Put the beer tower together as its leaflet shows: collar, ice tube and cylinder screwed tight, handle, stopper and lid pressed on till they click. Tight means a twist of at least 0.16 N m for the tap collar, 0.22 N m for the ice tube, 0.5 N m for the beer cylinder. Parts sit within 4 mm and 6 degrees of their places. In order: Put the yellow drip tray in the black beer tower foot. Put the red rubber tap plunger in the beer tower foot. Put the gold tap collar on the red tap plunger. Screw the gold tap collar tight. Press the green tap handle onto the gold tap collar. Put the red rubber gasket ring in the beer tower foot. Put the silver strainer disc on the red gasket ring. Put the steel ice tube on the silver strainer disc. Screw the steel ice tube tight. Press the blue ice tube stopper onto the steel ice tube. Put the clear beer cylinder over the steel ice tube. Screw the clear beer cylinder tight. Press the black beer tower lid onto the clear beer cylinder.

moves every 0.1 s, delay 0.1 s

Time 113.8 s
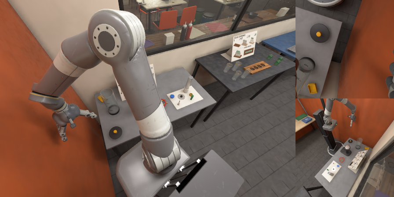C553 R403659323499600500422499438153t500408676i530590678m500590678r470590678e484535319 E461553

hold
R511501506501501500500
R528503516502502501500
R539503523503502502500
R542503526503503502500
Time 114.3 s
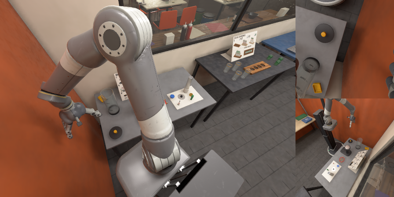C553 R411660328498600503420500440153t500408676i530590678m500590678r470590678e488533317 E461553

R540503526503503502500
R539502527503503501500
R539502526503503501500
R540503525503503501500
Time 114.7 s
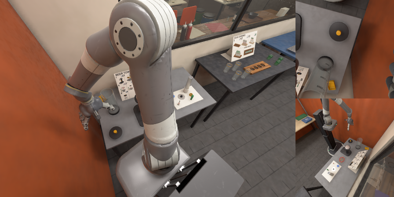C553 R428661340495600507418500443153t500408676i530590678m500590678r470590678e499528310 E461553

R540503525503503501500
R540502525503503501500
R540502525503503501500
R540502525503503501500
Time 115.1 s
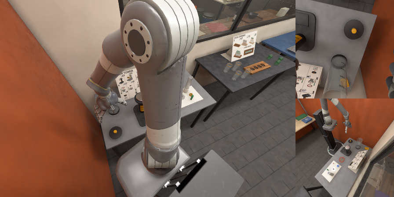C553 R446663351493599512415500447153t500408676i530590678m500590678r470590678e505525302 E461553

R539502525503503501500
R540502525503503502500
R540502524503502502500
R540503524504503501500
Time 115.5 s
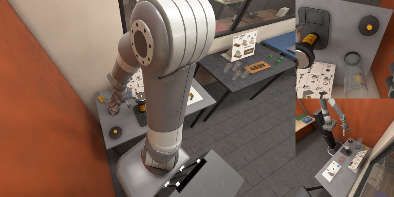C553 R464664362490598516413499450153t500408676i530590678m500590678r470590678e508524298 E461553

R540503524504503501500
R540503525503503501500
R540502526503503501500
R539502525503503501500e516502510
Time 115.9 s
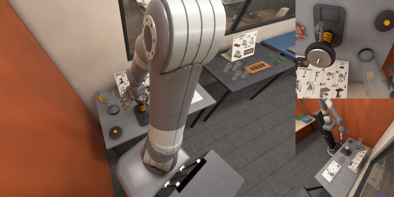C553 R482665373489597521411499454153t500408676i530590678m500590678r470590678e512524300 E461553

R539502525504503501500
R539502525504503501500
R539502525503503501500
R539502524503503501500
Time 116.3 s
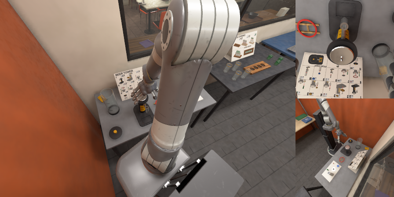C553 R499666385487596526409499458153t500408676i530590678m500590678r470590678e520526305 E461553

R529502518503503501500
R513501507
hold
hold
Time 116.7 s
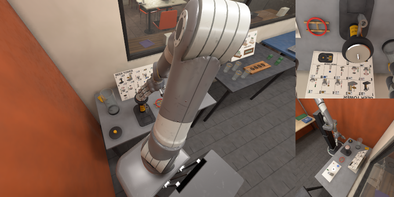C553 R509667391486595529408499460153t500408676i530590678m500590678r470590678e527528308 E461553

hold
E508502
E530506
E561512
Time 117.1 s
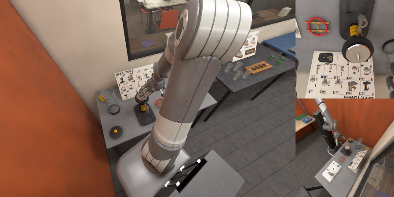C553 R512667391487595529407499462153t500408676i530590678m500590678r470590678e528527308 E462553

E594518
E620523
E637526
E643527
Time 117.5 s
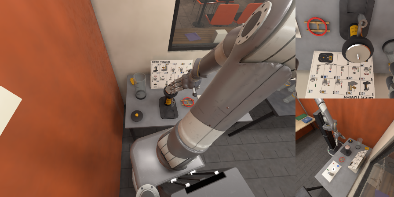C558 R574666373500595532400500503153t500408676i530590678m500590678r470590678e556526291 E486558

E637526
E620523
E592518
E557511
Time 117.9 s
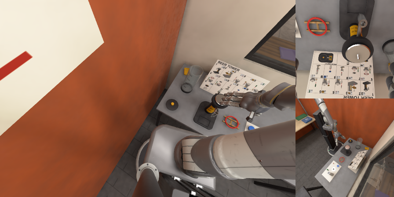C564 R639664311518595526418500558153t500408676i530590678m500590678r470590678e578524252 E520564

hold
hold
hold
hold
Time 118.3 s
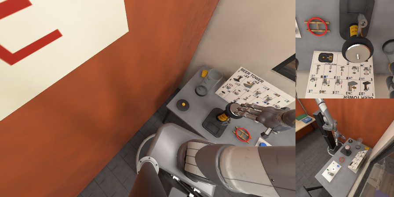C566 R648664291522595524427500569153t500408676i530590678m500590678r470590678e580524242 E528566

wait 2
R492500515499506502500e499500508
R485499530499512503500e498500517
R482499536498515503500e498500519
R482499535498515503500e500501519
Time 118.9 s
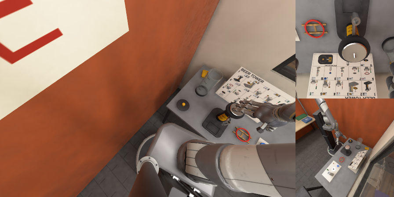C566 R645663297521595521434498575153t500408676i530590678m500590678r470590678e579524245 E528566

R482499533498515504500
R482499533498515504500
R482499534498515504500
R482498534499515503500
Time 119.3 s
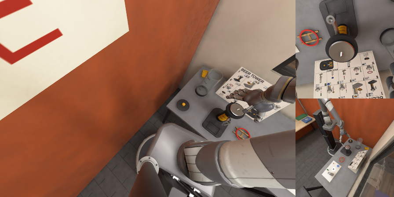C566 R637663312520597513453498588153t500408676i530590678m500590678r470590678e579524254 E528566

R483499533499514503500
R483500534498514504500
R483499534498514504500
R484498531499513503500
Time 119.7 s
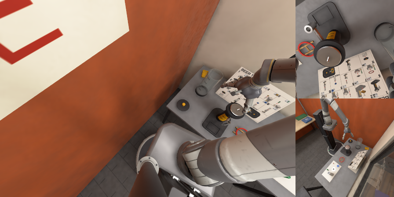C566 R630662328517598506475499597153t500408676i530590678m500590678r470590678e582527264 E528566

R489499518499508502500
R496499505500503501500
R501500500
R501500499
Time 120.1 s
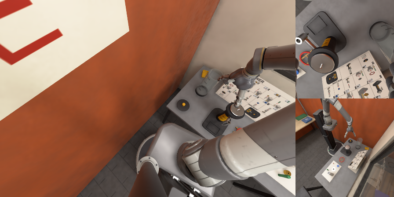C566 R625662336515599502488500599153t500408676i530590678m500590678r470590678e583529269 E528566

R499500503500501500500
R497499522500507499500
R495499541500513498500
R493500550500515498500
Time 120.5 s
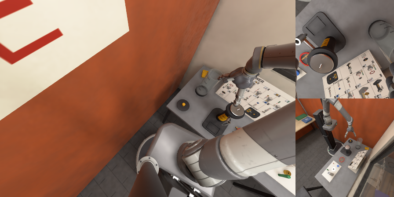C566 R625662341515599502493499600153t500408676i530590678m500590678r470590678e584530272 E528566

R492500550500516497500
R492498550500516497500
R493498550500516497500
R494500551500516497500
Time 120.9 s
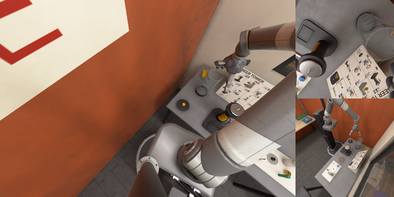C566 R622661363518598497518500598153t500408676i530590678m500590678r470590678e586537288 E528566

R494501547500514498500
R496501528501508498500
R499500508
R500499499501500500500
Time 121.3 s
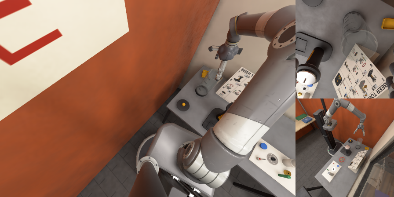C566 R620662381520598492538500592153t500408676i530590678m500590678r470590678e585547302 E528566

hold
hold
hold
hold
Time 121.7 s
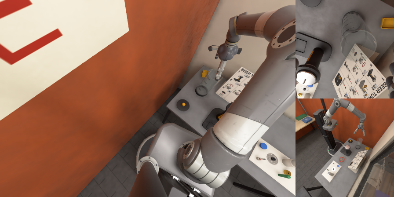C566 R620662382520598492538499592153t500408676i530590678m500590678r470590678e585547302 E528566

R500499499
hold
R500499500
hold
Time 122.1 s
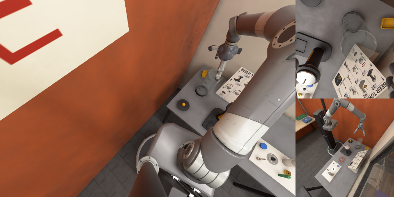C566 R620661382520598493538499592153t500408676i530590678m500590678r470590678e585547302 E528566

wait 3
R499500500 B500500499
B500500498
R499500501 B500500497
R498500501500499500500 B500500496
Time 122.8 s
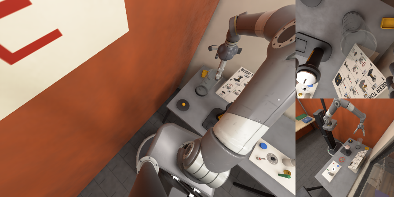C566 R619661382520598493538499592153t500408676i530590678m500590678r470590678e585547302 E528566

R497500501 B500500495
R496500502 B500500494
R495500502500499500500 B500500493
R494500503 B500500492
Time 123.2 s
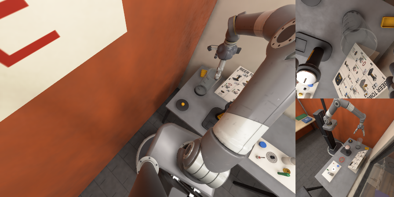C566 R618661382520598493537499593153t500408676i530590678m500590678r470590678e584547303 E528566

R493500503500499500500e501501500 B500500491
R492500504500498500500 B500500490
R492500504500498500500 B500500489
R490500505500498500500 B500500489
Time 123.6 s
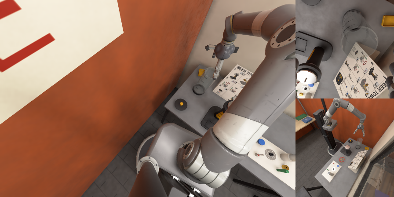C566 R615661384520598493535499594153t500408676i530590678m500590678r470590678e584547303 E528566

R488500505500498500500 B500500488
R487499506500498500500 B500500487
R487499506500497500500 B500500486
R486500506500497500500 B500500485
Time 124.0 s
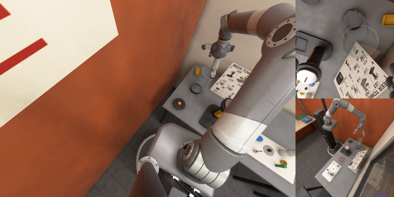C566 R610661386521598494532499595153t500408676i530590678m500590678r470590678e582547304 E528566

R486500506500497500500 B500500484
R485500506500497500500 B500500484
R483500506500497500500 B500500483
R481500506500497500500 B500500482
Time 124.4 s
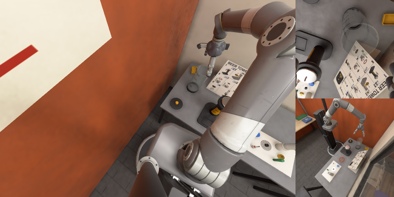C566 R603661389521598495528499596153t500408676i530590678m500590678r470590678e579547306 E528566

R481500507500497500500 B500500482
R481500507500497500500 B500500481
R480500507500496500500 B500500480
R478500506500496500500 B500500480
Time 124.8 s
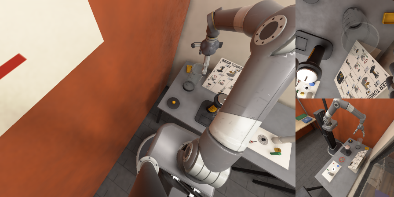C566 R595661392521598496523499597153t500408676i530590678m500590678r470590678e576548307 E528566

R478500506500496500500 B500500480
R477500506500496500500 B500500479
R477500506500496500500 B500500478
R476500506500496500500 B500500477
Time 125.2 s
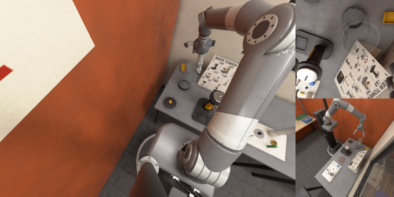C566 R585661395522598497517499599153t500408676i530590678m500590678r470590678e572548309 E528566

R476500506500496500500 B500500477
R474500505501495501500 B500500477
R474500505501495501500 B500500477
R473499504500495500500e493502504 B500500477
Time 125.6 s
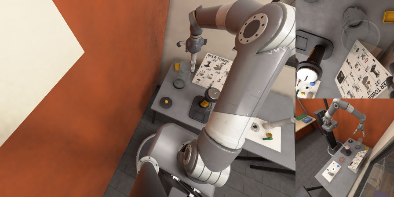C566 R574661397522598499510499599153t500408676i530590678m500590678r470590678e568548311 E528566

R472500504500496500500 B500500476
R473500504500496500500 B500500476
R473500503500495500500 B500500476
R472500503500495500500 B500500476
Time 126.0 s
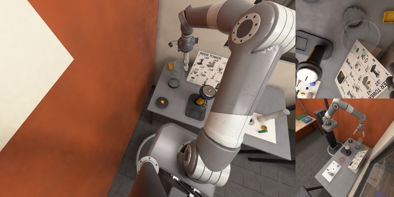C566 R561661399522598500503499600153t500408676i530590678m500590678r470590678e564549312 E528566

R471500502500495500500 B500500475
R472500502500495500500 B500500475
R472499501500495500500 B500500475
R471499500500495500500 B500500476
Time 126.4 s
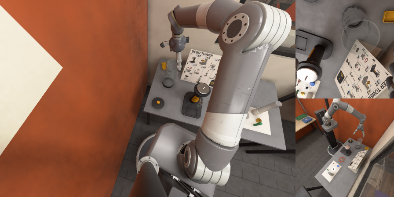C566 R549661400522598502495499600153t500408676i530590678m500590678r470590678e559549314 E528566

R471500500500495500500 B500500476
R471500499500495500500 B500500476
R472500499500495500500 B500500475
R472500498500495500500 B500500476
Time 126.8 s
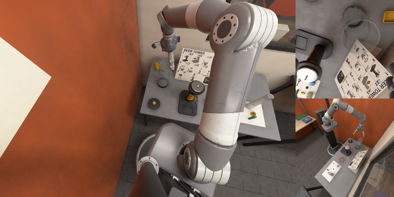C566 R536661400522598504487499599153t500408676i530590678m500590678r470590678e554550315 E528566

R471500498500495501500 B500500476
R471500497500495501500 B500500476
R472500496500496500500 B500500477
R473500496500496500500 B500500478
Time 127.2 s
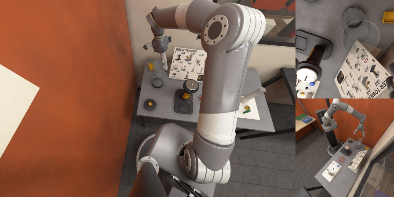C566 R523661400521598505480499598153t500408676i530590678m500590678r470590678e549551316 E528566

R473500496500495500500e492502503 B500500477
R474500496500495500500e492502502 B500500477
R475500495500496500500e490502501 B500500478
R474500494500496500500 B500500479
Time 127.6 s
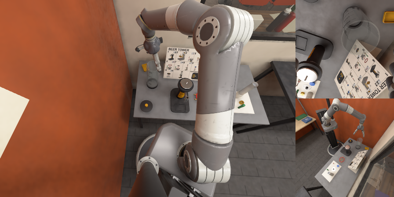C566 R511662398521598507473499596153t500408676i530590678m500590678r470590678e544552317 E528566

R474499494500495500500 B500500480
R475500494500495500500 B500500480
R477500494500496500500 B500500480
R478500494500496500500 B500500481
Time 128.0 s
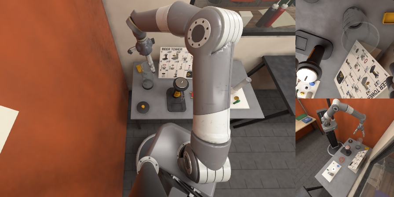C566 R499661395520598508466499594153t500408676i530590678m500590678r470590678e539553317 E528566

R478500493500496501500 B500500482
R478500493500496501500 B500500482
R479499493500497500500 B500500483
R481499493500497500500 B500500484
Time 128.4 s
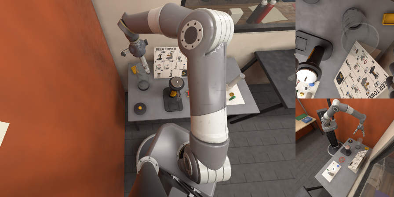C566 R489662392519598509460499592153t500408676i530590678m500590678r470590678e534553317 E528566

R481500493500496500500 B500500484
R483500493500496500500 B500500485
R483500493500497500500 B500500486
R484500493500497500500 B500500487
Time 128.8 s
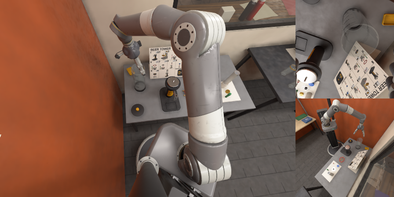C566 R480661389519598510455499590153t500408676i530590678m500590678r470590678e530554317 E528566

R485500494500497500500 B500500488
R486500494500498500500 B500500489
R487500494500498500500 B500500489
R488500494500498500500 B500500490
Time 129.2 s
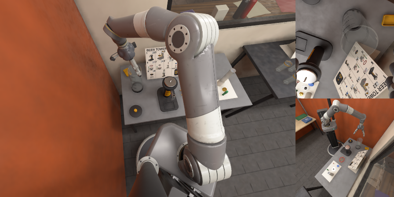C566 R474661386519598511452500588153t500408676i530590678m500590678r470590678e527555316 E528566

R489500495500498500500 B500500491
R490500495500498501500 B500500492
R490500495500498501500 B500500493
R491499495500498500500 B500500494
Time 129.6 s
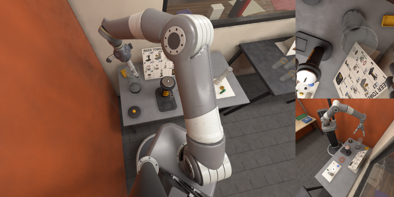C566 R468662384518598511449499586153t500408676i530590678m500590678r470590678e525555316 E528566

R492499496 B500500495
R494500497500499500500 B500500497
R495500497 B500500498
R496500497500499500500 B500500498
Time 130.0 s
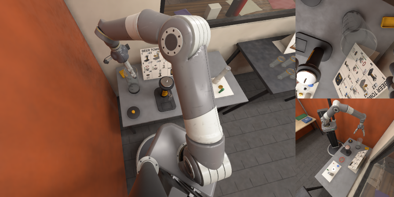C566 R465661382518598512447499585153t500408676i530590678m500590678r470590678e523555315 E528566

hold
R501500500
R500499499 B502500500
R498499496 B504500500
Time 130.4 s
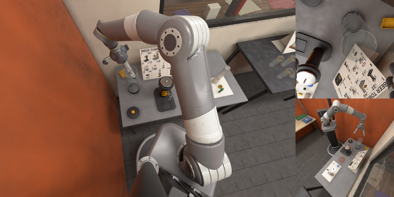C566 R464662382518598512447499585153t500408676i530590678m500590678r470590678e522555315 E528566

R497500495 B505500500
R497500494 B507500500
R496500492 B508500500
R496500491 B510500500
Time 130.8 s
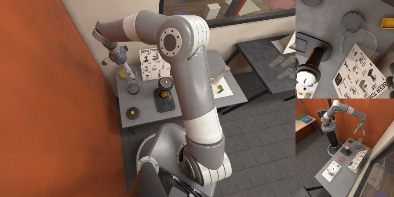C566 R463661380518598512447499585153t500408676i530590678m500590678r470590678e522555314 E528566

R495500490e501498498 B511500500
R495500489e501498498 B512500500
R495500489 B513500500
R493499488 B515500500
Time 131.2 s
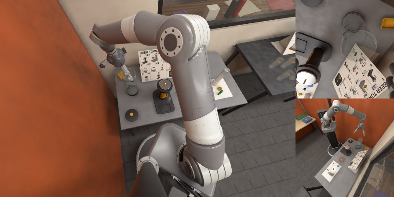C566 R460662375518598512447499585153t500408676i530590678m500590678r470590678e521553313 E528566

R493499487 B515500500
R493500486 B515500500
R493500485 B516500500
R493500485 B516500500
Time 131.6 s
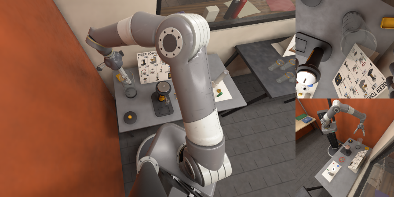C566 R457661369518598512447499585153t500408676i530590678m500590678r470590678e520552311 E528566

R493500487 B516500500
R493499486 B516500500
R493500486 B515500500
R493500487 B514500500
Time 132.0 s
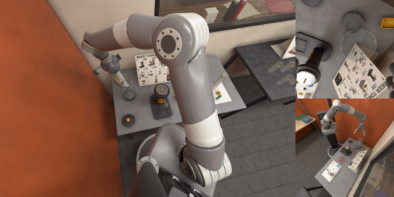C566 R454661363518598512447499585153t500408676i530590678m500590678r470590678e519550309 E528566

R494500488 B514500500
R495500489 B513500500
R495500490 B512500500
R495499490 B510500500
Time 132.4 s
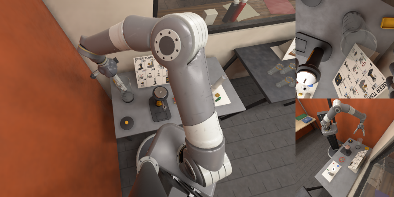C566 R451661358518598512447499585153t500408676i530590678m500590678r470590678e517549307 E528566

R495499492 B509500500
R496500493 B508500500
R498500495 B506500500
R499499497 B504500500
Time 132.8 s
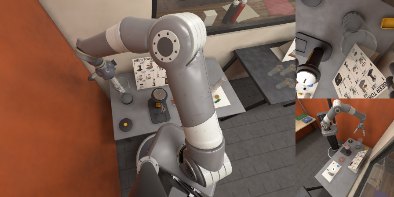C566 R449661354518598512447499585153t500408676i530590678m500590678r470590678e516549306 E528566

R499499497
hold
B501500500
B501500501
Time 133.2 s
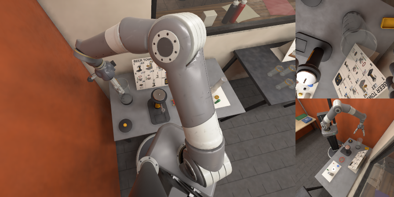C566 R449661353518598512447499585153t500408676i530590678m500590678r470590678e516548306 E528566

B501500503
R501500499 B501500504
B501500504
R502500501500501500500 B502500505
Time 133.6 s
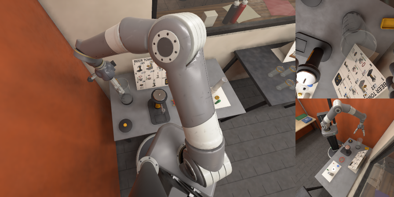C566 R449661353518598512447499585153t500408676i530590678m500590678r470590678e516548306 E528566

R503500501 B502500506
R504500501500501500500 B502500507
R504499501 B503500508
R504499501500501500500 B503500509
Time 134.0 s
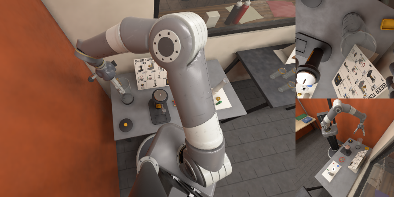C566 R450661353518598512448499585153t500408676i530590678m500590678r470590678e517548306 E528566

R506500502500502500500 B503500509
R506500502500502500500 B504500510
R506500502500502500500 B504500511
R507500502500502500500 B504500512
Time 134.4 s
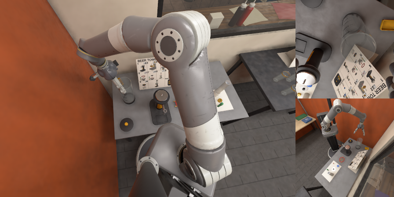C566 R452661354518598511450499586153t500408676i530590678m500590678r470590678e518547306 E528566

R508500502500502500500 B504500513
R508500502500502500500 B505500514
R509500503500503500500 B505500514
R510500504500503500500 B505500515
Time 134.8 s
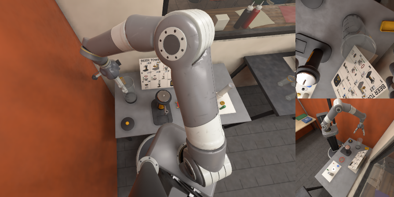C566 R455661355519598511452499588153t500408676i530590678m500590678r470590678e519547306 E528566

R510499504500503500500 B505500516
R510499503500503500500 B506500516
R511500503500503500500 B506500517
R512500504500503500500e508499502 B506500518
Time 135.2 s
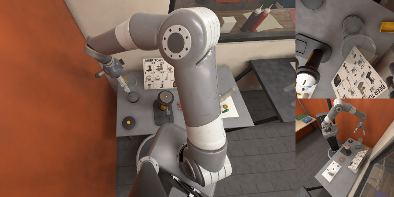C566 R460661357519598510457499590153t500408676i530590678m500590678r470590678e522546306 E528566

R512500503500503500500 B506500518
R513500502500504500500 B507500518
R513500503500504500500 B507500519
R513500504500503500500 B507500520
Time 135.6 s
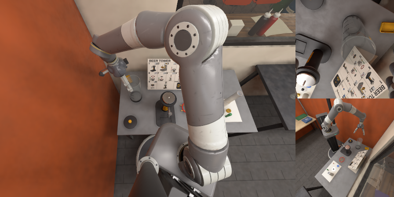C566 R465661358519598509462499592153t500408676i530590678m500590678r470590678e525545306 E528566

R514500503500504500500 B507500521
R514499502500504500500 B507500521
R515499503500504500500 B507500522
R516500503500504499500 B508500522
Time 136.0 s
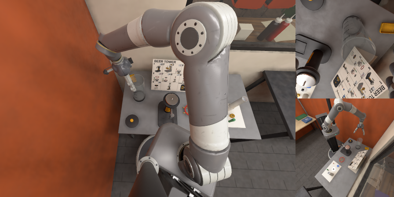C566 R471661360520598508467499594153t500408676i530590678m500590678r470590678e528543305 E528566

R516500502500504499500 B508500522
R516500502500504500500 B508500523
R517500502500505500500 B508500523
R517500502500505500500 B508500523
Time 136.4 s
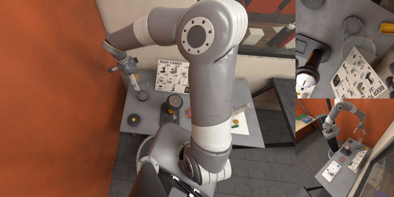C566 R478661361521598507473499596153t500408676i530590678m500590678r470590678e531542304 E528566

R517500502500504500500 B508500524
R517499502500504500500 B508500524
R518499501500505500500 B509500524
R519500501500505500500 B509500524
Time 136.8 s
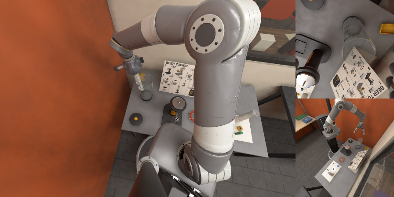C566 R486661362521598506480499598153t500408676i530590678m500590678r470590678e534540303 E528566

R518501501500505500500 B508500525
R518500500500505500500 B508500525
R518499499500505500500 B509500525
R519500500499505500500 B509500525
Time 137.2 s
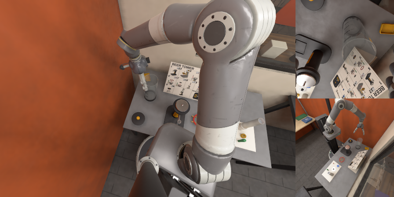C566 R494661362521598504488499599153t500408676i530590678m500590678r470590678e538538301 E528566

R519500500499505500500 B509500525
R518500499500505500500 B508500524
R518499498500505500500 B508500524
R519500497500505500500 B509500525
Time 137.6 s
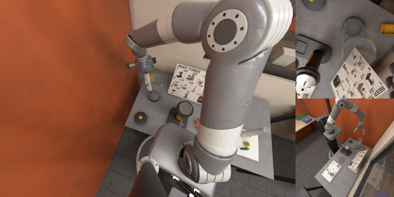C566 R502661362521598502495499600153t500408676i530590678m500590678r470590678e541536299 E528566

R519500498500505500500 B509500525
R519500499500505499500 B508500524
R518500497500504499500 B508500524
R518500496500504500500e510497497 B508500524
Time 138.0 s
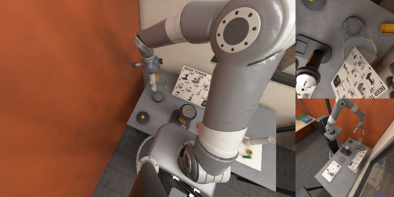C566 R511661361522598500503499600153t500408676i530590678m500590678r470590678e544535297 E528566

R519500497500505500500 B509500524
R518500497500505500500 B509500523
R517499496500505500500 B508500523
R517499495500505500500 B507500523
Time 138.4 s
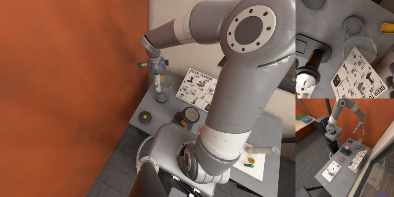C566 R519662360522598499510499599153t500408676i530590678m500590678r470590678e547533295 E528566

R516500495500504500500 B508500522
R517500496499504500500 B508500522
R517500496499505500500 B507500522
R516500495500505500500 B507500521
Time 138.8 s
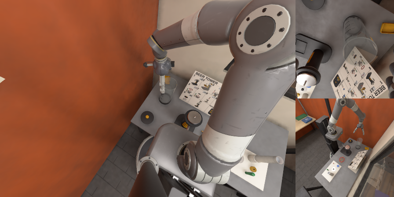C566 R526661358521598497517499598153t500408676i530590678m500590678r470590678e550532292 E528566

R515500495500504500500 B507500520
R515500495500504500500 B507500520
R515500495500504500500 B507500519
R514499495500504500500 B507500519
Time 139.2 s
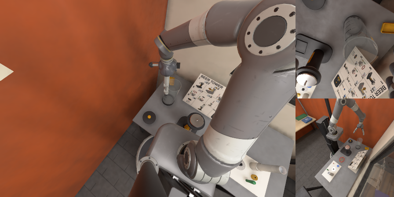C566 R533662356521598496524499597153t500408676i530590678m500590678r470590678e552530290 E528566

R514500494500504500500 B507500518
R514500495500504500500 B506500518
R513500495500504500500 B506500517
R512499494500503499500 B506500516
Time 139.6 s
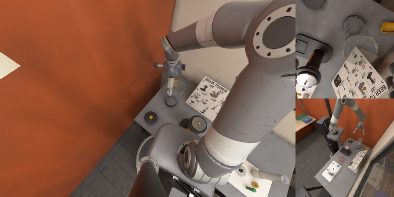C566 R540662353520598495530499595153t500408676i530590678m500590678r470590678e553529287 E528566

R512500495500503499500 B505500515
R511500495500503500500 B505500515
R511500495500503500500 B505500514
R511500495500503500500 B505500514
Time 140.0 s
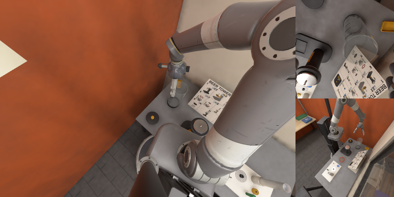C566 R545661351521598494535499594153t500408676i530590678m500590678r470590678e554528285 E528566

R510500495500503500500 B504500513
R509499496500503500500 B504500512
R508500496499503500500 B504500510
R508500496499502500500 B504500510
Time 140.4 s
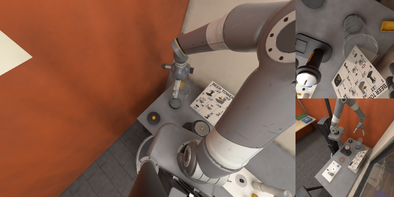C566 R550661349520598493539499592153t500408676i530590678m500590678r470590678e555527283 E528566

R508500497500502500500 B503500509
R507500496500502500500 B503500508
R506500496500502500500 B503500507
R506500497500502500500 B502500507
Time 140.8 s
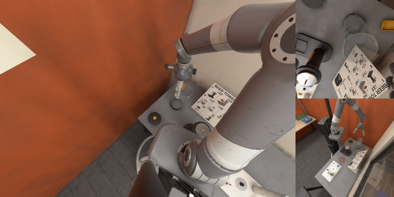C566 R553661347520598491542499591153t500408676i530590678m500590678r470590678e556527282 E528566

R505500498 B502500506
R504499497500501500500 B502500505
R504499498500502500500 B501500504
R504500499 B501500503
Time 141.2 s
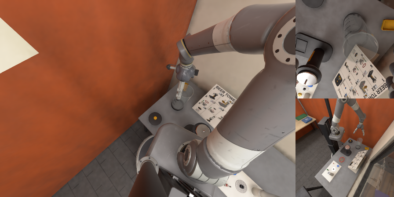C566 R555661346520598491544499590153t500408676i530590678m500590678r470590678e556526281 E528566

R503500499 B501500502
R503500499
R502500499500501500500
R502500499
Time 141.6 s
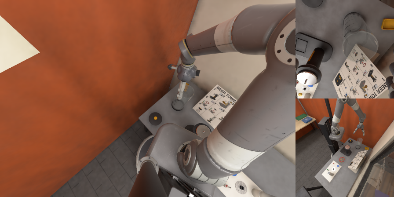C566 R557661346520598491545499589153t500408676i530590678m500590678r470590678e557526280 E528566

hold
R501500500
hold
hold
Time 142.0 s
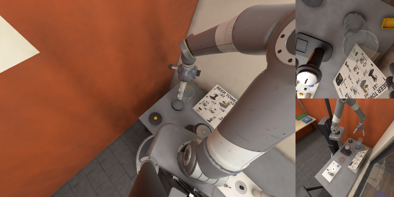C566 R557661346519598491546499589153t500408676i530590678m500590678r470590678e557526280 E528566

R508502514499500498500t500505500i500495500m500495500r500495500
R516505528498500496500t500512500i500488500m500488500r500488500
R520507535498500496500
R520506536498499496500t500510499i500489499m500489499r500489499
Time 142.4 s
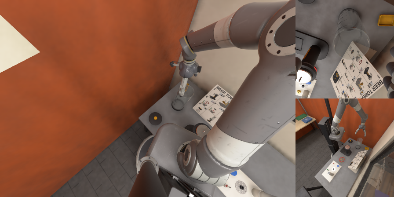C566 R562663353523597489546500589144t500415677i530582679m500582679r470582679e558529286 E528566

R520504534498499495500t500508499i500489499m500489499r500489499
R520504534498500495500t500507500i500491500m500491500r500491500
R519505535498499495500t500506500
R520506535499499495500t500503500i500499500m500499500r500499500
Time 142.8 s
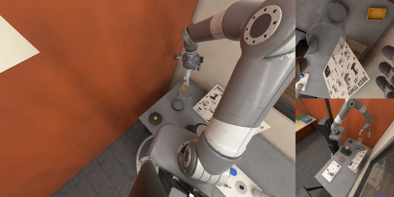C566 R571665369529594485546500589122t500425676i530570678m500570678r470570678e561537300 E528566

R521506535499500495500t500502501i500495500m500495500r500495500
R521506535499499495500t500499500i500499500m500499500r500499500
R521507535498499495500t500501500i500499500m500499500r500499500
R519508534498499495500t500511501i500496501m500496501r500496501
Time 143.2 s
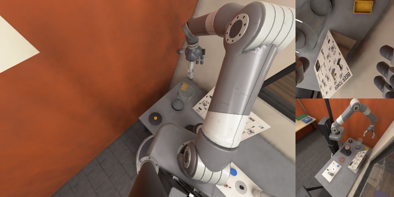C566 R581668385536592482545500589118t500426677i530567678m500567678r470567678e561548312 E528566

R515520528t500504499i500501500m500501500r500501500
R511533521t500502499
R509539517e507532520
R507539516
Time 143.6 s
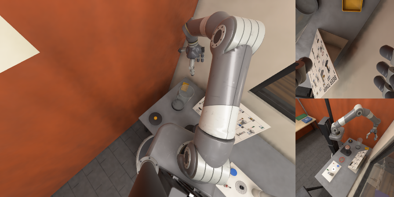C566 R587678396539590480545500589113t500431676i530567678m500567678r470567678e562562324 E528566

R505536510
R501532502
R499529499
R499527499
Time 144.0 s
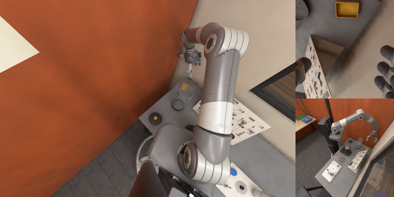C566 R588694400539590480545500589115t500430676i530568678m500568678r470568678e564575331 E528566

R499527501501500500500
R500528500
R500528500
R500528500
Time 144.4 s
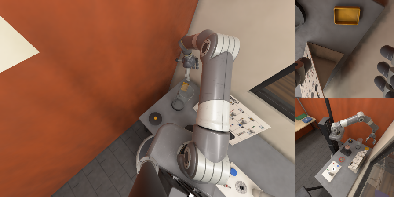C566 R588706400539590481545500589115t500430676i530568678m500568678r470568678e564582334 E528566

R500529500
R500530499
R500529500
R501528500e504522505
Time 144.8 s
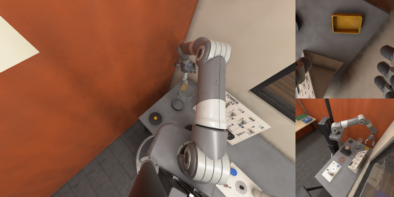C566 R588720400539590481545500589115t500430676i530568678m500568678r470568678e563592337 E528566

R501528500
R501528500
R499522500
R499515499
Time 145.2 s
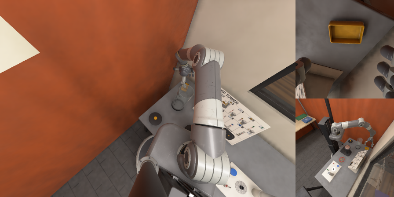C566 R588732400539590481545500589115t500430676i530568678m500568678r470568678e564602339 E528566

R500512499
R501512500
R501513500
R500512501
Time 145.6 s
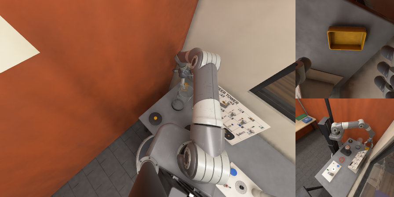C566 R588738400539590481545499589115t500430676i530568678m500568678r470568678e564608340 E528566

R500507500
hold
hold
hold
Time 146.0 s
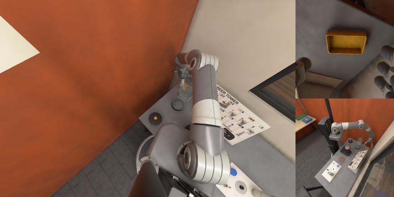C566 R588741400539590481545499589115t500430676i530568678m500568678r470568678e563611340 E528566

hold
hold
R500500500
R500500501
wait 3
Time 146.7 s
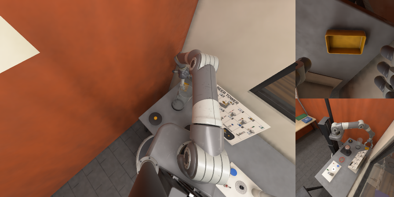C566 R588741400539590481545499589115t500430676i530568678m500568678r470568678e563611340 E528566

Ri500501502
Ri500511498
Ri500515497
Ri500515496
Ri500514496
Ri500511497
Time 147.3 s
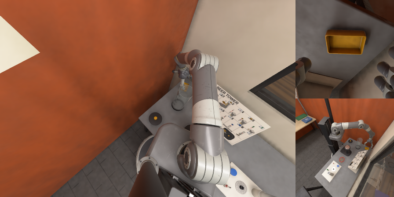C566 R588741400539590481545499589115t500430676i530583676m500568678r470568678e563611340 E528566

Ri500509497
Ri500507498
Ri500506499
hold
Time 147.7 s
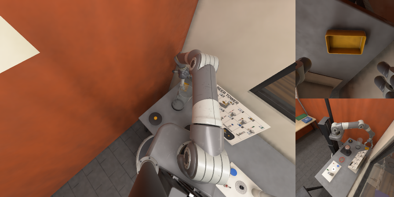C566 R588741400539590481545499589115t500430676i530593673m500568678r470568678e563611340 E528566

Ri500504499
Ri500505498
R500501500i500503499
R500506499i500503499
R500511498500499500500
R500514499i500502499
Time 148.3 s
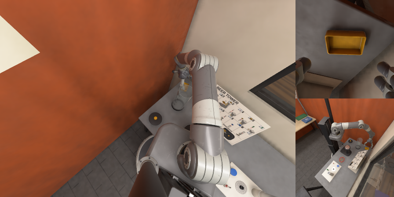C566 R588742400539590481545499589115t500430676i530600671m500568678r470568678e563612340 E528566

R500514500500499500500
R499513501
R499512500501499500500i500501500
R500510501i500501500
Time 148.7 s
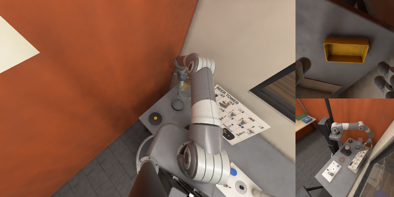C566 R588748400539590481544500590115t500430676i530602670m500568678r470568678e563618340 E528566

R500508500i500501500
R500506500i500502499
R500505500
R500503500
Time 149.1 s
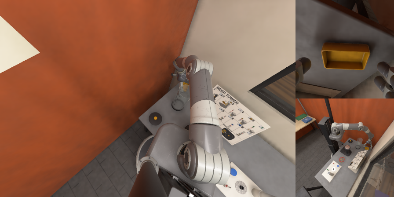C566 R588752400539590482543499590115t500430676i530603670m500568678r470568678e562621340 E528566

hold
Ri500501500
hold
Rt500505500i500497502m500495500
Ri500504498
hold
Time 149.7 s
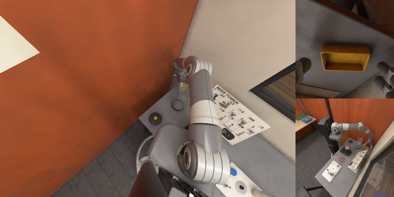C566 R588752400539590483543499590112t500431676i530604670m500566678r470568678e562622340 E528566

Rt500504500
Rt500504500i500504498m500499500
Ri500503498
Rt500503500i500503498
Rt500503499i500503498
Ri500502499
Rt500503499
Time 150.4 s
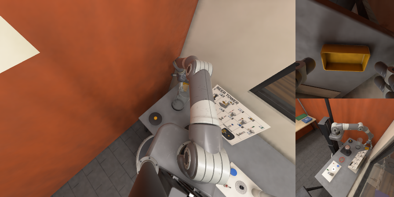C566 R588752400539590483543499590102t500438675i530612665m500563678r470568678e562622340 E528566

Ri500501500
Rt500501500i500501499
Ri500502499
Ri500502498
R500502500i500501499
R500504500i500501499
R500504500i500500501
R500504500499499500500
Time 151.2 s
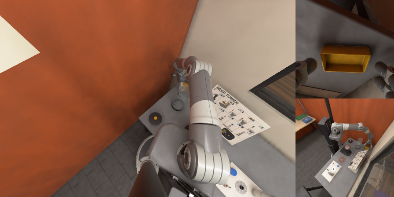C566 R588753400539590482543499590100t500440675i530615664m500563678r470568678e562623340 E528566

R500504500i500500501
R500504500i500503498
R500504500i500505497
R500504500i500505496
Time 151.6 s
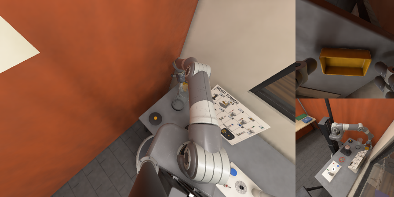C566 R588755400539590482542500591100t500440675i530616664m500563678r470568678e562625340 E528566

R500503500
hold
hold
hold
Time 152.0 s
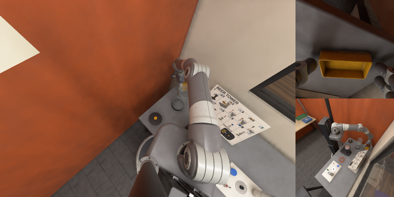C566 R588757400539590482542500591100t500440675i530621660m500563678r470568678e562627340 E528566

Rt500511501m500492501
hold
Rt500511500m500492500
Rt500511500m500492500
Rt500511500m500492500
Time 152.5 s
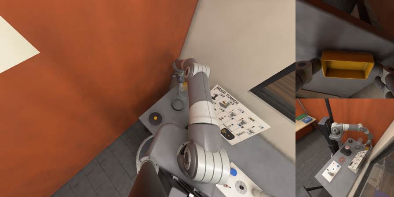C566 R588757400539590482542500591084t500450675i530621660m500556679r470568678e562627340 E528566

Rt500511500
Rt500511499
Rt500511499
Rt500511499
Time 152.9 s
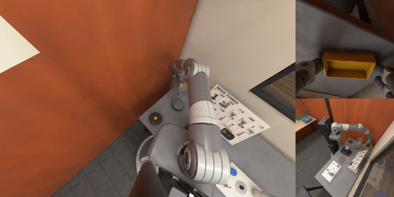C566 R588756400539590482542500591082t500454676i530621660m500558679r470568678e562626340 E528566

Rt500511499
hold
hold
R500499500
R500497501
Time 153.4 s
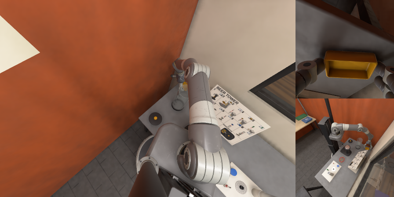C566 R588756400539590482542500591081t500456676i530621660m500560679r470568678e562627340 E528566

R500496501
R500495500501501500500
R500491499
R500486499
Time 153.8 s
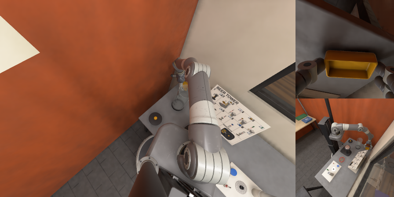C566 R588755400539590482543499590081t500456676i530621660m500560679r470568678e562625340 E528566

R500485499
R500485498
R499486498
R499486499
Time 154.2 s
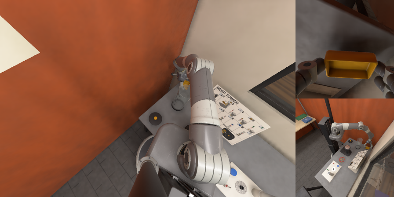C566 R588749400539590483543499590081t500456676i530621660m500560679r470568678e562617340 E528566

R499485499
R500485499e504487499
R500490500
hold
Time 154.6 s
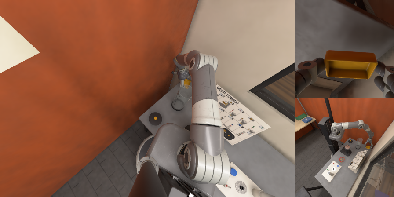C566 R588742400539590483543499590081t500456676i530621660m500560679r470568678e563610340 E528566

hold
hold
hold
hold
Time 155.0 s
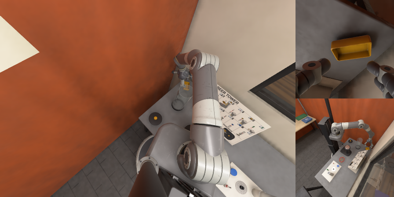C566 R588741399539590482543499590062t500464675i530621660m500549679r470568678e563610340 E528566

hold
R503505502499493499500
R506510503499487498500
R507511503499485498500
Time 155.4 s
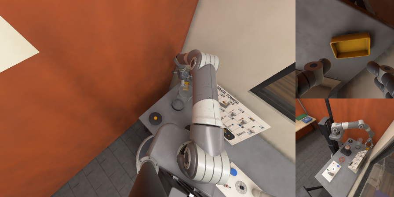C566 R588742400541590484539499592062t500464675i530621660m500549679r470568678e563610340 E528566

R507509504499486498500
R504506503500492499500
R501502501500497500500
hold
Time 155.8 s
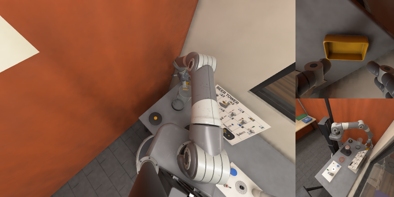C566 R591746401545589490521500598061t500464675i530621660m500549679r470568678e562612340 E528566

hold
Rt500488501m500514499
Rt500477501m500515499
Rt500477501m500514499
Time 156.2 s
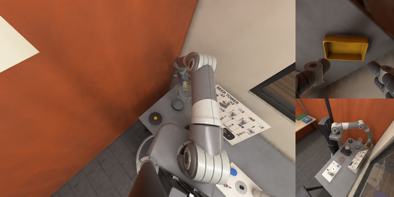C566 R591746401545589490521500598071t500461676i530621660m500554679r470568678e562612340 E528566

Rt500478499
Rt500484499
Rt500488500
hold
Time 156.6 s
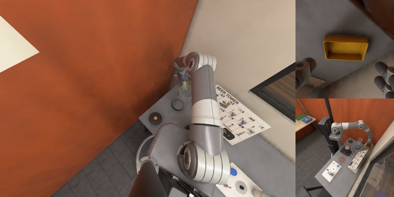C566 R591746401545589490521500598104t500437676i530621660m500564678r470568678e562612340 E528566

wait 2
Rt500501500
hold
Rt500503499
R500501500
R500502500
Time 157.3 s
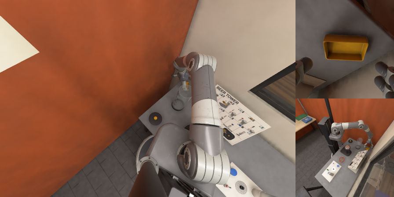C566 R591746401545589490521500598108t500433676i530621660m500564678r470568678e562612340 E528566

R500504500
R500504500501500500500
R500504500
R500504500
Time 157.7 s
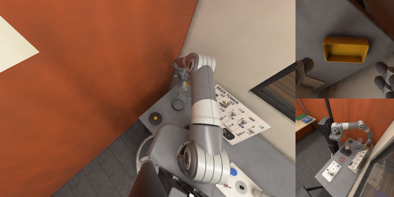C566 R591748401545589491521500598106t500435675i530621660m500564678r470568678e562613340 E528566

R500504499
R500504500
R500504500
hold
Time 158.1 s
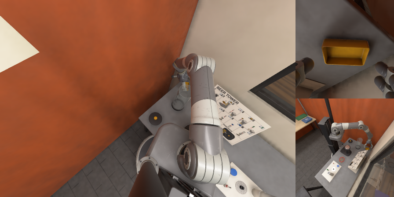C566 R591749401545589491521499598106t500435675i530621660m500564678r470568678e562615340 E528566

hold
hold
R500503500
R501506500
R501507500500499499500
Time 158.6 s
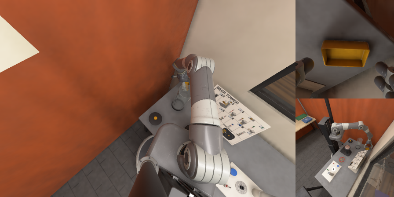C566 R591750401545589491521499598106t500435675i530621660m500564678r470568678e562616340 E528566

R500506500
R500507500
R501507500
R501505500
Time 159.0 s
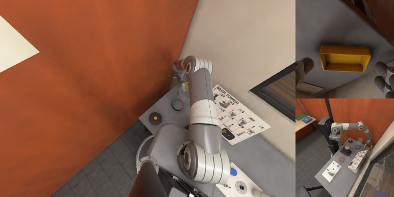C566 R591754401546588491520499598106t500435675i530621660m500564678r470568678e561619340 E528566

R500503500
R500503500
R500503500
hold
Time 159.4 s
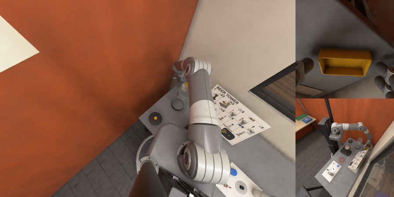C566 R591756401546588491520499598106t500435675i530621660m500564678r470568678e561621340 E528566

hold
hold
Rt500517501m500485501
Rt500518501
Rt500517500m500485500
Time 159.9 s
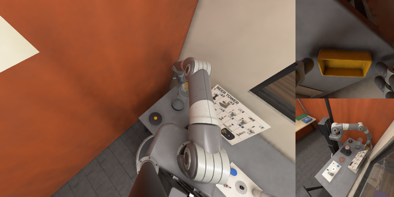C566 R591756401546588492520499598103t500436675i530621660m500562678r470568678e561622340 E528566

Rt500511499m500486499
Rt500511499m500485499
Rt500514498
Rt500516498
Rt500519498
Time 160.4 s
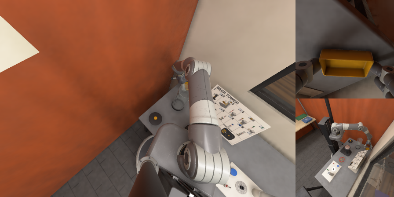C566 R591756401546588491520499598081t500449676i530621660m500553679r470568678e561622340 E528566

Rt500521498
Rt500522497
hold
hold
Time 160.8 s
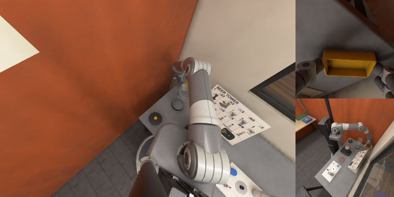C566 R591756401546588491520499598080t500454676i530621660m500558679r470568678e561622340 E528566

hold
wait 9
R500499500
R500498500
R500498500500499501500
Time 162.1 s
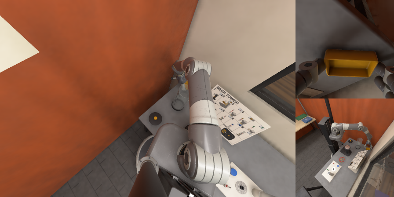C566 R591756401546588492520499598080t500457676i530621660m500560679r470568678e561621340 E528566

R500497500
hold
R500497500
R500495499
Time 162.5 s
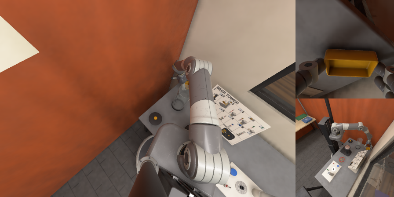C566 R591755401545589492519499598080t500457676i530621660m500560679r470568678e561620340 E528566

R500493499
R500493499
R500493499
R499493499
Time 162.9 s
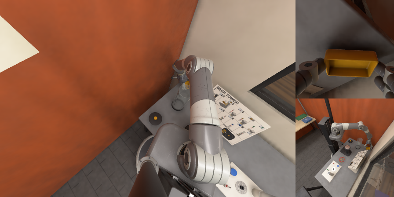C566 R591752401545589492519499598080t500457676i530621660m500560679r470568678e561617340 E528566

R499493499
R499493499
R499494499
R500496500
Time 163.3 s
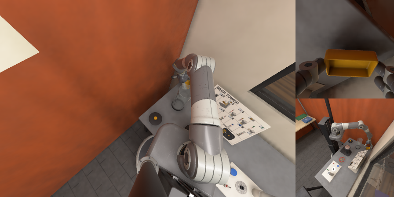C566 R590749401545589492519499598080t500457676i530621660m500560679r470568678e561614340 E528566

hold
hold
hold
R499491499
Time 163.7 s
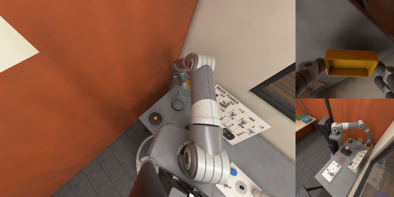C566 R590748401545589492519499598080t500457676i530621660m500560679r470568678e561613340 E528566

R499482498
R499478497e504480499
R499479496499501500500
R498479497
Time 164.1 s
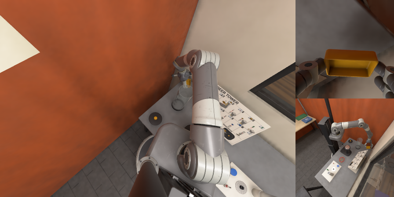C566 R590741400545589492519499598080t500457676i530621660m500560679r470568678e562606340 E528566

R497479497
R498479497
R499479498
R499476498500500500500
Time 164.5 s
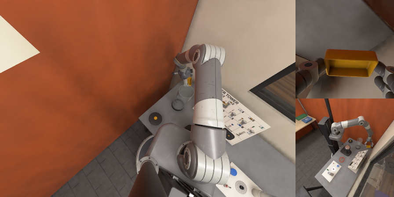C566 R589732398545589492520499598080t500457676i530621660m500560679r470568678e562598339 E528566

R498473497500499500500
R498471496499498500500
R498471495499498500500
R499470496500498500500
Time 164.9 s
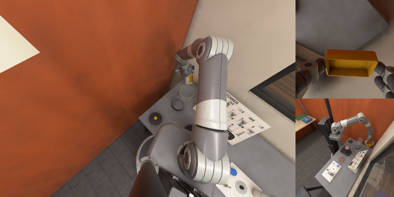C566 R588720397545589493517499599080t500457676i530621660m500560679r470568678e562587336 E528566

R499470497500498500500
R499471497499498500500
R499471497499498500500
R498472497499498499500e502479489
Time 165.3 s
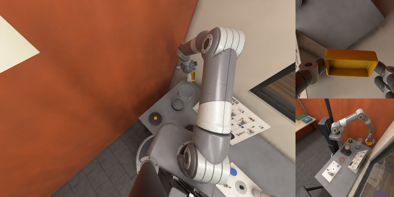C566 R588707395545589494513499599080t500457676i530621660m500560679r470568678e561575331 E528566

R498472496500498499500e502480489
R498472496500498500500e500480488
R497472497499498500500
R498472496499498500500
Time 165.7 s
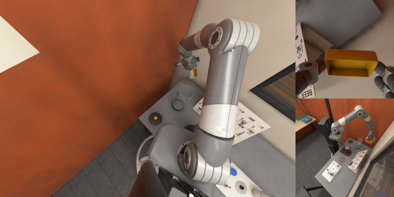C566 R587694394546589496510499600080t500457676i530621660m500560679r470568678e562565326 E528566

R498472495500497500500
R497472490500495500500
R496474485499493500500
R495475483499492500500
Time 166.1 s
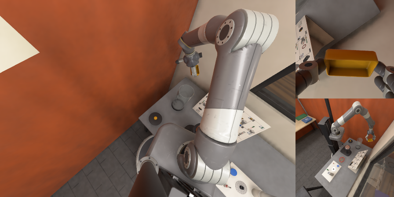C566 R585681390546589499503499600080t500457676i530621660m500560679r470568678e561555319 E528566

R496477482500491500500
R496485479500491500500
R494494475499491500500
R493499474499491500500
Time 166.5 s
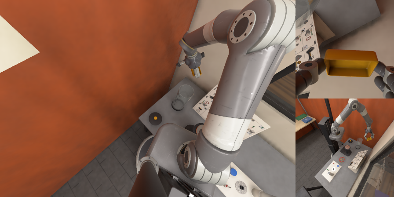C566 R583673382546589506489499599080t500457676i530621660m500560679r470568678e560544308 E528566

R493499473500491500500
R494498472500491500500
R495498473499491500500
R495499474499491500500
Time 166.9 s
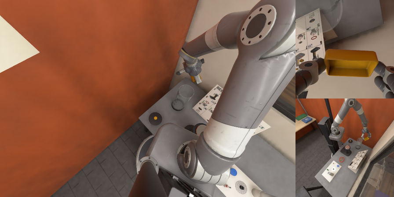C566 R580673369545588513474499597080t500457676i530621660m500560679r470568678e558536299 E528566

R495499476500492500500
R497499485500495501500
hold
R501501500499500500500
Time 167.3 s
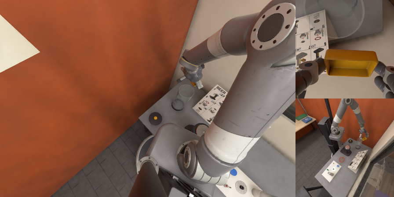C566 R578672361543589517464499593080t500457676i530621660m500560679r470568678e557531292 E528566

hold
hold
B494500500
B483500500
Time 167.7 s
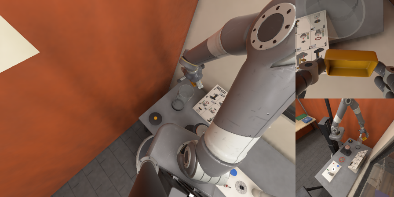C566 R578672361543589517464500593080t500457676i530621660m500560679r470568678e557532292 E528566

B471500500
B460500500
B451500500
B444500500
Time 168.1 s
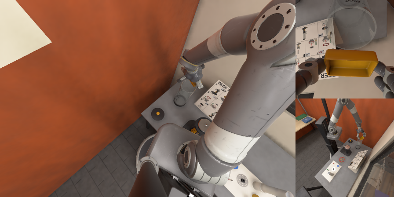C566 R578673361543589516465500594080t500457676i530621660m500560679r470568678e558532294 E528566

B440500500
B437500499
R500499500 B437500499
B440500500
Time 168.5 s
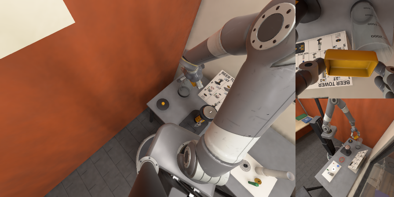C566 R578672361543589517465500593080t500457676i530621660m500560679r470568678e559532295 E528566

B445500500
B453500500
B462500500
B472500500
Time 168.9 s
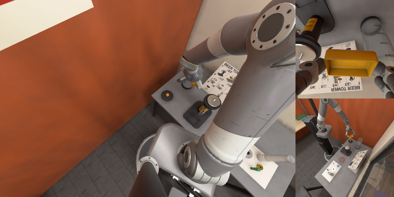C566 R578672361543589517464499593080t500457676i530621660m500560679r470568678e558532294 E528566

B484500500
hold
hold
hold
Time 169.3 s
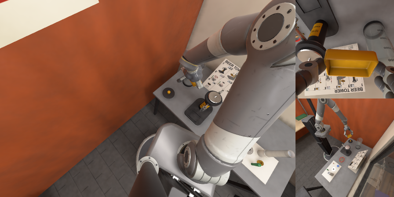C566 R578672361543589517464499593080t500457676i530621660m500560679r470568678e557532291 E528566

hold
hold
hold
hold
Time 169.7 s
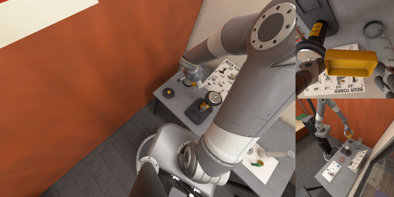C566 R578672361543589517465500593080t500457676i530621660m500560679r470568678e557532292 E528566

hold
hold
Re495500500
Re490499500
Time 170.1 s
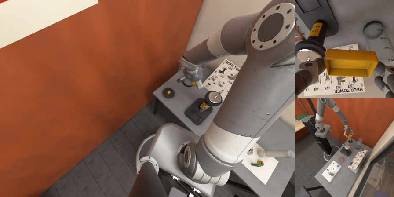C566 R578672361543589517465500594080t500457676i530621660m500560679r470568678e557532291 E528566

Re487499500
Re486499500
Re487500500
Re487500500
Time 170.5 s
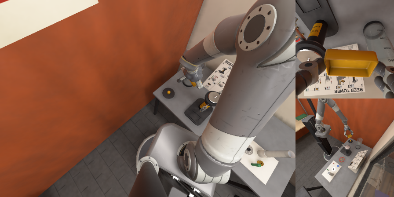C566 R578672361543589517464500593080t500457676i530621660m500560679r470568678e552531292 E528566

Re487500500
Re487500500
Re487501500
Re487501500
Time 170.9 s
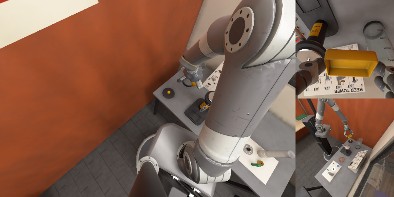C566 R578672361543589517465500593080t500457676i530621660m500560679r470568678e546531292 E528566

Re488501501
Re487501501
Re487502500
R499507497500499500500
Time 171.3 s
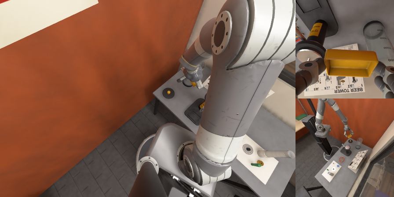C566 R578672361543589517465500594080t500457676i530621660m500560679r470568678e540532292 E528566

R496518493500497500500
R495526490500495499500
R493528489501495499500e475513514
R492528488501495499500e470516514
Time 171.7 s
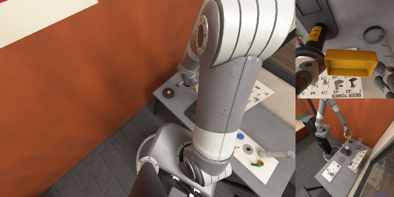C566 R576681358543589519460500591080t500457676i530621660m500560679r470568678e535535295 E528566

R492528488500495500500e464520515
R493529489500495500500e455526515
R492530489501495500500e446534512
R491530488501495500500e438543508
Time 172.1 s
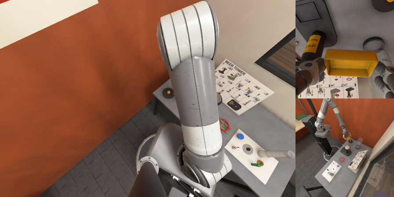C566 R573694353541588523453500588080t500457676i530621660m500560679r470568678e519544302 E528566

R492529488500495499500e436550504
R496527489501495499500
R501526487501496499500
R505524487501497499500
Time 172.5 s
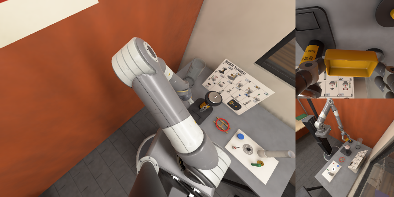C566 R571707347540588526447500585080t500457676i530621660m500560679r470568678e493565305 E528566

R505524487501497499500
R505524486501496500500
R505524485500496500500
R505524485500497499500e484544498
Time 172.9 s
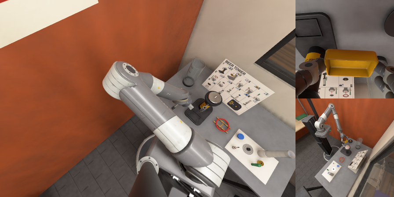C566 R573718341540587529442499582080t500457676i530621660m500560679r470568678e479586305 E528566

R505524485501497499500e485544496
R504524486501497499500e488543495
R504525487500497500500e490541495
R506522486500497500500
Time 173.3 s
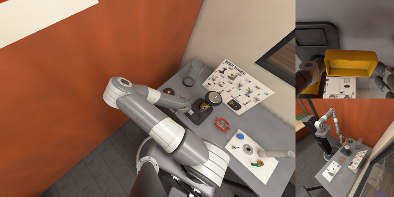C566 R575729335540586531439500579080t500457676i530621660m500560679r470568678e473605304 E528566

R511516484501497499500
R515512482501498499500
R516511481501498500500
R516512481500498500500
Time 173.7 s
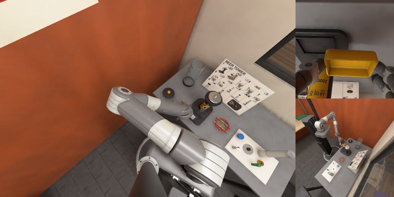C566 R580736328539586534436499577080t500457676i530621660m500560679r470568678e471621302 E528566

R516512482500498500500
R514509484500498500500e507527501
R512504488e506520500
R509502491
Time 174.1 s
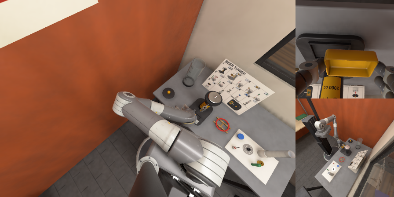C566 R586741320539585535434500575080t500457676i530621660m500560679r470568678e474634303 E528566

R509502492
R509502492
R509502492
R510502492
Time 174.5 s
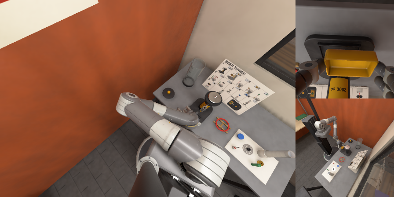C566 R590742317539585535434499575080t500457676i530621660m500560679r470568678e476639305 E528566

R510503491e510508508
R507502494e509504508
R503501497e504501504
Re501500501
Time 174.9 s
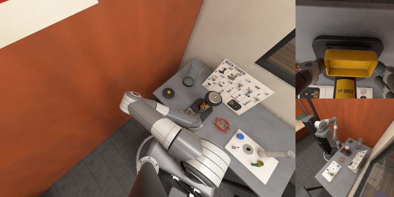C566 R594743314539585535434499575080t500457676i530621660m500560679r470568678e480642308 E528566

hold
hold
Re502496504
Re506491510
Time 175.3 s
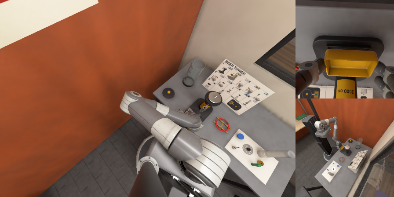C566 R594743314539585535434500575080t500457676i530621660m500560679r470568678e480642308 E528566

Re511487515
Re511485516
R502502501e512490514
R504506503e511497511
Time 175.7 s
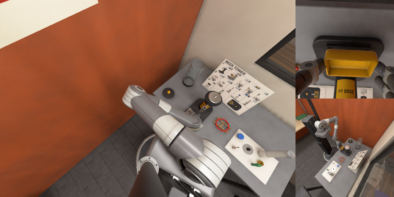C566 R594743314539585535434500575080t500457676i530621660m500560679r470568678e484637314 E528566

R505508505501500500500e509503507
R506509506e507507504
R506509505500500499500e506508502
R506509505
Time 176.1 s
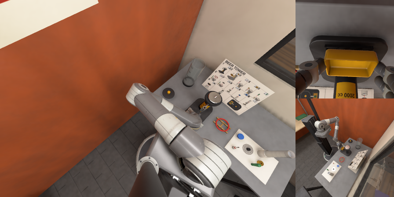C566 R596747316539585535434499575080t500457676i530621660m500560679r470568678e489638317 E528566

R506507504
R505504504501500500500
R505502504
R505501503e509498507
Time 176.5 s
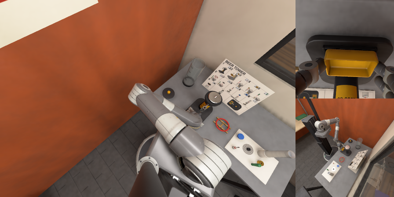C566 R599749318540585536434499575080t500457676i530621660m500560679r470568678e491640318 E528566

R504501503e509495508
R504502504
R503501503
R501500501
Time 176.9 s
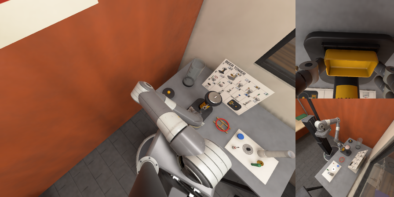C566 R601750320539585536434499575080t500457676i530621660m500560679r470568678e494640321 E528566

hold
hold
R501501500
R502502500499499501500
R502502500
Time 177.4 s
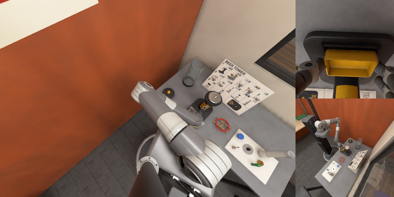C566 R601750320539585536434499575080t500457676i530621660m500560679r470568678e495640321 E528566

R502503500499500501500
R501503499e506498505
Re507495506
R500502500e507494506
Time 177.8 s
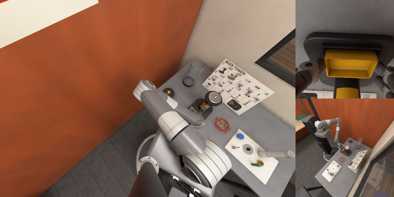C566 R602751320538586535433499574080t500457676i530621660m500561678r470568678e497640323 E528566

R500503500e507495506
R500503500e505497504
R500504500e502499502
Re501502500
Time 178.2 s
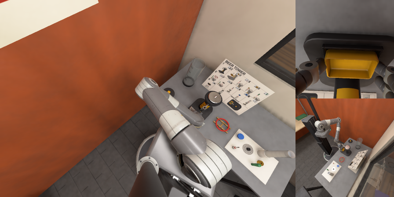C566 R602752320538585535433499575080t500458676i530621660m500561678r470568678e500638325 E528566

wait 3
R500502500
R499502500
R499502500
R498502500
R498502500
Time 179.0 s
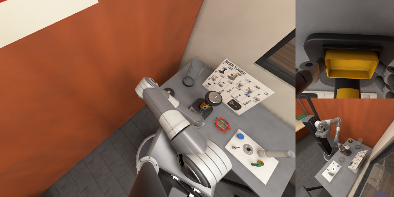C566 R601751320538585535433499575080t500458676i530621660m500561678r470568678e500637325 E528566

R498502500
R498502500
R498503500
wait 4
R499501500
R498500500
hold
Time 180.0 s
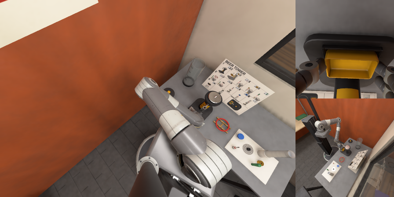C566 R601751319538585535434499575080t500458676i530621660m500561678r470568678e499637325 E528566

R498500499
hold
hold
R500501500
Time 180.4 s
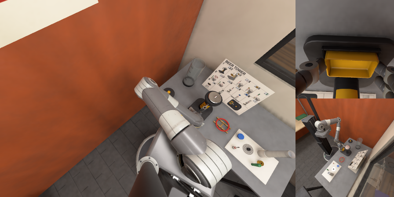C566 R600751319538586535433499575080t500458676i530621660m500561678r470568678e499637325 E528566

hold
R500501500
hold
R500501500
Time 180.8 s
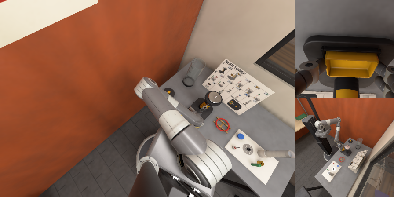C566 R600752319538586535433499575080t500458676i530621660m500561678r470568678e499637325 E528566

hold
hold
Rt500488500m500508500
Rt500477499m500511499
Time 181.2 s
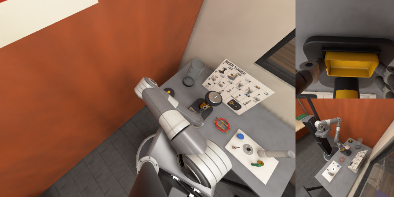C566 R600752319538586535433499575080t500458676i530621660m500561678r470568678e499637325 E528566

Rt500477499m500515498
Rt500477498m500512498
Rt500486499m500506500
Rt500490500m500503501
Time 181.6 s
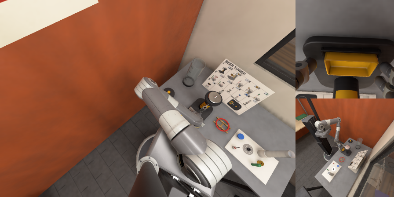C566 R600752319538586535433499575114t500437675i530621660m500574677r470568678e499637325 E528566

Rt500491501m500502501
Rt500493501
Rm500501500
hold
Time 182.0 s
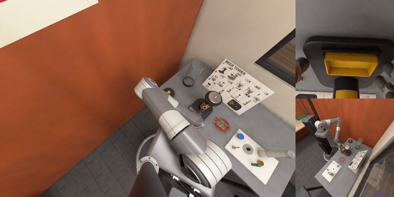C566 R600752319538586535433499575130t500425675i530621660m500578678r470568678e499637325 E528566

Rt500500501
Rt500501500
hold
R500498500
R500496500t500501500
R500495500
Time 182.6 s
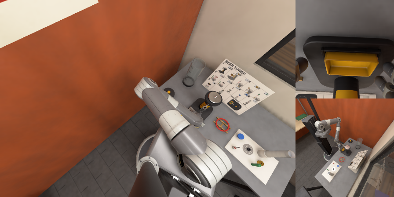C566 R600752319538586535433499575131t500424676i530621660m500578678r470568678e499637325 E528566

R500495500
R499496499
R497496497
R496495497
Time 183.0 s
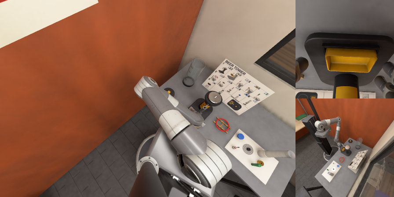C566 R600750319538586535433499575130t500425676i530621660m500578678r470568678e499635325 E528566

R497494497
R497495497
R497495497
R497493494e494497497
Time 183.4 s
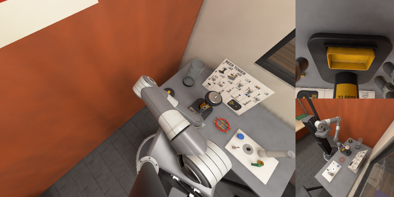C566 R598747318538586535433499575130t500425676i530621660m500578678r470568678e497633325 E528566

R496491491e493497496
R495491490
R495491491
R496491490
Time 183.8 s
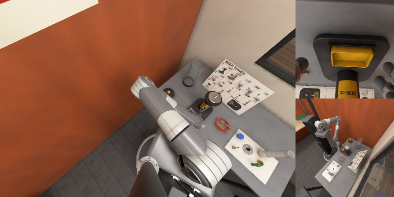C566 R597744314538586535433499575130t500425676i530621660m500578678r470568678e495632323 E528566

R496492491
R497495495
hold
R501500500
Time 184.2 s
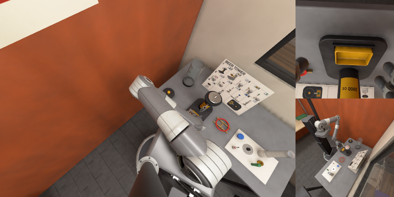C566 R595741311538586535433499575130t500425676i530621660m500578678r470568678e493630323 E528566

hold
hold
hold
R509497491499502501500
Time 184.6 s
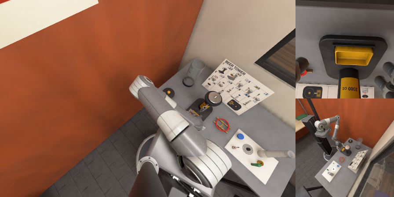C566 R595741311538586535433499575130t500425676i530621660m500578678r470568678e493630323 E528566

R519495483498504502500
R523495480498504502500e527509515
R522496480498504502500e527512512
R522495480499505502500
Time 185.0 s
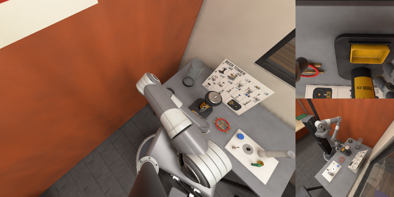C566 R602739304538587531437500578130t500425676i530621660m500578678r470568678e501632327 E528566

R522494481499505502500
R523494481498504502500
R521494481498505502500e531505510
R519493483498507503500e528501509
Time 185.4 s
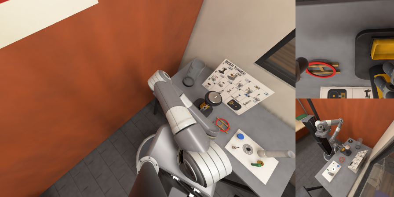C566 R612736295537589526443500582130t500425676i530621660m500578678r470568678e516635334 E528566

R517493486498509504500
R516494489498510505500
R516494489498511505500
R516494487497511505500
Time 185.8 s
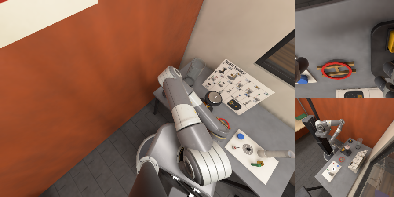C566 R620733289534592519455498589130t500425676i530621660m500578678r470568678e529633338 E528566

R516494487497510505500e525492505
R516494488498510505500e526493504
R516494488498510505500e527493503
R517494488498511505500
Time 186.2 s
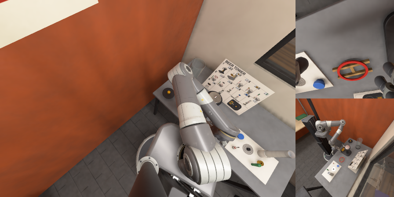C566 R627730283529595511470498595130t500425676i530621660m500578678r470568678e542628340 E528566

R516494488498510505500
R515495489498508505500
R515497490498507505500
R515497491499506505500
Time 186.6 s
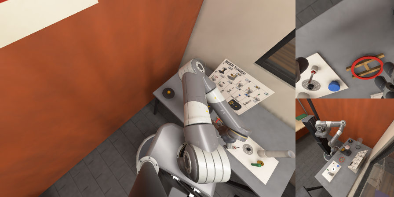C566 R634728278522597504484499599130t500425676i530621660m500578678r470568678e555624341 E528566

R515497490500506505500e528497497
R515497489500506505500e527499496
R515497490499505506500e528496495
R516496490499505506500e528496494
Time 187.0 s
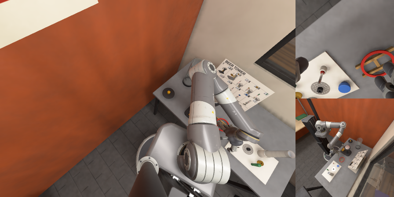C566 R640727274515599502493499600130t500425676i530621660m500578678r470568678e567623339 E528566

R516496490500506505500e527498493
R515496490500506505500
R514496491499506505500
R509498494
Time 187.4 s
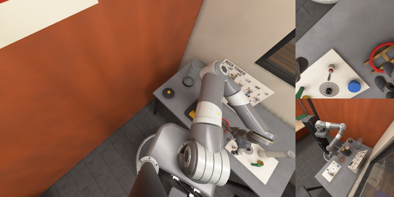C566 R647725269506600500502499600130t500425676i530621660m500578678r470568678e580621336 E528566

R503499498
R500499500500500500500
hold
Rr500501500
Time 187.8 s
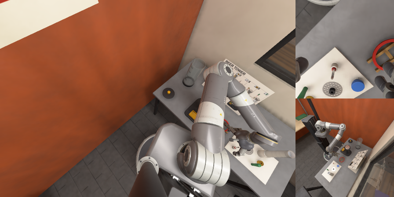C566 R649725268505600500504500600130t500425676i530621660m500578678r470568678e584620334 E528566

Rt500497501m500502501r500509500
Rt500491501i500502499m500506500r500525496
Rt500488501i500503498m500510500r500540489
Rt500488501i500503497m500510500r500542484
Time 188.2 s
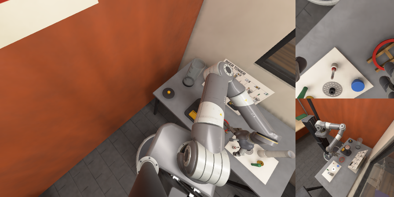C566 R649725268505600500504500600139t500420677i530622659m500582678r470583677e584620335 E528566

Rt500491500r500529486
Rt500494499i500501499r500515491
Ri500505496r500510492
Ri500505496
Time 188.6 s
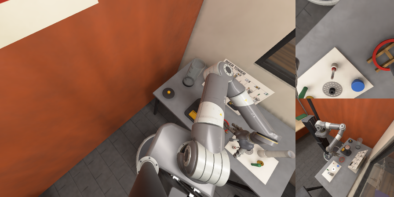C566 R649725268505600500504500600153t500408676i530621660m500591678r470619662e584620335 E528566

Rt500503500i500503497m500495500
R503501499500504500500t500512500m500488500
R507503498500507500500
R509503498501508501500t500510499m500490499
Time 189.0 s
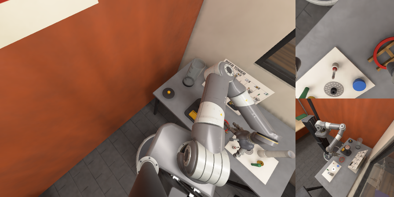C566 R650725268505600500508500600145t500415677i530623659m500582679r470625657e584620334 E528566

R508503498501508501500t500508499m500490499
R508502498500508500500t500507500m500489500
R508502497500509500500t500506500m500488500
R508503497500509501500t500507500i500503497m500488500e509501496
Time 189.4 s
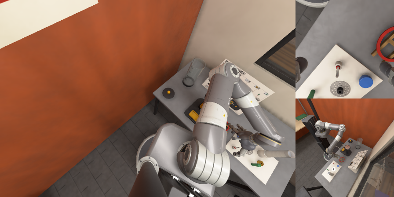C566 R654726267504600500521500598123t500424676i530622660m500570678r470625657e589619332 E528566

R509503497500508501500t500507499m500488500
R508503497500508500500t500508499m500488500
R508503498500508500500t500508499m500488500
R508503497500508500500t500508500m500488500
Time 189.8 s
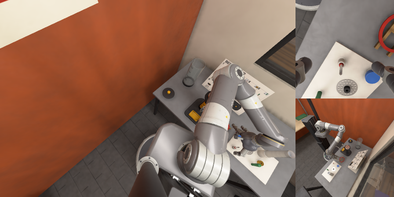C566 R658728266503600499534500594101t500432676i530621660m500556678r470625657e593619330 E528566

R509502497501508500500t500509500m500488500
R508502497501508501500t500510500m500488500
R508502497500508501500t500510500m500488500
R509503498500508500500t500510500m500489500
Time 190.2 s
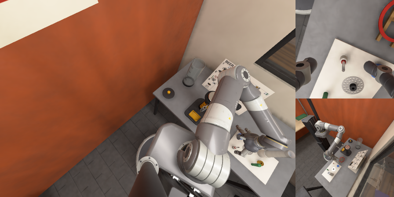C566 R661729265502600500545499589077t500442676i530621660m500542678r470625657e598618328 E528566

R508503498500508500500t500509500m500495500e508503497
R507503498500507500500t500512500m500496500
R506504497500506500500t500512500
R506504497500506500500t500512500
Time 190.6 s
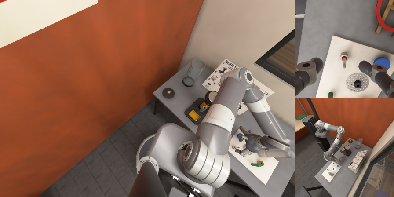C566 R665730264501600500556500583059t500453676i530621660m500534678r470625657e602619325 E528566

R506504497500505500500t500501500m500498500
R505504497500505500500t500505499i500502498m500489498r500497503
R505504497500505500500t500503500i500504497m500499500r500500499
R505504497500505499500t500505500m500502500
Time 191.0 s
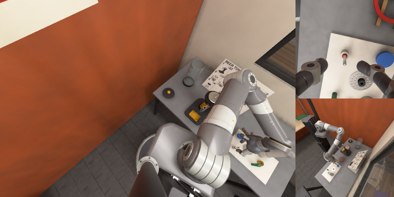C566 R668732263501600500562500578046t500459676i530620661m500529677r470624658e605619323 E528566

R505504497500505499500t500504500r500501499
R506504497500506500500t500503500r500505496
R506504497500505500500r500505496
R504503499500503500500r500503497
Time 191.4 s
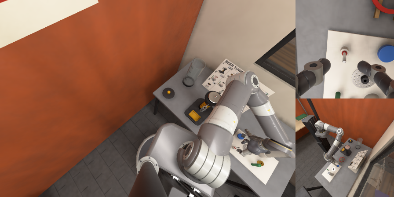C566 R670734261501600499569500573046t500464676i530624657m500533678r470624658e607620321 E528566

hold
R500499500
Rr500502498
hold
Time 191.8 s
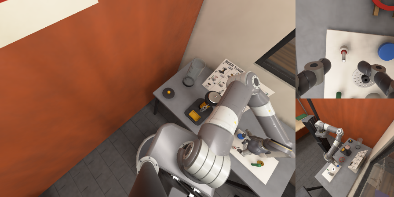C566 R671734261501600499570500571046t500464676i530625657m500533678r470622659e608620321 E528566

hold
R500503499t500508500m500492500
R501506499t500512500m500489500
R501507499m500488500e500509499
R501506499t500501500m500498500r500502498e499508500
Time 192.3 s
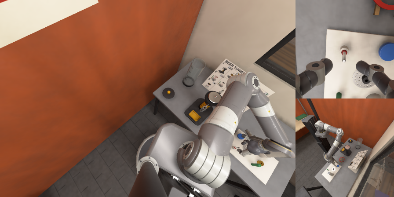C566 R671736261501600499570500571035t500469676i530625657m500528678r470622659e609621320 E528566

R501506498t500504499i500497503m500493498r500501499
R500506498t500501500i500500499m500499500r500502498
R500505499t500505499i500498502m500493498r500502498
R500505500t500507498i500496504m500491497r500498501
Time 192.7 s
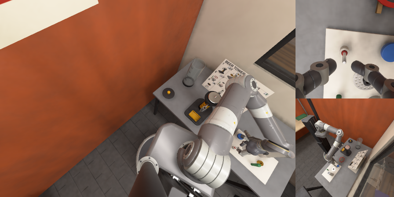C566 R671739260501600499570500571023t500475675i530624658m500520677r470621660e609624320 E528566

R500505501t500499500i500503497m500501500r500504496
R499504501t500502500i500502498m500498500r500504497
R499504500t500500502i500504496m500505503r500507493
R500504500t500501500i500501499m500499500r500505496
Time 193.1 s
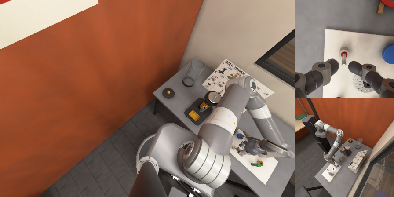C566 R671741260501600499570500571017t500477675i530623659m500517676r470619662e609625319 E528566

R501504500t500505499i500495504m500493498r500499501
R501504500t500500501i500501499m500501501r500502498
R500504500t500499501r500501499
Rt500498501
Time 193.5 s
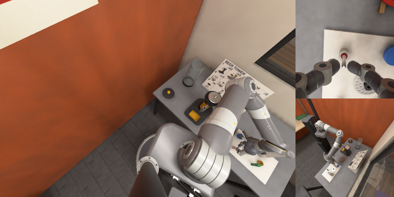C566 R672743260501600499570500571011t500480675i530621660m500514676r470623658e610627319 E528566

R500502500r500504496
hold
R500501500m500501500
Rr500503497
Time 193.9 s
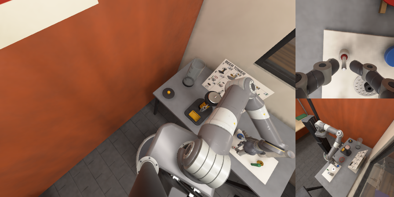C566 R671744260501600499570500571017t500478676i530624657m500519678r470622660e610627319 E528566

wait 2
Rt500505500m500495500
hold
Rt500505500m500495500
Rt500505500m500494500
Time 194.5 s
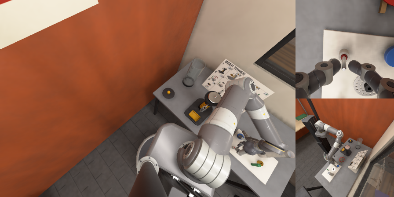C566 R672744260501600499570500571011t500482676i530624657m500516678r470621660e610627319 E528566

Rt500505500m500495500
Rt500505500m500494500
Rt500502499m500496498
Rt500505497i500495504m500490495r500501499
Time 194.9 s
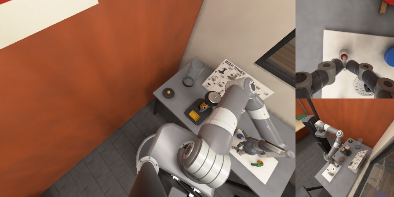C566 R672744260501600499570500571005t500485677i530624657m500513679r470621660e610627319 E528566

Rt500508496i500493506m500485493r500497503
Rt500509496i500493506m500485493r500493505
Rt500510496i500492506r500492506
Ri500492506r500492506
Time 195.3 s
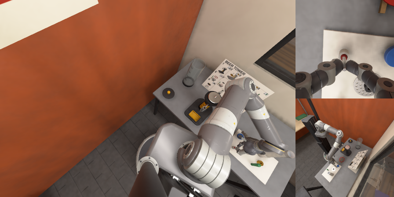C566 R672744260501600499570500571003t500485676i530618662m500511678r470616665e610627319 E528566

Ri500492506r500492505
Ri500492505r500493505
Ri500492505r500496503
Ri500492505r500495503
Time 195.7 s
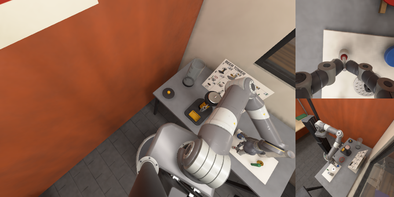C566 R672744260501600499570500571003t500485676i530608669m500511678r470607671e610627319 E528566

Ri500492505r500500499
R500499500i500492504
R500497500
R500496500
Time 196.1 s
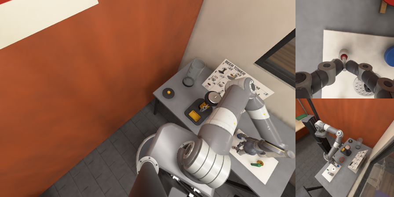C566 R672744260501600499570500571003t500485676i530599674m500511678r470601674e610627319 E528566

R500496500i500497501
R500496500
R499494500
R499493500
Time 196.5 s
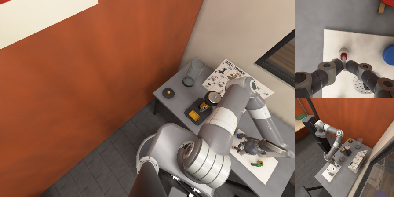C566 R672742260501600499570499571003t500486676i530595676m500511678r470601674e610626319 E528566

R500492500
R500492500
R500492500
R499492500e498497502
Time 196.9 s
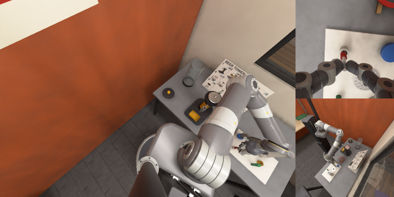C566 R671739260501600499570499571003t500486676i530595676m500511678r470601674e609623320 E528566

R499493500e498498502
R500493500e499497501
R501492500
R500494500
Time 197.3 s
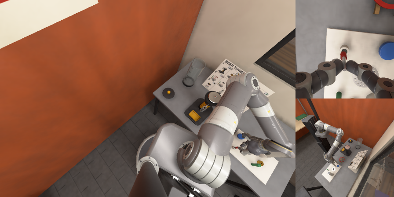C566 R671735260501600499570500571003t500486676i530595676m500511678r470601674e608622320 E528566

hold
hold
hold
R497491503
R494483505
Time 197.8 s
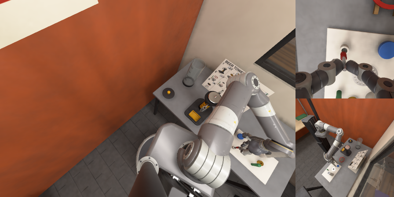C566 R671734260501600499570500571003t500486676i530595676m500511678r470601674e608620321 E528566

R493480506
R493480506e490489507
R494480505
R494481506
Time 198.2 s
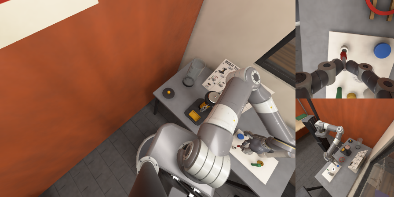C566 R669726263502600499570499571003t500486676i530595676m500511678r470601674e604614324 E528566

R494481506
R492481506
R488478510500499501500
R484475514500498501500e479484510
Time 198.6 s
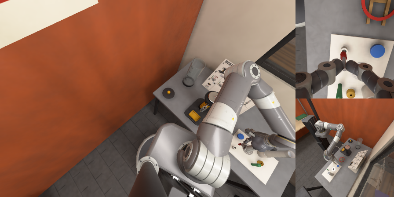C566 R665717266502600499570499571003t500486676i530595676m500511678r470601674e600608326 E528566

R482474517500498500500
R482475519500498500500
R482476519500497501500
R482476519500497501500
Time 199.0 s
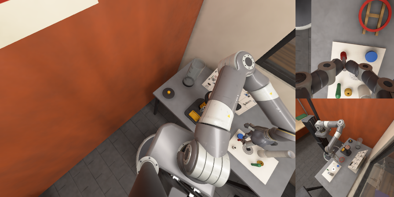C566 R658706273502600500568499573003t500486676i530595676m500511678r470601674e589599331 E528566

R482475518500498501500e472483506
R482476518500498500500e469484506
R483477517500498500500e471484504
R483478518500498501500e472484502
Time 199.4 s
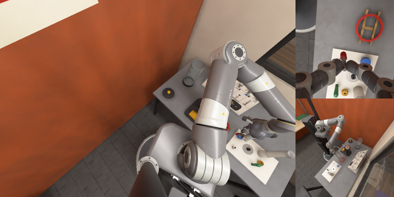C566 R650695281502600500565499576003t500486676i530595676m500511678r470601674e575591334 E528566

R479482520500497501500e468487502
R475486523500496501500
R473488525500496501500
R473489525500496501500
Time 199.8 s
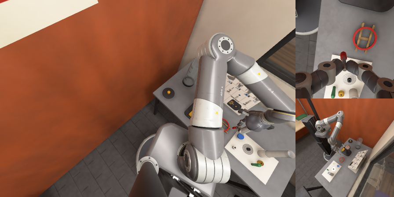C566 R640686290502600500561499579003t500486676i530595676m500511678r470601674e560585335 E528566

R473489524500496500500e459492498
R472488524500496500500e458493496
R472488525500496501500e461491493
R474489524500496501500
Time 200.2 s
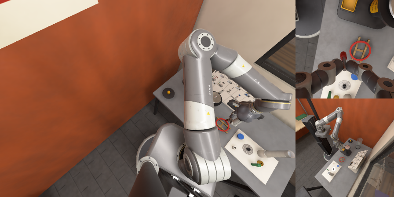C566 R628681301502600500556499583003t500486676i530595676m500511678r470601674e541580334 E528566

R479493519500496501500
R482498514500497501500
R483500513500497500500
R483499512500496500500e479500494
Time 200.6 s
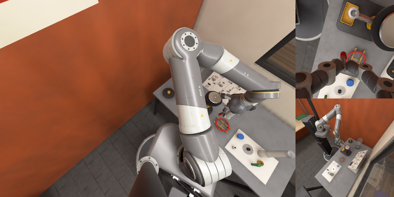C566 R618678310501600500552500586003t500486676i530595676m500511678r470601674e528577330 E528566

R483499511500496501500e481501495
R484500511500497501500
R484500512500497500500
R483500512501496500500
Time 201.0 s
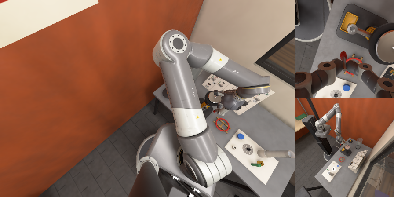C566 R610678315501600500547500588003t500486676i530595676m500511678r470601674e518577328 E528566

R483500512501496501500
R484500512500497501500
R491500507500498500500
R497500502
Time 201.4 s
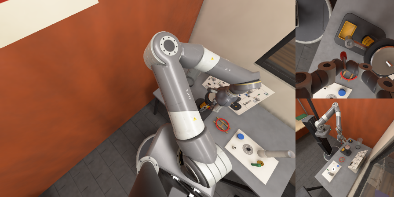C566 R603678321501600500542500591003t500486676i530595676m500511678r470601674e511576324 E528566

hold
hold
hold
R500501501500495500500
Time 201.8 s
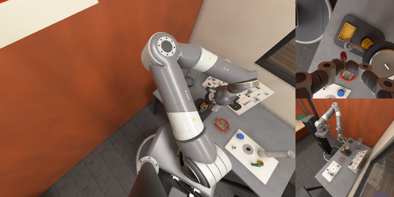C566 R602678321501600500541499591003t500486676i530595676m500511678r470601674e510575323 E528566

R500502501500489500500e498506502
R500502501500487500500
R500501501500488500500
R500501501500488500500
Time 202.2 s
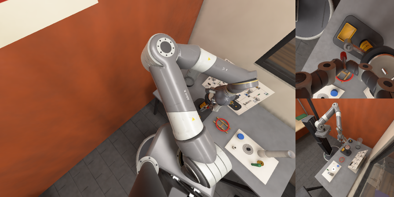C566 R602678322501600500529499596003t500486676i530595676m500511678r470601674e509577324 E528566

R500502501500488500500
R500502501500488500500
R500502501500488500500
R500502500500488500500
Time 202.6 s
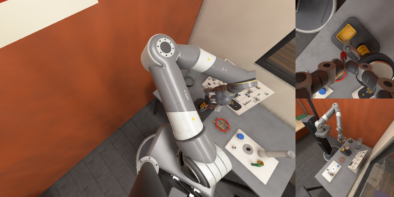C566 R601679322501600501510499599003t500486676i530595676m500511678r470601674e509578324 E528566

R500501500500488500500e498506502
R500501501500488500500
R500501502500489500500
R500502501500489500500
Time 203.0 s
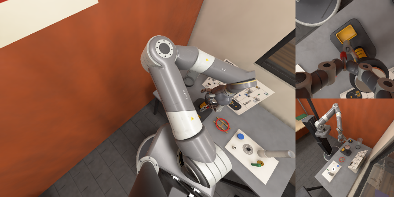C566 R601680322501600501491499600003t500486676i530595676m500511678r470601674e509580325 E528566

R500502501500488500500
R501501501500488500500
R501501501500488500500
R500502501500488500500
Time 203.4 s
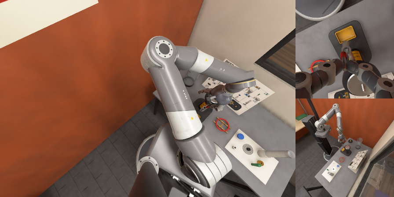C566 R601680323501600501473500596003t500486676i530595676m500511678r470601674e509580325 E528566

R500502501500488500500e498506502
R500501501500488500500
R500501501500488500500
R500502501500488500500
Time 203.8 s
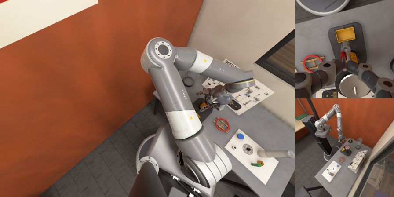C566 R601681323501600501455500589003t500486676i530595676m500511678r470601674e509582326 E528566

R500502501500488500500
R499502500500489500500
R499503500500491500500e498506501
R500503500500492500500
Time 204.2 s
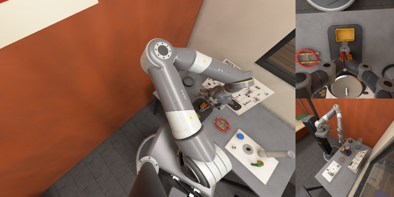C566 R601682323500600501439500580003t500486676i530595676m500511678r470601674e508583326 E528566

R500502500500491500500
R500502500501491500500
R499502500501492500500
R500501500500495500500
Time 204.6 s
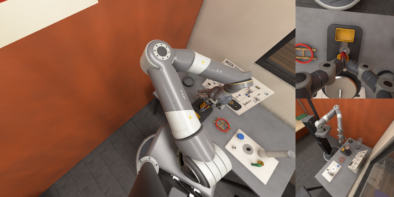C566 R601683323500600501429499570003t500486676i530595676m500511678r470601674e508585327 E528566

R500501500
hold
hold
hold
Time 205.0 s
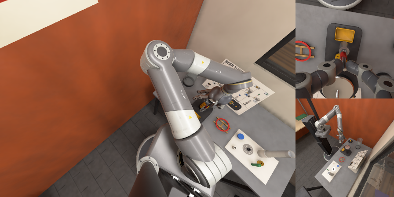C566 R601684323500600501426499567003t500486676i530595676m500511678r470601674e508585327 E528566

R501502500501500501500
R501503499501500502500
R501503499501500502500
R500502500
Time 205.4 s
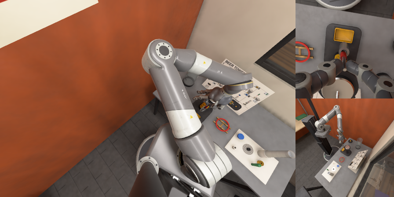C566 R601685323498600502426497567003t500486676i530595676m500511678r470601674e509585327 E528566

R500502499501500501500
R500503499501500502500
R501503499501500502500
R501502500
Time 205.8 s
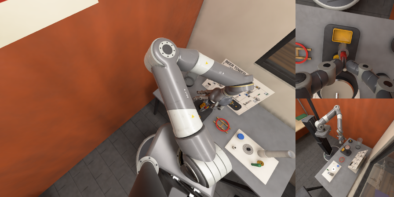C566 R601686323496600504426495567003t500486676i530595676m500511678r470601674e512584328 E528566

R499502500
R499502500
hold
R501500500
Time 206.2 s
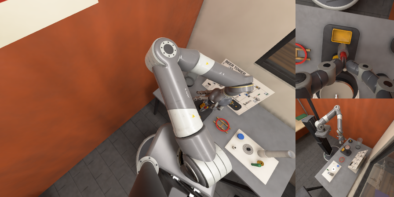C566 R601687323496600504426494567003t500486676i530595676m500511678r470601674e513584329 E528566

R501500500
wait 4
R500501500
hold
R501501500
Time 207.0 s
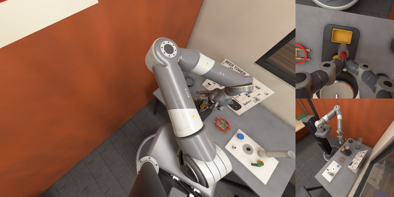C566 R601687323496600504426494567003t500486676i530595676m500511678r470601674e513585329 E528566

R501501500
R500502500e499503501
Re498504501
R500501500
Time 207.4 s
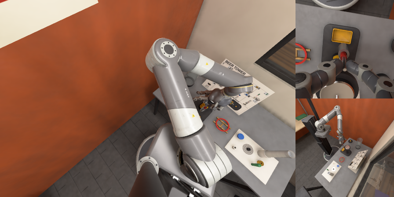C566 R601688323496600504426494567003t500486676i530595676m500511678r470601674e513585329 E528566

R500502500
hold
R501502500
hold
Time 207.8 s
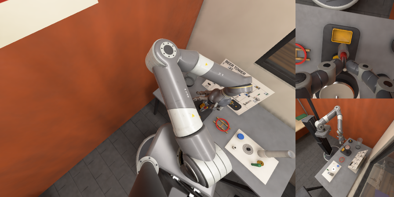C566 R601688323496600504426494567003t500486676i530595676m500511678r470601674e513586329 E528566

R500501500
hold
hold
hold
R500502499
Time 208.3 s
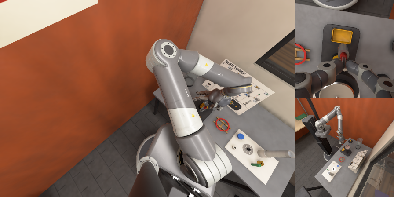C566 R601689323496600504426494567003t500486676i530595676m500511678r470601674e513586330 E528566

R499503499
R499504500
R500504500
R501503500
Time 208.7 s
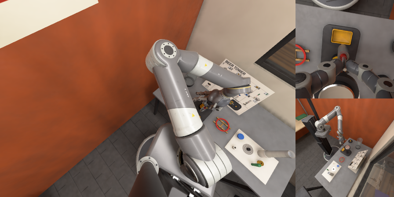C566 R601691323496600504426494567003t500486676i530595676m500511678r470601674e513587330 E528566

R500503501
R500503501
R500504500
R500504500
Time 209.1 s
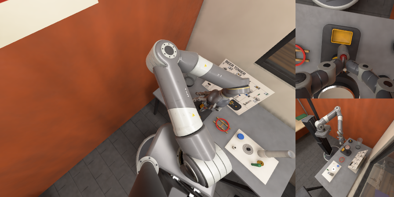C566 R601692323496600504426494567003t500486676i530595676m500511678r470601674e514588330 E528566

R500504500
R501504499
R501503499
R500502500
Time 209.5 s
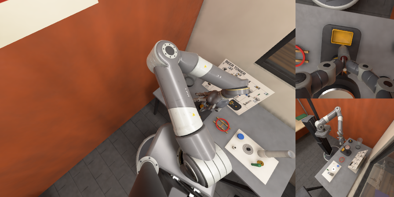C566 R601694323496600504426494567003t500486676i530595676m500511678r470601674e514589331 E528566

R499502500
R499502500
hold
R500501500
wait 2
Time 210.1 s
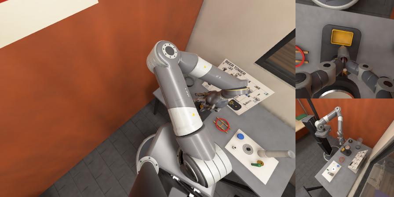C566 R601695323496600504426494567003t500486675i530595676m500511678r470601674e514589331 E528566

hold
hold
R500502500
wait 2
Rt500507497m500490496r500506497
Rt500502499m500496499r500502499
Rt500499500m500501500r500499500
Rt500498500m500502500r500497502
Rt500496500m500503500
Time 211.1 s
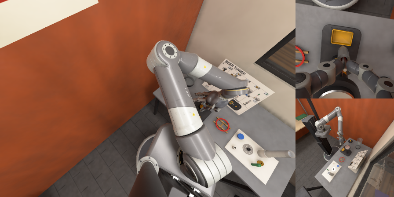C566 R601695323496600504426494567004t500485675i530595676m500512678r470603673e515589331 E528566

Rt500495500m500504500r500497502
Rt500492500i500514493m500508500r500511493
Rt500494500i500517491r500514491
Ri500517490m500505500r500520486
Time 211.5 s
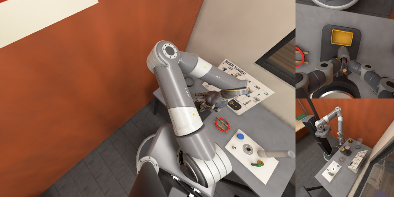C566 R601695323496600504426494567013t500480675i530597675m500517678r470602674e515589331 E528566

Ri500516489r500513490
Ri500513490r500511491
Ri500510492
Ri500506495r500504496
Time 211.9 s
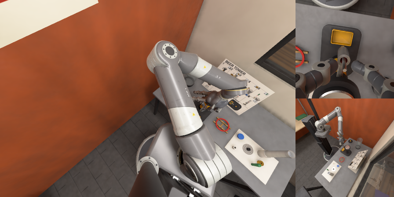C566 R601695323496600504426494567022t500477675i530619662m500522678r470620661e515589331 E528566

hold
Rr500501499
Rt500495500m500504500
R500497500t500487500m500513500
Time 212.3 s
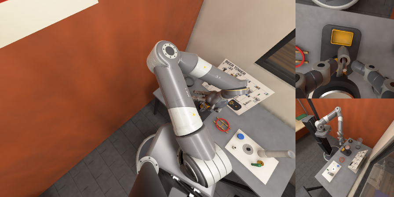C566 R601695323496600504426494567022t500476675i530625657m500522678r470621660e515589331 E528566

R501494500t500484500m500516500r500504496
R500493500r500503497e498499499
R500494499t500492500r500503497
R500492499500501499500r500504496
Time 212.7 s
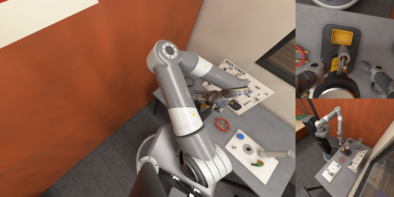C566 R601693323496600504426494567049t500463676i530625657m500535678r470622659e514589331 E528566

R501489499500501498500
R501488498500501498500
R502489498500501498500
R502489498500501498500
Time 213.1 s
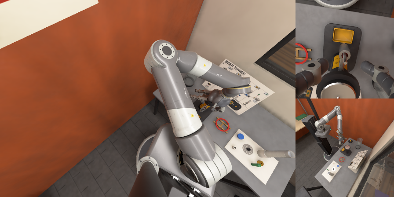C566 R601689322498600504427496568055t500460676i530625657m500538678r470622659e512587329 E528566

R501489498499501498500
R501489498499501498500
R501490498500501498500e492499496
R501494498e495501498
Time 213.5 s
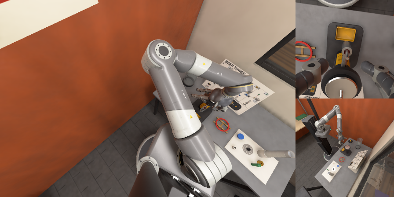C566 R602684321501600504428499569055t500460676i530625657m500538678r470622659e509585327 E528566

hold
hold
hold
hold
R512500488500502499500
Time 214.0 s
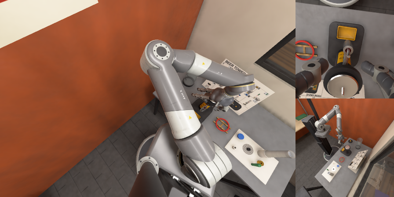C566 R602682321502600504428499570055t500460676i530625657m500538678r470622659e508585327 E528566

R523501477501504498500
R527501473502505498500e527504513
R527501473502505498500e530505513
R526501473501505498500e533505512
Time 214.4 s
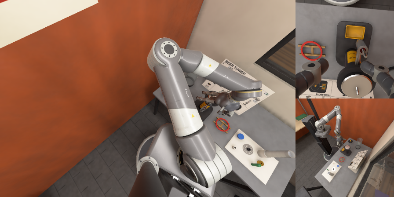C566 R610683313505600505432499573055t500460676i530625657m500538678r470622659e516586331 E528566

R527501474501504498500e534504511
R528501474501504498500e537504509
R528502473501505498500e538505508
R527507474501505498500e539508507
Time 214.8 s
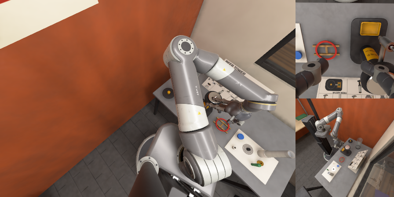C566 R622683301507600507437499578055t500460676i530625657m500538678r470622659e532588335 E528566

R527513474501505497500e540511506
R527516474501505497500e540514505
R527516474501504497500e542513502
R526516475501504497500e540513500
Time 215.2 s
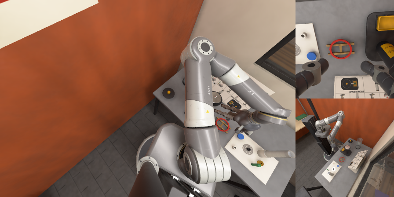C566 R635688289511599508443499582055t500460676i530625657m500538678r470622659e551592338 E528566

R525516475502505497500e540513498
R525515474502505497500e540513496
R525515473501504497500
R525515473501504497500
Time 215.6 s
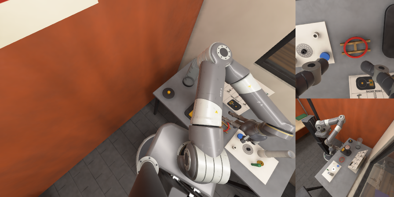C566 R646696278515598510449499586055t500460676i530625657m500538678r470622659e570597337 E528566

R525515473501505497500
R525515473501505498500e537515488
R525515473501505498500e536516486
R525515473501504497500e535514484
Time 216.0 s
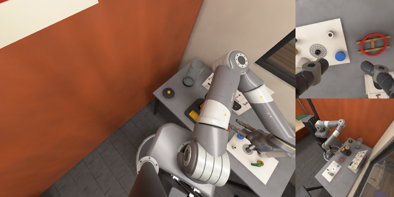C566 R658703266519598510455499589055t500460676i530625657m500538678r470622659e588603332 E528566

R526513473501504497500e534513482
R526513473501505497500e531513483
R526514475501505497500e530514480
R524514478
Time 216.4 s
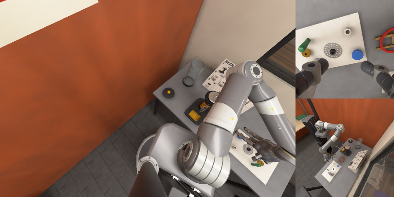C566 R669709254523597511461499592055t500460676i530625657m500538678r470622659e603609324 E528566

R523513482500502498500
R523512484500502498500
R523514484500502499500
R524513484500502498500
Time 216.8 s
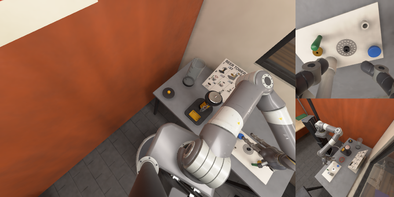C566 R680715245525596510465499594055t500460676i530625657m500538678r470622659e614613316 E528566

R524513484500502498500
R523513484500502499500e515517483
R524514484500502499500e516517480
R524514484500502498500e516514479
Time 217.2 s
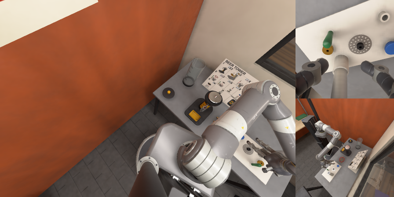C566 R691721238527596510468499595055t500460676i530625657m500538678r470622659e622619307 E528566

R522514485e513512482
R516511491e510511485
R511509496e505510491
R509509498500501499500
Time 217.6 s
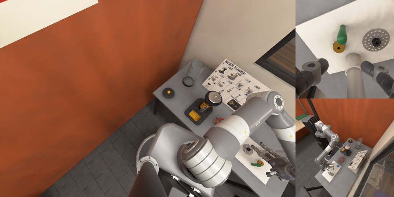C566 R700728232528596510469499595055t500460676i530625657m500538678r470622659e628625299 E528566

R509509499
R508509499
R508509499
R509509499
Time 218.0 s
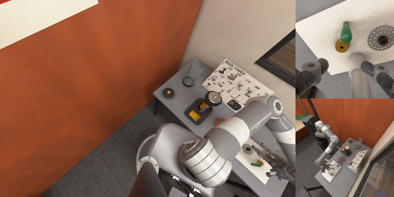C566 R704732231528595510470499595055t500460676i530625657m500538678r470622659e630629296 E528566

R508509499
R505506499
hold
R500499500
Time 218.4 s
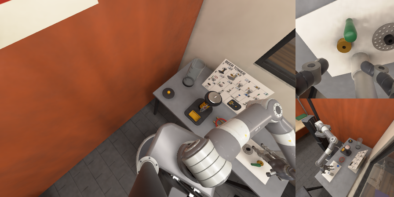C566 R708736231528595510470499595055t500460676i530625657m500538678r470622659e631631294 E528566

hold
R500500500t500502500m500497500r500503498
R501503501t500503500i500499501m500495499r500502498
R502506501t500502500i500499500m500498500r500502498
R503508500t500503500m500495499r500500499
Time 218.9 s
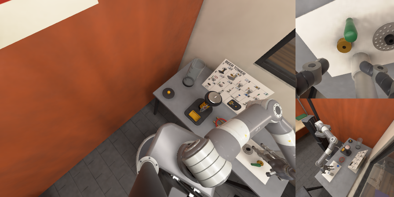C566 R708737231529595510470499595051t500461676i530625657m500535678r470624658e631632293 E528566

R503508500t500501500i500501499m500501500r500501499
R502508501i500505496
R502508501i500505496
R502509500e500509497
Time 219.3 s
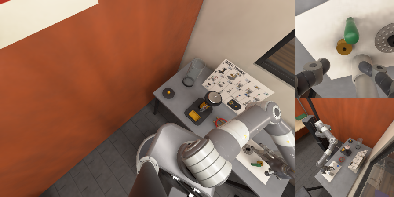C566 R709741231529595510470499595049t500463676i530623658m500535678r470625657e631634292 E528566

R502509500e500509497
R502508501e500506498
R502508501e500505498
R501508500e500505498
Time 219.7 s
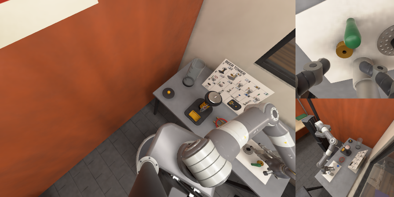C566 R710744231529595510470499595050t500463676i530623658m500535678r470625657e631637291 E528566

R500508500e500507497
R500508501
R501508501
R500509500
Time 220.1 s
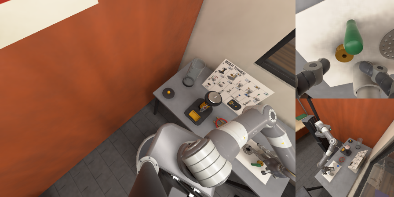C566 R711748232529595510470499595050t500463676i530623658m500535678r470625657e631639290 E528566

R500509499
R500507499
R500505500
R500504500
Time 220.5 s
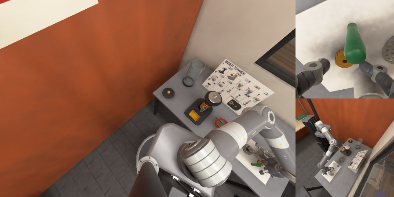C566 R711752231529595510470499595050t500463676i530623658m500535678r470625657e631642288 E528566

R500504500
R500504500
R500504501
hold
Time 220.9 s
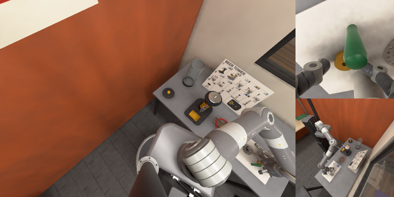C566 R711754232529595510470499595050t500463676i530623658m500535678r470625657e631643288 E528566

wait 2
R500501500t500501500m500499500
R500502500t500504499i500499500m500494499r500497503
R500502499t500501500i500501499m500499500r500500501
R501502499t500504499i500500499m500494499r500497502
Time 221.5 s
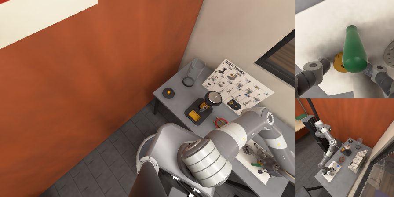C566 R711754232529595510470499595048t500463676i530623659m500534678r470625657e631644288 E528566

R501502500t500508499i500498501m500489498r500495504
R500503500500499500500t500510498i500494505m500486497r500491507
Rt500509498i500491507r500492506
R500502500t500496501i500505495m500508502r500511490
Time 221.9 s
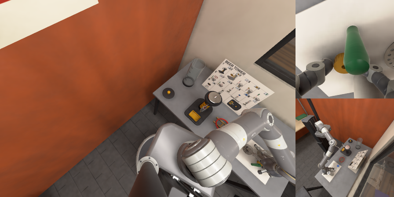C566 R711755232528595510469499595033t500469675i530620661m500525676r470615665e632644287 E528566

Rt500494502i500511491m500510503
Ri500514488m500511503
Rt500493502
Rt500501501i500504496m500498501r500505496
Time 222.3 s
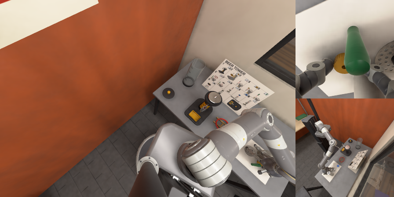C566 R711755231529595510469500595040t500468675i530621661m500530678r470620661e631644287 E528566

Rt500504500m500496500
Rm500495500
Rt500505500m500494500
Rt500505500m500495500
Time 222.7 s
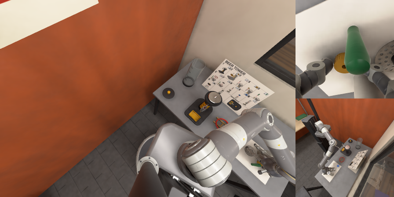C566 R711755231529595510469500595038t500468676i530621661m500529678r470624658e631644287 E528566

Rt500505500m500495500
Rt500505500m500494500
R500503501t500503499i500504496m500494498r500499500
Rt500508497i500501499m500487495r500496503
Rt500513495i500497503m500480492r500493506
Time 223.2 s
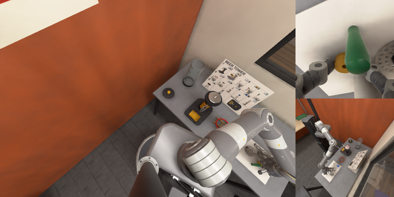C566 R711755231529595510469500595032t500471676i530620661m500526679r470624657e631644287 E528566

Rt500514496i500494505m500480493r500492506
Ri500493505r500492506
Rt500513496i500493505r500492506
Ri500494504r500492505
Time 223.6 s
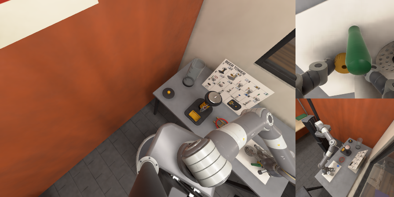C566 R711755231529595509469500595030t500472675i530615665m500524678r470616664e631644287 E528566

Ri500494504r500492505
Ri500494504r500492505
Ri500494503r500492505
Rr500492505
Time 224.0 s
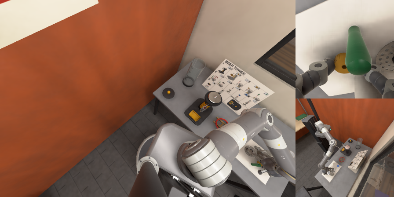C566 R711755231529595509469500595030t500472675i530608670m500524678r470607670e631644287 E528566

Ri500496502r500491504
Ri500493504r500493503
Ri500492504r500495502
hold
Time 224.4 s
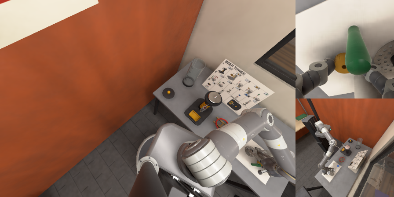C566 R711755231529595510469500595030t500472675i530606671m500524678r470597675e631644287 E528566

hold
Ri500493504
Ri500492504
hold
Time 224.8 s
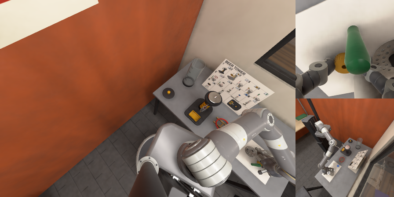C566 R711755231528595510469499595030t500472675i530602673m500524678r470595676e632644287 E528566

R500502501
R500501501
R500499500
R500498500
R500494500
R499489500
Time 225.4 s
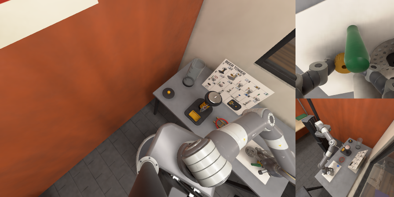C566 R711754232528595511469499595029t500472675i530599674m500524678r470595676e632643287 E528566

R499487500t500509498i500497501m500486496r500499501
R499487500t500506499m500492498
R499487500t500507498m500489497e499495505
R499487499t500508498m500487496
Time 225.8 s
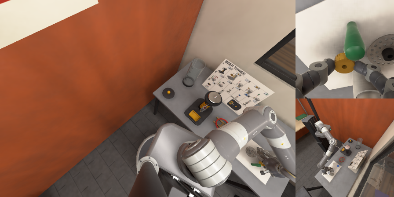C566 R711749232529595510469499595030t500472676i530594676m500525678r470595676e632640289 E528566

R499488500t500510497m500484495
R499488500t500511497i500501500m500482494
R498487500t500513496m500481493
R497486499m500480493
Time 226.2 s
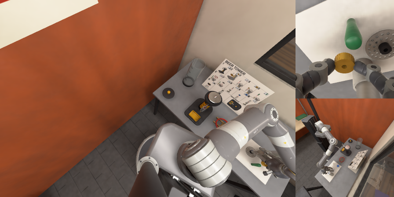C566 R710744231529595510469499595030t500472676i530594676m500525678r470594677e631637291 E528566

R497485498
R498485498
R497486498
R498487499
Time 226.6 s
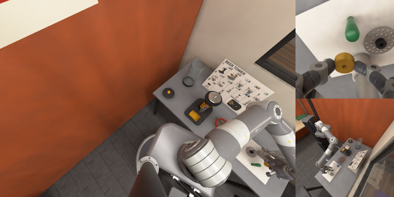C566 R709737231529595510469499595029t500472676i530595676m500525678r470594677e631632292 E528566

R499491500
hold
hold
hold
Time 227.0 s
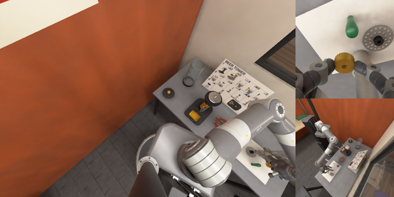C566 R708734231529595510469499595029t500472676i530595676m500525678r470594677e631629293 E528566

R486491505501498501500e496495508
R473482511501496502500e490486519
R470477513500494501500e489483520
R471478513500493501500e488484519
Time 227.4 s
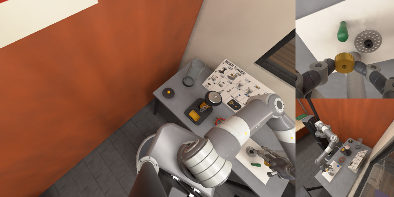C566 R701728234527596512465498594029t500472676i530595676m500525678r470594677e629626297 E528566

R472478513500492501500
R471478515500491501500
R472477516500489500500
R473478517501488500500e485485517
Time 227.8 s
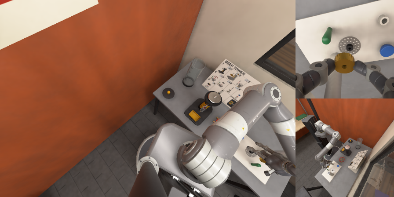C566 R688719240525596515453498588029t500472676i530595676m500525678r470594677e623619306 E528566

R474479517501486501500
R476478518500483501500
R478479517500482501500
R480481516500481501500
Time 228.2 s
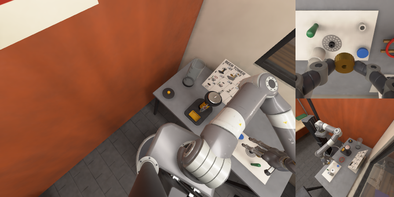C566 R677709248521596520434498575029t500472676i530595676m500525678r470594677e616613314 E528566

R483484515500481501500e490493508
R485485515501481500500e491495507
R485486516501481500500
R486486515500482501500
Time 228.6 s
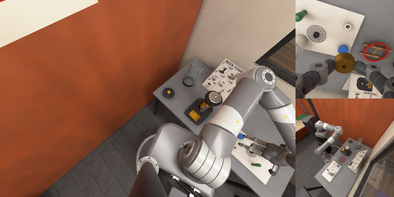C566 R670701254514596526415499553029t500472676i530595676m500525678r470594677e611608318 E528566

R488487514500482501500
R489488513500482500500
R488489513500482500500
R487489513501482501500e493499505
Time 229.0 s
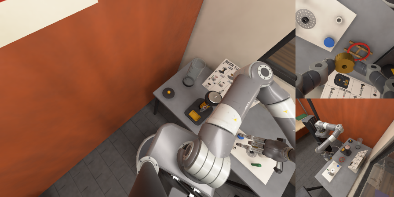C566 R664696260507596528404499527029t500472676i530595676m500525678r470594677e607605321 E528566

R488489513501481501500
R488491513500481500500
R487492514500482500500
R485492515500482500500
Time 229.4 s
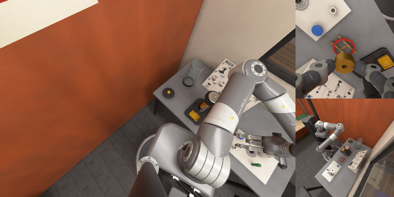C566 R659691266498596529400498498029t500472676i530595676m500525678r470594677e602605324 E528566

R486493515500482501500
R486494515500482501500e486504509
R486494515501482500500
R485495515501482500500
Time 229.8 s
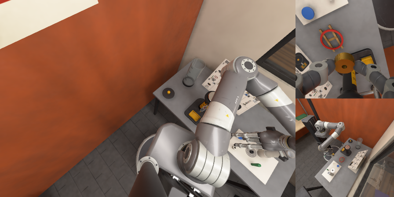C566 R652689273490596527405498470029t500472676i530595676m500525678r470594677e596606328 E528566

R485494514500482501500
R486493514500482501500
R486493514500482500500
R485494515500482500500
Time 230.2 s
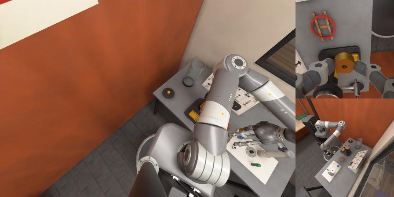C566 R646686279482596523417498445029t500472676i530595676m500525678r470594677e588607332 E528566

R485495516501482500500e480506508
R485495516501481500500
R485495514500482501500
R485495514500482501500
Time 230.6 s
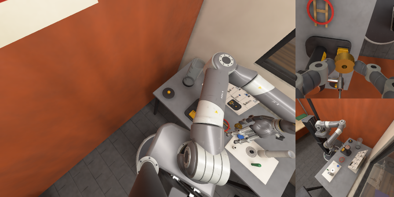C566 R640683286477596517436498423029t500472676i530595676m500525678r470594677e578608336 E528566

R485496514500482500500
R485497514500482500500
R485497515500482501500
R486497515500482501500e476509505
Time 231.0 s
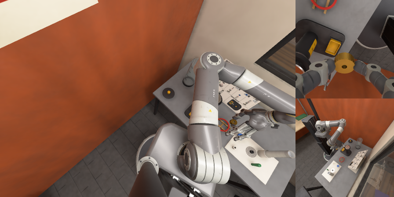C566 R633682292473596510460498408029t500472676i530595676m500525678r470594677e568610339 E528566

R486497515500482500500
R486498514501482500500
R486499514501482501500
R486500514500482501500
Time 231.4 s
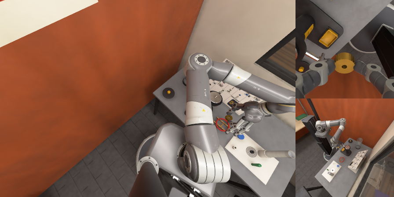C566 R627680299471596502487498401029t500472676i530595676m500525678r470594677e558613341 E528566

R486500515500482500500
R486499516500482500500e474513500
R485499516500482500500e474511499
R485500515501483501500e474507499
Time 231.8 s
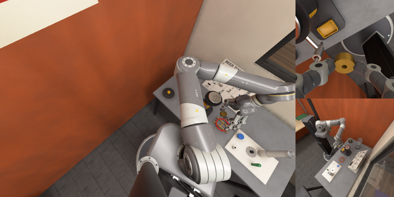C566 R621681306472596493516498401029t500472676i530595676m500525678r470594677e546619341 E528566

R490499509501490501500e485505499
R497499503500497500500e496501499
R501500500e500498500
hold
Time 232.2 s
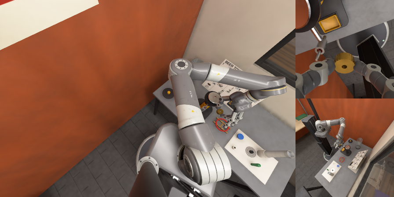C566 R618681310473596490529498404029t500472676i530595676m500525678r470594677e539622341 E528566

hold
hold
hold
hold
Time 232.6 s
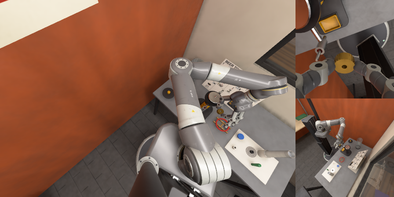C566 R618680310473596490528498404029t500472676i530595676m500525678r470594677e539620341 E528566

R500500499
hold
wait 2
R493501508500492500500
R485501515500484500500
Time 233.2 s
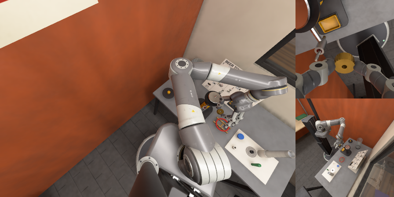C566 R618680309473596490528498404029t500472676i530595676m500525678r470594677e539621341 E528566

R482501518500481500500
R484501517500482500500
R486501514500482500500
R486501513500482500500
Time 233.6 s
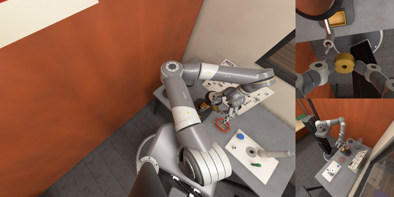C566 R611681317477596483553498415029t500472676i530595676m500525678r470594677e528624339 E528566

R487501512500482500500
R490502511500482501500e483516493
R493503508500482501500
R495504505500482500500
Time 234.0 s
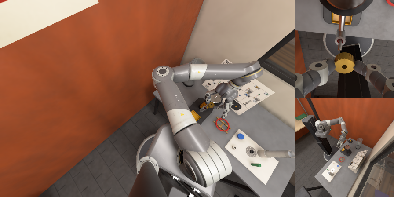C566 R606682323482596477575498433029t500472676i530595676m500525678r470594677e519630335 E528566

R497509503501482500500
R498515502501483500500
R500511500500490500500
R500504500
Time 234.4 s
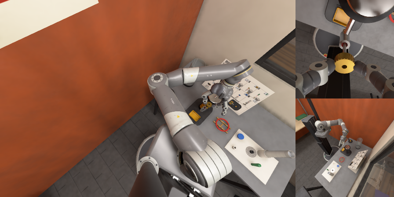C566 R604686325490596473590498457029t500472676i530595676m500525678r470594677e514639332 E528566

hold
hold
R501501499
R501503499e501497501
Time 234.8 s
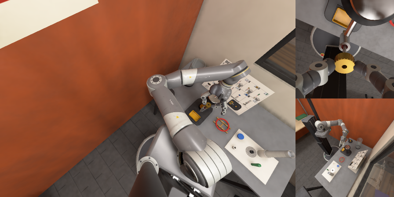C566 R604687325490596473591498459029t500472676i530595676m500525678r470594677e513641331 E528566

R500505499e499494501
R499505500e498496500
R499504500
R500504500
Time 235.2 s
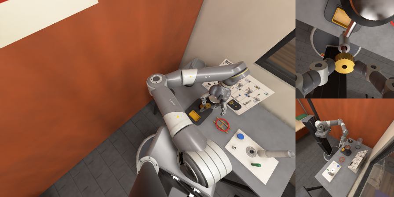C566 R604689324490596473591498459029t500472676i530595676m500525678r470594677e513639331 E528566

R500504500
R500504500
R500503499
R500502499
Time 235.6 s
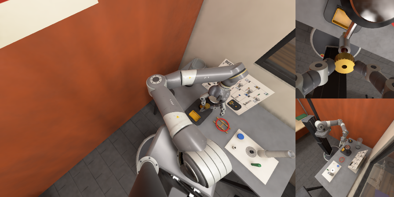C566 R604691324490596473591498459029t500472676i530595676m500525678r470594677e513640331 E528566

R501502500
hold
R500501500
R500501500e499495501
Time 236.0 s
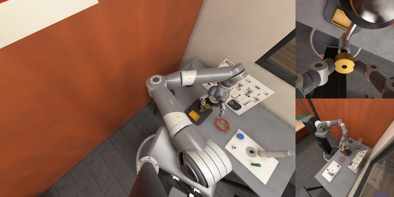C566 R604692324490596473591498459029t500472676i530595676m500525678r470594677e513641331 E528566

R500502500e500491502
Re499494501
R500501500
R500502500
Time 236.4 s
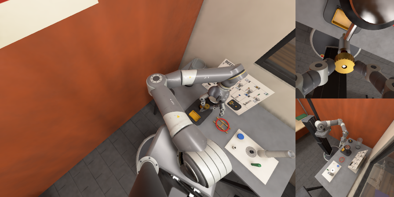C566 R604693324490596473591498459029t500472676i530595676m500525678r470594677e512639331 E528566

R500502500
R500501500
R500501500
R500501500
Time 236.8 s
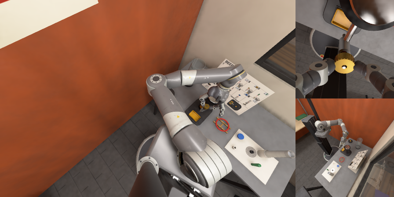C566 R604694324490596473591498459029t500472676i530595676m500525678r470594677e512639331 E528566

R500501500
hold
hold
hold
R500501500
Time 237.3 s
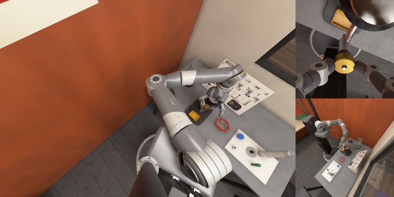C566 R604694324490596473591498459029t500472676i530595676m500525678r470594677e512639331 E528566

R500503500
R500504500
R500504500
R500504500
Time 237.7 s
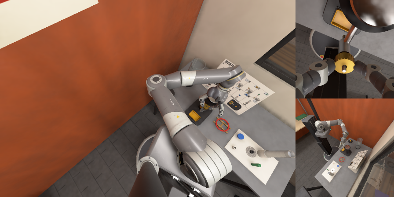C566 R604696324490596473591498459029t500472676i530595676m500525678r470594677e512640331 E528566

R500504500
hold
R500502499
R500502499
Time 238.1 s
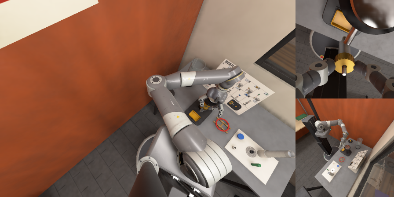C566 R604697325490596473591498459029t500472676i530595676m500525678r470594677e512641331 E528566

R500502500e501493502
R500502500e500491502
R500501500e500495501
R501501500e500497501
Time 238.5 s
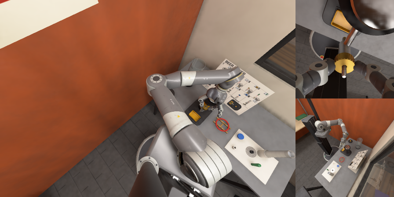C566 R604698324490596473591498459029t500472676i530595676m500525678r470594677e512639331 E528566

R500501500
R500501500
R500502500
R500502500
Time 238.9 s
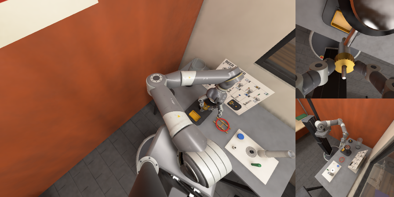C566 R604699324490596473591498459029t500472676i530595676m500525678r470594677e512638331 E528566

R500502500
hold
R500502500
hold
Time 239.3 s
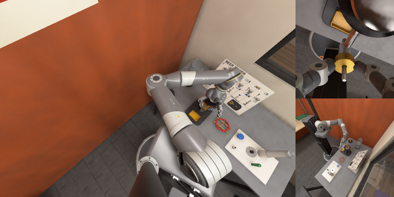C566 R604700325490596473591498459029t500472676i530595676m500524678r470594677e512638331 E528566

R500502500
hold
hold
R501502500500507500500
R501502500500514500500
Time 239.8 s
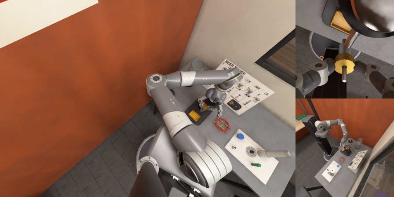C566 R604700325490596473591498458029t500472676i530595676m500525678r470594677e512639331 E528566

R501501499500517500500
R501502499500517500500
R501502499500517500500
R502501499500517500500
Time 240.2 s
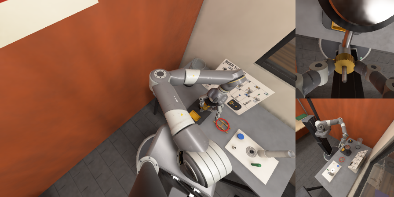C566 R604700324483596477577498436029t500472676i530595676m500524678r470594677e515632334 E528566

R501501499500517500500e511488505
R501502499500517500500
R501502499500518500500
R501501499500518500500
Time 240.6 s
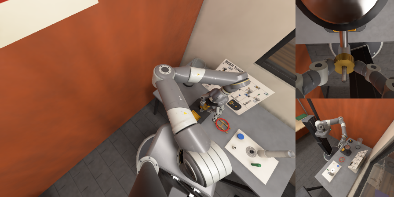C566 R605700324478596482558498418029t500472676i530595676m500524678r470594677e519627336 E528566

R501501499500517500500e508492503
R501501499500517500500
R501501499500517500500
R502502499500517500500
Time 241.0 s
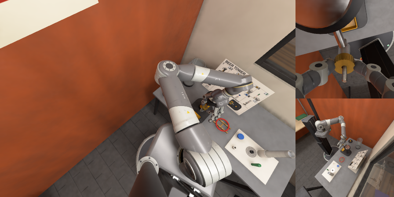C566 R605700323474596488535498406029t500472676i530595676m500524678r470594677e523622338 E528566

R501501499500517500500
R501501499500517500500
R501502499501517500500
R501501499500517500500
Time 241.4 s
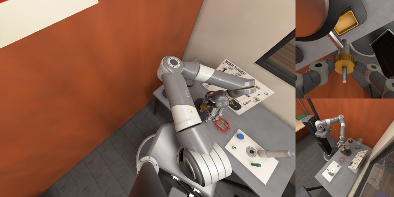C566 R605700323471596495510498400029t500472676i530595676m500524678r470594677e526616339 E528566

R501501499500518500500e505492501
R501501499500518500500
R501501499500517500500
R501502499500517500500
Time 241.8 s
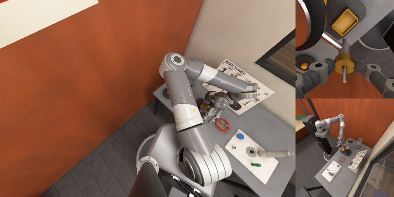C566 R604700322471596503483498401029t500472676i530595676m500524678r470594677e528611339 E528566

R500502499500517500500
R500501499500517500500
R501501499500517500500e500495500
R501502499500517500500
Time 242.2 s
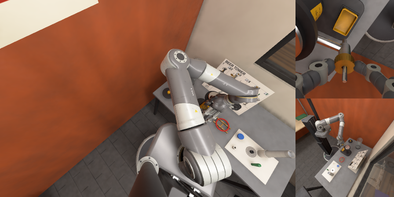C566 R604700322473596511458498409029t500472676i530595676m500524678r470594677e530606339 E528566

R500502499500518500500
R500502499500518500500
R500502499500517500500
R501502499500517500500
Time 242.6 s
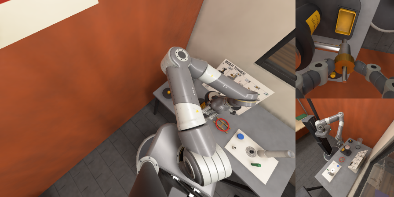C566 R603701321476596518436498423029t500472676i530595676m500524678r470594677e530603339 E528566

R500502499500517500500
R500501499499517499500e494496497
R500501499499517499500
R500501499500518500500
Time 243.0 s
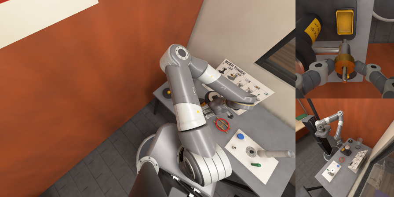C566 R603700321482596523419498442029t500472676i530595676m500524678r470594677e528599338 E528566

R500502499500517500500
R500502499500517500500e492496498
R500502499500517500500
R500502499500517500500
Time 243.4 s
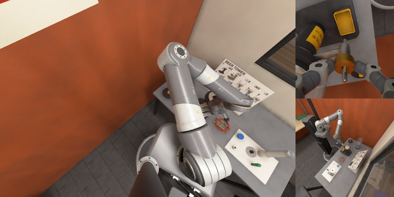C566 R603701321488596527406498465029t500472676i530595676m500524678r470594677e526596336 E528566

R500502499500517500500
R500502499500517500500
R500501499499518500500e490496495
R500501499499518500500
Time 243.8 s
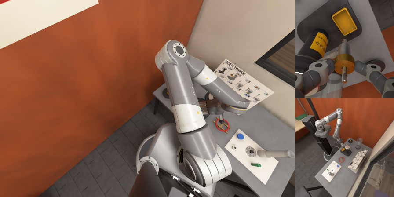C566 R602701321495595529400498491029t500472676i530595676m500524678r470594677e523592335 E528566

R500502499500517499500
R501502499500516499500
R501501499500510500500
hold
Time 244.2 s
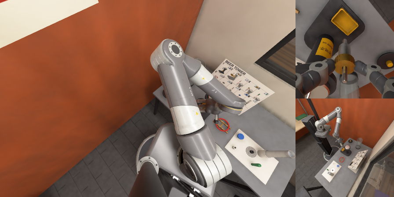C566 R602700321502596529401498515029t500472675i530595676m500525678r470594677e519589332 E528566

hold
R501501499499508500500
R500502499499515500500e489499496
R500502499500516499500
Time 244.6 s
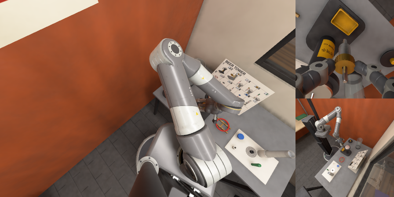C566 R601700321504596529403497523029t500473675i530595676m500525678r470594677e518588332 E528566

R500501499500517499500
R500501499500517500500
R500502499500517500500e490496494
R499502499500517500500
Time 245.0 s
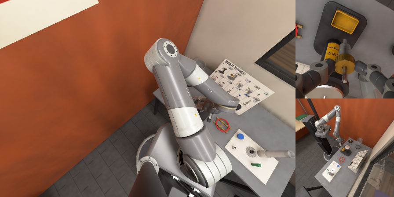C566 R601701322512595527412497547029t500473675i530595676m500525678r470594677e513585329 E528566

R499501499499517500500
R500502499499516500500e490496494
R500502500500516500500
R499501499500517500500
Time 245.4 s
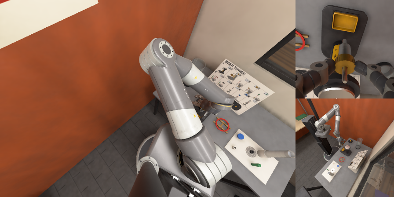C566 R601701322518596523426497567029t500473675i530595676m500525678r470594677e509583326 E528566

R499502500499517500500e492495493
R499502500499517500500
R499501500500516500500
R499501500500516500500
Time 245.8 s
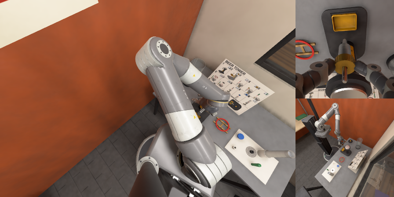C566 R601700323523596518446497584029t500473675i530595676m500525678r470594677e506579323 E528566

R499502500499517500500e497494495
R499502500499517500500
R500501500500517500500
R500501499500516500500e501493497
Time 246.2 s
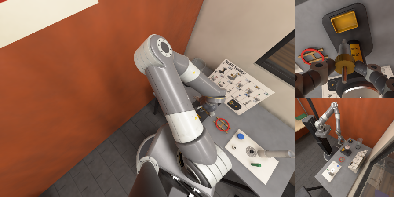C566 R600700323527596511469497595029t500473675i530595676m500525678r470594677e505575321 E528566

R500501499499515500500
R500501499499510500500
hold
hold
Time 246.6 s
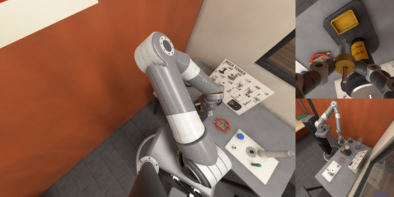C566 R600700323529596506486498599029t500473675i530595676m500525678r470594677e506572319 E528566

R500502499t500509497m500485495
Rt500503499m500495499
Rt500499500m500501500
Rt500498500m500502500
Rt500496500m500503500
Rt500495500m500503500
Rt500492500i500515492m500507500r500515492
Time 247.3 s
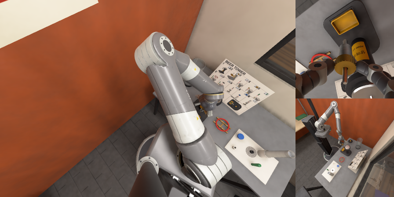C566 R600701323529596506486498599035t500470675i530595676m500529678r470594677e506573320 E528566

Rt500494500i500517491r500522487
Ri500521487m500504500r500523486
Ri500516489r500516489
Ri500513490r500511491
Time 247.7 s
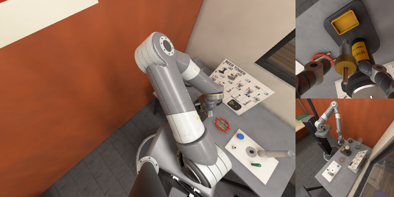C566 R600701323529596506486498599048t500464676i530613666m500534678r470615665e506573320 E528566

Ri500508493
Ri500504496r500504496
Ri500503497r500503498
Ri500503497
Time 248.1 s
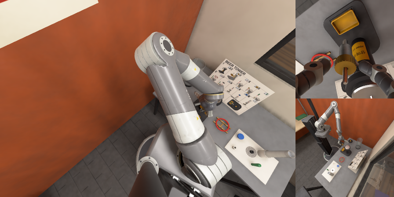C566 R600701323529596506486498599048t500464676i530620661m500534678r470624657e506573320 E528566

R500499500500500501500i500503497
R501498500499497505500i500503497
R502497500498495510500i500503497
R503497501497494512500i500503497e529492510
R503497501497494512500
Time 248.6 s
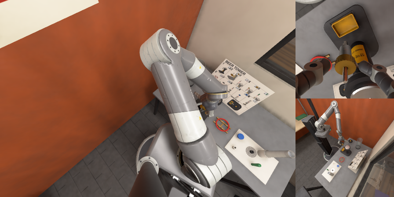C566 R601700323521598505483498598048t500464676i530619662m500534678r470625657e512570321 E528566

R502496501497494512500i500503497
R502496500497495511500i500503497
R502498499498497507500
R501499500
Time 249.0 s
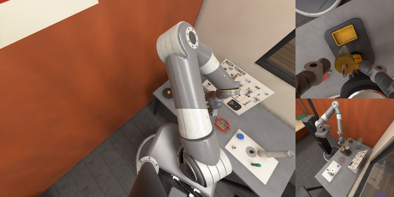C566 R601699323503600502474499597048t500464676i530617664m500534678r470625657e524568325 E528566

hold
Ri500506495
R501500500500497500500
R500500500500480500500
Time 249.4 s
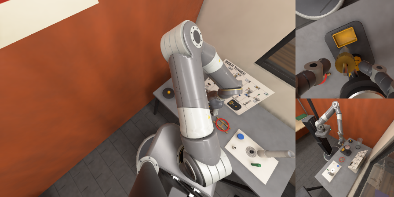C566 R601698323501600501473499596048t500464676i530616665m500534678r470625657e526568325 E528566

R500500500500462500500i500505496e497504501
R500500500500454500500i500505496
R500500500500453500500i500505496e496506502
R500500500500454500500i500505496
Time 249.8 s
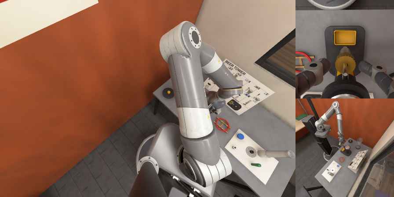C566 R601698323500600502430499572048t500464676i530620661m500534678r470625657e525568325 E528566

R500500500500454500500
R500500500500453500500e494506502
R500500500500453499500
R500500500500454499500i500502498
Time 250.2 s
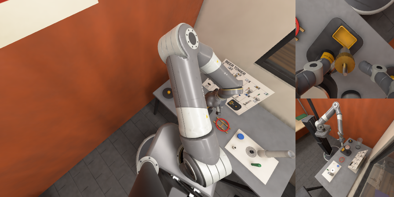C566 R602698322499600501400499507048t500464676i530623658m500534678r470625657e523571326 E528566

R500500499500454500500e495506502
R500500500500453500500
R500500501500453500500e494509503
R500500500500454500500i500503497
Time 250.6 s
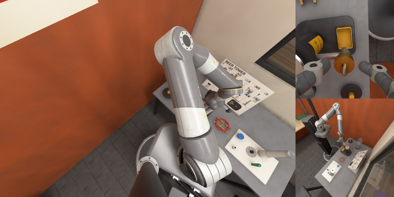C566 R602698322499600500421499439048t500464676i530623659m500534678r470625657e521574327 E528566

R500501499500454500500
R500501499501454500500e494510502
R500500499501454500500
R500500500500454500500
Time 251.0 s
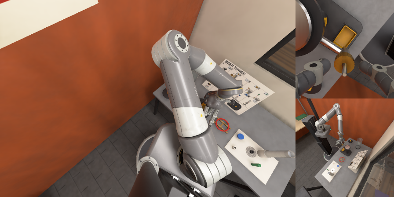C566 R603698322499600500482500402048t500464676i530622659m500534678r470625657e519578328 E528566

R500500500500454500500e494512503
R501500500500454500500
R500500500500453500500
R500500500500453500500
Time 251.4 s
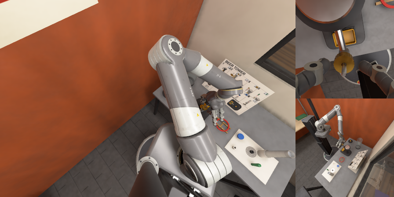C566 R604698323499600499552499414048t500464676i530622659m500534678r470625657e516583329 E528566

R500500500500457500500e493512502
R500500499500474500500
R500500500
hold
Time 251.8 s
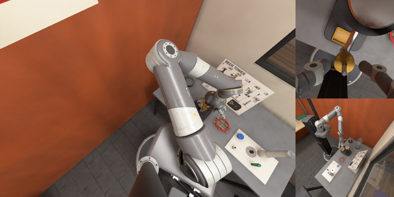C566 R604698324500600499591499459048t500464676i530622659m500534678r470625657e514587330 E528566

hold
R500502500500500500500t500503500i500502498m500497500
R500504500m500494499r500499501
R500504500m500497500r500500499
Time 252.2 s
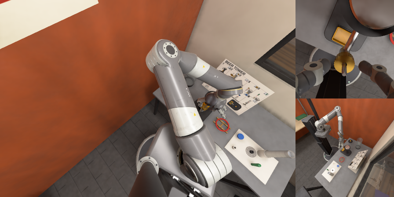C566 R604699324500600499591499459048t500464676i530622659m500534678r470625657e514587330 E528566

R500504500t500504499i500502498m500493498r500499501
R500504499t500501500i500504496m500501500r500500499
R500504499r500503497
Rt500499501r500503497
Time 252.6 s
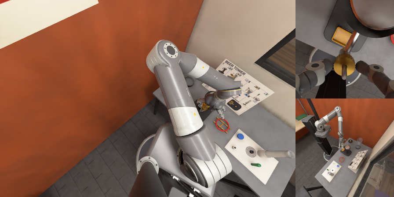C566 R604701323500600499591499459038t500467675i530621660m500528677r470622659e514589331 E528566

Ri500503497r500505496
hold
Rr500503497
Rt500504500i500504496m500497500
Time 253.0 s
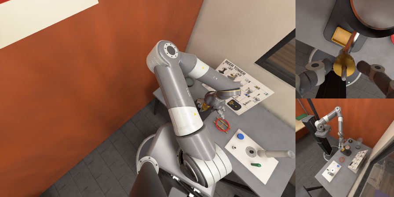C566 R604701323500600499591499459042t500466676i530620661m500531678r470624657e515589331 E528566

R501500501t500505500m500496500
R501500502t500505500
Rt500505500m500496500
Rt500501500m500496501
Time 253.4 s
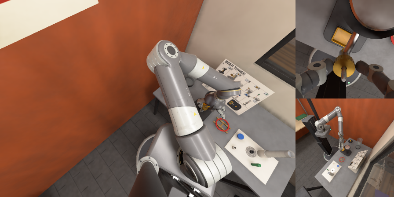C566 R604701324500600499591499459035t500470676i530620661m500528678r470625657e515589331 E528566

Rt500499500m500496501
Rt500503499m500497499r500499501
Rt500509497i500502498m500490496r500495505
Rt500515495i500498502m500483493r500493506
Rt500515495i500494504m500481493r500493506
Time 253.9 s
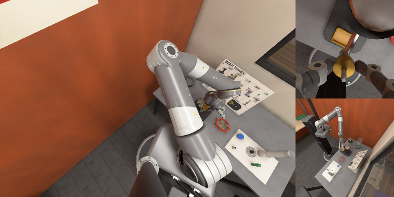C566 R604701324500600499591499459032t500471676i530620662m500525678r470624657e515589331 E528566

Rt500515496i500493505m500481493r500492506
Ri500493505r500492506
Rt500514496i500492505r500492506
Ri500492505r500492505
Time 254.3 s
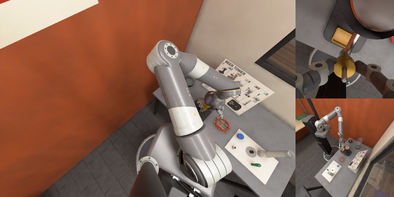C566 R604701324500600499591499459029t500472676i530612667m500525677r470615665e515589331 E528566

R500499499500502500500i500493505r500492505
R500499500500511500500i500493504r500492505
R500500500500521500500i500495503r500492505
R500500500500525500500i500501499e502494499
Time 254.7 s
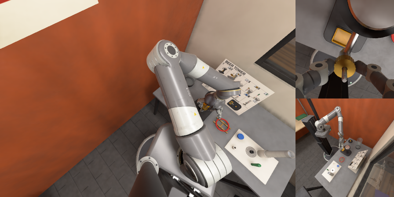C566 R604701324500600499588499452029t500472676i530604672m500525678r470605671e515588331 E528566

R500499500500526500500i500499500r500496502
R500499500500526500500
R500500500500525500500
R500500500500525500500i500497501r500499500e502495499
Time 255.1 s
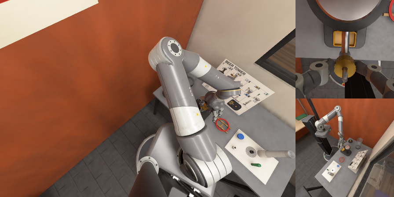C566 R604701323500600499562499422029t500473676i530601674m500525678r470599675e517585330 E528566

R500499500500525500500i500496501r500498501
R500500500500525500500
R500500500500526500500i500496501m500480493r500497501
R500499500500526500500
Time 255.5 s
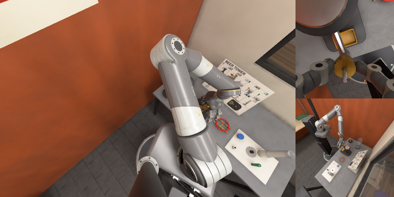C566 R604701323499600499527499404029t500473676i530597675m500525678r470598675e518582330 E528566

R500500500500525500500e502496499
R500500500500525500500
R500500500500523500500
R500500500500514500500
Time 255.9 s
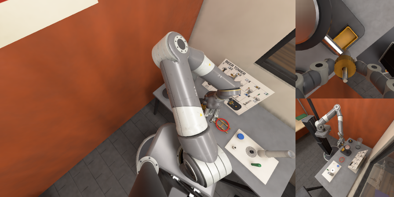C566 R603701322499600500488499401029t500473676i530594676m500525678r470595676e520579329 E528566

hold
hold
R500500500500500500500
hold
R500500500500506500500
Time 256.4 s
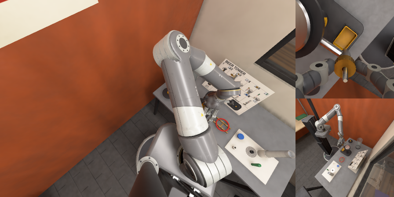C566 R603701322499600500475499403029t500473676i530594676m500525678r470595676e520578329 E528566

R500500500500517500500
R500500500500524500500e502497499
R500500500500526500500
R500500501500526500500
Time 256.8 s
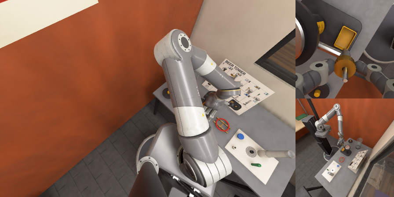C566 R603701322499600500454499411029t500473676i530594676m500525678r470595676e521577329 E528566

R500500500500526500500
R500500500500526500500e502497500
R500500500500526500500
R500500500500526500500
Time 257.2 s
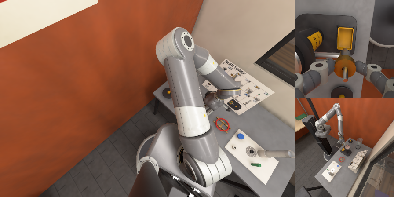C566 R603701322499600500423499437029t500473676i530594676m500525678r470595676e523575328 E528566

R500500500501526500500
R500500500500526500500e502497499
R500500501500526500500
R500500501500526500500
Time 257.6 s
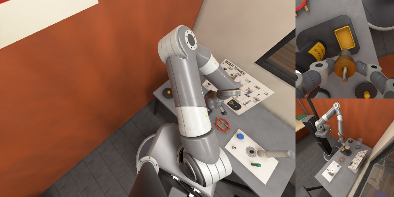C566 R602702322499600501404499473029t500473676i530594676m500525678r470595676e524573328 E528566

R501500500500526500500e503498499
R501500501500519500500
R501500501500509500500
hold
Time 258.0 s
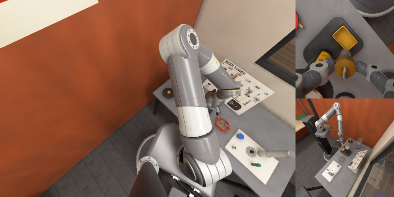C566 R602701322500600501400499509029t500473676i530594676m500525678r470595676e525572327 E528566

hold
R500500500500510500500
R501500500500521500500
R501500500500525500500
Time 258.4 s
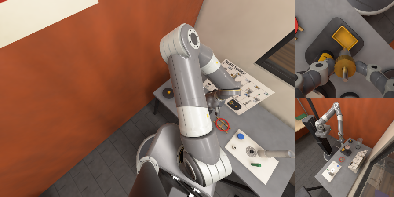C566 R602701322500600501402499518029t500473676i530594676m500525678r470595676e526571327 E528566

R500500500500525500500e501499500
R500500500500525500500
R500500500500525500500
R501500500500525500500
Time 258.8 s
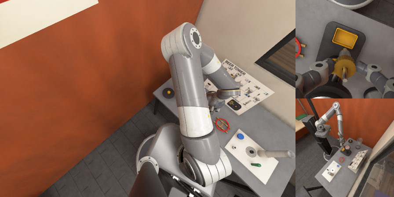C566 R601702323500600501416499554029t500473676i530594676m500525678r470595676e527570327 E528566

R501500501500525500500
R500500501500525500500e500500500
R500500501500525500500
R500500501500525500500
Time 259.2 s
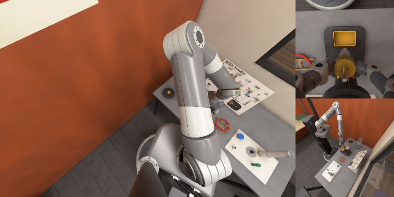C566 R601702323500600501443499582029t500473676i530594676m500525678r470595676e528569327 E528566

R501500500500524500500
R501500500500514500500
R500500501500504500500
hold
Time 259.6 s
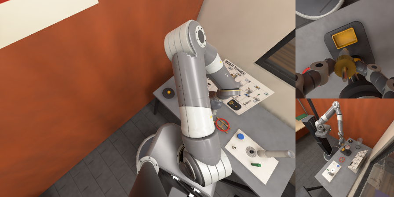C566 R601702324501600501473499596029t500473676i530594676m500525678r470595676e529568326 E528566

hold
R501499500
R501498500
hold
R501497500
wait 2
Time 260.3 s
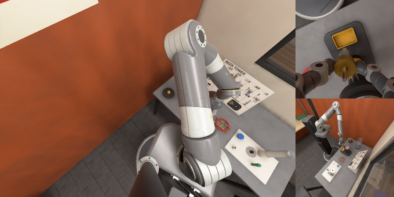C566 R601701324501600501473499596030t500473676i530594676m500525678r470595676e529568326 E528566

Rt500510497m500484494
Rt500503499m500495498
Rt500499500m500501500
Rt500498500m500502500
Rt500497500m500503500
Rt500496500m500504500
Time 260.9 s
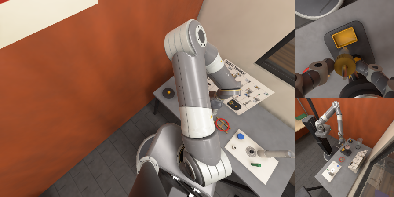C566 R601701324501600501473499596034t500471676i530594676m500528678r470595676e529567326 E528566

R499500500t500493500i500513493m500506500r500514492
Rt500495500i500522488r500520489
Ri500520489m500503500r500522486
Ri500514491r500517488
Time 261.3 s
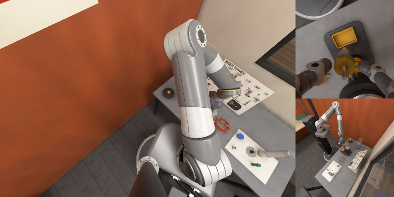C566 R601701324501600501473499596045t500465676i530609668m500533678r470610669e528567326 E528566

Ri500511492r500511491
Ri500509493
Rr500504497
Ri500503497
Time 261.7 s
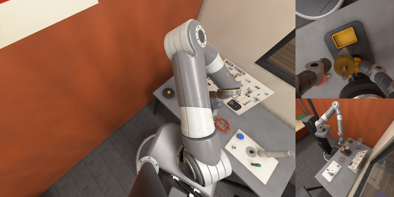C566 R601701324501600501473499596046t500465676i530622659m500534678r470623658e528567326 E528566

hold
R500500500500497500500
R500499500500482500500e497503501
R501499500500465500500
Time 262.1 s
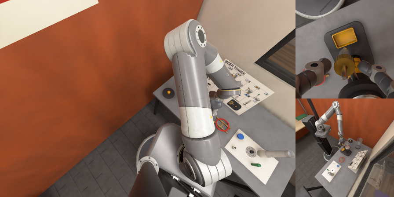C566 R601701324501600501467499594046t500465676i530624657m500534678r470625657e528567326 E528566

R500499500500458500500
R500499500500458500500e495505501
R500499500500458500500
R500499500500457500500
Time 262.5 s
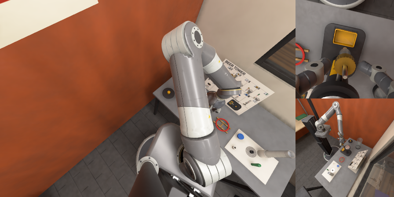C566 R601700323500600501417499556046t500465676i530624657m500534678r470625657e527569326 E528566

R500499500500457500500e496504501
R501499500500457500500
R500500500500458499500
R500499500501458499500e494505501
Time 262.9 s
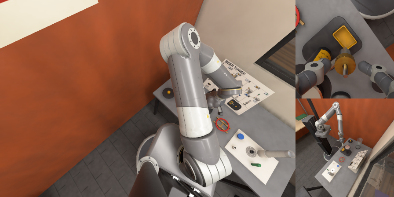C566 R602700322499600501400499492046t500465676i530624657m500534678r470625657e525570327 E528566

R500499500500457500500
R500499500500460500500
R500499500500476500500
R501500499500493500500
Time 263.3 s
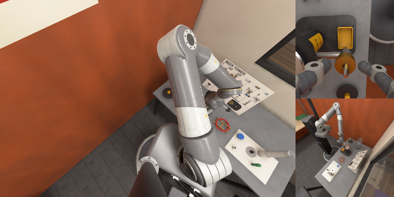C566 R603699322499600500423499436046t500465676i530624657m500534678r470625657e523572327 E528566

hold
R500500500
hold
hold
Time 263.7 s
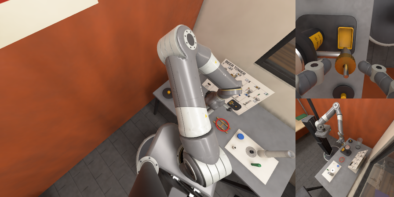C566 R603699322499600500424499435046t500465676i530624657m500534678r470625657e523572327 E528566

R500501500500481500500t500502499m500497499e496506502
R500502500500462500500t500505499i500497503m500493499r500498502
R500501500500457500500t500502500i500500501m500498500r500500499
R500501500500457500500t500504499i500497503m500495499r500498501e495509502
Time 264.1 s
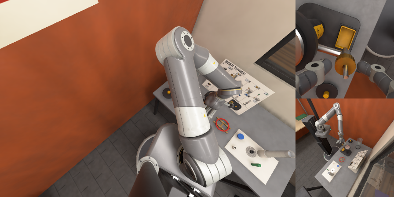C566 R603700322499600500453499412040t500467675i530624658m500530677r470624658e522574328 E528566

R500501500500457500500t500499501i500501499m500502501r500502498
R500501500500456500500t500499500i500501499r500505496e494510503
R500502499500456500500i500505496m500503501r500505496
R500502499501457500500t500499500r500504496
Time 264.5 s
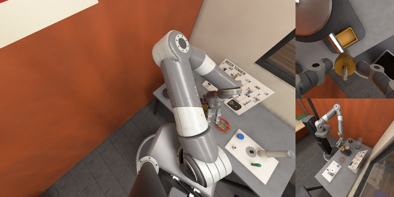C566 R604700323499600499520499402040t500467676i530622660m500530678r470623659e520578329 E528566

R500502500501457500500i500502498r500501499e495512503
R500502500500457500500
R500501500500457500500r500503497
R500501500500460500500r500503497
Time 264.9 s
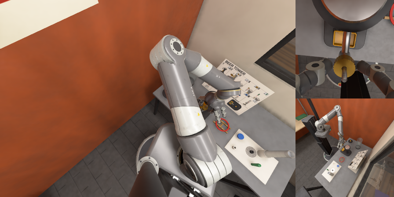C566 R604701324500600499577499436042t500467676i530625657m500531678r470623659e518583330 E528566

R500501500500475500500
hold
hold
hold
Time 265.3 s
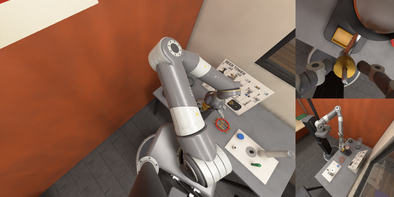C566 R604702324500600499593500463042t500467676i530625657m500531678r470623659e517586330 E528566

R500500499t500505500m500495500r500502498
hold
R500500499m500495500
Rt500505500m500495500
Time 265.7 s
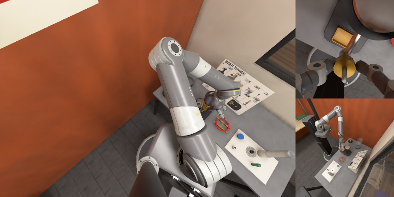C566 R604702324500600499592500462035t500470676i530625657m500528678r470622660e517585331 E528566

Rt500501500m500498500
Rt500505498i500497502m500491497r500501499
Rt500510496i500493506m500484494r500497502
Rt500514495i500493506m500479492r500494505
Rt500513496i500492506r500492506
Rt500513496i500492506r500494504
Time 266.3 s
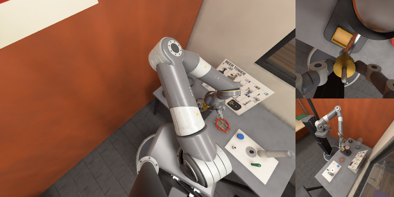C566 R604702324500600499592500462031t500471675i530619661m500525678r470616664e517586331 E528566

Ri500492506r500495503
Ri500492505
Ri500492505r500502499
Ri500492505
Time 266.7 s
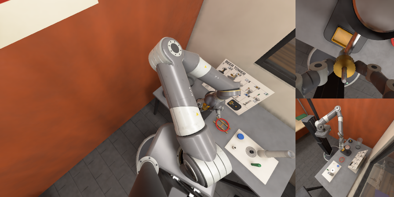C566 R604702324500600499592500462031t500472675i530610668m500525678r470604673e517586331 E528566

Ri500492505
Ri500492504
hold
hold
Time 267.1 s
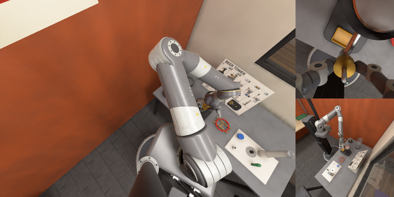C566 R604702324500600499592500462031t500472675i530601674m500525678r470607671e517586331 E528566

Ri500496501
R500500500500502500500
R500499500500511500500e499499499
R500499500500521500500
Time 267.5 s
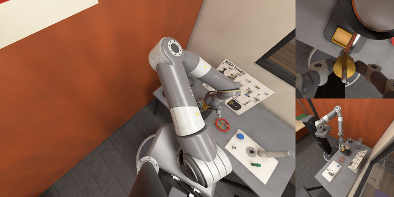C566 R604702324500600499591499459031t500472675i530594676m500525678r470608671e517585331 E528566

R500499500500526500500
R500499500500526500500
R500499500500526500500
R500499500500526500500e502495499
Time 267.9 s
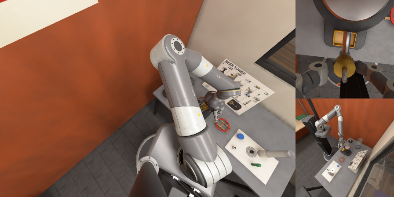C566 R604701323500600499568499427031t500472675i530594676m500525678r470608671e518582330 E528566

R500499500500526500500
R500499500500526500500
R500499500500526500500
R500499500500526500500
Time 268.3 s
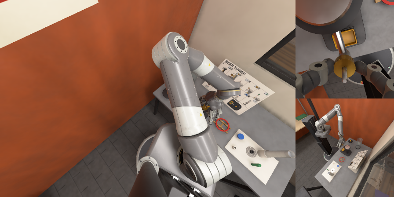C566 R604702323499600499533499406030t500472675i530594676m500525678r470608671e519580329 E528566

R500499500500526500500e502496499
R500499500500526500500
R500499500500526500500
R500498500500524500500
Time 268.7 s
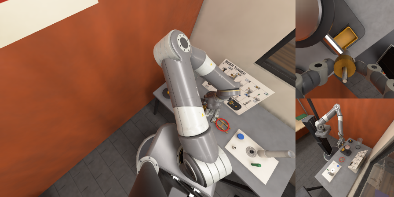C566 R603702322499600500493499400031t500472675i530594676m500525678r470608671e521578329 E528566

R500498500500514500500
hold
hold
R501499500500511500500
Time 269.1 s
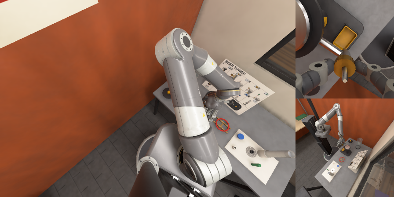C566 R603702322499600500475499403031t500472675i530594676m500525678r470608671e522576328 E528566

R501499500500521500500e502498500
R500499500500524500500
R500499500500524500500
R501499500500524500500
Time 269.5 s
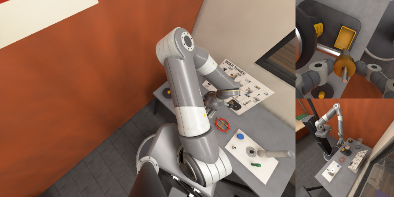C566 R603702322499600500448499415030t500472675i530594676m500525678r470608671e523575328 E528566

R501499500500525500500e502497499
R500499500500524500500
R500499500500524500500
R500499500500524500500
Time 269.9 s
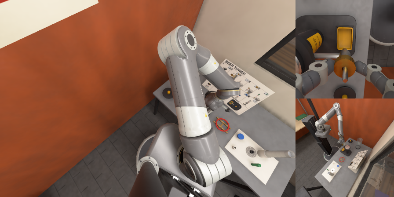C566 R602702322499600500420499440030t500472675i530594676m500525678r470608671e524573328 E528566

R500499500500524500500
R500499500500524500500e501498499
R500499500500524500500
R500499500500524500500
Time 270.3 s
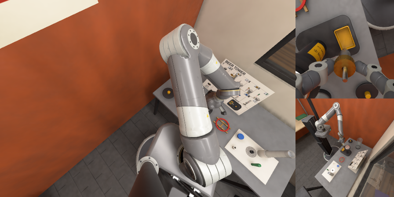C566 R602702322499600501403499474030t500472675i530594676m500525678r470608671e525572327 E528566

R500499499500522500500
R500499499500514500500
hold
hold
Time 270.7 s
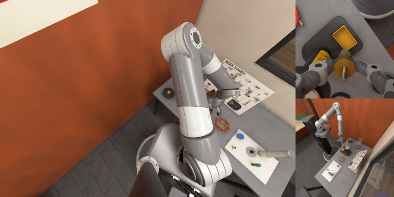C566 R602702322499600501400499501030t500472675i530594676m500525678r470608671e526570327 E528566

R500499500
hold
R500499500500505500500
R500499499500516500500e500500500
R500499499500523500500
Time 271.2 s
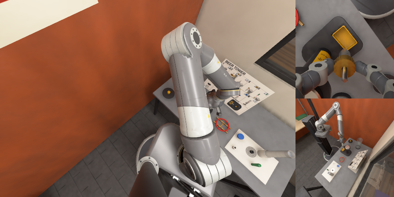C566 R602702322499600501400499504030t500472675i530594676m500525678r470608671e527570327 E528566

R500499499500524500500
R501499499500524500500
R501499499500524500500
R500498499500524500500e500498499
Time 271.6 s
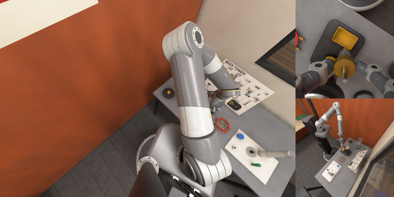C566 R601702322500600501408499539030t500472675i530594676m500525678r470608671e528569326 E528566

R500498499500524500500
R500499499500524500500
R501498499500524500500
R501498499500524500500e500498499
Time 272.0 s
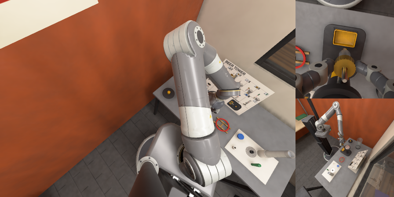C566 R601702323500600501429499570030t500472675i530594676m500525678r470608671e528568326 E528566

R500498499500524500500
R500498499500524500500
R501498499500524500500
R501498499500519500500
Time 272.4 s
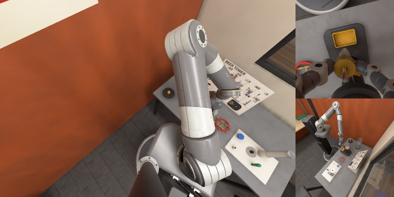C566 R601702323501600501460499592030t500472675i530594676m500526678r470608671e529567326 E528566

R500498499500509500500
hold
hold
Rt500509497m500484495
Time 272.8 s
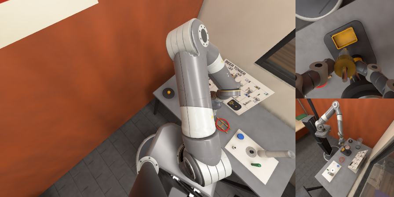C566 R601702323501600501477499597031t500472675i530594676m500526678r470608671e530567325 E528566

Rt500503499m500495499
Rt500499500m500501500
Rt500498500m500502500
Rt500496500m500502499
R500500500t500495500m500503499
Rt500495500i500514493m500505499r500508494
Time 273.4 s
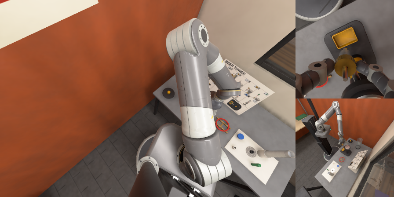C566 R601701323501600501477499597036t500470675i530594676m500529678r470608671e530566325 E528566

Rt500496500i500517491m500504500r500507495
Ri500521488r500513490
Ri500515490
Ri500512491r500506495
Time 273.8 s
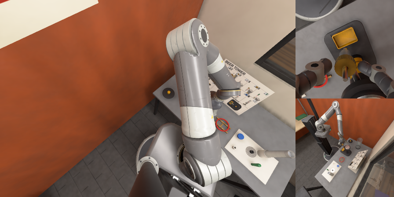C566 R601701323501600501476499597044t500466675i530610668m500533678r470613667e530566325 E528566

Ri500509493r500505495
Ri500507495r500505496
Rr500505496
hold
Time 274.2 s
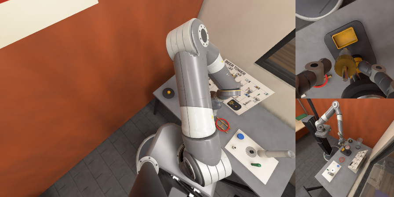C566 R601701323501600501476499597045t500465675i530623658m500533678r470618663e530566325 E528566

R500500500500497500500r500505496
R500499500500481500500e497504501
R500499500500464500500
R500499500500458500500
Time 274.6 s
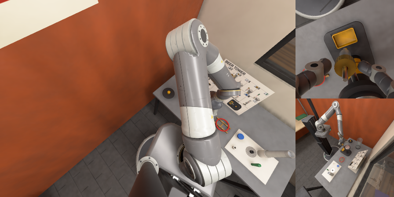C566 R601701323501600501464499593045t500465675i530625657m500533678r470623658e529567326 E528566

R501499500500457500500r500502498e496505502
R501499500500456500500
R500499500500456499500
R500499500500457499500
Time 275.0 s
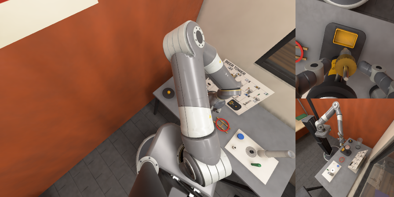C566 R602701322500600501414499551045t500465675i530625657m500533678r470623659e528569326 E528566

R500498500500457500500e495504501
R500498500500457500500r500503497
R500499500500457500500
R499499499500457500500e495505501
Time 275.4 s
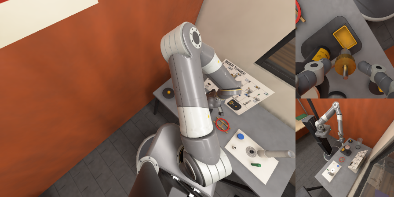C566 R602700322499600501401499485045t500465675i530625657m500533678r470623659e526570326 E528566

R500499499500460500500
R500499500500475500500
hold
R500500500
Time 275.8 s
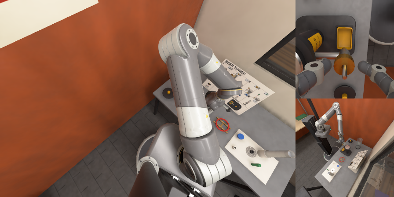C566 R603700322499600500424499435045t500465675i530625657m500533678r470622659e525571327 E528566

hold
hold
hold
R500501500500481500500t500501500m500498500r500502498e497506502
R500501500500462500500t500505499i500498502m500492498r500500499
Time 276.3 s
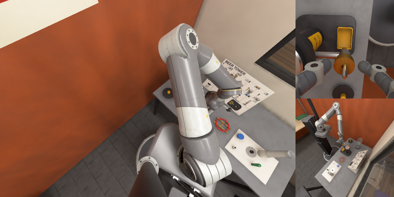C566 R603700322499600500424499435045t500465675i530625657m500533678r470622659e524571327 E528566

R500501500500457500500t500501500i500499500m500497500r500502498
R501501500501457500500t500506499i500498502m500492498r500501499e496508503
R501501500501456500500t500499501i500501499m500503501r500505496
R500502500500456500500i500505496
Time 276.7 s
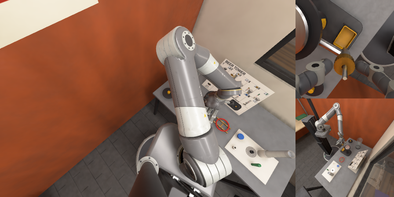C566 R603700322499600500477500403038t500467675i530621660m500528677r470620661e522575328 E528566

R499501501500457499500i500504497
R499501500500457500500r500502498e492510502
R499501499500457500500
R500501500500457500500
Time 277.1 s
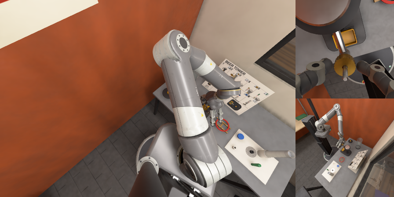C566 R604701323499600499544499410041t500467676i530625657m500531678r470624658e520578329 E528566

R500501499500457500500e494512503
R500501499500459500500
R500501500500475500500
R500500500
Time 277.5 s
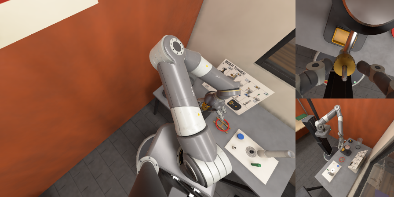C566 R603701324500600499590499456041t500467676i530624658m500531678r470624657e517583330 E528566

hold
hold
Rt500504500m500497500
R501500501500500500500t500505500m500496500
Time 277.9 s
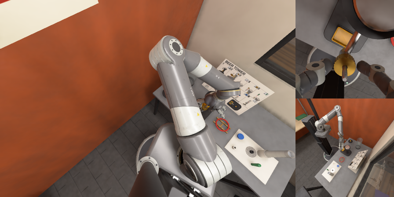C566 R603701324500600499592499462041t500467676i530624658m500531678r470624657e517584330 E528566

Rt500505500
Rt500505500m500496500
Rt500500499m500496500
Rt500501500m500499500
Rt500506498i500499500m500492498r500498502
Rt500512497i500495504m500485495r500493506
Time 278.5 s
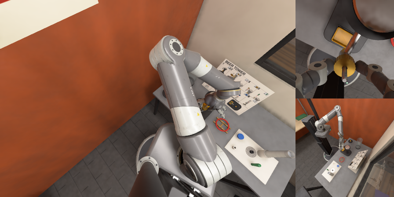C566 R604701324500600499592499462034t500470676i530624658m500527678r470624657e517584330 E528566

Rt500515495i500492507m500480493
Ri500492506r500493506
Rt500514495i500494504m500480493r500492506
Rt500514496i500495504r500492506
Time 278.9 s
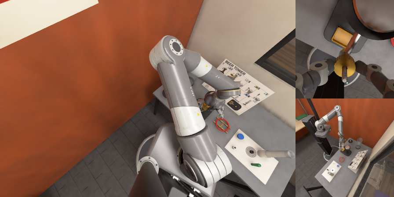C566 R603702324500600499592499462031t500472676i530615665m500526678r470618663e517584330 E528566

Ri500493505r500492506
Ri500492505r500492505
Ri500496502r500495503
hold
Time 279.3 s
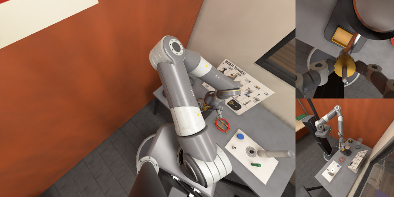C566 R603702324500600499592499462030t500472676i530607671m500526678r470609669e517584330 E528566

Ri500498501r500496502
Ri500495503r500495502
hold
Rr500495502
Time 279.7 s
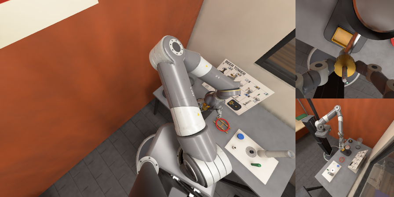C566 R604702324500600499592499462030t500472676i530603673m500526678r470603673e517584330 E528566

R500500500500501500500r500494503
R500500500500508500500
R501500500500516500500
R501500500500519500500
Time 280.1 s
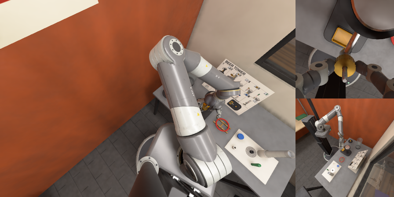C566 R604702324500600499590499457030t500473676i530600675m500526678r470597675e518583330 E528566

R501500500500520500500
R501500500500520500500
R501500500500520500500e502497499
R501500500500520500500
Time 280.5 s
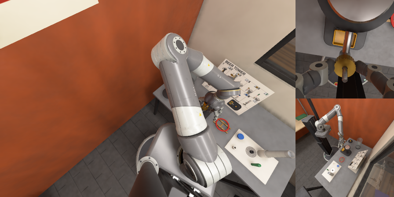C566 R604702324500600499573499432030t500472676i530600675m500526677r470595676e519581330 E528566

R500500500500519500500
R501500499500519500500
R501500499500520500500
R500500500500520500500e501498500
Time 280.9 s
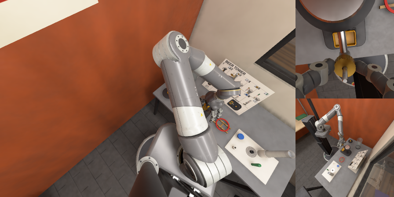C566 R604701323499600499549499413030t500472676i530600675m500525677r470595676e520578329 E528566

R500500500500518500500
R500500500500511500500
hold
hold
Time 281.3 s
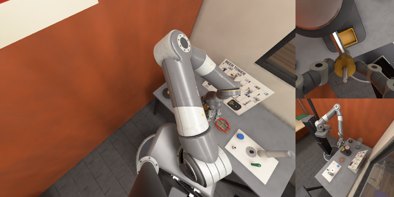C566 R604702323499600499525499403030t500472676i530600675m500526677r470595676e521578329 E528566

R500500500500508500500
R500500499500517500500
R500500499500520500500
R500500499500519500500
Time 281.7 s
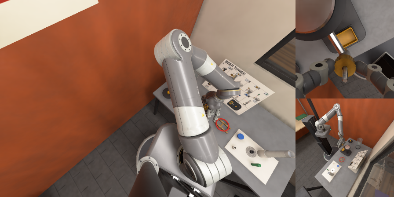C566 R604702323499600499512499401030t500472676i530600675m500525677r470595676e522577329 E528566

R500500500500519500500e501498499
R501500500500520500500
R501500500500520500500
R500500500500519500500
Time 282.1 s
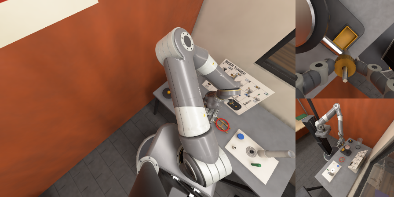C566 R603701322499600500482499402030t500472676i530600675m500526677r470595676e523575328 E528566

R500500500500519500500
R500500499500520500500e501498500
R500499500500520500500
R500500500500518500500
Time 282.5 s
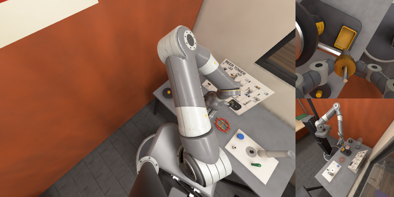C566 R603701322499600500452500412030t500472676i530600675m500525677r470595676e524574328 E528566

R501500500500511500500
hold
hold
R500499499500509500500
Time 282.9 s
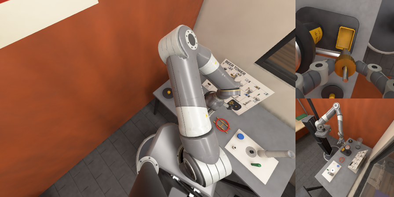C566 R603702322499600500438499422030t500473676i530600675m500526677r470595676e525573328 E528566

R500499499500518500500
R501500499500521500500e501499500
R500500499500521500500
R500499500500521500500
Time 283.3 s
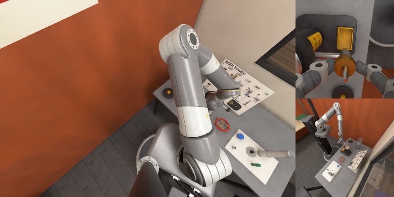C566 R603702322499600500422499437030t500473676i530600675m500526677r470595676e525572327 E528566

R500500500500522500500
R501500499500522500500
R501499499500521500500e502499500
R500500500500521500500
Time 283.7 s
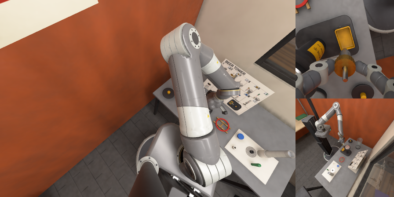C566 R602702322499600501406499467030t500473676i530600675m500526677r470595676e526570327 E528566

R500500500500521500500
R501499500500521500500
R501500500500521500500
R501500500500521500500
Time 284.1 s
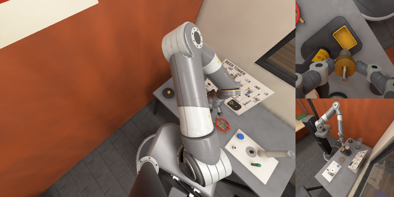C566 R602702322499600501400499499030t500473676i530600675m500526678r470595676e527570327 E528566

R500499500500520500500e500500499
R500500500500512500500
hold
hold
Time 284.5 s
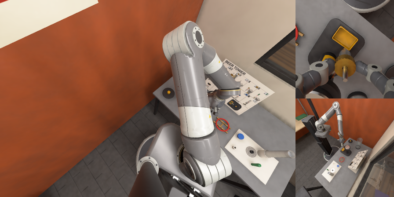C566 R602701322500600501404499526030t500473676i530600675m500526678r470595676e527569326 E528566

R501500500500508500500
R500500500500517500500
R500500500500519500500
R500500500500519500500
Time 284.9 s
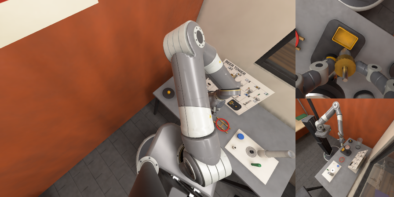C566 R602701322500600501408499539030t500473676i530600675m500526678r470595676e528568326 E528566

R500500500500520500500
R500500500500520500500e500500500
R500500500500519500500
R500500500500519500500
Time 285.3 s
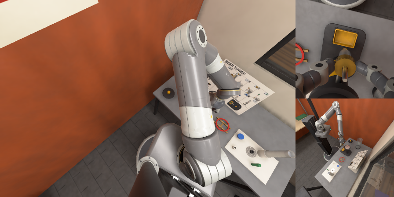C566 R601702323500600501424499565030t500473676i530600675m500526678r470595676e529568326 E528566

R500500500500519500500
R500499500500519500500
R500500500500519500500
R500500500500519500500e500501500
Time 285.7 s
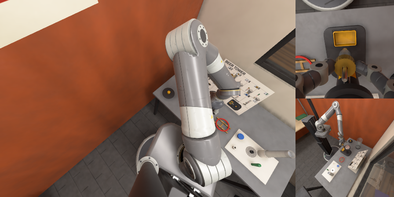C566 R601701323501600501447499584030t500473676i530600675m500526678r470595676e529567326 E528566

R500499500500519500500
R500500500500518500500
R500500500500511500500
hold
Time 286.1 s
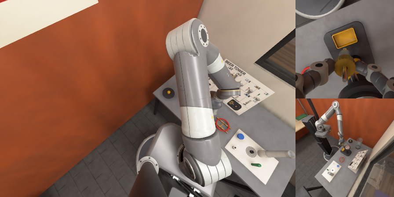C566 R601701324501600501473499596030t500473676i530600675m500526678r470595676e530566325 E528566

hold
Rt500510497m500485495
Rt500503499m500495499
Rt500499500m500501500
Rt500498500m500502500
Rt500497500m500503500
Rt500496500m500504500
Rt500493500i500512493m500506500r500514492
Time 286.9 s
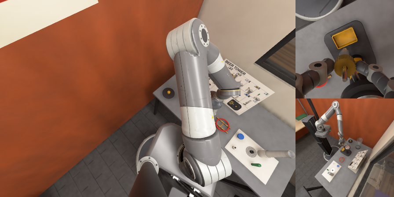C566 R601701324501600501476499597035t500470676i530600675m500528678r470595676e530566325 E528566

Rt500495500i500518488m500504500r500519489
Ri500517488r500523485
Ri500511492r500517488
Ri500509492r500512491
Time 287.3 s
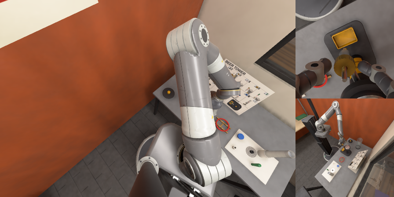C566 R601701324501600501476499597045t500465676i530613667m500533678r470612667e530566325 E528566

Ri500507495
Ri500507494r500503497
Rr500501499
hold
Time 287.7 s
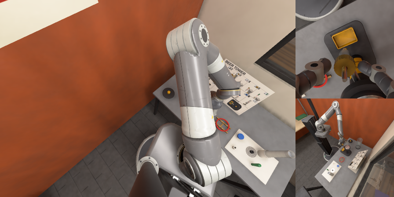C566 R601701324501600501476499597046t500464676i530621660m500533678r470624658e530566325 E528566

R500500500500497500500
R500499500500481500500
R501499500500465500500e497503502
R501499500500458500500
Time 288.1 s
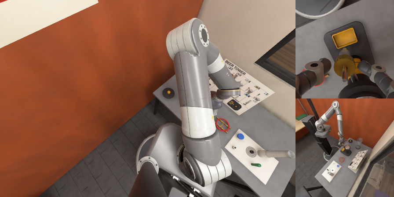C566 R601701323501600501464499593046t500464676i530625657m500533678r470625657e530566325 E528566

R500499500500456500500
R500499499500456500500e496504501
R501499499500457500500
R500499500500457500500
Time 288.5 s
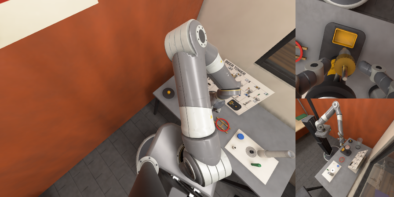C566 R601701323500600501414499550046t500464676i530625657m500533678r470625657e528568326 E528566

R500499501500457500500e495504501
R500498500500457499500
R500498500501457499500
R500499500500457500500e496504501
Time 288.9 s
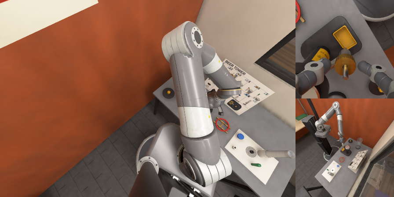C566 R602700322499600501401499485046t500464676i530625657m500533678r470625657e526569326 E528566

R501499500500460500500
R500499500500475500500
R499500500500492500500
hold
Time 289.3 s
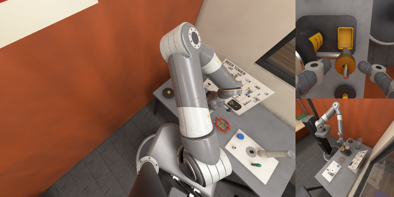C566 R603700322499600500424499435046t500464676i530625657m500533678r470625657e525570326 E528566

hold
hold
hold
R500500500500481500500t500503499m500497499e497505502
R500501500500462500500t500506499i500497502m500492499r500496504
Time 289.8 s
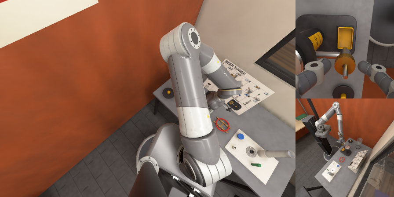C566 R603700322499600501424500435046t500464676i530625657m500533678r470625657e525570326 E528566

R500501500500457500500t500502500i500499500m500498500r500499500
R500501500500457500500t500505499i500498501m500494499r500497503e495507502
R500501500500457500500t500498501i500503498m500503501r500502498
R500501500500457500500e495508503
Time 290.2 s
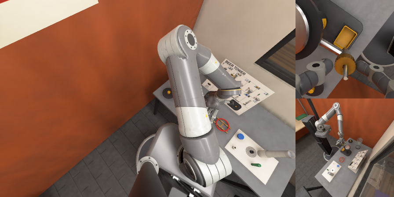C566 R603700322499600500477499403038t500468675i530623658m500529677r470622659e523573328 E528566

R501501500500456500500m500504501
R501501499500456500500r500503497
R500501500501457500500m500501500e494510502
R499501499500457500500
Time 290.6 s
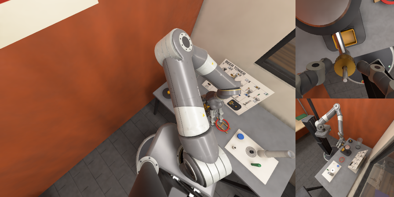C566 R604701323499600499544499410042t500467676i530625657m500531678r470621660e522577329 E528566

R500502499500457500500
R500502500500460500500
R501501500500476500500
R500500500500492500500
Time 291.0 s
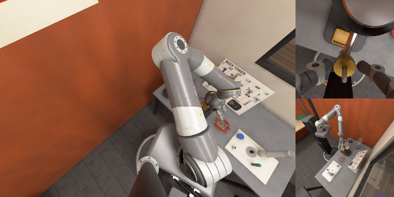C566 R604701324500600499590499456042t500466676i530625657m500532678r470622659e519581330 E528566

hold
hold
Rt500505500m500496500r500503497
Rt500506500m500495500
Rm500495500
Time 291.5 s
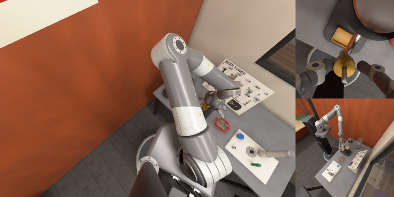C566 R604701324500600499593499462041t500467676i530625657m500531678r470622659e519581330 E528566

Rt500506500m500495500r500503497
Rt500501500m500495500
Rt500502499m500498499
Rt500507497i500498502m500491497r500502498
Rt500513496i500494505m500484494r500498501
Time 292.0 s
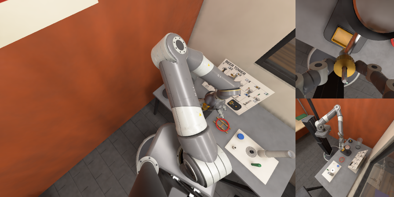C566 R604701324500600499593499462032t500471676i530625657m500526678r470621660e519581330 E528566

Rt500515495i500493506m500479493r500494504
Ri500492506m500480493r500493505
Ri500492506r500495504
Ri500492506r500498501
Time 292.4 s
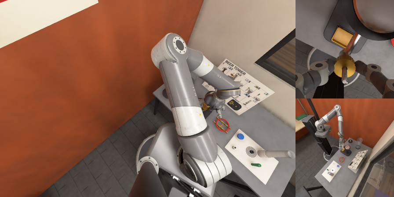C566 R604702324500600499593499462029t500473676i530617663m500525678r470609669e519581330 E528566

Ri500492505
Ri500492505r500500499
Ri500492505
Ri500492505
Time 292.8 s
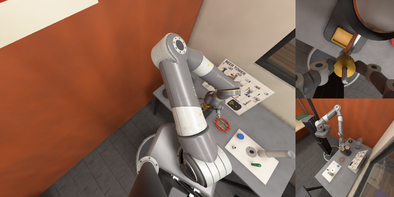C566 R604702324500600499593499462029t500473676i530608670m500525678r470603673e519581330 E528566

R501498500i500492505r500505497
hold
hold
hold
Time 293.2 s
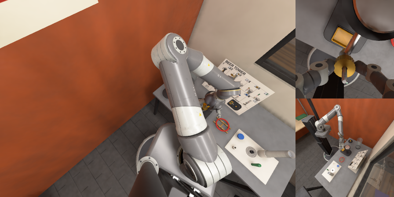C566 R604701324500600499593499462029t500472676i530599675m500525678r470606672e519581330 E528566

hold
hold
R500499500500509500500e499500500
R500499500500517500500
R500499500500519500500
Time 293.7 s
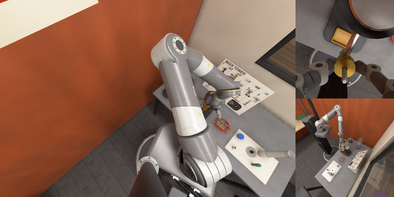C566 R604702324500600499589499454029t500473676i530599675m500525678r470608671e519581330 E528566

R500499500501520500500
R500499500501520500500
R500499500500520500500
R500499500500520500500e501498499
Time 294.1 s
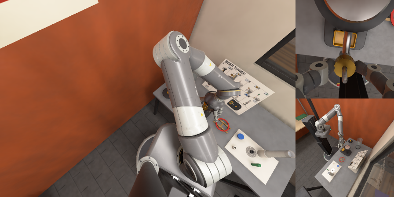C566 R604702323500600499570500429029t500473676i530599675m500525678r470608671e520579329 E528566

R500499500500519500500
R500499500500519500500
R500499500500519500500
R500499500500519500500
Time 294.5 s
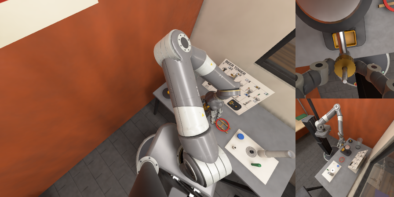C566 R604702323500600499545499411029t500473676i530599675m500525678r470608671e521577329 E528566

R500498500500518500500
R500498500500511500500
hold
hold
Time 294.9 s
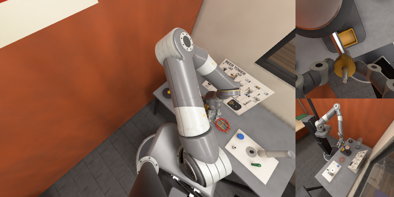C566 R604702323500600499526499403029t500473676i530599675m500525678r470608671e522576328 E528566

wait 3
R500498500
hold
hold
R500498500500505500500t500516494i500499500m500477491
R500498500500508500500t500517494m500476491e500499500
R500498500500509500500
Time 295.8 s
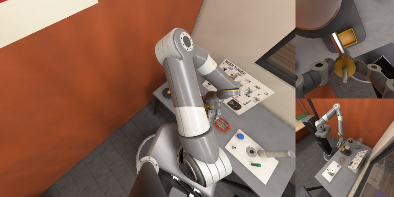C566 R604702323500600499523499403029t500473676i530598675m500525678r470608671e522575328 E528566

R500497500500509500500i500498501
hold
hold
R500497500501505500500
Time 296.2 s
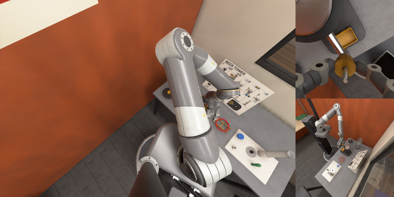C566 R603702323499600499512499401029t500473676i530597676m500525678r470608671e522575328 E528566

R500498500501510500500
R500498500500511500500
R500497500500511500500
R500498500500512500500e500499499
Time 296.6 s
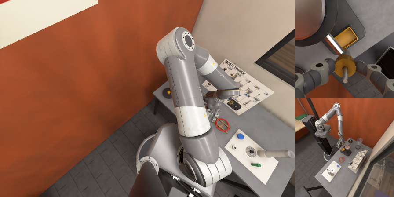C566 R603702323499600499500499400029t500473676i530596676m500525678r470608671e523575328 E528566

R500498500500512500500
R500498500500511500500
R500498500501511500500
R500498499501511500500
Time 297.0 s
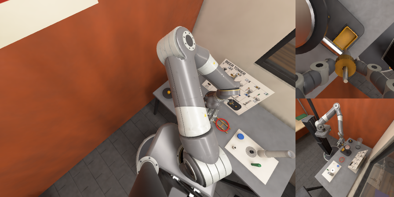C566 R603702322499600499482499402029t500473676i530596676m500526678r470608671e523574328 E528566

R500498499500510500500
R500498500500506500500
hold
hold
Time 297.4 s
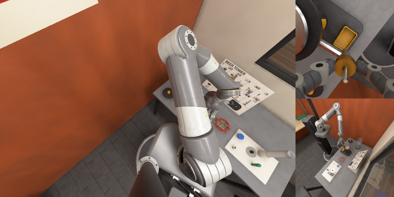C566 R603702322499600500469499405029t500473676i530596676m500526678r470608671e524573328 E528566

R500498500500509500500t500515495i500499500m500476491
R500498500500518500500e500498499
R500498500500520500500t500514495m500478491
R500498500500520500500
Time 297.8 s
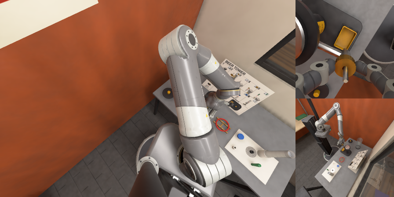C566 R603702322499600500456499410029t500473676i530595676m500525678r470608671e524573328 E528566

R500498500501520500500
R500497500501520500500
R500497500500520500500t500513496m500479492e500498499
R500498500500520500500
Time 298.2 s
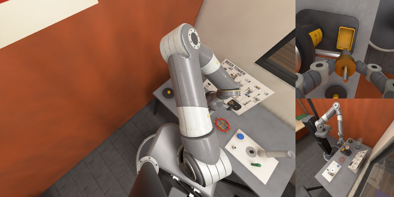C566 R603702322499600501430500428029t500473676i530595676m500525678r470608671e526571327 E528566

R500498500500520500500
R500497500500520500500
R500498500500519500500
R500498500500520500500e500499499
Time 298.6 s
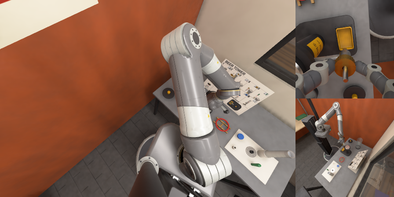C566 R602702322499600501412499453029t500473676i530595676m500525678r470608671e526570327 E528566

R500498500500520500500
R500498500500519500500
R500499500500512500500
hold
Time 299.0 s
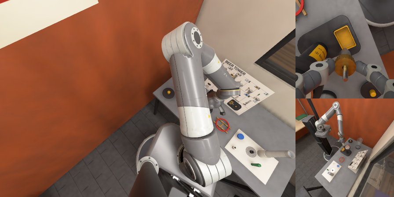C566 R602702322499600501402499481030t500473676i530595676m500525678r470608671e527570327 E528566

hold
Rt500516494m500475490
Rt500520492m500470487
Rt500521492m500469486
hold
Rm500468486
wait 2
R500498500500504500500
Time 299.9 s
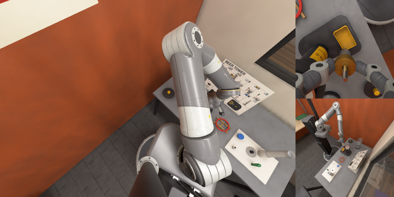C566 R602702322499600501401499484029t500473676i530595676m500525678r470608671e527570327 E528566

R500498499500507500500
R500499499501507500500
R500499500500507500500
R501499500500508500500
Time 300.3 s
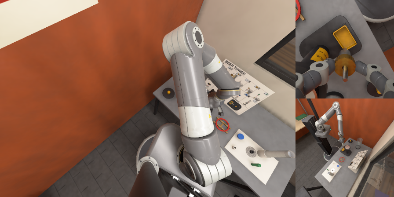C566 R602702322499600501400499491029t500473676i530595676m500525678r470608671e528569326 E528566

R501499500500507500500
R500499500500505500500
hold
hold
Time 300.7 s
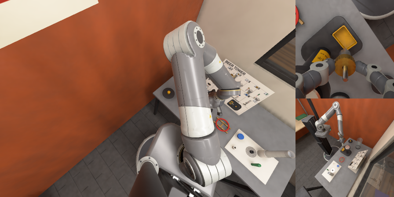C566 R602702322499600501400499499029t500473676i530595676m500525678r470608671e528569326 E528566

R500499500500504499500
R500499500500507499500
R500499500500508500500
R500499500500508500500
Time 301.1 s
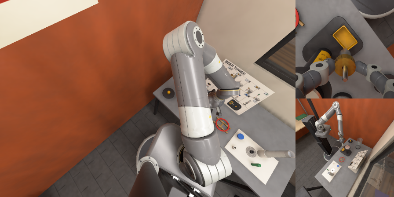C566 R602702322500600501400500504029t500473676i530595676m500525678r470608671e528569326 E528566

R500499499500508500500
R500499499500508500500e499501500
R500499498
hold
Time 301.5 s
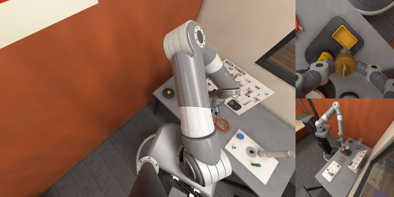C566 R602702323500600501401499514029t500473676i530595676m500525677r470608671e528569326 E528566

R499499497500501500500
hold
Rt500516495m500476491
Rt500505499m500492498
Rt500499500m500501500
Rt500498500m500502500
Rt500497500m500503500
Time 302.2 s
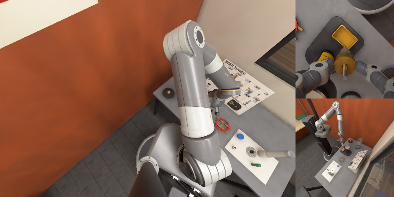C566 R602701323500600502401499516031t500472676i530595676m500526678r470608671e528568326 E528566

Rt500496500m500503500
Rt500491499i500515492m500509500r500508494
Ri500520489m500507500r500507495
Rt500495499i500520488r500513490
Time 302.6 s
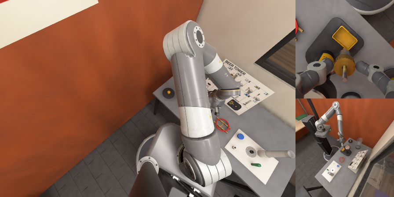C566 R601701322500600501401499516040t500467676i530597675m500530678r470608670e528568326 E528566

Rt500498500i500516489
Ri500511491r500506495
Ri500508493r500505495
Rr500505496
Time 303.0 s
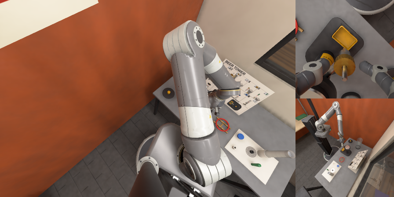C566 R601701322500600501401499516050t500462676i530621661m500535678r470620661e528568326 E528566

Ri500503497
Ri500503497
Ri500503497
Ri500503497
R501501500i500503497
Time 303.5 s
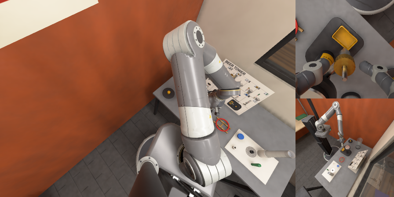C566 R601701322500600501401499516050t500462676i530618663m500535678r470625657e528568326 E528566

Ri500503497
R500501500
Ri500505496
Ri500506495
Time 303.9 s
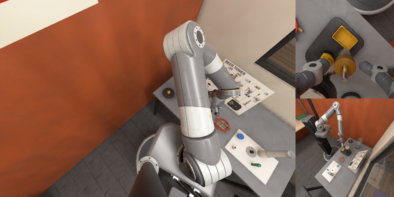C566 R602702322499600501401499516050t500462676i530615665m500535678r470625657e528569326 E528566

hold
R500497500t500495500i500505496m500505500
R500493500500501500500i500505496
R500490500500502500500
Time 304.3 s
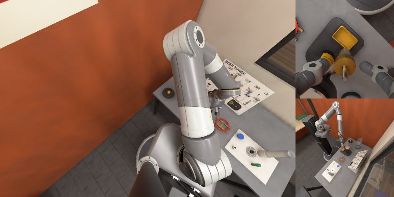C566 R602701322500600501401499516053t500461676i530619662m500537678r470625657e528568326 E528566

R500489500500503500500i500505496
R500489500500503500500
R500489499500502500500
R500487498500503500500
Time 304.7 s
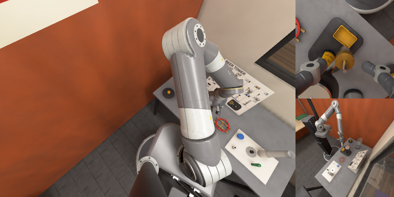C566 R601696322500600502402499520059t500458676i530623658m500540678r470625657e527565324 E528566

R502484497500506500500i500502498
R503483497500507500500
R503482497500507500500e496492493
R503481496499507500500e495493493
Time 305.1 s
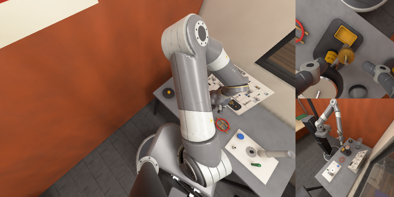C566 R602689321500600502404499529059t500458676i530623659m500540678r470625657e525560320 E528566

R503481496499508500500e496492492
R502486497500506500500e498493493
R501494499e499497497
hold
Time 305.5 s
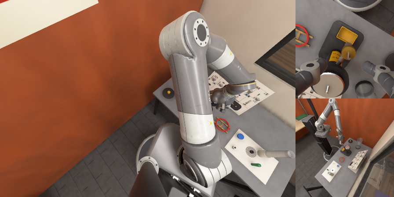C566 R603682320500600502407499538059t500458676i530623659m500540678r470625657e523557317 E528566

hold
hold
R514501486500502500500t500505500i500502498m500495500
R528502472500504500500
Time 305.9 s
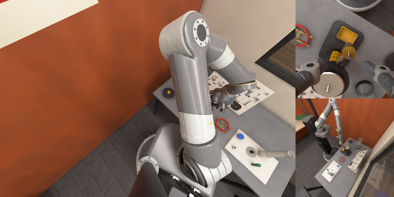C566 R604682320500600501407500538059t500458676i530623659m500540678r470625657e524557317 E528566

R534504468500505501500
R533505468500504500500t500501500m500499500e536507512
R531506469500504500500t500505499i500502498m500492498r500498502e536509512
R531506469500504500500t500503500i500503497m500497500r500500499
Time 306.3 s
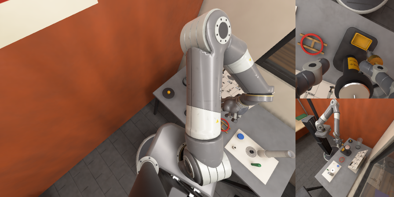C566 R618684305500600502410499544051t500462676i530622660m500536678r470625657e538558321 E528566

R533506469500504499500t500506499i500502498m500492499r500498501
R532507469500504499500t500501500i500503497m500501501r500500499
R530507470499504500500i500505496
R531508470499504500500r500503497e541514502
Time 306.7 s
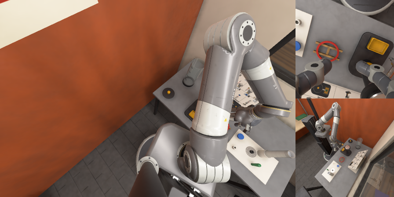C566 R632687292500600502413499550042t500466675i530621661m500530677r470619662e557562324 E528566

R532511470500503499500r500503497e541516501
R532513471500503499500i500501499m500501500
R531514471500503499500r500503497
R530515471500503499500
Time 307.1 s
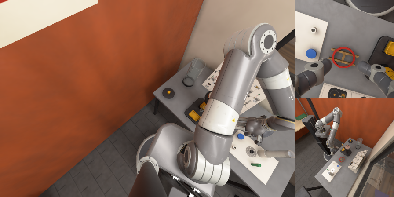C566 R646692278499600501416499554044t500465675i530625657m500532678r470617663e576568324 E528566

R530517471500504500500
R529519471500503500500
R529520471500503499500r500506495e537523489
R528520472500503499500
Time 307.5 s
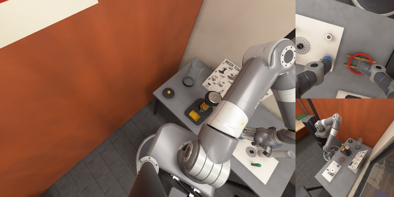C566 R660700265499600502418498558045t500465675i530625657m500533678r470616665e596576319 E528566

R528520473500503499500
R529520473500503499500r500505496
R528521472500503499500r500505496
R527521472500502499500r500505496
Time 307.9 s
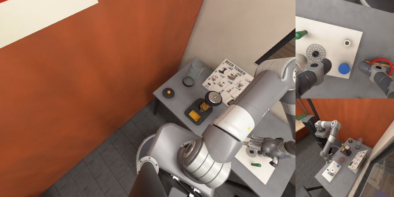C566 R673710253499600502421498562045t500465675i530625657m500533678r470619662e612586311 E528566

R528520472500502499500r500504496
R528520473500503499500r500503497e526525477
R528521472500503499500
R528520472499502499500
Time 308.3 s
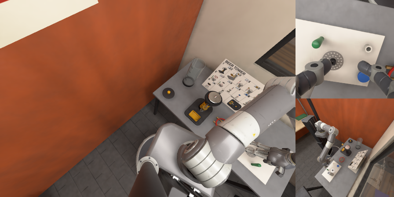C566 R685719241499600502424498565045t500465675i530625657m500533678r470624658e625597301 E528566

R528520473500502499500
R526520475500502499500
R516517485
R505513496
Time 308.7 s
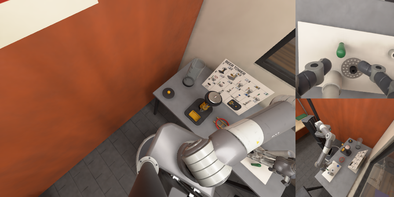C566 R696728229499600502426498567045t500465675i530625657m500533678r470624657e635608287 E528566

R500510502
R500509501
hold
R501501500
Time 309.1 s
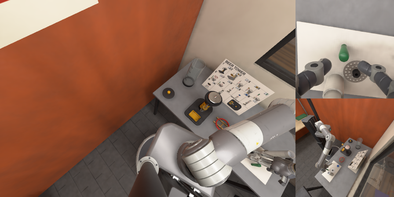C566 R697733229500600501426499567045t500465675i530625657m500533678r470624657e636612285 E528566

hold
hold
R500504500t500503500m500496500
R500508500t500504500m500495500
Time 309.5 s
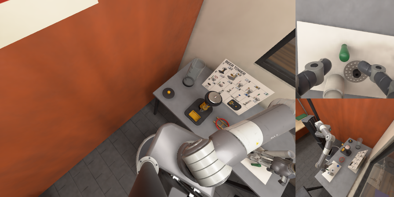C566 R697733229500600501426499567045t500465675i530625657m500533678r470624657e636612285 E528566

R499509500
R500509500t500504500m500496500
R500509500t500501500m500497499
R500509500t500506499i500496503m500489497r500496504
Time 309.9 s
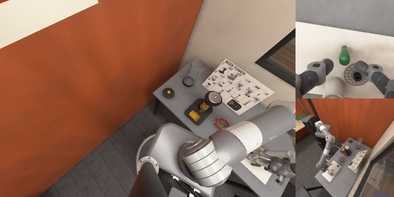C566 R697737229500600501426499567035t500469675i530625657m500528678r470624657e637615285 E528566

R500508501t500501500i500499500m500498499r500500501
R500508500t500506499i500496503m500491498r500496503
R500507499500501500500t500500501i500503498m500505502r500502498
R499507499
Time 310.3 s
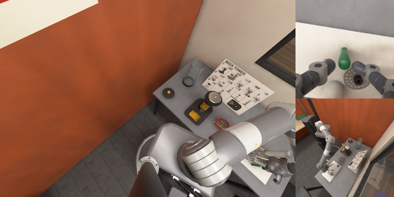C566 R697741229500600501426499567025t500473675i530622659m500521676r470621660e637618284 E528566

R499506500t500498501r500505496
R500505501r500505496
R501505501
R500506500r500501499
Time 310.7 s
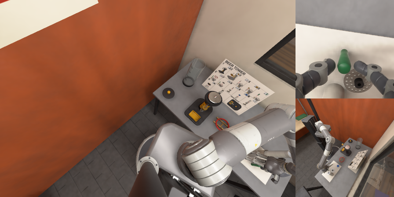C566 R697744229500600501426499568031t500472676i530625657m500526678r470624658e637619283 E528566

R500505499r500501499
R500503500
hold
R499501500
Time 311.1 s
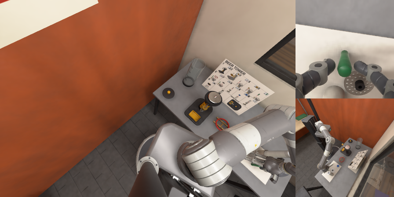C566 R697746229500600501426499568032t500472676i530624657m500526678r470623658e638621283 E528566

R499501500
hold
hold
Rt500504500m500496500
R501500499t500505500m500495500
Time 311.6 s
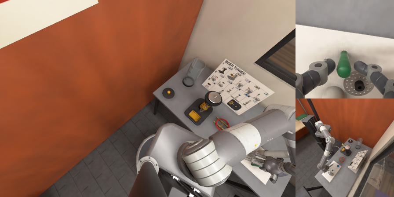C566 R697746229500600501426499568031t500472676i530624657m500526678r470623658e638621283 E528566

hold
Rt500505500m500495500
Rt500505500m500495500
Rm500495500
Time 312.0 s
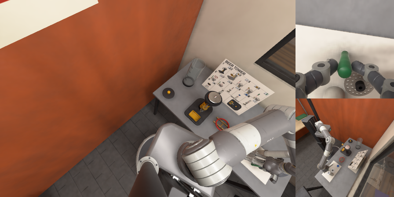C566 R697746229500600501426499568021t500477676i530624657m500521678r470623658e638621282 E528566

Rt500503499m500495498r500501499
Rt500508497i500497503m500485494r500498501
Rt500515494i500493506m500476489r500494505
Rt500516493i500490508m500475488r500492507
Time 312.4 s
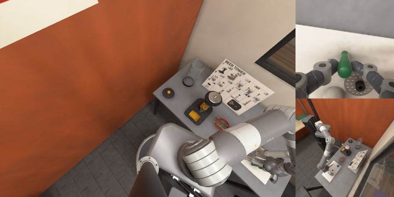C566 R697746229500600501426499568017t500478676i530623658m500519678r470620661e638621282 E528566

Rt500517493i500492507m500475489r500493505
Ri500492506r500494504
Ri500492505r500495503
Ri500492505r500493504
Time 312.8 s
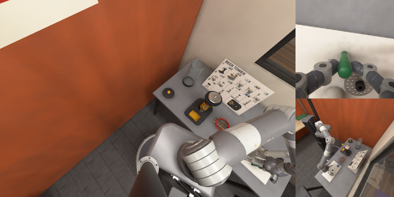C566 R697746229500600501426499568016t500479675i530613667m500518677r470611668e638621282 E528566

Ri500492505r500492505
R500499500i500492505r500492505
R500498500i500492504r500493504
R500496500
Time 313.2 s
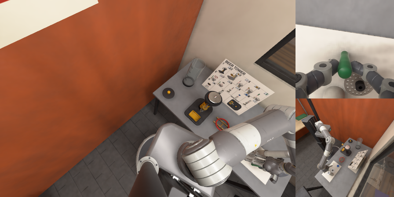C566 R698746229500600501426499568016t500479675i530603673m500518677r470603673e638621282 E528566

R500496500
R499496500i500496502
R499491500
R499486501
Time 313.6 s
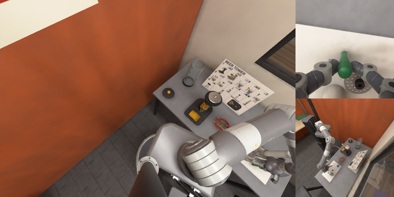C566 R697744229500600501426499568016t500479675i530598675m500518677r470599675e638620283 E528566

R498483502e497490507
R498483502i500499500r500498500e497491508
R499484501
R499485501
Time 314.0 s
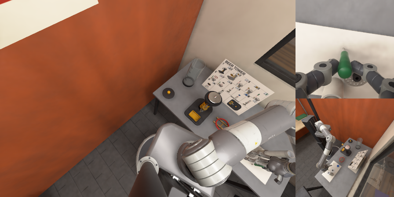C566 R697737230500600501426499567016t500479675i530595676m500518677r470598675e637616285 E528566

R499491500r500497501
hold
R500500500
hold
R498497502
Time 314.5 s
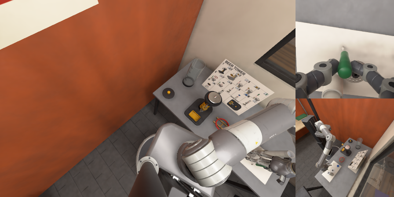C566 R696734230500600501426499568016t500479675i530595676m500518677r470595676e636613286 E528566

R492485509501502500500
R484472516501504500500
R479467519501505500500
R477468520501506500500
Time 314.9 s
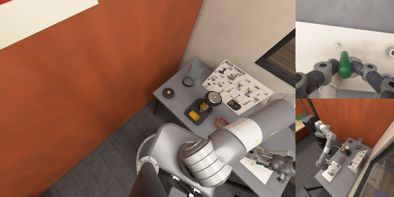C566 R693728234500600502428499570016t500479675i530595676m500518677r470594676e633607291 E528566

R478470520500506501500
R477471521500506501500
R476470523500506501500
R476470524500506501500
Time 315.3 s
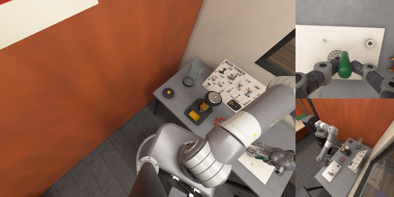C566 R683714243501600503435499576016t500479675i530595676m500518677r470594676e624593301 E528566

R475473524500507501500e471477520
R475475523500507501500e469479520
R475476525500507501500
R475475526500508501500
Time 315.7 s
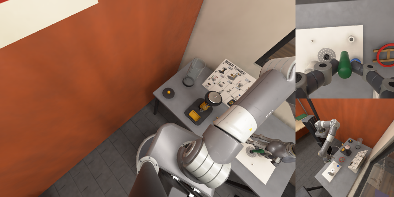C566 R672701253502600503443499582016t500479675i530595676m500518677r470594676e611581310 E528566

R475476525500508501500
R476476525500508501500
R476477525500508501500
R475478526500509501500
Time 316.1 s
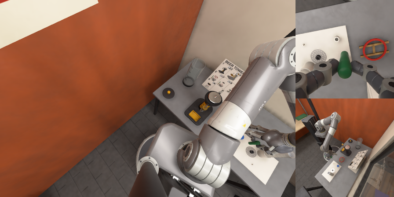C566 R661690265502600503454499589016t500479675i530595676m500518677r470594676e595570316 E528566

R474478527500509501500e460484509
R474479526500509501500
R474481526500509501500
R474483526500508501500
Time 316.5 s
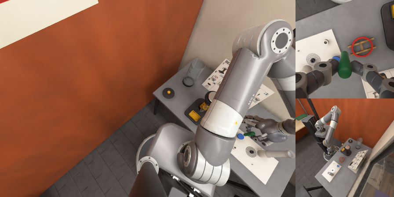C566 R649680277502600502467498594016t500479675i530595676m500518677r470594676e577562320 E528566

R473484527500508501500
R471486529500508501500
R470489529500507500500e457493499
R470491529500507500500e458496498
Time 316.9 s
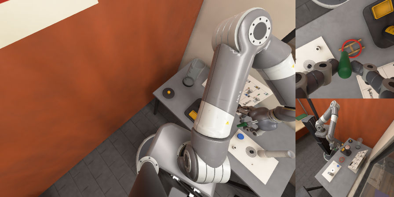C566 R637673290502600502480498598016t500479675i530595676m500518677r470594676e557556320 E528566

R470494530500506501500e461497496
R470497530500505501500e463498495
R470499529501505501500e464498494
R468499529501504501500
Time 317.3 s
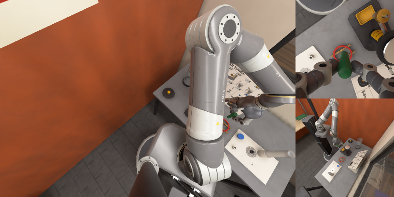C566 R624670303503600502489499599016t500479675i530595676m500518677r470594676e538555319 E528566

R468499529500504501500
R468499529500504500500
R468499529500503500500
R470498526500503501500
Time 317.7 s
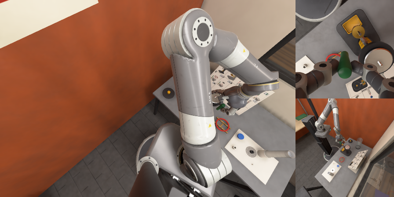C566 R609669316503600502496498600016t500479675i530595676m500518677r470594676e522554314 E528566

R482499516
R495500505
hold
hold
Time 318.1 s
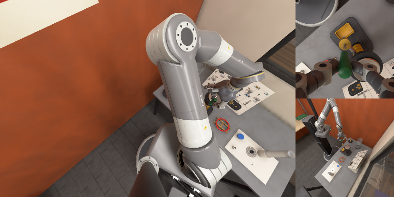C566 R601669324502600501499499600016t500479675i530595676m500518677r470594676e515554311 E528566

R499501500501494500500
R499502501501489500500
R500502500500487500500
R501503500500486500500
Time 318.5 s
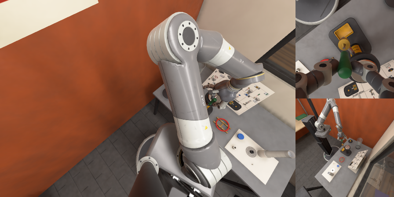C566 R601669324502600503490498600016t500479675i530595676m500518677r470594676e516554311 E528566

R500503500500487500500
R500502500500488500500
R500501499500487500500e500502502
R500502499500487500500
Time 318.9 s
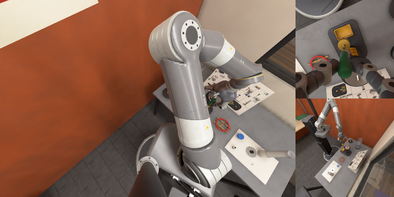C566 R601671324501600503470498595016t500479675i530595676m500518677r470594676e517553311 E528566

R500502500500487500500
R500502500500487500500
R500502500500487500500
R500503500500487499500
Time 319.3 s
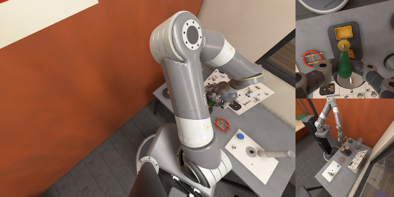C566 R601672323501600503451498587016t500479675i530595676m500518677r470594676e517554312 E528566

R500503500500487499500
R500502500500487500500
R501502500500487500500
R501502500500488500500
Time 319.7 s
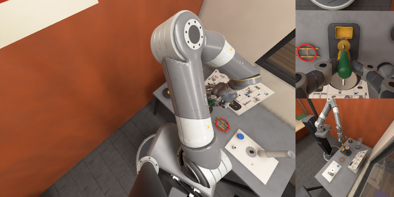C566 R601673323501600503434498575016t500479675i530595676m500518677r470594676e518553312 E528566

R500501500500493500500
hold
hold
R500503499
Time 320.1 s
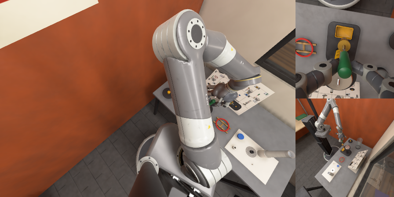C566 R601673323500600503426498567016t500479675i530595676m500518677r470594676e519553312 E528566

R501506499
R501507500
R500507500
R500507499
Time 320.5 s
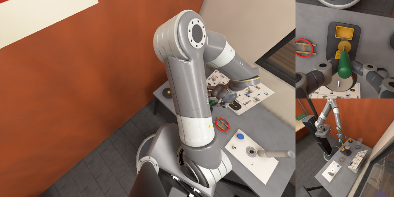C566 R601676323500600503426498567016t500479675i530595676m500518677r470594676e520554313 E528566

R500506499
R501504500
R500503500
R500503500
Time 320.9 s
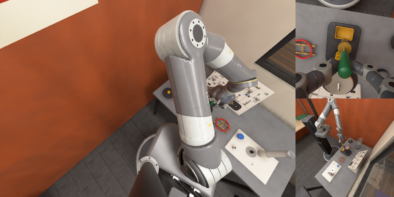C566 R601678323500600503426498567016t500479675i530595676m500518677r470594676e520555314 E528566

R500503500
hold
hold
hold
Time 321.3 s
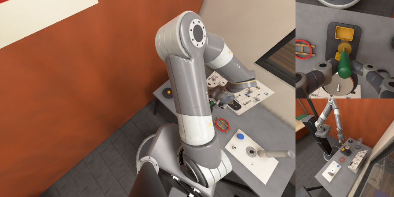C566 R601679323500600503426498567016t500479675i530595676m500518677r470594676e521556315 E528566

hold
R500501500
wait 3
R499501500
hold
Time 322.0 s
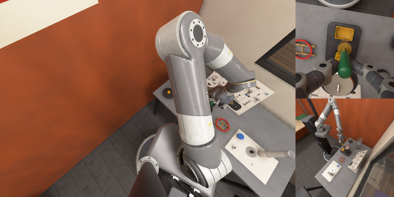C566 R601680323500600503426498567016t500479675i530595676m500518677r470594676e521556315 E528566

R500501500
R501501500
R501502500
hold
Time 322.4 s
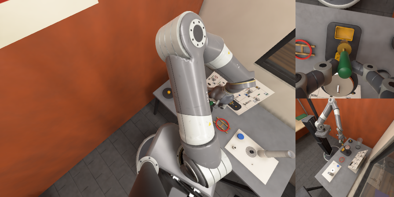C566 R601680323500600503426498567016t500479675i530595676m500518677r470594676e521556315 E528566

R499501499
R500501499
R500501500
R500501500
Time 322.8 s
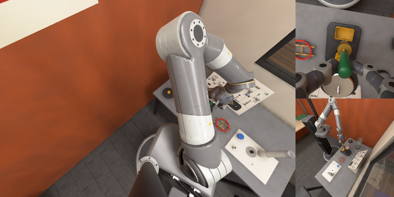C566 R601681323500600503426498567016t500479675i530595676m500518677r470594676e521556316 E528566

R500502500
hold
hold
hold
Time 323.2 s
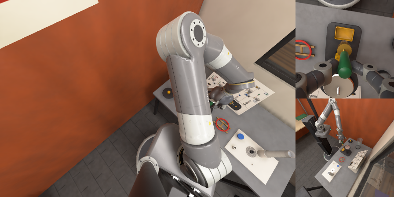C566 R601682323500600503426498567016t500479675i530595676m500518677r470594676e521557316 E528566

R500500500t500519492m500471487
R500501500t500521491m500469485
Rm500468485
R500501500m500468484
R500501500
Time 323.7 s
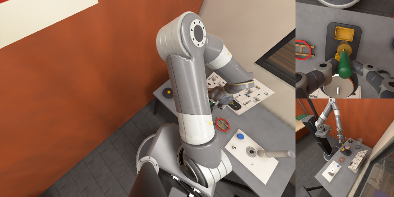C566 R601682323500600503426498567015t500480675i530595676m500518677r470594676e522557316 E528566

R500502500
hold
R500501500
R500501500
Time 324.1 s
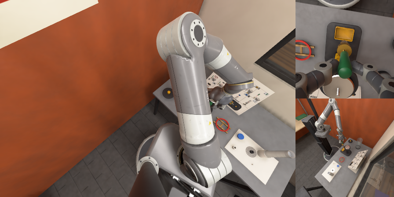C566 R601683323500600503426498567015t500480675i530595676m500518677r470594676e522557317 E528566

R500502500
hold
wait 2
R500501500
hold
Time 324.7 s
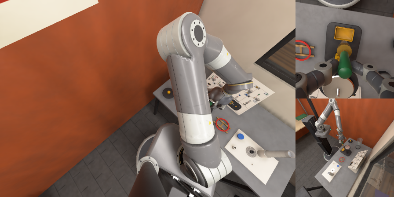C566 R601683323500600503426498567015t500480675i530595676m500518677r470594676e522558317 E528566

R501502500
R500502500
R500502499
R500501499
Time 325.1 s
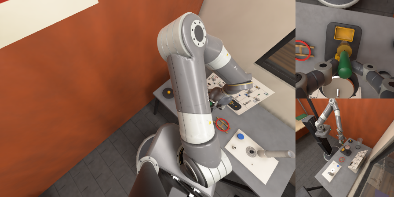C566 R601684323500600503426498567015t500480675i530595676m500518677r470594676e522558317 E528566

hold
R500501500
hold
hold
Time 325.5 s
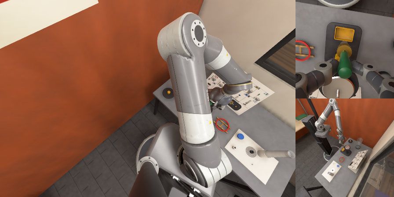C566 R601684323500600503426498567015t500480675i530595676m500518677r470594676e522558317 E528566

R500501500
R500501500
R500502499
hold
R500503500
hold
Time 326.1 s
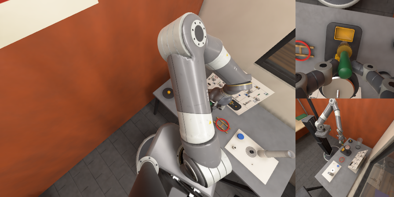C566 R601685323500600503426498567015t500480675i530595676m500518677r470594676e523558318 E528566

R499504500
hold
R500504500
R500505500
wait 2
R500504500
R500503500
R500502500
hold
R500501500
hold
R500500500
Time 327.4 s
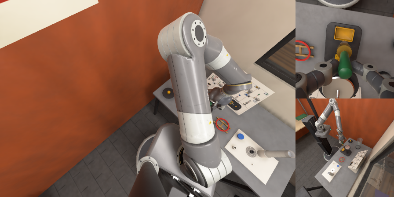C566 R601685323500600503426498567015t500480675i530595676m500518677r470594676e523558318 E528566

R501499500
R501499500
R500498500
hold
hold
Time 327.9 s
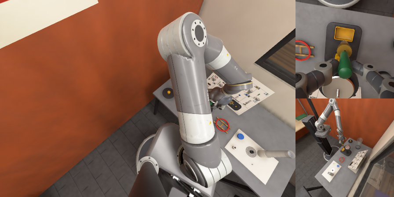C566 R601684323500600503426498567015t500480675i530595676m500518677r470594676e522558317 E528566

hold
R500499499
hold
R500498500
hold
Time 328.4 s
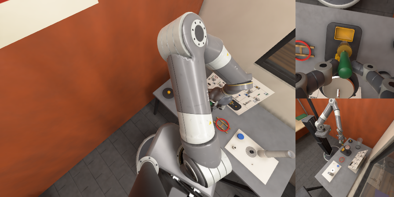C566 R601684323500600503426498567015t500480675i530595676m500518677r470594676e522558317 E528566

R500499500
R500499500
hold
R500499500
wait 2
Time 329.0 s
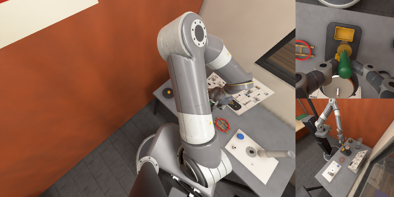C566 R601683323500600503426498567015t500480675i530595676m500518677r470594676e522557317 E528566

hold
R500499499
R500498499
hold
R500498500
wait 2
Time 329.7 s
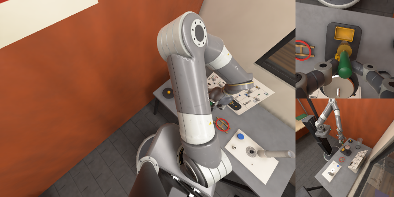C566 R601683323500600503426498567015t500480675i530595676m500518677r470594676e522557316 E528566

R500499500e498503502
R500500500
R500501500
R501502500
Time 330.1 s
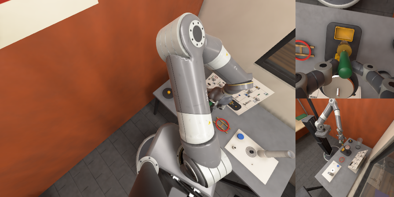C566 R601683323500600503426498567015t500480675i530595676m500518677r470594676e522558317 E528566

R501502500
R500502500
R499502499
R499502499
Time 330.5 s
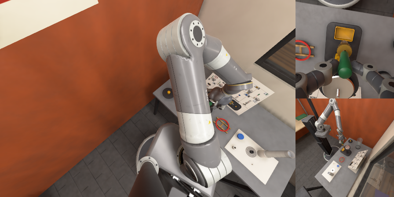C566 R601684323500600503426498567015t500480675i530595676m500518677r470594676e522559318 E528566

R500502500
hold
R500501500
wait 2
Rt500511496m500483494
Rt500501500m500499500
Rt500498500m500501500
Rt500497500m500502500
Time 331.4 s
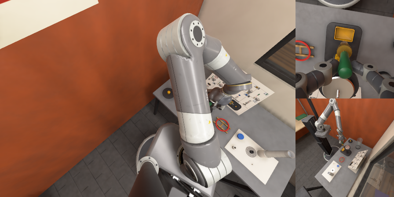C566 R601685323500600503426498567018t500479675i530595676m500520678r470594676e522559318 E528566

Rt500496500m500503500
Rt500491500i500509496m500508500r500509496
Rt500487500i500517491m500512500r500519490
Rt500490500i500517490m500510500r500520489
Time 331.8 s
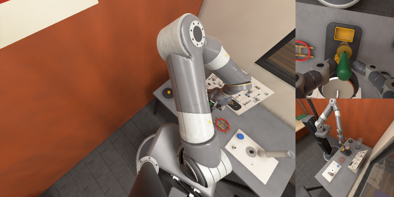C566 R601685323500600503426498567028t500474675i530599675m500525678r470598675e522559318 E528566

Ri500516489r500518488
Ri500515489r500513490
Rr500509492
Ri500507494r500506495
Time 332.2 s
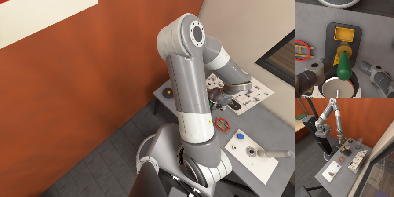C566 R601685323500600503426498567044t500466675i530620661m500533678r470620661e522559318 E528566

Ri500503498
hold
hold
R500496499t500491500m500509500
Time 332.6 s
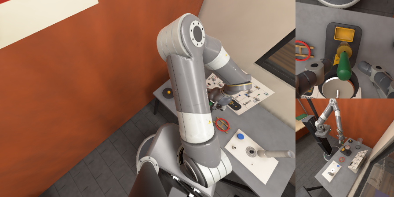C566 R601685323500600503426498567044t500466675i530624657m500533678r470624657e522559318 E528566

R500492499t500482500m500517500
R500491500t500478500m500521500
R500491500m500516500r500500499
R500491501
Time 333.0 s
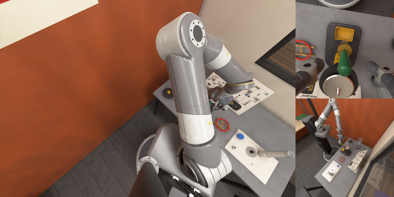C566 R601682323500600503426498567077t500450676i530624657m500550678r470624657e521557317 E528566

R500491500t500495500r500501499
R502487499499502500500
R504482499499504500500
R504481499499504500500
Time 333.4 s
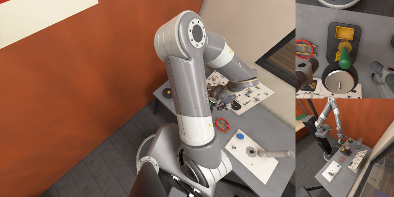C566 R601676323501600502428499569089t500443676i530624657m500555678r470625656e520555314 E528566

R504482499499504500500
R503489500
hold
hold
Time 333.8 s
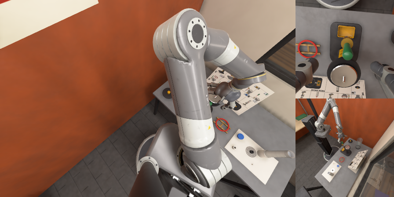C566 R603670322501600502431499572090t500443676i530624657m500555678r470625656e519552311 E528566

R500500500
hold
Rt500494502i500496503m500506501r500495504
Rt500484503i500485511m500516502r500484512
Rt500475503i500474517m500523502r500473518
Rt500473500i500473516m500529499r500472517
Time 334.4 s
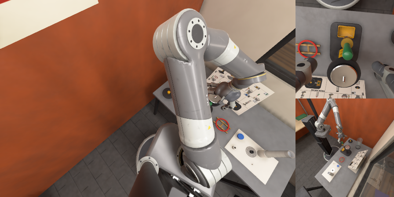C566 R603670322501600501431499572100t500437677i530620661m500561679r470620660e519552311 E528566

Ri500479512r500479512
Rm500512498
Rt500491497r500495502
Rt500495499
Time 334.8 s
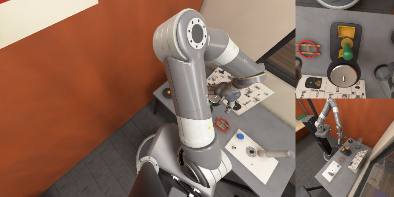C566 R603670322501600501431499572153t500412678i530593677m500589679r470593678e519552311 E528566

R503500499500502500500t500501499i500495500m500496500r500495500
R515499492500507500500t500512500i500487500m500488500r500488500
R528499486500512501500r500488500
R534500484500515501500t500509498i500491499m500491499r500491499
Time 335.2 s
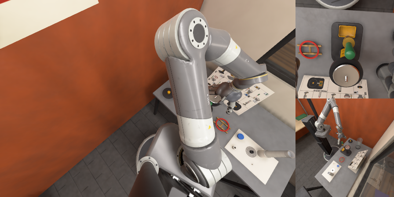C566 R606670321501600501434500575150t500412677i530586679m500585679r470586678e522553312 E528566

R534500484500516500500t500500499e528508514
R532499485500516499500t500499500r500499500
R530500486500516499500t500501500
R529501487500516500500t500499500i500499500r500499500
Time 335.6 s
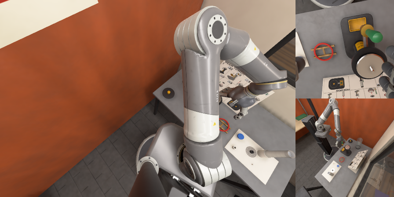C566 R620670314501600501454499589135t500418676i530576678m500576678r470577678e535555318 E528566

R528503488500516500500t500504501i500498501m500498501r500497501
R528506490500516500500t500502499i500501500m500501500r500499500
R528510490500516500500i500501500r500501500
R528513490500516499500t500501499
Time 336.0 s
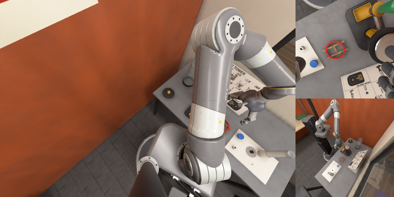C566 R633671309500600501478499598132t500420677i530576678m500575678r470575678e548558322 E528566

R528515491500515499500
R526518492500515500500
R524520492500516500500
R521522494500516499500
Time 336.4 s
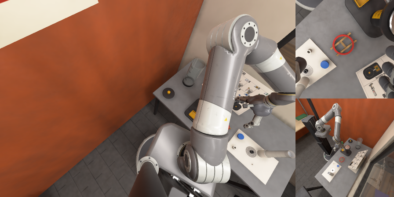C566 R646678305500600500502500600132t500422676i530576678m500576678r470576678e562564325 E528566

R518523496500516499500e520520507
R513524499501516499500
R509524501501516499500
R506526502500516499500
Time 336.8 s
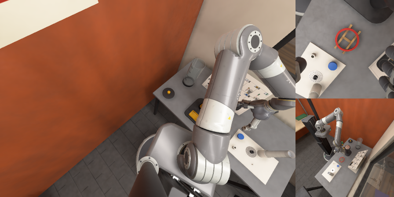C566 R654689304501600500528499596132t500422676i530576678m500577678r470576678e572573328 E528566

R504529503500516499500
R503532502500516500500
R504535502500515500500
R503538502500514499500e511527506
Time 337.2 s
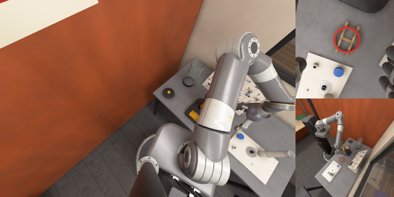C566 R656702305501600500551500586132t500422676i530577678m500577678r470576678e578581330 E528566

R502539503501513499500e511527505
R501538502501510500500e512525503
R502538501500508499500
R501537500500507499500
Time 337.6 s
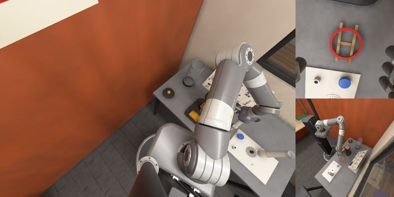C566 R658719306501600500567500574132t500422676i530577678m500577678r470576678e584593332 E528566

R500536501501506499500
R499536501501505500500
R499534501500503500500
R500521501e502516501
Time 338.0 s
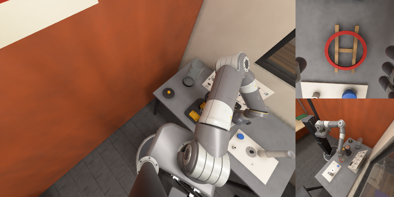C566 R658736307501600500574500567132t500422676i530577678m500577678r470576678e589604332 E528566

R500506501e499506501
Re498501501
hold
hold
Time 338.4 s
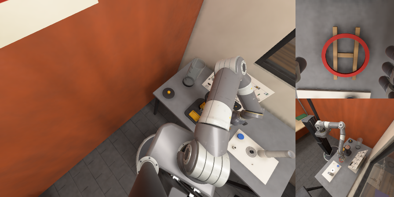C566 R658741307501600500575500566132t500422676i530577678m500577678r470576678e589608332 E528566

R501505499t500504500i500496500m500496500r500496500
R502510498t500505501i500497500m500497500r500498500
R503511497t500503500i500497500m500497500r500497500
R503510498t500505502i500497501m500497501r500498501
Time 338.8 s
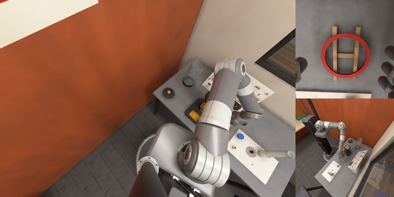C566 R659744307501600500575500567127t500424676i530574678m500574678r470574678e590610332 E528566

R502510499t500511502i500494501m500494501r500494501
R501510499t500499500i500499500m500498500r500499500
R502510498t500504500i500497500m500497500r500497500
R503510499t500495498i500503499m500503499r500502499
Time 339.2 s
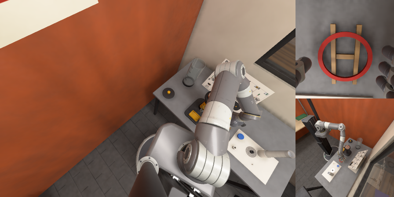C566 R660748306501600499575500567116t500431678i530570679m500570679r470571679e592613331 E528566

R502508499
R500506499t500496499
R500505500i500501500m500501500
R500505500
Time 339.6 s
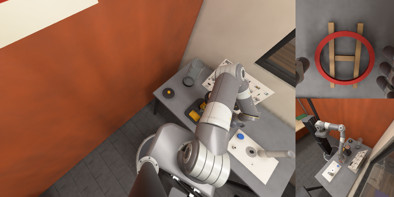C566 R660752305501600500575500567123t500426676i530572678m500572678r470572678e593616330 E528566

R500506500
R500506500
R500504500
R500502500
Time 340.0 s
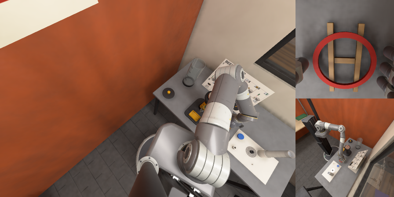C566 R660755305501600500575499567124t500425676i530573678m500572678r470572678e594618330 E528566

R500501500
R500501500
R500502500
R500502500
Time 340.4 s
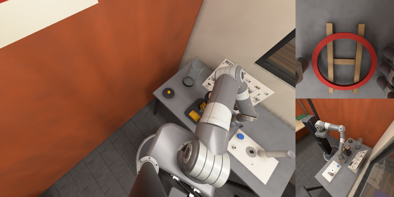C566 R660755305501600500575499567124t500425676i530573678m500572678r470572678e594619330 E528566

hold
hold
Rt500505500i500496500m500495500r500495500
R499500500t500506500i500495500
Ri500495500m500494500r500495500
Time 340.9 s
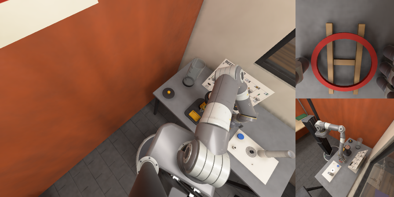C566 R660756305501600500575499567120t500427676i530571678m500570678r470570678e594619330 E528566

Ri500495500m500494500r500494500
Ri500495500m500494500r500494500
Rt500502500i500495500m500494500r500494500
Rt500497500i500495500m500500501r500494500
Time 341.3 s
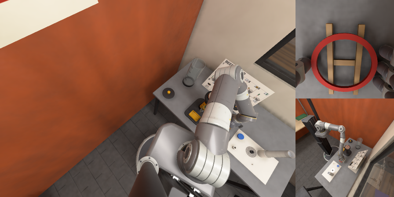C566 R660756305501600500575499567112t500430676i530565678m500565678r470564678e594619330 E528566

R500501500i500495500r500494500
Ri500494500r500494500
R500500500i500494500r500494500
Ri500495500m500501500r500494500
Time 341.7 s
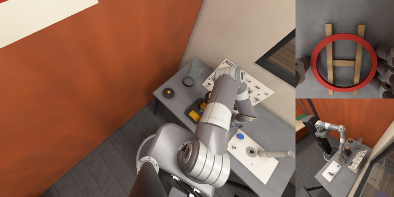C566 R660756305501600500575499567115t500428676i530559678m500566679r470557678e594619330 E528566

Ri500495500r500495500
Ri500495500r500499500
Ri500495500
Ri500495500
Rt500510500i500499500r500498500
Rt500514501i500498500m500498500r500496500
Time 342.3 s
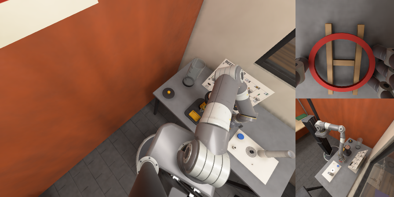C566 R660756306501600500575499567117t500426676i530553678m500566679r470554678e594619330 E528566

Rt500517501i500496500m500496500r500494500
Rt500513501i500493500
Rt500512501i500491500m500496500r500491500
Ri500490500r500490500
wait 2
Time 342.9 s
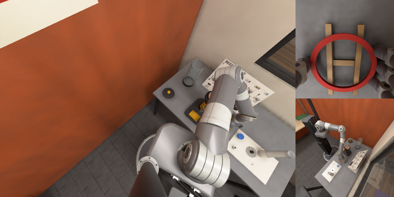C566 R660756305501600500575499567110t500431676i530555678m500564678r470555678e594619330 E528566

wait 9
R500499500
R500497500
R500497499
R500497499
R500498500
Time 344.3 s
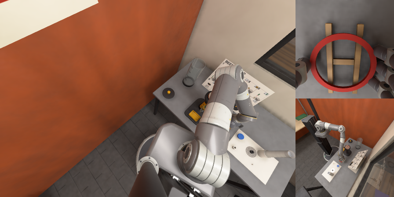C566 R660755305501600500575499567110t500431676i530554678m500564678r470555678e594618330 E528566

R500497500
R500494500e496499502
R500490500e497495503
R499489501e497493502
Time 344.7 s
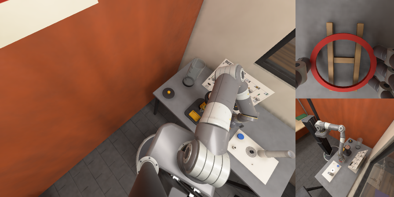C566 R660753305501600500575499567110t500431676i530554678m500564678r470555678e593618330 E528566

R500489501
R500489500
R500489499
R500489500
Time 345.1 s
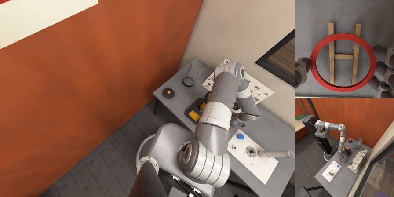C566 R660749305501600500575499567110t500431676i530554678m500564678r470555678e592614331 E528566

R500490501
R500494500
hold
hold
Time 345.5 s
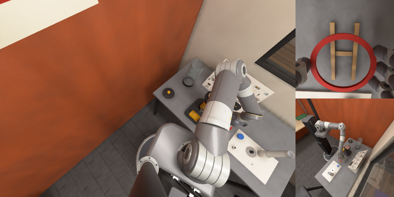C566 R660745306501600500575499567110t500431676i530554678m500564678r470555678e591611331 E528566

R501485500
R500470501
R500465502500499500500
R499466502e490478501
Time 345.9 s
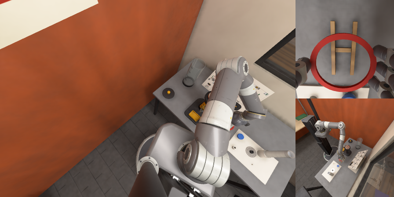C566 R660738306501600500575499566110t500431676i530554678m500564678r470555678e590606331 E528566

R500466503500498500500e488478501
R499466505e489478500
R499466504500498501500
R498466504500497501500
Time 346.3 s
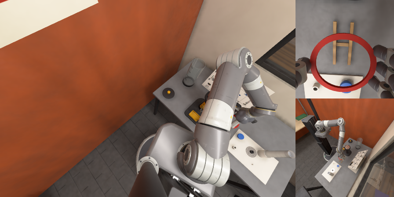C566 R660723307502600500573498568110t500431676i530554678m500564678r470555678e585595332 E528566

R498466505499497500500
R498466506499497500500
R496468508500497501500
R494468511500497501500
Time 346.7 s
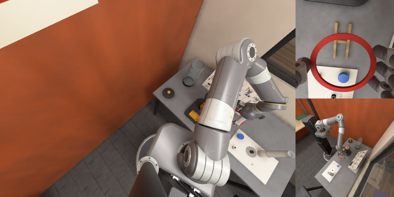C566 R659707309502600500570499572110t500431676i530554678m500564678r470555678e580585331 E528566

R491469513500497500500e479483499
R487471514500496500500
R485474516499495501500
R484476518499495501500
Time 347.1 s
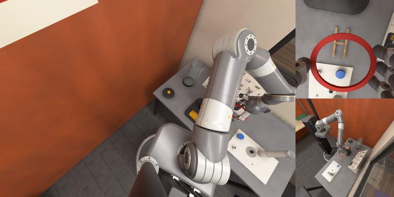C566 R655693315502600500566498575110t500431676i530554678m500564678r470555678e571576330 E528566

R483480520500495500500
R481482521500494500500
R478485522500493501500
R478488523500492501500
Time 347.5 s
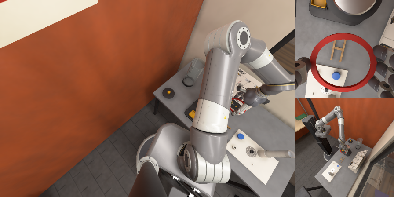C566 R647684324502600500559499581110t500431676i530554678m500564678r470555678e560569328 E528566

R477491522500492500500
R475493522500492500500
R473496522500491500500
R476498520500492500500e478499499
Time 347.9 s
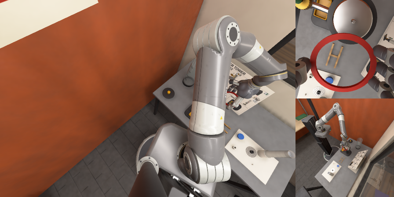C566 R636679334502600500549499587110t500431676i530554678m500564678r470555678e549565327 E528566

R485499513500495501500
hold
hold
hold
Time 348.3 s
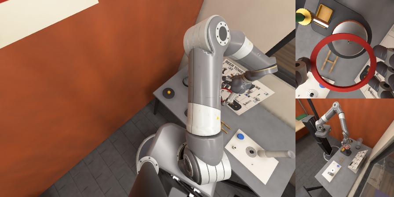C566 R629679339501600500541499591110t500431676i530554678m500564678r470555678e543565326 E528566

R497500503500493500500
R495500506500486500500
R495501506500485500500
R495502506500485500500
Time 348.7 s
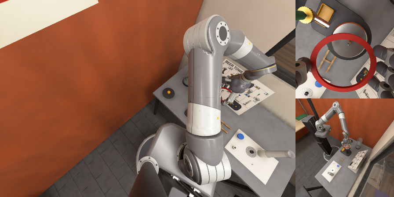C566 R628679340501600500532499595110t500431676i530554678m500564678r470555678e543565326 E528566

R495503505500485500500
R495504505500485500500
R495504504500485500500
R496504504500485500500
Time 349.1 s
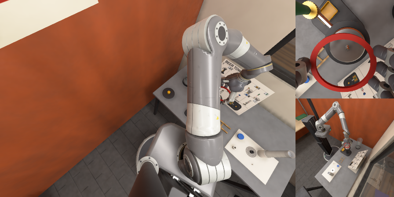C566 R626680343501600501508499600110t500431676i530554678m500564678r470555678e542565326 E528566

R497505503500485500500
R498506502500485500500
R498506502501485500500
R498506502501485500500
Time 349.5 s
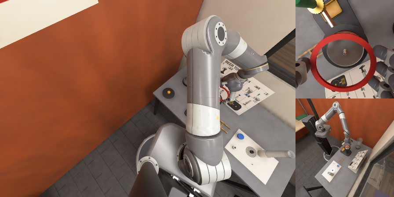C566 R624683344501600501484500599110t500431676i530554678m500564678r470555678e542565326 E528566

R498506501500485499500e498505503
R499506501500485499500e498506503
R499508501500485500500
R500510499500485500500
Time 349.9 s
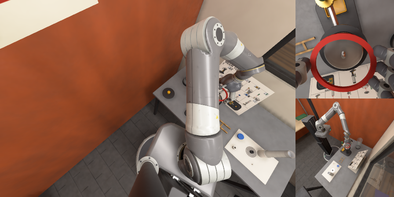C566 R623685344501600501461499592110t500431676i530554678m500564678r470555678e541566327 E528566

R501510499500486500500
R500510500500487500500
R500511500500488500500
R500510500500490500500
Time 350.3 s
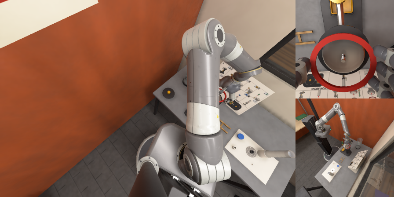C566 R623690344500600501442499581110t500431676i530554678m500564678r470555678e543568329 E528566

R500506500500494500500
hold
hold
R500502499
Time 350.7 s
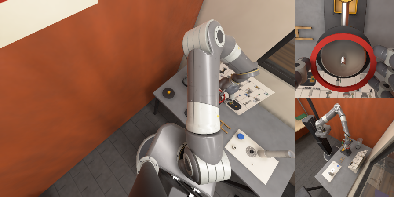C566 R623693344500600501434499575110t500431676i530554678m500564678r470555678e544570329 E528566

R499504499
R499505499
R500504500
R500504500500499500500
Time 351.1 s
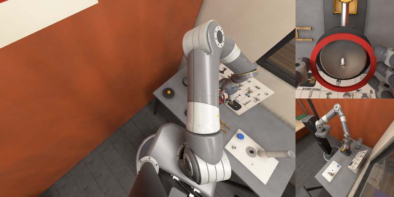C566 R623694344500600501434499575110t500431676i530554678m500564678r470555678e544570330 E528566

R500505500
R500505499
R500504499
R500503500
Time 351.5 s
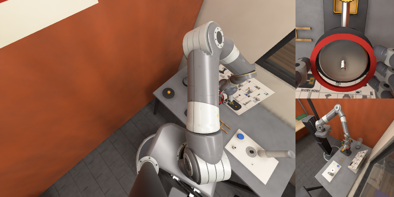C566 R623696344500600501433499575110t500431676i530554678m500564678r470555678e544572330 E528566

R501503500
R501503500
R500502499
R499502500
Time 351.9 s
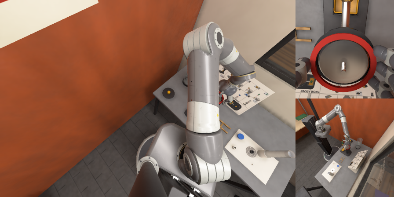C566 R623698344500600501433499575110t500431676i530554678m500564678r470555678e545573331 E528566

R499502500
R500502500
hold
hold
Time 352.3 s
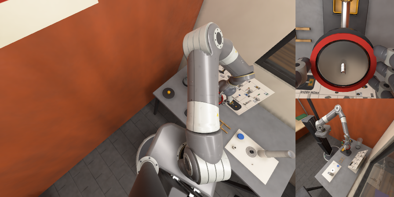C566 R623699343500600501433499575110t500431676i530554678m500564678r470555678e545573331 E528566

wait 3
R500501501
hold
R500501500
R500501500
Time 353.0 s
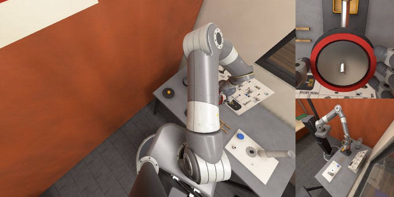C566 R623699344500600501433499575110t500431676i530554678m500564678r470555678e545573331 E528566

R500502500
R500502500
hold
R500501500
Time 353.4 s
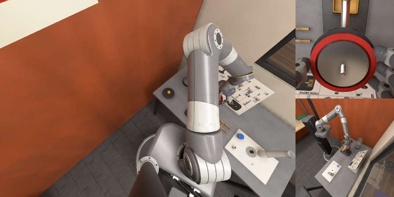C566 R623700344500600501433499575110t500431676i530554678m500564678r470555678e545574331 E528566

hold
R500501500
R500502500
hold
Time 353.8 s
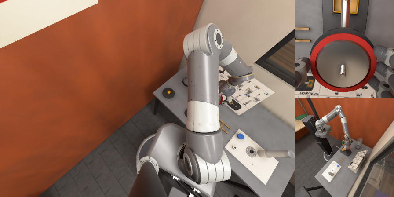C566 R623701344500600501433499575110t500431676i530554678m500564678r470555678e545574332 E528566

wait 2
R500500499t500507501i500496500m500499501r500496500
R500501499t500499500i500499500m500499500r500499500
R500501500t500498500i500502500m500502500r500502500
Rt500497500i500503500m500503500r500503500
Rt500497500i500504500m500505500r500504500
Rt500494500i500513500m500508500r500513500
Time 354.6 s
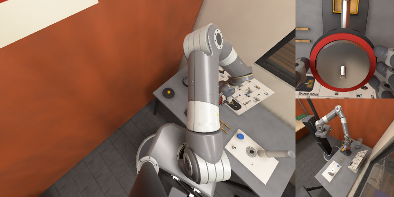C566 R623701344500600501433499575114t500428676i530556678m500565678r470556678e546574332 E528566

Rt500491500i500519500m500513500r500519500
Rt500495500i500516500m500509500r500516500
Rm500503500
Rt500501500m500499499
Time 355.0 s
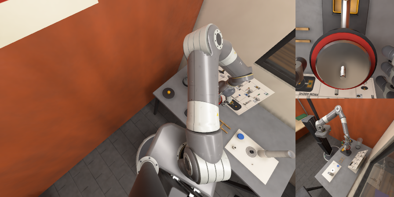C566 R623701344500600501433499575133t500421676i530573678m500577679r470573678e546574332 E528566

hold
hold
hold
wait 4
R500496500
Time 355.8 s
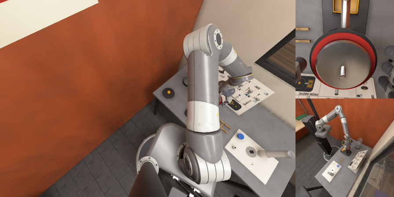C566 R623701344500600501433499575131t500422676i530575678m500576678r470575678e546574332 E528566

R500493500
R499492499
R500491499
R501489499500501500500
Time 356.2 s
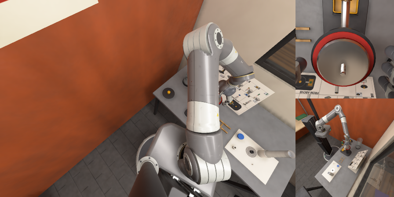C566 R623699344500600501433499575131t500422676i530575678m500576678r470575678e545573331 E528566

R501487499500502500500
R502486498500502500500
R502486497
R502486497500502500500
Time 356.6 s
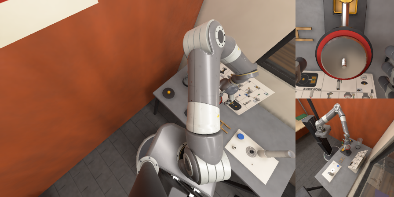C566 R623693343500600501435499576131t500422676i530575678m500576678r470575678e544569329 E528566

R502485498
R501485498500501500500
R501487498500502500500
R501492499
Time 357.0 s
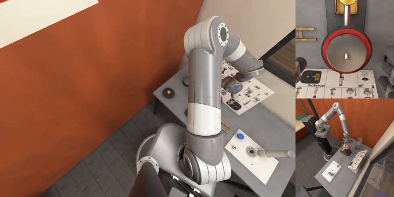C566 R624687342501600502437499577131t500422676i530575678m500576678r470575678e543565327 E528566

Re498503502
hold
hold
hold
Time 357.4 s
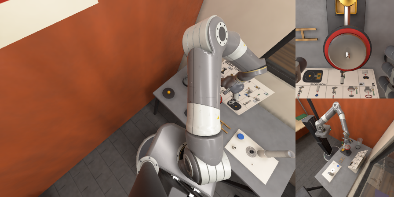C566 R624685342500600502438499578131t500422676i530575678m500576678r470575678e542565327 E528566

Rt500498501i500508499m500502501r500508499
Rt500493501i500525494m500507501r500525494
Rt500492502i500534489m500512501r500534489
Rt500491501i500541480m500512500r500538482
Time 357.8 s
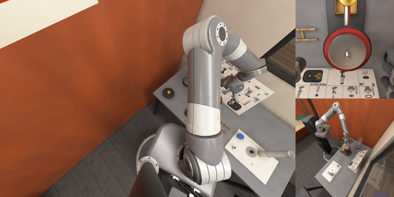C566 R624685342500600502438499578136t500420676i530583677m500578678r470584677e542565327 E528566

Rr500528483
Rt500494499
hold
hold
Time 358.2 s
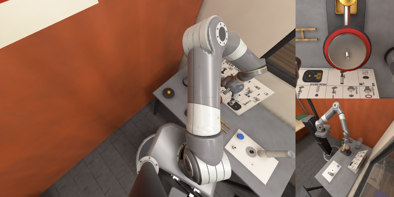C566 R624685342500600502438499578153t500411677i530623658m500590678r470622659e542565327 E528566

R507501492500505500500t500503499i500501499m500496499
R514502485500511500500t500511500m500488500
R518502482500513500500
R518502482500512499500t500510499m500489499
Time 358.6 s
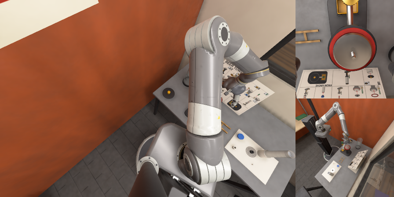C566 R627685339501600502444499583150t500412677i530624658m500585678r470624657e545566327 E528566

R517502482500512499500t500508499m500489499
R517503482500512500500t500507499m500489499
R518503483500513500500t500506500m500488500
R518502483500513499500t500507500m500487501
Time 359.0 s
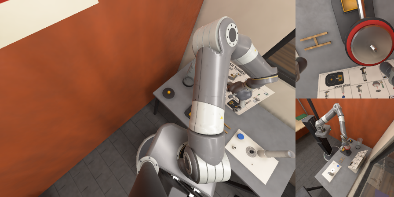C566 R635686331501600501461499592124t500423676i530623658m500570678r470624657e552567328 E528566

R517502483500512499500t500507500m500487501
R517503483500512499500t500508499m500488500
R518507482500512499500t500508500m500489500
R518512480500512499500t500509500m500489497
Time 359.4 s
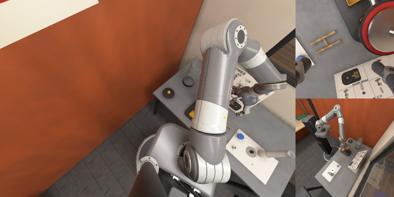C566 R643688323503600501480499598102t500431676i530623658m500556678r470624657e559568328 E528566

R518515479500512499500t500509500m500488492
R517516479500512499500t500510500m500488487
R518515479500512499500t500510500m500488485
R519514479500512499500t500510500m500489489e521515502
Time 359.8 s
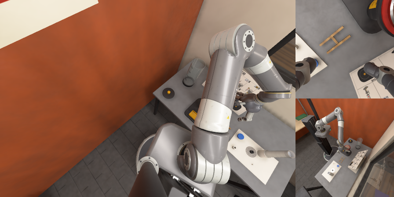C566 R651694315504600501499500600078t500440676i530623658m500541671r470624657e568573329 E528566

R519515479500512499500t500510498m500491494
R518516478500513499500t500511491m500497498
R518516478500513499500t500512487m500497500
R518515479500512499500t500512484m500498500
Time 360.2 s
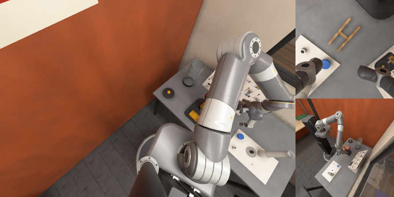C566 R660701305505600499519500598055t500452674i530623658m500530660r470624657e578579329 E528566

R519515480499512499500t500512488
R519515479499512499500t500509493
R519515477500512499500t500500503i500501499m500497499
R518514477500512498500i500498501m500495498r500495504
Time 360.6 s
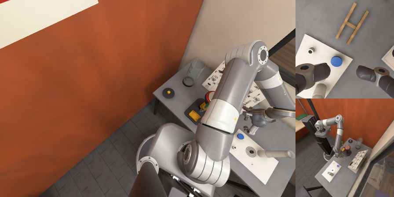C566 R668708296505600497537501593038t500467658i530623658m500528660r470624657e589586327 E528566

R518514478500512498500t500498500i500502498m500501500r500501500
R519514480500512499500t500502497
R519515480500512499500m500503501
R518516480500512499500t500503498i500504496e519518492
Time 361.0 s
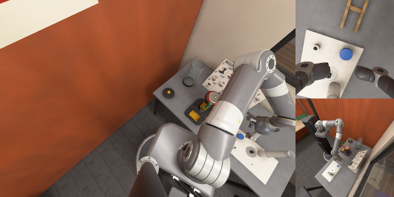C566 R677714286506600496554500584038t500466659i530621661m500527660r470623658e600592323 E528566

R515517481500510499500t500503500i500504496
R513517482500507499500
R513517483500505499500t500502500
R513517483500505499500
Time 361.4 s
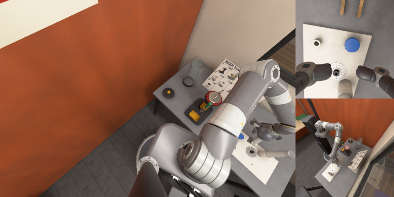C566 R684722277506600495567500575036t500469658i530622660m500528660r470624657e609599319 E528566

R513517483500506499500
R512518483500506499500
R512518483500506499500
R512517483499506499500
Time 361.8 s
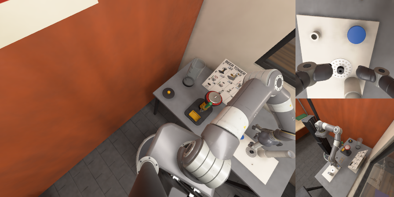C566 R690730270506600494573499568035t500470658i530622660m500528660r470624657e616606313 E528566

R513516482499505499500
R512515483500505499500
R508513488
R505510493
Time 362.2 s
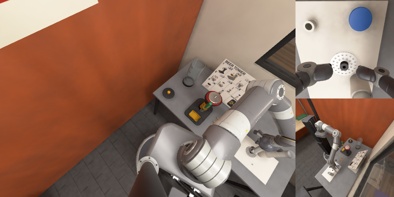C566 R696738262506600493579500562035t500470658i530622660m500528660r470624657e622614307 E528566

R503509495
R503508495
R503509495
R503509495
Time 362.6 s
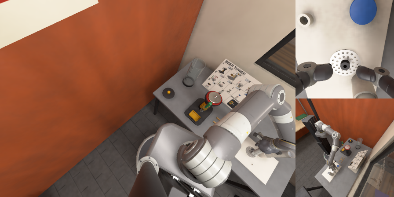C566 R698742259507600493579499561035t500470658i530622660m500528660r470624657e625617304 E528566

hold
hold
hold
R500500500
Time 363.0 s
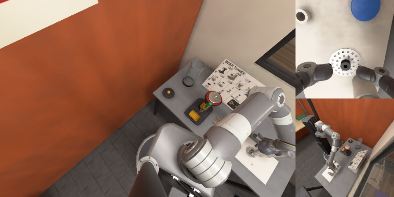C566 R698744258507600493579499561035t500470658i530622660m500528660r470624657e626619303 E528566

Ri500503497
R502502497499497499500t500502499i500502498m500497499r500499501
R504504495498494498500t500502500i500503497m500499500r500501500
R505506495498493497500t500502499i500503497m500497499r500499501
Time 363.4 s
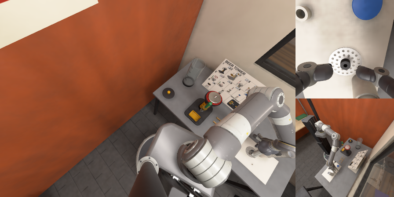C566 R699745257508599492577499564034t500470658i530621660m500527660r470624657e626619303 E528566

R505506495498493497500t500499500i500504496m500500501r500500499
R504505494498493497500t500500501i500505496e497510503
R505505494498492497500t500500501r500503497e496507503
R505505494498492497500r500503497e498505501
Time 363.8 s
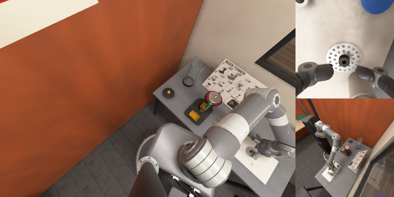C566 R701747255513599490569498572033t500471658i530622659m500526660r470620661e625623304 E528566

R505506495498494497500i500501498r500503497
R504507496499496498500r500503497
R504507499r500503497
R503508499r500503497
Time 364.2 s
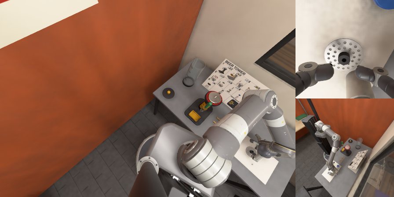C566 R703750253517598490563497578032t500471658i530624657m500527660r470619662e625626303 E528566

R502508499i500500501
R502508499r500503497
R502508499i500500501r500503497
R501506499
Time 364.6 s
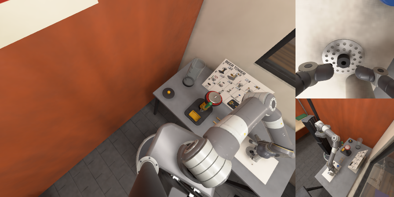C566 R704754252517598490563497578032t500471658i530625657m500527660r470617664e626629301 E528566

R500504499
R500504500r500506495
R500504500r500506495
R500503500i500501499
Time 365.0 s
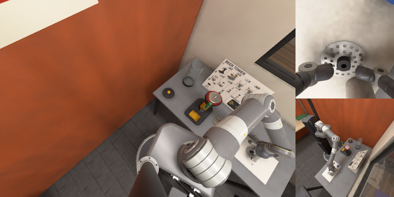C566 R704756252517598490563497578032t500471658i530624658m500527660r470616664e626631300 E528566

R500503500r500505496
R500503500r500505496
R500503500r500505496
Rr500504496
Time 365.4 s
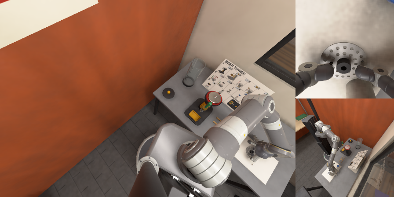C566 R705758252517598490563497578032t500471658i530623658m500527660r470621660e627632300 E528566

Rr500503497
hold
hold
R500501500
R500502500
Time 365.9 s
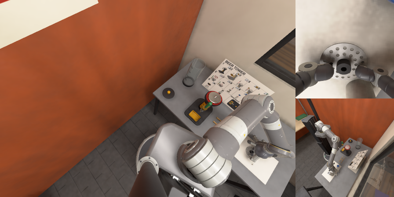C566 R705758252517598490563497578032t500471658i530623658m500527660r470624657e627632300 E528566

R499502500
R499501500
R499501500
R499502499
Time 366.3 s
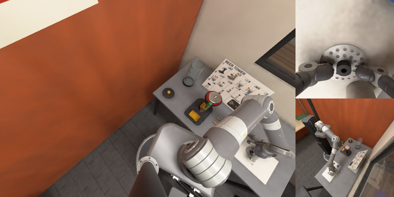C566 R704759252517598490563497578032t500471658i530623658m500527660r470624657e627632300 E528566

hold
R500503499
hold
R499502500
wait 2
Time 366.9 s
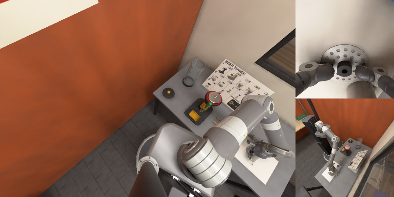C566 R704759252517598490563497578031t500472657i530623658m500526660r470624657e627633300 E528566

Rt500504501m500495500
hold
Rm500495500
Rt500503500m500495500
Rm500500501
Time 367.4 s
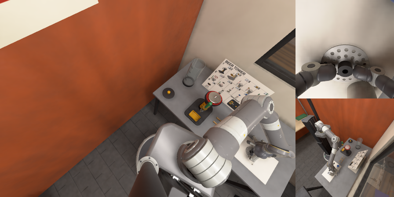C566 R704759252517598490563497578024t500475658i530623658m500522660r470624657e627633300 E528566

R500502500t500502500m500501500
Rt500499500m500499499
Rt500500499i500499500m500495498r500498502
Rt500501499i500496503m500492497r500493506
Rt500502499i500492506m500492497
Rt500503499i500493506m500492497r500492506
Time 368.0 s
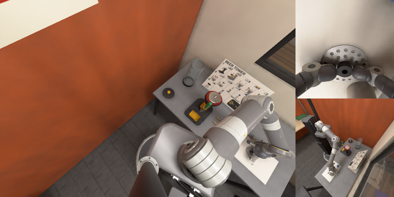C566 R704759252517598490563497578021t500476657i530619662m500520659r470623659e627633299 E528566

Ri500495504r500492506
Ri500497502m500493498r500492506
Rr500492505
Rt500504499i500496502r500492505
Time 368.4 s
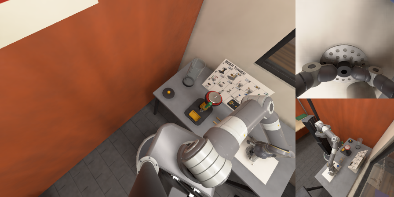C566 R704759252517598490563497578020t500477656i530612667m500519659r470613666e627633299 E528566

Ri500496503r500492505
Ri500494504r500492505
Ri500493504r500492505
Ri500497502r500494503
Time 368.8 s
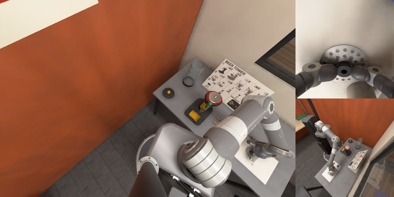C566 R704759252517598490563497578019t500477657i530611669m500519660r470604672e627633299 E528566

hold
hold
Rm500493497r500498501
hold
hold
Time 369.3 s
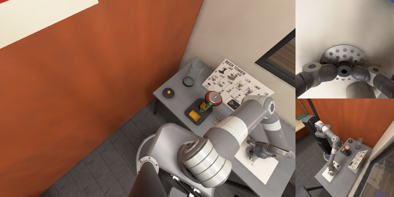C566 R704759252518598491563496578019t500477657i530609670m500519660r470597676e627632299 E528566

R499501499
R499500499
hold
R500499499
hold
R500498499
R499498499
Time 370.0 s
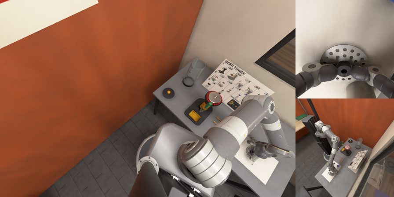C566 R704759252517598490563497578019t500477657i530609670m500519660r470597676e627632299 E528566

R499497500
R499495501
R499493501
R499492501
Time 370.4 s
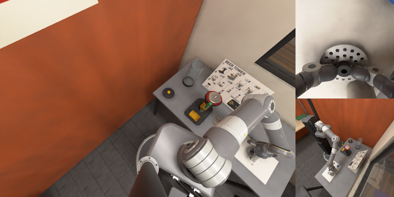C566 R704757252517598490563497578019t500477657i530607671m500519660r470596676e626631300 E528566

R498491501
R498491501
R499491501
R499491501
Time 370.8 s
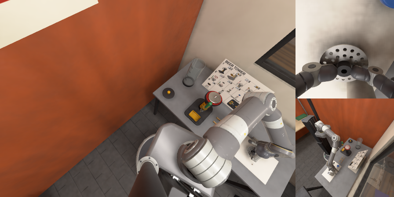C566 R703753252517598490563497578019t500477657i530606672m500519660r470596676e626628302 E528566

R499492501
R499495501
hold
hold
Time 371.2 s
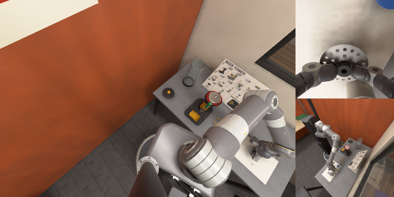C566 R703751253517598490563497578019t500477657i530606672m500519660r470596676e626626303 E528566

R492491506
R484481512501500500500
R482478515501499499500e484480520
R482479514500498500500
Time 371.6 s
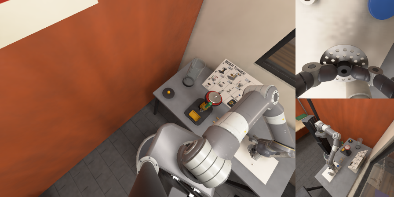C566 R699746256518598491563496578019t500477657i530606672m500519660r470596676e623621306 E528566

R483480514500498501500
R484479514500498501500
R485478514500498500500
R486478514500497500500
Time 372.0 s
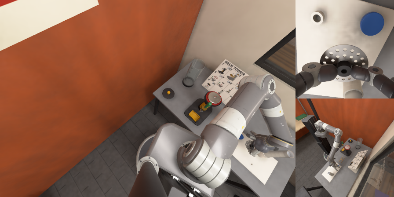C566 R691737263518598491560496580019t500477657i530606672m500519660r470596676e616614314 E528566

R486478515500496501500
R486478515500496501500
R487478516500496501500e480483512
R488478516500496501500
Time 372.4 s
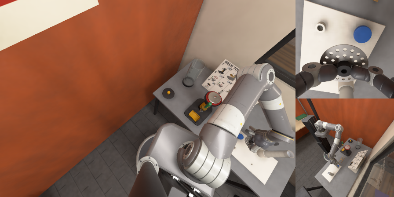C566 R685727269519598493555496583019t500477657i530606672m500519660r470596676e609604320 E528566

R488478516499496501500
R488478517500496500500
R488479517500495500500
R488479517500495500500
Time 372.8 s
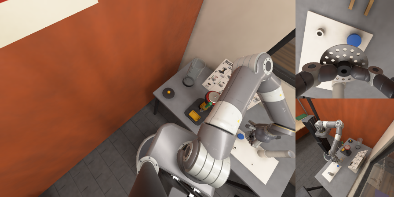C566 R679716277519598494549495587019t500477657i530606672m500519660r470596676e600595324 E528566

R487480518500495501500
R487481519500495501500
R486481519500495500500e476488508
R485481519500494500500e475488507
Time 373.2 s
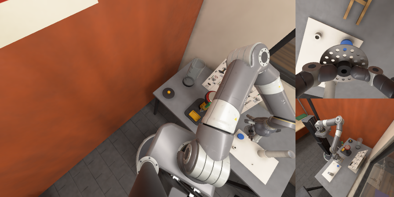C566 R673707285520598496542495591019t500477657i530606672m500519660r470596676e590587327 E528566

R484483519499494501500
R485483520500495501500
R485484520500495500500
R485483520500495500500
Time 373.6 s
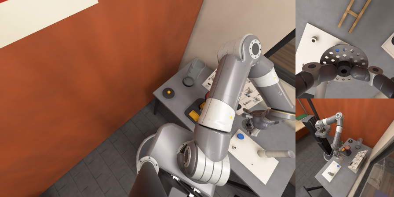C566 R666699294520598497534496594019t500477657i530606672m500519660r470596676e579581329 E528566

R485483521500495500500
R486484521500494500500
R485484521500494501500
R483484521500494501500
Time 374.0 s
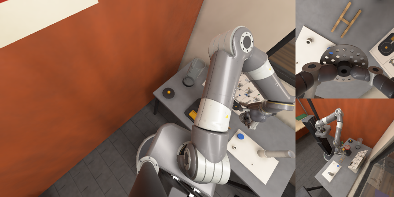C566 R660692303520598499526496597019t500477657i530606672m500519660r470596676e568575330 E528566

R482485521500494500500e474492500
R483487521500494500500
R483489521500494500500
R483491521500495500500
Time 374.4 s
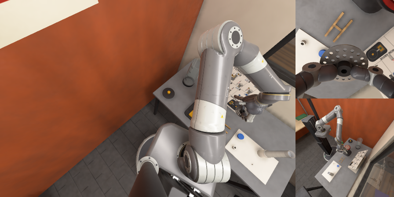C566 R652686313520598501516496599019t500477657i530606672m500519660r470596676e557570329 E528566

R482493522500494501500
R481495523500494501500
R481498523499494500500
R480500523500494500500
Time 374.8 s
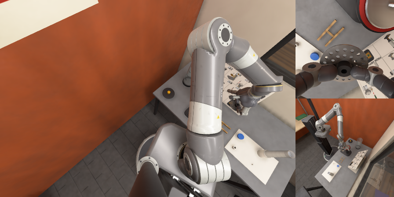C566 R644683322520598502508496600019t500477657i530606672m500519660r470596676e547567328 E528566

R480500524500494500500
R482500523500494500500e481502499
R481501523500494501500e482503499
R480501523500495501500
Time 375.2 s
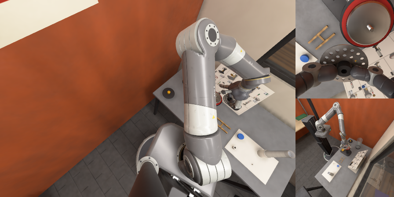C566 R635683333520598504498496600019t500477657i530606672m500519660r470596676e538567328 E528566

R481501523501495500500
R481503521501495500500
R484512516
R488519510500499500500
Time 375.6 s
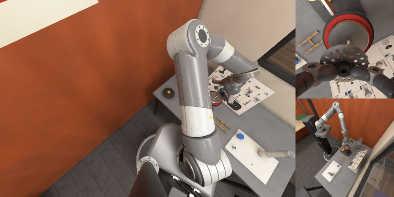C566 R626684343519598506491496599019t500477657i530606672m500519660r470596676e531568327 E528566

R494515504
R498507500
R500504499
R500504499
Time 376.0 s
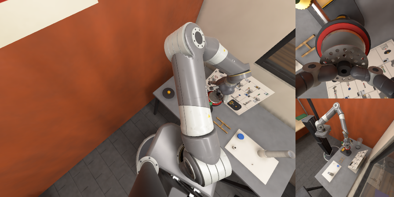C566 R624690344519598506491496599019t500477657i530606672m500519660r470596676e529571328 E528566

R500503500
hold
hold
R500501500t500503499m500492496r500499500
R501503500
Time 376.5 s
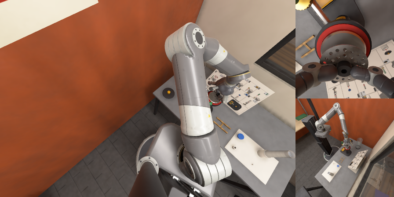C566 R624691344519598506491496599019t500477657i530606672m500519660r470596676e530571328 E528566

R501504499
R501504499
hold
hold
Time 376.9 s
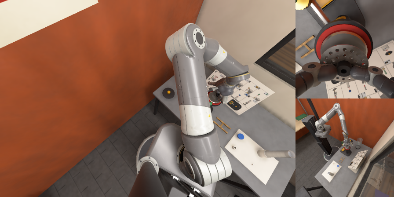C566 R624693344519598506491496599019t500476657i530606672m500518659r470595676e530572329 E528566

hold
R500501500
R499501500
R499501500
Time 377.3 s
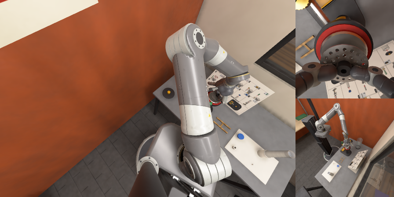C566 R624693344519598506491496599019t500476658i530606672m500518659r470595676e531572329 E528566

R499501500
R500502500
R500502501
hold
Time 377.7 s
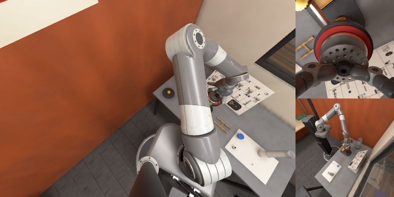C566 R624694344519598506491496599019t500476658i530606672m500518659r470595676e531573329 E528566

R500501500
hold
R501501499
R501501499
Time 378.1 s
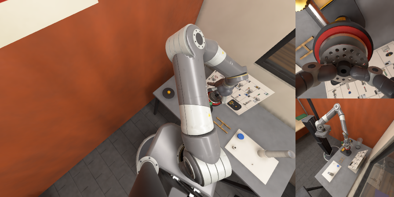C566 R624695344519598506491496599019t500476658i530606672m500518659r470595676e531573329 E528566

hold
hold
R500501500
R500503501t500504498m500494497r500499500
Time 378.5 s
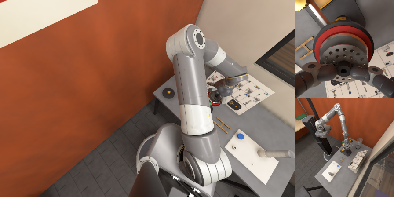C566 R624695344519598506491496599019t500476658i530606672m500518659r470595676e531573330 E528566

R500503501
R499503500
R499503500
R500504500
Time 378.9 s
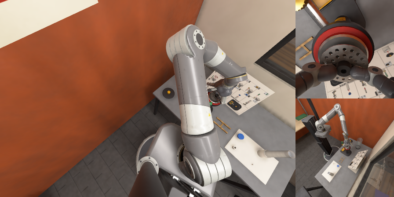C566 R624696344519598506491496599019t500476657i530606672m500518659r470594676e531574330 E528566

R501504499
R500504499
R499503499
R500503500
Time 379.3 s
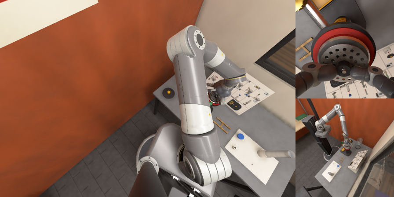C566 R624698344519598506491496599019t500476657i530606672m500518659r470594676e532575331 E528566

R500503500
R500502500
R500501500
R500501500
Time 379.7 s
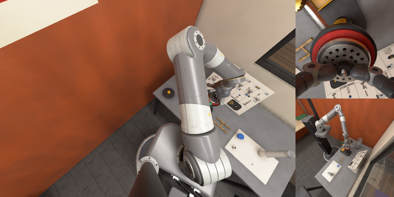C566 R624700344519598506491496599019t500476657i530606672m500518659r470594676e532576331 E528566

hold
hold
R500500500
hold
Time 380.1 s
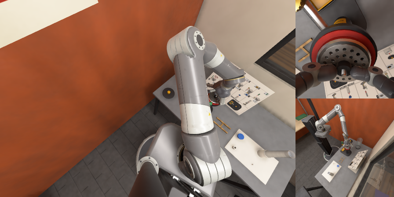C566 R624700344519598506491496599019t500476657i530606672m500518659r470594676e532576331 E528566

Rt500503499m500495498
Rt500501500i500501500m500498500
Rt500499500m500501500
Rt500498500m500502500
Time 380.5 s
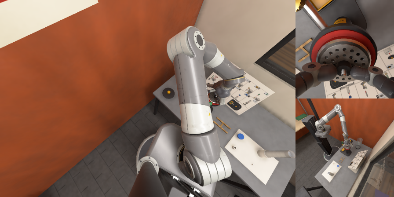C566 R624700344519598506491496599020t500476658i530606672m500519660r470594676e532576331 E528566

Rt500496499m500503499
Rt500495500i500498501m500504499
Rt500491501i500509494m500511500r500514493
Rt500493501i500514490r500517491
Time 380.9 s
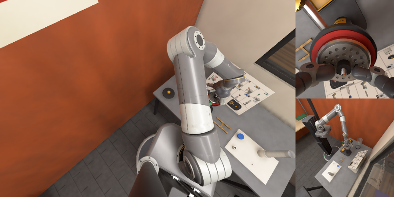C566 R624700344519598506491496599026t500473657i530606671m500522659r470594676e532576331 E528566

Rr500521488
Rt500498500i500511491r500518488
Ri500506495r500514490
Ri500505495r500509493
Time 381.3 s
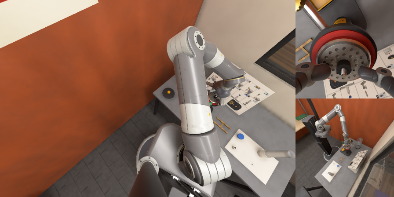C566 R624700344519598506491496599042t500466658i530619662m500531660r470615665e532576331 E528566

hold
Rr500502498
Ri500503497
R500499500i500503497
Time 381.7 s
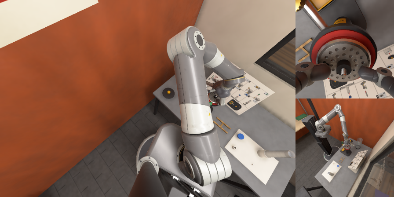C566 R624700344519598506491496599043t500466658i530620661m500532660r470624658e532576331 E528566

R500495500i500503497
R500491500
R500489500i500503497e495497498
R500488500i500506494
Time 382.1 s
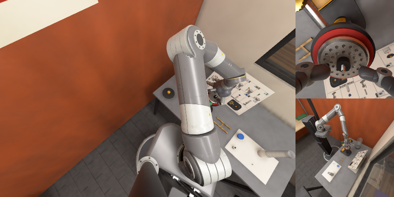C566 R624697344519598506491496599043t500466658i530618663m500532660r470624657e532575330 E528566

R499481500i500507494
R500473500
R500469499
R500471499
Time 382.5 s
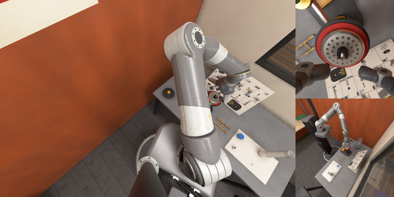C566 R624688345519598506490496599043t500466658i530623659m500532660r470624657e529571328 E528566

R501483500
R501495501
hold
R500500500
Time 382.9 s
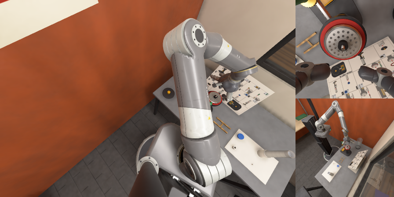C566 R624681345519598506490496599043t500466658i530624657m500532660r470624657e527566325 E528566

hold
Rt500494507i500496503m500506506r500496503
Rt500478517i500488510m500525517r500485512
Rt500460520i500476516m500546519r500475517
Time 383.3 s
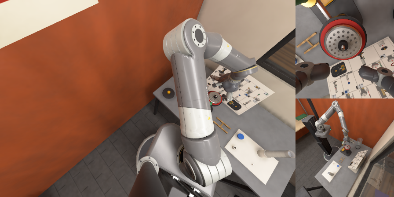C566 R624681344519598506491496599048t500464661i530621660m500535663r470622659e527566325 E528566

Rt500449512i500473515m500551511r500472517
Rr500479511
Ri500488505r500488505
Rt500490497m500505499r500495502
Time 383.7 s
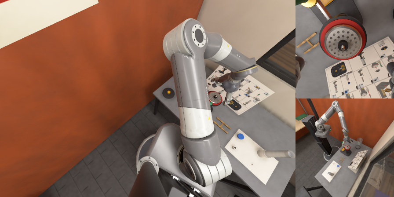C566 R624681344519598506491496599152t500413678i530594677m500588678r470594677e527566325 E528566

hold
R503500497t500502499i500494500m500495500r500495500
R516500486500500501500t500511499i500487500m500487500r500487500
R531501474499500502500t500512500i500488500
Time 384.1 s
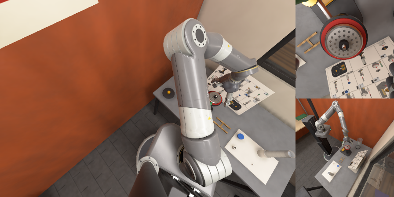C566 R625681343519598506490496599153t500410676i530588678m500587678r470588678e528566325 E528566

R536502467499499502500t500511500i500488500m500489500r500488500e536501507
R534502466500499502500t500508500i500488500m500488500r500488500e535501505
R532500467500500502500t500506500i500488500m500488500r500488500
R532499468499501502500t500506500i500488500m500488500r500488500
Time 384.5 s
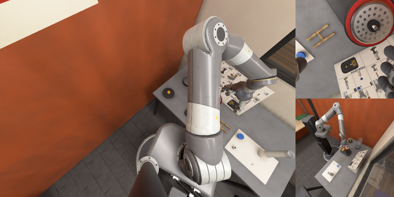C566 R640682329516599505490496599125t500423676i530572678m500572678r470572678e543566327 E528566

R534499467499501502500t500506499i500488500m500488500r500488500
R535499467499500502500t500507499i500489500m500489500r500489500
R534499467499500502500t500508499i500495500m500495500r500495500
R533499468500500502500t500510500i500496500m500496500r500496500
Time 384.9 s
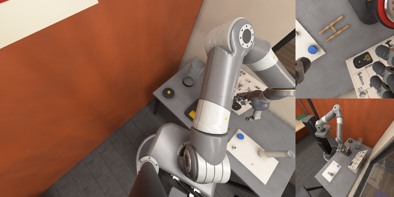C566 R655682314512599504490497599105t500430676i530558678m500558678r470558678e561566327 E528566

R533499469500500502500t500510500e537507495
R533499470499500501500t500500501
R533499470499500501500t500503500i500496500m500496500r500496500
R534499468499500502500t500504500i500499500m500499500r500499500
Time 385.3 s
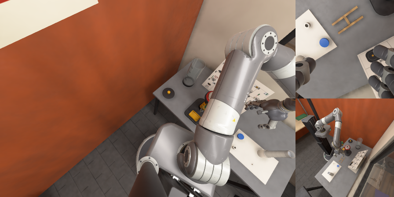C566 R670681300509600503490498599096t500437676i530556678m500556678r470556678e578569324 E528566

R535499467500500502500t500505500i500498500m500499500r500498500
R535500468500500502500t500504500i500501500m500501500r500501500
R534500468t500503500
R534500468499500501500t500502500
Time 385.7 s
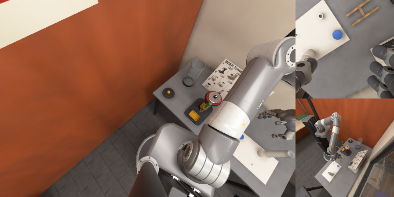C566 R685681286505600502490498599091t500441676i530554678m500554678r470555678e596573317 E528566

R533499467499500502500i500501500m500501500
R533500467
R534500467500500501500
R531500469499500502500
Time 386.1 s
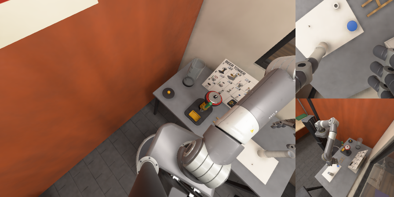C566 R700681271502600501490499599090t500442676i530555678m500555678r470555678e612578307 E528566

R519500481
hold
hold
R499498501
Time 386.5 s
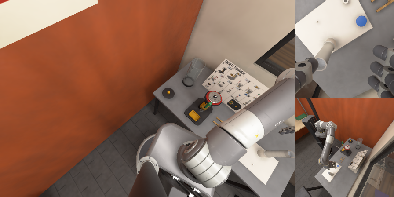C566 R707681264500600501490499599090t500442676i530555678m500555678r470555678e621582299 E528566

hold
hold
R502502498500493500500
R505504495500486500500e505507497
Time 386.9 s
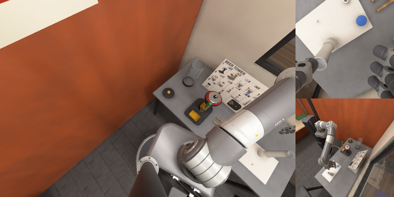C566 R707681264501600501488500599090t500442676i530555678m500555678r470555678e621582299 E528566

R507506492500484500500
R506506493500483500500
R505505493501483500500
R506505492500483499500
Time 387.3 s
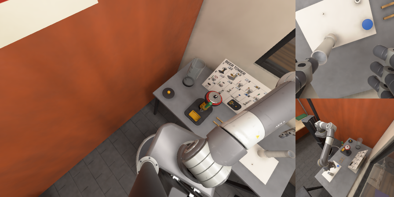C566 R710684261500600501463499593090t500442676i530555678m500555678r470555678e624584297 E528566

R507505492500484499500
R507504492500484500500
R507504492500483500500
R507505493500483500500
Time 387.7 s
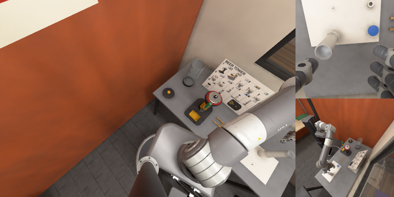C566 R713685257500600501440499580090t500442676i530555678m500555678r470555678e627586293 E528566

R506505493500484500500
R506505494500484499500
R506505492500484499500
R507504492500484500500
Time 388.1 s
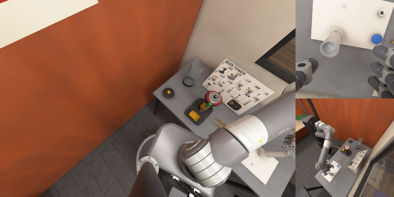C566 R716688253500600501422499562090t500442676i530555678m500555678r470555678e630589290 E528566

R507505493500483500500
R506505493500483500500
R506505493500484500500
R506504492500484499500
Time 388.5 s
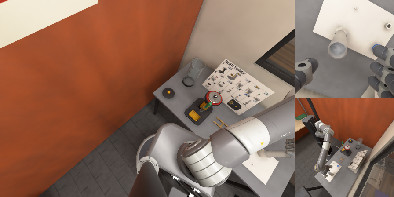C566 R719690250499600501408499540090t500442676i530555678m500555678r470555678e632591286 E528566

R506505492500483499500
R506504494500485500500
R504503496500491500500
hold
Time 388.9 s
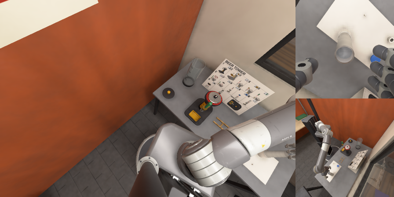C566 R722692246499600501402499517090t500442676i530555678m500555678r470555678e635593282 E528566

hold
hold
hold
R500508500t500504500i500496500m500496500r500496500
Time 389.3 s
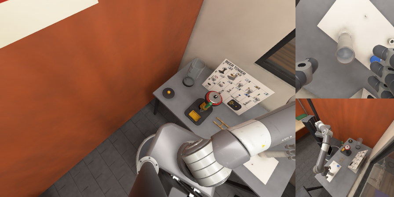C566 R722692246500600501401499516090t500442676i530555678m500555678r470555678e635594282 E528566

R500516500i500495500m500495500r500495500
R501519500t500504500i500495500r500495500
R501519500t500504500i500495500m500495500r500495500
R500518500t500504500i500497500m500497500
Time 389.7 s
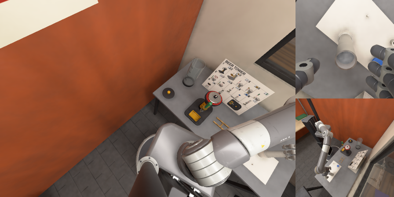C566 R722699246499600501401499516083t500445676i530551678m500551678r470551678e636597282 E528566

R499516500t500502500i500499500m500499500r500499500
R499510500t500505500i500497500m500497500r500497500
Rt500501500i500499500m500499500r500499500
Rt500504500i500497500m500497500r500497500
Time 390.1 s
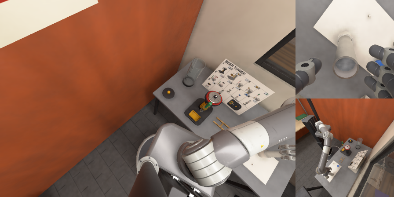C566 R722705246500600501401499516076t500449676i530548678m500548678r470548678e637601282 E528566

Rt500501500i500501500m500501500r500501500
R500501500t500504500i500496500m500496500r500496500
R499505500t500505500i500495500m500495500r500495500
R498510500
R498512500t500505500i500495500m500495500r500495500
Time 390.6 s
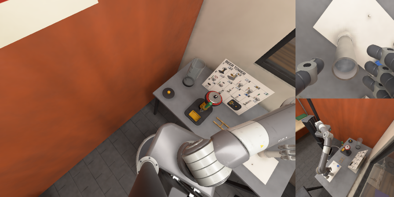C566 R722706246500600501401499516068t500453676i530544678m500544678r470544678e637602282 E528566

R498511499t500505500i500495500m500495500r500495500
R499506499t500502500i500499500m500499500r500499500
Rt500505499i500497500m500497500r500497500
Rt500502500i500499500m500499500r500499500
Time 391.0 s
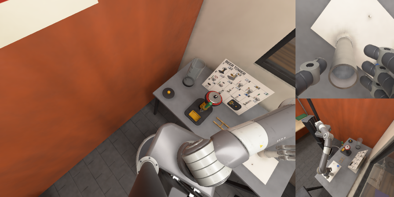C566 R721710246500600501401499516059t500458676i530540678m500540678r470540678e637604282 E528566

Rt500504499i500497500m500497500r500497500
Ri500499500m500498500r500499500
R500500501t500503500i500497500m500497500r500497500
R501500502t500504500i500495500m500495500r500495500
Rt500504501i500495500m500495500r500495500
Rt500504500i500495500m500495500r500495500
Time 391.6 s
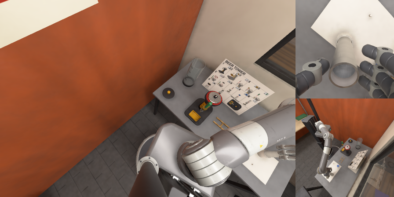C566 R721710247500600501401500517050t500462676i530536678m500536678r470536678e637604282 E528566

Rt500504500i500495500m500495500r500495500
Rt500505500i500495500m500495500r500495500
Rt500505500i500495500m500495500r500495500
Rt500500501i500495500m500495500r500495500
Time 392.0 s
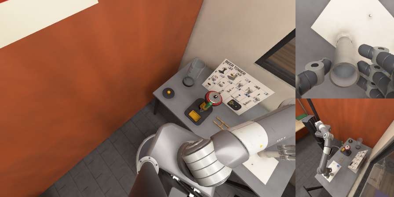C566 R721710247500600501401499517041t500466676i530530678m500530678r470530678e637604282 E528566

Rt500499500i500495500m500499500r500495500
Ri500495500r500495500
Ri500495500r500495500
Ri500495500r500495500
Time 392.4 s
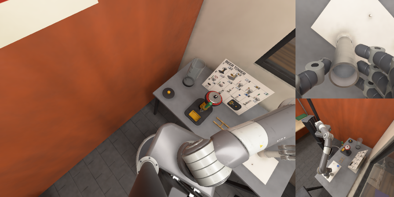C566 R721710247500600501401499516042t500465676i530524678m500530679r470524678e637604282 E528566

Ri500495500r500495500
Ri500495500r500495500
Ri500495500r500495500
Ri500495500r500495500
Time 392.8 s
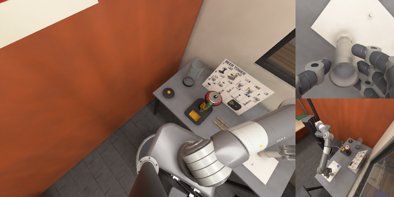C566 R721710247500600501401499516042t500465676i530519678m500530679r470519678e637604282 E528566

Ri500495500r500495500
Ri500495500r500495500
Ri500495500r500495500
Ri500495500r500495500
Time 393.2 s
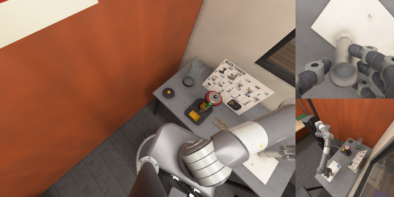C566 R721710247500600501401499516042t500465676i530513678m500530679r470513678e637604282 E528566

Ri500495500r500495500
Rt500505499i500498499m500496499r500498499
Rt500512497i500496498m500493498r500496498
Rt500519494i500494496m500489497r500494496
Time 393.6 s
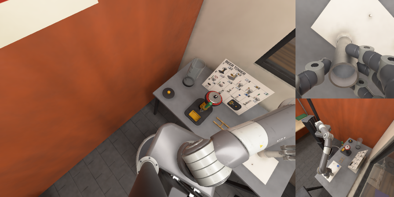C566 R721710247500600501401499516041t500466676i530509678m500530678r470508678e637604282 E528566

Ri500494497m500489497r500494497
Rt500516495i500494498m500486497r500494498
R500498500m500484496r500497500
R500496500
R500493500i500495498m500483495
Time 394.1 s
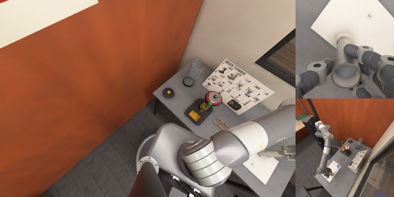C566 R721710247499600501401499517038t500470675i530507677m500531679r470503675e637604282 E528566

R501491500t500517495i500494498m500481495r500497499
R501491500t500520493i500493497m500480494r500496498
R500485500t500522492i500492497m500479494r500495497
R500480500
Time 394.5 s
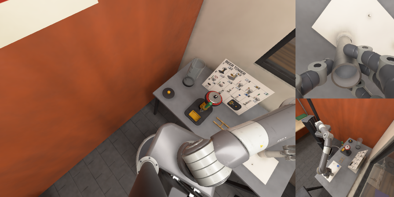C566 R721708247499600501401499516037t500471675i530506677m500531679r470503676e637603282 E528566

R500478501t500522492i500492497m500477494
R499478501m500477493r500498499
R500478500
R500478500
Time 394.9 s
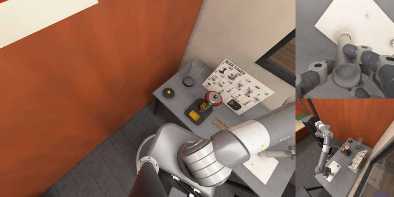C566 R721699247499600501401499516037t500472675i530505677m500532679r470501674e636597283 E528566

R499477500
R499479500
R500487500
hold
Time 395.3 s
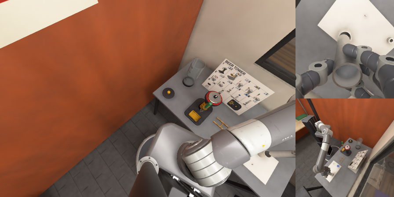C566 R721690247500600501401500517037t500472675i530505677m500532679r470501674e634592283 E528566

R500498500
hold
Ri500493497m500476492r500499500
hold
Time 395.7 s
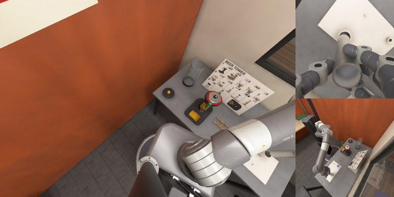C566 R721689247500600501401499516037t500472675i530505677m500532679r470501674e634591282 E528566

R500497500
R499490500e500494502
R499481500e499485502
R500475500e499479500
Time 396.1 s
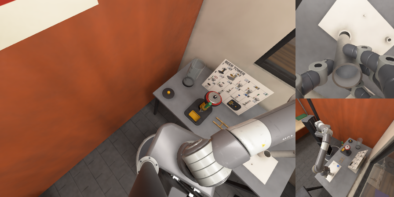C566 R721688247500600501401499516037t500472675i530505677m500532679r470501675e634592283 E528566

R499477500e500480500
R500479500e500480500
R499481500e500480500
R499480500e500480500
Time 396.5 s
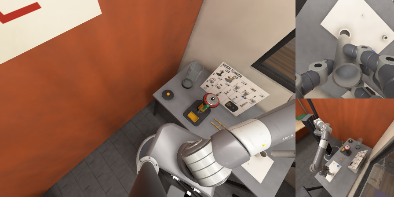C566 R721687247500600501401500516037t500472675i530505677m500532679r470501675e634592283 E528566

R499484500e501483500
R500491500m500475492r500500501e501490500
hold
hold
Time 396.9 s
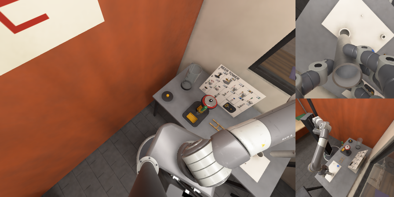C566 R721689247500600501401499516037t500472675i530505677m500532679r470501675e634592283 E528566

hold
hold
R502493502500492502500
R503488504500485504500
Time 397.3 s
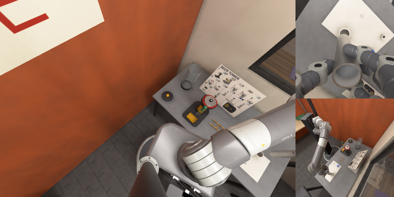C566 R721688247499600501401499515037t500472675i530505677m500532679r470501675e634592283 E528566

R500486505500482503500
R495486506500482501500
R493486508500482500500
R492486508500483500500i500494498m500475491
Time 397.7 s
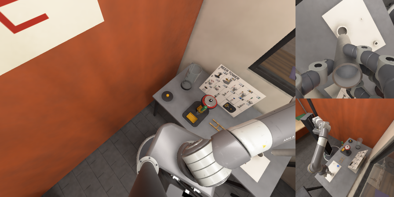C566 R721683249496600500401496487037t500472675i530505677m500532679r470501675e634590282 E528566

R491488507500483500500
R490488507500482500500
R489488510500482500500
R488487511500483500500
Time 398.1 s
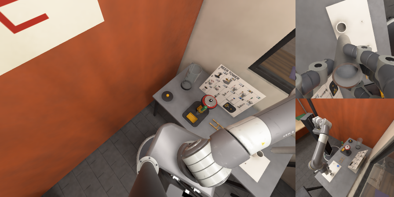C566 R717678253496600499408496460037t500472675i530505677m500532679r470501675e630585286 E528566

R486488512500482501500
R485489513500482501500
R485490514499483500500
R484489516499483500500
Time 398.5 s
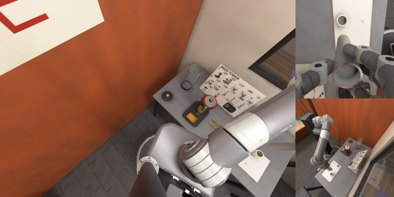C566 R712674258496600498423496437037t500472675i530505677m500532679r470501675e625579292 E528566

R483489518500482501500
R482489518500482501500
R480489518500483500500
R479489518500483500500
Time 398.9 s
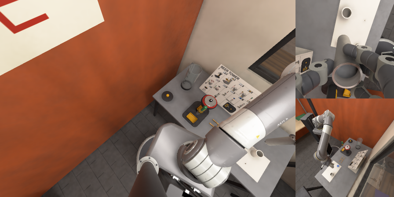C566 R705670266497600497443495418037t500472675i530505677m500532679r470501675e617573299 E528566

R478489519500482501500
R479490520500482501500
R479491520500483500500
R478491520500483500500e476489513
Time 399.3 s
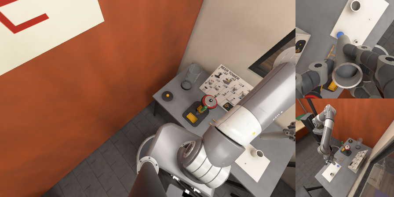C566 R696666275498600496468496405037t500472675i530505677m500532679r470501675e607566304 E528566

R478491521500482501500e476490512
R478492521499482501500e477489508
R479492520500482500500e476487506
R479491519500483500500i500495498m500474491e476487505
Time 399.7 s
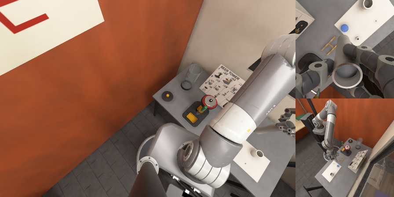C566 R686662285499600495495495400037t500472675i530505677m500532679r470501675e596561309 E528566

R478492519500483501500
R478493520500482501500
R479493520500482500500
R479493520500483500500
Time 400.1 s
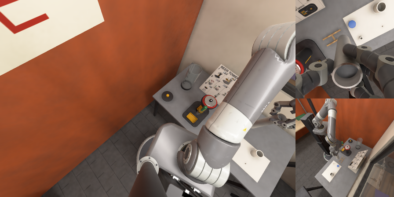C566 R677659294501600495523495403037t500472675i530505677m500532679r470501675e585556311 E528566

R479494520500483501500
R479494521500482501500
R478493522500482500500
R477492522500483500500
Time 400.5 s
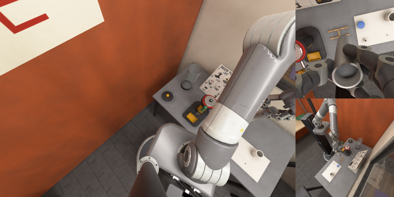C566 R668657303502600496548496413037t500472675i530505677m500532679r470501675e575551311 E528566

R477492522500483500500
R477493522500482500500
R478494522500482501500e479493498
R477494522500483501500e480494498
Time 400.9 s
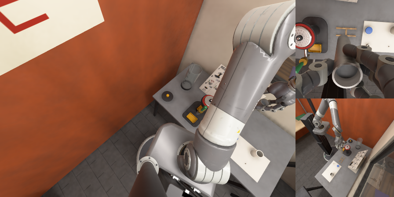C566 R657654314503600496570495429037t500472675i530505677m500532679r470501675e565546309 E528566

R478495521500483500500e482492495
R479495521500482500500
R480495519500482500500
R480496518500483500500m500473490r500501500
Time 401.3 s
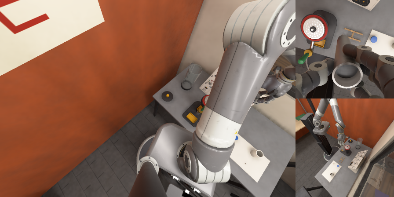C566 R648653324504600497587495451037t500472675i530505677m500532679r470501675e557543308 E528566

R480496518500482501500
R481496518500482501500
R483497516500483500500
R483498514500483500500
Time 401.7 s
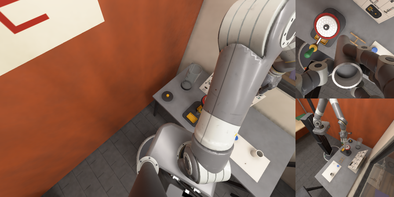C566 R639652332504600498597495477037t500472675i530505677m500531679r470501675e552540305 E528566

R484499513500482500500
R487500511501483500500
R493499506501490500500
hold
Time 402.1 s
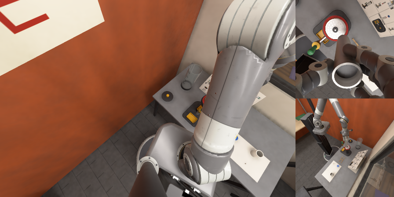C566 R633652338505600500600495502037t500472675i530505677m500531679r470501675e549538302 E528566

hold
R499499500
R498499501500499500500
R494500505500492500500
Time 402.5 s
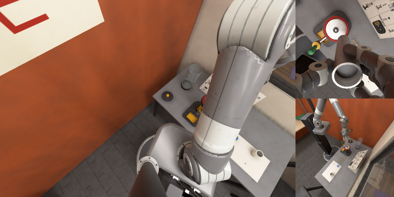C566 R632652338505600500600495503037t500472675i530505677m500531679r470501675e548537301 E528566

R490502509500485500500
R488503510500483500500
R488503509500483500500
R489503508500482500500e497500499
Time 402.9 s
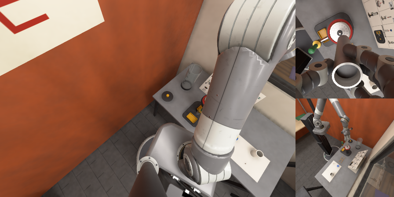C566 R628653342505600501597495525037t500472675i530505677m500531679r470501675e548537300 E528566

R491503506500483500500
R495502504500490500500
Ri500496498m500473489r500502501
hold
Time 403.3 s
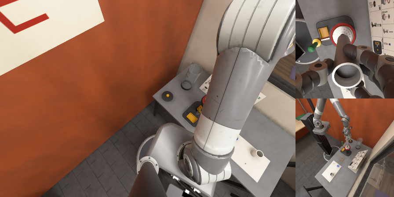C566 R624655344505600502590495543037t500472675i530505677m500531679r470501675e547537300 E528566

hold
R499502499
R499505499
R499506500
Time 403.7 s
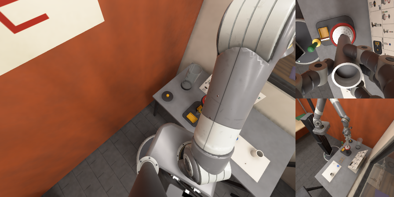C566 R624656344504600502590495543037t500472675i530505677m500532678r470501675e547537300 E528566

R499506500
R499506499
R499506498501500500500
R500506498
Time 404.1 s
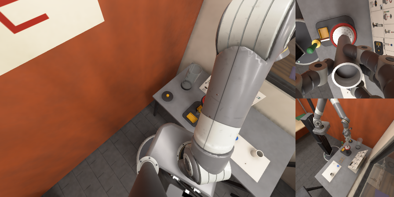C566 R624659344504600502590495543037t500472675i530505677m500532678r470501675e548538302 E528566

R500505499
R500503499
hold
hold
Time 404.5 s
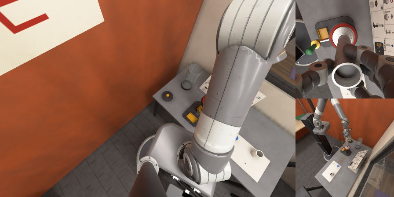C566 R624662344504600502590495543037t500472675i530505677m500532678r470501675e549538302 E528566

hold
R499498501
R498499501
hold
R499500500
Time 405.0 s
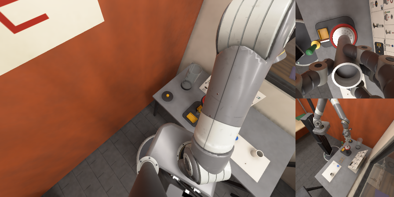C566 R623662344504600502590495543037t500472675i530505677m500532678r470501675e548538302 E528566

hold
hold
hold
R500499499
R500500499
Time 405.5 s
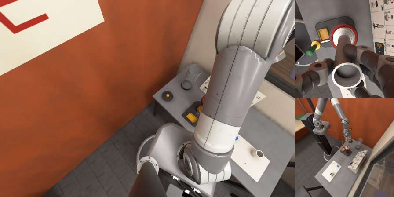C566 R623662344504600502590495543037t500472675i530505677m500532678r470501675e548538303 E528566

R500500499
R500500500
R500500500
R500500500
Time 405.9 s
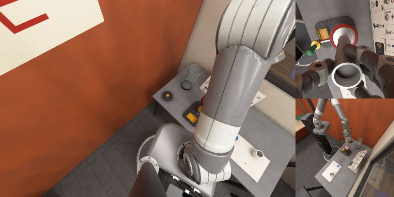C566 R623662344504600502590495543037t500472675i530505677m500532678r470501675e548539303 E528566

hold
hold
hold
R500500499
hold
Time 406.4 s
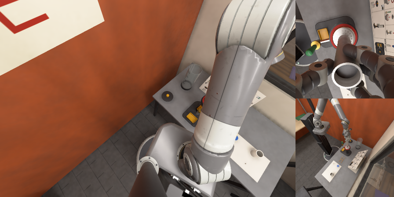C566 R623663344504600502590495543037t500472675i530505677m500532678r470501675e549539303 E528566

R500500500
R500500500
hold
hold
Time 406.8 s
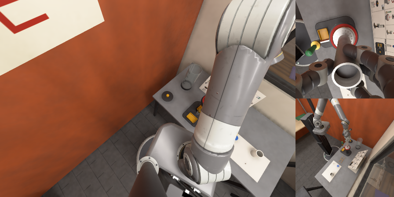C566 R623664344504600502590495543037t500472675i530505677m500532678r470501675e549539303 E528566

Ri500497499
hold
R500499500
hold
R501500500
R500501499
hold
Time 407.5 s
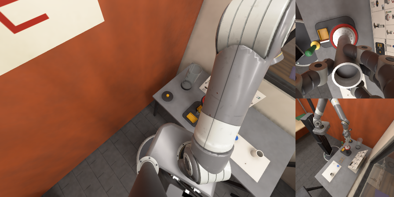C566 R624664344504600502590495543037t500472675i530505677m500532678r470501675e549539304 E528566

hold
R500499500
hold
hold
hold
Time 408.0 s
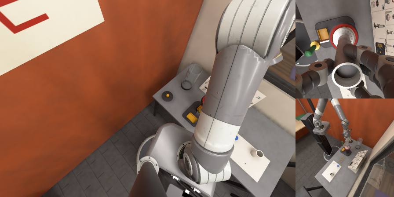C566 R623665344504600503590495543037t500472675i530505677m500532678r470501675e549539304 E528566

hold
R500500500
hold
R500500500
Rt500519493m500471489
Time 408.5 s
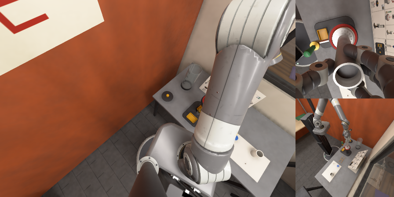C566 R624665344504600502590495543037t500473675i530506677m500533678r470502676e549540304 E528566

hold
hold
hold
hold
R498499499500507500500
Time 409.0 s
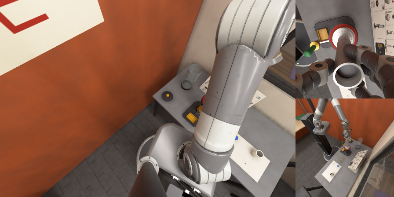C566 R624665344504600503590495543037t500473675i530506677m500533678r470502676e549540304 E528566

R498499499500515500500
R498499500500518500500
R498499500500518500500
R498499500500518500500
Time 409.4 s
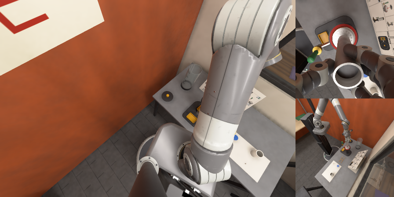C566 R624665344504600502597495523037t500473675i530506677m500533678r470502676e548541305 E528566

R498499500500518500500
R498500500500518500500
R499500500500519500500
R499500500500519500500
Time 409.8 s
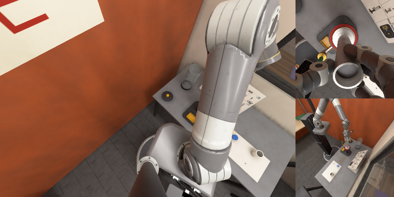C566 R624665344505600501600495495037t500473675i530506677m500533678r470502676e546542307 E528566

R498500500500518500500
R499499500500518500500e493507507
R499499500500518500500
R499499500500518500500
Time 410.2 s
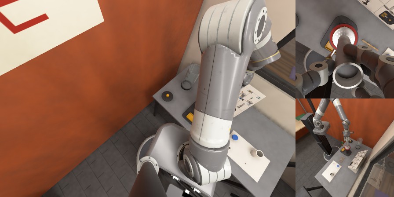C566 R624665344504600499594496467037t500473675i530506677m500533678r470502676e543545310 E528566

R499499500500518500500
R499499500500518500500
R499499501500518500500
R499499501500518500500
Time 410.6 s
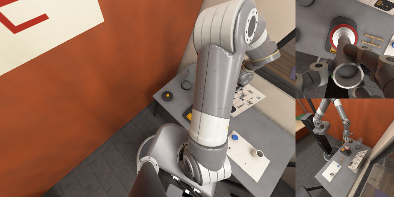C566 R625665344504600498582496443037t500473675i530506677m500533678r470502676e542547312 E528566

R499499500500518500500
R499499500500518500500
R499500500500518500500
R499500500499518500500
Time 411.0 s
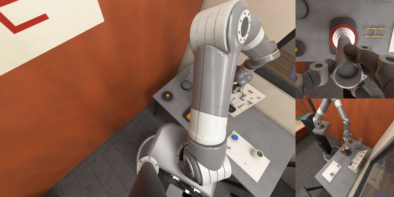C566 R625665344504600498563496422037t500473675i530506677m500533678r470502676e540549314 E528566

R499499500499518500500
R500499500500518500500
R500499500500518500500
R500500500500518500500
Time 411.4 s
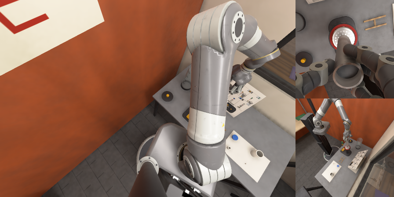C566 R625665344503600496539496408037t500473675i530506677m500533678r470502676e539551315 E528566

R500500500500518500500
R499500500500518500500
R499500500500518500500
R499500500500518500500
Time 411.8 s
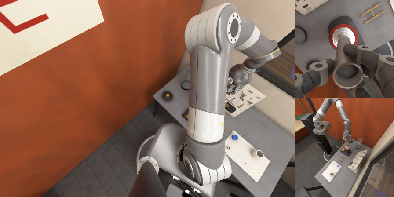C566 R625665344502600496512496401037t500473675i530506677m500533678r470502676e539553317 E528566

R500500500500516501500e499507505
R500500500500510501500
hold
hold
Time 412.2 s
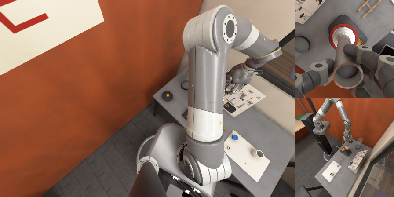C566 R625665344500600496492496400037t500473675i530506677m500533678r470502676e539555319 E528566

R499500500500508500500
R500500500500516500500
R500500499500518500500
R500500499500519500500
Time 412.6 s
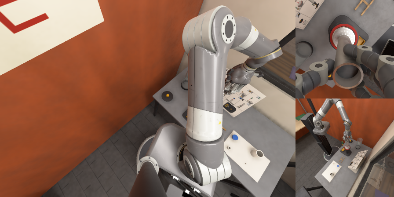C566 R625665343500600496477496403037t500473675i530506677m500533678r470502676e539555319 E528566

R500500499500519500500
R500500499500518500500
R500500499499518500500
R500500499499519501500
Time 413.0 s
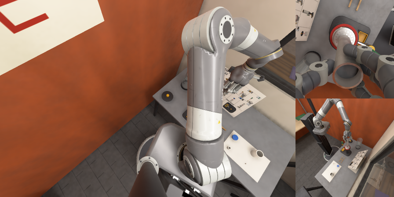C566 R625665343499600496450496413037t500473675i530506677m500532678r470502676e538556320 E528566

R500500499500519501500
R500500499500519500500
R500500499500519500500
R500500499500518500500
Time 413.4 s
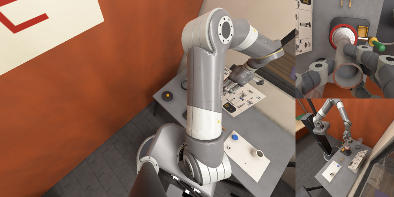C566 R625665343498600497427496432037t500473675i530506677m500532678r470502676e539557321 E528566

R500500499500518500500
R500500499500519500500
R500500498500519501500
R500500498500518501500
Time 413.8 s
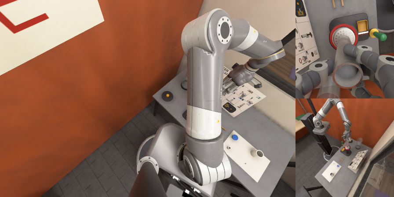C566 R625665343497600498410496456037t500473675i530505677m500532678r470502676e539558321 E528566

R500500498500518500500
R500500498500519500500
R499500498500519500500
R499500498500518500500
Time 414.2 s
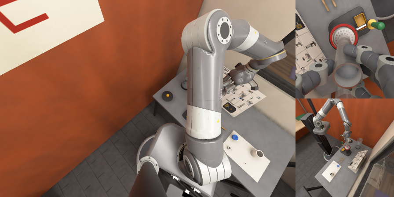C566 R625665342496600499401496483037t500473675i530505677m500532678r470502676e539558322 E528566

R499499498500518501500e499504503
R499499498500518501500
R500500498500519500500
R499500498500519500500
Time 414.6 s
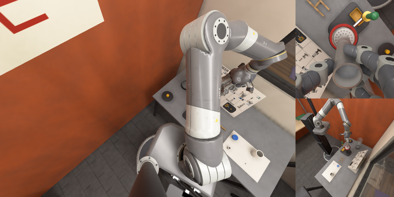C566 R625665342496600500401496512037t500473675i530505677m500532678r470502676e538560322 E528566

R499499498500518501500
R499499498500518501500
R499499498500519500500
R499499498500519500500
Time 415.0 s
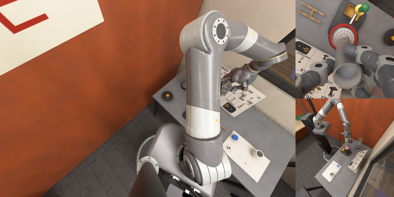C566 R624665342496600502409496540037t500473675i530505677m500532678r470502676e538560323 E528566

R499499498500518500500
R498500498500518500500
R498499498500518501500
R498499498500518501500
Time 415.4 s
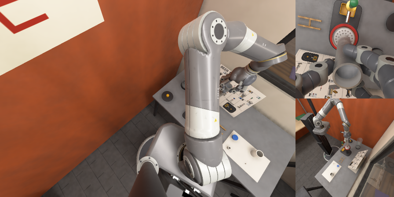C566 R624665342497600502424496565037t500473675i530505677m500532678r470502676e537560323 E528566

R498499498500519500500t500519494m500472490r500499500
R498499498500519500500
R498499499500518500500
R498499498501518500500
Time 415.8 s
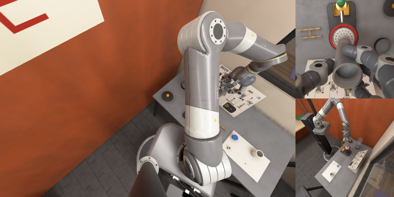C566 R624665342498600503446496584037t500472675i530505677m500532678r470502676e537560323 E528566

R498499498501518500500
R498500498500518501500
R498499498500519501500e497503502
R498499498500519500500
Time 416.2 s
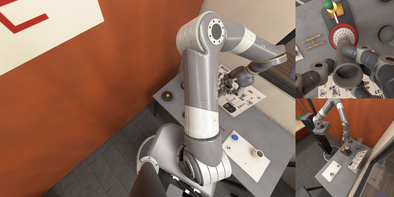C566 R624665343499600504472496596037t500473675i530505677m500532678r470502676e536560323 E528566

R498499499500518500500
R498499499501518500500
R498499498501518500500
R498499499500518500500
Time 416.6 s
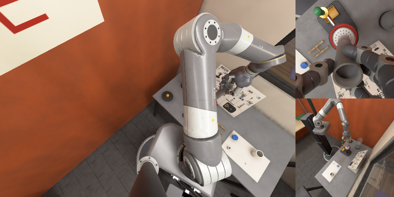C566 R623665343500600504501496600037t500473675i530506677m500532678r470502676e534562323 E528566

R498499499500518500500
R498499499501519500500
R498499499501519500500
R498499499500517500500
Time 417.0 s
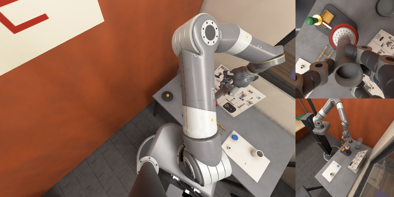C566 R623665343501600504530496595037t500473675i530506677m500533678r470502676e533562323 E528566

R498499499500510500500
hold
hold
R498500499t500514495i500498499m500480494
Rt500505499i500499500m500492498
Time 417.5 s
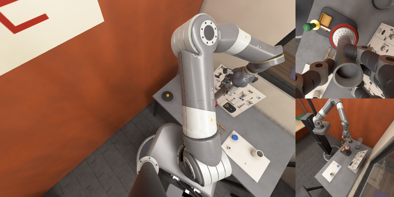C566 R623665343502600504541496591037t500473675i530506677m500533678r470502676e533562323 E528566

Rt500499500i500501500m500501500r500501500
Rt500498500i500502500m500502500r500502500
Rt500496500i500503500m500502500r500504500
Rt500495500i500504500m500503500r500505500
Rt500487500i500516499m500511499r500525501
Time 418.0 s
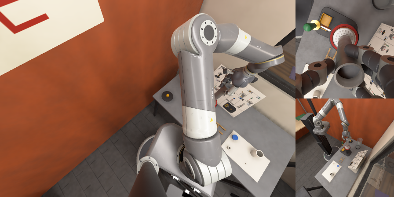C566 R623665343502600504542496591043t500470675i530508678m500537679r470504676e533562323 E528566

Rt500483500i500538499m500518499r500536501
R500500501t500487500i500539498m500515499r500538500
Rt500495501i500525500m500505500r500527500
Ri500505500m500496500r500509500
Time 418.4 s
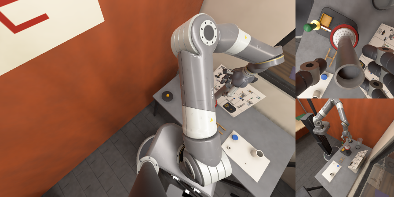C566 R623665343502600504541496591073t500456675i530542677m500552678r470538677e533562323 E528566

Rt500502500i500496501m500492500r500500501
Ri500495501m500492500r500496501
Ri500497501m500492500
Rr500498501
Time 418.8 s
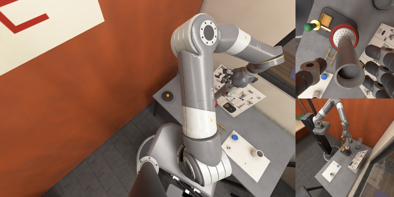C566 R623665343502600504541496591065t500457676i530542677m500545678r470542677e533562323 E528566

Rt500499500i500500501m500497500r500500501
Rt500492503i500513503m500506502r500512503
Rt500476505i500535503m500523504r500535502
Rt500460503i500559493m500539502r500559493
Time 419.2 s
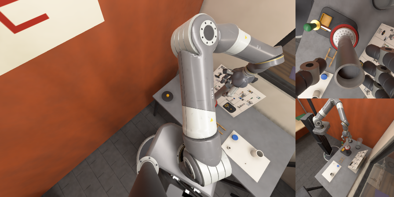C566 R623665343502600504541496591067t500454677i530547680m500544679r470547680e533562323 E528566

Rt500457498i500561484m500540498r500561485
Rt500471497i500551477m500529496r500544483
Ri500526485r500524486
Rt500491497i500515489r500515488
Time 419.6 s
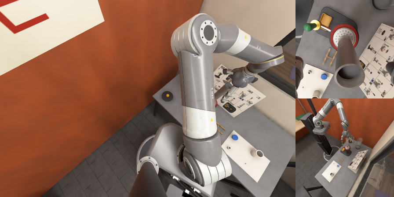C566 R623665343502600504541496591151t500413678i530615665m500587679r470612667e533562323 E528566

Rt500495498r500511491
R500499501500499500500t500501499m500496500
R502497503498494500500t500511499m500488500
R503496505496489500500
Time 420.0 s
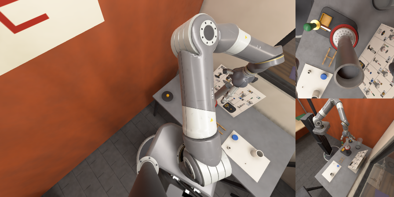C566 R623665343502600504539496592153t500410677i530625657m500587678r470624657e533562323 E528566

R503497504497491500500t500510499m500489499
R501499501t500508499m500490499
Rt500508500m500489500
Rt500507500m500488500
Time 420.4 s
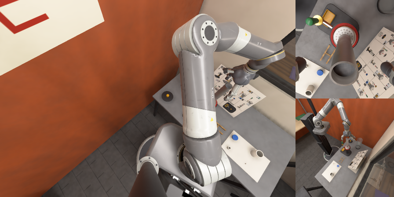C566 R624664344501600500530499595127t500422676i530625657m500572678r470625657e534563324 E528566

Rt500507500m500487500
Rt500507500m500488500
Rt500508499m500488500
Rt500508499m500488500
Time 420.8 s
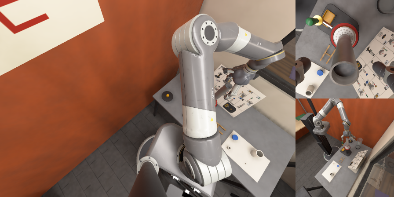C566 R624664344501600501530499595105t500430676i530625657m500558678r470625657e533563324 E528566

R500500500500495500500t500509500m500488500
R500500500500477500500t500509500m500488500e500501501
R500500500500460500500t500510500m500495500
R500500500500454500500t500510500m500495500
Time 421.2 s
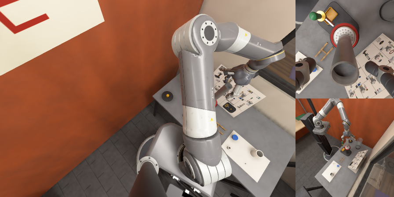C566 R624664344501600501506499600082t500439676i530625657m500544678r470625657e533563324 E528566

R501500500500453500500t500510500
R501500500500452500500t500511500
R500500500500452500500t500506500m500499500
R499500500500453499500t500506499i500499501m500488498r500497502e500498498
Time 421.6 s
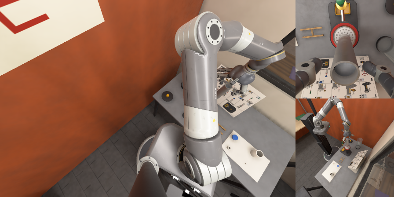C566 R624664343500600502437499577068t500450676i530625657m500541678r470625657e535561323 E528566

R500500500500453499500t500503500i500500499m500499500r500500501
R500499500500453500500t500505500
R500499500500453500500r500502499
R500500500500453500500i500505496
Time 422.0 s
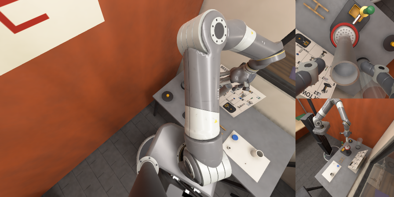C566 R624664343499600501401499514061t500455676i530621660m500539678r470624657e536558321 E528566

R500500500500453500500i500505496
R500500500500452499500e502496497
R500500500500453499500
R500500499500453500500
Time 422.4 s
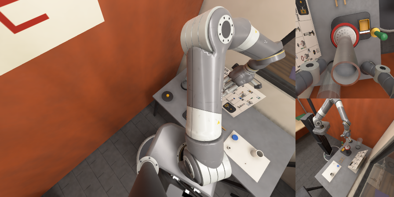C566 R625664342499600501418500443060t500457676i530624657m500540678r470625657e538556320 E528566

R500499499500453500500
R500499500500453500500
R500500500500452500500
R500500500500452500500e504494495
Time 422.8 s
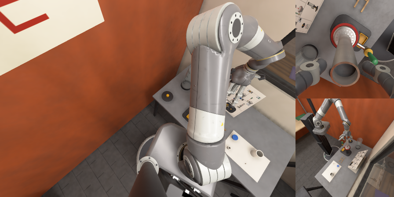C566 R626664343499600499478499403060t500457676i530625657m500540678r470625657e540552317 E528566

R500500500500453500500
R500500500500453500500
R500499500500453500500
R500499499500453500500
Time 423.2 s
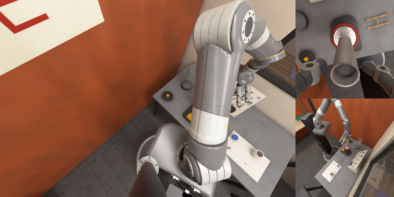C566 R626664343499600499550499413060t500457676i530625657m500540678r470625657e543549314 E528566

R500500500501453500500
R500501500500453500500e507493493
R500500500500453500500
R500500500500453500500
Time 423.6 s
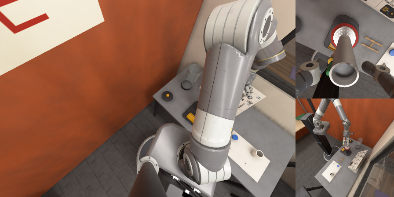C566 R626664344500600499595499470060t500457676i530625657m500540678r470625657e547545311 E528566

R500500500500458500500
R500500499500475500500
hold
hold
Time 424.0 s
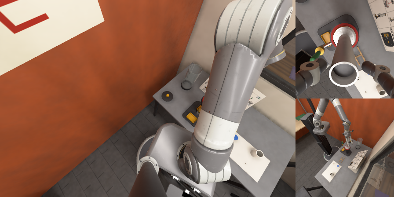C566 R625664345501600499598499519060t500457676i530625657m500540678r470625657e550542307 E528566

Rt500501500m500499500
R500500500t500505500m500495500
hold
Rt500505500m500495500
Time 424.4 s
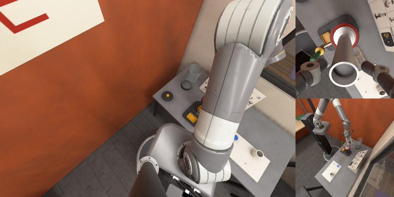C566 R625664345501600499598499519056t500459676i530625657m500538678r470625657e550542307 E528566

Rt500505500m500495500
Rt500505500m500495500
Rt500505500m500495500
Rt500505500m500495500
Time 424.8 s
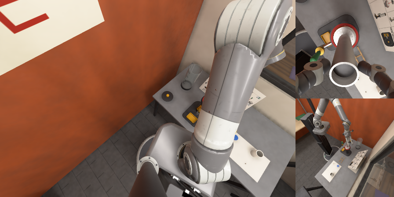C566 R625664345501600499598499518045t500464676i530625657m500532678r470625657e550542307 E528566

Rt500505500m500495500
Rt500501500m500499500
Rt500508498i500497502m500488497r500498502
Rt500515495i500494505m500477492r500494505
Rt500520493i500493506m500470488r500491508
Rt500519494i500492506m500472489r500491507
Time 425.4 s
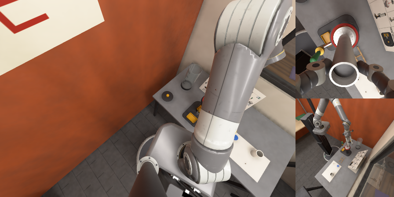C566 R625664345501600499598499518038t500468676i530621660m500528678r470621660e550542307 E528566

Rt500520494i500492506m500471489r500492506
Ri500492506r500492506
Ri500492505r500492505
Ri500492505r500492505
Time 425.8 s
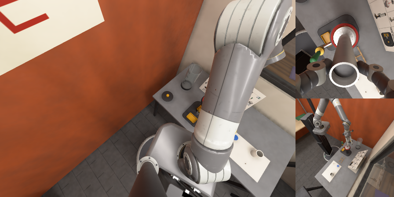C566 R625664345501600499598499518037t500468675i530612667m500528678r470612667e550542307 E528566

R500499500500510500500i500492505
R500499500500527500500i500492505r500493504e492506507
R500499500500536500500i500492505r500494503
R500499500500538500500
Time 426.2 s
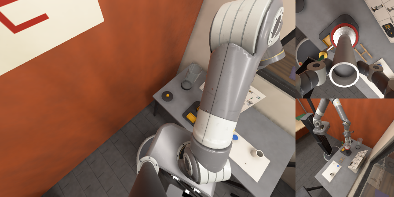C566 R625664344501600499600499491037t500468675i530603673m500528678r470603672e549543309 E528566

R500499500500538500500i500496502r500496502
R500499500500538500500r500496502
R500499500500539500500
R500499500500539500500
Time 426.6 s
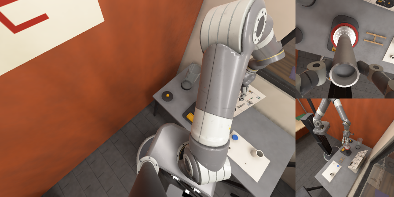C566 R626664344500600498577499437037t500469675i530597676m500528678r470598675e545546312 E528566

R500499500501538500500i500498500r500497501
R500499500500538500500
R500499501500538500500e493509508
R500499501500538500500
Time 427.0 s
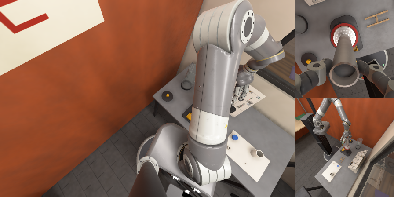C566 R626664343499600499528499404037t500469675i530595676m500528678r470595676e543549314 E528566

R500499501500538500500
R501499501501538500500
R501499501501538500500
R500499501500539500500
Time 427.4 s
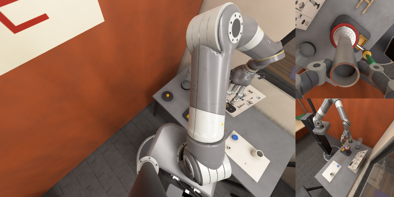C566 R625664342499600500469499405037t500469675i530595676m500529678r470594676e540552317 E528566

R500499501500539500500
R500499501500538500500
R500499501501538500500e495507505
R501499501501538500500
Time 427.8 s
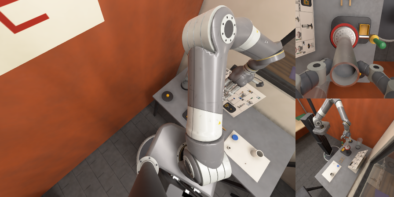C566 R625664342499600500421499439037t500469675i530595676m500529678r470594676e538555319 E528566

R501499501500538500500
R501499501500538499500
R501500501500538499500
R501500501500539500500
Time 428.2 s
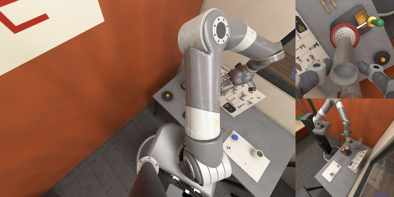C566 R624665342500600501400500495037t500469675i530595676m500529678r470594676e537558321 E528566

R501500501500539500500
R501500501500538500500
R501500501500538500500
R501500500500538500500e496506504
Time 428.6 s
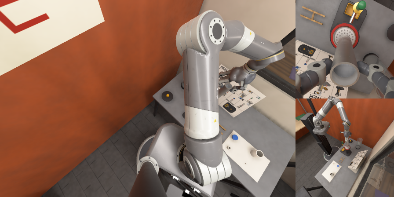C566 R624665343500600501415499552037t500469676i530595676m500529678r470594676e536559322 E528566

R501500500500538499500
R501500501500538499500
R501500500500539500500
R501500500500539500500
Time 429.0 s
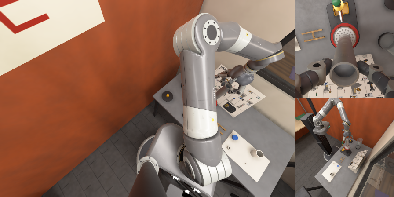C566 R624665344501600501459499591037t500469676i530595676m500529678r470594676e534562323 E528566

R501500500500538500500
R501500500500538500500
R501500500500539500500e498505503
R501500500500538500500
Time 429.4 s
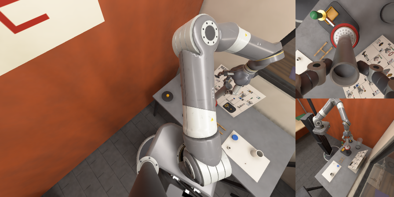C566 R624665344501600501518499598037t500469676i530595676m500529678r470594676e534563324 E528566

R501500500500528500500
R501500500500512500500
hold
hold
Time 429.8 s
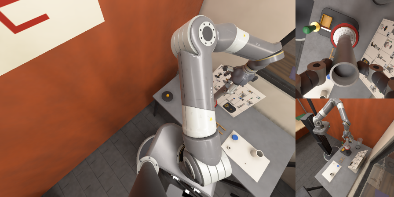C566 R624665345502600500549499587038t500467676i530594676m500529678r470594676e533564325 E528566

Rt500513496i500499501m500478493
Rt500504499i500499500m500493498
Rt500499500i500500499m500501500
Rt500498500i500501500m500502500
Rt500497500i500501500m500503500
Rt500496500i500502499m500505500r500502499
Rt500492500i500514492m500508500r500515492
Rt500494500i500517491r500520489
Rt500496500i500522486r500522486
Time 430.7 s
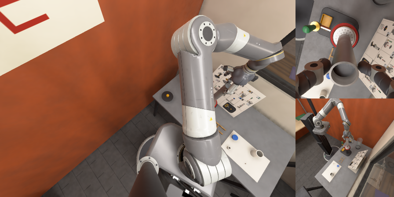C566 R624665345502600500549499587048t500463676i530598674m500534678r470597675e533564325 E528566

Ri500516489r500516489
Ri500512491r500511491
Rr500507494
Ri500504497
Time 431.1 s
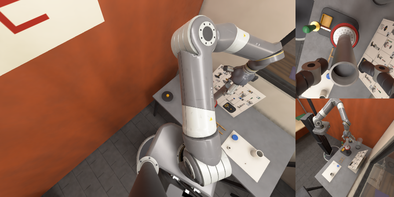C566 R624665345502600500549499587056t500460676i530621660m500539678r470621660e533564325 E528566

hold
Rr500501499
R500500500500496500500
R500500500500478500500
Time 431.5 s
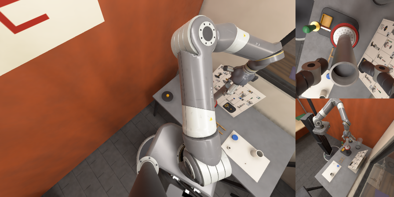C566 R624665345501600500548499588056t500459676i530625657m500539678r470624657e533564325 E528566

R500500500500460500500e507488493
R500500500500453500500
R501499499500452500500
R500500500500453500500
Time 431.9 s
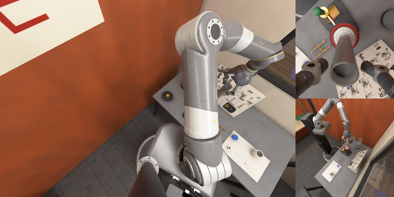C566 R624665344501600501489499599056t500459676i530625657m500539678r470624657e535560323 E528566

R500500501500453500500
R500500500500453499500
R500500499500453499500
R500499499500453500500
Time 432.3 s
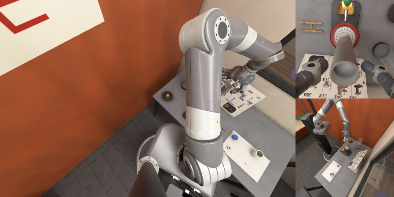C566 R623665343500600501425499566056t500459676i530625657m500539678r470624657e537557321 E528566

R500499500500452500500
R500500500500452500500
R500500501500453500500
R500500500500453500500
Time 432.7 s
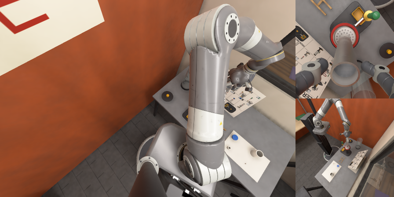C566 R624665343499600501400499498056t500459676i530625657m500539678r470624657e539554318 E528566

R500500500500453499500
R500500500500453499500
R500500499500451500500
R500499500500450500500
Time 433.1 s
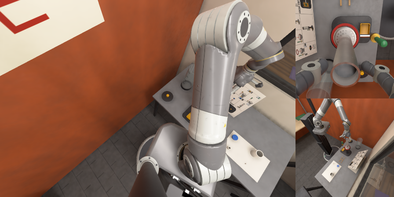C566 R625665342499600500428499430056t500459676i530625657m500539678r470624657e542550315 E528566

R501499500500451500500
R500499500500451500500
R499500500500451500500
R499500500500450500500
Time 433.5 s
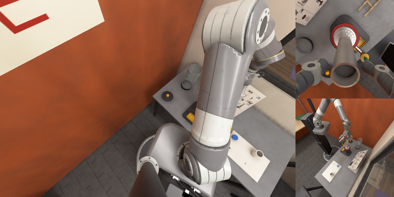C566 R626665343499600499498499400056t500459676i530625657m500539678r470624657e546546311 E528566

R500500500500450500500
R501500500500450500500e508493492
R501500500500451500500
R500500500500451500500
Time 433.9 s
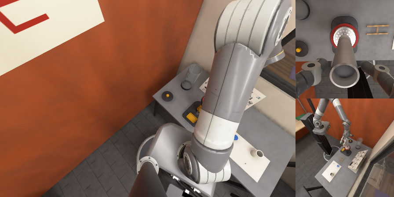C566 R626665344500600499569499428056t500459676i530625657m500539678r470624657e551542307 E528566

R500500499500451500500
R500499499500451500500
R499499500500450500500
R500500500500460500500
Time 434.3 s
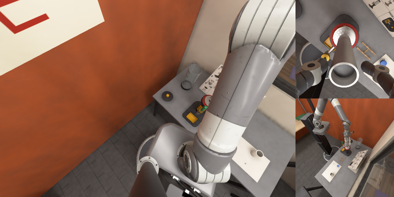C566 R626665345501600499600499497056t500459676i530625657m500539678r470624657e555539303 E528566

R500500500500481500500
R500500500500496500500
hold
hold
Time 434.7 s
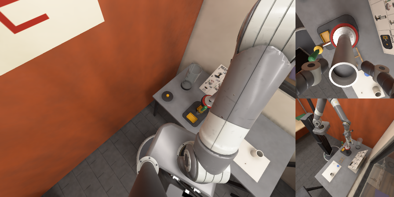C566 R625665345501600499597499524056t500459676i530625657m500539678r470624657e558538301 E528566

Rt500505500m500495500
R500500499
Rm500495500
Rt500505500m500495500
Rt500505500m500495500
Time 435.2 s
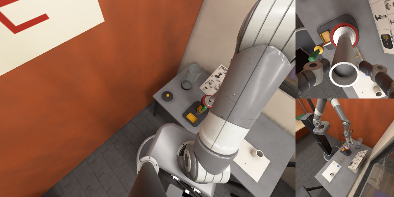C566 R625665345501600499597499524048t500463676i530625657m500534678r470624657e558537301 E528566

Rt500505500m500495500
Rt500505500m500495500
Rt500501500m500499500
Rt500507498i500498501m500489497r500498502
Rt500514496i500495505m500478493r500494505
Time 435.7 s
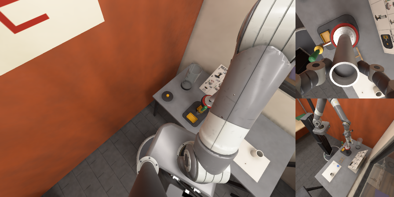C566 R625665345501600499597499524040t500467676i530625657m500530678r470624657e558537301 E528566

Rt500520493i500492507m500470488r500493506
Ri500492506m500472489r500492506
Rt500520494i500492506m500471489r500492506
Rt500520494i500492506r500492506
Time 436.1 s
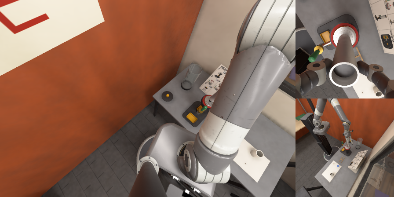C566 R625665345501600499597499524037t500469675i530616664m500528678r470617663e558538301 E528566

Ri500492505r500492505
Ri500492505r500492505
Ri500492505r500492505
Ri500492505r500492505
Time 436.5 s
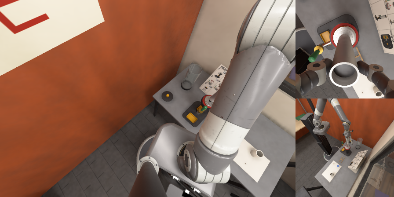C566 R625665345501600499597499524037t500469675i530607670m500528678r470607670e558538301 E528566

Ri500492504r500492505
Ri500495502r500492504
hold
Ri500496501
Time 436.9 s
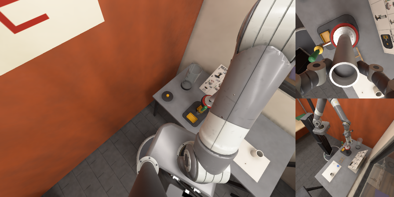C566 R625665345501600499597499524037t500469675i530598675m500528678r470598675e558538301 E528566

Ri500496502r500497501
hold
R501499500500507500500
R501499500500523500500
R501499500500535500500
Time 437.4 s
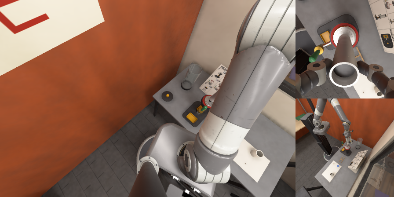C566 R625665345501600499598499519037t500469676i530595676m500528678r470594676e558538301 E528566

R500499500500539500500e489506509
R500499500500539500500
R500499500500539500500
R500499500501539500500
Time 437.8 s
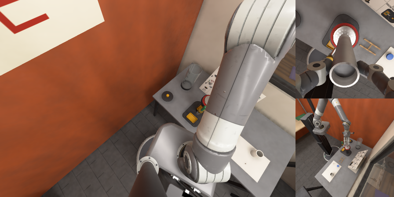C566 R626665344500600498593499463037t500469676i530595676m500528678r470594676e554540304 E528566

R501499500500539500500
R500499500500539500500
R500499500500539500500
R501499500500539500500
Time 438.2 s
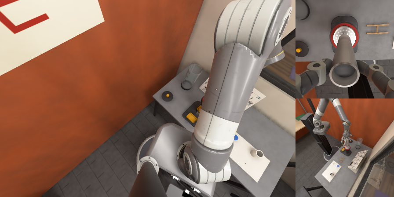C566 R626665343500600499555499416037t500469676i530595676m500528678r470594676e550543308 E528566

R501499500500538500500
R501499500500538500500
R501500500500539500500
R501500500500539500500
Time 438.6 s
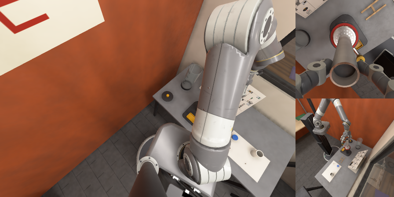C566 R626665343499600499497499400037t500469676i530595676m500529678r470594676e547545311 E528566

R501500500500538500500
R501500500500539500500e491508507
R501499500500539500500
R501499500500538500500
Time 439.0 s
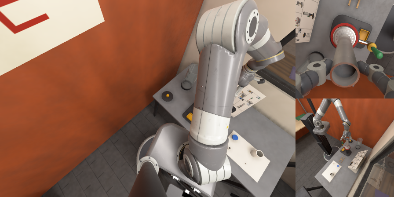C566 R625665342499600500441499420037t500469676i530595676m500529678r470594676e544549314 E528566

R501499500500538500500
R501499500500539499500
R500500500500539499500
R500500499500539500500
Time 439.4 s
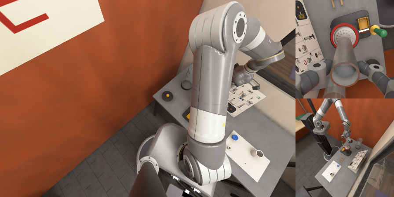C566 R624665342499600501405499468037t500469676i530595676m500529678r470594676e541552317 E528566

R500499499500539500500
R500499499500538500500
R500500499500538500500
R500500499500539500500
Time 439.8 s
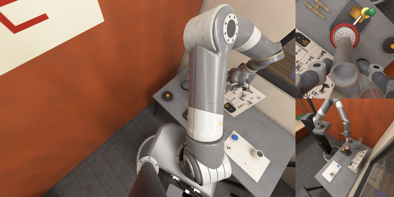C566 R624665342500600501404499527037t500469676i530595676m500529678r470594676e539554318 E528566

R500499499500539500500
R500500499500539500500
R500500500500539500500
R500500500500538500500e495508506
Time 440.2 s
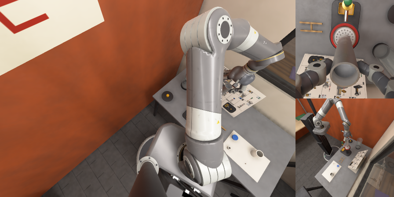C566 R623665343500600501437499577037t500469676i530595676m500529678r470594676e537557320 E528566

R500500500500538500500
R500500500500539500500
R501499500500539500500
R500499500500539500500
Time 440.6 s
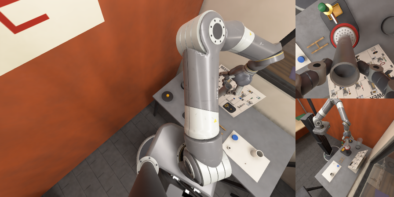C566 R624665344501600501492499600037t500469676i530595676m500529678r470594676e536560322 E528566

R500499500500539500500
R500499500500531500500
R500499500500515500500
hold
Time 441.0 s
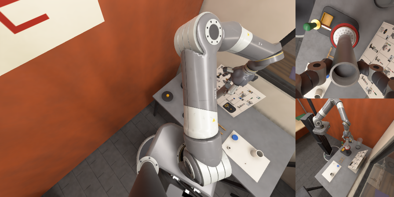C566 R624665344502600500546499589037t500469676i530595676m500529678r470594676e535561323 E528566

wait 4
R500498500
hold
hold
Rt500511497m500483495
Rt500501500m500498500
Rt500499500m500501500
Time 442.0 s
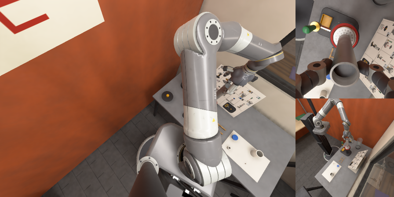C566 R624665344502600501549499587037t500469676i530595676m500529678r470594676e535561323 E528566

Rt500498500m500502500
Rt500497499m500503499
Rt500493499i500507497m500507499r500507497
Rt500491500i500517491m500508500r500518490
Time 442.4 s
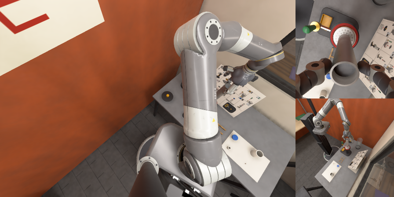C566 R624665345502600501549499587043t500466676i530595676m500532678r470594676e535561323 E528566

Rt500494500i500517491m500506500r500520489
Ri500516490r500519488
Ri500512491r500514490
Ri500507494r500510492
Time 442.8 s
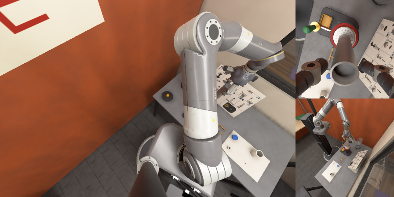C566 R624665345502600501549499587057t500459676i530614666m500539678r470616664e535561323 E528566

Ri500505496
Ri500505496r500504497
hold
Ri500505496
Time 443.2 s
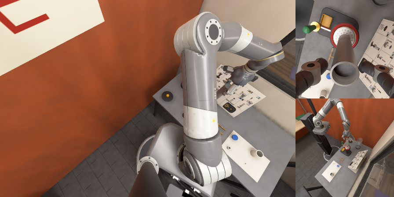C566 R624665345502600500549499587057t500459676i530619662m500539678r470624657e535561323 E528566

Ri500505495r500501499
Ri500504496
R500501499i500504496
Ri500503497
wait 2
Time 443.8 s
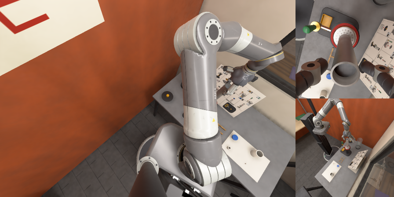C566 R624665344502600500549499587057t500459676i530621661m500539678r470623659e535561323 E528566

R500500500500480500500i500503497
R500500500500459500500
R501500500499452500500i500503497e502498499
R501500500499452500500i500503497
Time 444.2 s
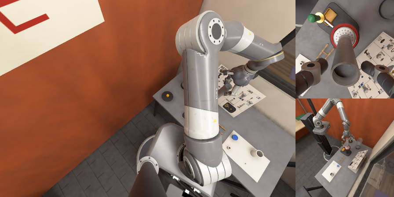C566 R624665344501600501510499599057t500459676i530619662m500539678r470623659e535560322 E528566

R500500501500453500500i500503497
R500500500500453500500i500507494
R500500499500453500500
R500500499500453500500i500507494
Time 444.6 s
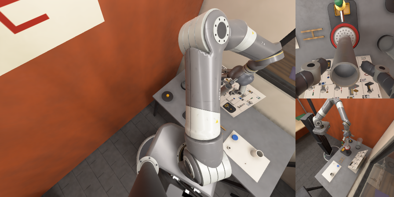C566 R623665343500600501440499580057t500459676i530620662m500539678r470623659e537558321 E528566

R500500500500453500500e502495496
R500499500500452500500
R500499500500452500500
R500500500501453500500
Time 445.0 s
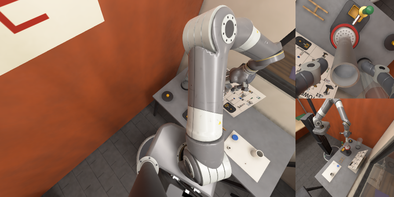C566 R624665342499600501402499518057t500459676i530625657m500539678r470623659e539555319 E528566

R500500500501453500500
R500500500500453499500
R500500500500452499500e503494495
R500500500500451500500
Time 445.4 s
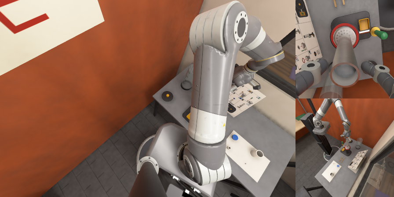C566 R625665342499600500415500447057t500459676i530625657m500539678r470623659e541551316 E528566

R500500500500451500500
R501499500500451500500
R500500500500450500500
R500500500500450500500
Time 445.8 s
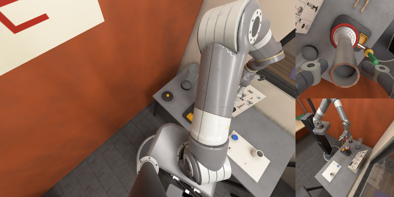C566 R626665343499600500477499403057t500459676i530625657m500539678r470623659e545548313 E528566

R500500500500451500500
R500499500500451500500
R500499500500450500500
R500499500500450500500e508493492
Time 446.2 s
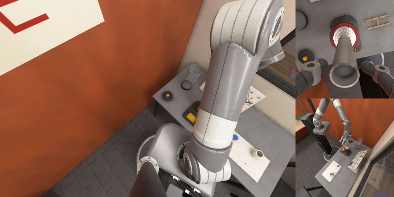C566 R626665343499600499552499414057t500459676i530625657m500539678r470623659e549544309 E528566

R500500500501450500500
R500500500500451500500
R500499500500451500500
R500500499500451500500
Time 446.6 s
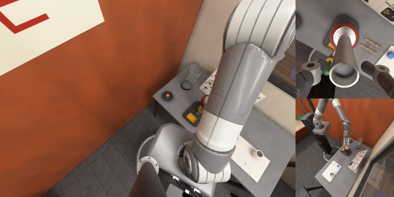C566 R626665344501600499597499476057t500459676i530625657m500539678r470623659e554540305 E528566

R500500499500459500500
R500500500500478500500
hold
hold
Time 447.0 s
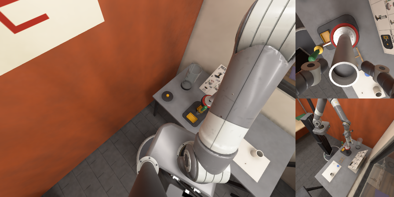C566 R625665345501600499597499525057t500459676i530625657m500539678r470623659e557538301 E528566

Rt500502500m500498500
Rt500505500m500495500
hold
Rt500505500m500495500
Rt500505500m500495500
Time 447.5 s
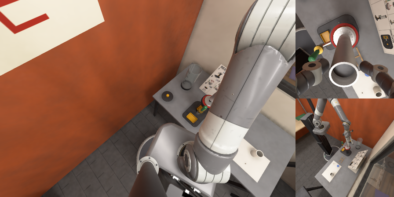C566 R625665345501600499597499524050t500462676i530625657m500535678r470623659e558538301 E528566

Rt500505500m500495500
Rt500505500m500495500
Rt500501500m500495500
Rt500502499m500497499
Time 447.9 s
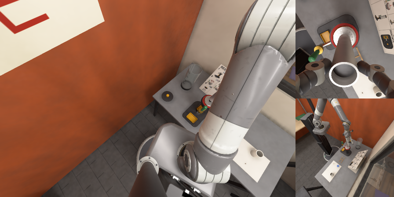C566 R625665345501600499597499524041t500466676i530625657m500530678r470623659e558538301 E528566

Rt500510498i500497502m500486496r500499501
Rt500518495i500494505m500475491r500495504
Rt500521493i500492507m500470488r500492507
Ri500492506m500471489r500491507
Rt500521493i500492506m500470488r500492506
Ri500492506r500492506
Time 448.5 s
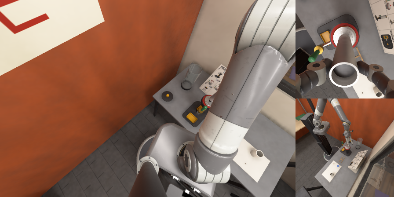C566 R625665345501600499597499524037t500468675i530616665m500528677r470615665e558538301 E528566

Ri500492505r500492505
Ri500492505
R501499500500501500500i500493504r500498501
R500499500500513500500i500493504r500496502
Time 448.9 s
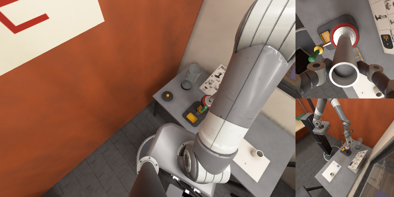C566 R625665345501600499597499523037t500468675i530606671m500528677r470606671e558538301 E528566

R500499500500529500500i500493504r500495503
R500500500500538500500
R500499500500539500500i500496502r500495502
R500499500500538500500e489507509
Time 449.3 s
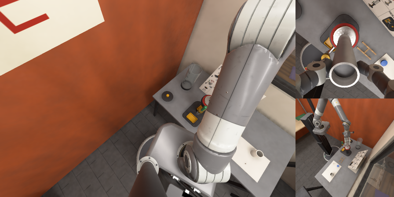C566 R626665344501600499598499478037t500468675i530599675m500528677r470602674e555539303 E528566

R500499500500539500500
R500499500500539500500i500498501r500496502
R500499500501538500500
R500499500501539500500
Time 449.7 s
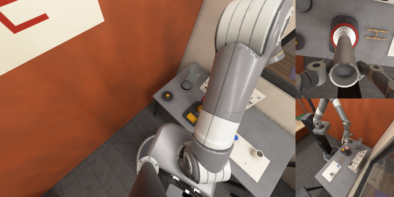C566 R626665343500600499568499427037t500469675i530598675m500528677r470597675e551542307 E528566

R500499500500539500500
R501499500500538500500
R501499500500538500500
R501499500500539500500
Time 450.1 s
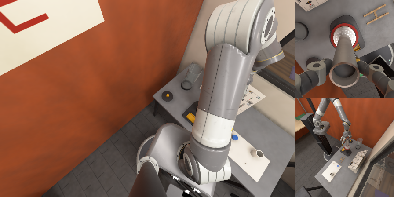C566 R626665343500600499514499401037t500469675i530597676m500528677r470595676e547545310 E528566

R501499500500539500500
R501499500501539500500
R501499500501539500500
R501499500500538500500
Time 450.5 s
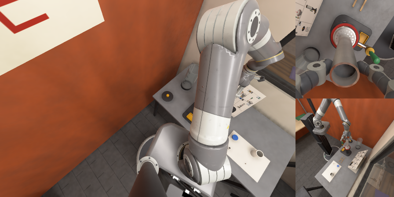C566 R625665342499600500455500411037t500469675i530597676m500529677r470595676e544548313 E528566

R501499500500538500500
R501499500500539500500
R501499500500539500500e493508507
R500499500500539500500
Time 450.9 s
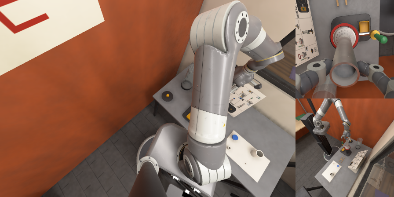C566 R625665342499600500412499452037t500469675i530597676m500529677r470595676e542551316 E528566

R500499500500539500500
R500499500500539500500
R500499499500539499500
R501499500500539499500
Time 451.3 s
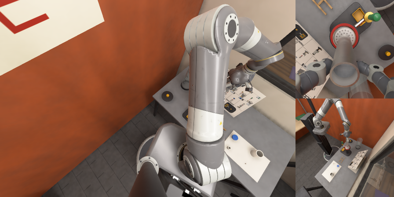C566 R624665343499600501401499511037t500469675i530597676m500528677r470595676e539554318 E528566

R501499500501539500500
R501499500500540500500
R500499499500540500500
R499499497500540500500
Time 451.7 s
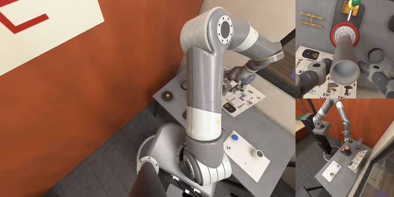C566 R624665344501600501424499565036t500469675i530597676m500528677r470595676e537556320 E528566

R497499496500540500500
R497500496500540501500e495508505
R496501498499540501500m500475491r500499500e495508505
R495502499499539501500e496505503
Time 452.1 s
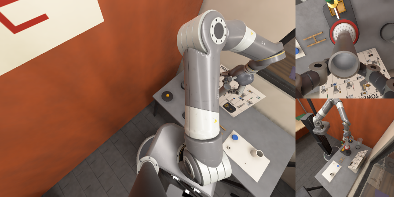C566 R624665344501600502476499597026t500473674i530597676m500522675r470595676e536559322 E528566

R495501498500538501500t500517495m500478492
R495501498500539501500t500515495m500478492
R496501499500538500500t500513496m500480493
R496500499500525500500t500510497m500483493
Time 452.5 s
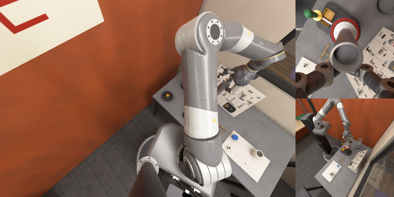C566 R625665344502600501536499593000t500486670i530597676m500508672r470594677e535561323 E528566

Rt500509498i500499500m500485494
Rt500510498m500485494
Rt500491505i500515492m500510506r500516491
Rt500496504i500529481m500505505r500531480
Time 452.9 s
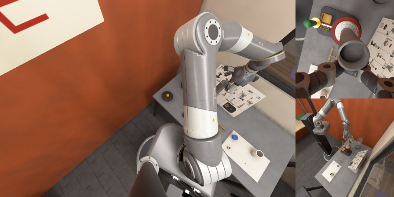C566 R625665344502600501550498587000t500488672i530596676m500506673r470594676e534561323 E528566

Rt500498504
Rt500501502m500501503
R500500501500500500500t500503501m500499502
Rt500505500i500502498m500498502
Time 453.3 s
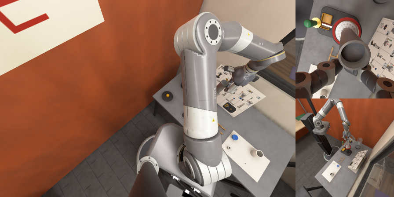C566 R625664344502600501550498587000t500485676i530623658m500508677r470624658e534561323 E528566

Rt500505500
Rt500502499m500499499
Rt500510496i500496503m500486494r500496504
Rt500516492i500493506m500477488r500493506
R498501500t500510496i500493506m500486494
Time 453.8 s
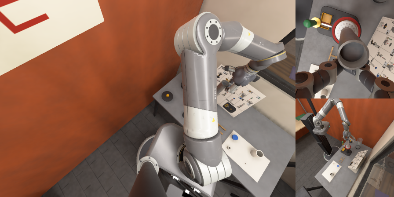C566 R625664344502600501550498586000t500487676i530624658m500507678r470625657e535561323 E528566

R499501499t500503499i500492506m500496499r500492506
R499501499t500502499i500492506m500497499r500492506
R499501499t500501499i500492506r500492506
R499501499i500493504r500493505
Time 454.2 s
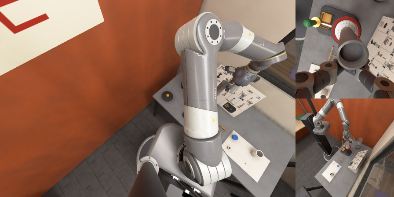C566 R626664343502600501550498586000t500488676i530614665m500507678r470615665e535561323 E528566

R500501499i500497502m500497498r500497502
R500501499
R499501498
R499500498i500501499m500497499
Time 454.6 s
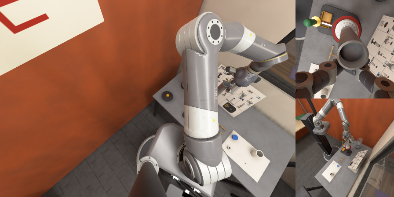C566 R627664343502600501550498586000t500487676i530609669m500507678r470609669e536561323 E528566

R500500499
R500500499r500501499
R500500499
R500500499
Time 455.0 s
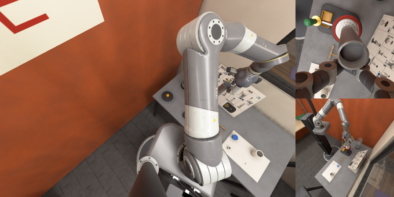C566 R628665342502600501550498586000t500487676i530610668m500508678r470610669e536561323 E528566

R500500498
R500500499
R500500499
R500500498
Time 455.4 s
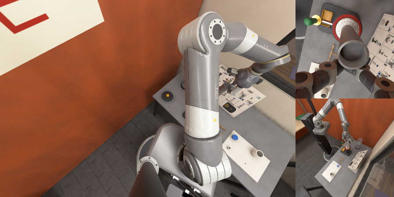C566 R628665341502600501550498587000t500487676i530610668m500508678r470610668e537561323 E528566

R501500498
R502500498
R503501498
R502501498
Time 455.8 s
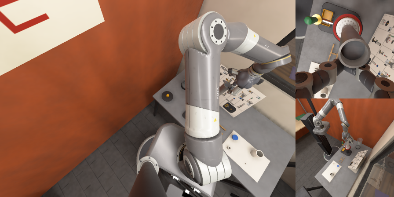C566 R629665340502600501550498587000t500487676i530610668m500507678r470610668e538561323 E528566

hold
hold
R500499500
R502499502t500498500i500502499m500501500r500502499
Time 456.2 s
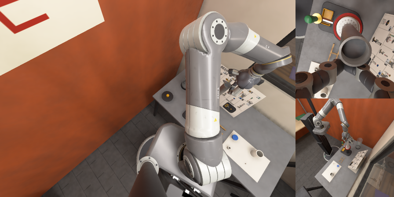C566 R630665339502600501549498587000t500487676i530610668m500507678r470610668e539561324 E528566

R503499504t500485501i500508495m500516501r500507495
R502500503t500477501i500512491m500531501r500512491
Rt500470500i500512490m500533500r500512490
Ri500508493
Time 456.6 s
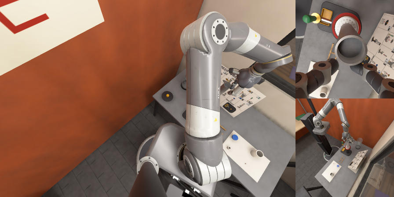C566 R630665341502600501549499587029t500473677i530618662m500526679r470619662e539561324 E528566

Rt500486499m500511499
Rt500494499
hold
Rt500501500m500499500
Rt500501500m500499500
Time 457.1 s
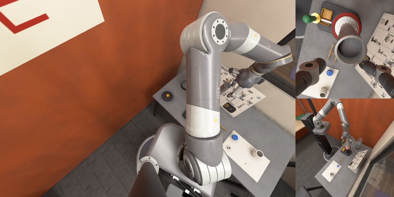C566 R630665341502600501549498587062t500456676i530625657m500542678r470625657e539561324 E528566

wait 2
R500500503500495500500
R500500507500490501500
R500501508499488501500
R499501507499488500500
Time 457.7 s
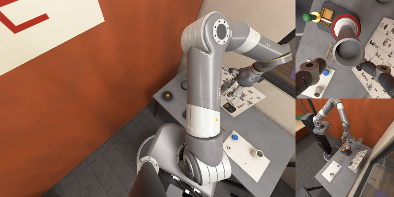C566 R630665343501600501540499591062t500456676i530625657m500542678r470625657e540561324 E528566

R495500505500493500500
R490500504
R489500503
R490500504
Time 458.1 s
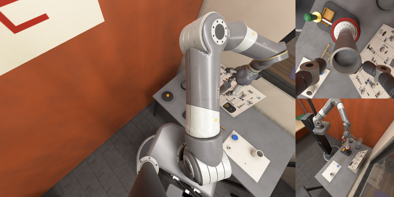C566 R627665345501600500532499595062t500456676i530625657m500542678r470625657e539561324 E528566

R490500504
R490500503
hold
R498500500
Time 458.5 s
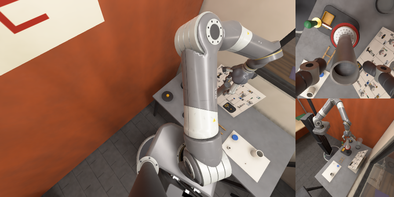C566 R623665346501600500532499595062t500456676i530625657m500542678r470625657e535561323 E528566

hold
hold
Rt500504500m500496500
R501500501t500505500m500495500
Rt500505500m500495500
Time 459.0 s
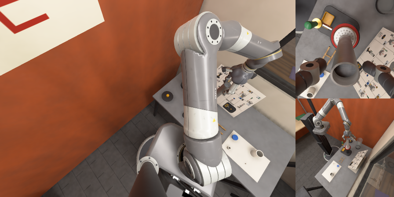C566 R623665346501600500533499595060t500458676i530625657m500540678r470625657e535560323 E528566

Rt500505500m500495500
Rt500505500m500495500
Rt500505500m500495500
Rt500505500m500495500
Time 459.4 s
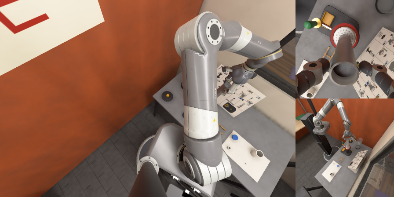C566 R623665347501600500533499595048t500463676i530625657m500534678r470625657e535561323 E528566

Rt500505500m500495500
Rt500505500m500495500
Rt500501500m500499500
Rt500509498i500497503m500486496r500497503
Rt500518494i500493506m500473490r500495505
Rt500525491m500463484r500493506
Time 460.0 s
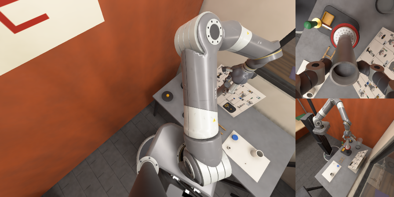C566 R623665347501600500533499595041t500466676i530625657m500530678r470624657e535561323 E528566

Ri500492506m500465485r500492506
Rt500525491i500492506m500464485r500492506
Ri500492506r500492506
Ri500492505r500492505
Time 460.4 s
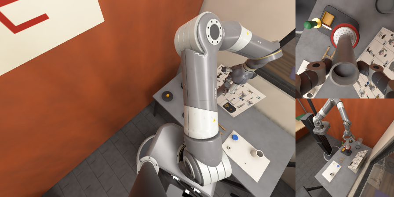C566 R623665347501600500533499594038t500468675i530616664m500529678r470616664e535561323 E528566

Ri500492505r500492505
Ri500492505r500492505
R500499500500502500500i500492505r500492505
R500499500500504500500i500492505r500492505
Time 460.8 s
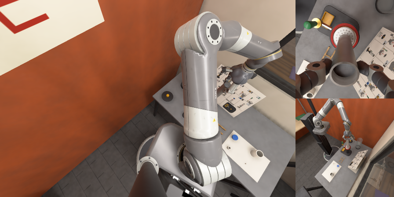C566 R623665347501600500533499594037t500468675i530606671m500529678r470606670e535561323 E528566

R500499500500505500500
R500498500500506500500
R500499500500506500500
R500499499500506500500
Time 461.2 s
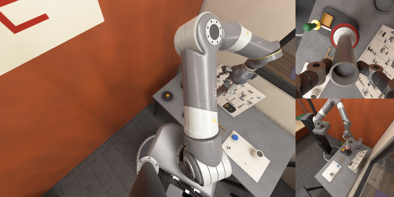C566 R623665347501600500539499592037t500468675i530599675m500528678r470599675e535561323 E528566

R500499499500507500500
R500499500500507500500
hold
hold
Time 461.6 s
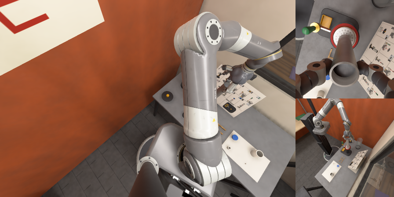C566 R623665347501600500547499588037t500469675i530598675m500528678r470599675e535561323 E528566

Rt500518494m500473490r500499500
Rt500506499m500490498r500499500
Rt500499500m500501500r500501500
Rt500498500m500502500r500501500
Rt500497500m500503500
Rt500496500m500503500
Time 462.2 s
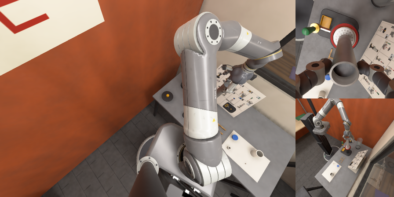C566 R623665347501600501548499588041t500466676i530598675m500531678r470599675e535561323 E528566

Rt500490500i500513492m500510500r500512492
Rt500492500i500519488m500509500r500514491
Ri500520487r500515490
Ri500514490r500516489
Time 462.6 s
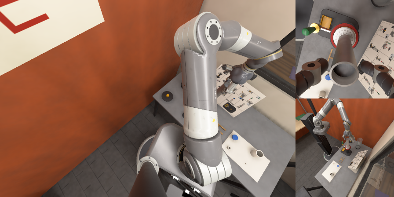C566 R623665347501600500548499588057t500459676i530611668m500539678r470609669e535561323 E528566

Rt500499500i500509492r500513490
Ri500506495
Ri500504496
Ri500505496r500502498
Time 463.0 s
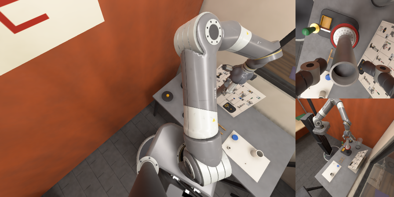C566 R623665347501600500548499588060t500458676i530621661m500540678r470623658e535561323 E528566

Ri500504496
R501498500t500497500m500503500
R500491499i500501499
R500483499t500497500
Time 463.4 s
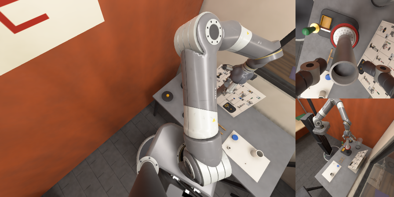C566 R623664347501600500548499588062t500457676i530624657m500541678r470624657e535561323 E528566

R500480500
R502481499
R511485491
R519490482e512498501
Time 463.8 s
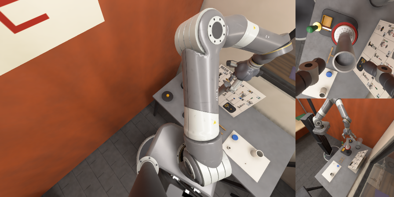C566 R624656346501600501548499588065t500455676i530624657m500543678r470624657e534557320 E528566

R523491479
R523494479
R525506476499499500500
R529518472499498500500
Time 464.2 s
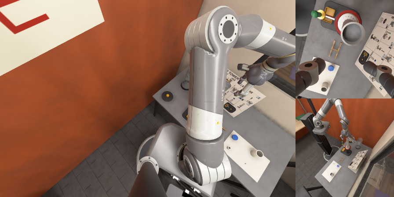C566 R634653337501600500548499588065t500455676i530624657m500543678r470624657e541556320 E528566

R532523470500498500500
R532522470500498500500
R530522471500498499500
R530523472500498499500
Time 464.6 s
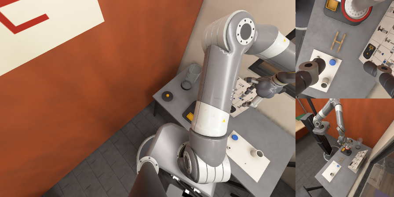C566 R648663323500600500545500589065t500455676i530624657m500543678r470624657e555560323 E528566

R530524471500498499500
R530524469500498499500
R530523469500498499500e535518501
R528524471500498500500e535520500
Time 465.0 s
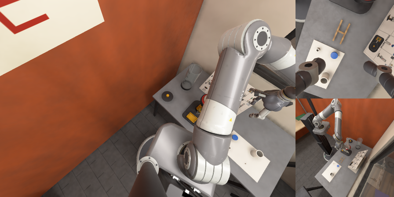C566 R661674310500600500542500591065t500455676i530624657m500543678r470624657e571566325 E528566

R523529477
R518534482
R515536484
R514537484
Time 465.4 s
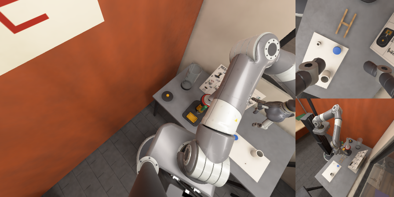C566 R671688300500600500540501591065t500455676i530624657m500543678r470624657e586576324 E528566

R514537484
R513537485
R514537485e521527497
R515536484e521528496
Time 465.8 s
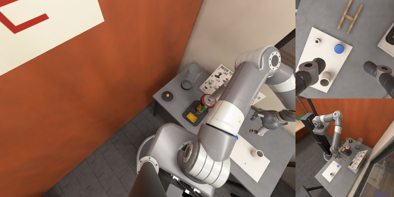C566 R677704293500600500541500591065t500455676i530624657m500543678r470624657e597586323 E528566

R514536485e522527493
R513536485e520526492
R513537485e519527491
R513535486e518527490
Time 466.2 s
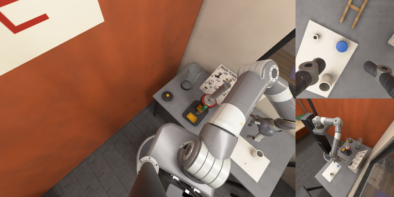C566 R684721286500600499541501591065t500455676i530624657m500543678r470624657e607599320 E528566

R508521492
R502506497
hold
hold
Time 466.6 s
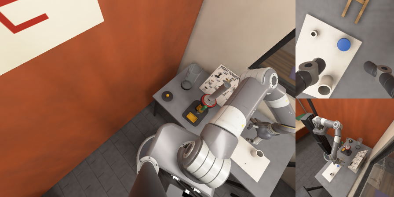C566 R686729283500600500541500591065t500455676i530624657m500543678r470624657e612607317 E528566

hold
hold
R502517499
R504535498
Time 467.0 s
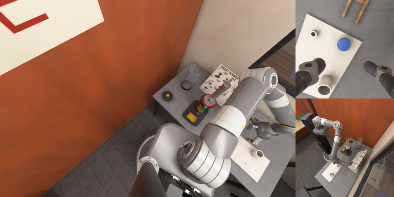C566 R687729283501600500540500591065t500455676i530624657m500543678r470624657e612607317 E528566

R504543497
R504542497
R503541496501500499500
R503539496
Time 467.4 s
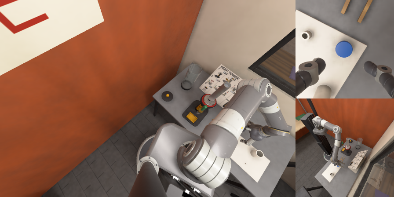C566 R688748282500600500540500591065t500455676i530624657m500543678r470624657e617619313 E528566

R502534498
R501526499500500499500
R500523501e498520497
R499522501
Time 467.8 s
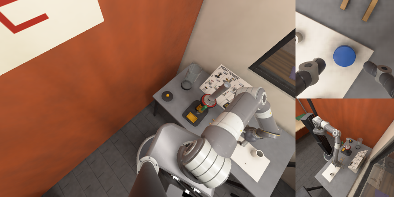C566 R689762281501600500541500591065t500455676i530624657m500543678r470624657e620630309 E528566

R500513500
R500503500
hold
hold
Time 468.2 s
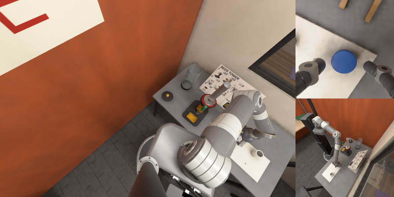C566 R689767281501600500541499591065t500455676i530624657m500543678r470624657e619635308 E528566

R500504500t500504500m500496500
R501508499t500503500m500495500r500499501
R500509499t500511498i500496504m500483497r500495505
R500508500t500502500i500500499m500497500r500501500
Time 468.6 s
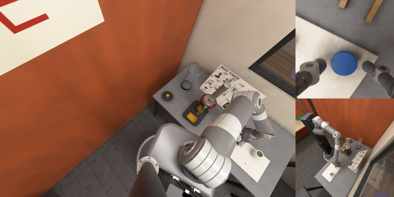C566 R689769281501600500541500591060t500457676i530624657m500540678r470624657e620637307 E528566

Rt500510498i500497502m500486497r500497503
R500501500t500499501i500503498m500506501r500502498
Rm500505501
R499500500t500497501m500508501
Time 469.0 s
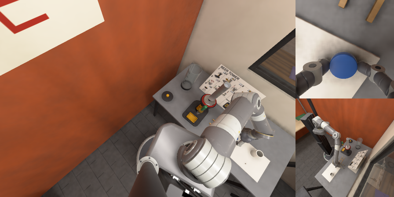C566 R689771281501600500541499591047t500462675i530623658m500533677r470622659e620638306 E528566

Rm500504501r500503497
hold
R499501500r500504496
hold
hold
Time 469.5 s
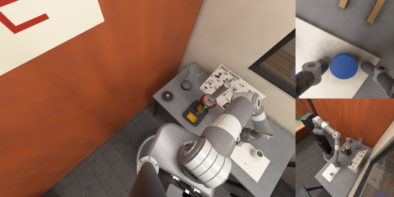C566 R689771281501600500541499591055t500460676i530625657m500539678r470622660e620638306 E528566

hold
Rt500505500m500495500r500503497
hold
Rm500495500
Rt500505500m500495500
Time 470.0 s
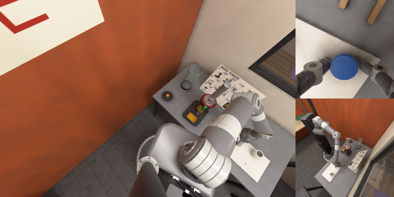C566 R689771281501600500541499591048t500463676i530625657m500535678r470621660e620638306 E528566

Rt500505500m500495500
Rt500501500m500499500
Rt500505499i500497503m500491498r500502498
Rt500510497i500493506m500483495r500498501
Rt500513496i500493506m500478493r500494505
Rt500513496i500492506r500493505
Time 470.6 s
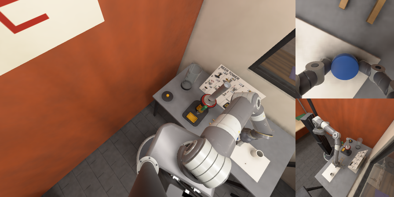C566 R689771281501600500541499591043t500466676i530623659m500532678r470619662e620638306 E528566

Rt500514496i500492506m500479493r500494504
Ri500492506m500479494r500495503
Ri500492505r500499501
Ri500492505
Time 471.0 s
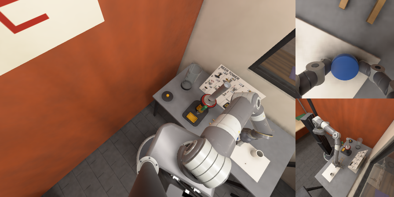C566 R689771281501600500541499591042t500467675i530613666m500531678r470606671e620638306 E528566

Ri500492505
Ri500492505r500502498
Ri500492505
R500497500
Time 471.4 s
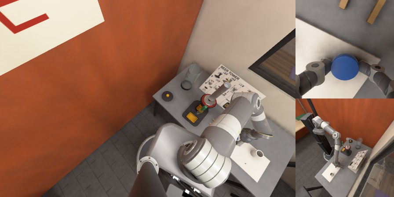C566 R689771281501600500541499591042t500467675i530604672m500531678r470607671e620638306 E528566

R500494500
R500488500
R500480499
R500476500
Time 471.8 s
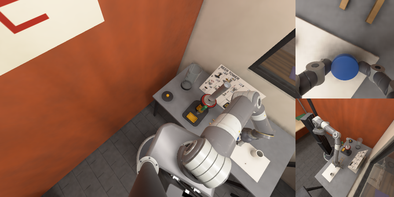C566 R689768281501600500541499591042t500467675i530598675m500531678r470602674e619636307 E528566

R500476500
R499482500
R499491500
R500498500
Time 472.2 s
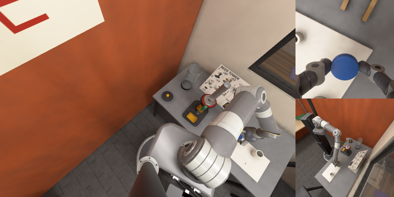C566 R689759281501600500541499591042t500467675i530598675m500531678r470602674e619628310 E528566

hold
hold
R500481501500496500500
R500461502500493500500
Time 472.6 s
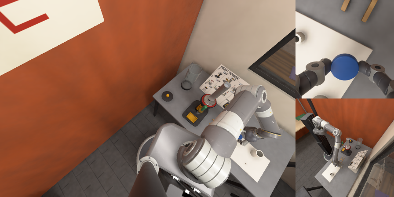C566 R689758281501600500541499591042t500467675i530598675m500531678r470602674e619628310 E528566

R500453503500492500500e490469512
R498454503500491500500
R497455504500491501500
R496455506499491501500
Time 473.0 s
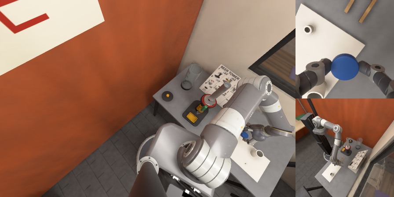C566 R688739282502600501529499596042t500467675i530598675m500531678r470602674e615615315 E528566

R495455506499491501500
R494456508500491501500
R494457509500491500500
R493457509499491500500e483474507
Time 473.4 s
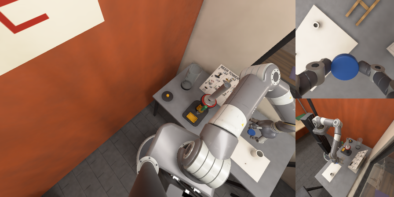C566 R686719285501600501515499599042t500467675i530598675m500531678r470602674e610600318 E528566

R492456508500491501500e482474506
R492456507500491501500
R491458508500491501500
R489459510499492501500
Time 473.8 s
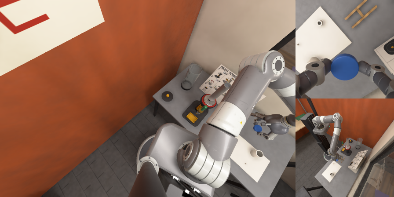C566 R683700288502600501501499600042t500467675i530598675m500531678r470602674e601588321 E528566

R488459512499492501500
R488459513500492500500
R488461513500492500500
R487462514500493501500
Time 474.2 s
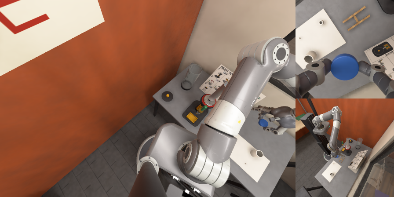C566 R677682293502600501488499599042t500467675i530598675m500531678r470602674e591575321 E528566

R483463516500493501500e475480500
R480463517500492501500
R478464519499491501500
R478467521499491501500
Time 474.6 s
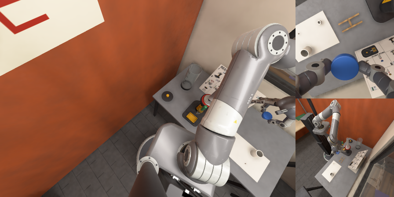C566 R670665300501600501476499597042t500467675i530598675m500531678r470602674e579565321 E528566

R476472525500490501500
R473477528500489500500
R471483530500489500500
R472486531500489501500
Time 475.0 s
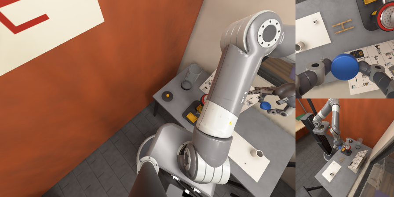C566 R659652310501600501461500592042t500467675i530598675m500531678r470602674e565557320 E528566

R471489531500489501500
R470491531500490501500e470496498
R468495531500490501500
R468499531500490500500
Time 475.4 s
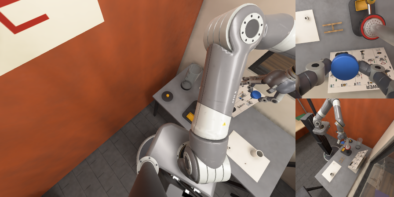C566 R645646324501600501446499584042t500467675i530598675m500531678r470602674e551554319 E528566

R468503529500490500500
R467506528500490501500
R467510528500491501500
R470513526500492500500
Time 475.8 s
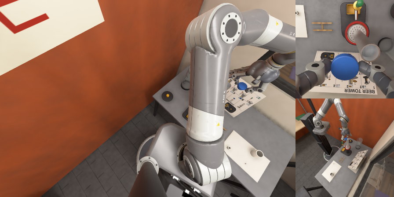C566 R631647337501600501434500575042t500467675i530598675m500531678r470602674e539553318 E528566

R482509516500495500500
R495503504
R501500499501500501500
hold
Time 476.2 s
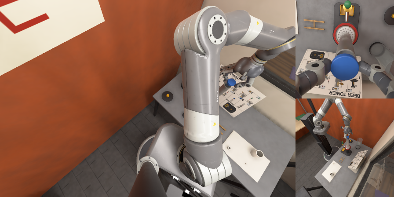C566 R623651344501600500428500570042t500467675i530598675m500531678r470602674e533554317 E528566

R500500500
R500503501
R500507502
R500508502
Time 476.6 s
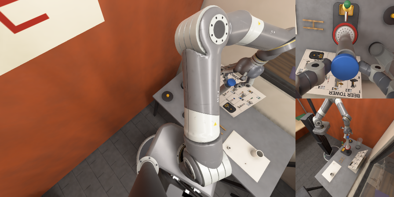C566 R623651345500600501428499570042t500467675i530598675m500531678r470602674e534554318 E528566

R500507501
hold
R500501500
hold
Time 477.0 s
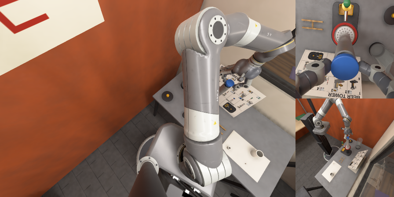C566 R623654345500600501428499570042t500467675i530598675m500531678r470602674e534556319 E528566

hold
hold
R499501499
R500502499
R500502500
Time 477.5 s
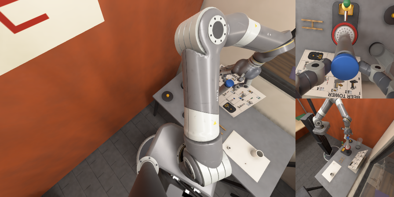C566 R622654345500600501428499570042t500467675i530598675m500531678r470602674e534556319 E528566

R500502501
R500503500
R500503500
hold
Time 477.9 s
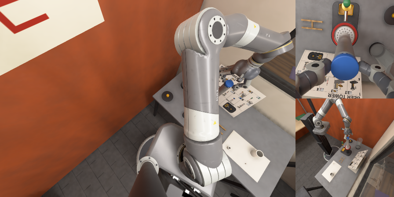C566 R622656345500600501428499570042t500467675i530598675m500531678r470602674e534556319 E528566

R500502501
hold
hold
hold
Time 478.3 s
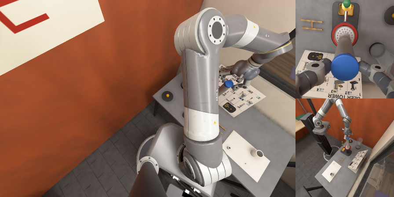C566 R622656345500600501428499570042t500467675i530598675m500531678r470602674e534556320 E528566

R501501501
R501502502
hold
R501503502
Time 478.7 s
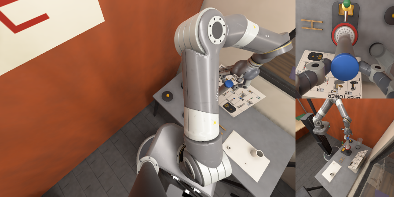C566 R623656345500600501428499570042t500467675i530598675m500531678r470602674e534556320 E528566

hold
R501503502
hold
hold
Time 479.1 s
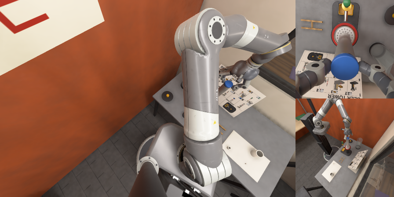C566 R622657345500600501428499570042t500467675i530598675m500531678r470602674e534557320 E528566

R500501501t500516496i500501499m500475492
Rt500523493m500465487
R500502501t500524492i500500499m500464486
Ri500498501
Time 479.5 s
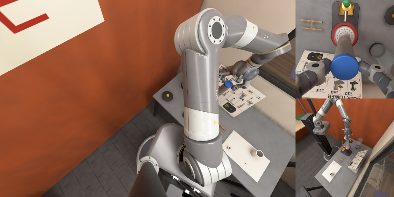C566 R622657345500600501428499570041t500467675i530599675m500531678r470602674e534557320 E528566

R501502501i500497501r500506496
R501503500
R501503500
R501504501
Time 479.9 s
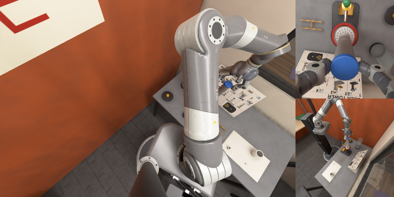C566 R623658345500600501428499570041t500467675i530595676m500531678r470603674e534557320 E528566

R501505501
R501505501
hold
hold
R501506501
hold
R501507501
R501508501
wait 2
R501506501
R501505501
R500504501
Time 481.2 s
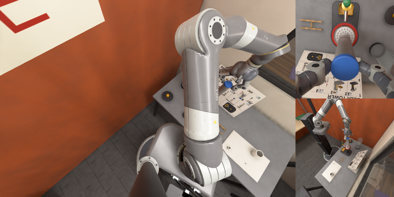C566 R623658345500600501428499570040t500467675i530595676m500531677r470603674e535557321 E528566

R500503501
R500501502
R500500502
R500499501
R500498501
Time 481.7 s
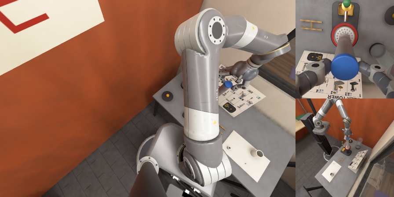C566 R622658345500600501428499570041t500467675i530595676m500531678r470603674e534557320 E528566

hold
hold
R500498501
R500497501
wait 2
R501499501t500513497m500481495r500503498
R501500501t500501500m500499500r500501500
Rt500498500m500501500
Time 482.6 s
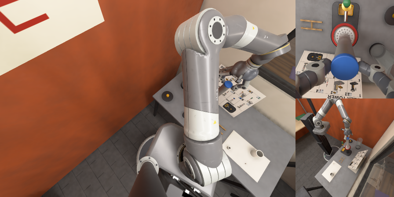C566 R622658345500600501428499570041t500467675i530595676m500531678r470602674e534557320 E528566

Rt500497500m500502500
Rt500497500m500503500
R500501500t500492500i500508496m500508500r500506496
Rt500487500i500518490m500513500r500513491
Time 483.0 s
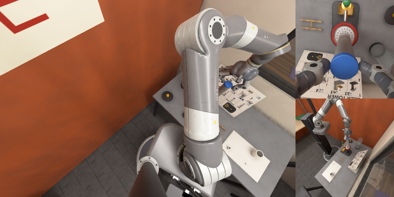C566 R623658345500600501428499570048t500463676i530596676m500534678r470603673e534557320 E528566

Rt500490500i500520488m500511500r500516488
Ri500518488r500515489
Ri500513490m500502500r500510492
Ri500509493r500506495
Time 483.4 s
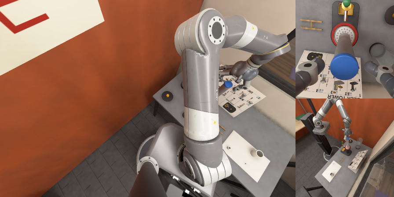C566 R622658345500600501428499570069t500453676i530617663m500545678r470620661e534557320 E528566

Ri500506495r500503497
Rr500502498
hold
hold
R500493500t500494500m500506500
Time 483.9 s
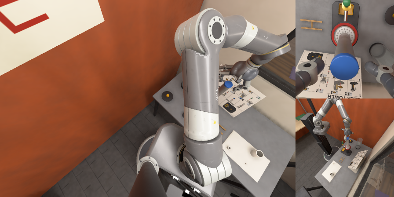C566 R622658345500600501428499570070t500453676i530624657m500545678r470624657e534557320 E528566

R500485500t500486500m500514500
R500483500t500478500m500522500
R500484500t500475500m500526500
R501484500t500471500m500528500e498497497
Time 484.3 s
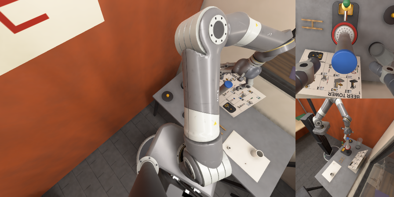C566 R622653346500600501428499570092t500442676i530624657m500557678r470624657e534555318 E528566

R501486500t500475500m500521500e498497497
R500492500t500484501m500516499
hold
Rt500497501
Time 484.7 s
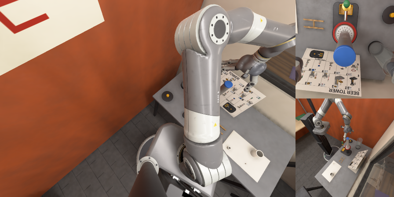C566 R623647345500600501428499570151t500413677i530624657m500586678r470624657e533553317 E528566

Rt500496499
hold
Ri500496504r500496504
Ri500485511r500485511
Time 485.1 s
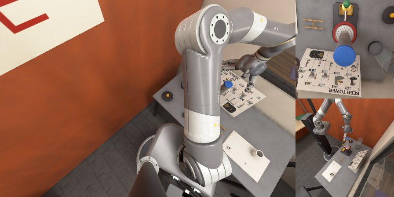C566 R623647345500600501428499570153t500409677i530624657m500590678r470624657e533553316 E528566

Ri500475517r500473517
Ri500476516r500472517
Ri500479511r500479511
hold
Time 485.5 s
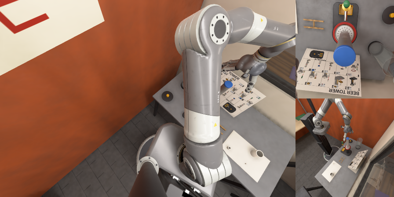C566 R623647345500600501428499570153t500408676i530604672m500590678r470602673e533553316 E528566

Ri500492503
hold
R499500502500499500500
R495501515500493500500
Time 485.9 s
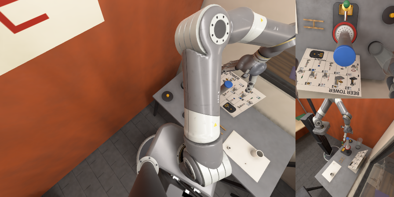C566 R623647345500600501428499570153t500407676i530591678m500590678r470591678e533553316 E528566

R490502528500486500500
R488504534500483500500
R488504533500483500500
R489504532500484500500
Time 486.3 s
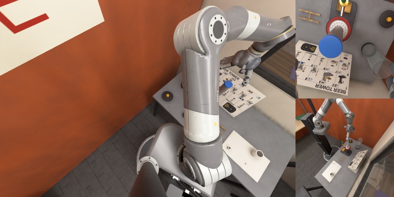C566 R619648356500600501417499556153t500407676i530591678m500590678r470591678e533555318 E528566

R488503532501484500500
R488502533501483500500
R488504533501483500500
R489514531501484500500
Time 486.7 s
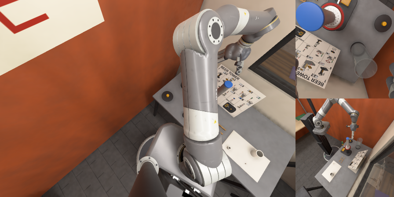C566 R614649370500600501405500532153t500407676i530591678m500590678r470591678e533558320 E528566

R491524529500485500500
R492528527500486500500
R491528526501486500500
R491527526501485500500
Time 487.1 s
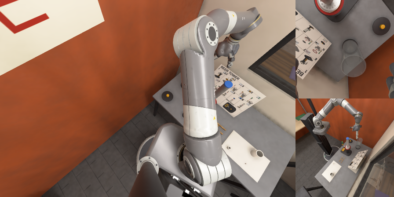C566 R610658383499600500400499509153t500407676i530591678m500590678r470591678e535565326 E528566

R491527527501485500500
R492527528501486500500
R492527527501486500500
R491527526501485500500
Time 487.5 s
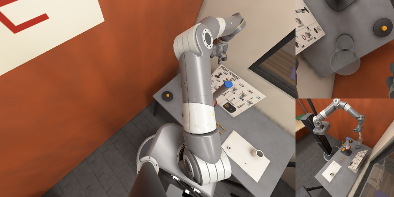C566 R606671395499600500401499486153t500407676i530591678m500590678r470591678e538575331 E528566

R491527526501485500500
R491528527501485500500
R491527526501486500500
R494516516501492500500
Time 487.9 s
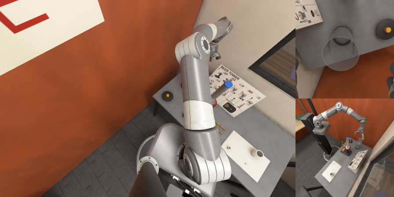C566 R602683407499600500407499463153t500407676i530591678m500590678r470591678e542586336 E528566

hold
hold
hold
hold
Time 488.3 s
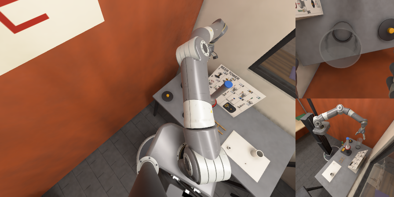C566 R601687411499600500410499456153t500407676i530591678m500590678r470591678e544591338 E528566

R501500501
hold
hold
hold
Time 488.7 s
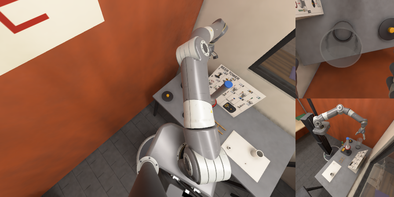C566 R601687411499600500410499456153t500407676i530591678m500590678r470591678e544590338 E528566

hold
R502506501t500505500i500495500m500494500r500495500
R505513501
R506515501i500495500m500495500r500495500
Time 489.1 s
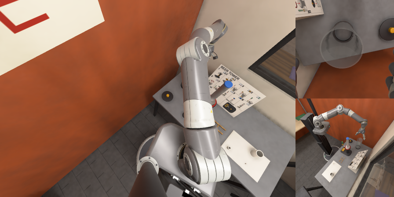C566 R602689412499600500410499456153t500410676i530588678m500587678r470588678e544591338 E528566

R505514501t500503500i500496500m500495500r500496500
R503516500t500503500i500496500r500495500
R501519500t500504500i500496500
R500521500
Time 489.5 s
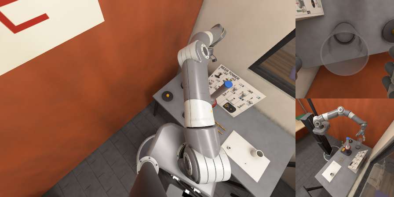C566 R604696412499600500410499456143t500414676i530582678m500581678r470582678e547596339 E528566

R499521500t500501500m500499500
R499520500t500505502i500497501m500496501r500497501
R500519499t500499500i500500499m500499500r500499500
R500511499t500505501i500497500m500498500r500497500
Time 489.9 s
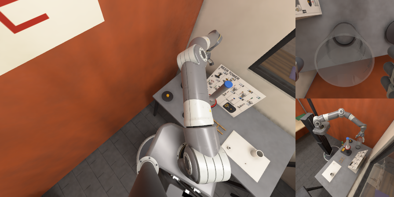C566 R603706412499600500410499456138t500417677i530580679m500578679r470579679e547602340 E528566

R500503500t500499498i500501499m500503499r500501499
Rt500500499
Ri500502500
R500501500t500503499i500496500m500496500r500496500
R500508500t500505500i500495500m500495500r500495500
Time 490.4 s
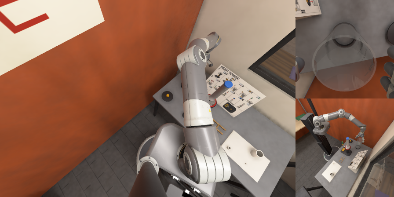C566 R603708412499600500410499456140t500418676i530580678m500580678r470579678e547603340 E528566

R501514500t500505500m500495500r500495500
R501516501t500503500i500496500m500496500r500497500
R501516501t500502500i500498500r500498500
R501510500t500502500
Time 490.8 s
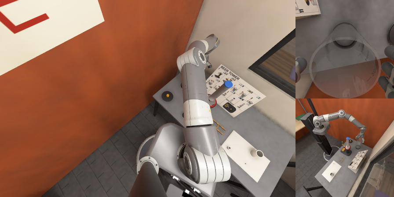C566 R603713412499600500410499456129t500423676i530574678m500575678r470574678e548607341 E528566

Rt500500501i500498500m500498500r500498500
Rt500504501i500496501m500496501r500496501
Rt500501500i500499500m500499500r500499500
Rt500501499i500501500m500501500r500501500
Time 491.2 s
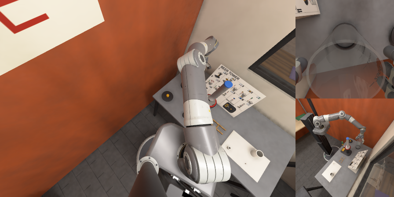C566 R604715412499600500410499456126t500424677i530572678m500572678r470572678e549608341 E528566

hold
Rt500504499i500496500m500495500r500495500
R499500499m500495500r500495500
Rt500505500m500495500r500495500
Ri500495500m500495500r500495500
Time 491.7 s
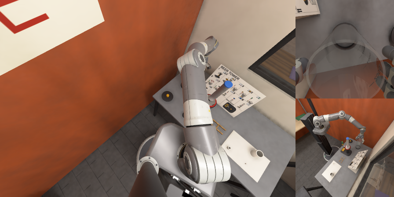C566 R603715412499600501410499456118t500428676i530569678m500569678r470569678e549608341 E528566

Rt500502500m500495500r500495500
Rt500502500i500495500m500495500r500495500
Rt500503500i500495500m500495500r500495500
Rt500504500i500495500m500499500r500495500
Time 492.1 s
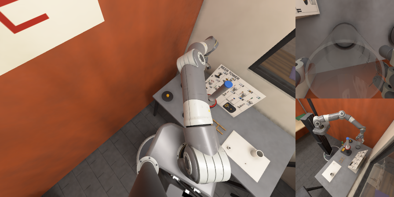C566 R603715412499600501410499456112t500430676i530565678m500565678r470564678e549608341 E528566

Rt500504500i500495500m500501500r500495500
Rt500505500i500495500m500501500r500495500
Rt500505500i500495500r500495500
Rt500499500i500495500r500495500
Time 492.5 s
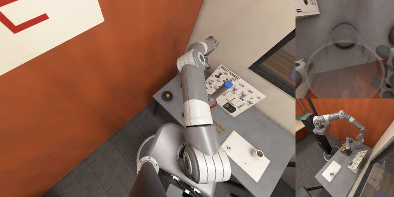C566 R603715412499600501410499456109t500433676i530559678m500565678r470558678e549608341 E528566

Ri500495500r500499500
Rt500506500i500498500m500497500r500497500
Rt500518500i500494500m500491501r500493500
R501500500t500529499i500489500m500486501r500487500
Rt500529499i500487500m500485501r500485500
Rt500529498i500485499m500483500r500483499
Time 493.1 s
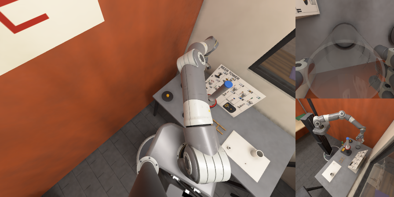C566 R603715412499600500410499456105t500436676i530556678m500564678r470557678e549608341 E528566

Ri500484499
hold
Ri500485499
R499500499
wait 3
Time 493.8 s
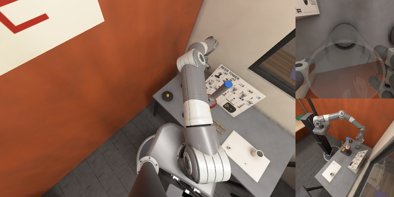C566 R603715412499600501410499456104t500437676i530556678m500564678r470557678e549608341 E528566

R501496499
R501492499
R501486500
R500482500
R500479500e495491499
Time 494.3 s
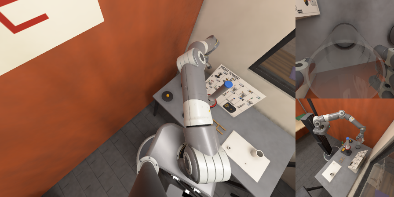C566 R603713412499600500410499456104t500437676i530556678m500564678r470557678e548606340 E528566

R500480500e495492499
R500487500e499494500
Re501497500
hold
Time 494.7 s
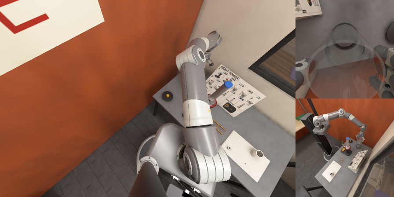C566 R603705412499600501410499456104t500437676i530556678m500564678r470557678e546603340 E528566

hold
R500483496500492500500
R500467493500485501500
R499461492500483501500
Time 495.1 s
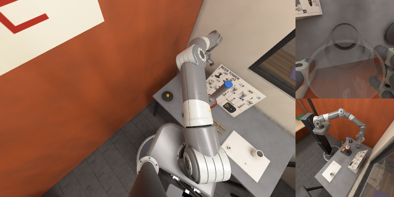C566 R604703411499600500412499452104t500437676i530556678m500564678r470557678e546601339 E528566

R499464491500482500500
R499465491500482500500
R498465491499483500500
R498464489499483500500
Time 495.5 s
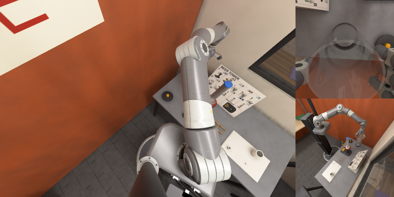C566 R603687407498600501429499430104t500437676i530556678m500564678r470557678e543588337 E528566

R498464489500483500500
R498465490500483500500
R499465491499483500500
R499465490499483500500
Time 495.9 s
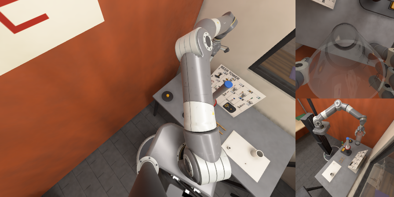C566 R603672403498600500450499413104t500437676i530556678m500564678r470557678e540577333 E528566

R500466489499482500500
R500466488500482500500
R500465488500483500500
R500466488500483500500
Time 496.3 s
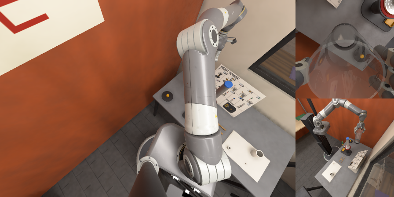C566 R603657399499600499476499403104t500437676i530556678m500564678r470557678e538567327 E528566

R500466488499483500500
R500466488499483500500
R500465488500483500500
R501466487500483501500
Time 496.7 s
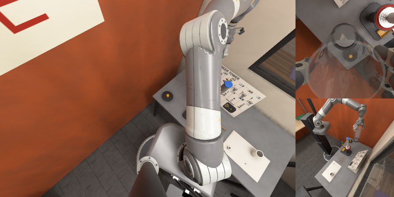C566 R603642394499600499503499400104t500437676i530556678m500564678r470557678e538558321 E528566

R501466488499483500500e501485488
R502467489499483500500e500486488
R501469489500483500500e502485487
R501469486500483500500
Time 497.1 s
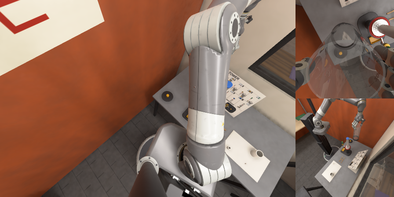C566 R604628389500600498530499405104t500437676i530556678m500564678r470557678e538551315 E528566

R502468485500483500500
R502469485500483501500
R501470486499483501500
R501471486499482500500
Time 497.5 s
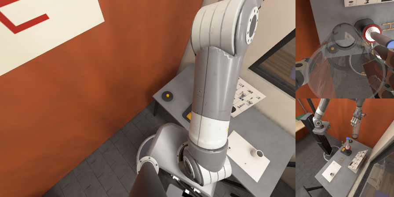C566 R605614383500600499555499416104t500437676i530556678m500564678r470557678e539543308 E528566

R502471485500482500500
R502472484500483500500
R503473484500483500500
R505474483500483500500
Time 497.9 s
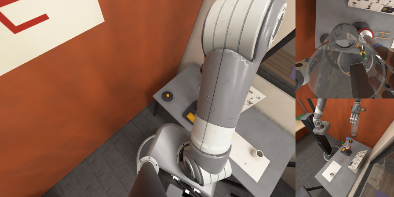C566 R605602377501600499576499435104t500437676i530556678m500564678r470557678e541537300 E528566

R507476481499483500500
R510477477499484500500
R513479473500485500500
R517484471500486500500
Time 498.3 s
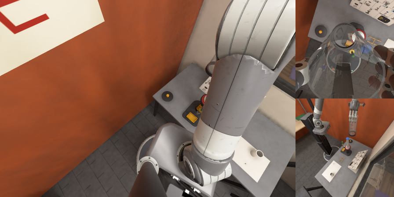C566 R608591369501600499590498457104t500437676i530556678m500564678r470557678e544532292 E528566

R519488471499486500500
R521494471499484500500
R522500472500483500500
R522505472500483500500
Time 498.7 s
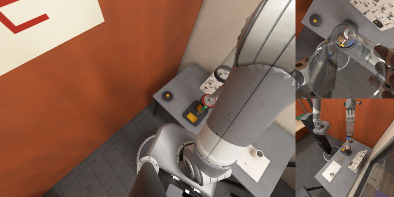C566 R616586356501600499598498480104t500437676i530556678m500564678r470557678e547527284 E528566

R520508474499485500500
R512506485499491500500
R503501497500497500500
hold
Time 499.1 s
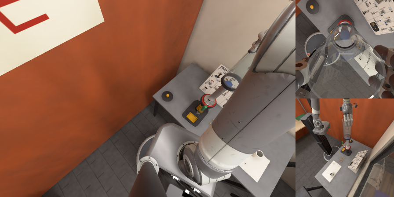C566 R624590346501600499600499501104t500437676i530556678m500564678r470557678e550525279 E528566

hold
R500511499500499499500e496501502
R501524499500497500500
R499530501500495500500
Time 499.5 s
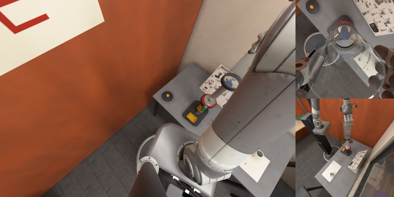C566 R624592346502600499600498502104t500437676i530556678m500564678r470557678e549525279 E528566

R499529501500495500500
R498529500500495500500
R500529499500496499500
R500530499500496499500
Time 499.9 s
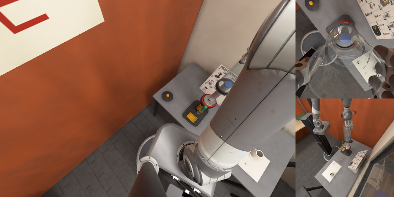C566 R624606347501600499599499510104t500437676i530556678m500564678r470557678e549526281 E528566

R500530498500495500500
R500530499501495500500
R500529500501496500500
R500529500500496500500
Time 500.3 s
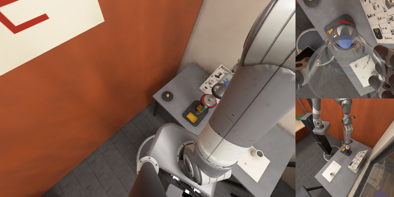C566 R624620346501600499598499518104t500437676i530556678m500564678r470557678e549528284 E528566

R500529500500495499500e498506513
R500530500501495499500
R499529499501496500500
R500529499500496500500
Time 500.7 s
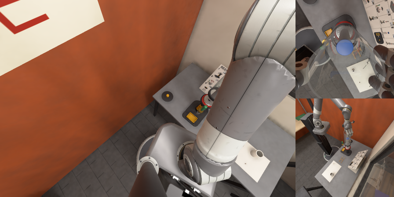C566 R624634346502600499597499525104t500437676i530556678m500564678r470557678e549531290 E528566

R500529499500496500500
R500524500500497500500
R500517500
R501513500
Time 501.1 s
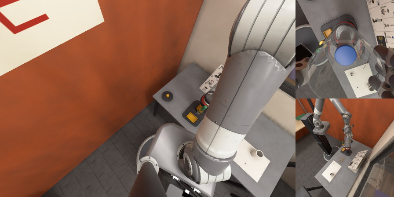C566 R624647346501600499595499530104t500437676i530556678m500564678r470557678e550534296 E528566

R501512500
R500507500
hold
hold
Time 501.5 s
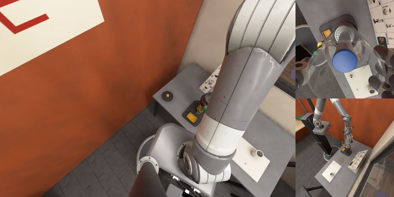C566 R624653346501600499595499530104t500437676i530556678m500564678r470557678e551536299 E528566

hold
R500501499
R500504499
R500504499
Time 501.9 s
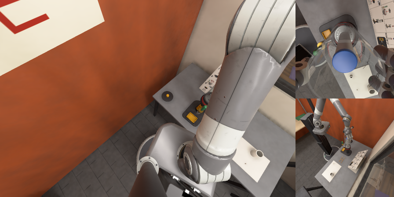C566 R624653346501600499595499530104t500437676i530556678m500564678r470557678e551536299 E528566

R500503499
R500503500
R500502500
R500501500
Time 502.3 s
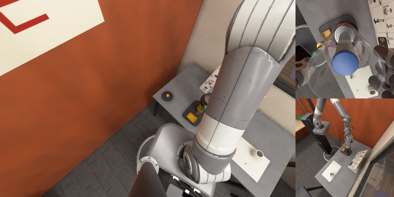C566 R624655346501600499595499530104t500437676i530556678m500564678r470557678e551537300 E528566

hold
hold
R501499497
hold
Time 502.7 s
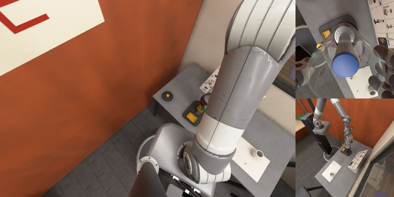C566 R624656346501600499595499530104t500437676i530556678m500564678r470557678e552537300 E528566

R501500497
R501501497
R501502497
R502503497
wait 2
R501502497
R501500497
R501499497
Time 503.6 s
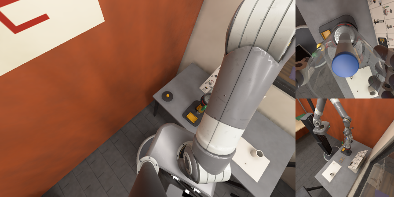C566 R624656346501600499595499530104t500436675i530556678m500564678r470556678e552537300 E528566

hold
R501498497
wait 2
R500499498500508500500
R500499499500516500500
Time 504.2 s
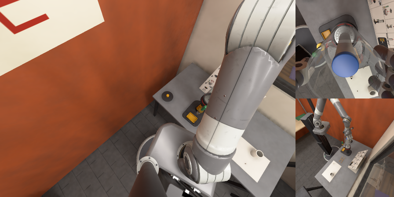C566 R624656346501600499596499529104t500436675i530556678m500564678r470556678e552537300 E528566

R500499499500518500500
R500499499500519500500
R500499499500519500500e493505506
R500499499500518500500
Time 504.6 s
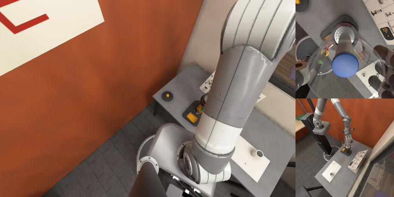C566 R624656346501600499600499501104t500436675i530556678m500564678r470556678e550538301 E528566

R500499499500518500500
R500499499500519500500
R500499499500519500500
R500499499500518500500
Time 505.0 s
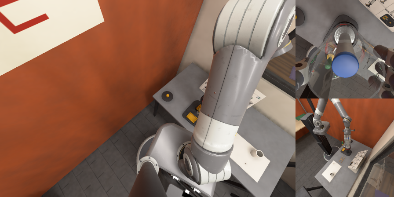C566 R624656346501600499596499472104t500437675i530556678m500564678r470556678e547539304 E528566

R499499499500518500500
R499499499500518500500
R499499499500518500500
R499499500500518500500
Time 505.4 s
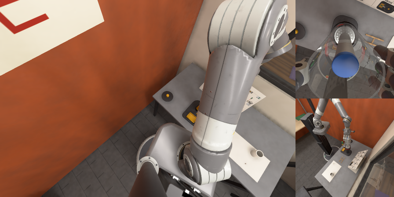C566 R624656346501600499585499447104t500437675i530556678m500564678r470556678e546541305 E528566

R499499500500518500500
R499499499500518500500
R499499500500518500500
R499499500500518500500
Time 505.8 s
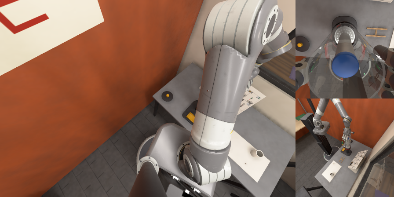C566 R625656346500600499566499425104t500437675i530556678m500564678r470556678e544542307 E528566

R499499499500518500500
R499499500500518500500
R499499500500518500500
R499499500500517500500
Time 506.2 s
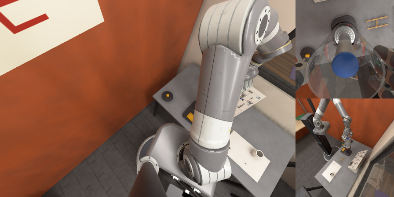C566 R625656345500600499542499409104t500437675i530556678m500564678r470556678e543544308 E528566

R499499500500510500500
R499499500500503500500
hold
hold
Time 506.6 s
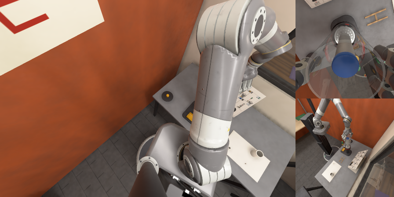C566 R625656345500600499530499405104t500437675i530556678m500564678r470556678e542544309 E528566

R499499500500508500500
R499499500500516500500
R499499500500518500500
R499499500500518500500e496506506
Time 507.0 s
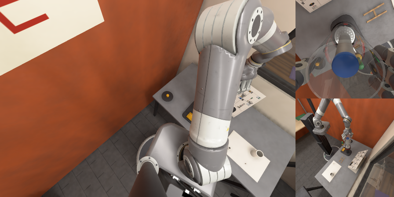C566 R625656345499600499515499401104t500437675i530556678m500564678r470556678e542545310 E528566

R499499500500519500500
R499499500500519500500
R499499500500518500500
R499499500500518500500
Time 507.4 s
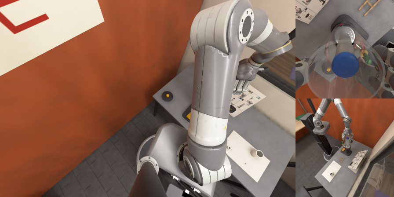C566 R625656345499600499486499401104t500437675i530556678m500564678r470556678e540547312 E528566

R499499501500518500500
R499499501500518500500
R499499501500518500500
R499499501500518500500
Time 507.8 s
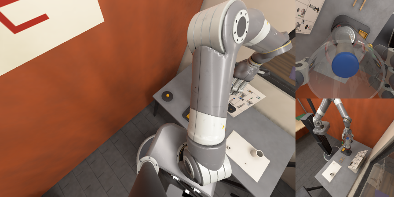C566 R624656345499600499458499409104t500437675i530556678m500564678r470556678e539549314 E528566

R500499501500519500500
R500499501500519500500
R500499501501518500500
R500499501501518500500
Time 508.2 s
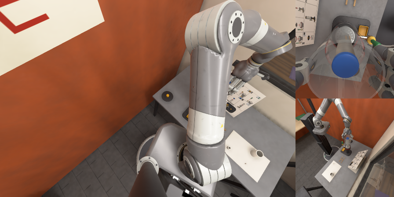C566 R624656345499600500434499425104t500437675i530556678m500564678r470556678e538550315 E528566

R500499501500519500500
R500499501500519500500
R500499501500518500500
R500499501500518500500
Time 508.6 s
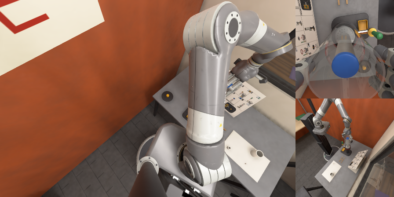C566 R624656344498600500415499447104t500437675i530556678m500564678r470556678e538551316 E528566

R500499501501518500500
R500499501501518500500
R500499501500519500500
R500499501500519500500
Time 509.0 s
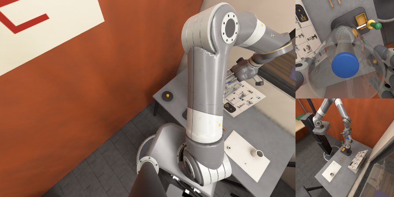C566 R624656344498600501404499473104t500437675i530556678m500564678r470556678e537552317 E528566

R500499501500518500500
R500499501500518500500
R500499501500518500500e498505504
R500499501501519500500
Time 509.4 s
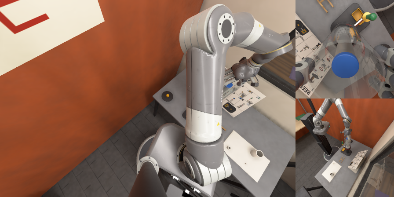C566 R623657344499600501400499502104t500437675i530556678m500564678r470556678e536553317 E528566

R500499501501519500500
R500499501500518500500
R500499501500518500500
R500499501500518500500
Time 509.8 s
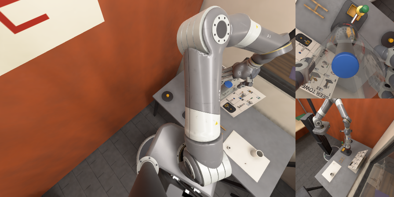C566 R623657345499600501405499530104t500436675i530556678m500564678r470556678e535555319 E528566

R501499501500518500500
R501499501501519500500
R500499501501519500500
R500499501500518500500
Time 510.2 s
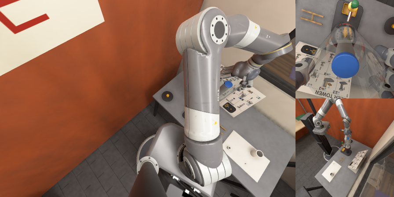C566 R623657345500600502417499556104t500436675i530556678m500564678r470556678e535556319 E528566

R500499501500518500500
R500499500501519500500
R500499500501519500500
R501499500500518500500
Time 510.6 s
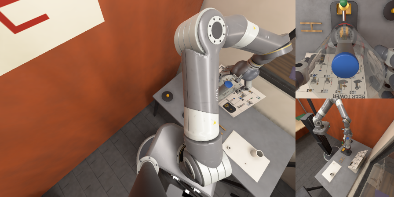C566 R623657345500600502437498578104t500437675i530556678m500564678r470556678e534557320 E528566

R501499500500518500500
R501499500500519500500
R501499500500519500500
R501499500501518500500e498505503
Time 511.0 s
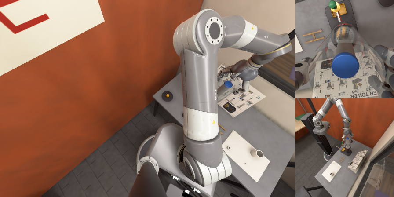C566 R623657345501600502462499592104t500437675i530556678m500564678r470556678e533558320 E528566

R501499500501518500500
R501499500500518500500
R501499500500518500500
R501499500501517500500
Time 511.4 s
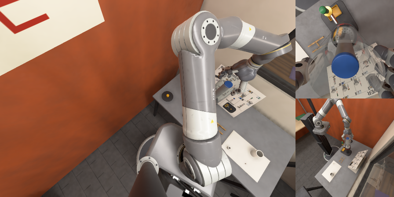C566 R623657346501600501489499599104t500437675i530556678m500564678r470556678e532559321 E528566

R501499500501511500500
hold
hold
R501499500500508500500
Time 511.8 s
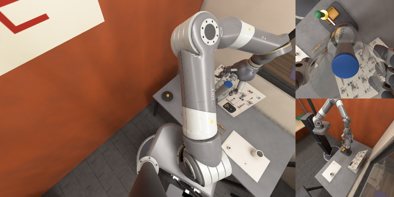C566 R623657346501600501502499600104t500436675i530556678m500564678r470556678e532560321 E528566

R501499499500516500500
R501499499501518500500
R501499499500519500500
R501499499500519500500
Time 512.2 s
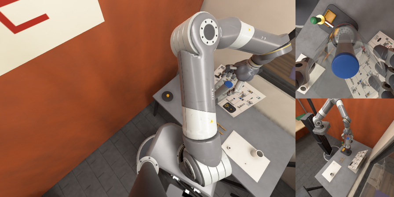C566 R623657346501600501525499597104t500437675i530556678m500564678r470556678e532560321 E528566

R501499499500518500500
R501499499500518500500
R501499499500517500500
R501499499500511500500
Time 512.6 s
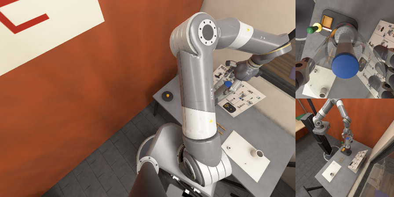C566 R623657346501600501551499586104t500437675i530556678m500564678r470556678e532561322 E528566

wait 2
R501500499t500522500i500489500m500488501r500488500
Rt500507500i500496500m500496500r500496500
Rt500499500i500501500m500501500r500501500
Rt500498500i500502500m500502500r500502500
Rt500497500i500503500m500503500r500503500
Rt500496500i500504500m500504500r500504500
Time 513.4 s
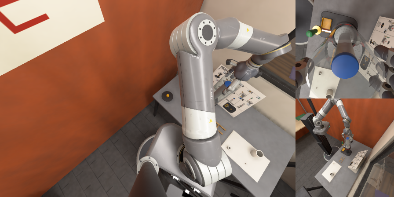C566 R623657346502600501557499582108t500434675i530557678m500566678r470558678e531561322 E528566

Rt500490500i500515500m500511500r500514500
Rt500490500i500517500m500509500r500514500
Rt500493500i500512500m500505500
Rm500499500
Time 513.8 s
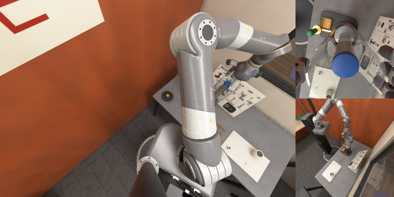C566 R623657346502600500557499582124t500427676i530570679m500574678r470569678e531561322 E528566

hold
hold
hold
hold
R499500500500493500500
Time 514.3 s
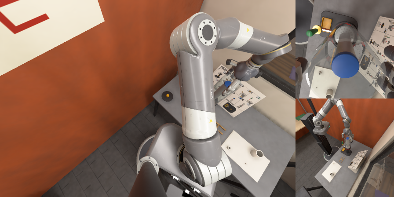C566 R623657346502600500557499582126t500424676i530574678m500574678r470573678e532561322 E528566

R499500501500488500500
R499500501500491500500
hold
hold
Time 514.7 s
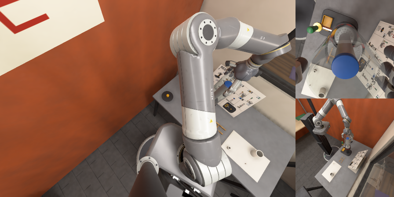C566 R623657346501600501546499589127t500424676i530574678m500574678r470573678e531560322 E528566

hold
R500500500500480500500e506491494
R501500500500459500500
R501499499500452500500
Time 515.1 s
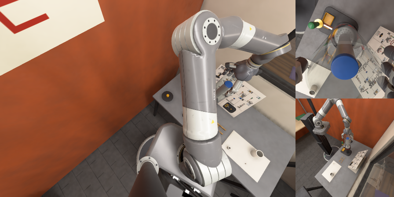C566 R623657346501600501525499597127t500424676i530574678m500574678r470573678e533559321 E528566

R501499500500452500500
R500500501500452500500
R500500500500452499500
R500500500500452499500
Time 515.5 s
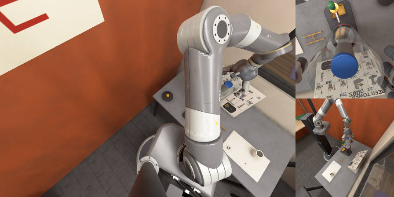C566 R623657346500600501453499588127t500424676i530574678m500574678r470573678e535555318 E528566

R500500500500452500500
R501499501500453500500
R500500501500453499500
R500500501500452499500
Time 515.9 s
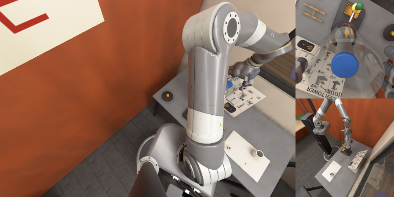C566 R623657345499600501405499532127t500424676i530574678m500574678r470573678e537552316 E528566

R499500500500452500500
R500499500500452500500
R500499500500451500500
R500499501500450500500
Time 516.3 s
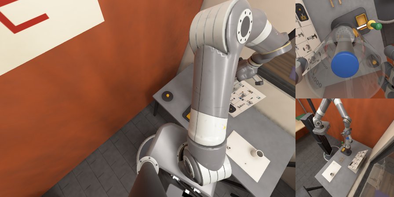C566 R623657345499600501409499459127t500424676i530574678m500574678r470573678e540548313 E528566

R499500500500450500500
R499500500500451500500
R499500500501450500500
R499500499501452500500
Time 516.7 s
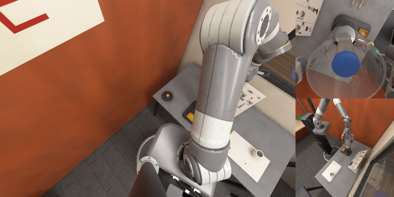C566 R624657345499600499465499406127t500424676i530574678m500574678r470573678e544544309 E528566

R500500499500455499500e505494493
R500500500500457499500
R499500500500455500500e507494493
R500500499500452500500
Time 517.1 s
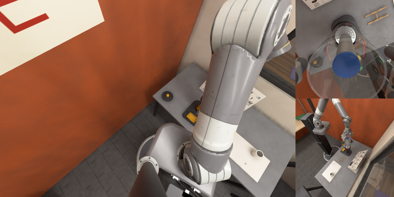C566 R624657346500600499535499406127t500424676i530574678m500574678r470573678e547540305 E528566

R500500498500450500500
R500499499500450500500
R500499500500450500500
R500499500500450500500
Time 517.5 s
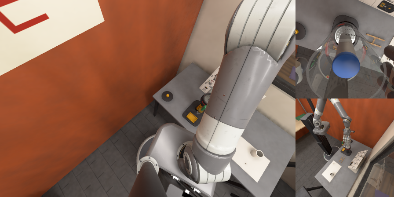C566 R624657346500600499591499458127t500424676i530574678m500574678r470573678e552537301 E528566

R500500499500450500500
R501500499500454500500
R501500499500472500500
hold
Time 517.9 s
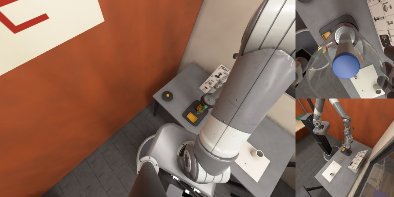C566 R624657347501600499596499527127t500424676i530574678m500574678r470573678e557534296 E528566

hold
hold
R500500500t500507500i500496500m500495500r500495500
hold
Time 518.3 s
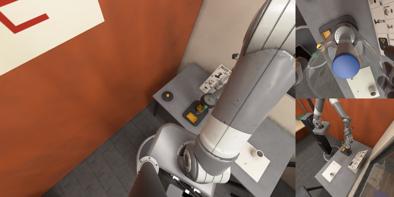C566 R624657347501600499595499530126t500424676i530574678m500574678r470573678e557534296 E528566

Ri500496500m500495500r500495500
Ri500496500m500495500r500495500
Ri500496500m500495500r500495500
Ri500496500m500495500r500495500
Rt500502500i500496500m500495500r500495500
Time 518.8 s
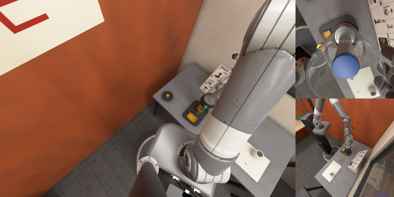C566 R624657347501600499595499530113t500431676i530568678m500566678r470566678e557534296 E528566

Rt500503500i500496500m500499500r500495500
Rt500504500i500496500r500495500
Rt500504500i500495500r500495500
Rt500504500i500495500r500495500
Rt500504500i500495500r500495500
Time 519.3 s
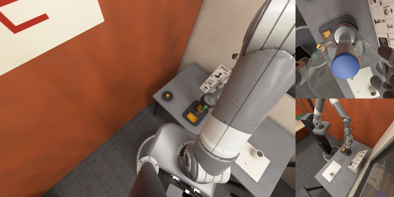C566 R624657347501600499595499530109t500434675i530563678m500566678r470559678e557534296 E528566

Rt500499500i500495500r500499500
Ri500495500
Ri500495500
Rt500504501i500499500m500497501r500498501
Rt500509501i500497500m500495501r500495500
Rt500514501i500495500m500493501r500493500
Rt500513500i500493500m500492500r500492500
Rt500513500r500492500
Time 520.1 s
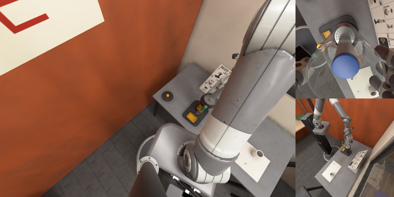C566 R624657347501600499595499530105t500437676i530557678m500565678r470558678e557534296 E528566

hold
Ri500493500
Rm500492501
R500500500500508500500
R500500500500522500500e493503506
R500500500500531500500
R500501500500534500500
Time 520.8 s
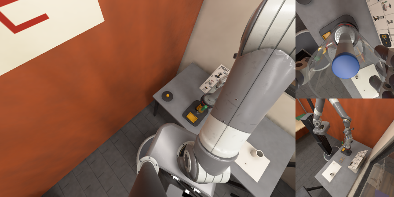C566 R624657347501600499599499514105t500437676i530557678m500565678r470558678e556535297 E528566

R500501500500534500500
R500501500500534500500
R499501500500534500500
R499501500500534500500
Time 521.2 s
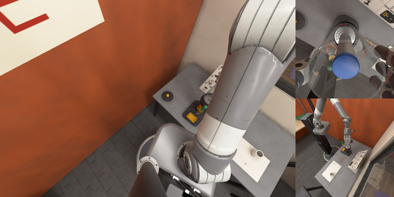C566 R624657346501600499592499462105t500437676i530557678m500565678r470558678e553537300 E528566

R500500500500534500500
R500500500500534500500
R499501500500534500500
R499501500500534501500
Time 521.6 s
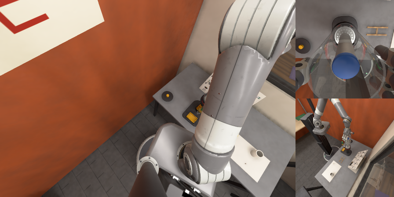C566 R625657346500600499560499420105t500437676i530557678m500565678r470558678e549539303 E528566

R499501500500534501500
R499501500500534500500e490507509
R499501500500534500500
R499501501500534500500
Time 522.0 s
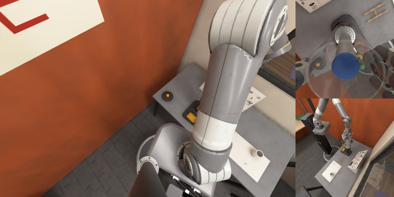C566 R625657345499600499511499401105t500437676i530557678m500565678r470558678e546542307 E528566

R499501501501534500500
R499501501501534500500
R499501501500534500500
R499501501500534500500
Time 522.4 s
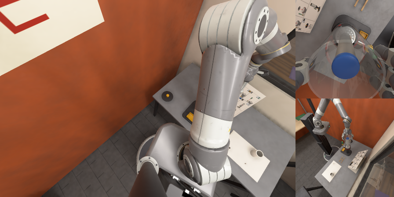C566 R624657345499600500458499409105t500437676i530557678m500565678r470558678e543545310 E528566

R499501501501534500500
R499501501501534500500
R499501501500534500500
R499501501500533500500
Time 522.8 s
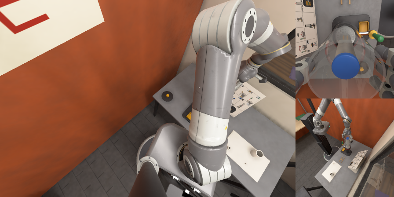C566 R624657345499600501418499443105t500436676i530557678m500565678r470558678e541547313 E528566

R499501501500534500500
R499501501500534500500
R499501501500534500500
R499501501501534500500
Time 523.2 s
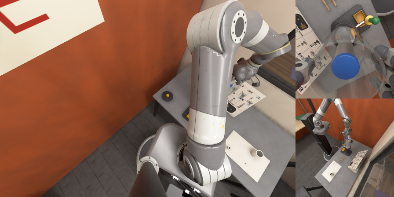C566 R623657345499600501400499493105t500436676i530557678m500565678r470558678e539550315 E528566

R499501501500534500500
R500501501500534500500
R500501501500534500500
R500501501500534500500
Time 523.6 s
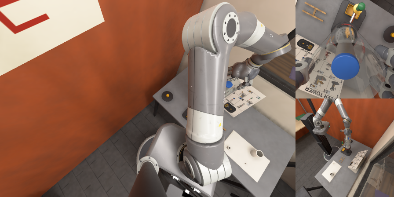C566 R623658345500600501410499544105t500436676i530557678m500565678r470557678e537552317 E528566

R500501501500534500500e494508506
R500501501500534500500
R500501501500534500500
R500501500500534500500
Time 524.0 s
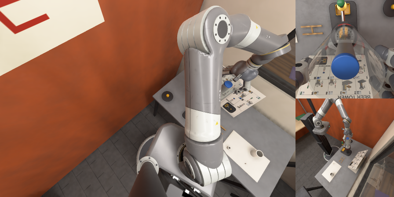C566 R623658345500600501446499584105t500436676i530557678m500564678r470557678e535555319 E528566

R500501500500534500500
R500501500500534500500
R500501500500534500500
R500501500500534500500
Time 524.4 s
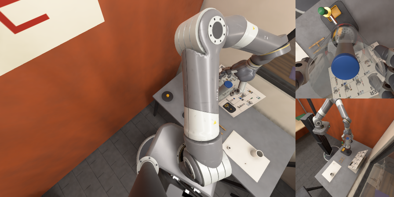C566 R623658346501600501496499600105t500436676i530557678m500565678r470557678e534557320 E528566

R500501500500534500500
R500501500500534500500
R500501500500526500500
R500501500500512500500
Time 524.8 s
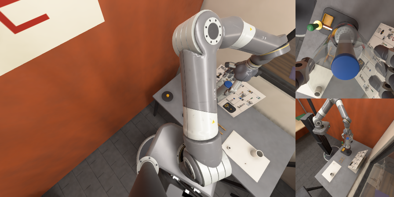C566 R623658346502600500547499588105t500436676i530557678m500565678r470557678e533559321 E528566

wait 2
Rt500510500i500495500m500494500r500494500
Rt500503500i500498500m500498500r500498500
Rt500499500i500501500m500501500r500501500
Rt500498500i500502500m500502500r500502500
Rt500497500i500504500m500504500r500504500
Rt500496500i500505500m500504500r500505500
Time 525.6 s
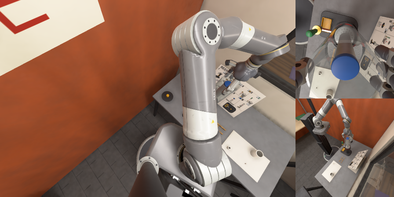C566 R623658346502600500557499582109t500434676i530558678m500566678r470559678e533559321 E528566

Rt500490500i500514500m500510500r500513500
Rt500492500m500507500
Rm500503500
Rm500498500
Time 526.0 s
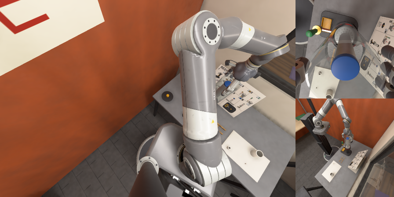C566 R623658346502600500556499583125t500427676i530571678m500575678r470571678e533559321 E528566

Rm500498500
hold
hold
hold
R500500500500480500500e504494496
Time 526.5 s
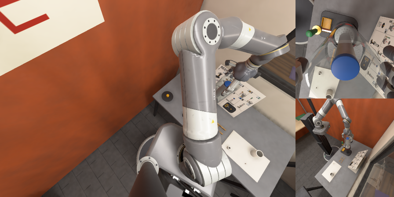C566 R623658346502600500556499583124t500426676i530572678m500573678r470572678e533559321 E528566

R501500500500460500500
R501499499500453500500
R500499500500453500500
R500500500500453500500
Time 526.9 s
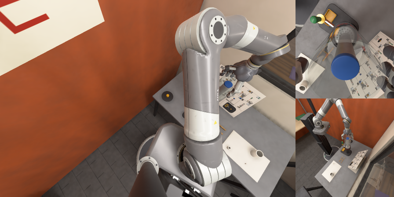C566 R623658346501600501511499599125t500425676i530572678m500573678r470572678e534556319 E528566

R500501500500452500500
R501500500500451500500
R500500501500451500500
R500500501500452499500
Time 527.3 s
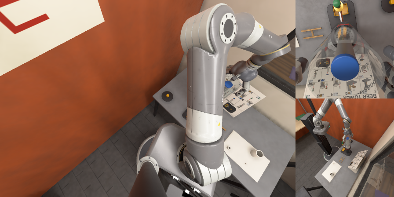C566 R622658345500600501440499580125t500425676i530572678m500573678r470572678e537552317 E528566

R500499501500452499500
R501499501500451500500
R501500501500451500500
R500501501500451500500
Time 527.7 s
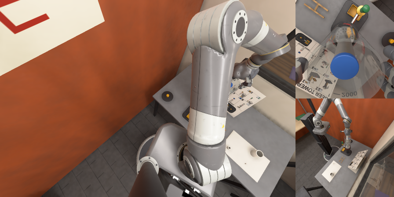C566 R623658345499600501401499516125t500425676i530572678m500573678r470572678e540549314 E528566

R499500500500451500500e505494494
R499500500501452500500
R499500500501452500500
R500499500500451499500
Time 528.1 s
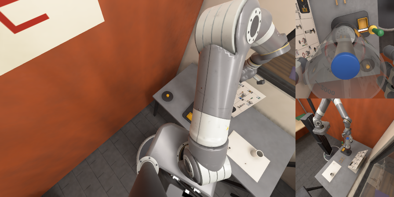C566 R624658345498600501418499443125t500425676i530573678m500573678r470572678e543546311 E528566

R500499500500450499500
R499500500500449500500
R500500500500449500500
R500500499500449500500
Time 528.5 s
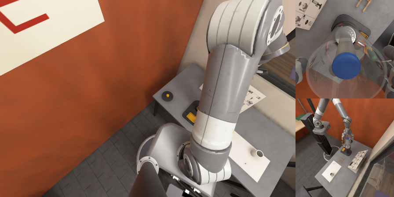C566 R625658345499600499482499402125t500425676i530573678m500573678r470572678e547541306 E528566

R499499499500449500500
R499499500500450500500
R500499500501450500500
R500500499500449500500
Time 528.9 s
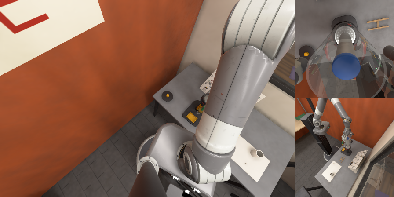C566 R625658346500600499558499418125t500425676i530573678m500573678r470572678e552538302 E528566

R500500499500449500500
R499500500500449500500
R500500499500449500500
R500499499500452500500
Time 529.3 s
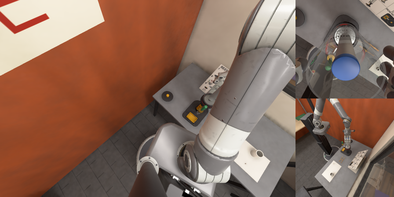C566 R624658347501600499599499485125t500425676i530573678m500573678r470572678e557535297 E528566

R500499499500471500500
hold
hold
hold
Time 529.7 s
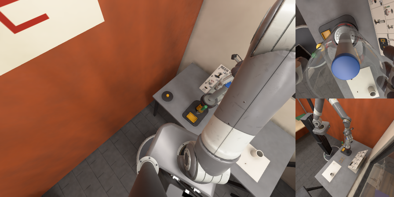C566 R624658347501600499595499531125t500425676i530573678m500573678r470572678e560534294 E528566

Rt500505500i500496500m500496500r500496500
Ri500495500r500495500
Rt500505500m500496500r500495500
Ri500495500m500495500r500495500
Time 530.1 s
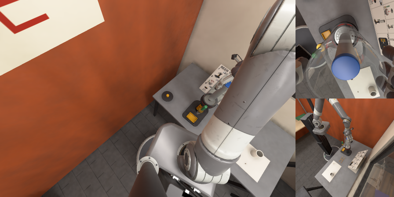C566 R624658347501600499595499530119t500428676i530570678m500570678r470570678e560534294 E528566

Rt500502500i500495500r500495500
Rt500502500i500495500m500495500r500495500
Rt500503500i500495500m500495500r500495500
Rt500504500i500495500m500500499r500495500
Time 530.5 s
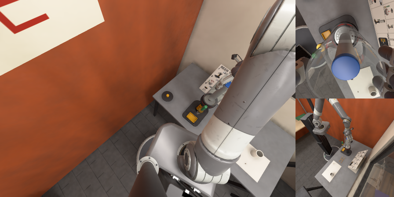C566 R624658347501600499595499530112t500431676i530564678m500566678r470563678e560534294 E528566

Rt500504500i500495500m500501500r500495500
Rt500504500i500495500m500501500r500495500
Rt500504500i500495500r500495500
Rt500504500i500495500r500499500
Rt500501500i500499500m500498500
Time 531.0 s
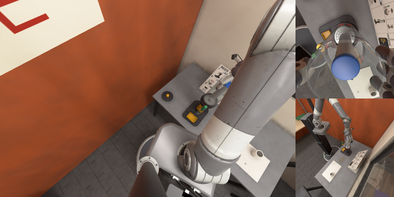C566 R624658347501600499595499530109t500435675i530558678m500567678r470559678e560534294 E528566

Rt500504500i500498500m500497500r500497500
Rt500507501i500497500m500495501r500495500
Rt500508501i500496500
Rt500509501i500494500m500494501r500493500
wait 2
R500500500500515500500
R500500500500530500500
R499500500500535500500e490504508
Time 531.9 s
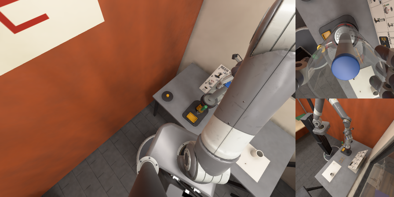C566 R624658347501600499598499521106t500436676i530558678m500565678r470558678e559534295 E528566

R499500500500536500500
R499500500500536500500
R500501500500535500500
R500501500500535500500
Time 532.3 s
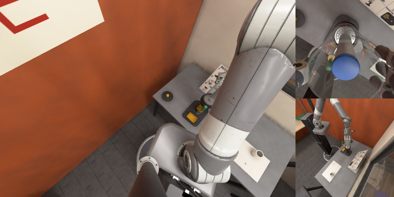C566 R624658346500600499594499466106t500436676i530558678m500565678r470558678e555536298 E528566

R500501500500535500500
R499501501500535500500
R499501501500535500500
R499501501500535500500
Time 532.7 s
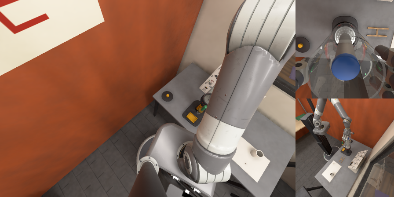C566 R625658346500600499562499422106t500436676i530558678m500565678r470558678e552538301 E528566

R499501501500535500500
R499501501500536500500
R500501501500536500500
R500500501500536500500
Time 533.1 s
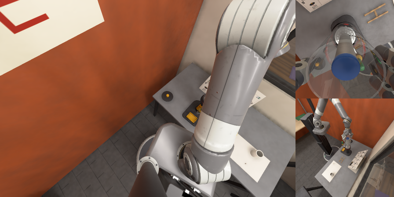C566 R625658345499600499513499401106t500436676i530558678m500565678r470558678e549540304 E528566

R500500501500536500500
R500500501501537500500
R500501501501537500500
R500500501500537500500
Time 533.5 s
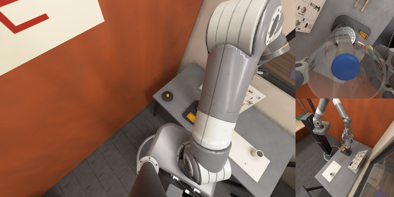C566 R624658345499600500459500409106t500436676i530558678m500565678r470558678e546542308 E528566

R501500500500537500500
R500500500501537501500
R501500500500538500500
R501501500500538500500m500495500r500496500
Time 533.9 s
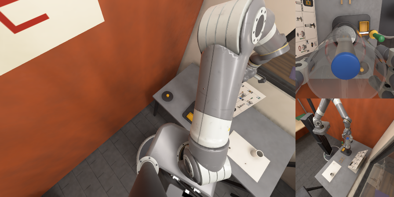C566 R624658345499600501418499443106t500436676i530558678m500565678r470557678e543545310 E528566

R500501500500537500500
R500500499500537500500
R500500499500537500500
R500500499500537500500
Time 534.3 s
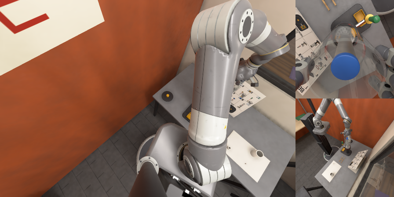C566 R623658345499600501400499495106t500435676i530558678m500565678r470556678e540548313 E528566

R500501500501535500500
R500501499500522500500
hold
hold
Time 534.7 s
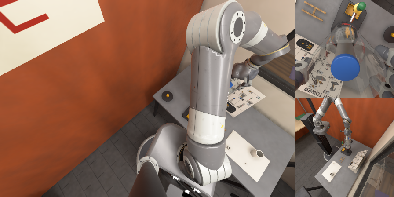C566 R623659345500600501408499539106t500435676i530557678m500565678r470557678e539550315 E528566

hold
Rt500514500i500493500m500494500r500494500
Rt500516500i500492500m500493500r500493500
Rt500517500i500490500m500491500r500492500
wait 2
R500500500500505499500
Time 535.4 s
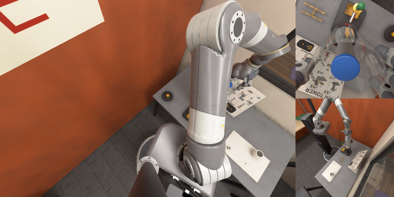C566 R623659345499600501408499540105t500436676i530557678m500564678r470557678e539550315 E528566

R500500500500507500500
R500500500500507500500
R500500500500508499500
R500499500500509499500
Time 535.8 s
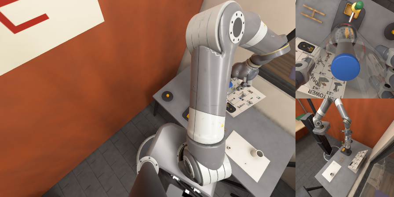C566 R623659345499600501411499545105t500436676i530557678m500564678r470556678e539551315 E528566

R500500500500510500500
R500500500500510500500
R500500500501509499500e495504503
R499500500501507499500
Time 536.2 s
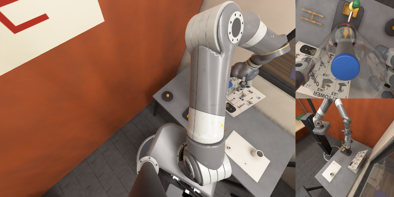C566 R623659345499600501415499552106t500436676i530557678m500565678r470556678e539551316 E528566

hold
hold
Rt500508500i500495500m500495500r500497500
Rt500499500i500499500m500499500r500500501
Rt500498500i500502500m500502500r500502500
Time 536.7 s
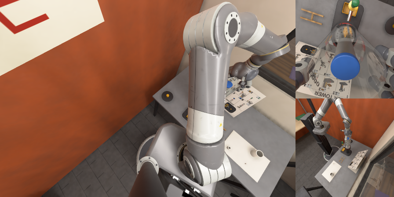C566 R623659345500600502415499553106t500435676i530557678m500565677r470556678e538552316 E528566

Rt500498500i500503500m500503500r500503500
Rt500497500i500504500m500504500r500504499
R500500500t500493500i500510500m500507500r500511500
Rt500488500i500516500m500513500r500517500
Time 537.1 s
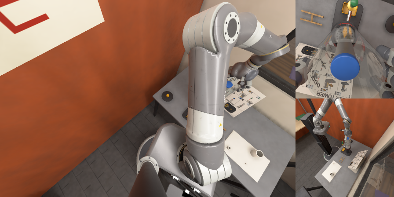C566 R623659345500600502417499556113t500432676i530560678m500568678r470559678e538552316 E528566

Rt500489500m500508500
Rt500493500m500503500
hold
Rt500501500
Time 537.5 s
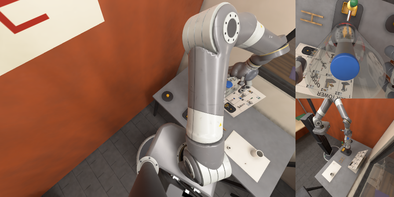C566 R623659345500600502417499556132t500422676i530575678m500577678r470575678e538552316 E528566

Rt500501500
hold
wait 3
R500485499t500492500i500508500m500507500r500509500
R499471499t500486500i500516500m500515500r500516500
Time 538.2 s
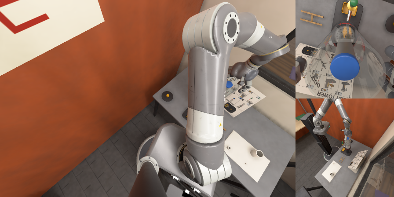C566 R623658345500600502417499556131t500422676i530575678m500576678r470575678e538552316 E528566

R498469499t500487501i500514500r500514500
R499474500r500506500
R500476501t500496500r500501500
R499478501
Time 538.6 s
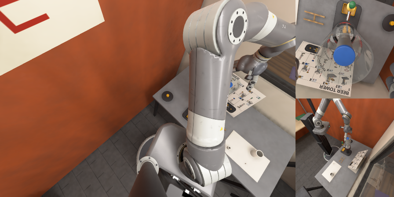C566 R622645345500600502417499556153t500408676i530591678m500591678r470590678e536547311 E528566

R500487499
R500496499
hold
hold
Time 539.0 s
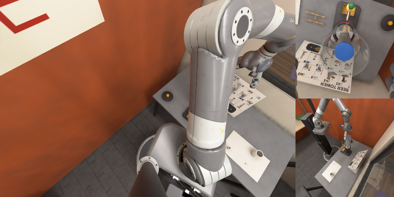C566 R622640345500600502417499556153t500407676i530591678m500591678r470590678e536544308 E528566

Rr500501500
Ri500506498r500506498
Ri500516492r500516492
Ri500525486r500523487
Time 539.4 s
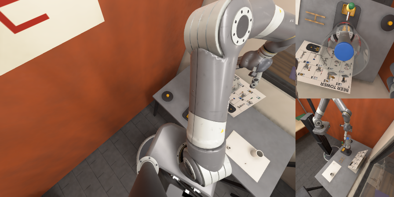C566 R622640345500600502417499556153t500407676i530593677m500591678r470593677e536544309 E528566

Rr500521487
R500500500i500516489r500516489
Ri500512490r500513490
hold
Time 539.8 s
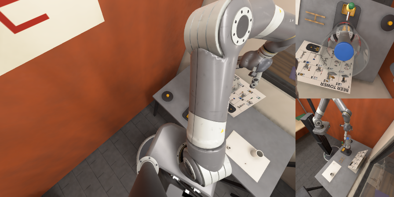C566 R622640345500600502417499556153t500407676i530617663m500591678r470617663e536544309 E528566

Ri500506495r500506495
R497500502t500505500m500495501
R481500511t500512500m500487501
R464499521m500487500
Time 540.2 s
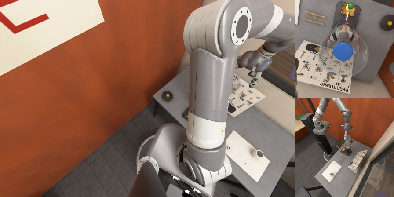C566 R621640346500600502417499556153t500409676i530625657m500588678r470624657e535544309 E528566

R456499524t500510499m500489499
R456500523t500508499m500490499
R458501523t500507500m500489500
R457501523t500507500m500488500
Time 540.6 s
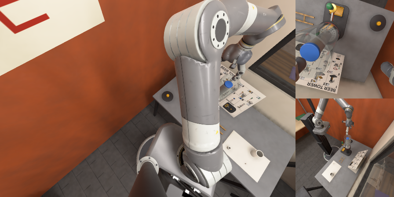C566 R602640357501600502417500556128t500422676i530625657m500573678r470624657e525544305 E528566

R456500523t500507500m500488500
R457501522t500507500m500488500
R462514518t500508499m500488500
R466528516t500508499m500488500
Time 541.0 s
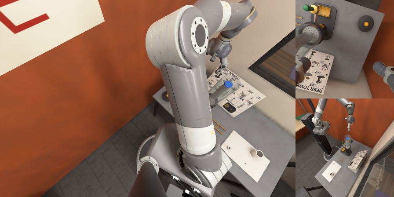C566 R583641367501600502417500556106t500430676i530625657m500559678r470624657e515546302 E528566

R468532515t500509499m500488500
R468531514t500509500m500488500
R467531513t500510500m500488500
R469532512t500510500m500495500
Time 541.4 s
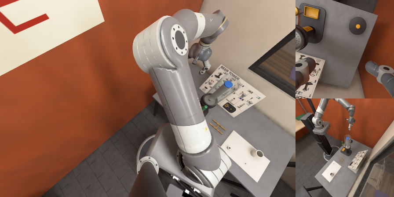C566 R568655373501600501418500557083t500439676i530625657m500545678r470624657e508552304 E528566

R477537508t500510500m500495500
R485543504t500510500
R488547501t500512500
R488547502t500507500m500499500
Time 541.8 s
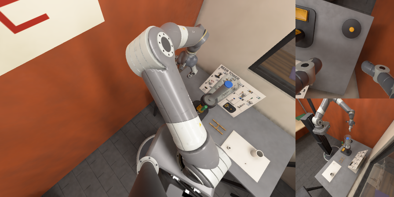C566 R558673377500600501417500556066t500450676i530625657m500539678r470624657e502560309 E528566

R488547503t500503500i500498502m500493499r500499501e492527514
R489547504t500503500i500499500m500499500r500501500e493529514
R490546505m500497500r500500501
R490544505t500509499i500497502m500491498r500495504
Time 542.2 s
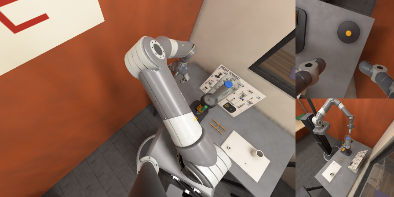C566 R553694378500600501417500556057t500455676i530623658m500535678r470625657e499572315 E528566

R493542503t500501500i500503497m500501500r500499500
R497539502t500502500i500505496m500504500r500501499
R500538501i500509492m500507501r500503497
R501538501i500505496r500506495
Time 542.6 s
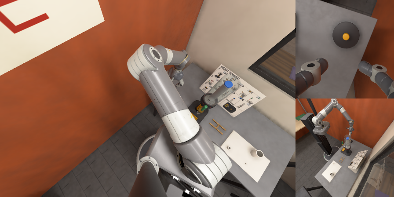C566 R550713380500600501417500556053t500459676i530621661m500535677r470620661e499584321 E528566

R501538500i500502498e503528511
R501537501e503528510
R500537500i500501499e504527509
R499536501e503526507
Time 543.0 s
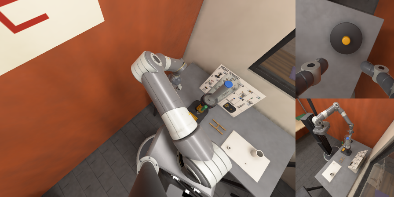C566 R551731380500600501417500556055t500459676i530623659m500537678r470624658e500596326 E528566

R499537500
R500534500
R500521499
hold
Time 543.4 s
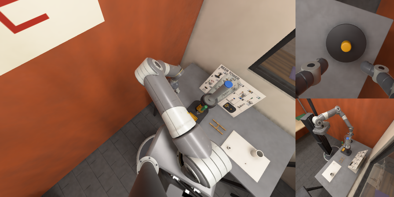C566 R551746380500600501417500556055t500459676i530623658m500537678r470624657e502608329 E528566

hold
hold
R499511499t500504500i500501499m500496500
R498523499t500505500
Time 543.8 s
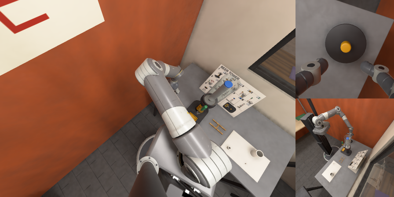C566 R550747380500600502417499556055t500459676i530623658m500537678r470625657e502609329 E528566

R498527499
R498525499i500501499m500495499r500499500
R497525499i500502498m500499500r500500499
R498524499t500504499i500501499m500494499r500499500
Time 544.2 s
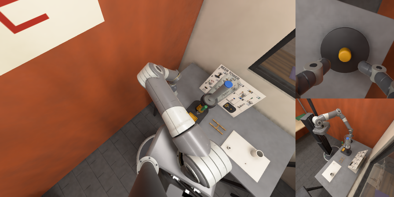C566 R549759379500600501417500556046t500464676i530622659m500533677r470623659e504617330 E528566

R499514499t500501500i500503497m500501501r500505496
Rr500505496
R500500500i500504496m500503501
hold
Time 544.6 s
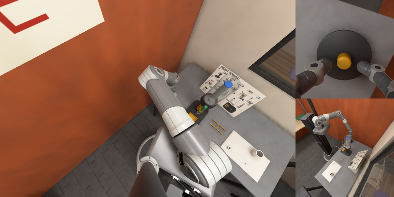C566 R549764379500600502417499556044t500465675i530622660m500532678r470623659e505622331 E528566

Rt500503500i500503497m500497500
R501504500i500502498m500495499
R501508500i500503497m500497500
R501510501t500503500i500503497m500494499r500499500
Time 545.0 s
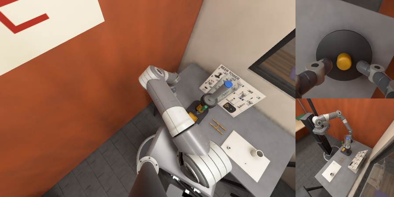C566 R549765379500600502417499556040t500467676i530621660m500530678r470625657e505623331 E528566

R501509502t500508498i500499500m500488497r500496504
R501506500t500501500i500504496m500498500r500500499
Rm500504501r500502499
Rt500497501i500505496
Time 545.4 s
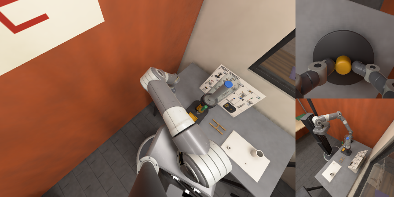C566 R549769380500600502417499556029t500471675i530618663m500523677r470622659e507626331 E528566

Ri500505496
Ri500505496
R500500499i500504496
R501501498e497503498
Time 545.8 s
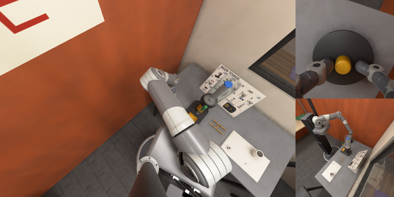C566 R549769380500600502417499556037t500469676i530623659m500529678r470625657e507626331 E528566

hold
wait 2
Rt500504500m500496500
Rm500495500
Rt500504500
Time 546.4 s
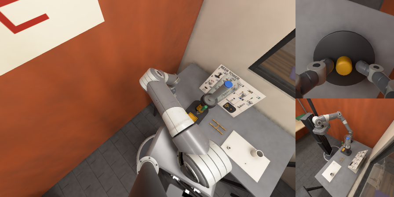C566 R549769379500600502417499556037t500469676i530625657m500529678r470625657e506627331 E528566

Rt500504500m500495500
Rt500504500m500495500
Rt500504500m500495500
Rt500499500m500499500
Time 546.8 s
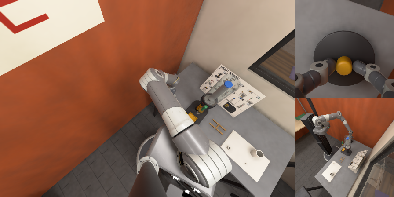C566 R549769379500600502417499556026t500474676i530625657m500523678r470625657e506627331 E528566

Rt500505499i500498502m500491497r500497502
Rt500512496i500493506m500481493r500494505
Rt500517494m500474489r500493506
Ri500492506r500492506
Rt500518493i500492506m500475489r500492506
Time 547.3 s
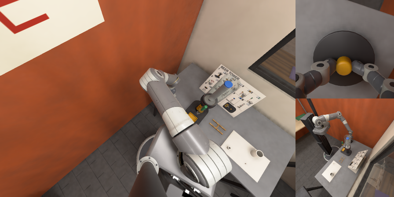C566 R549769379500600502417499556022t500475676i530620661m500520678r470620661e506627331 E528566

Ri500492506r500492506
Rt500517494i500492505r500492505
Ri500492505r500492505
Ri500492505r500492505
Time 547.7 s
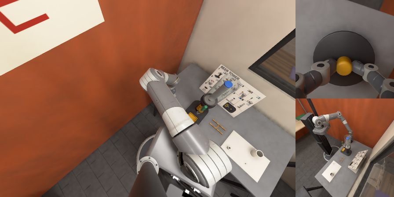C566 R549769379500600502417499556021t500476675i530611667m500520678r470611668e506627331 E528566

Ri500492505r500492505
R500499500i500492505r500492505
R500496500i500492504r500493503
R501491499
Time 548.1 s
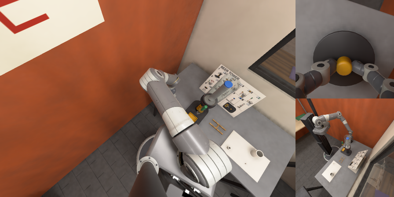C566 R549769379500600502417499556021t500476675i530602673m500520678r470601673e506627331 E528566

R500484499
R500479500i500497501r500497501
R500477500
R500478500499500500500
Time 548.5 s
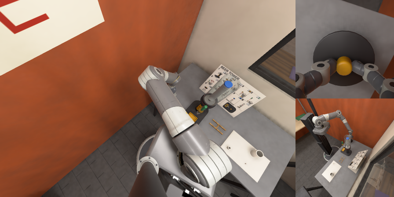C566 R549762379500600502417499556021t500476675i530596676m500520678r470596675e505621330 E528566

R500486500
hold
hold
hold
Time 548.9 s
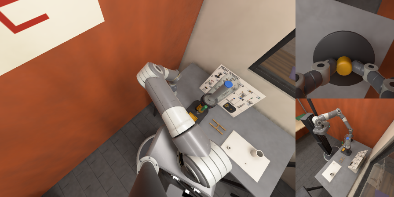C566 R549756379500600501417499556021t500476675i530594676m500520678r470595676e503617330 E528566

hold
R501479500500500501500
R502459499501500501500
R502452498
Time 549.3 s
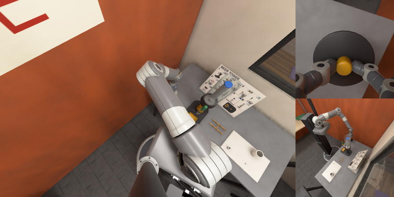C566 R550750379500600502417499556021t500476675i530594676m500520678r470594676e503614329 E528566

R502455497e492467491
R501455500e493468490
R501454501e495469490
R501452500e496469489
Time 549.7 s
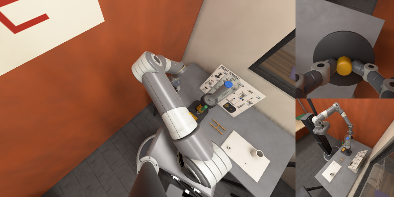C566 R550730379499600503417498556021t500476675i530594676m500520678r470594676e500597326 E528566

R503452500e497470488
R503453501
R504452502
R506452500
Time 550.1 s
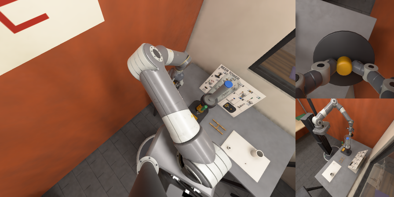C566 R551708379499600503417498556021t500476675i530594676m500520678r470594676e499583321 E528566

R507452499
R507453498
R507454497
R509454497e503477486
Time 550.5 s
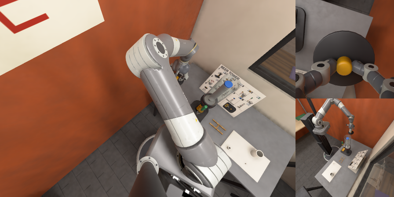C566 R554687378499600503417498556021t500476675i530594676m500520678r470594676e500570314 E528566

R511454496e504479487
R513456495
R516457494
R519458492
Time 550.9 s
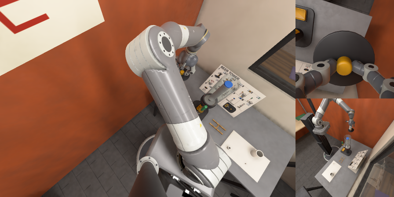C566 R559667376499600503417498556021t500476675i530594676m500520678r470594676e502559308 E528566

R521459491
R522460490
R523462489
R527465487
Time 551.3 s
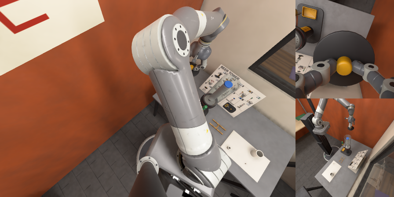C566 R569649372499600503417498556021t500476675i530594676m500520678r470594676e507550302 E528566

R531469486
R534474485
R536478484
R538484483
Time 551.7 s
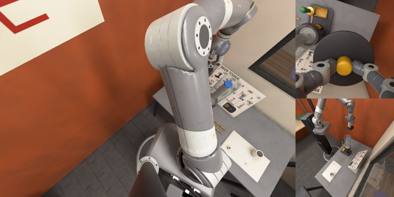C566 R583636365499600503417498556021t500476675i530594676m500520678r470594676e514543299 E528566

R541489481
R541495479
R541499478
R542503478
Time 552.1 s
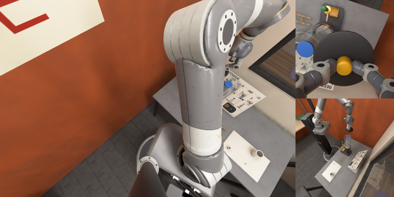C566 R601632356499600502417498556021t500476675i530594676m500520678r470594676e523540300 E528566

R541505480
R532506485
R523506489
R518506490
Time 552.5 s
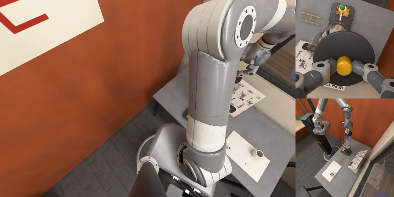C566 R616634348499600502417498556021t500476675i530594676m500520678r470594676e532541304 E528566

R517506490
R511504494
hold
hold
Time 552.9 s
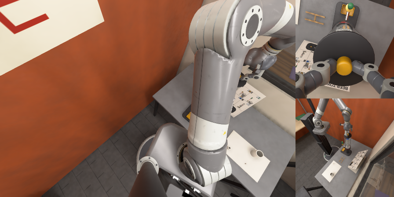C566 R622636345499600502417498556021t500476675i530594676m500520678r470594676e537542306 E528566

hold
R500503499
R501507499
R500508499
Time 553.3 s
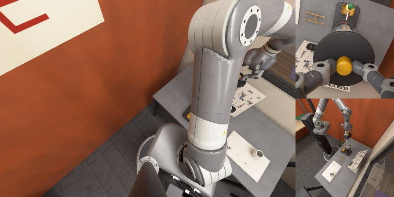C566 R622637345499600502417498556021t500476675i530594676m500520678r470594676e537542306 E528566

R499507499
R499506499
R500504499
R500503500
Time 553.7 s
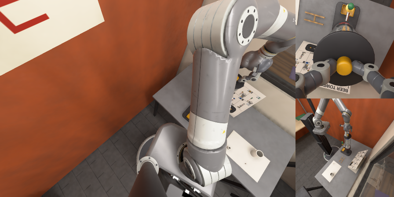C566 R622640345499600502417498556021t500476675i530594676m500520678r470594676e537543307 E528566

R500503500
R500502500
hold
R500500499
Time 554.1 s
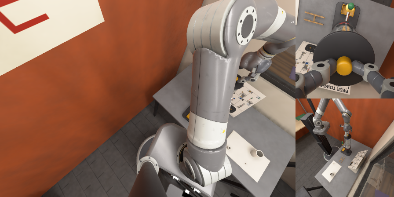C566 R622642345499600502417498556021t500476675i530594676m500520678r470594676e537544308 E528566

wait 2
R500501500
R499502501
hold
R500502500
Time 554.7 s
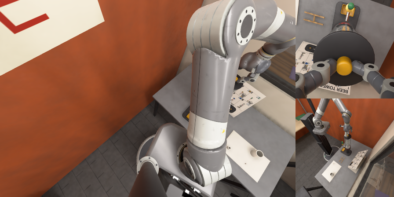C566 R622642345499600502417498556021t500476675i530594676m500520678r470594676e537544308 E528566

R500502499
R500502500
R499503500
R499503500
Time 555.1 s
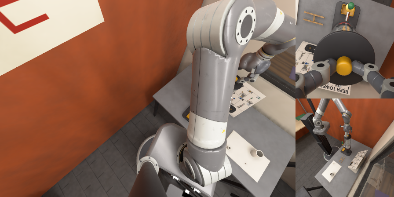C566 R622643345499600502417498556021t500476675i530594676m500520677r470594676e537544308 E528566

R499503500
hold
hold
hold
R499500500
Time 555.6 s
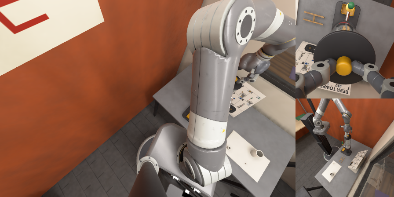C566 R622643345499600502417498556021t500475675i530594676m500520677r470594676e537544309 E528566

R500500500
R501500501
R502500501
R501500501
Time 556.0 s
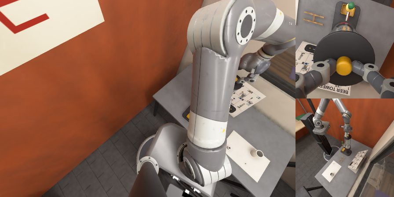C566 R622643345499600502417498556021t500475675i530594676m500520677r470594676e537545309 E528566

R501501500
R501501500
hold
hold
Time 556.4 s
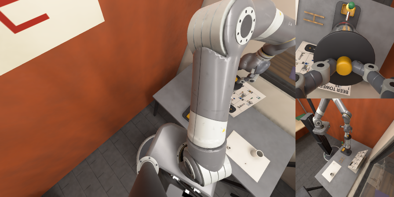C566 R623644345499600502417498556021t500476675i530594676m500520677r470594676e538545309 E528566

R500501500t500522491m500469486
Rt500523490m500467484
R500502500t500524490
R500502500
R500502500
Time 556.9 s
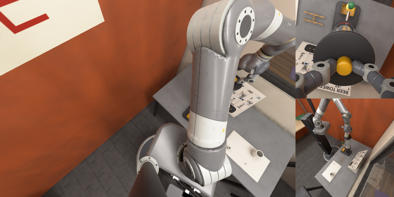C566 R622644345499600502417498556021t500476675i530594676m500520677r470594676e537545309 E528566

R500502501
R500503501
R500504501
R500505501
R500506501
R500507500
hold
R500507501
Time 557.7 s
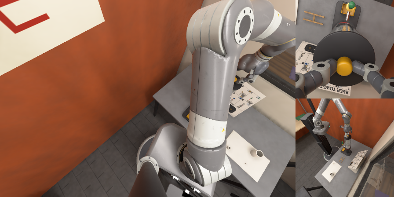C566 R623645345500600502417498556021t500477675i530594676m500520677r470594676e538545310 E528566

R500507501
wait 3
R500508501
R500509501
Rt500522491m500465483
hold
R500509501
hold
hold
R500507501
R500506501
R500504501
R500503501
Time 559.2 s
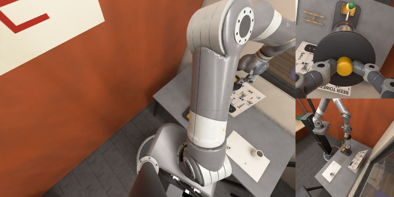C566 R623645345500600502417498556021t500477675i530594676m500520677r470594676e538545310 E528566

R500501501
R500499501
R500498501
R500496501
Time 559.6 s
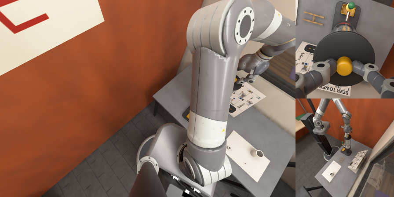C566 R622644345499600502417498556021t500476675i530594676m500520677r470594676e537545309 E528566

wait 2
R500497501t500518494m500474489
R500498501t500506498m500491497
Rt500499500m500501500
R500499501t500498500m500502500
Rt500497500m500503500
Rt500496500m500504500
Rt500487500i500514492m500513500r500514493
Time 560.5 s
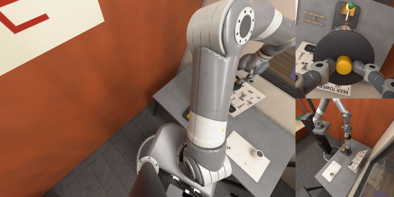C566 R622644345499600502417498556027t500473676i530594676m500523678r470594676e537545309 E528566

Rt500486500i500520489m500514500r500517491
Rt500490500i500522487r500521488
Ri500514490m500506500r500518488
Ri500512491r500514490
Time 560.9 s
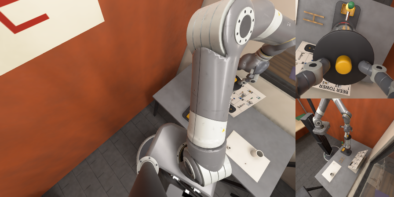C566 R622644345499600502417498556051t500461676i530612667m500535678r470610668e537545309 E528566

Rr500508493
Ri500506495r500504496
Ri500502498r500503497
Rr500505496
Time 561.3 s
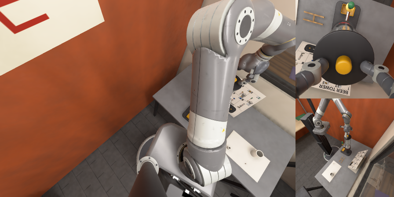C566 R622644345499600502417498556054t500460676i530623658m500537678r470621661e537545309 E528566

hold
R500499500t500497500m500503500
R500492499t500489500m500511500r500501499
R501483499499500499500t500481500m500519500
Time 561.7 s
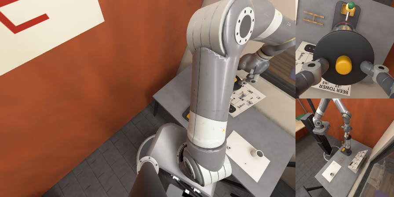C566 R622644345499600502417498556055t500460676i530624657m500538678r470625657e537545309 E528566

R504472496499496499500t500475500m500525500
R508465491500490500500t500475500m500528500
R515468481500485501500t500471500m500528500
R522476471500483500500t500469500m500523501
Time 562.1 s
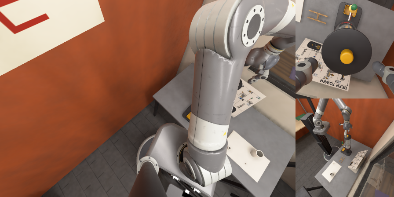C566 R624633343500600502413499550102t500438676i530624657m500563679r470625657e538540304 E528566

R524481468500483500500m500518499
R522483468499483500500t500488499m500511499
R523488468499483500500t500496498m500505499
R523494468500483500500t500499499
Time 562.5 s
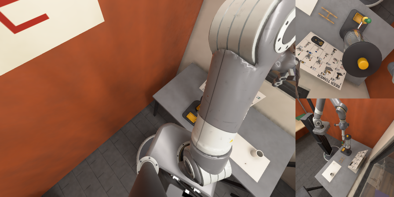C566 R634623329500600502403499525153t500408677i530624657m500588678r470625657e544535297 E528566

R523497467500483500500
R523497466500483499500
R523497467500484499500
R522497467499484500500
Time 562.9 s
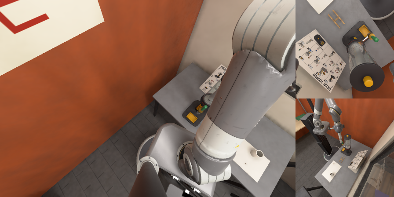C566 R644621314499600502400499498153t500407676i530624657m500590678r470625657e552531292 E528566

R523498467499483500500
R523498466500483499500
R523498467500484499500
R523498467500484499500
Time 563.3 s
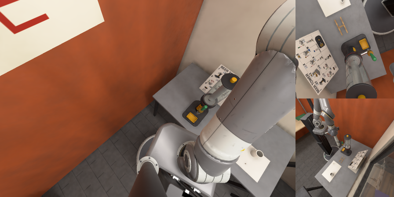C566 R655620299499600501404499471153t500407676i530624657m500590678r470625657e560530287 E528566

R522498469500483500500
R521498470500484500500
R514499479500490499500
R505500492500496499500
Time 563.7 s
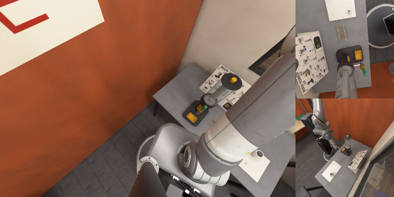C566 R665619285498600501415499448153t500407676i530624657m500590678r470625657e569530285 E528566

hold
hold
hold
hold
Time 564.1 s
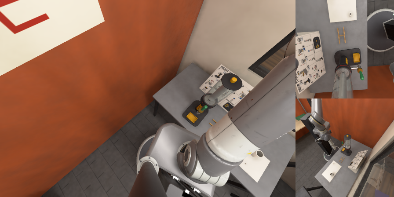C566 R666619283499600501417499444153t500407676i530624657m500590678r470625657e570530284 E528566

hold
hold
hold
hold
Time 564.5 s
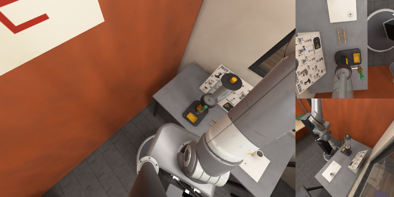C566 R666619283499600501417499445153t500407676i530624657m500590678r470625657e570530284 E528566

hold
hold
hold
hold
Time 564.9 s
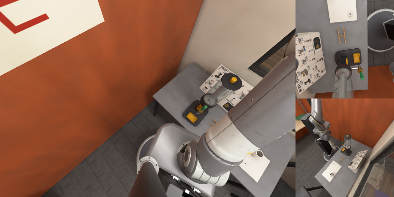C566 R666619283499600501417499445153t500407676i530624657m500590678r470625657e570530284 E528566

hold
hold
hold
hold
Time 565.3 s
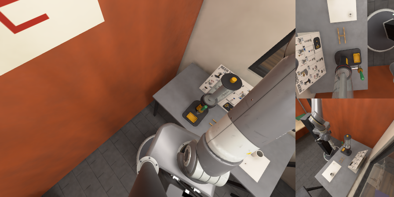C566 R666619283499600501417499445153t500407676i530624657m500590678r470625657e570530284 E528566

done
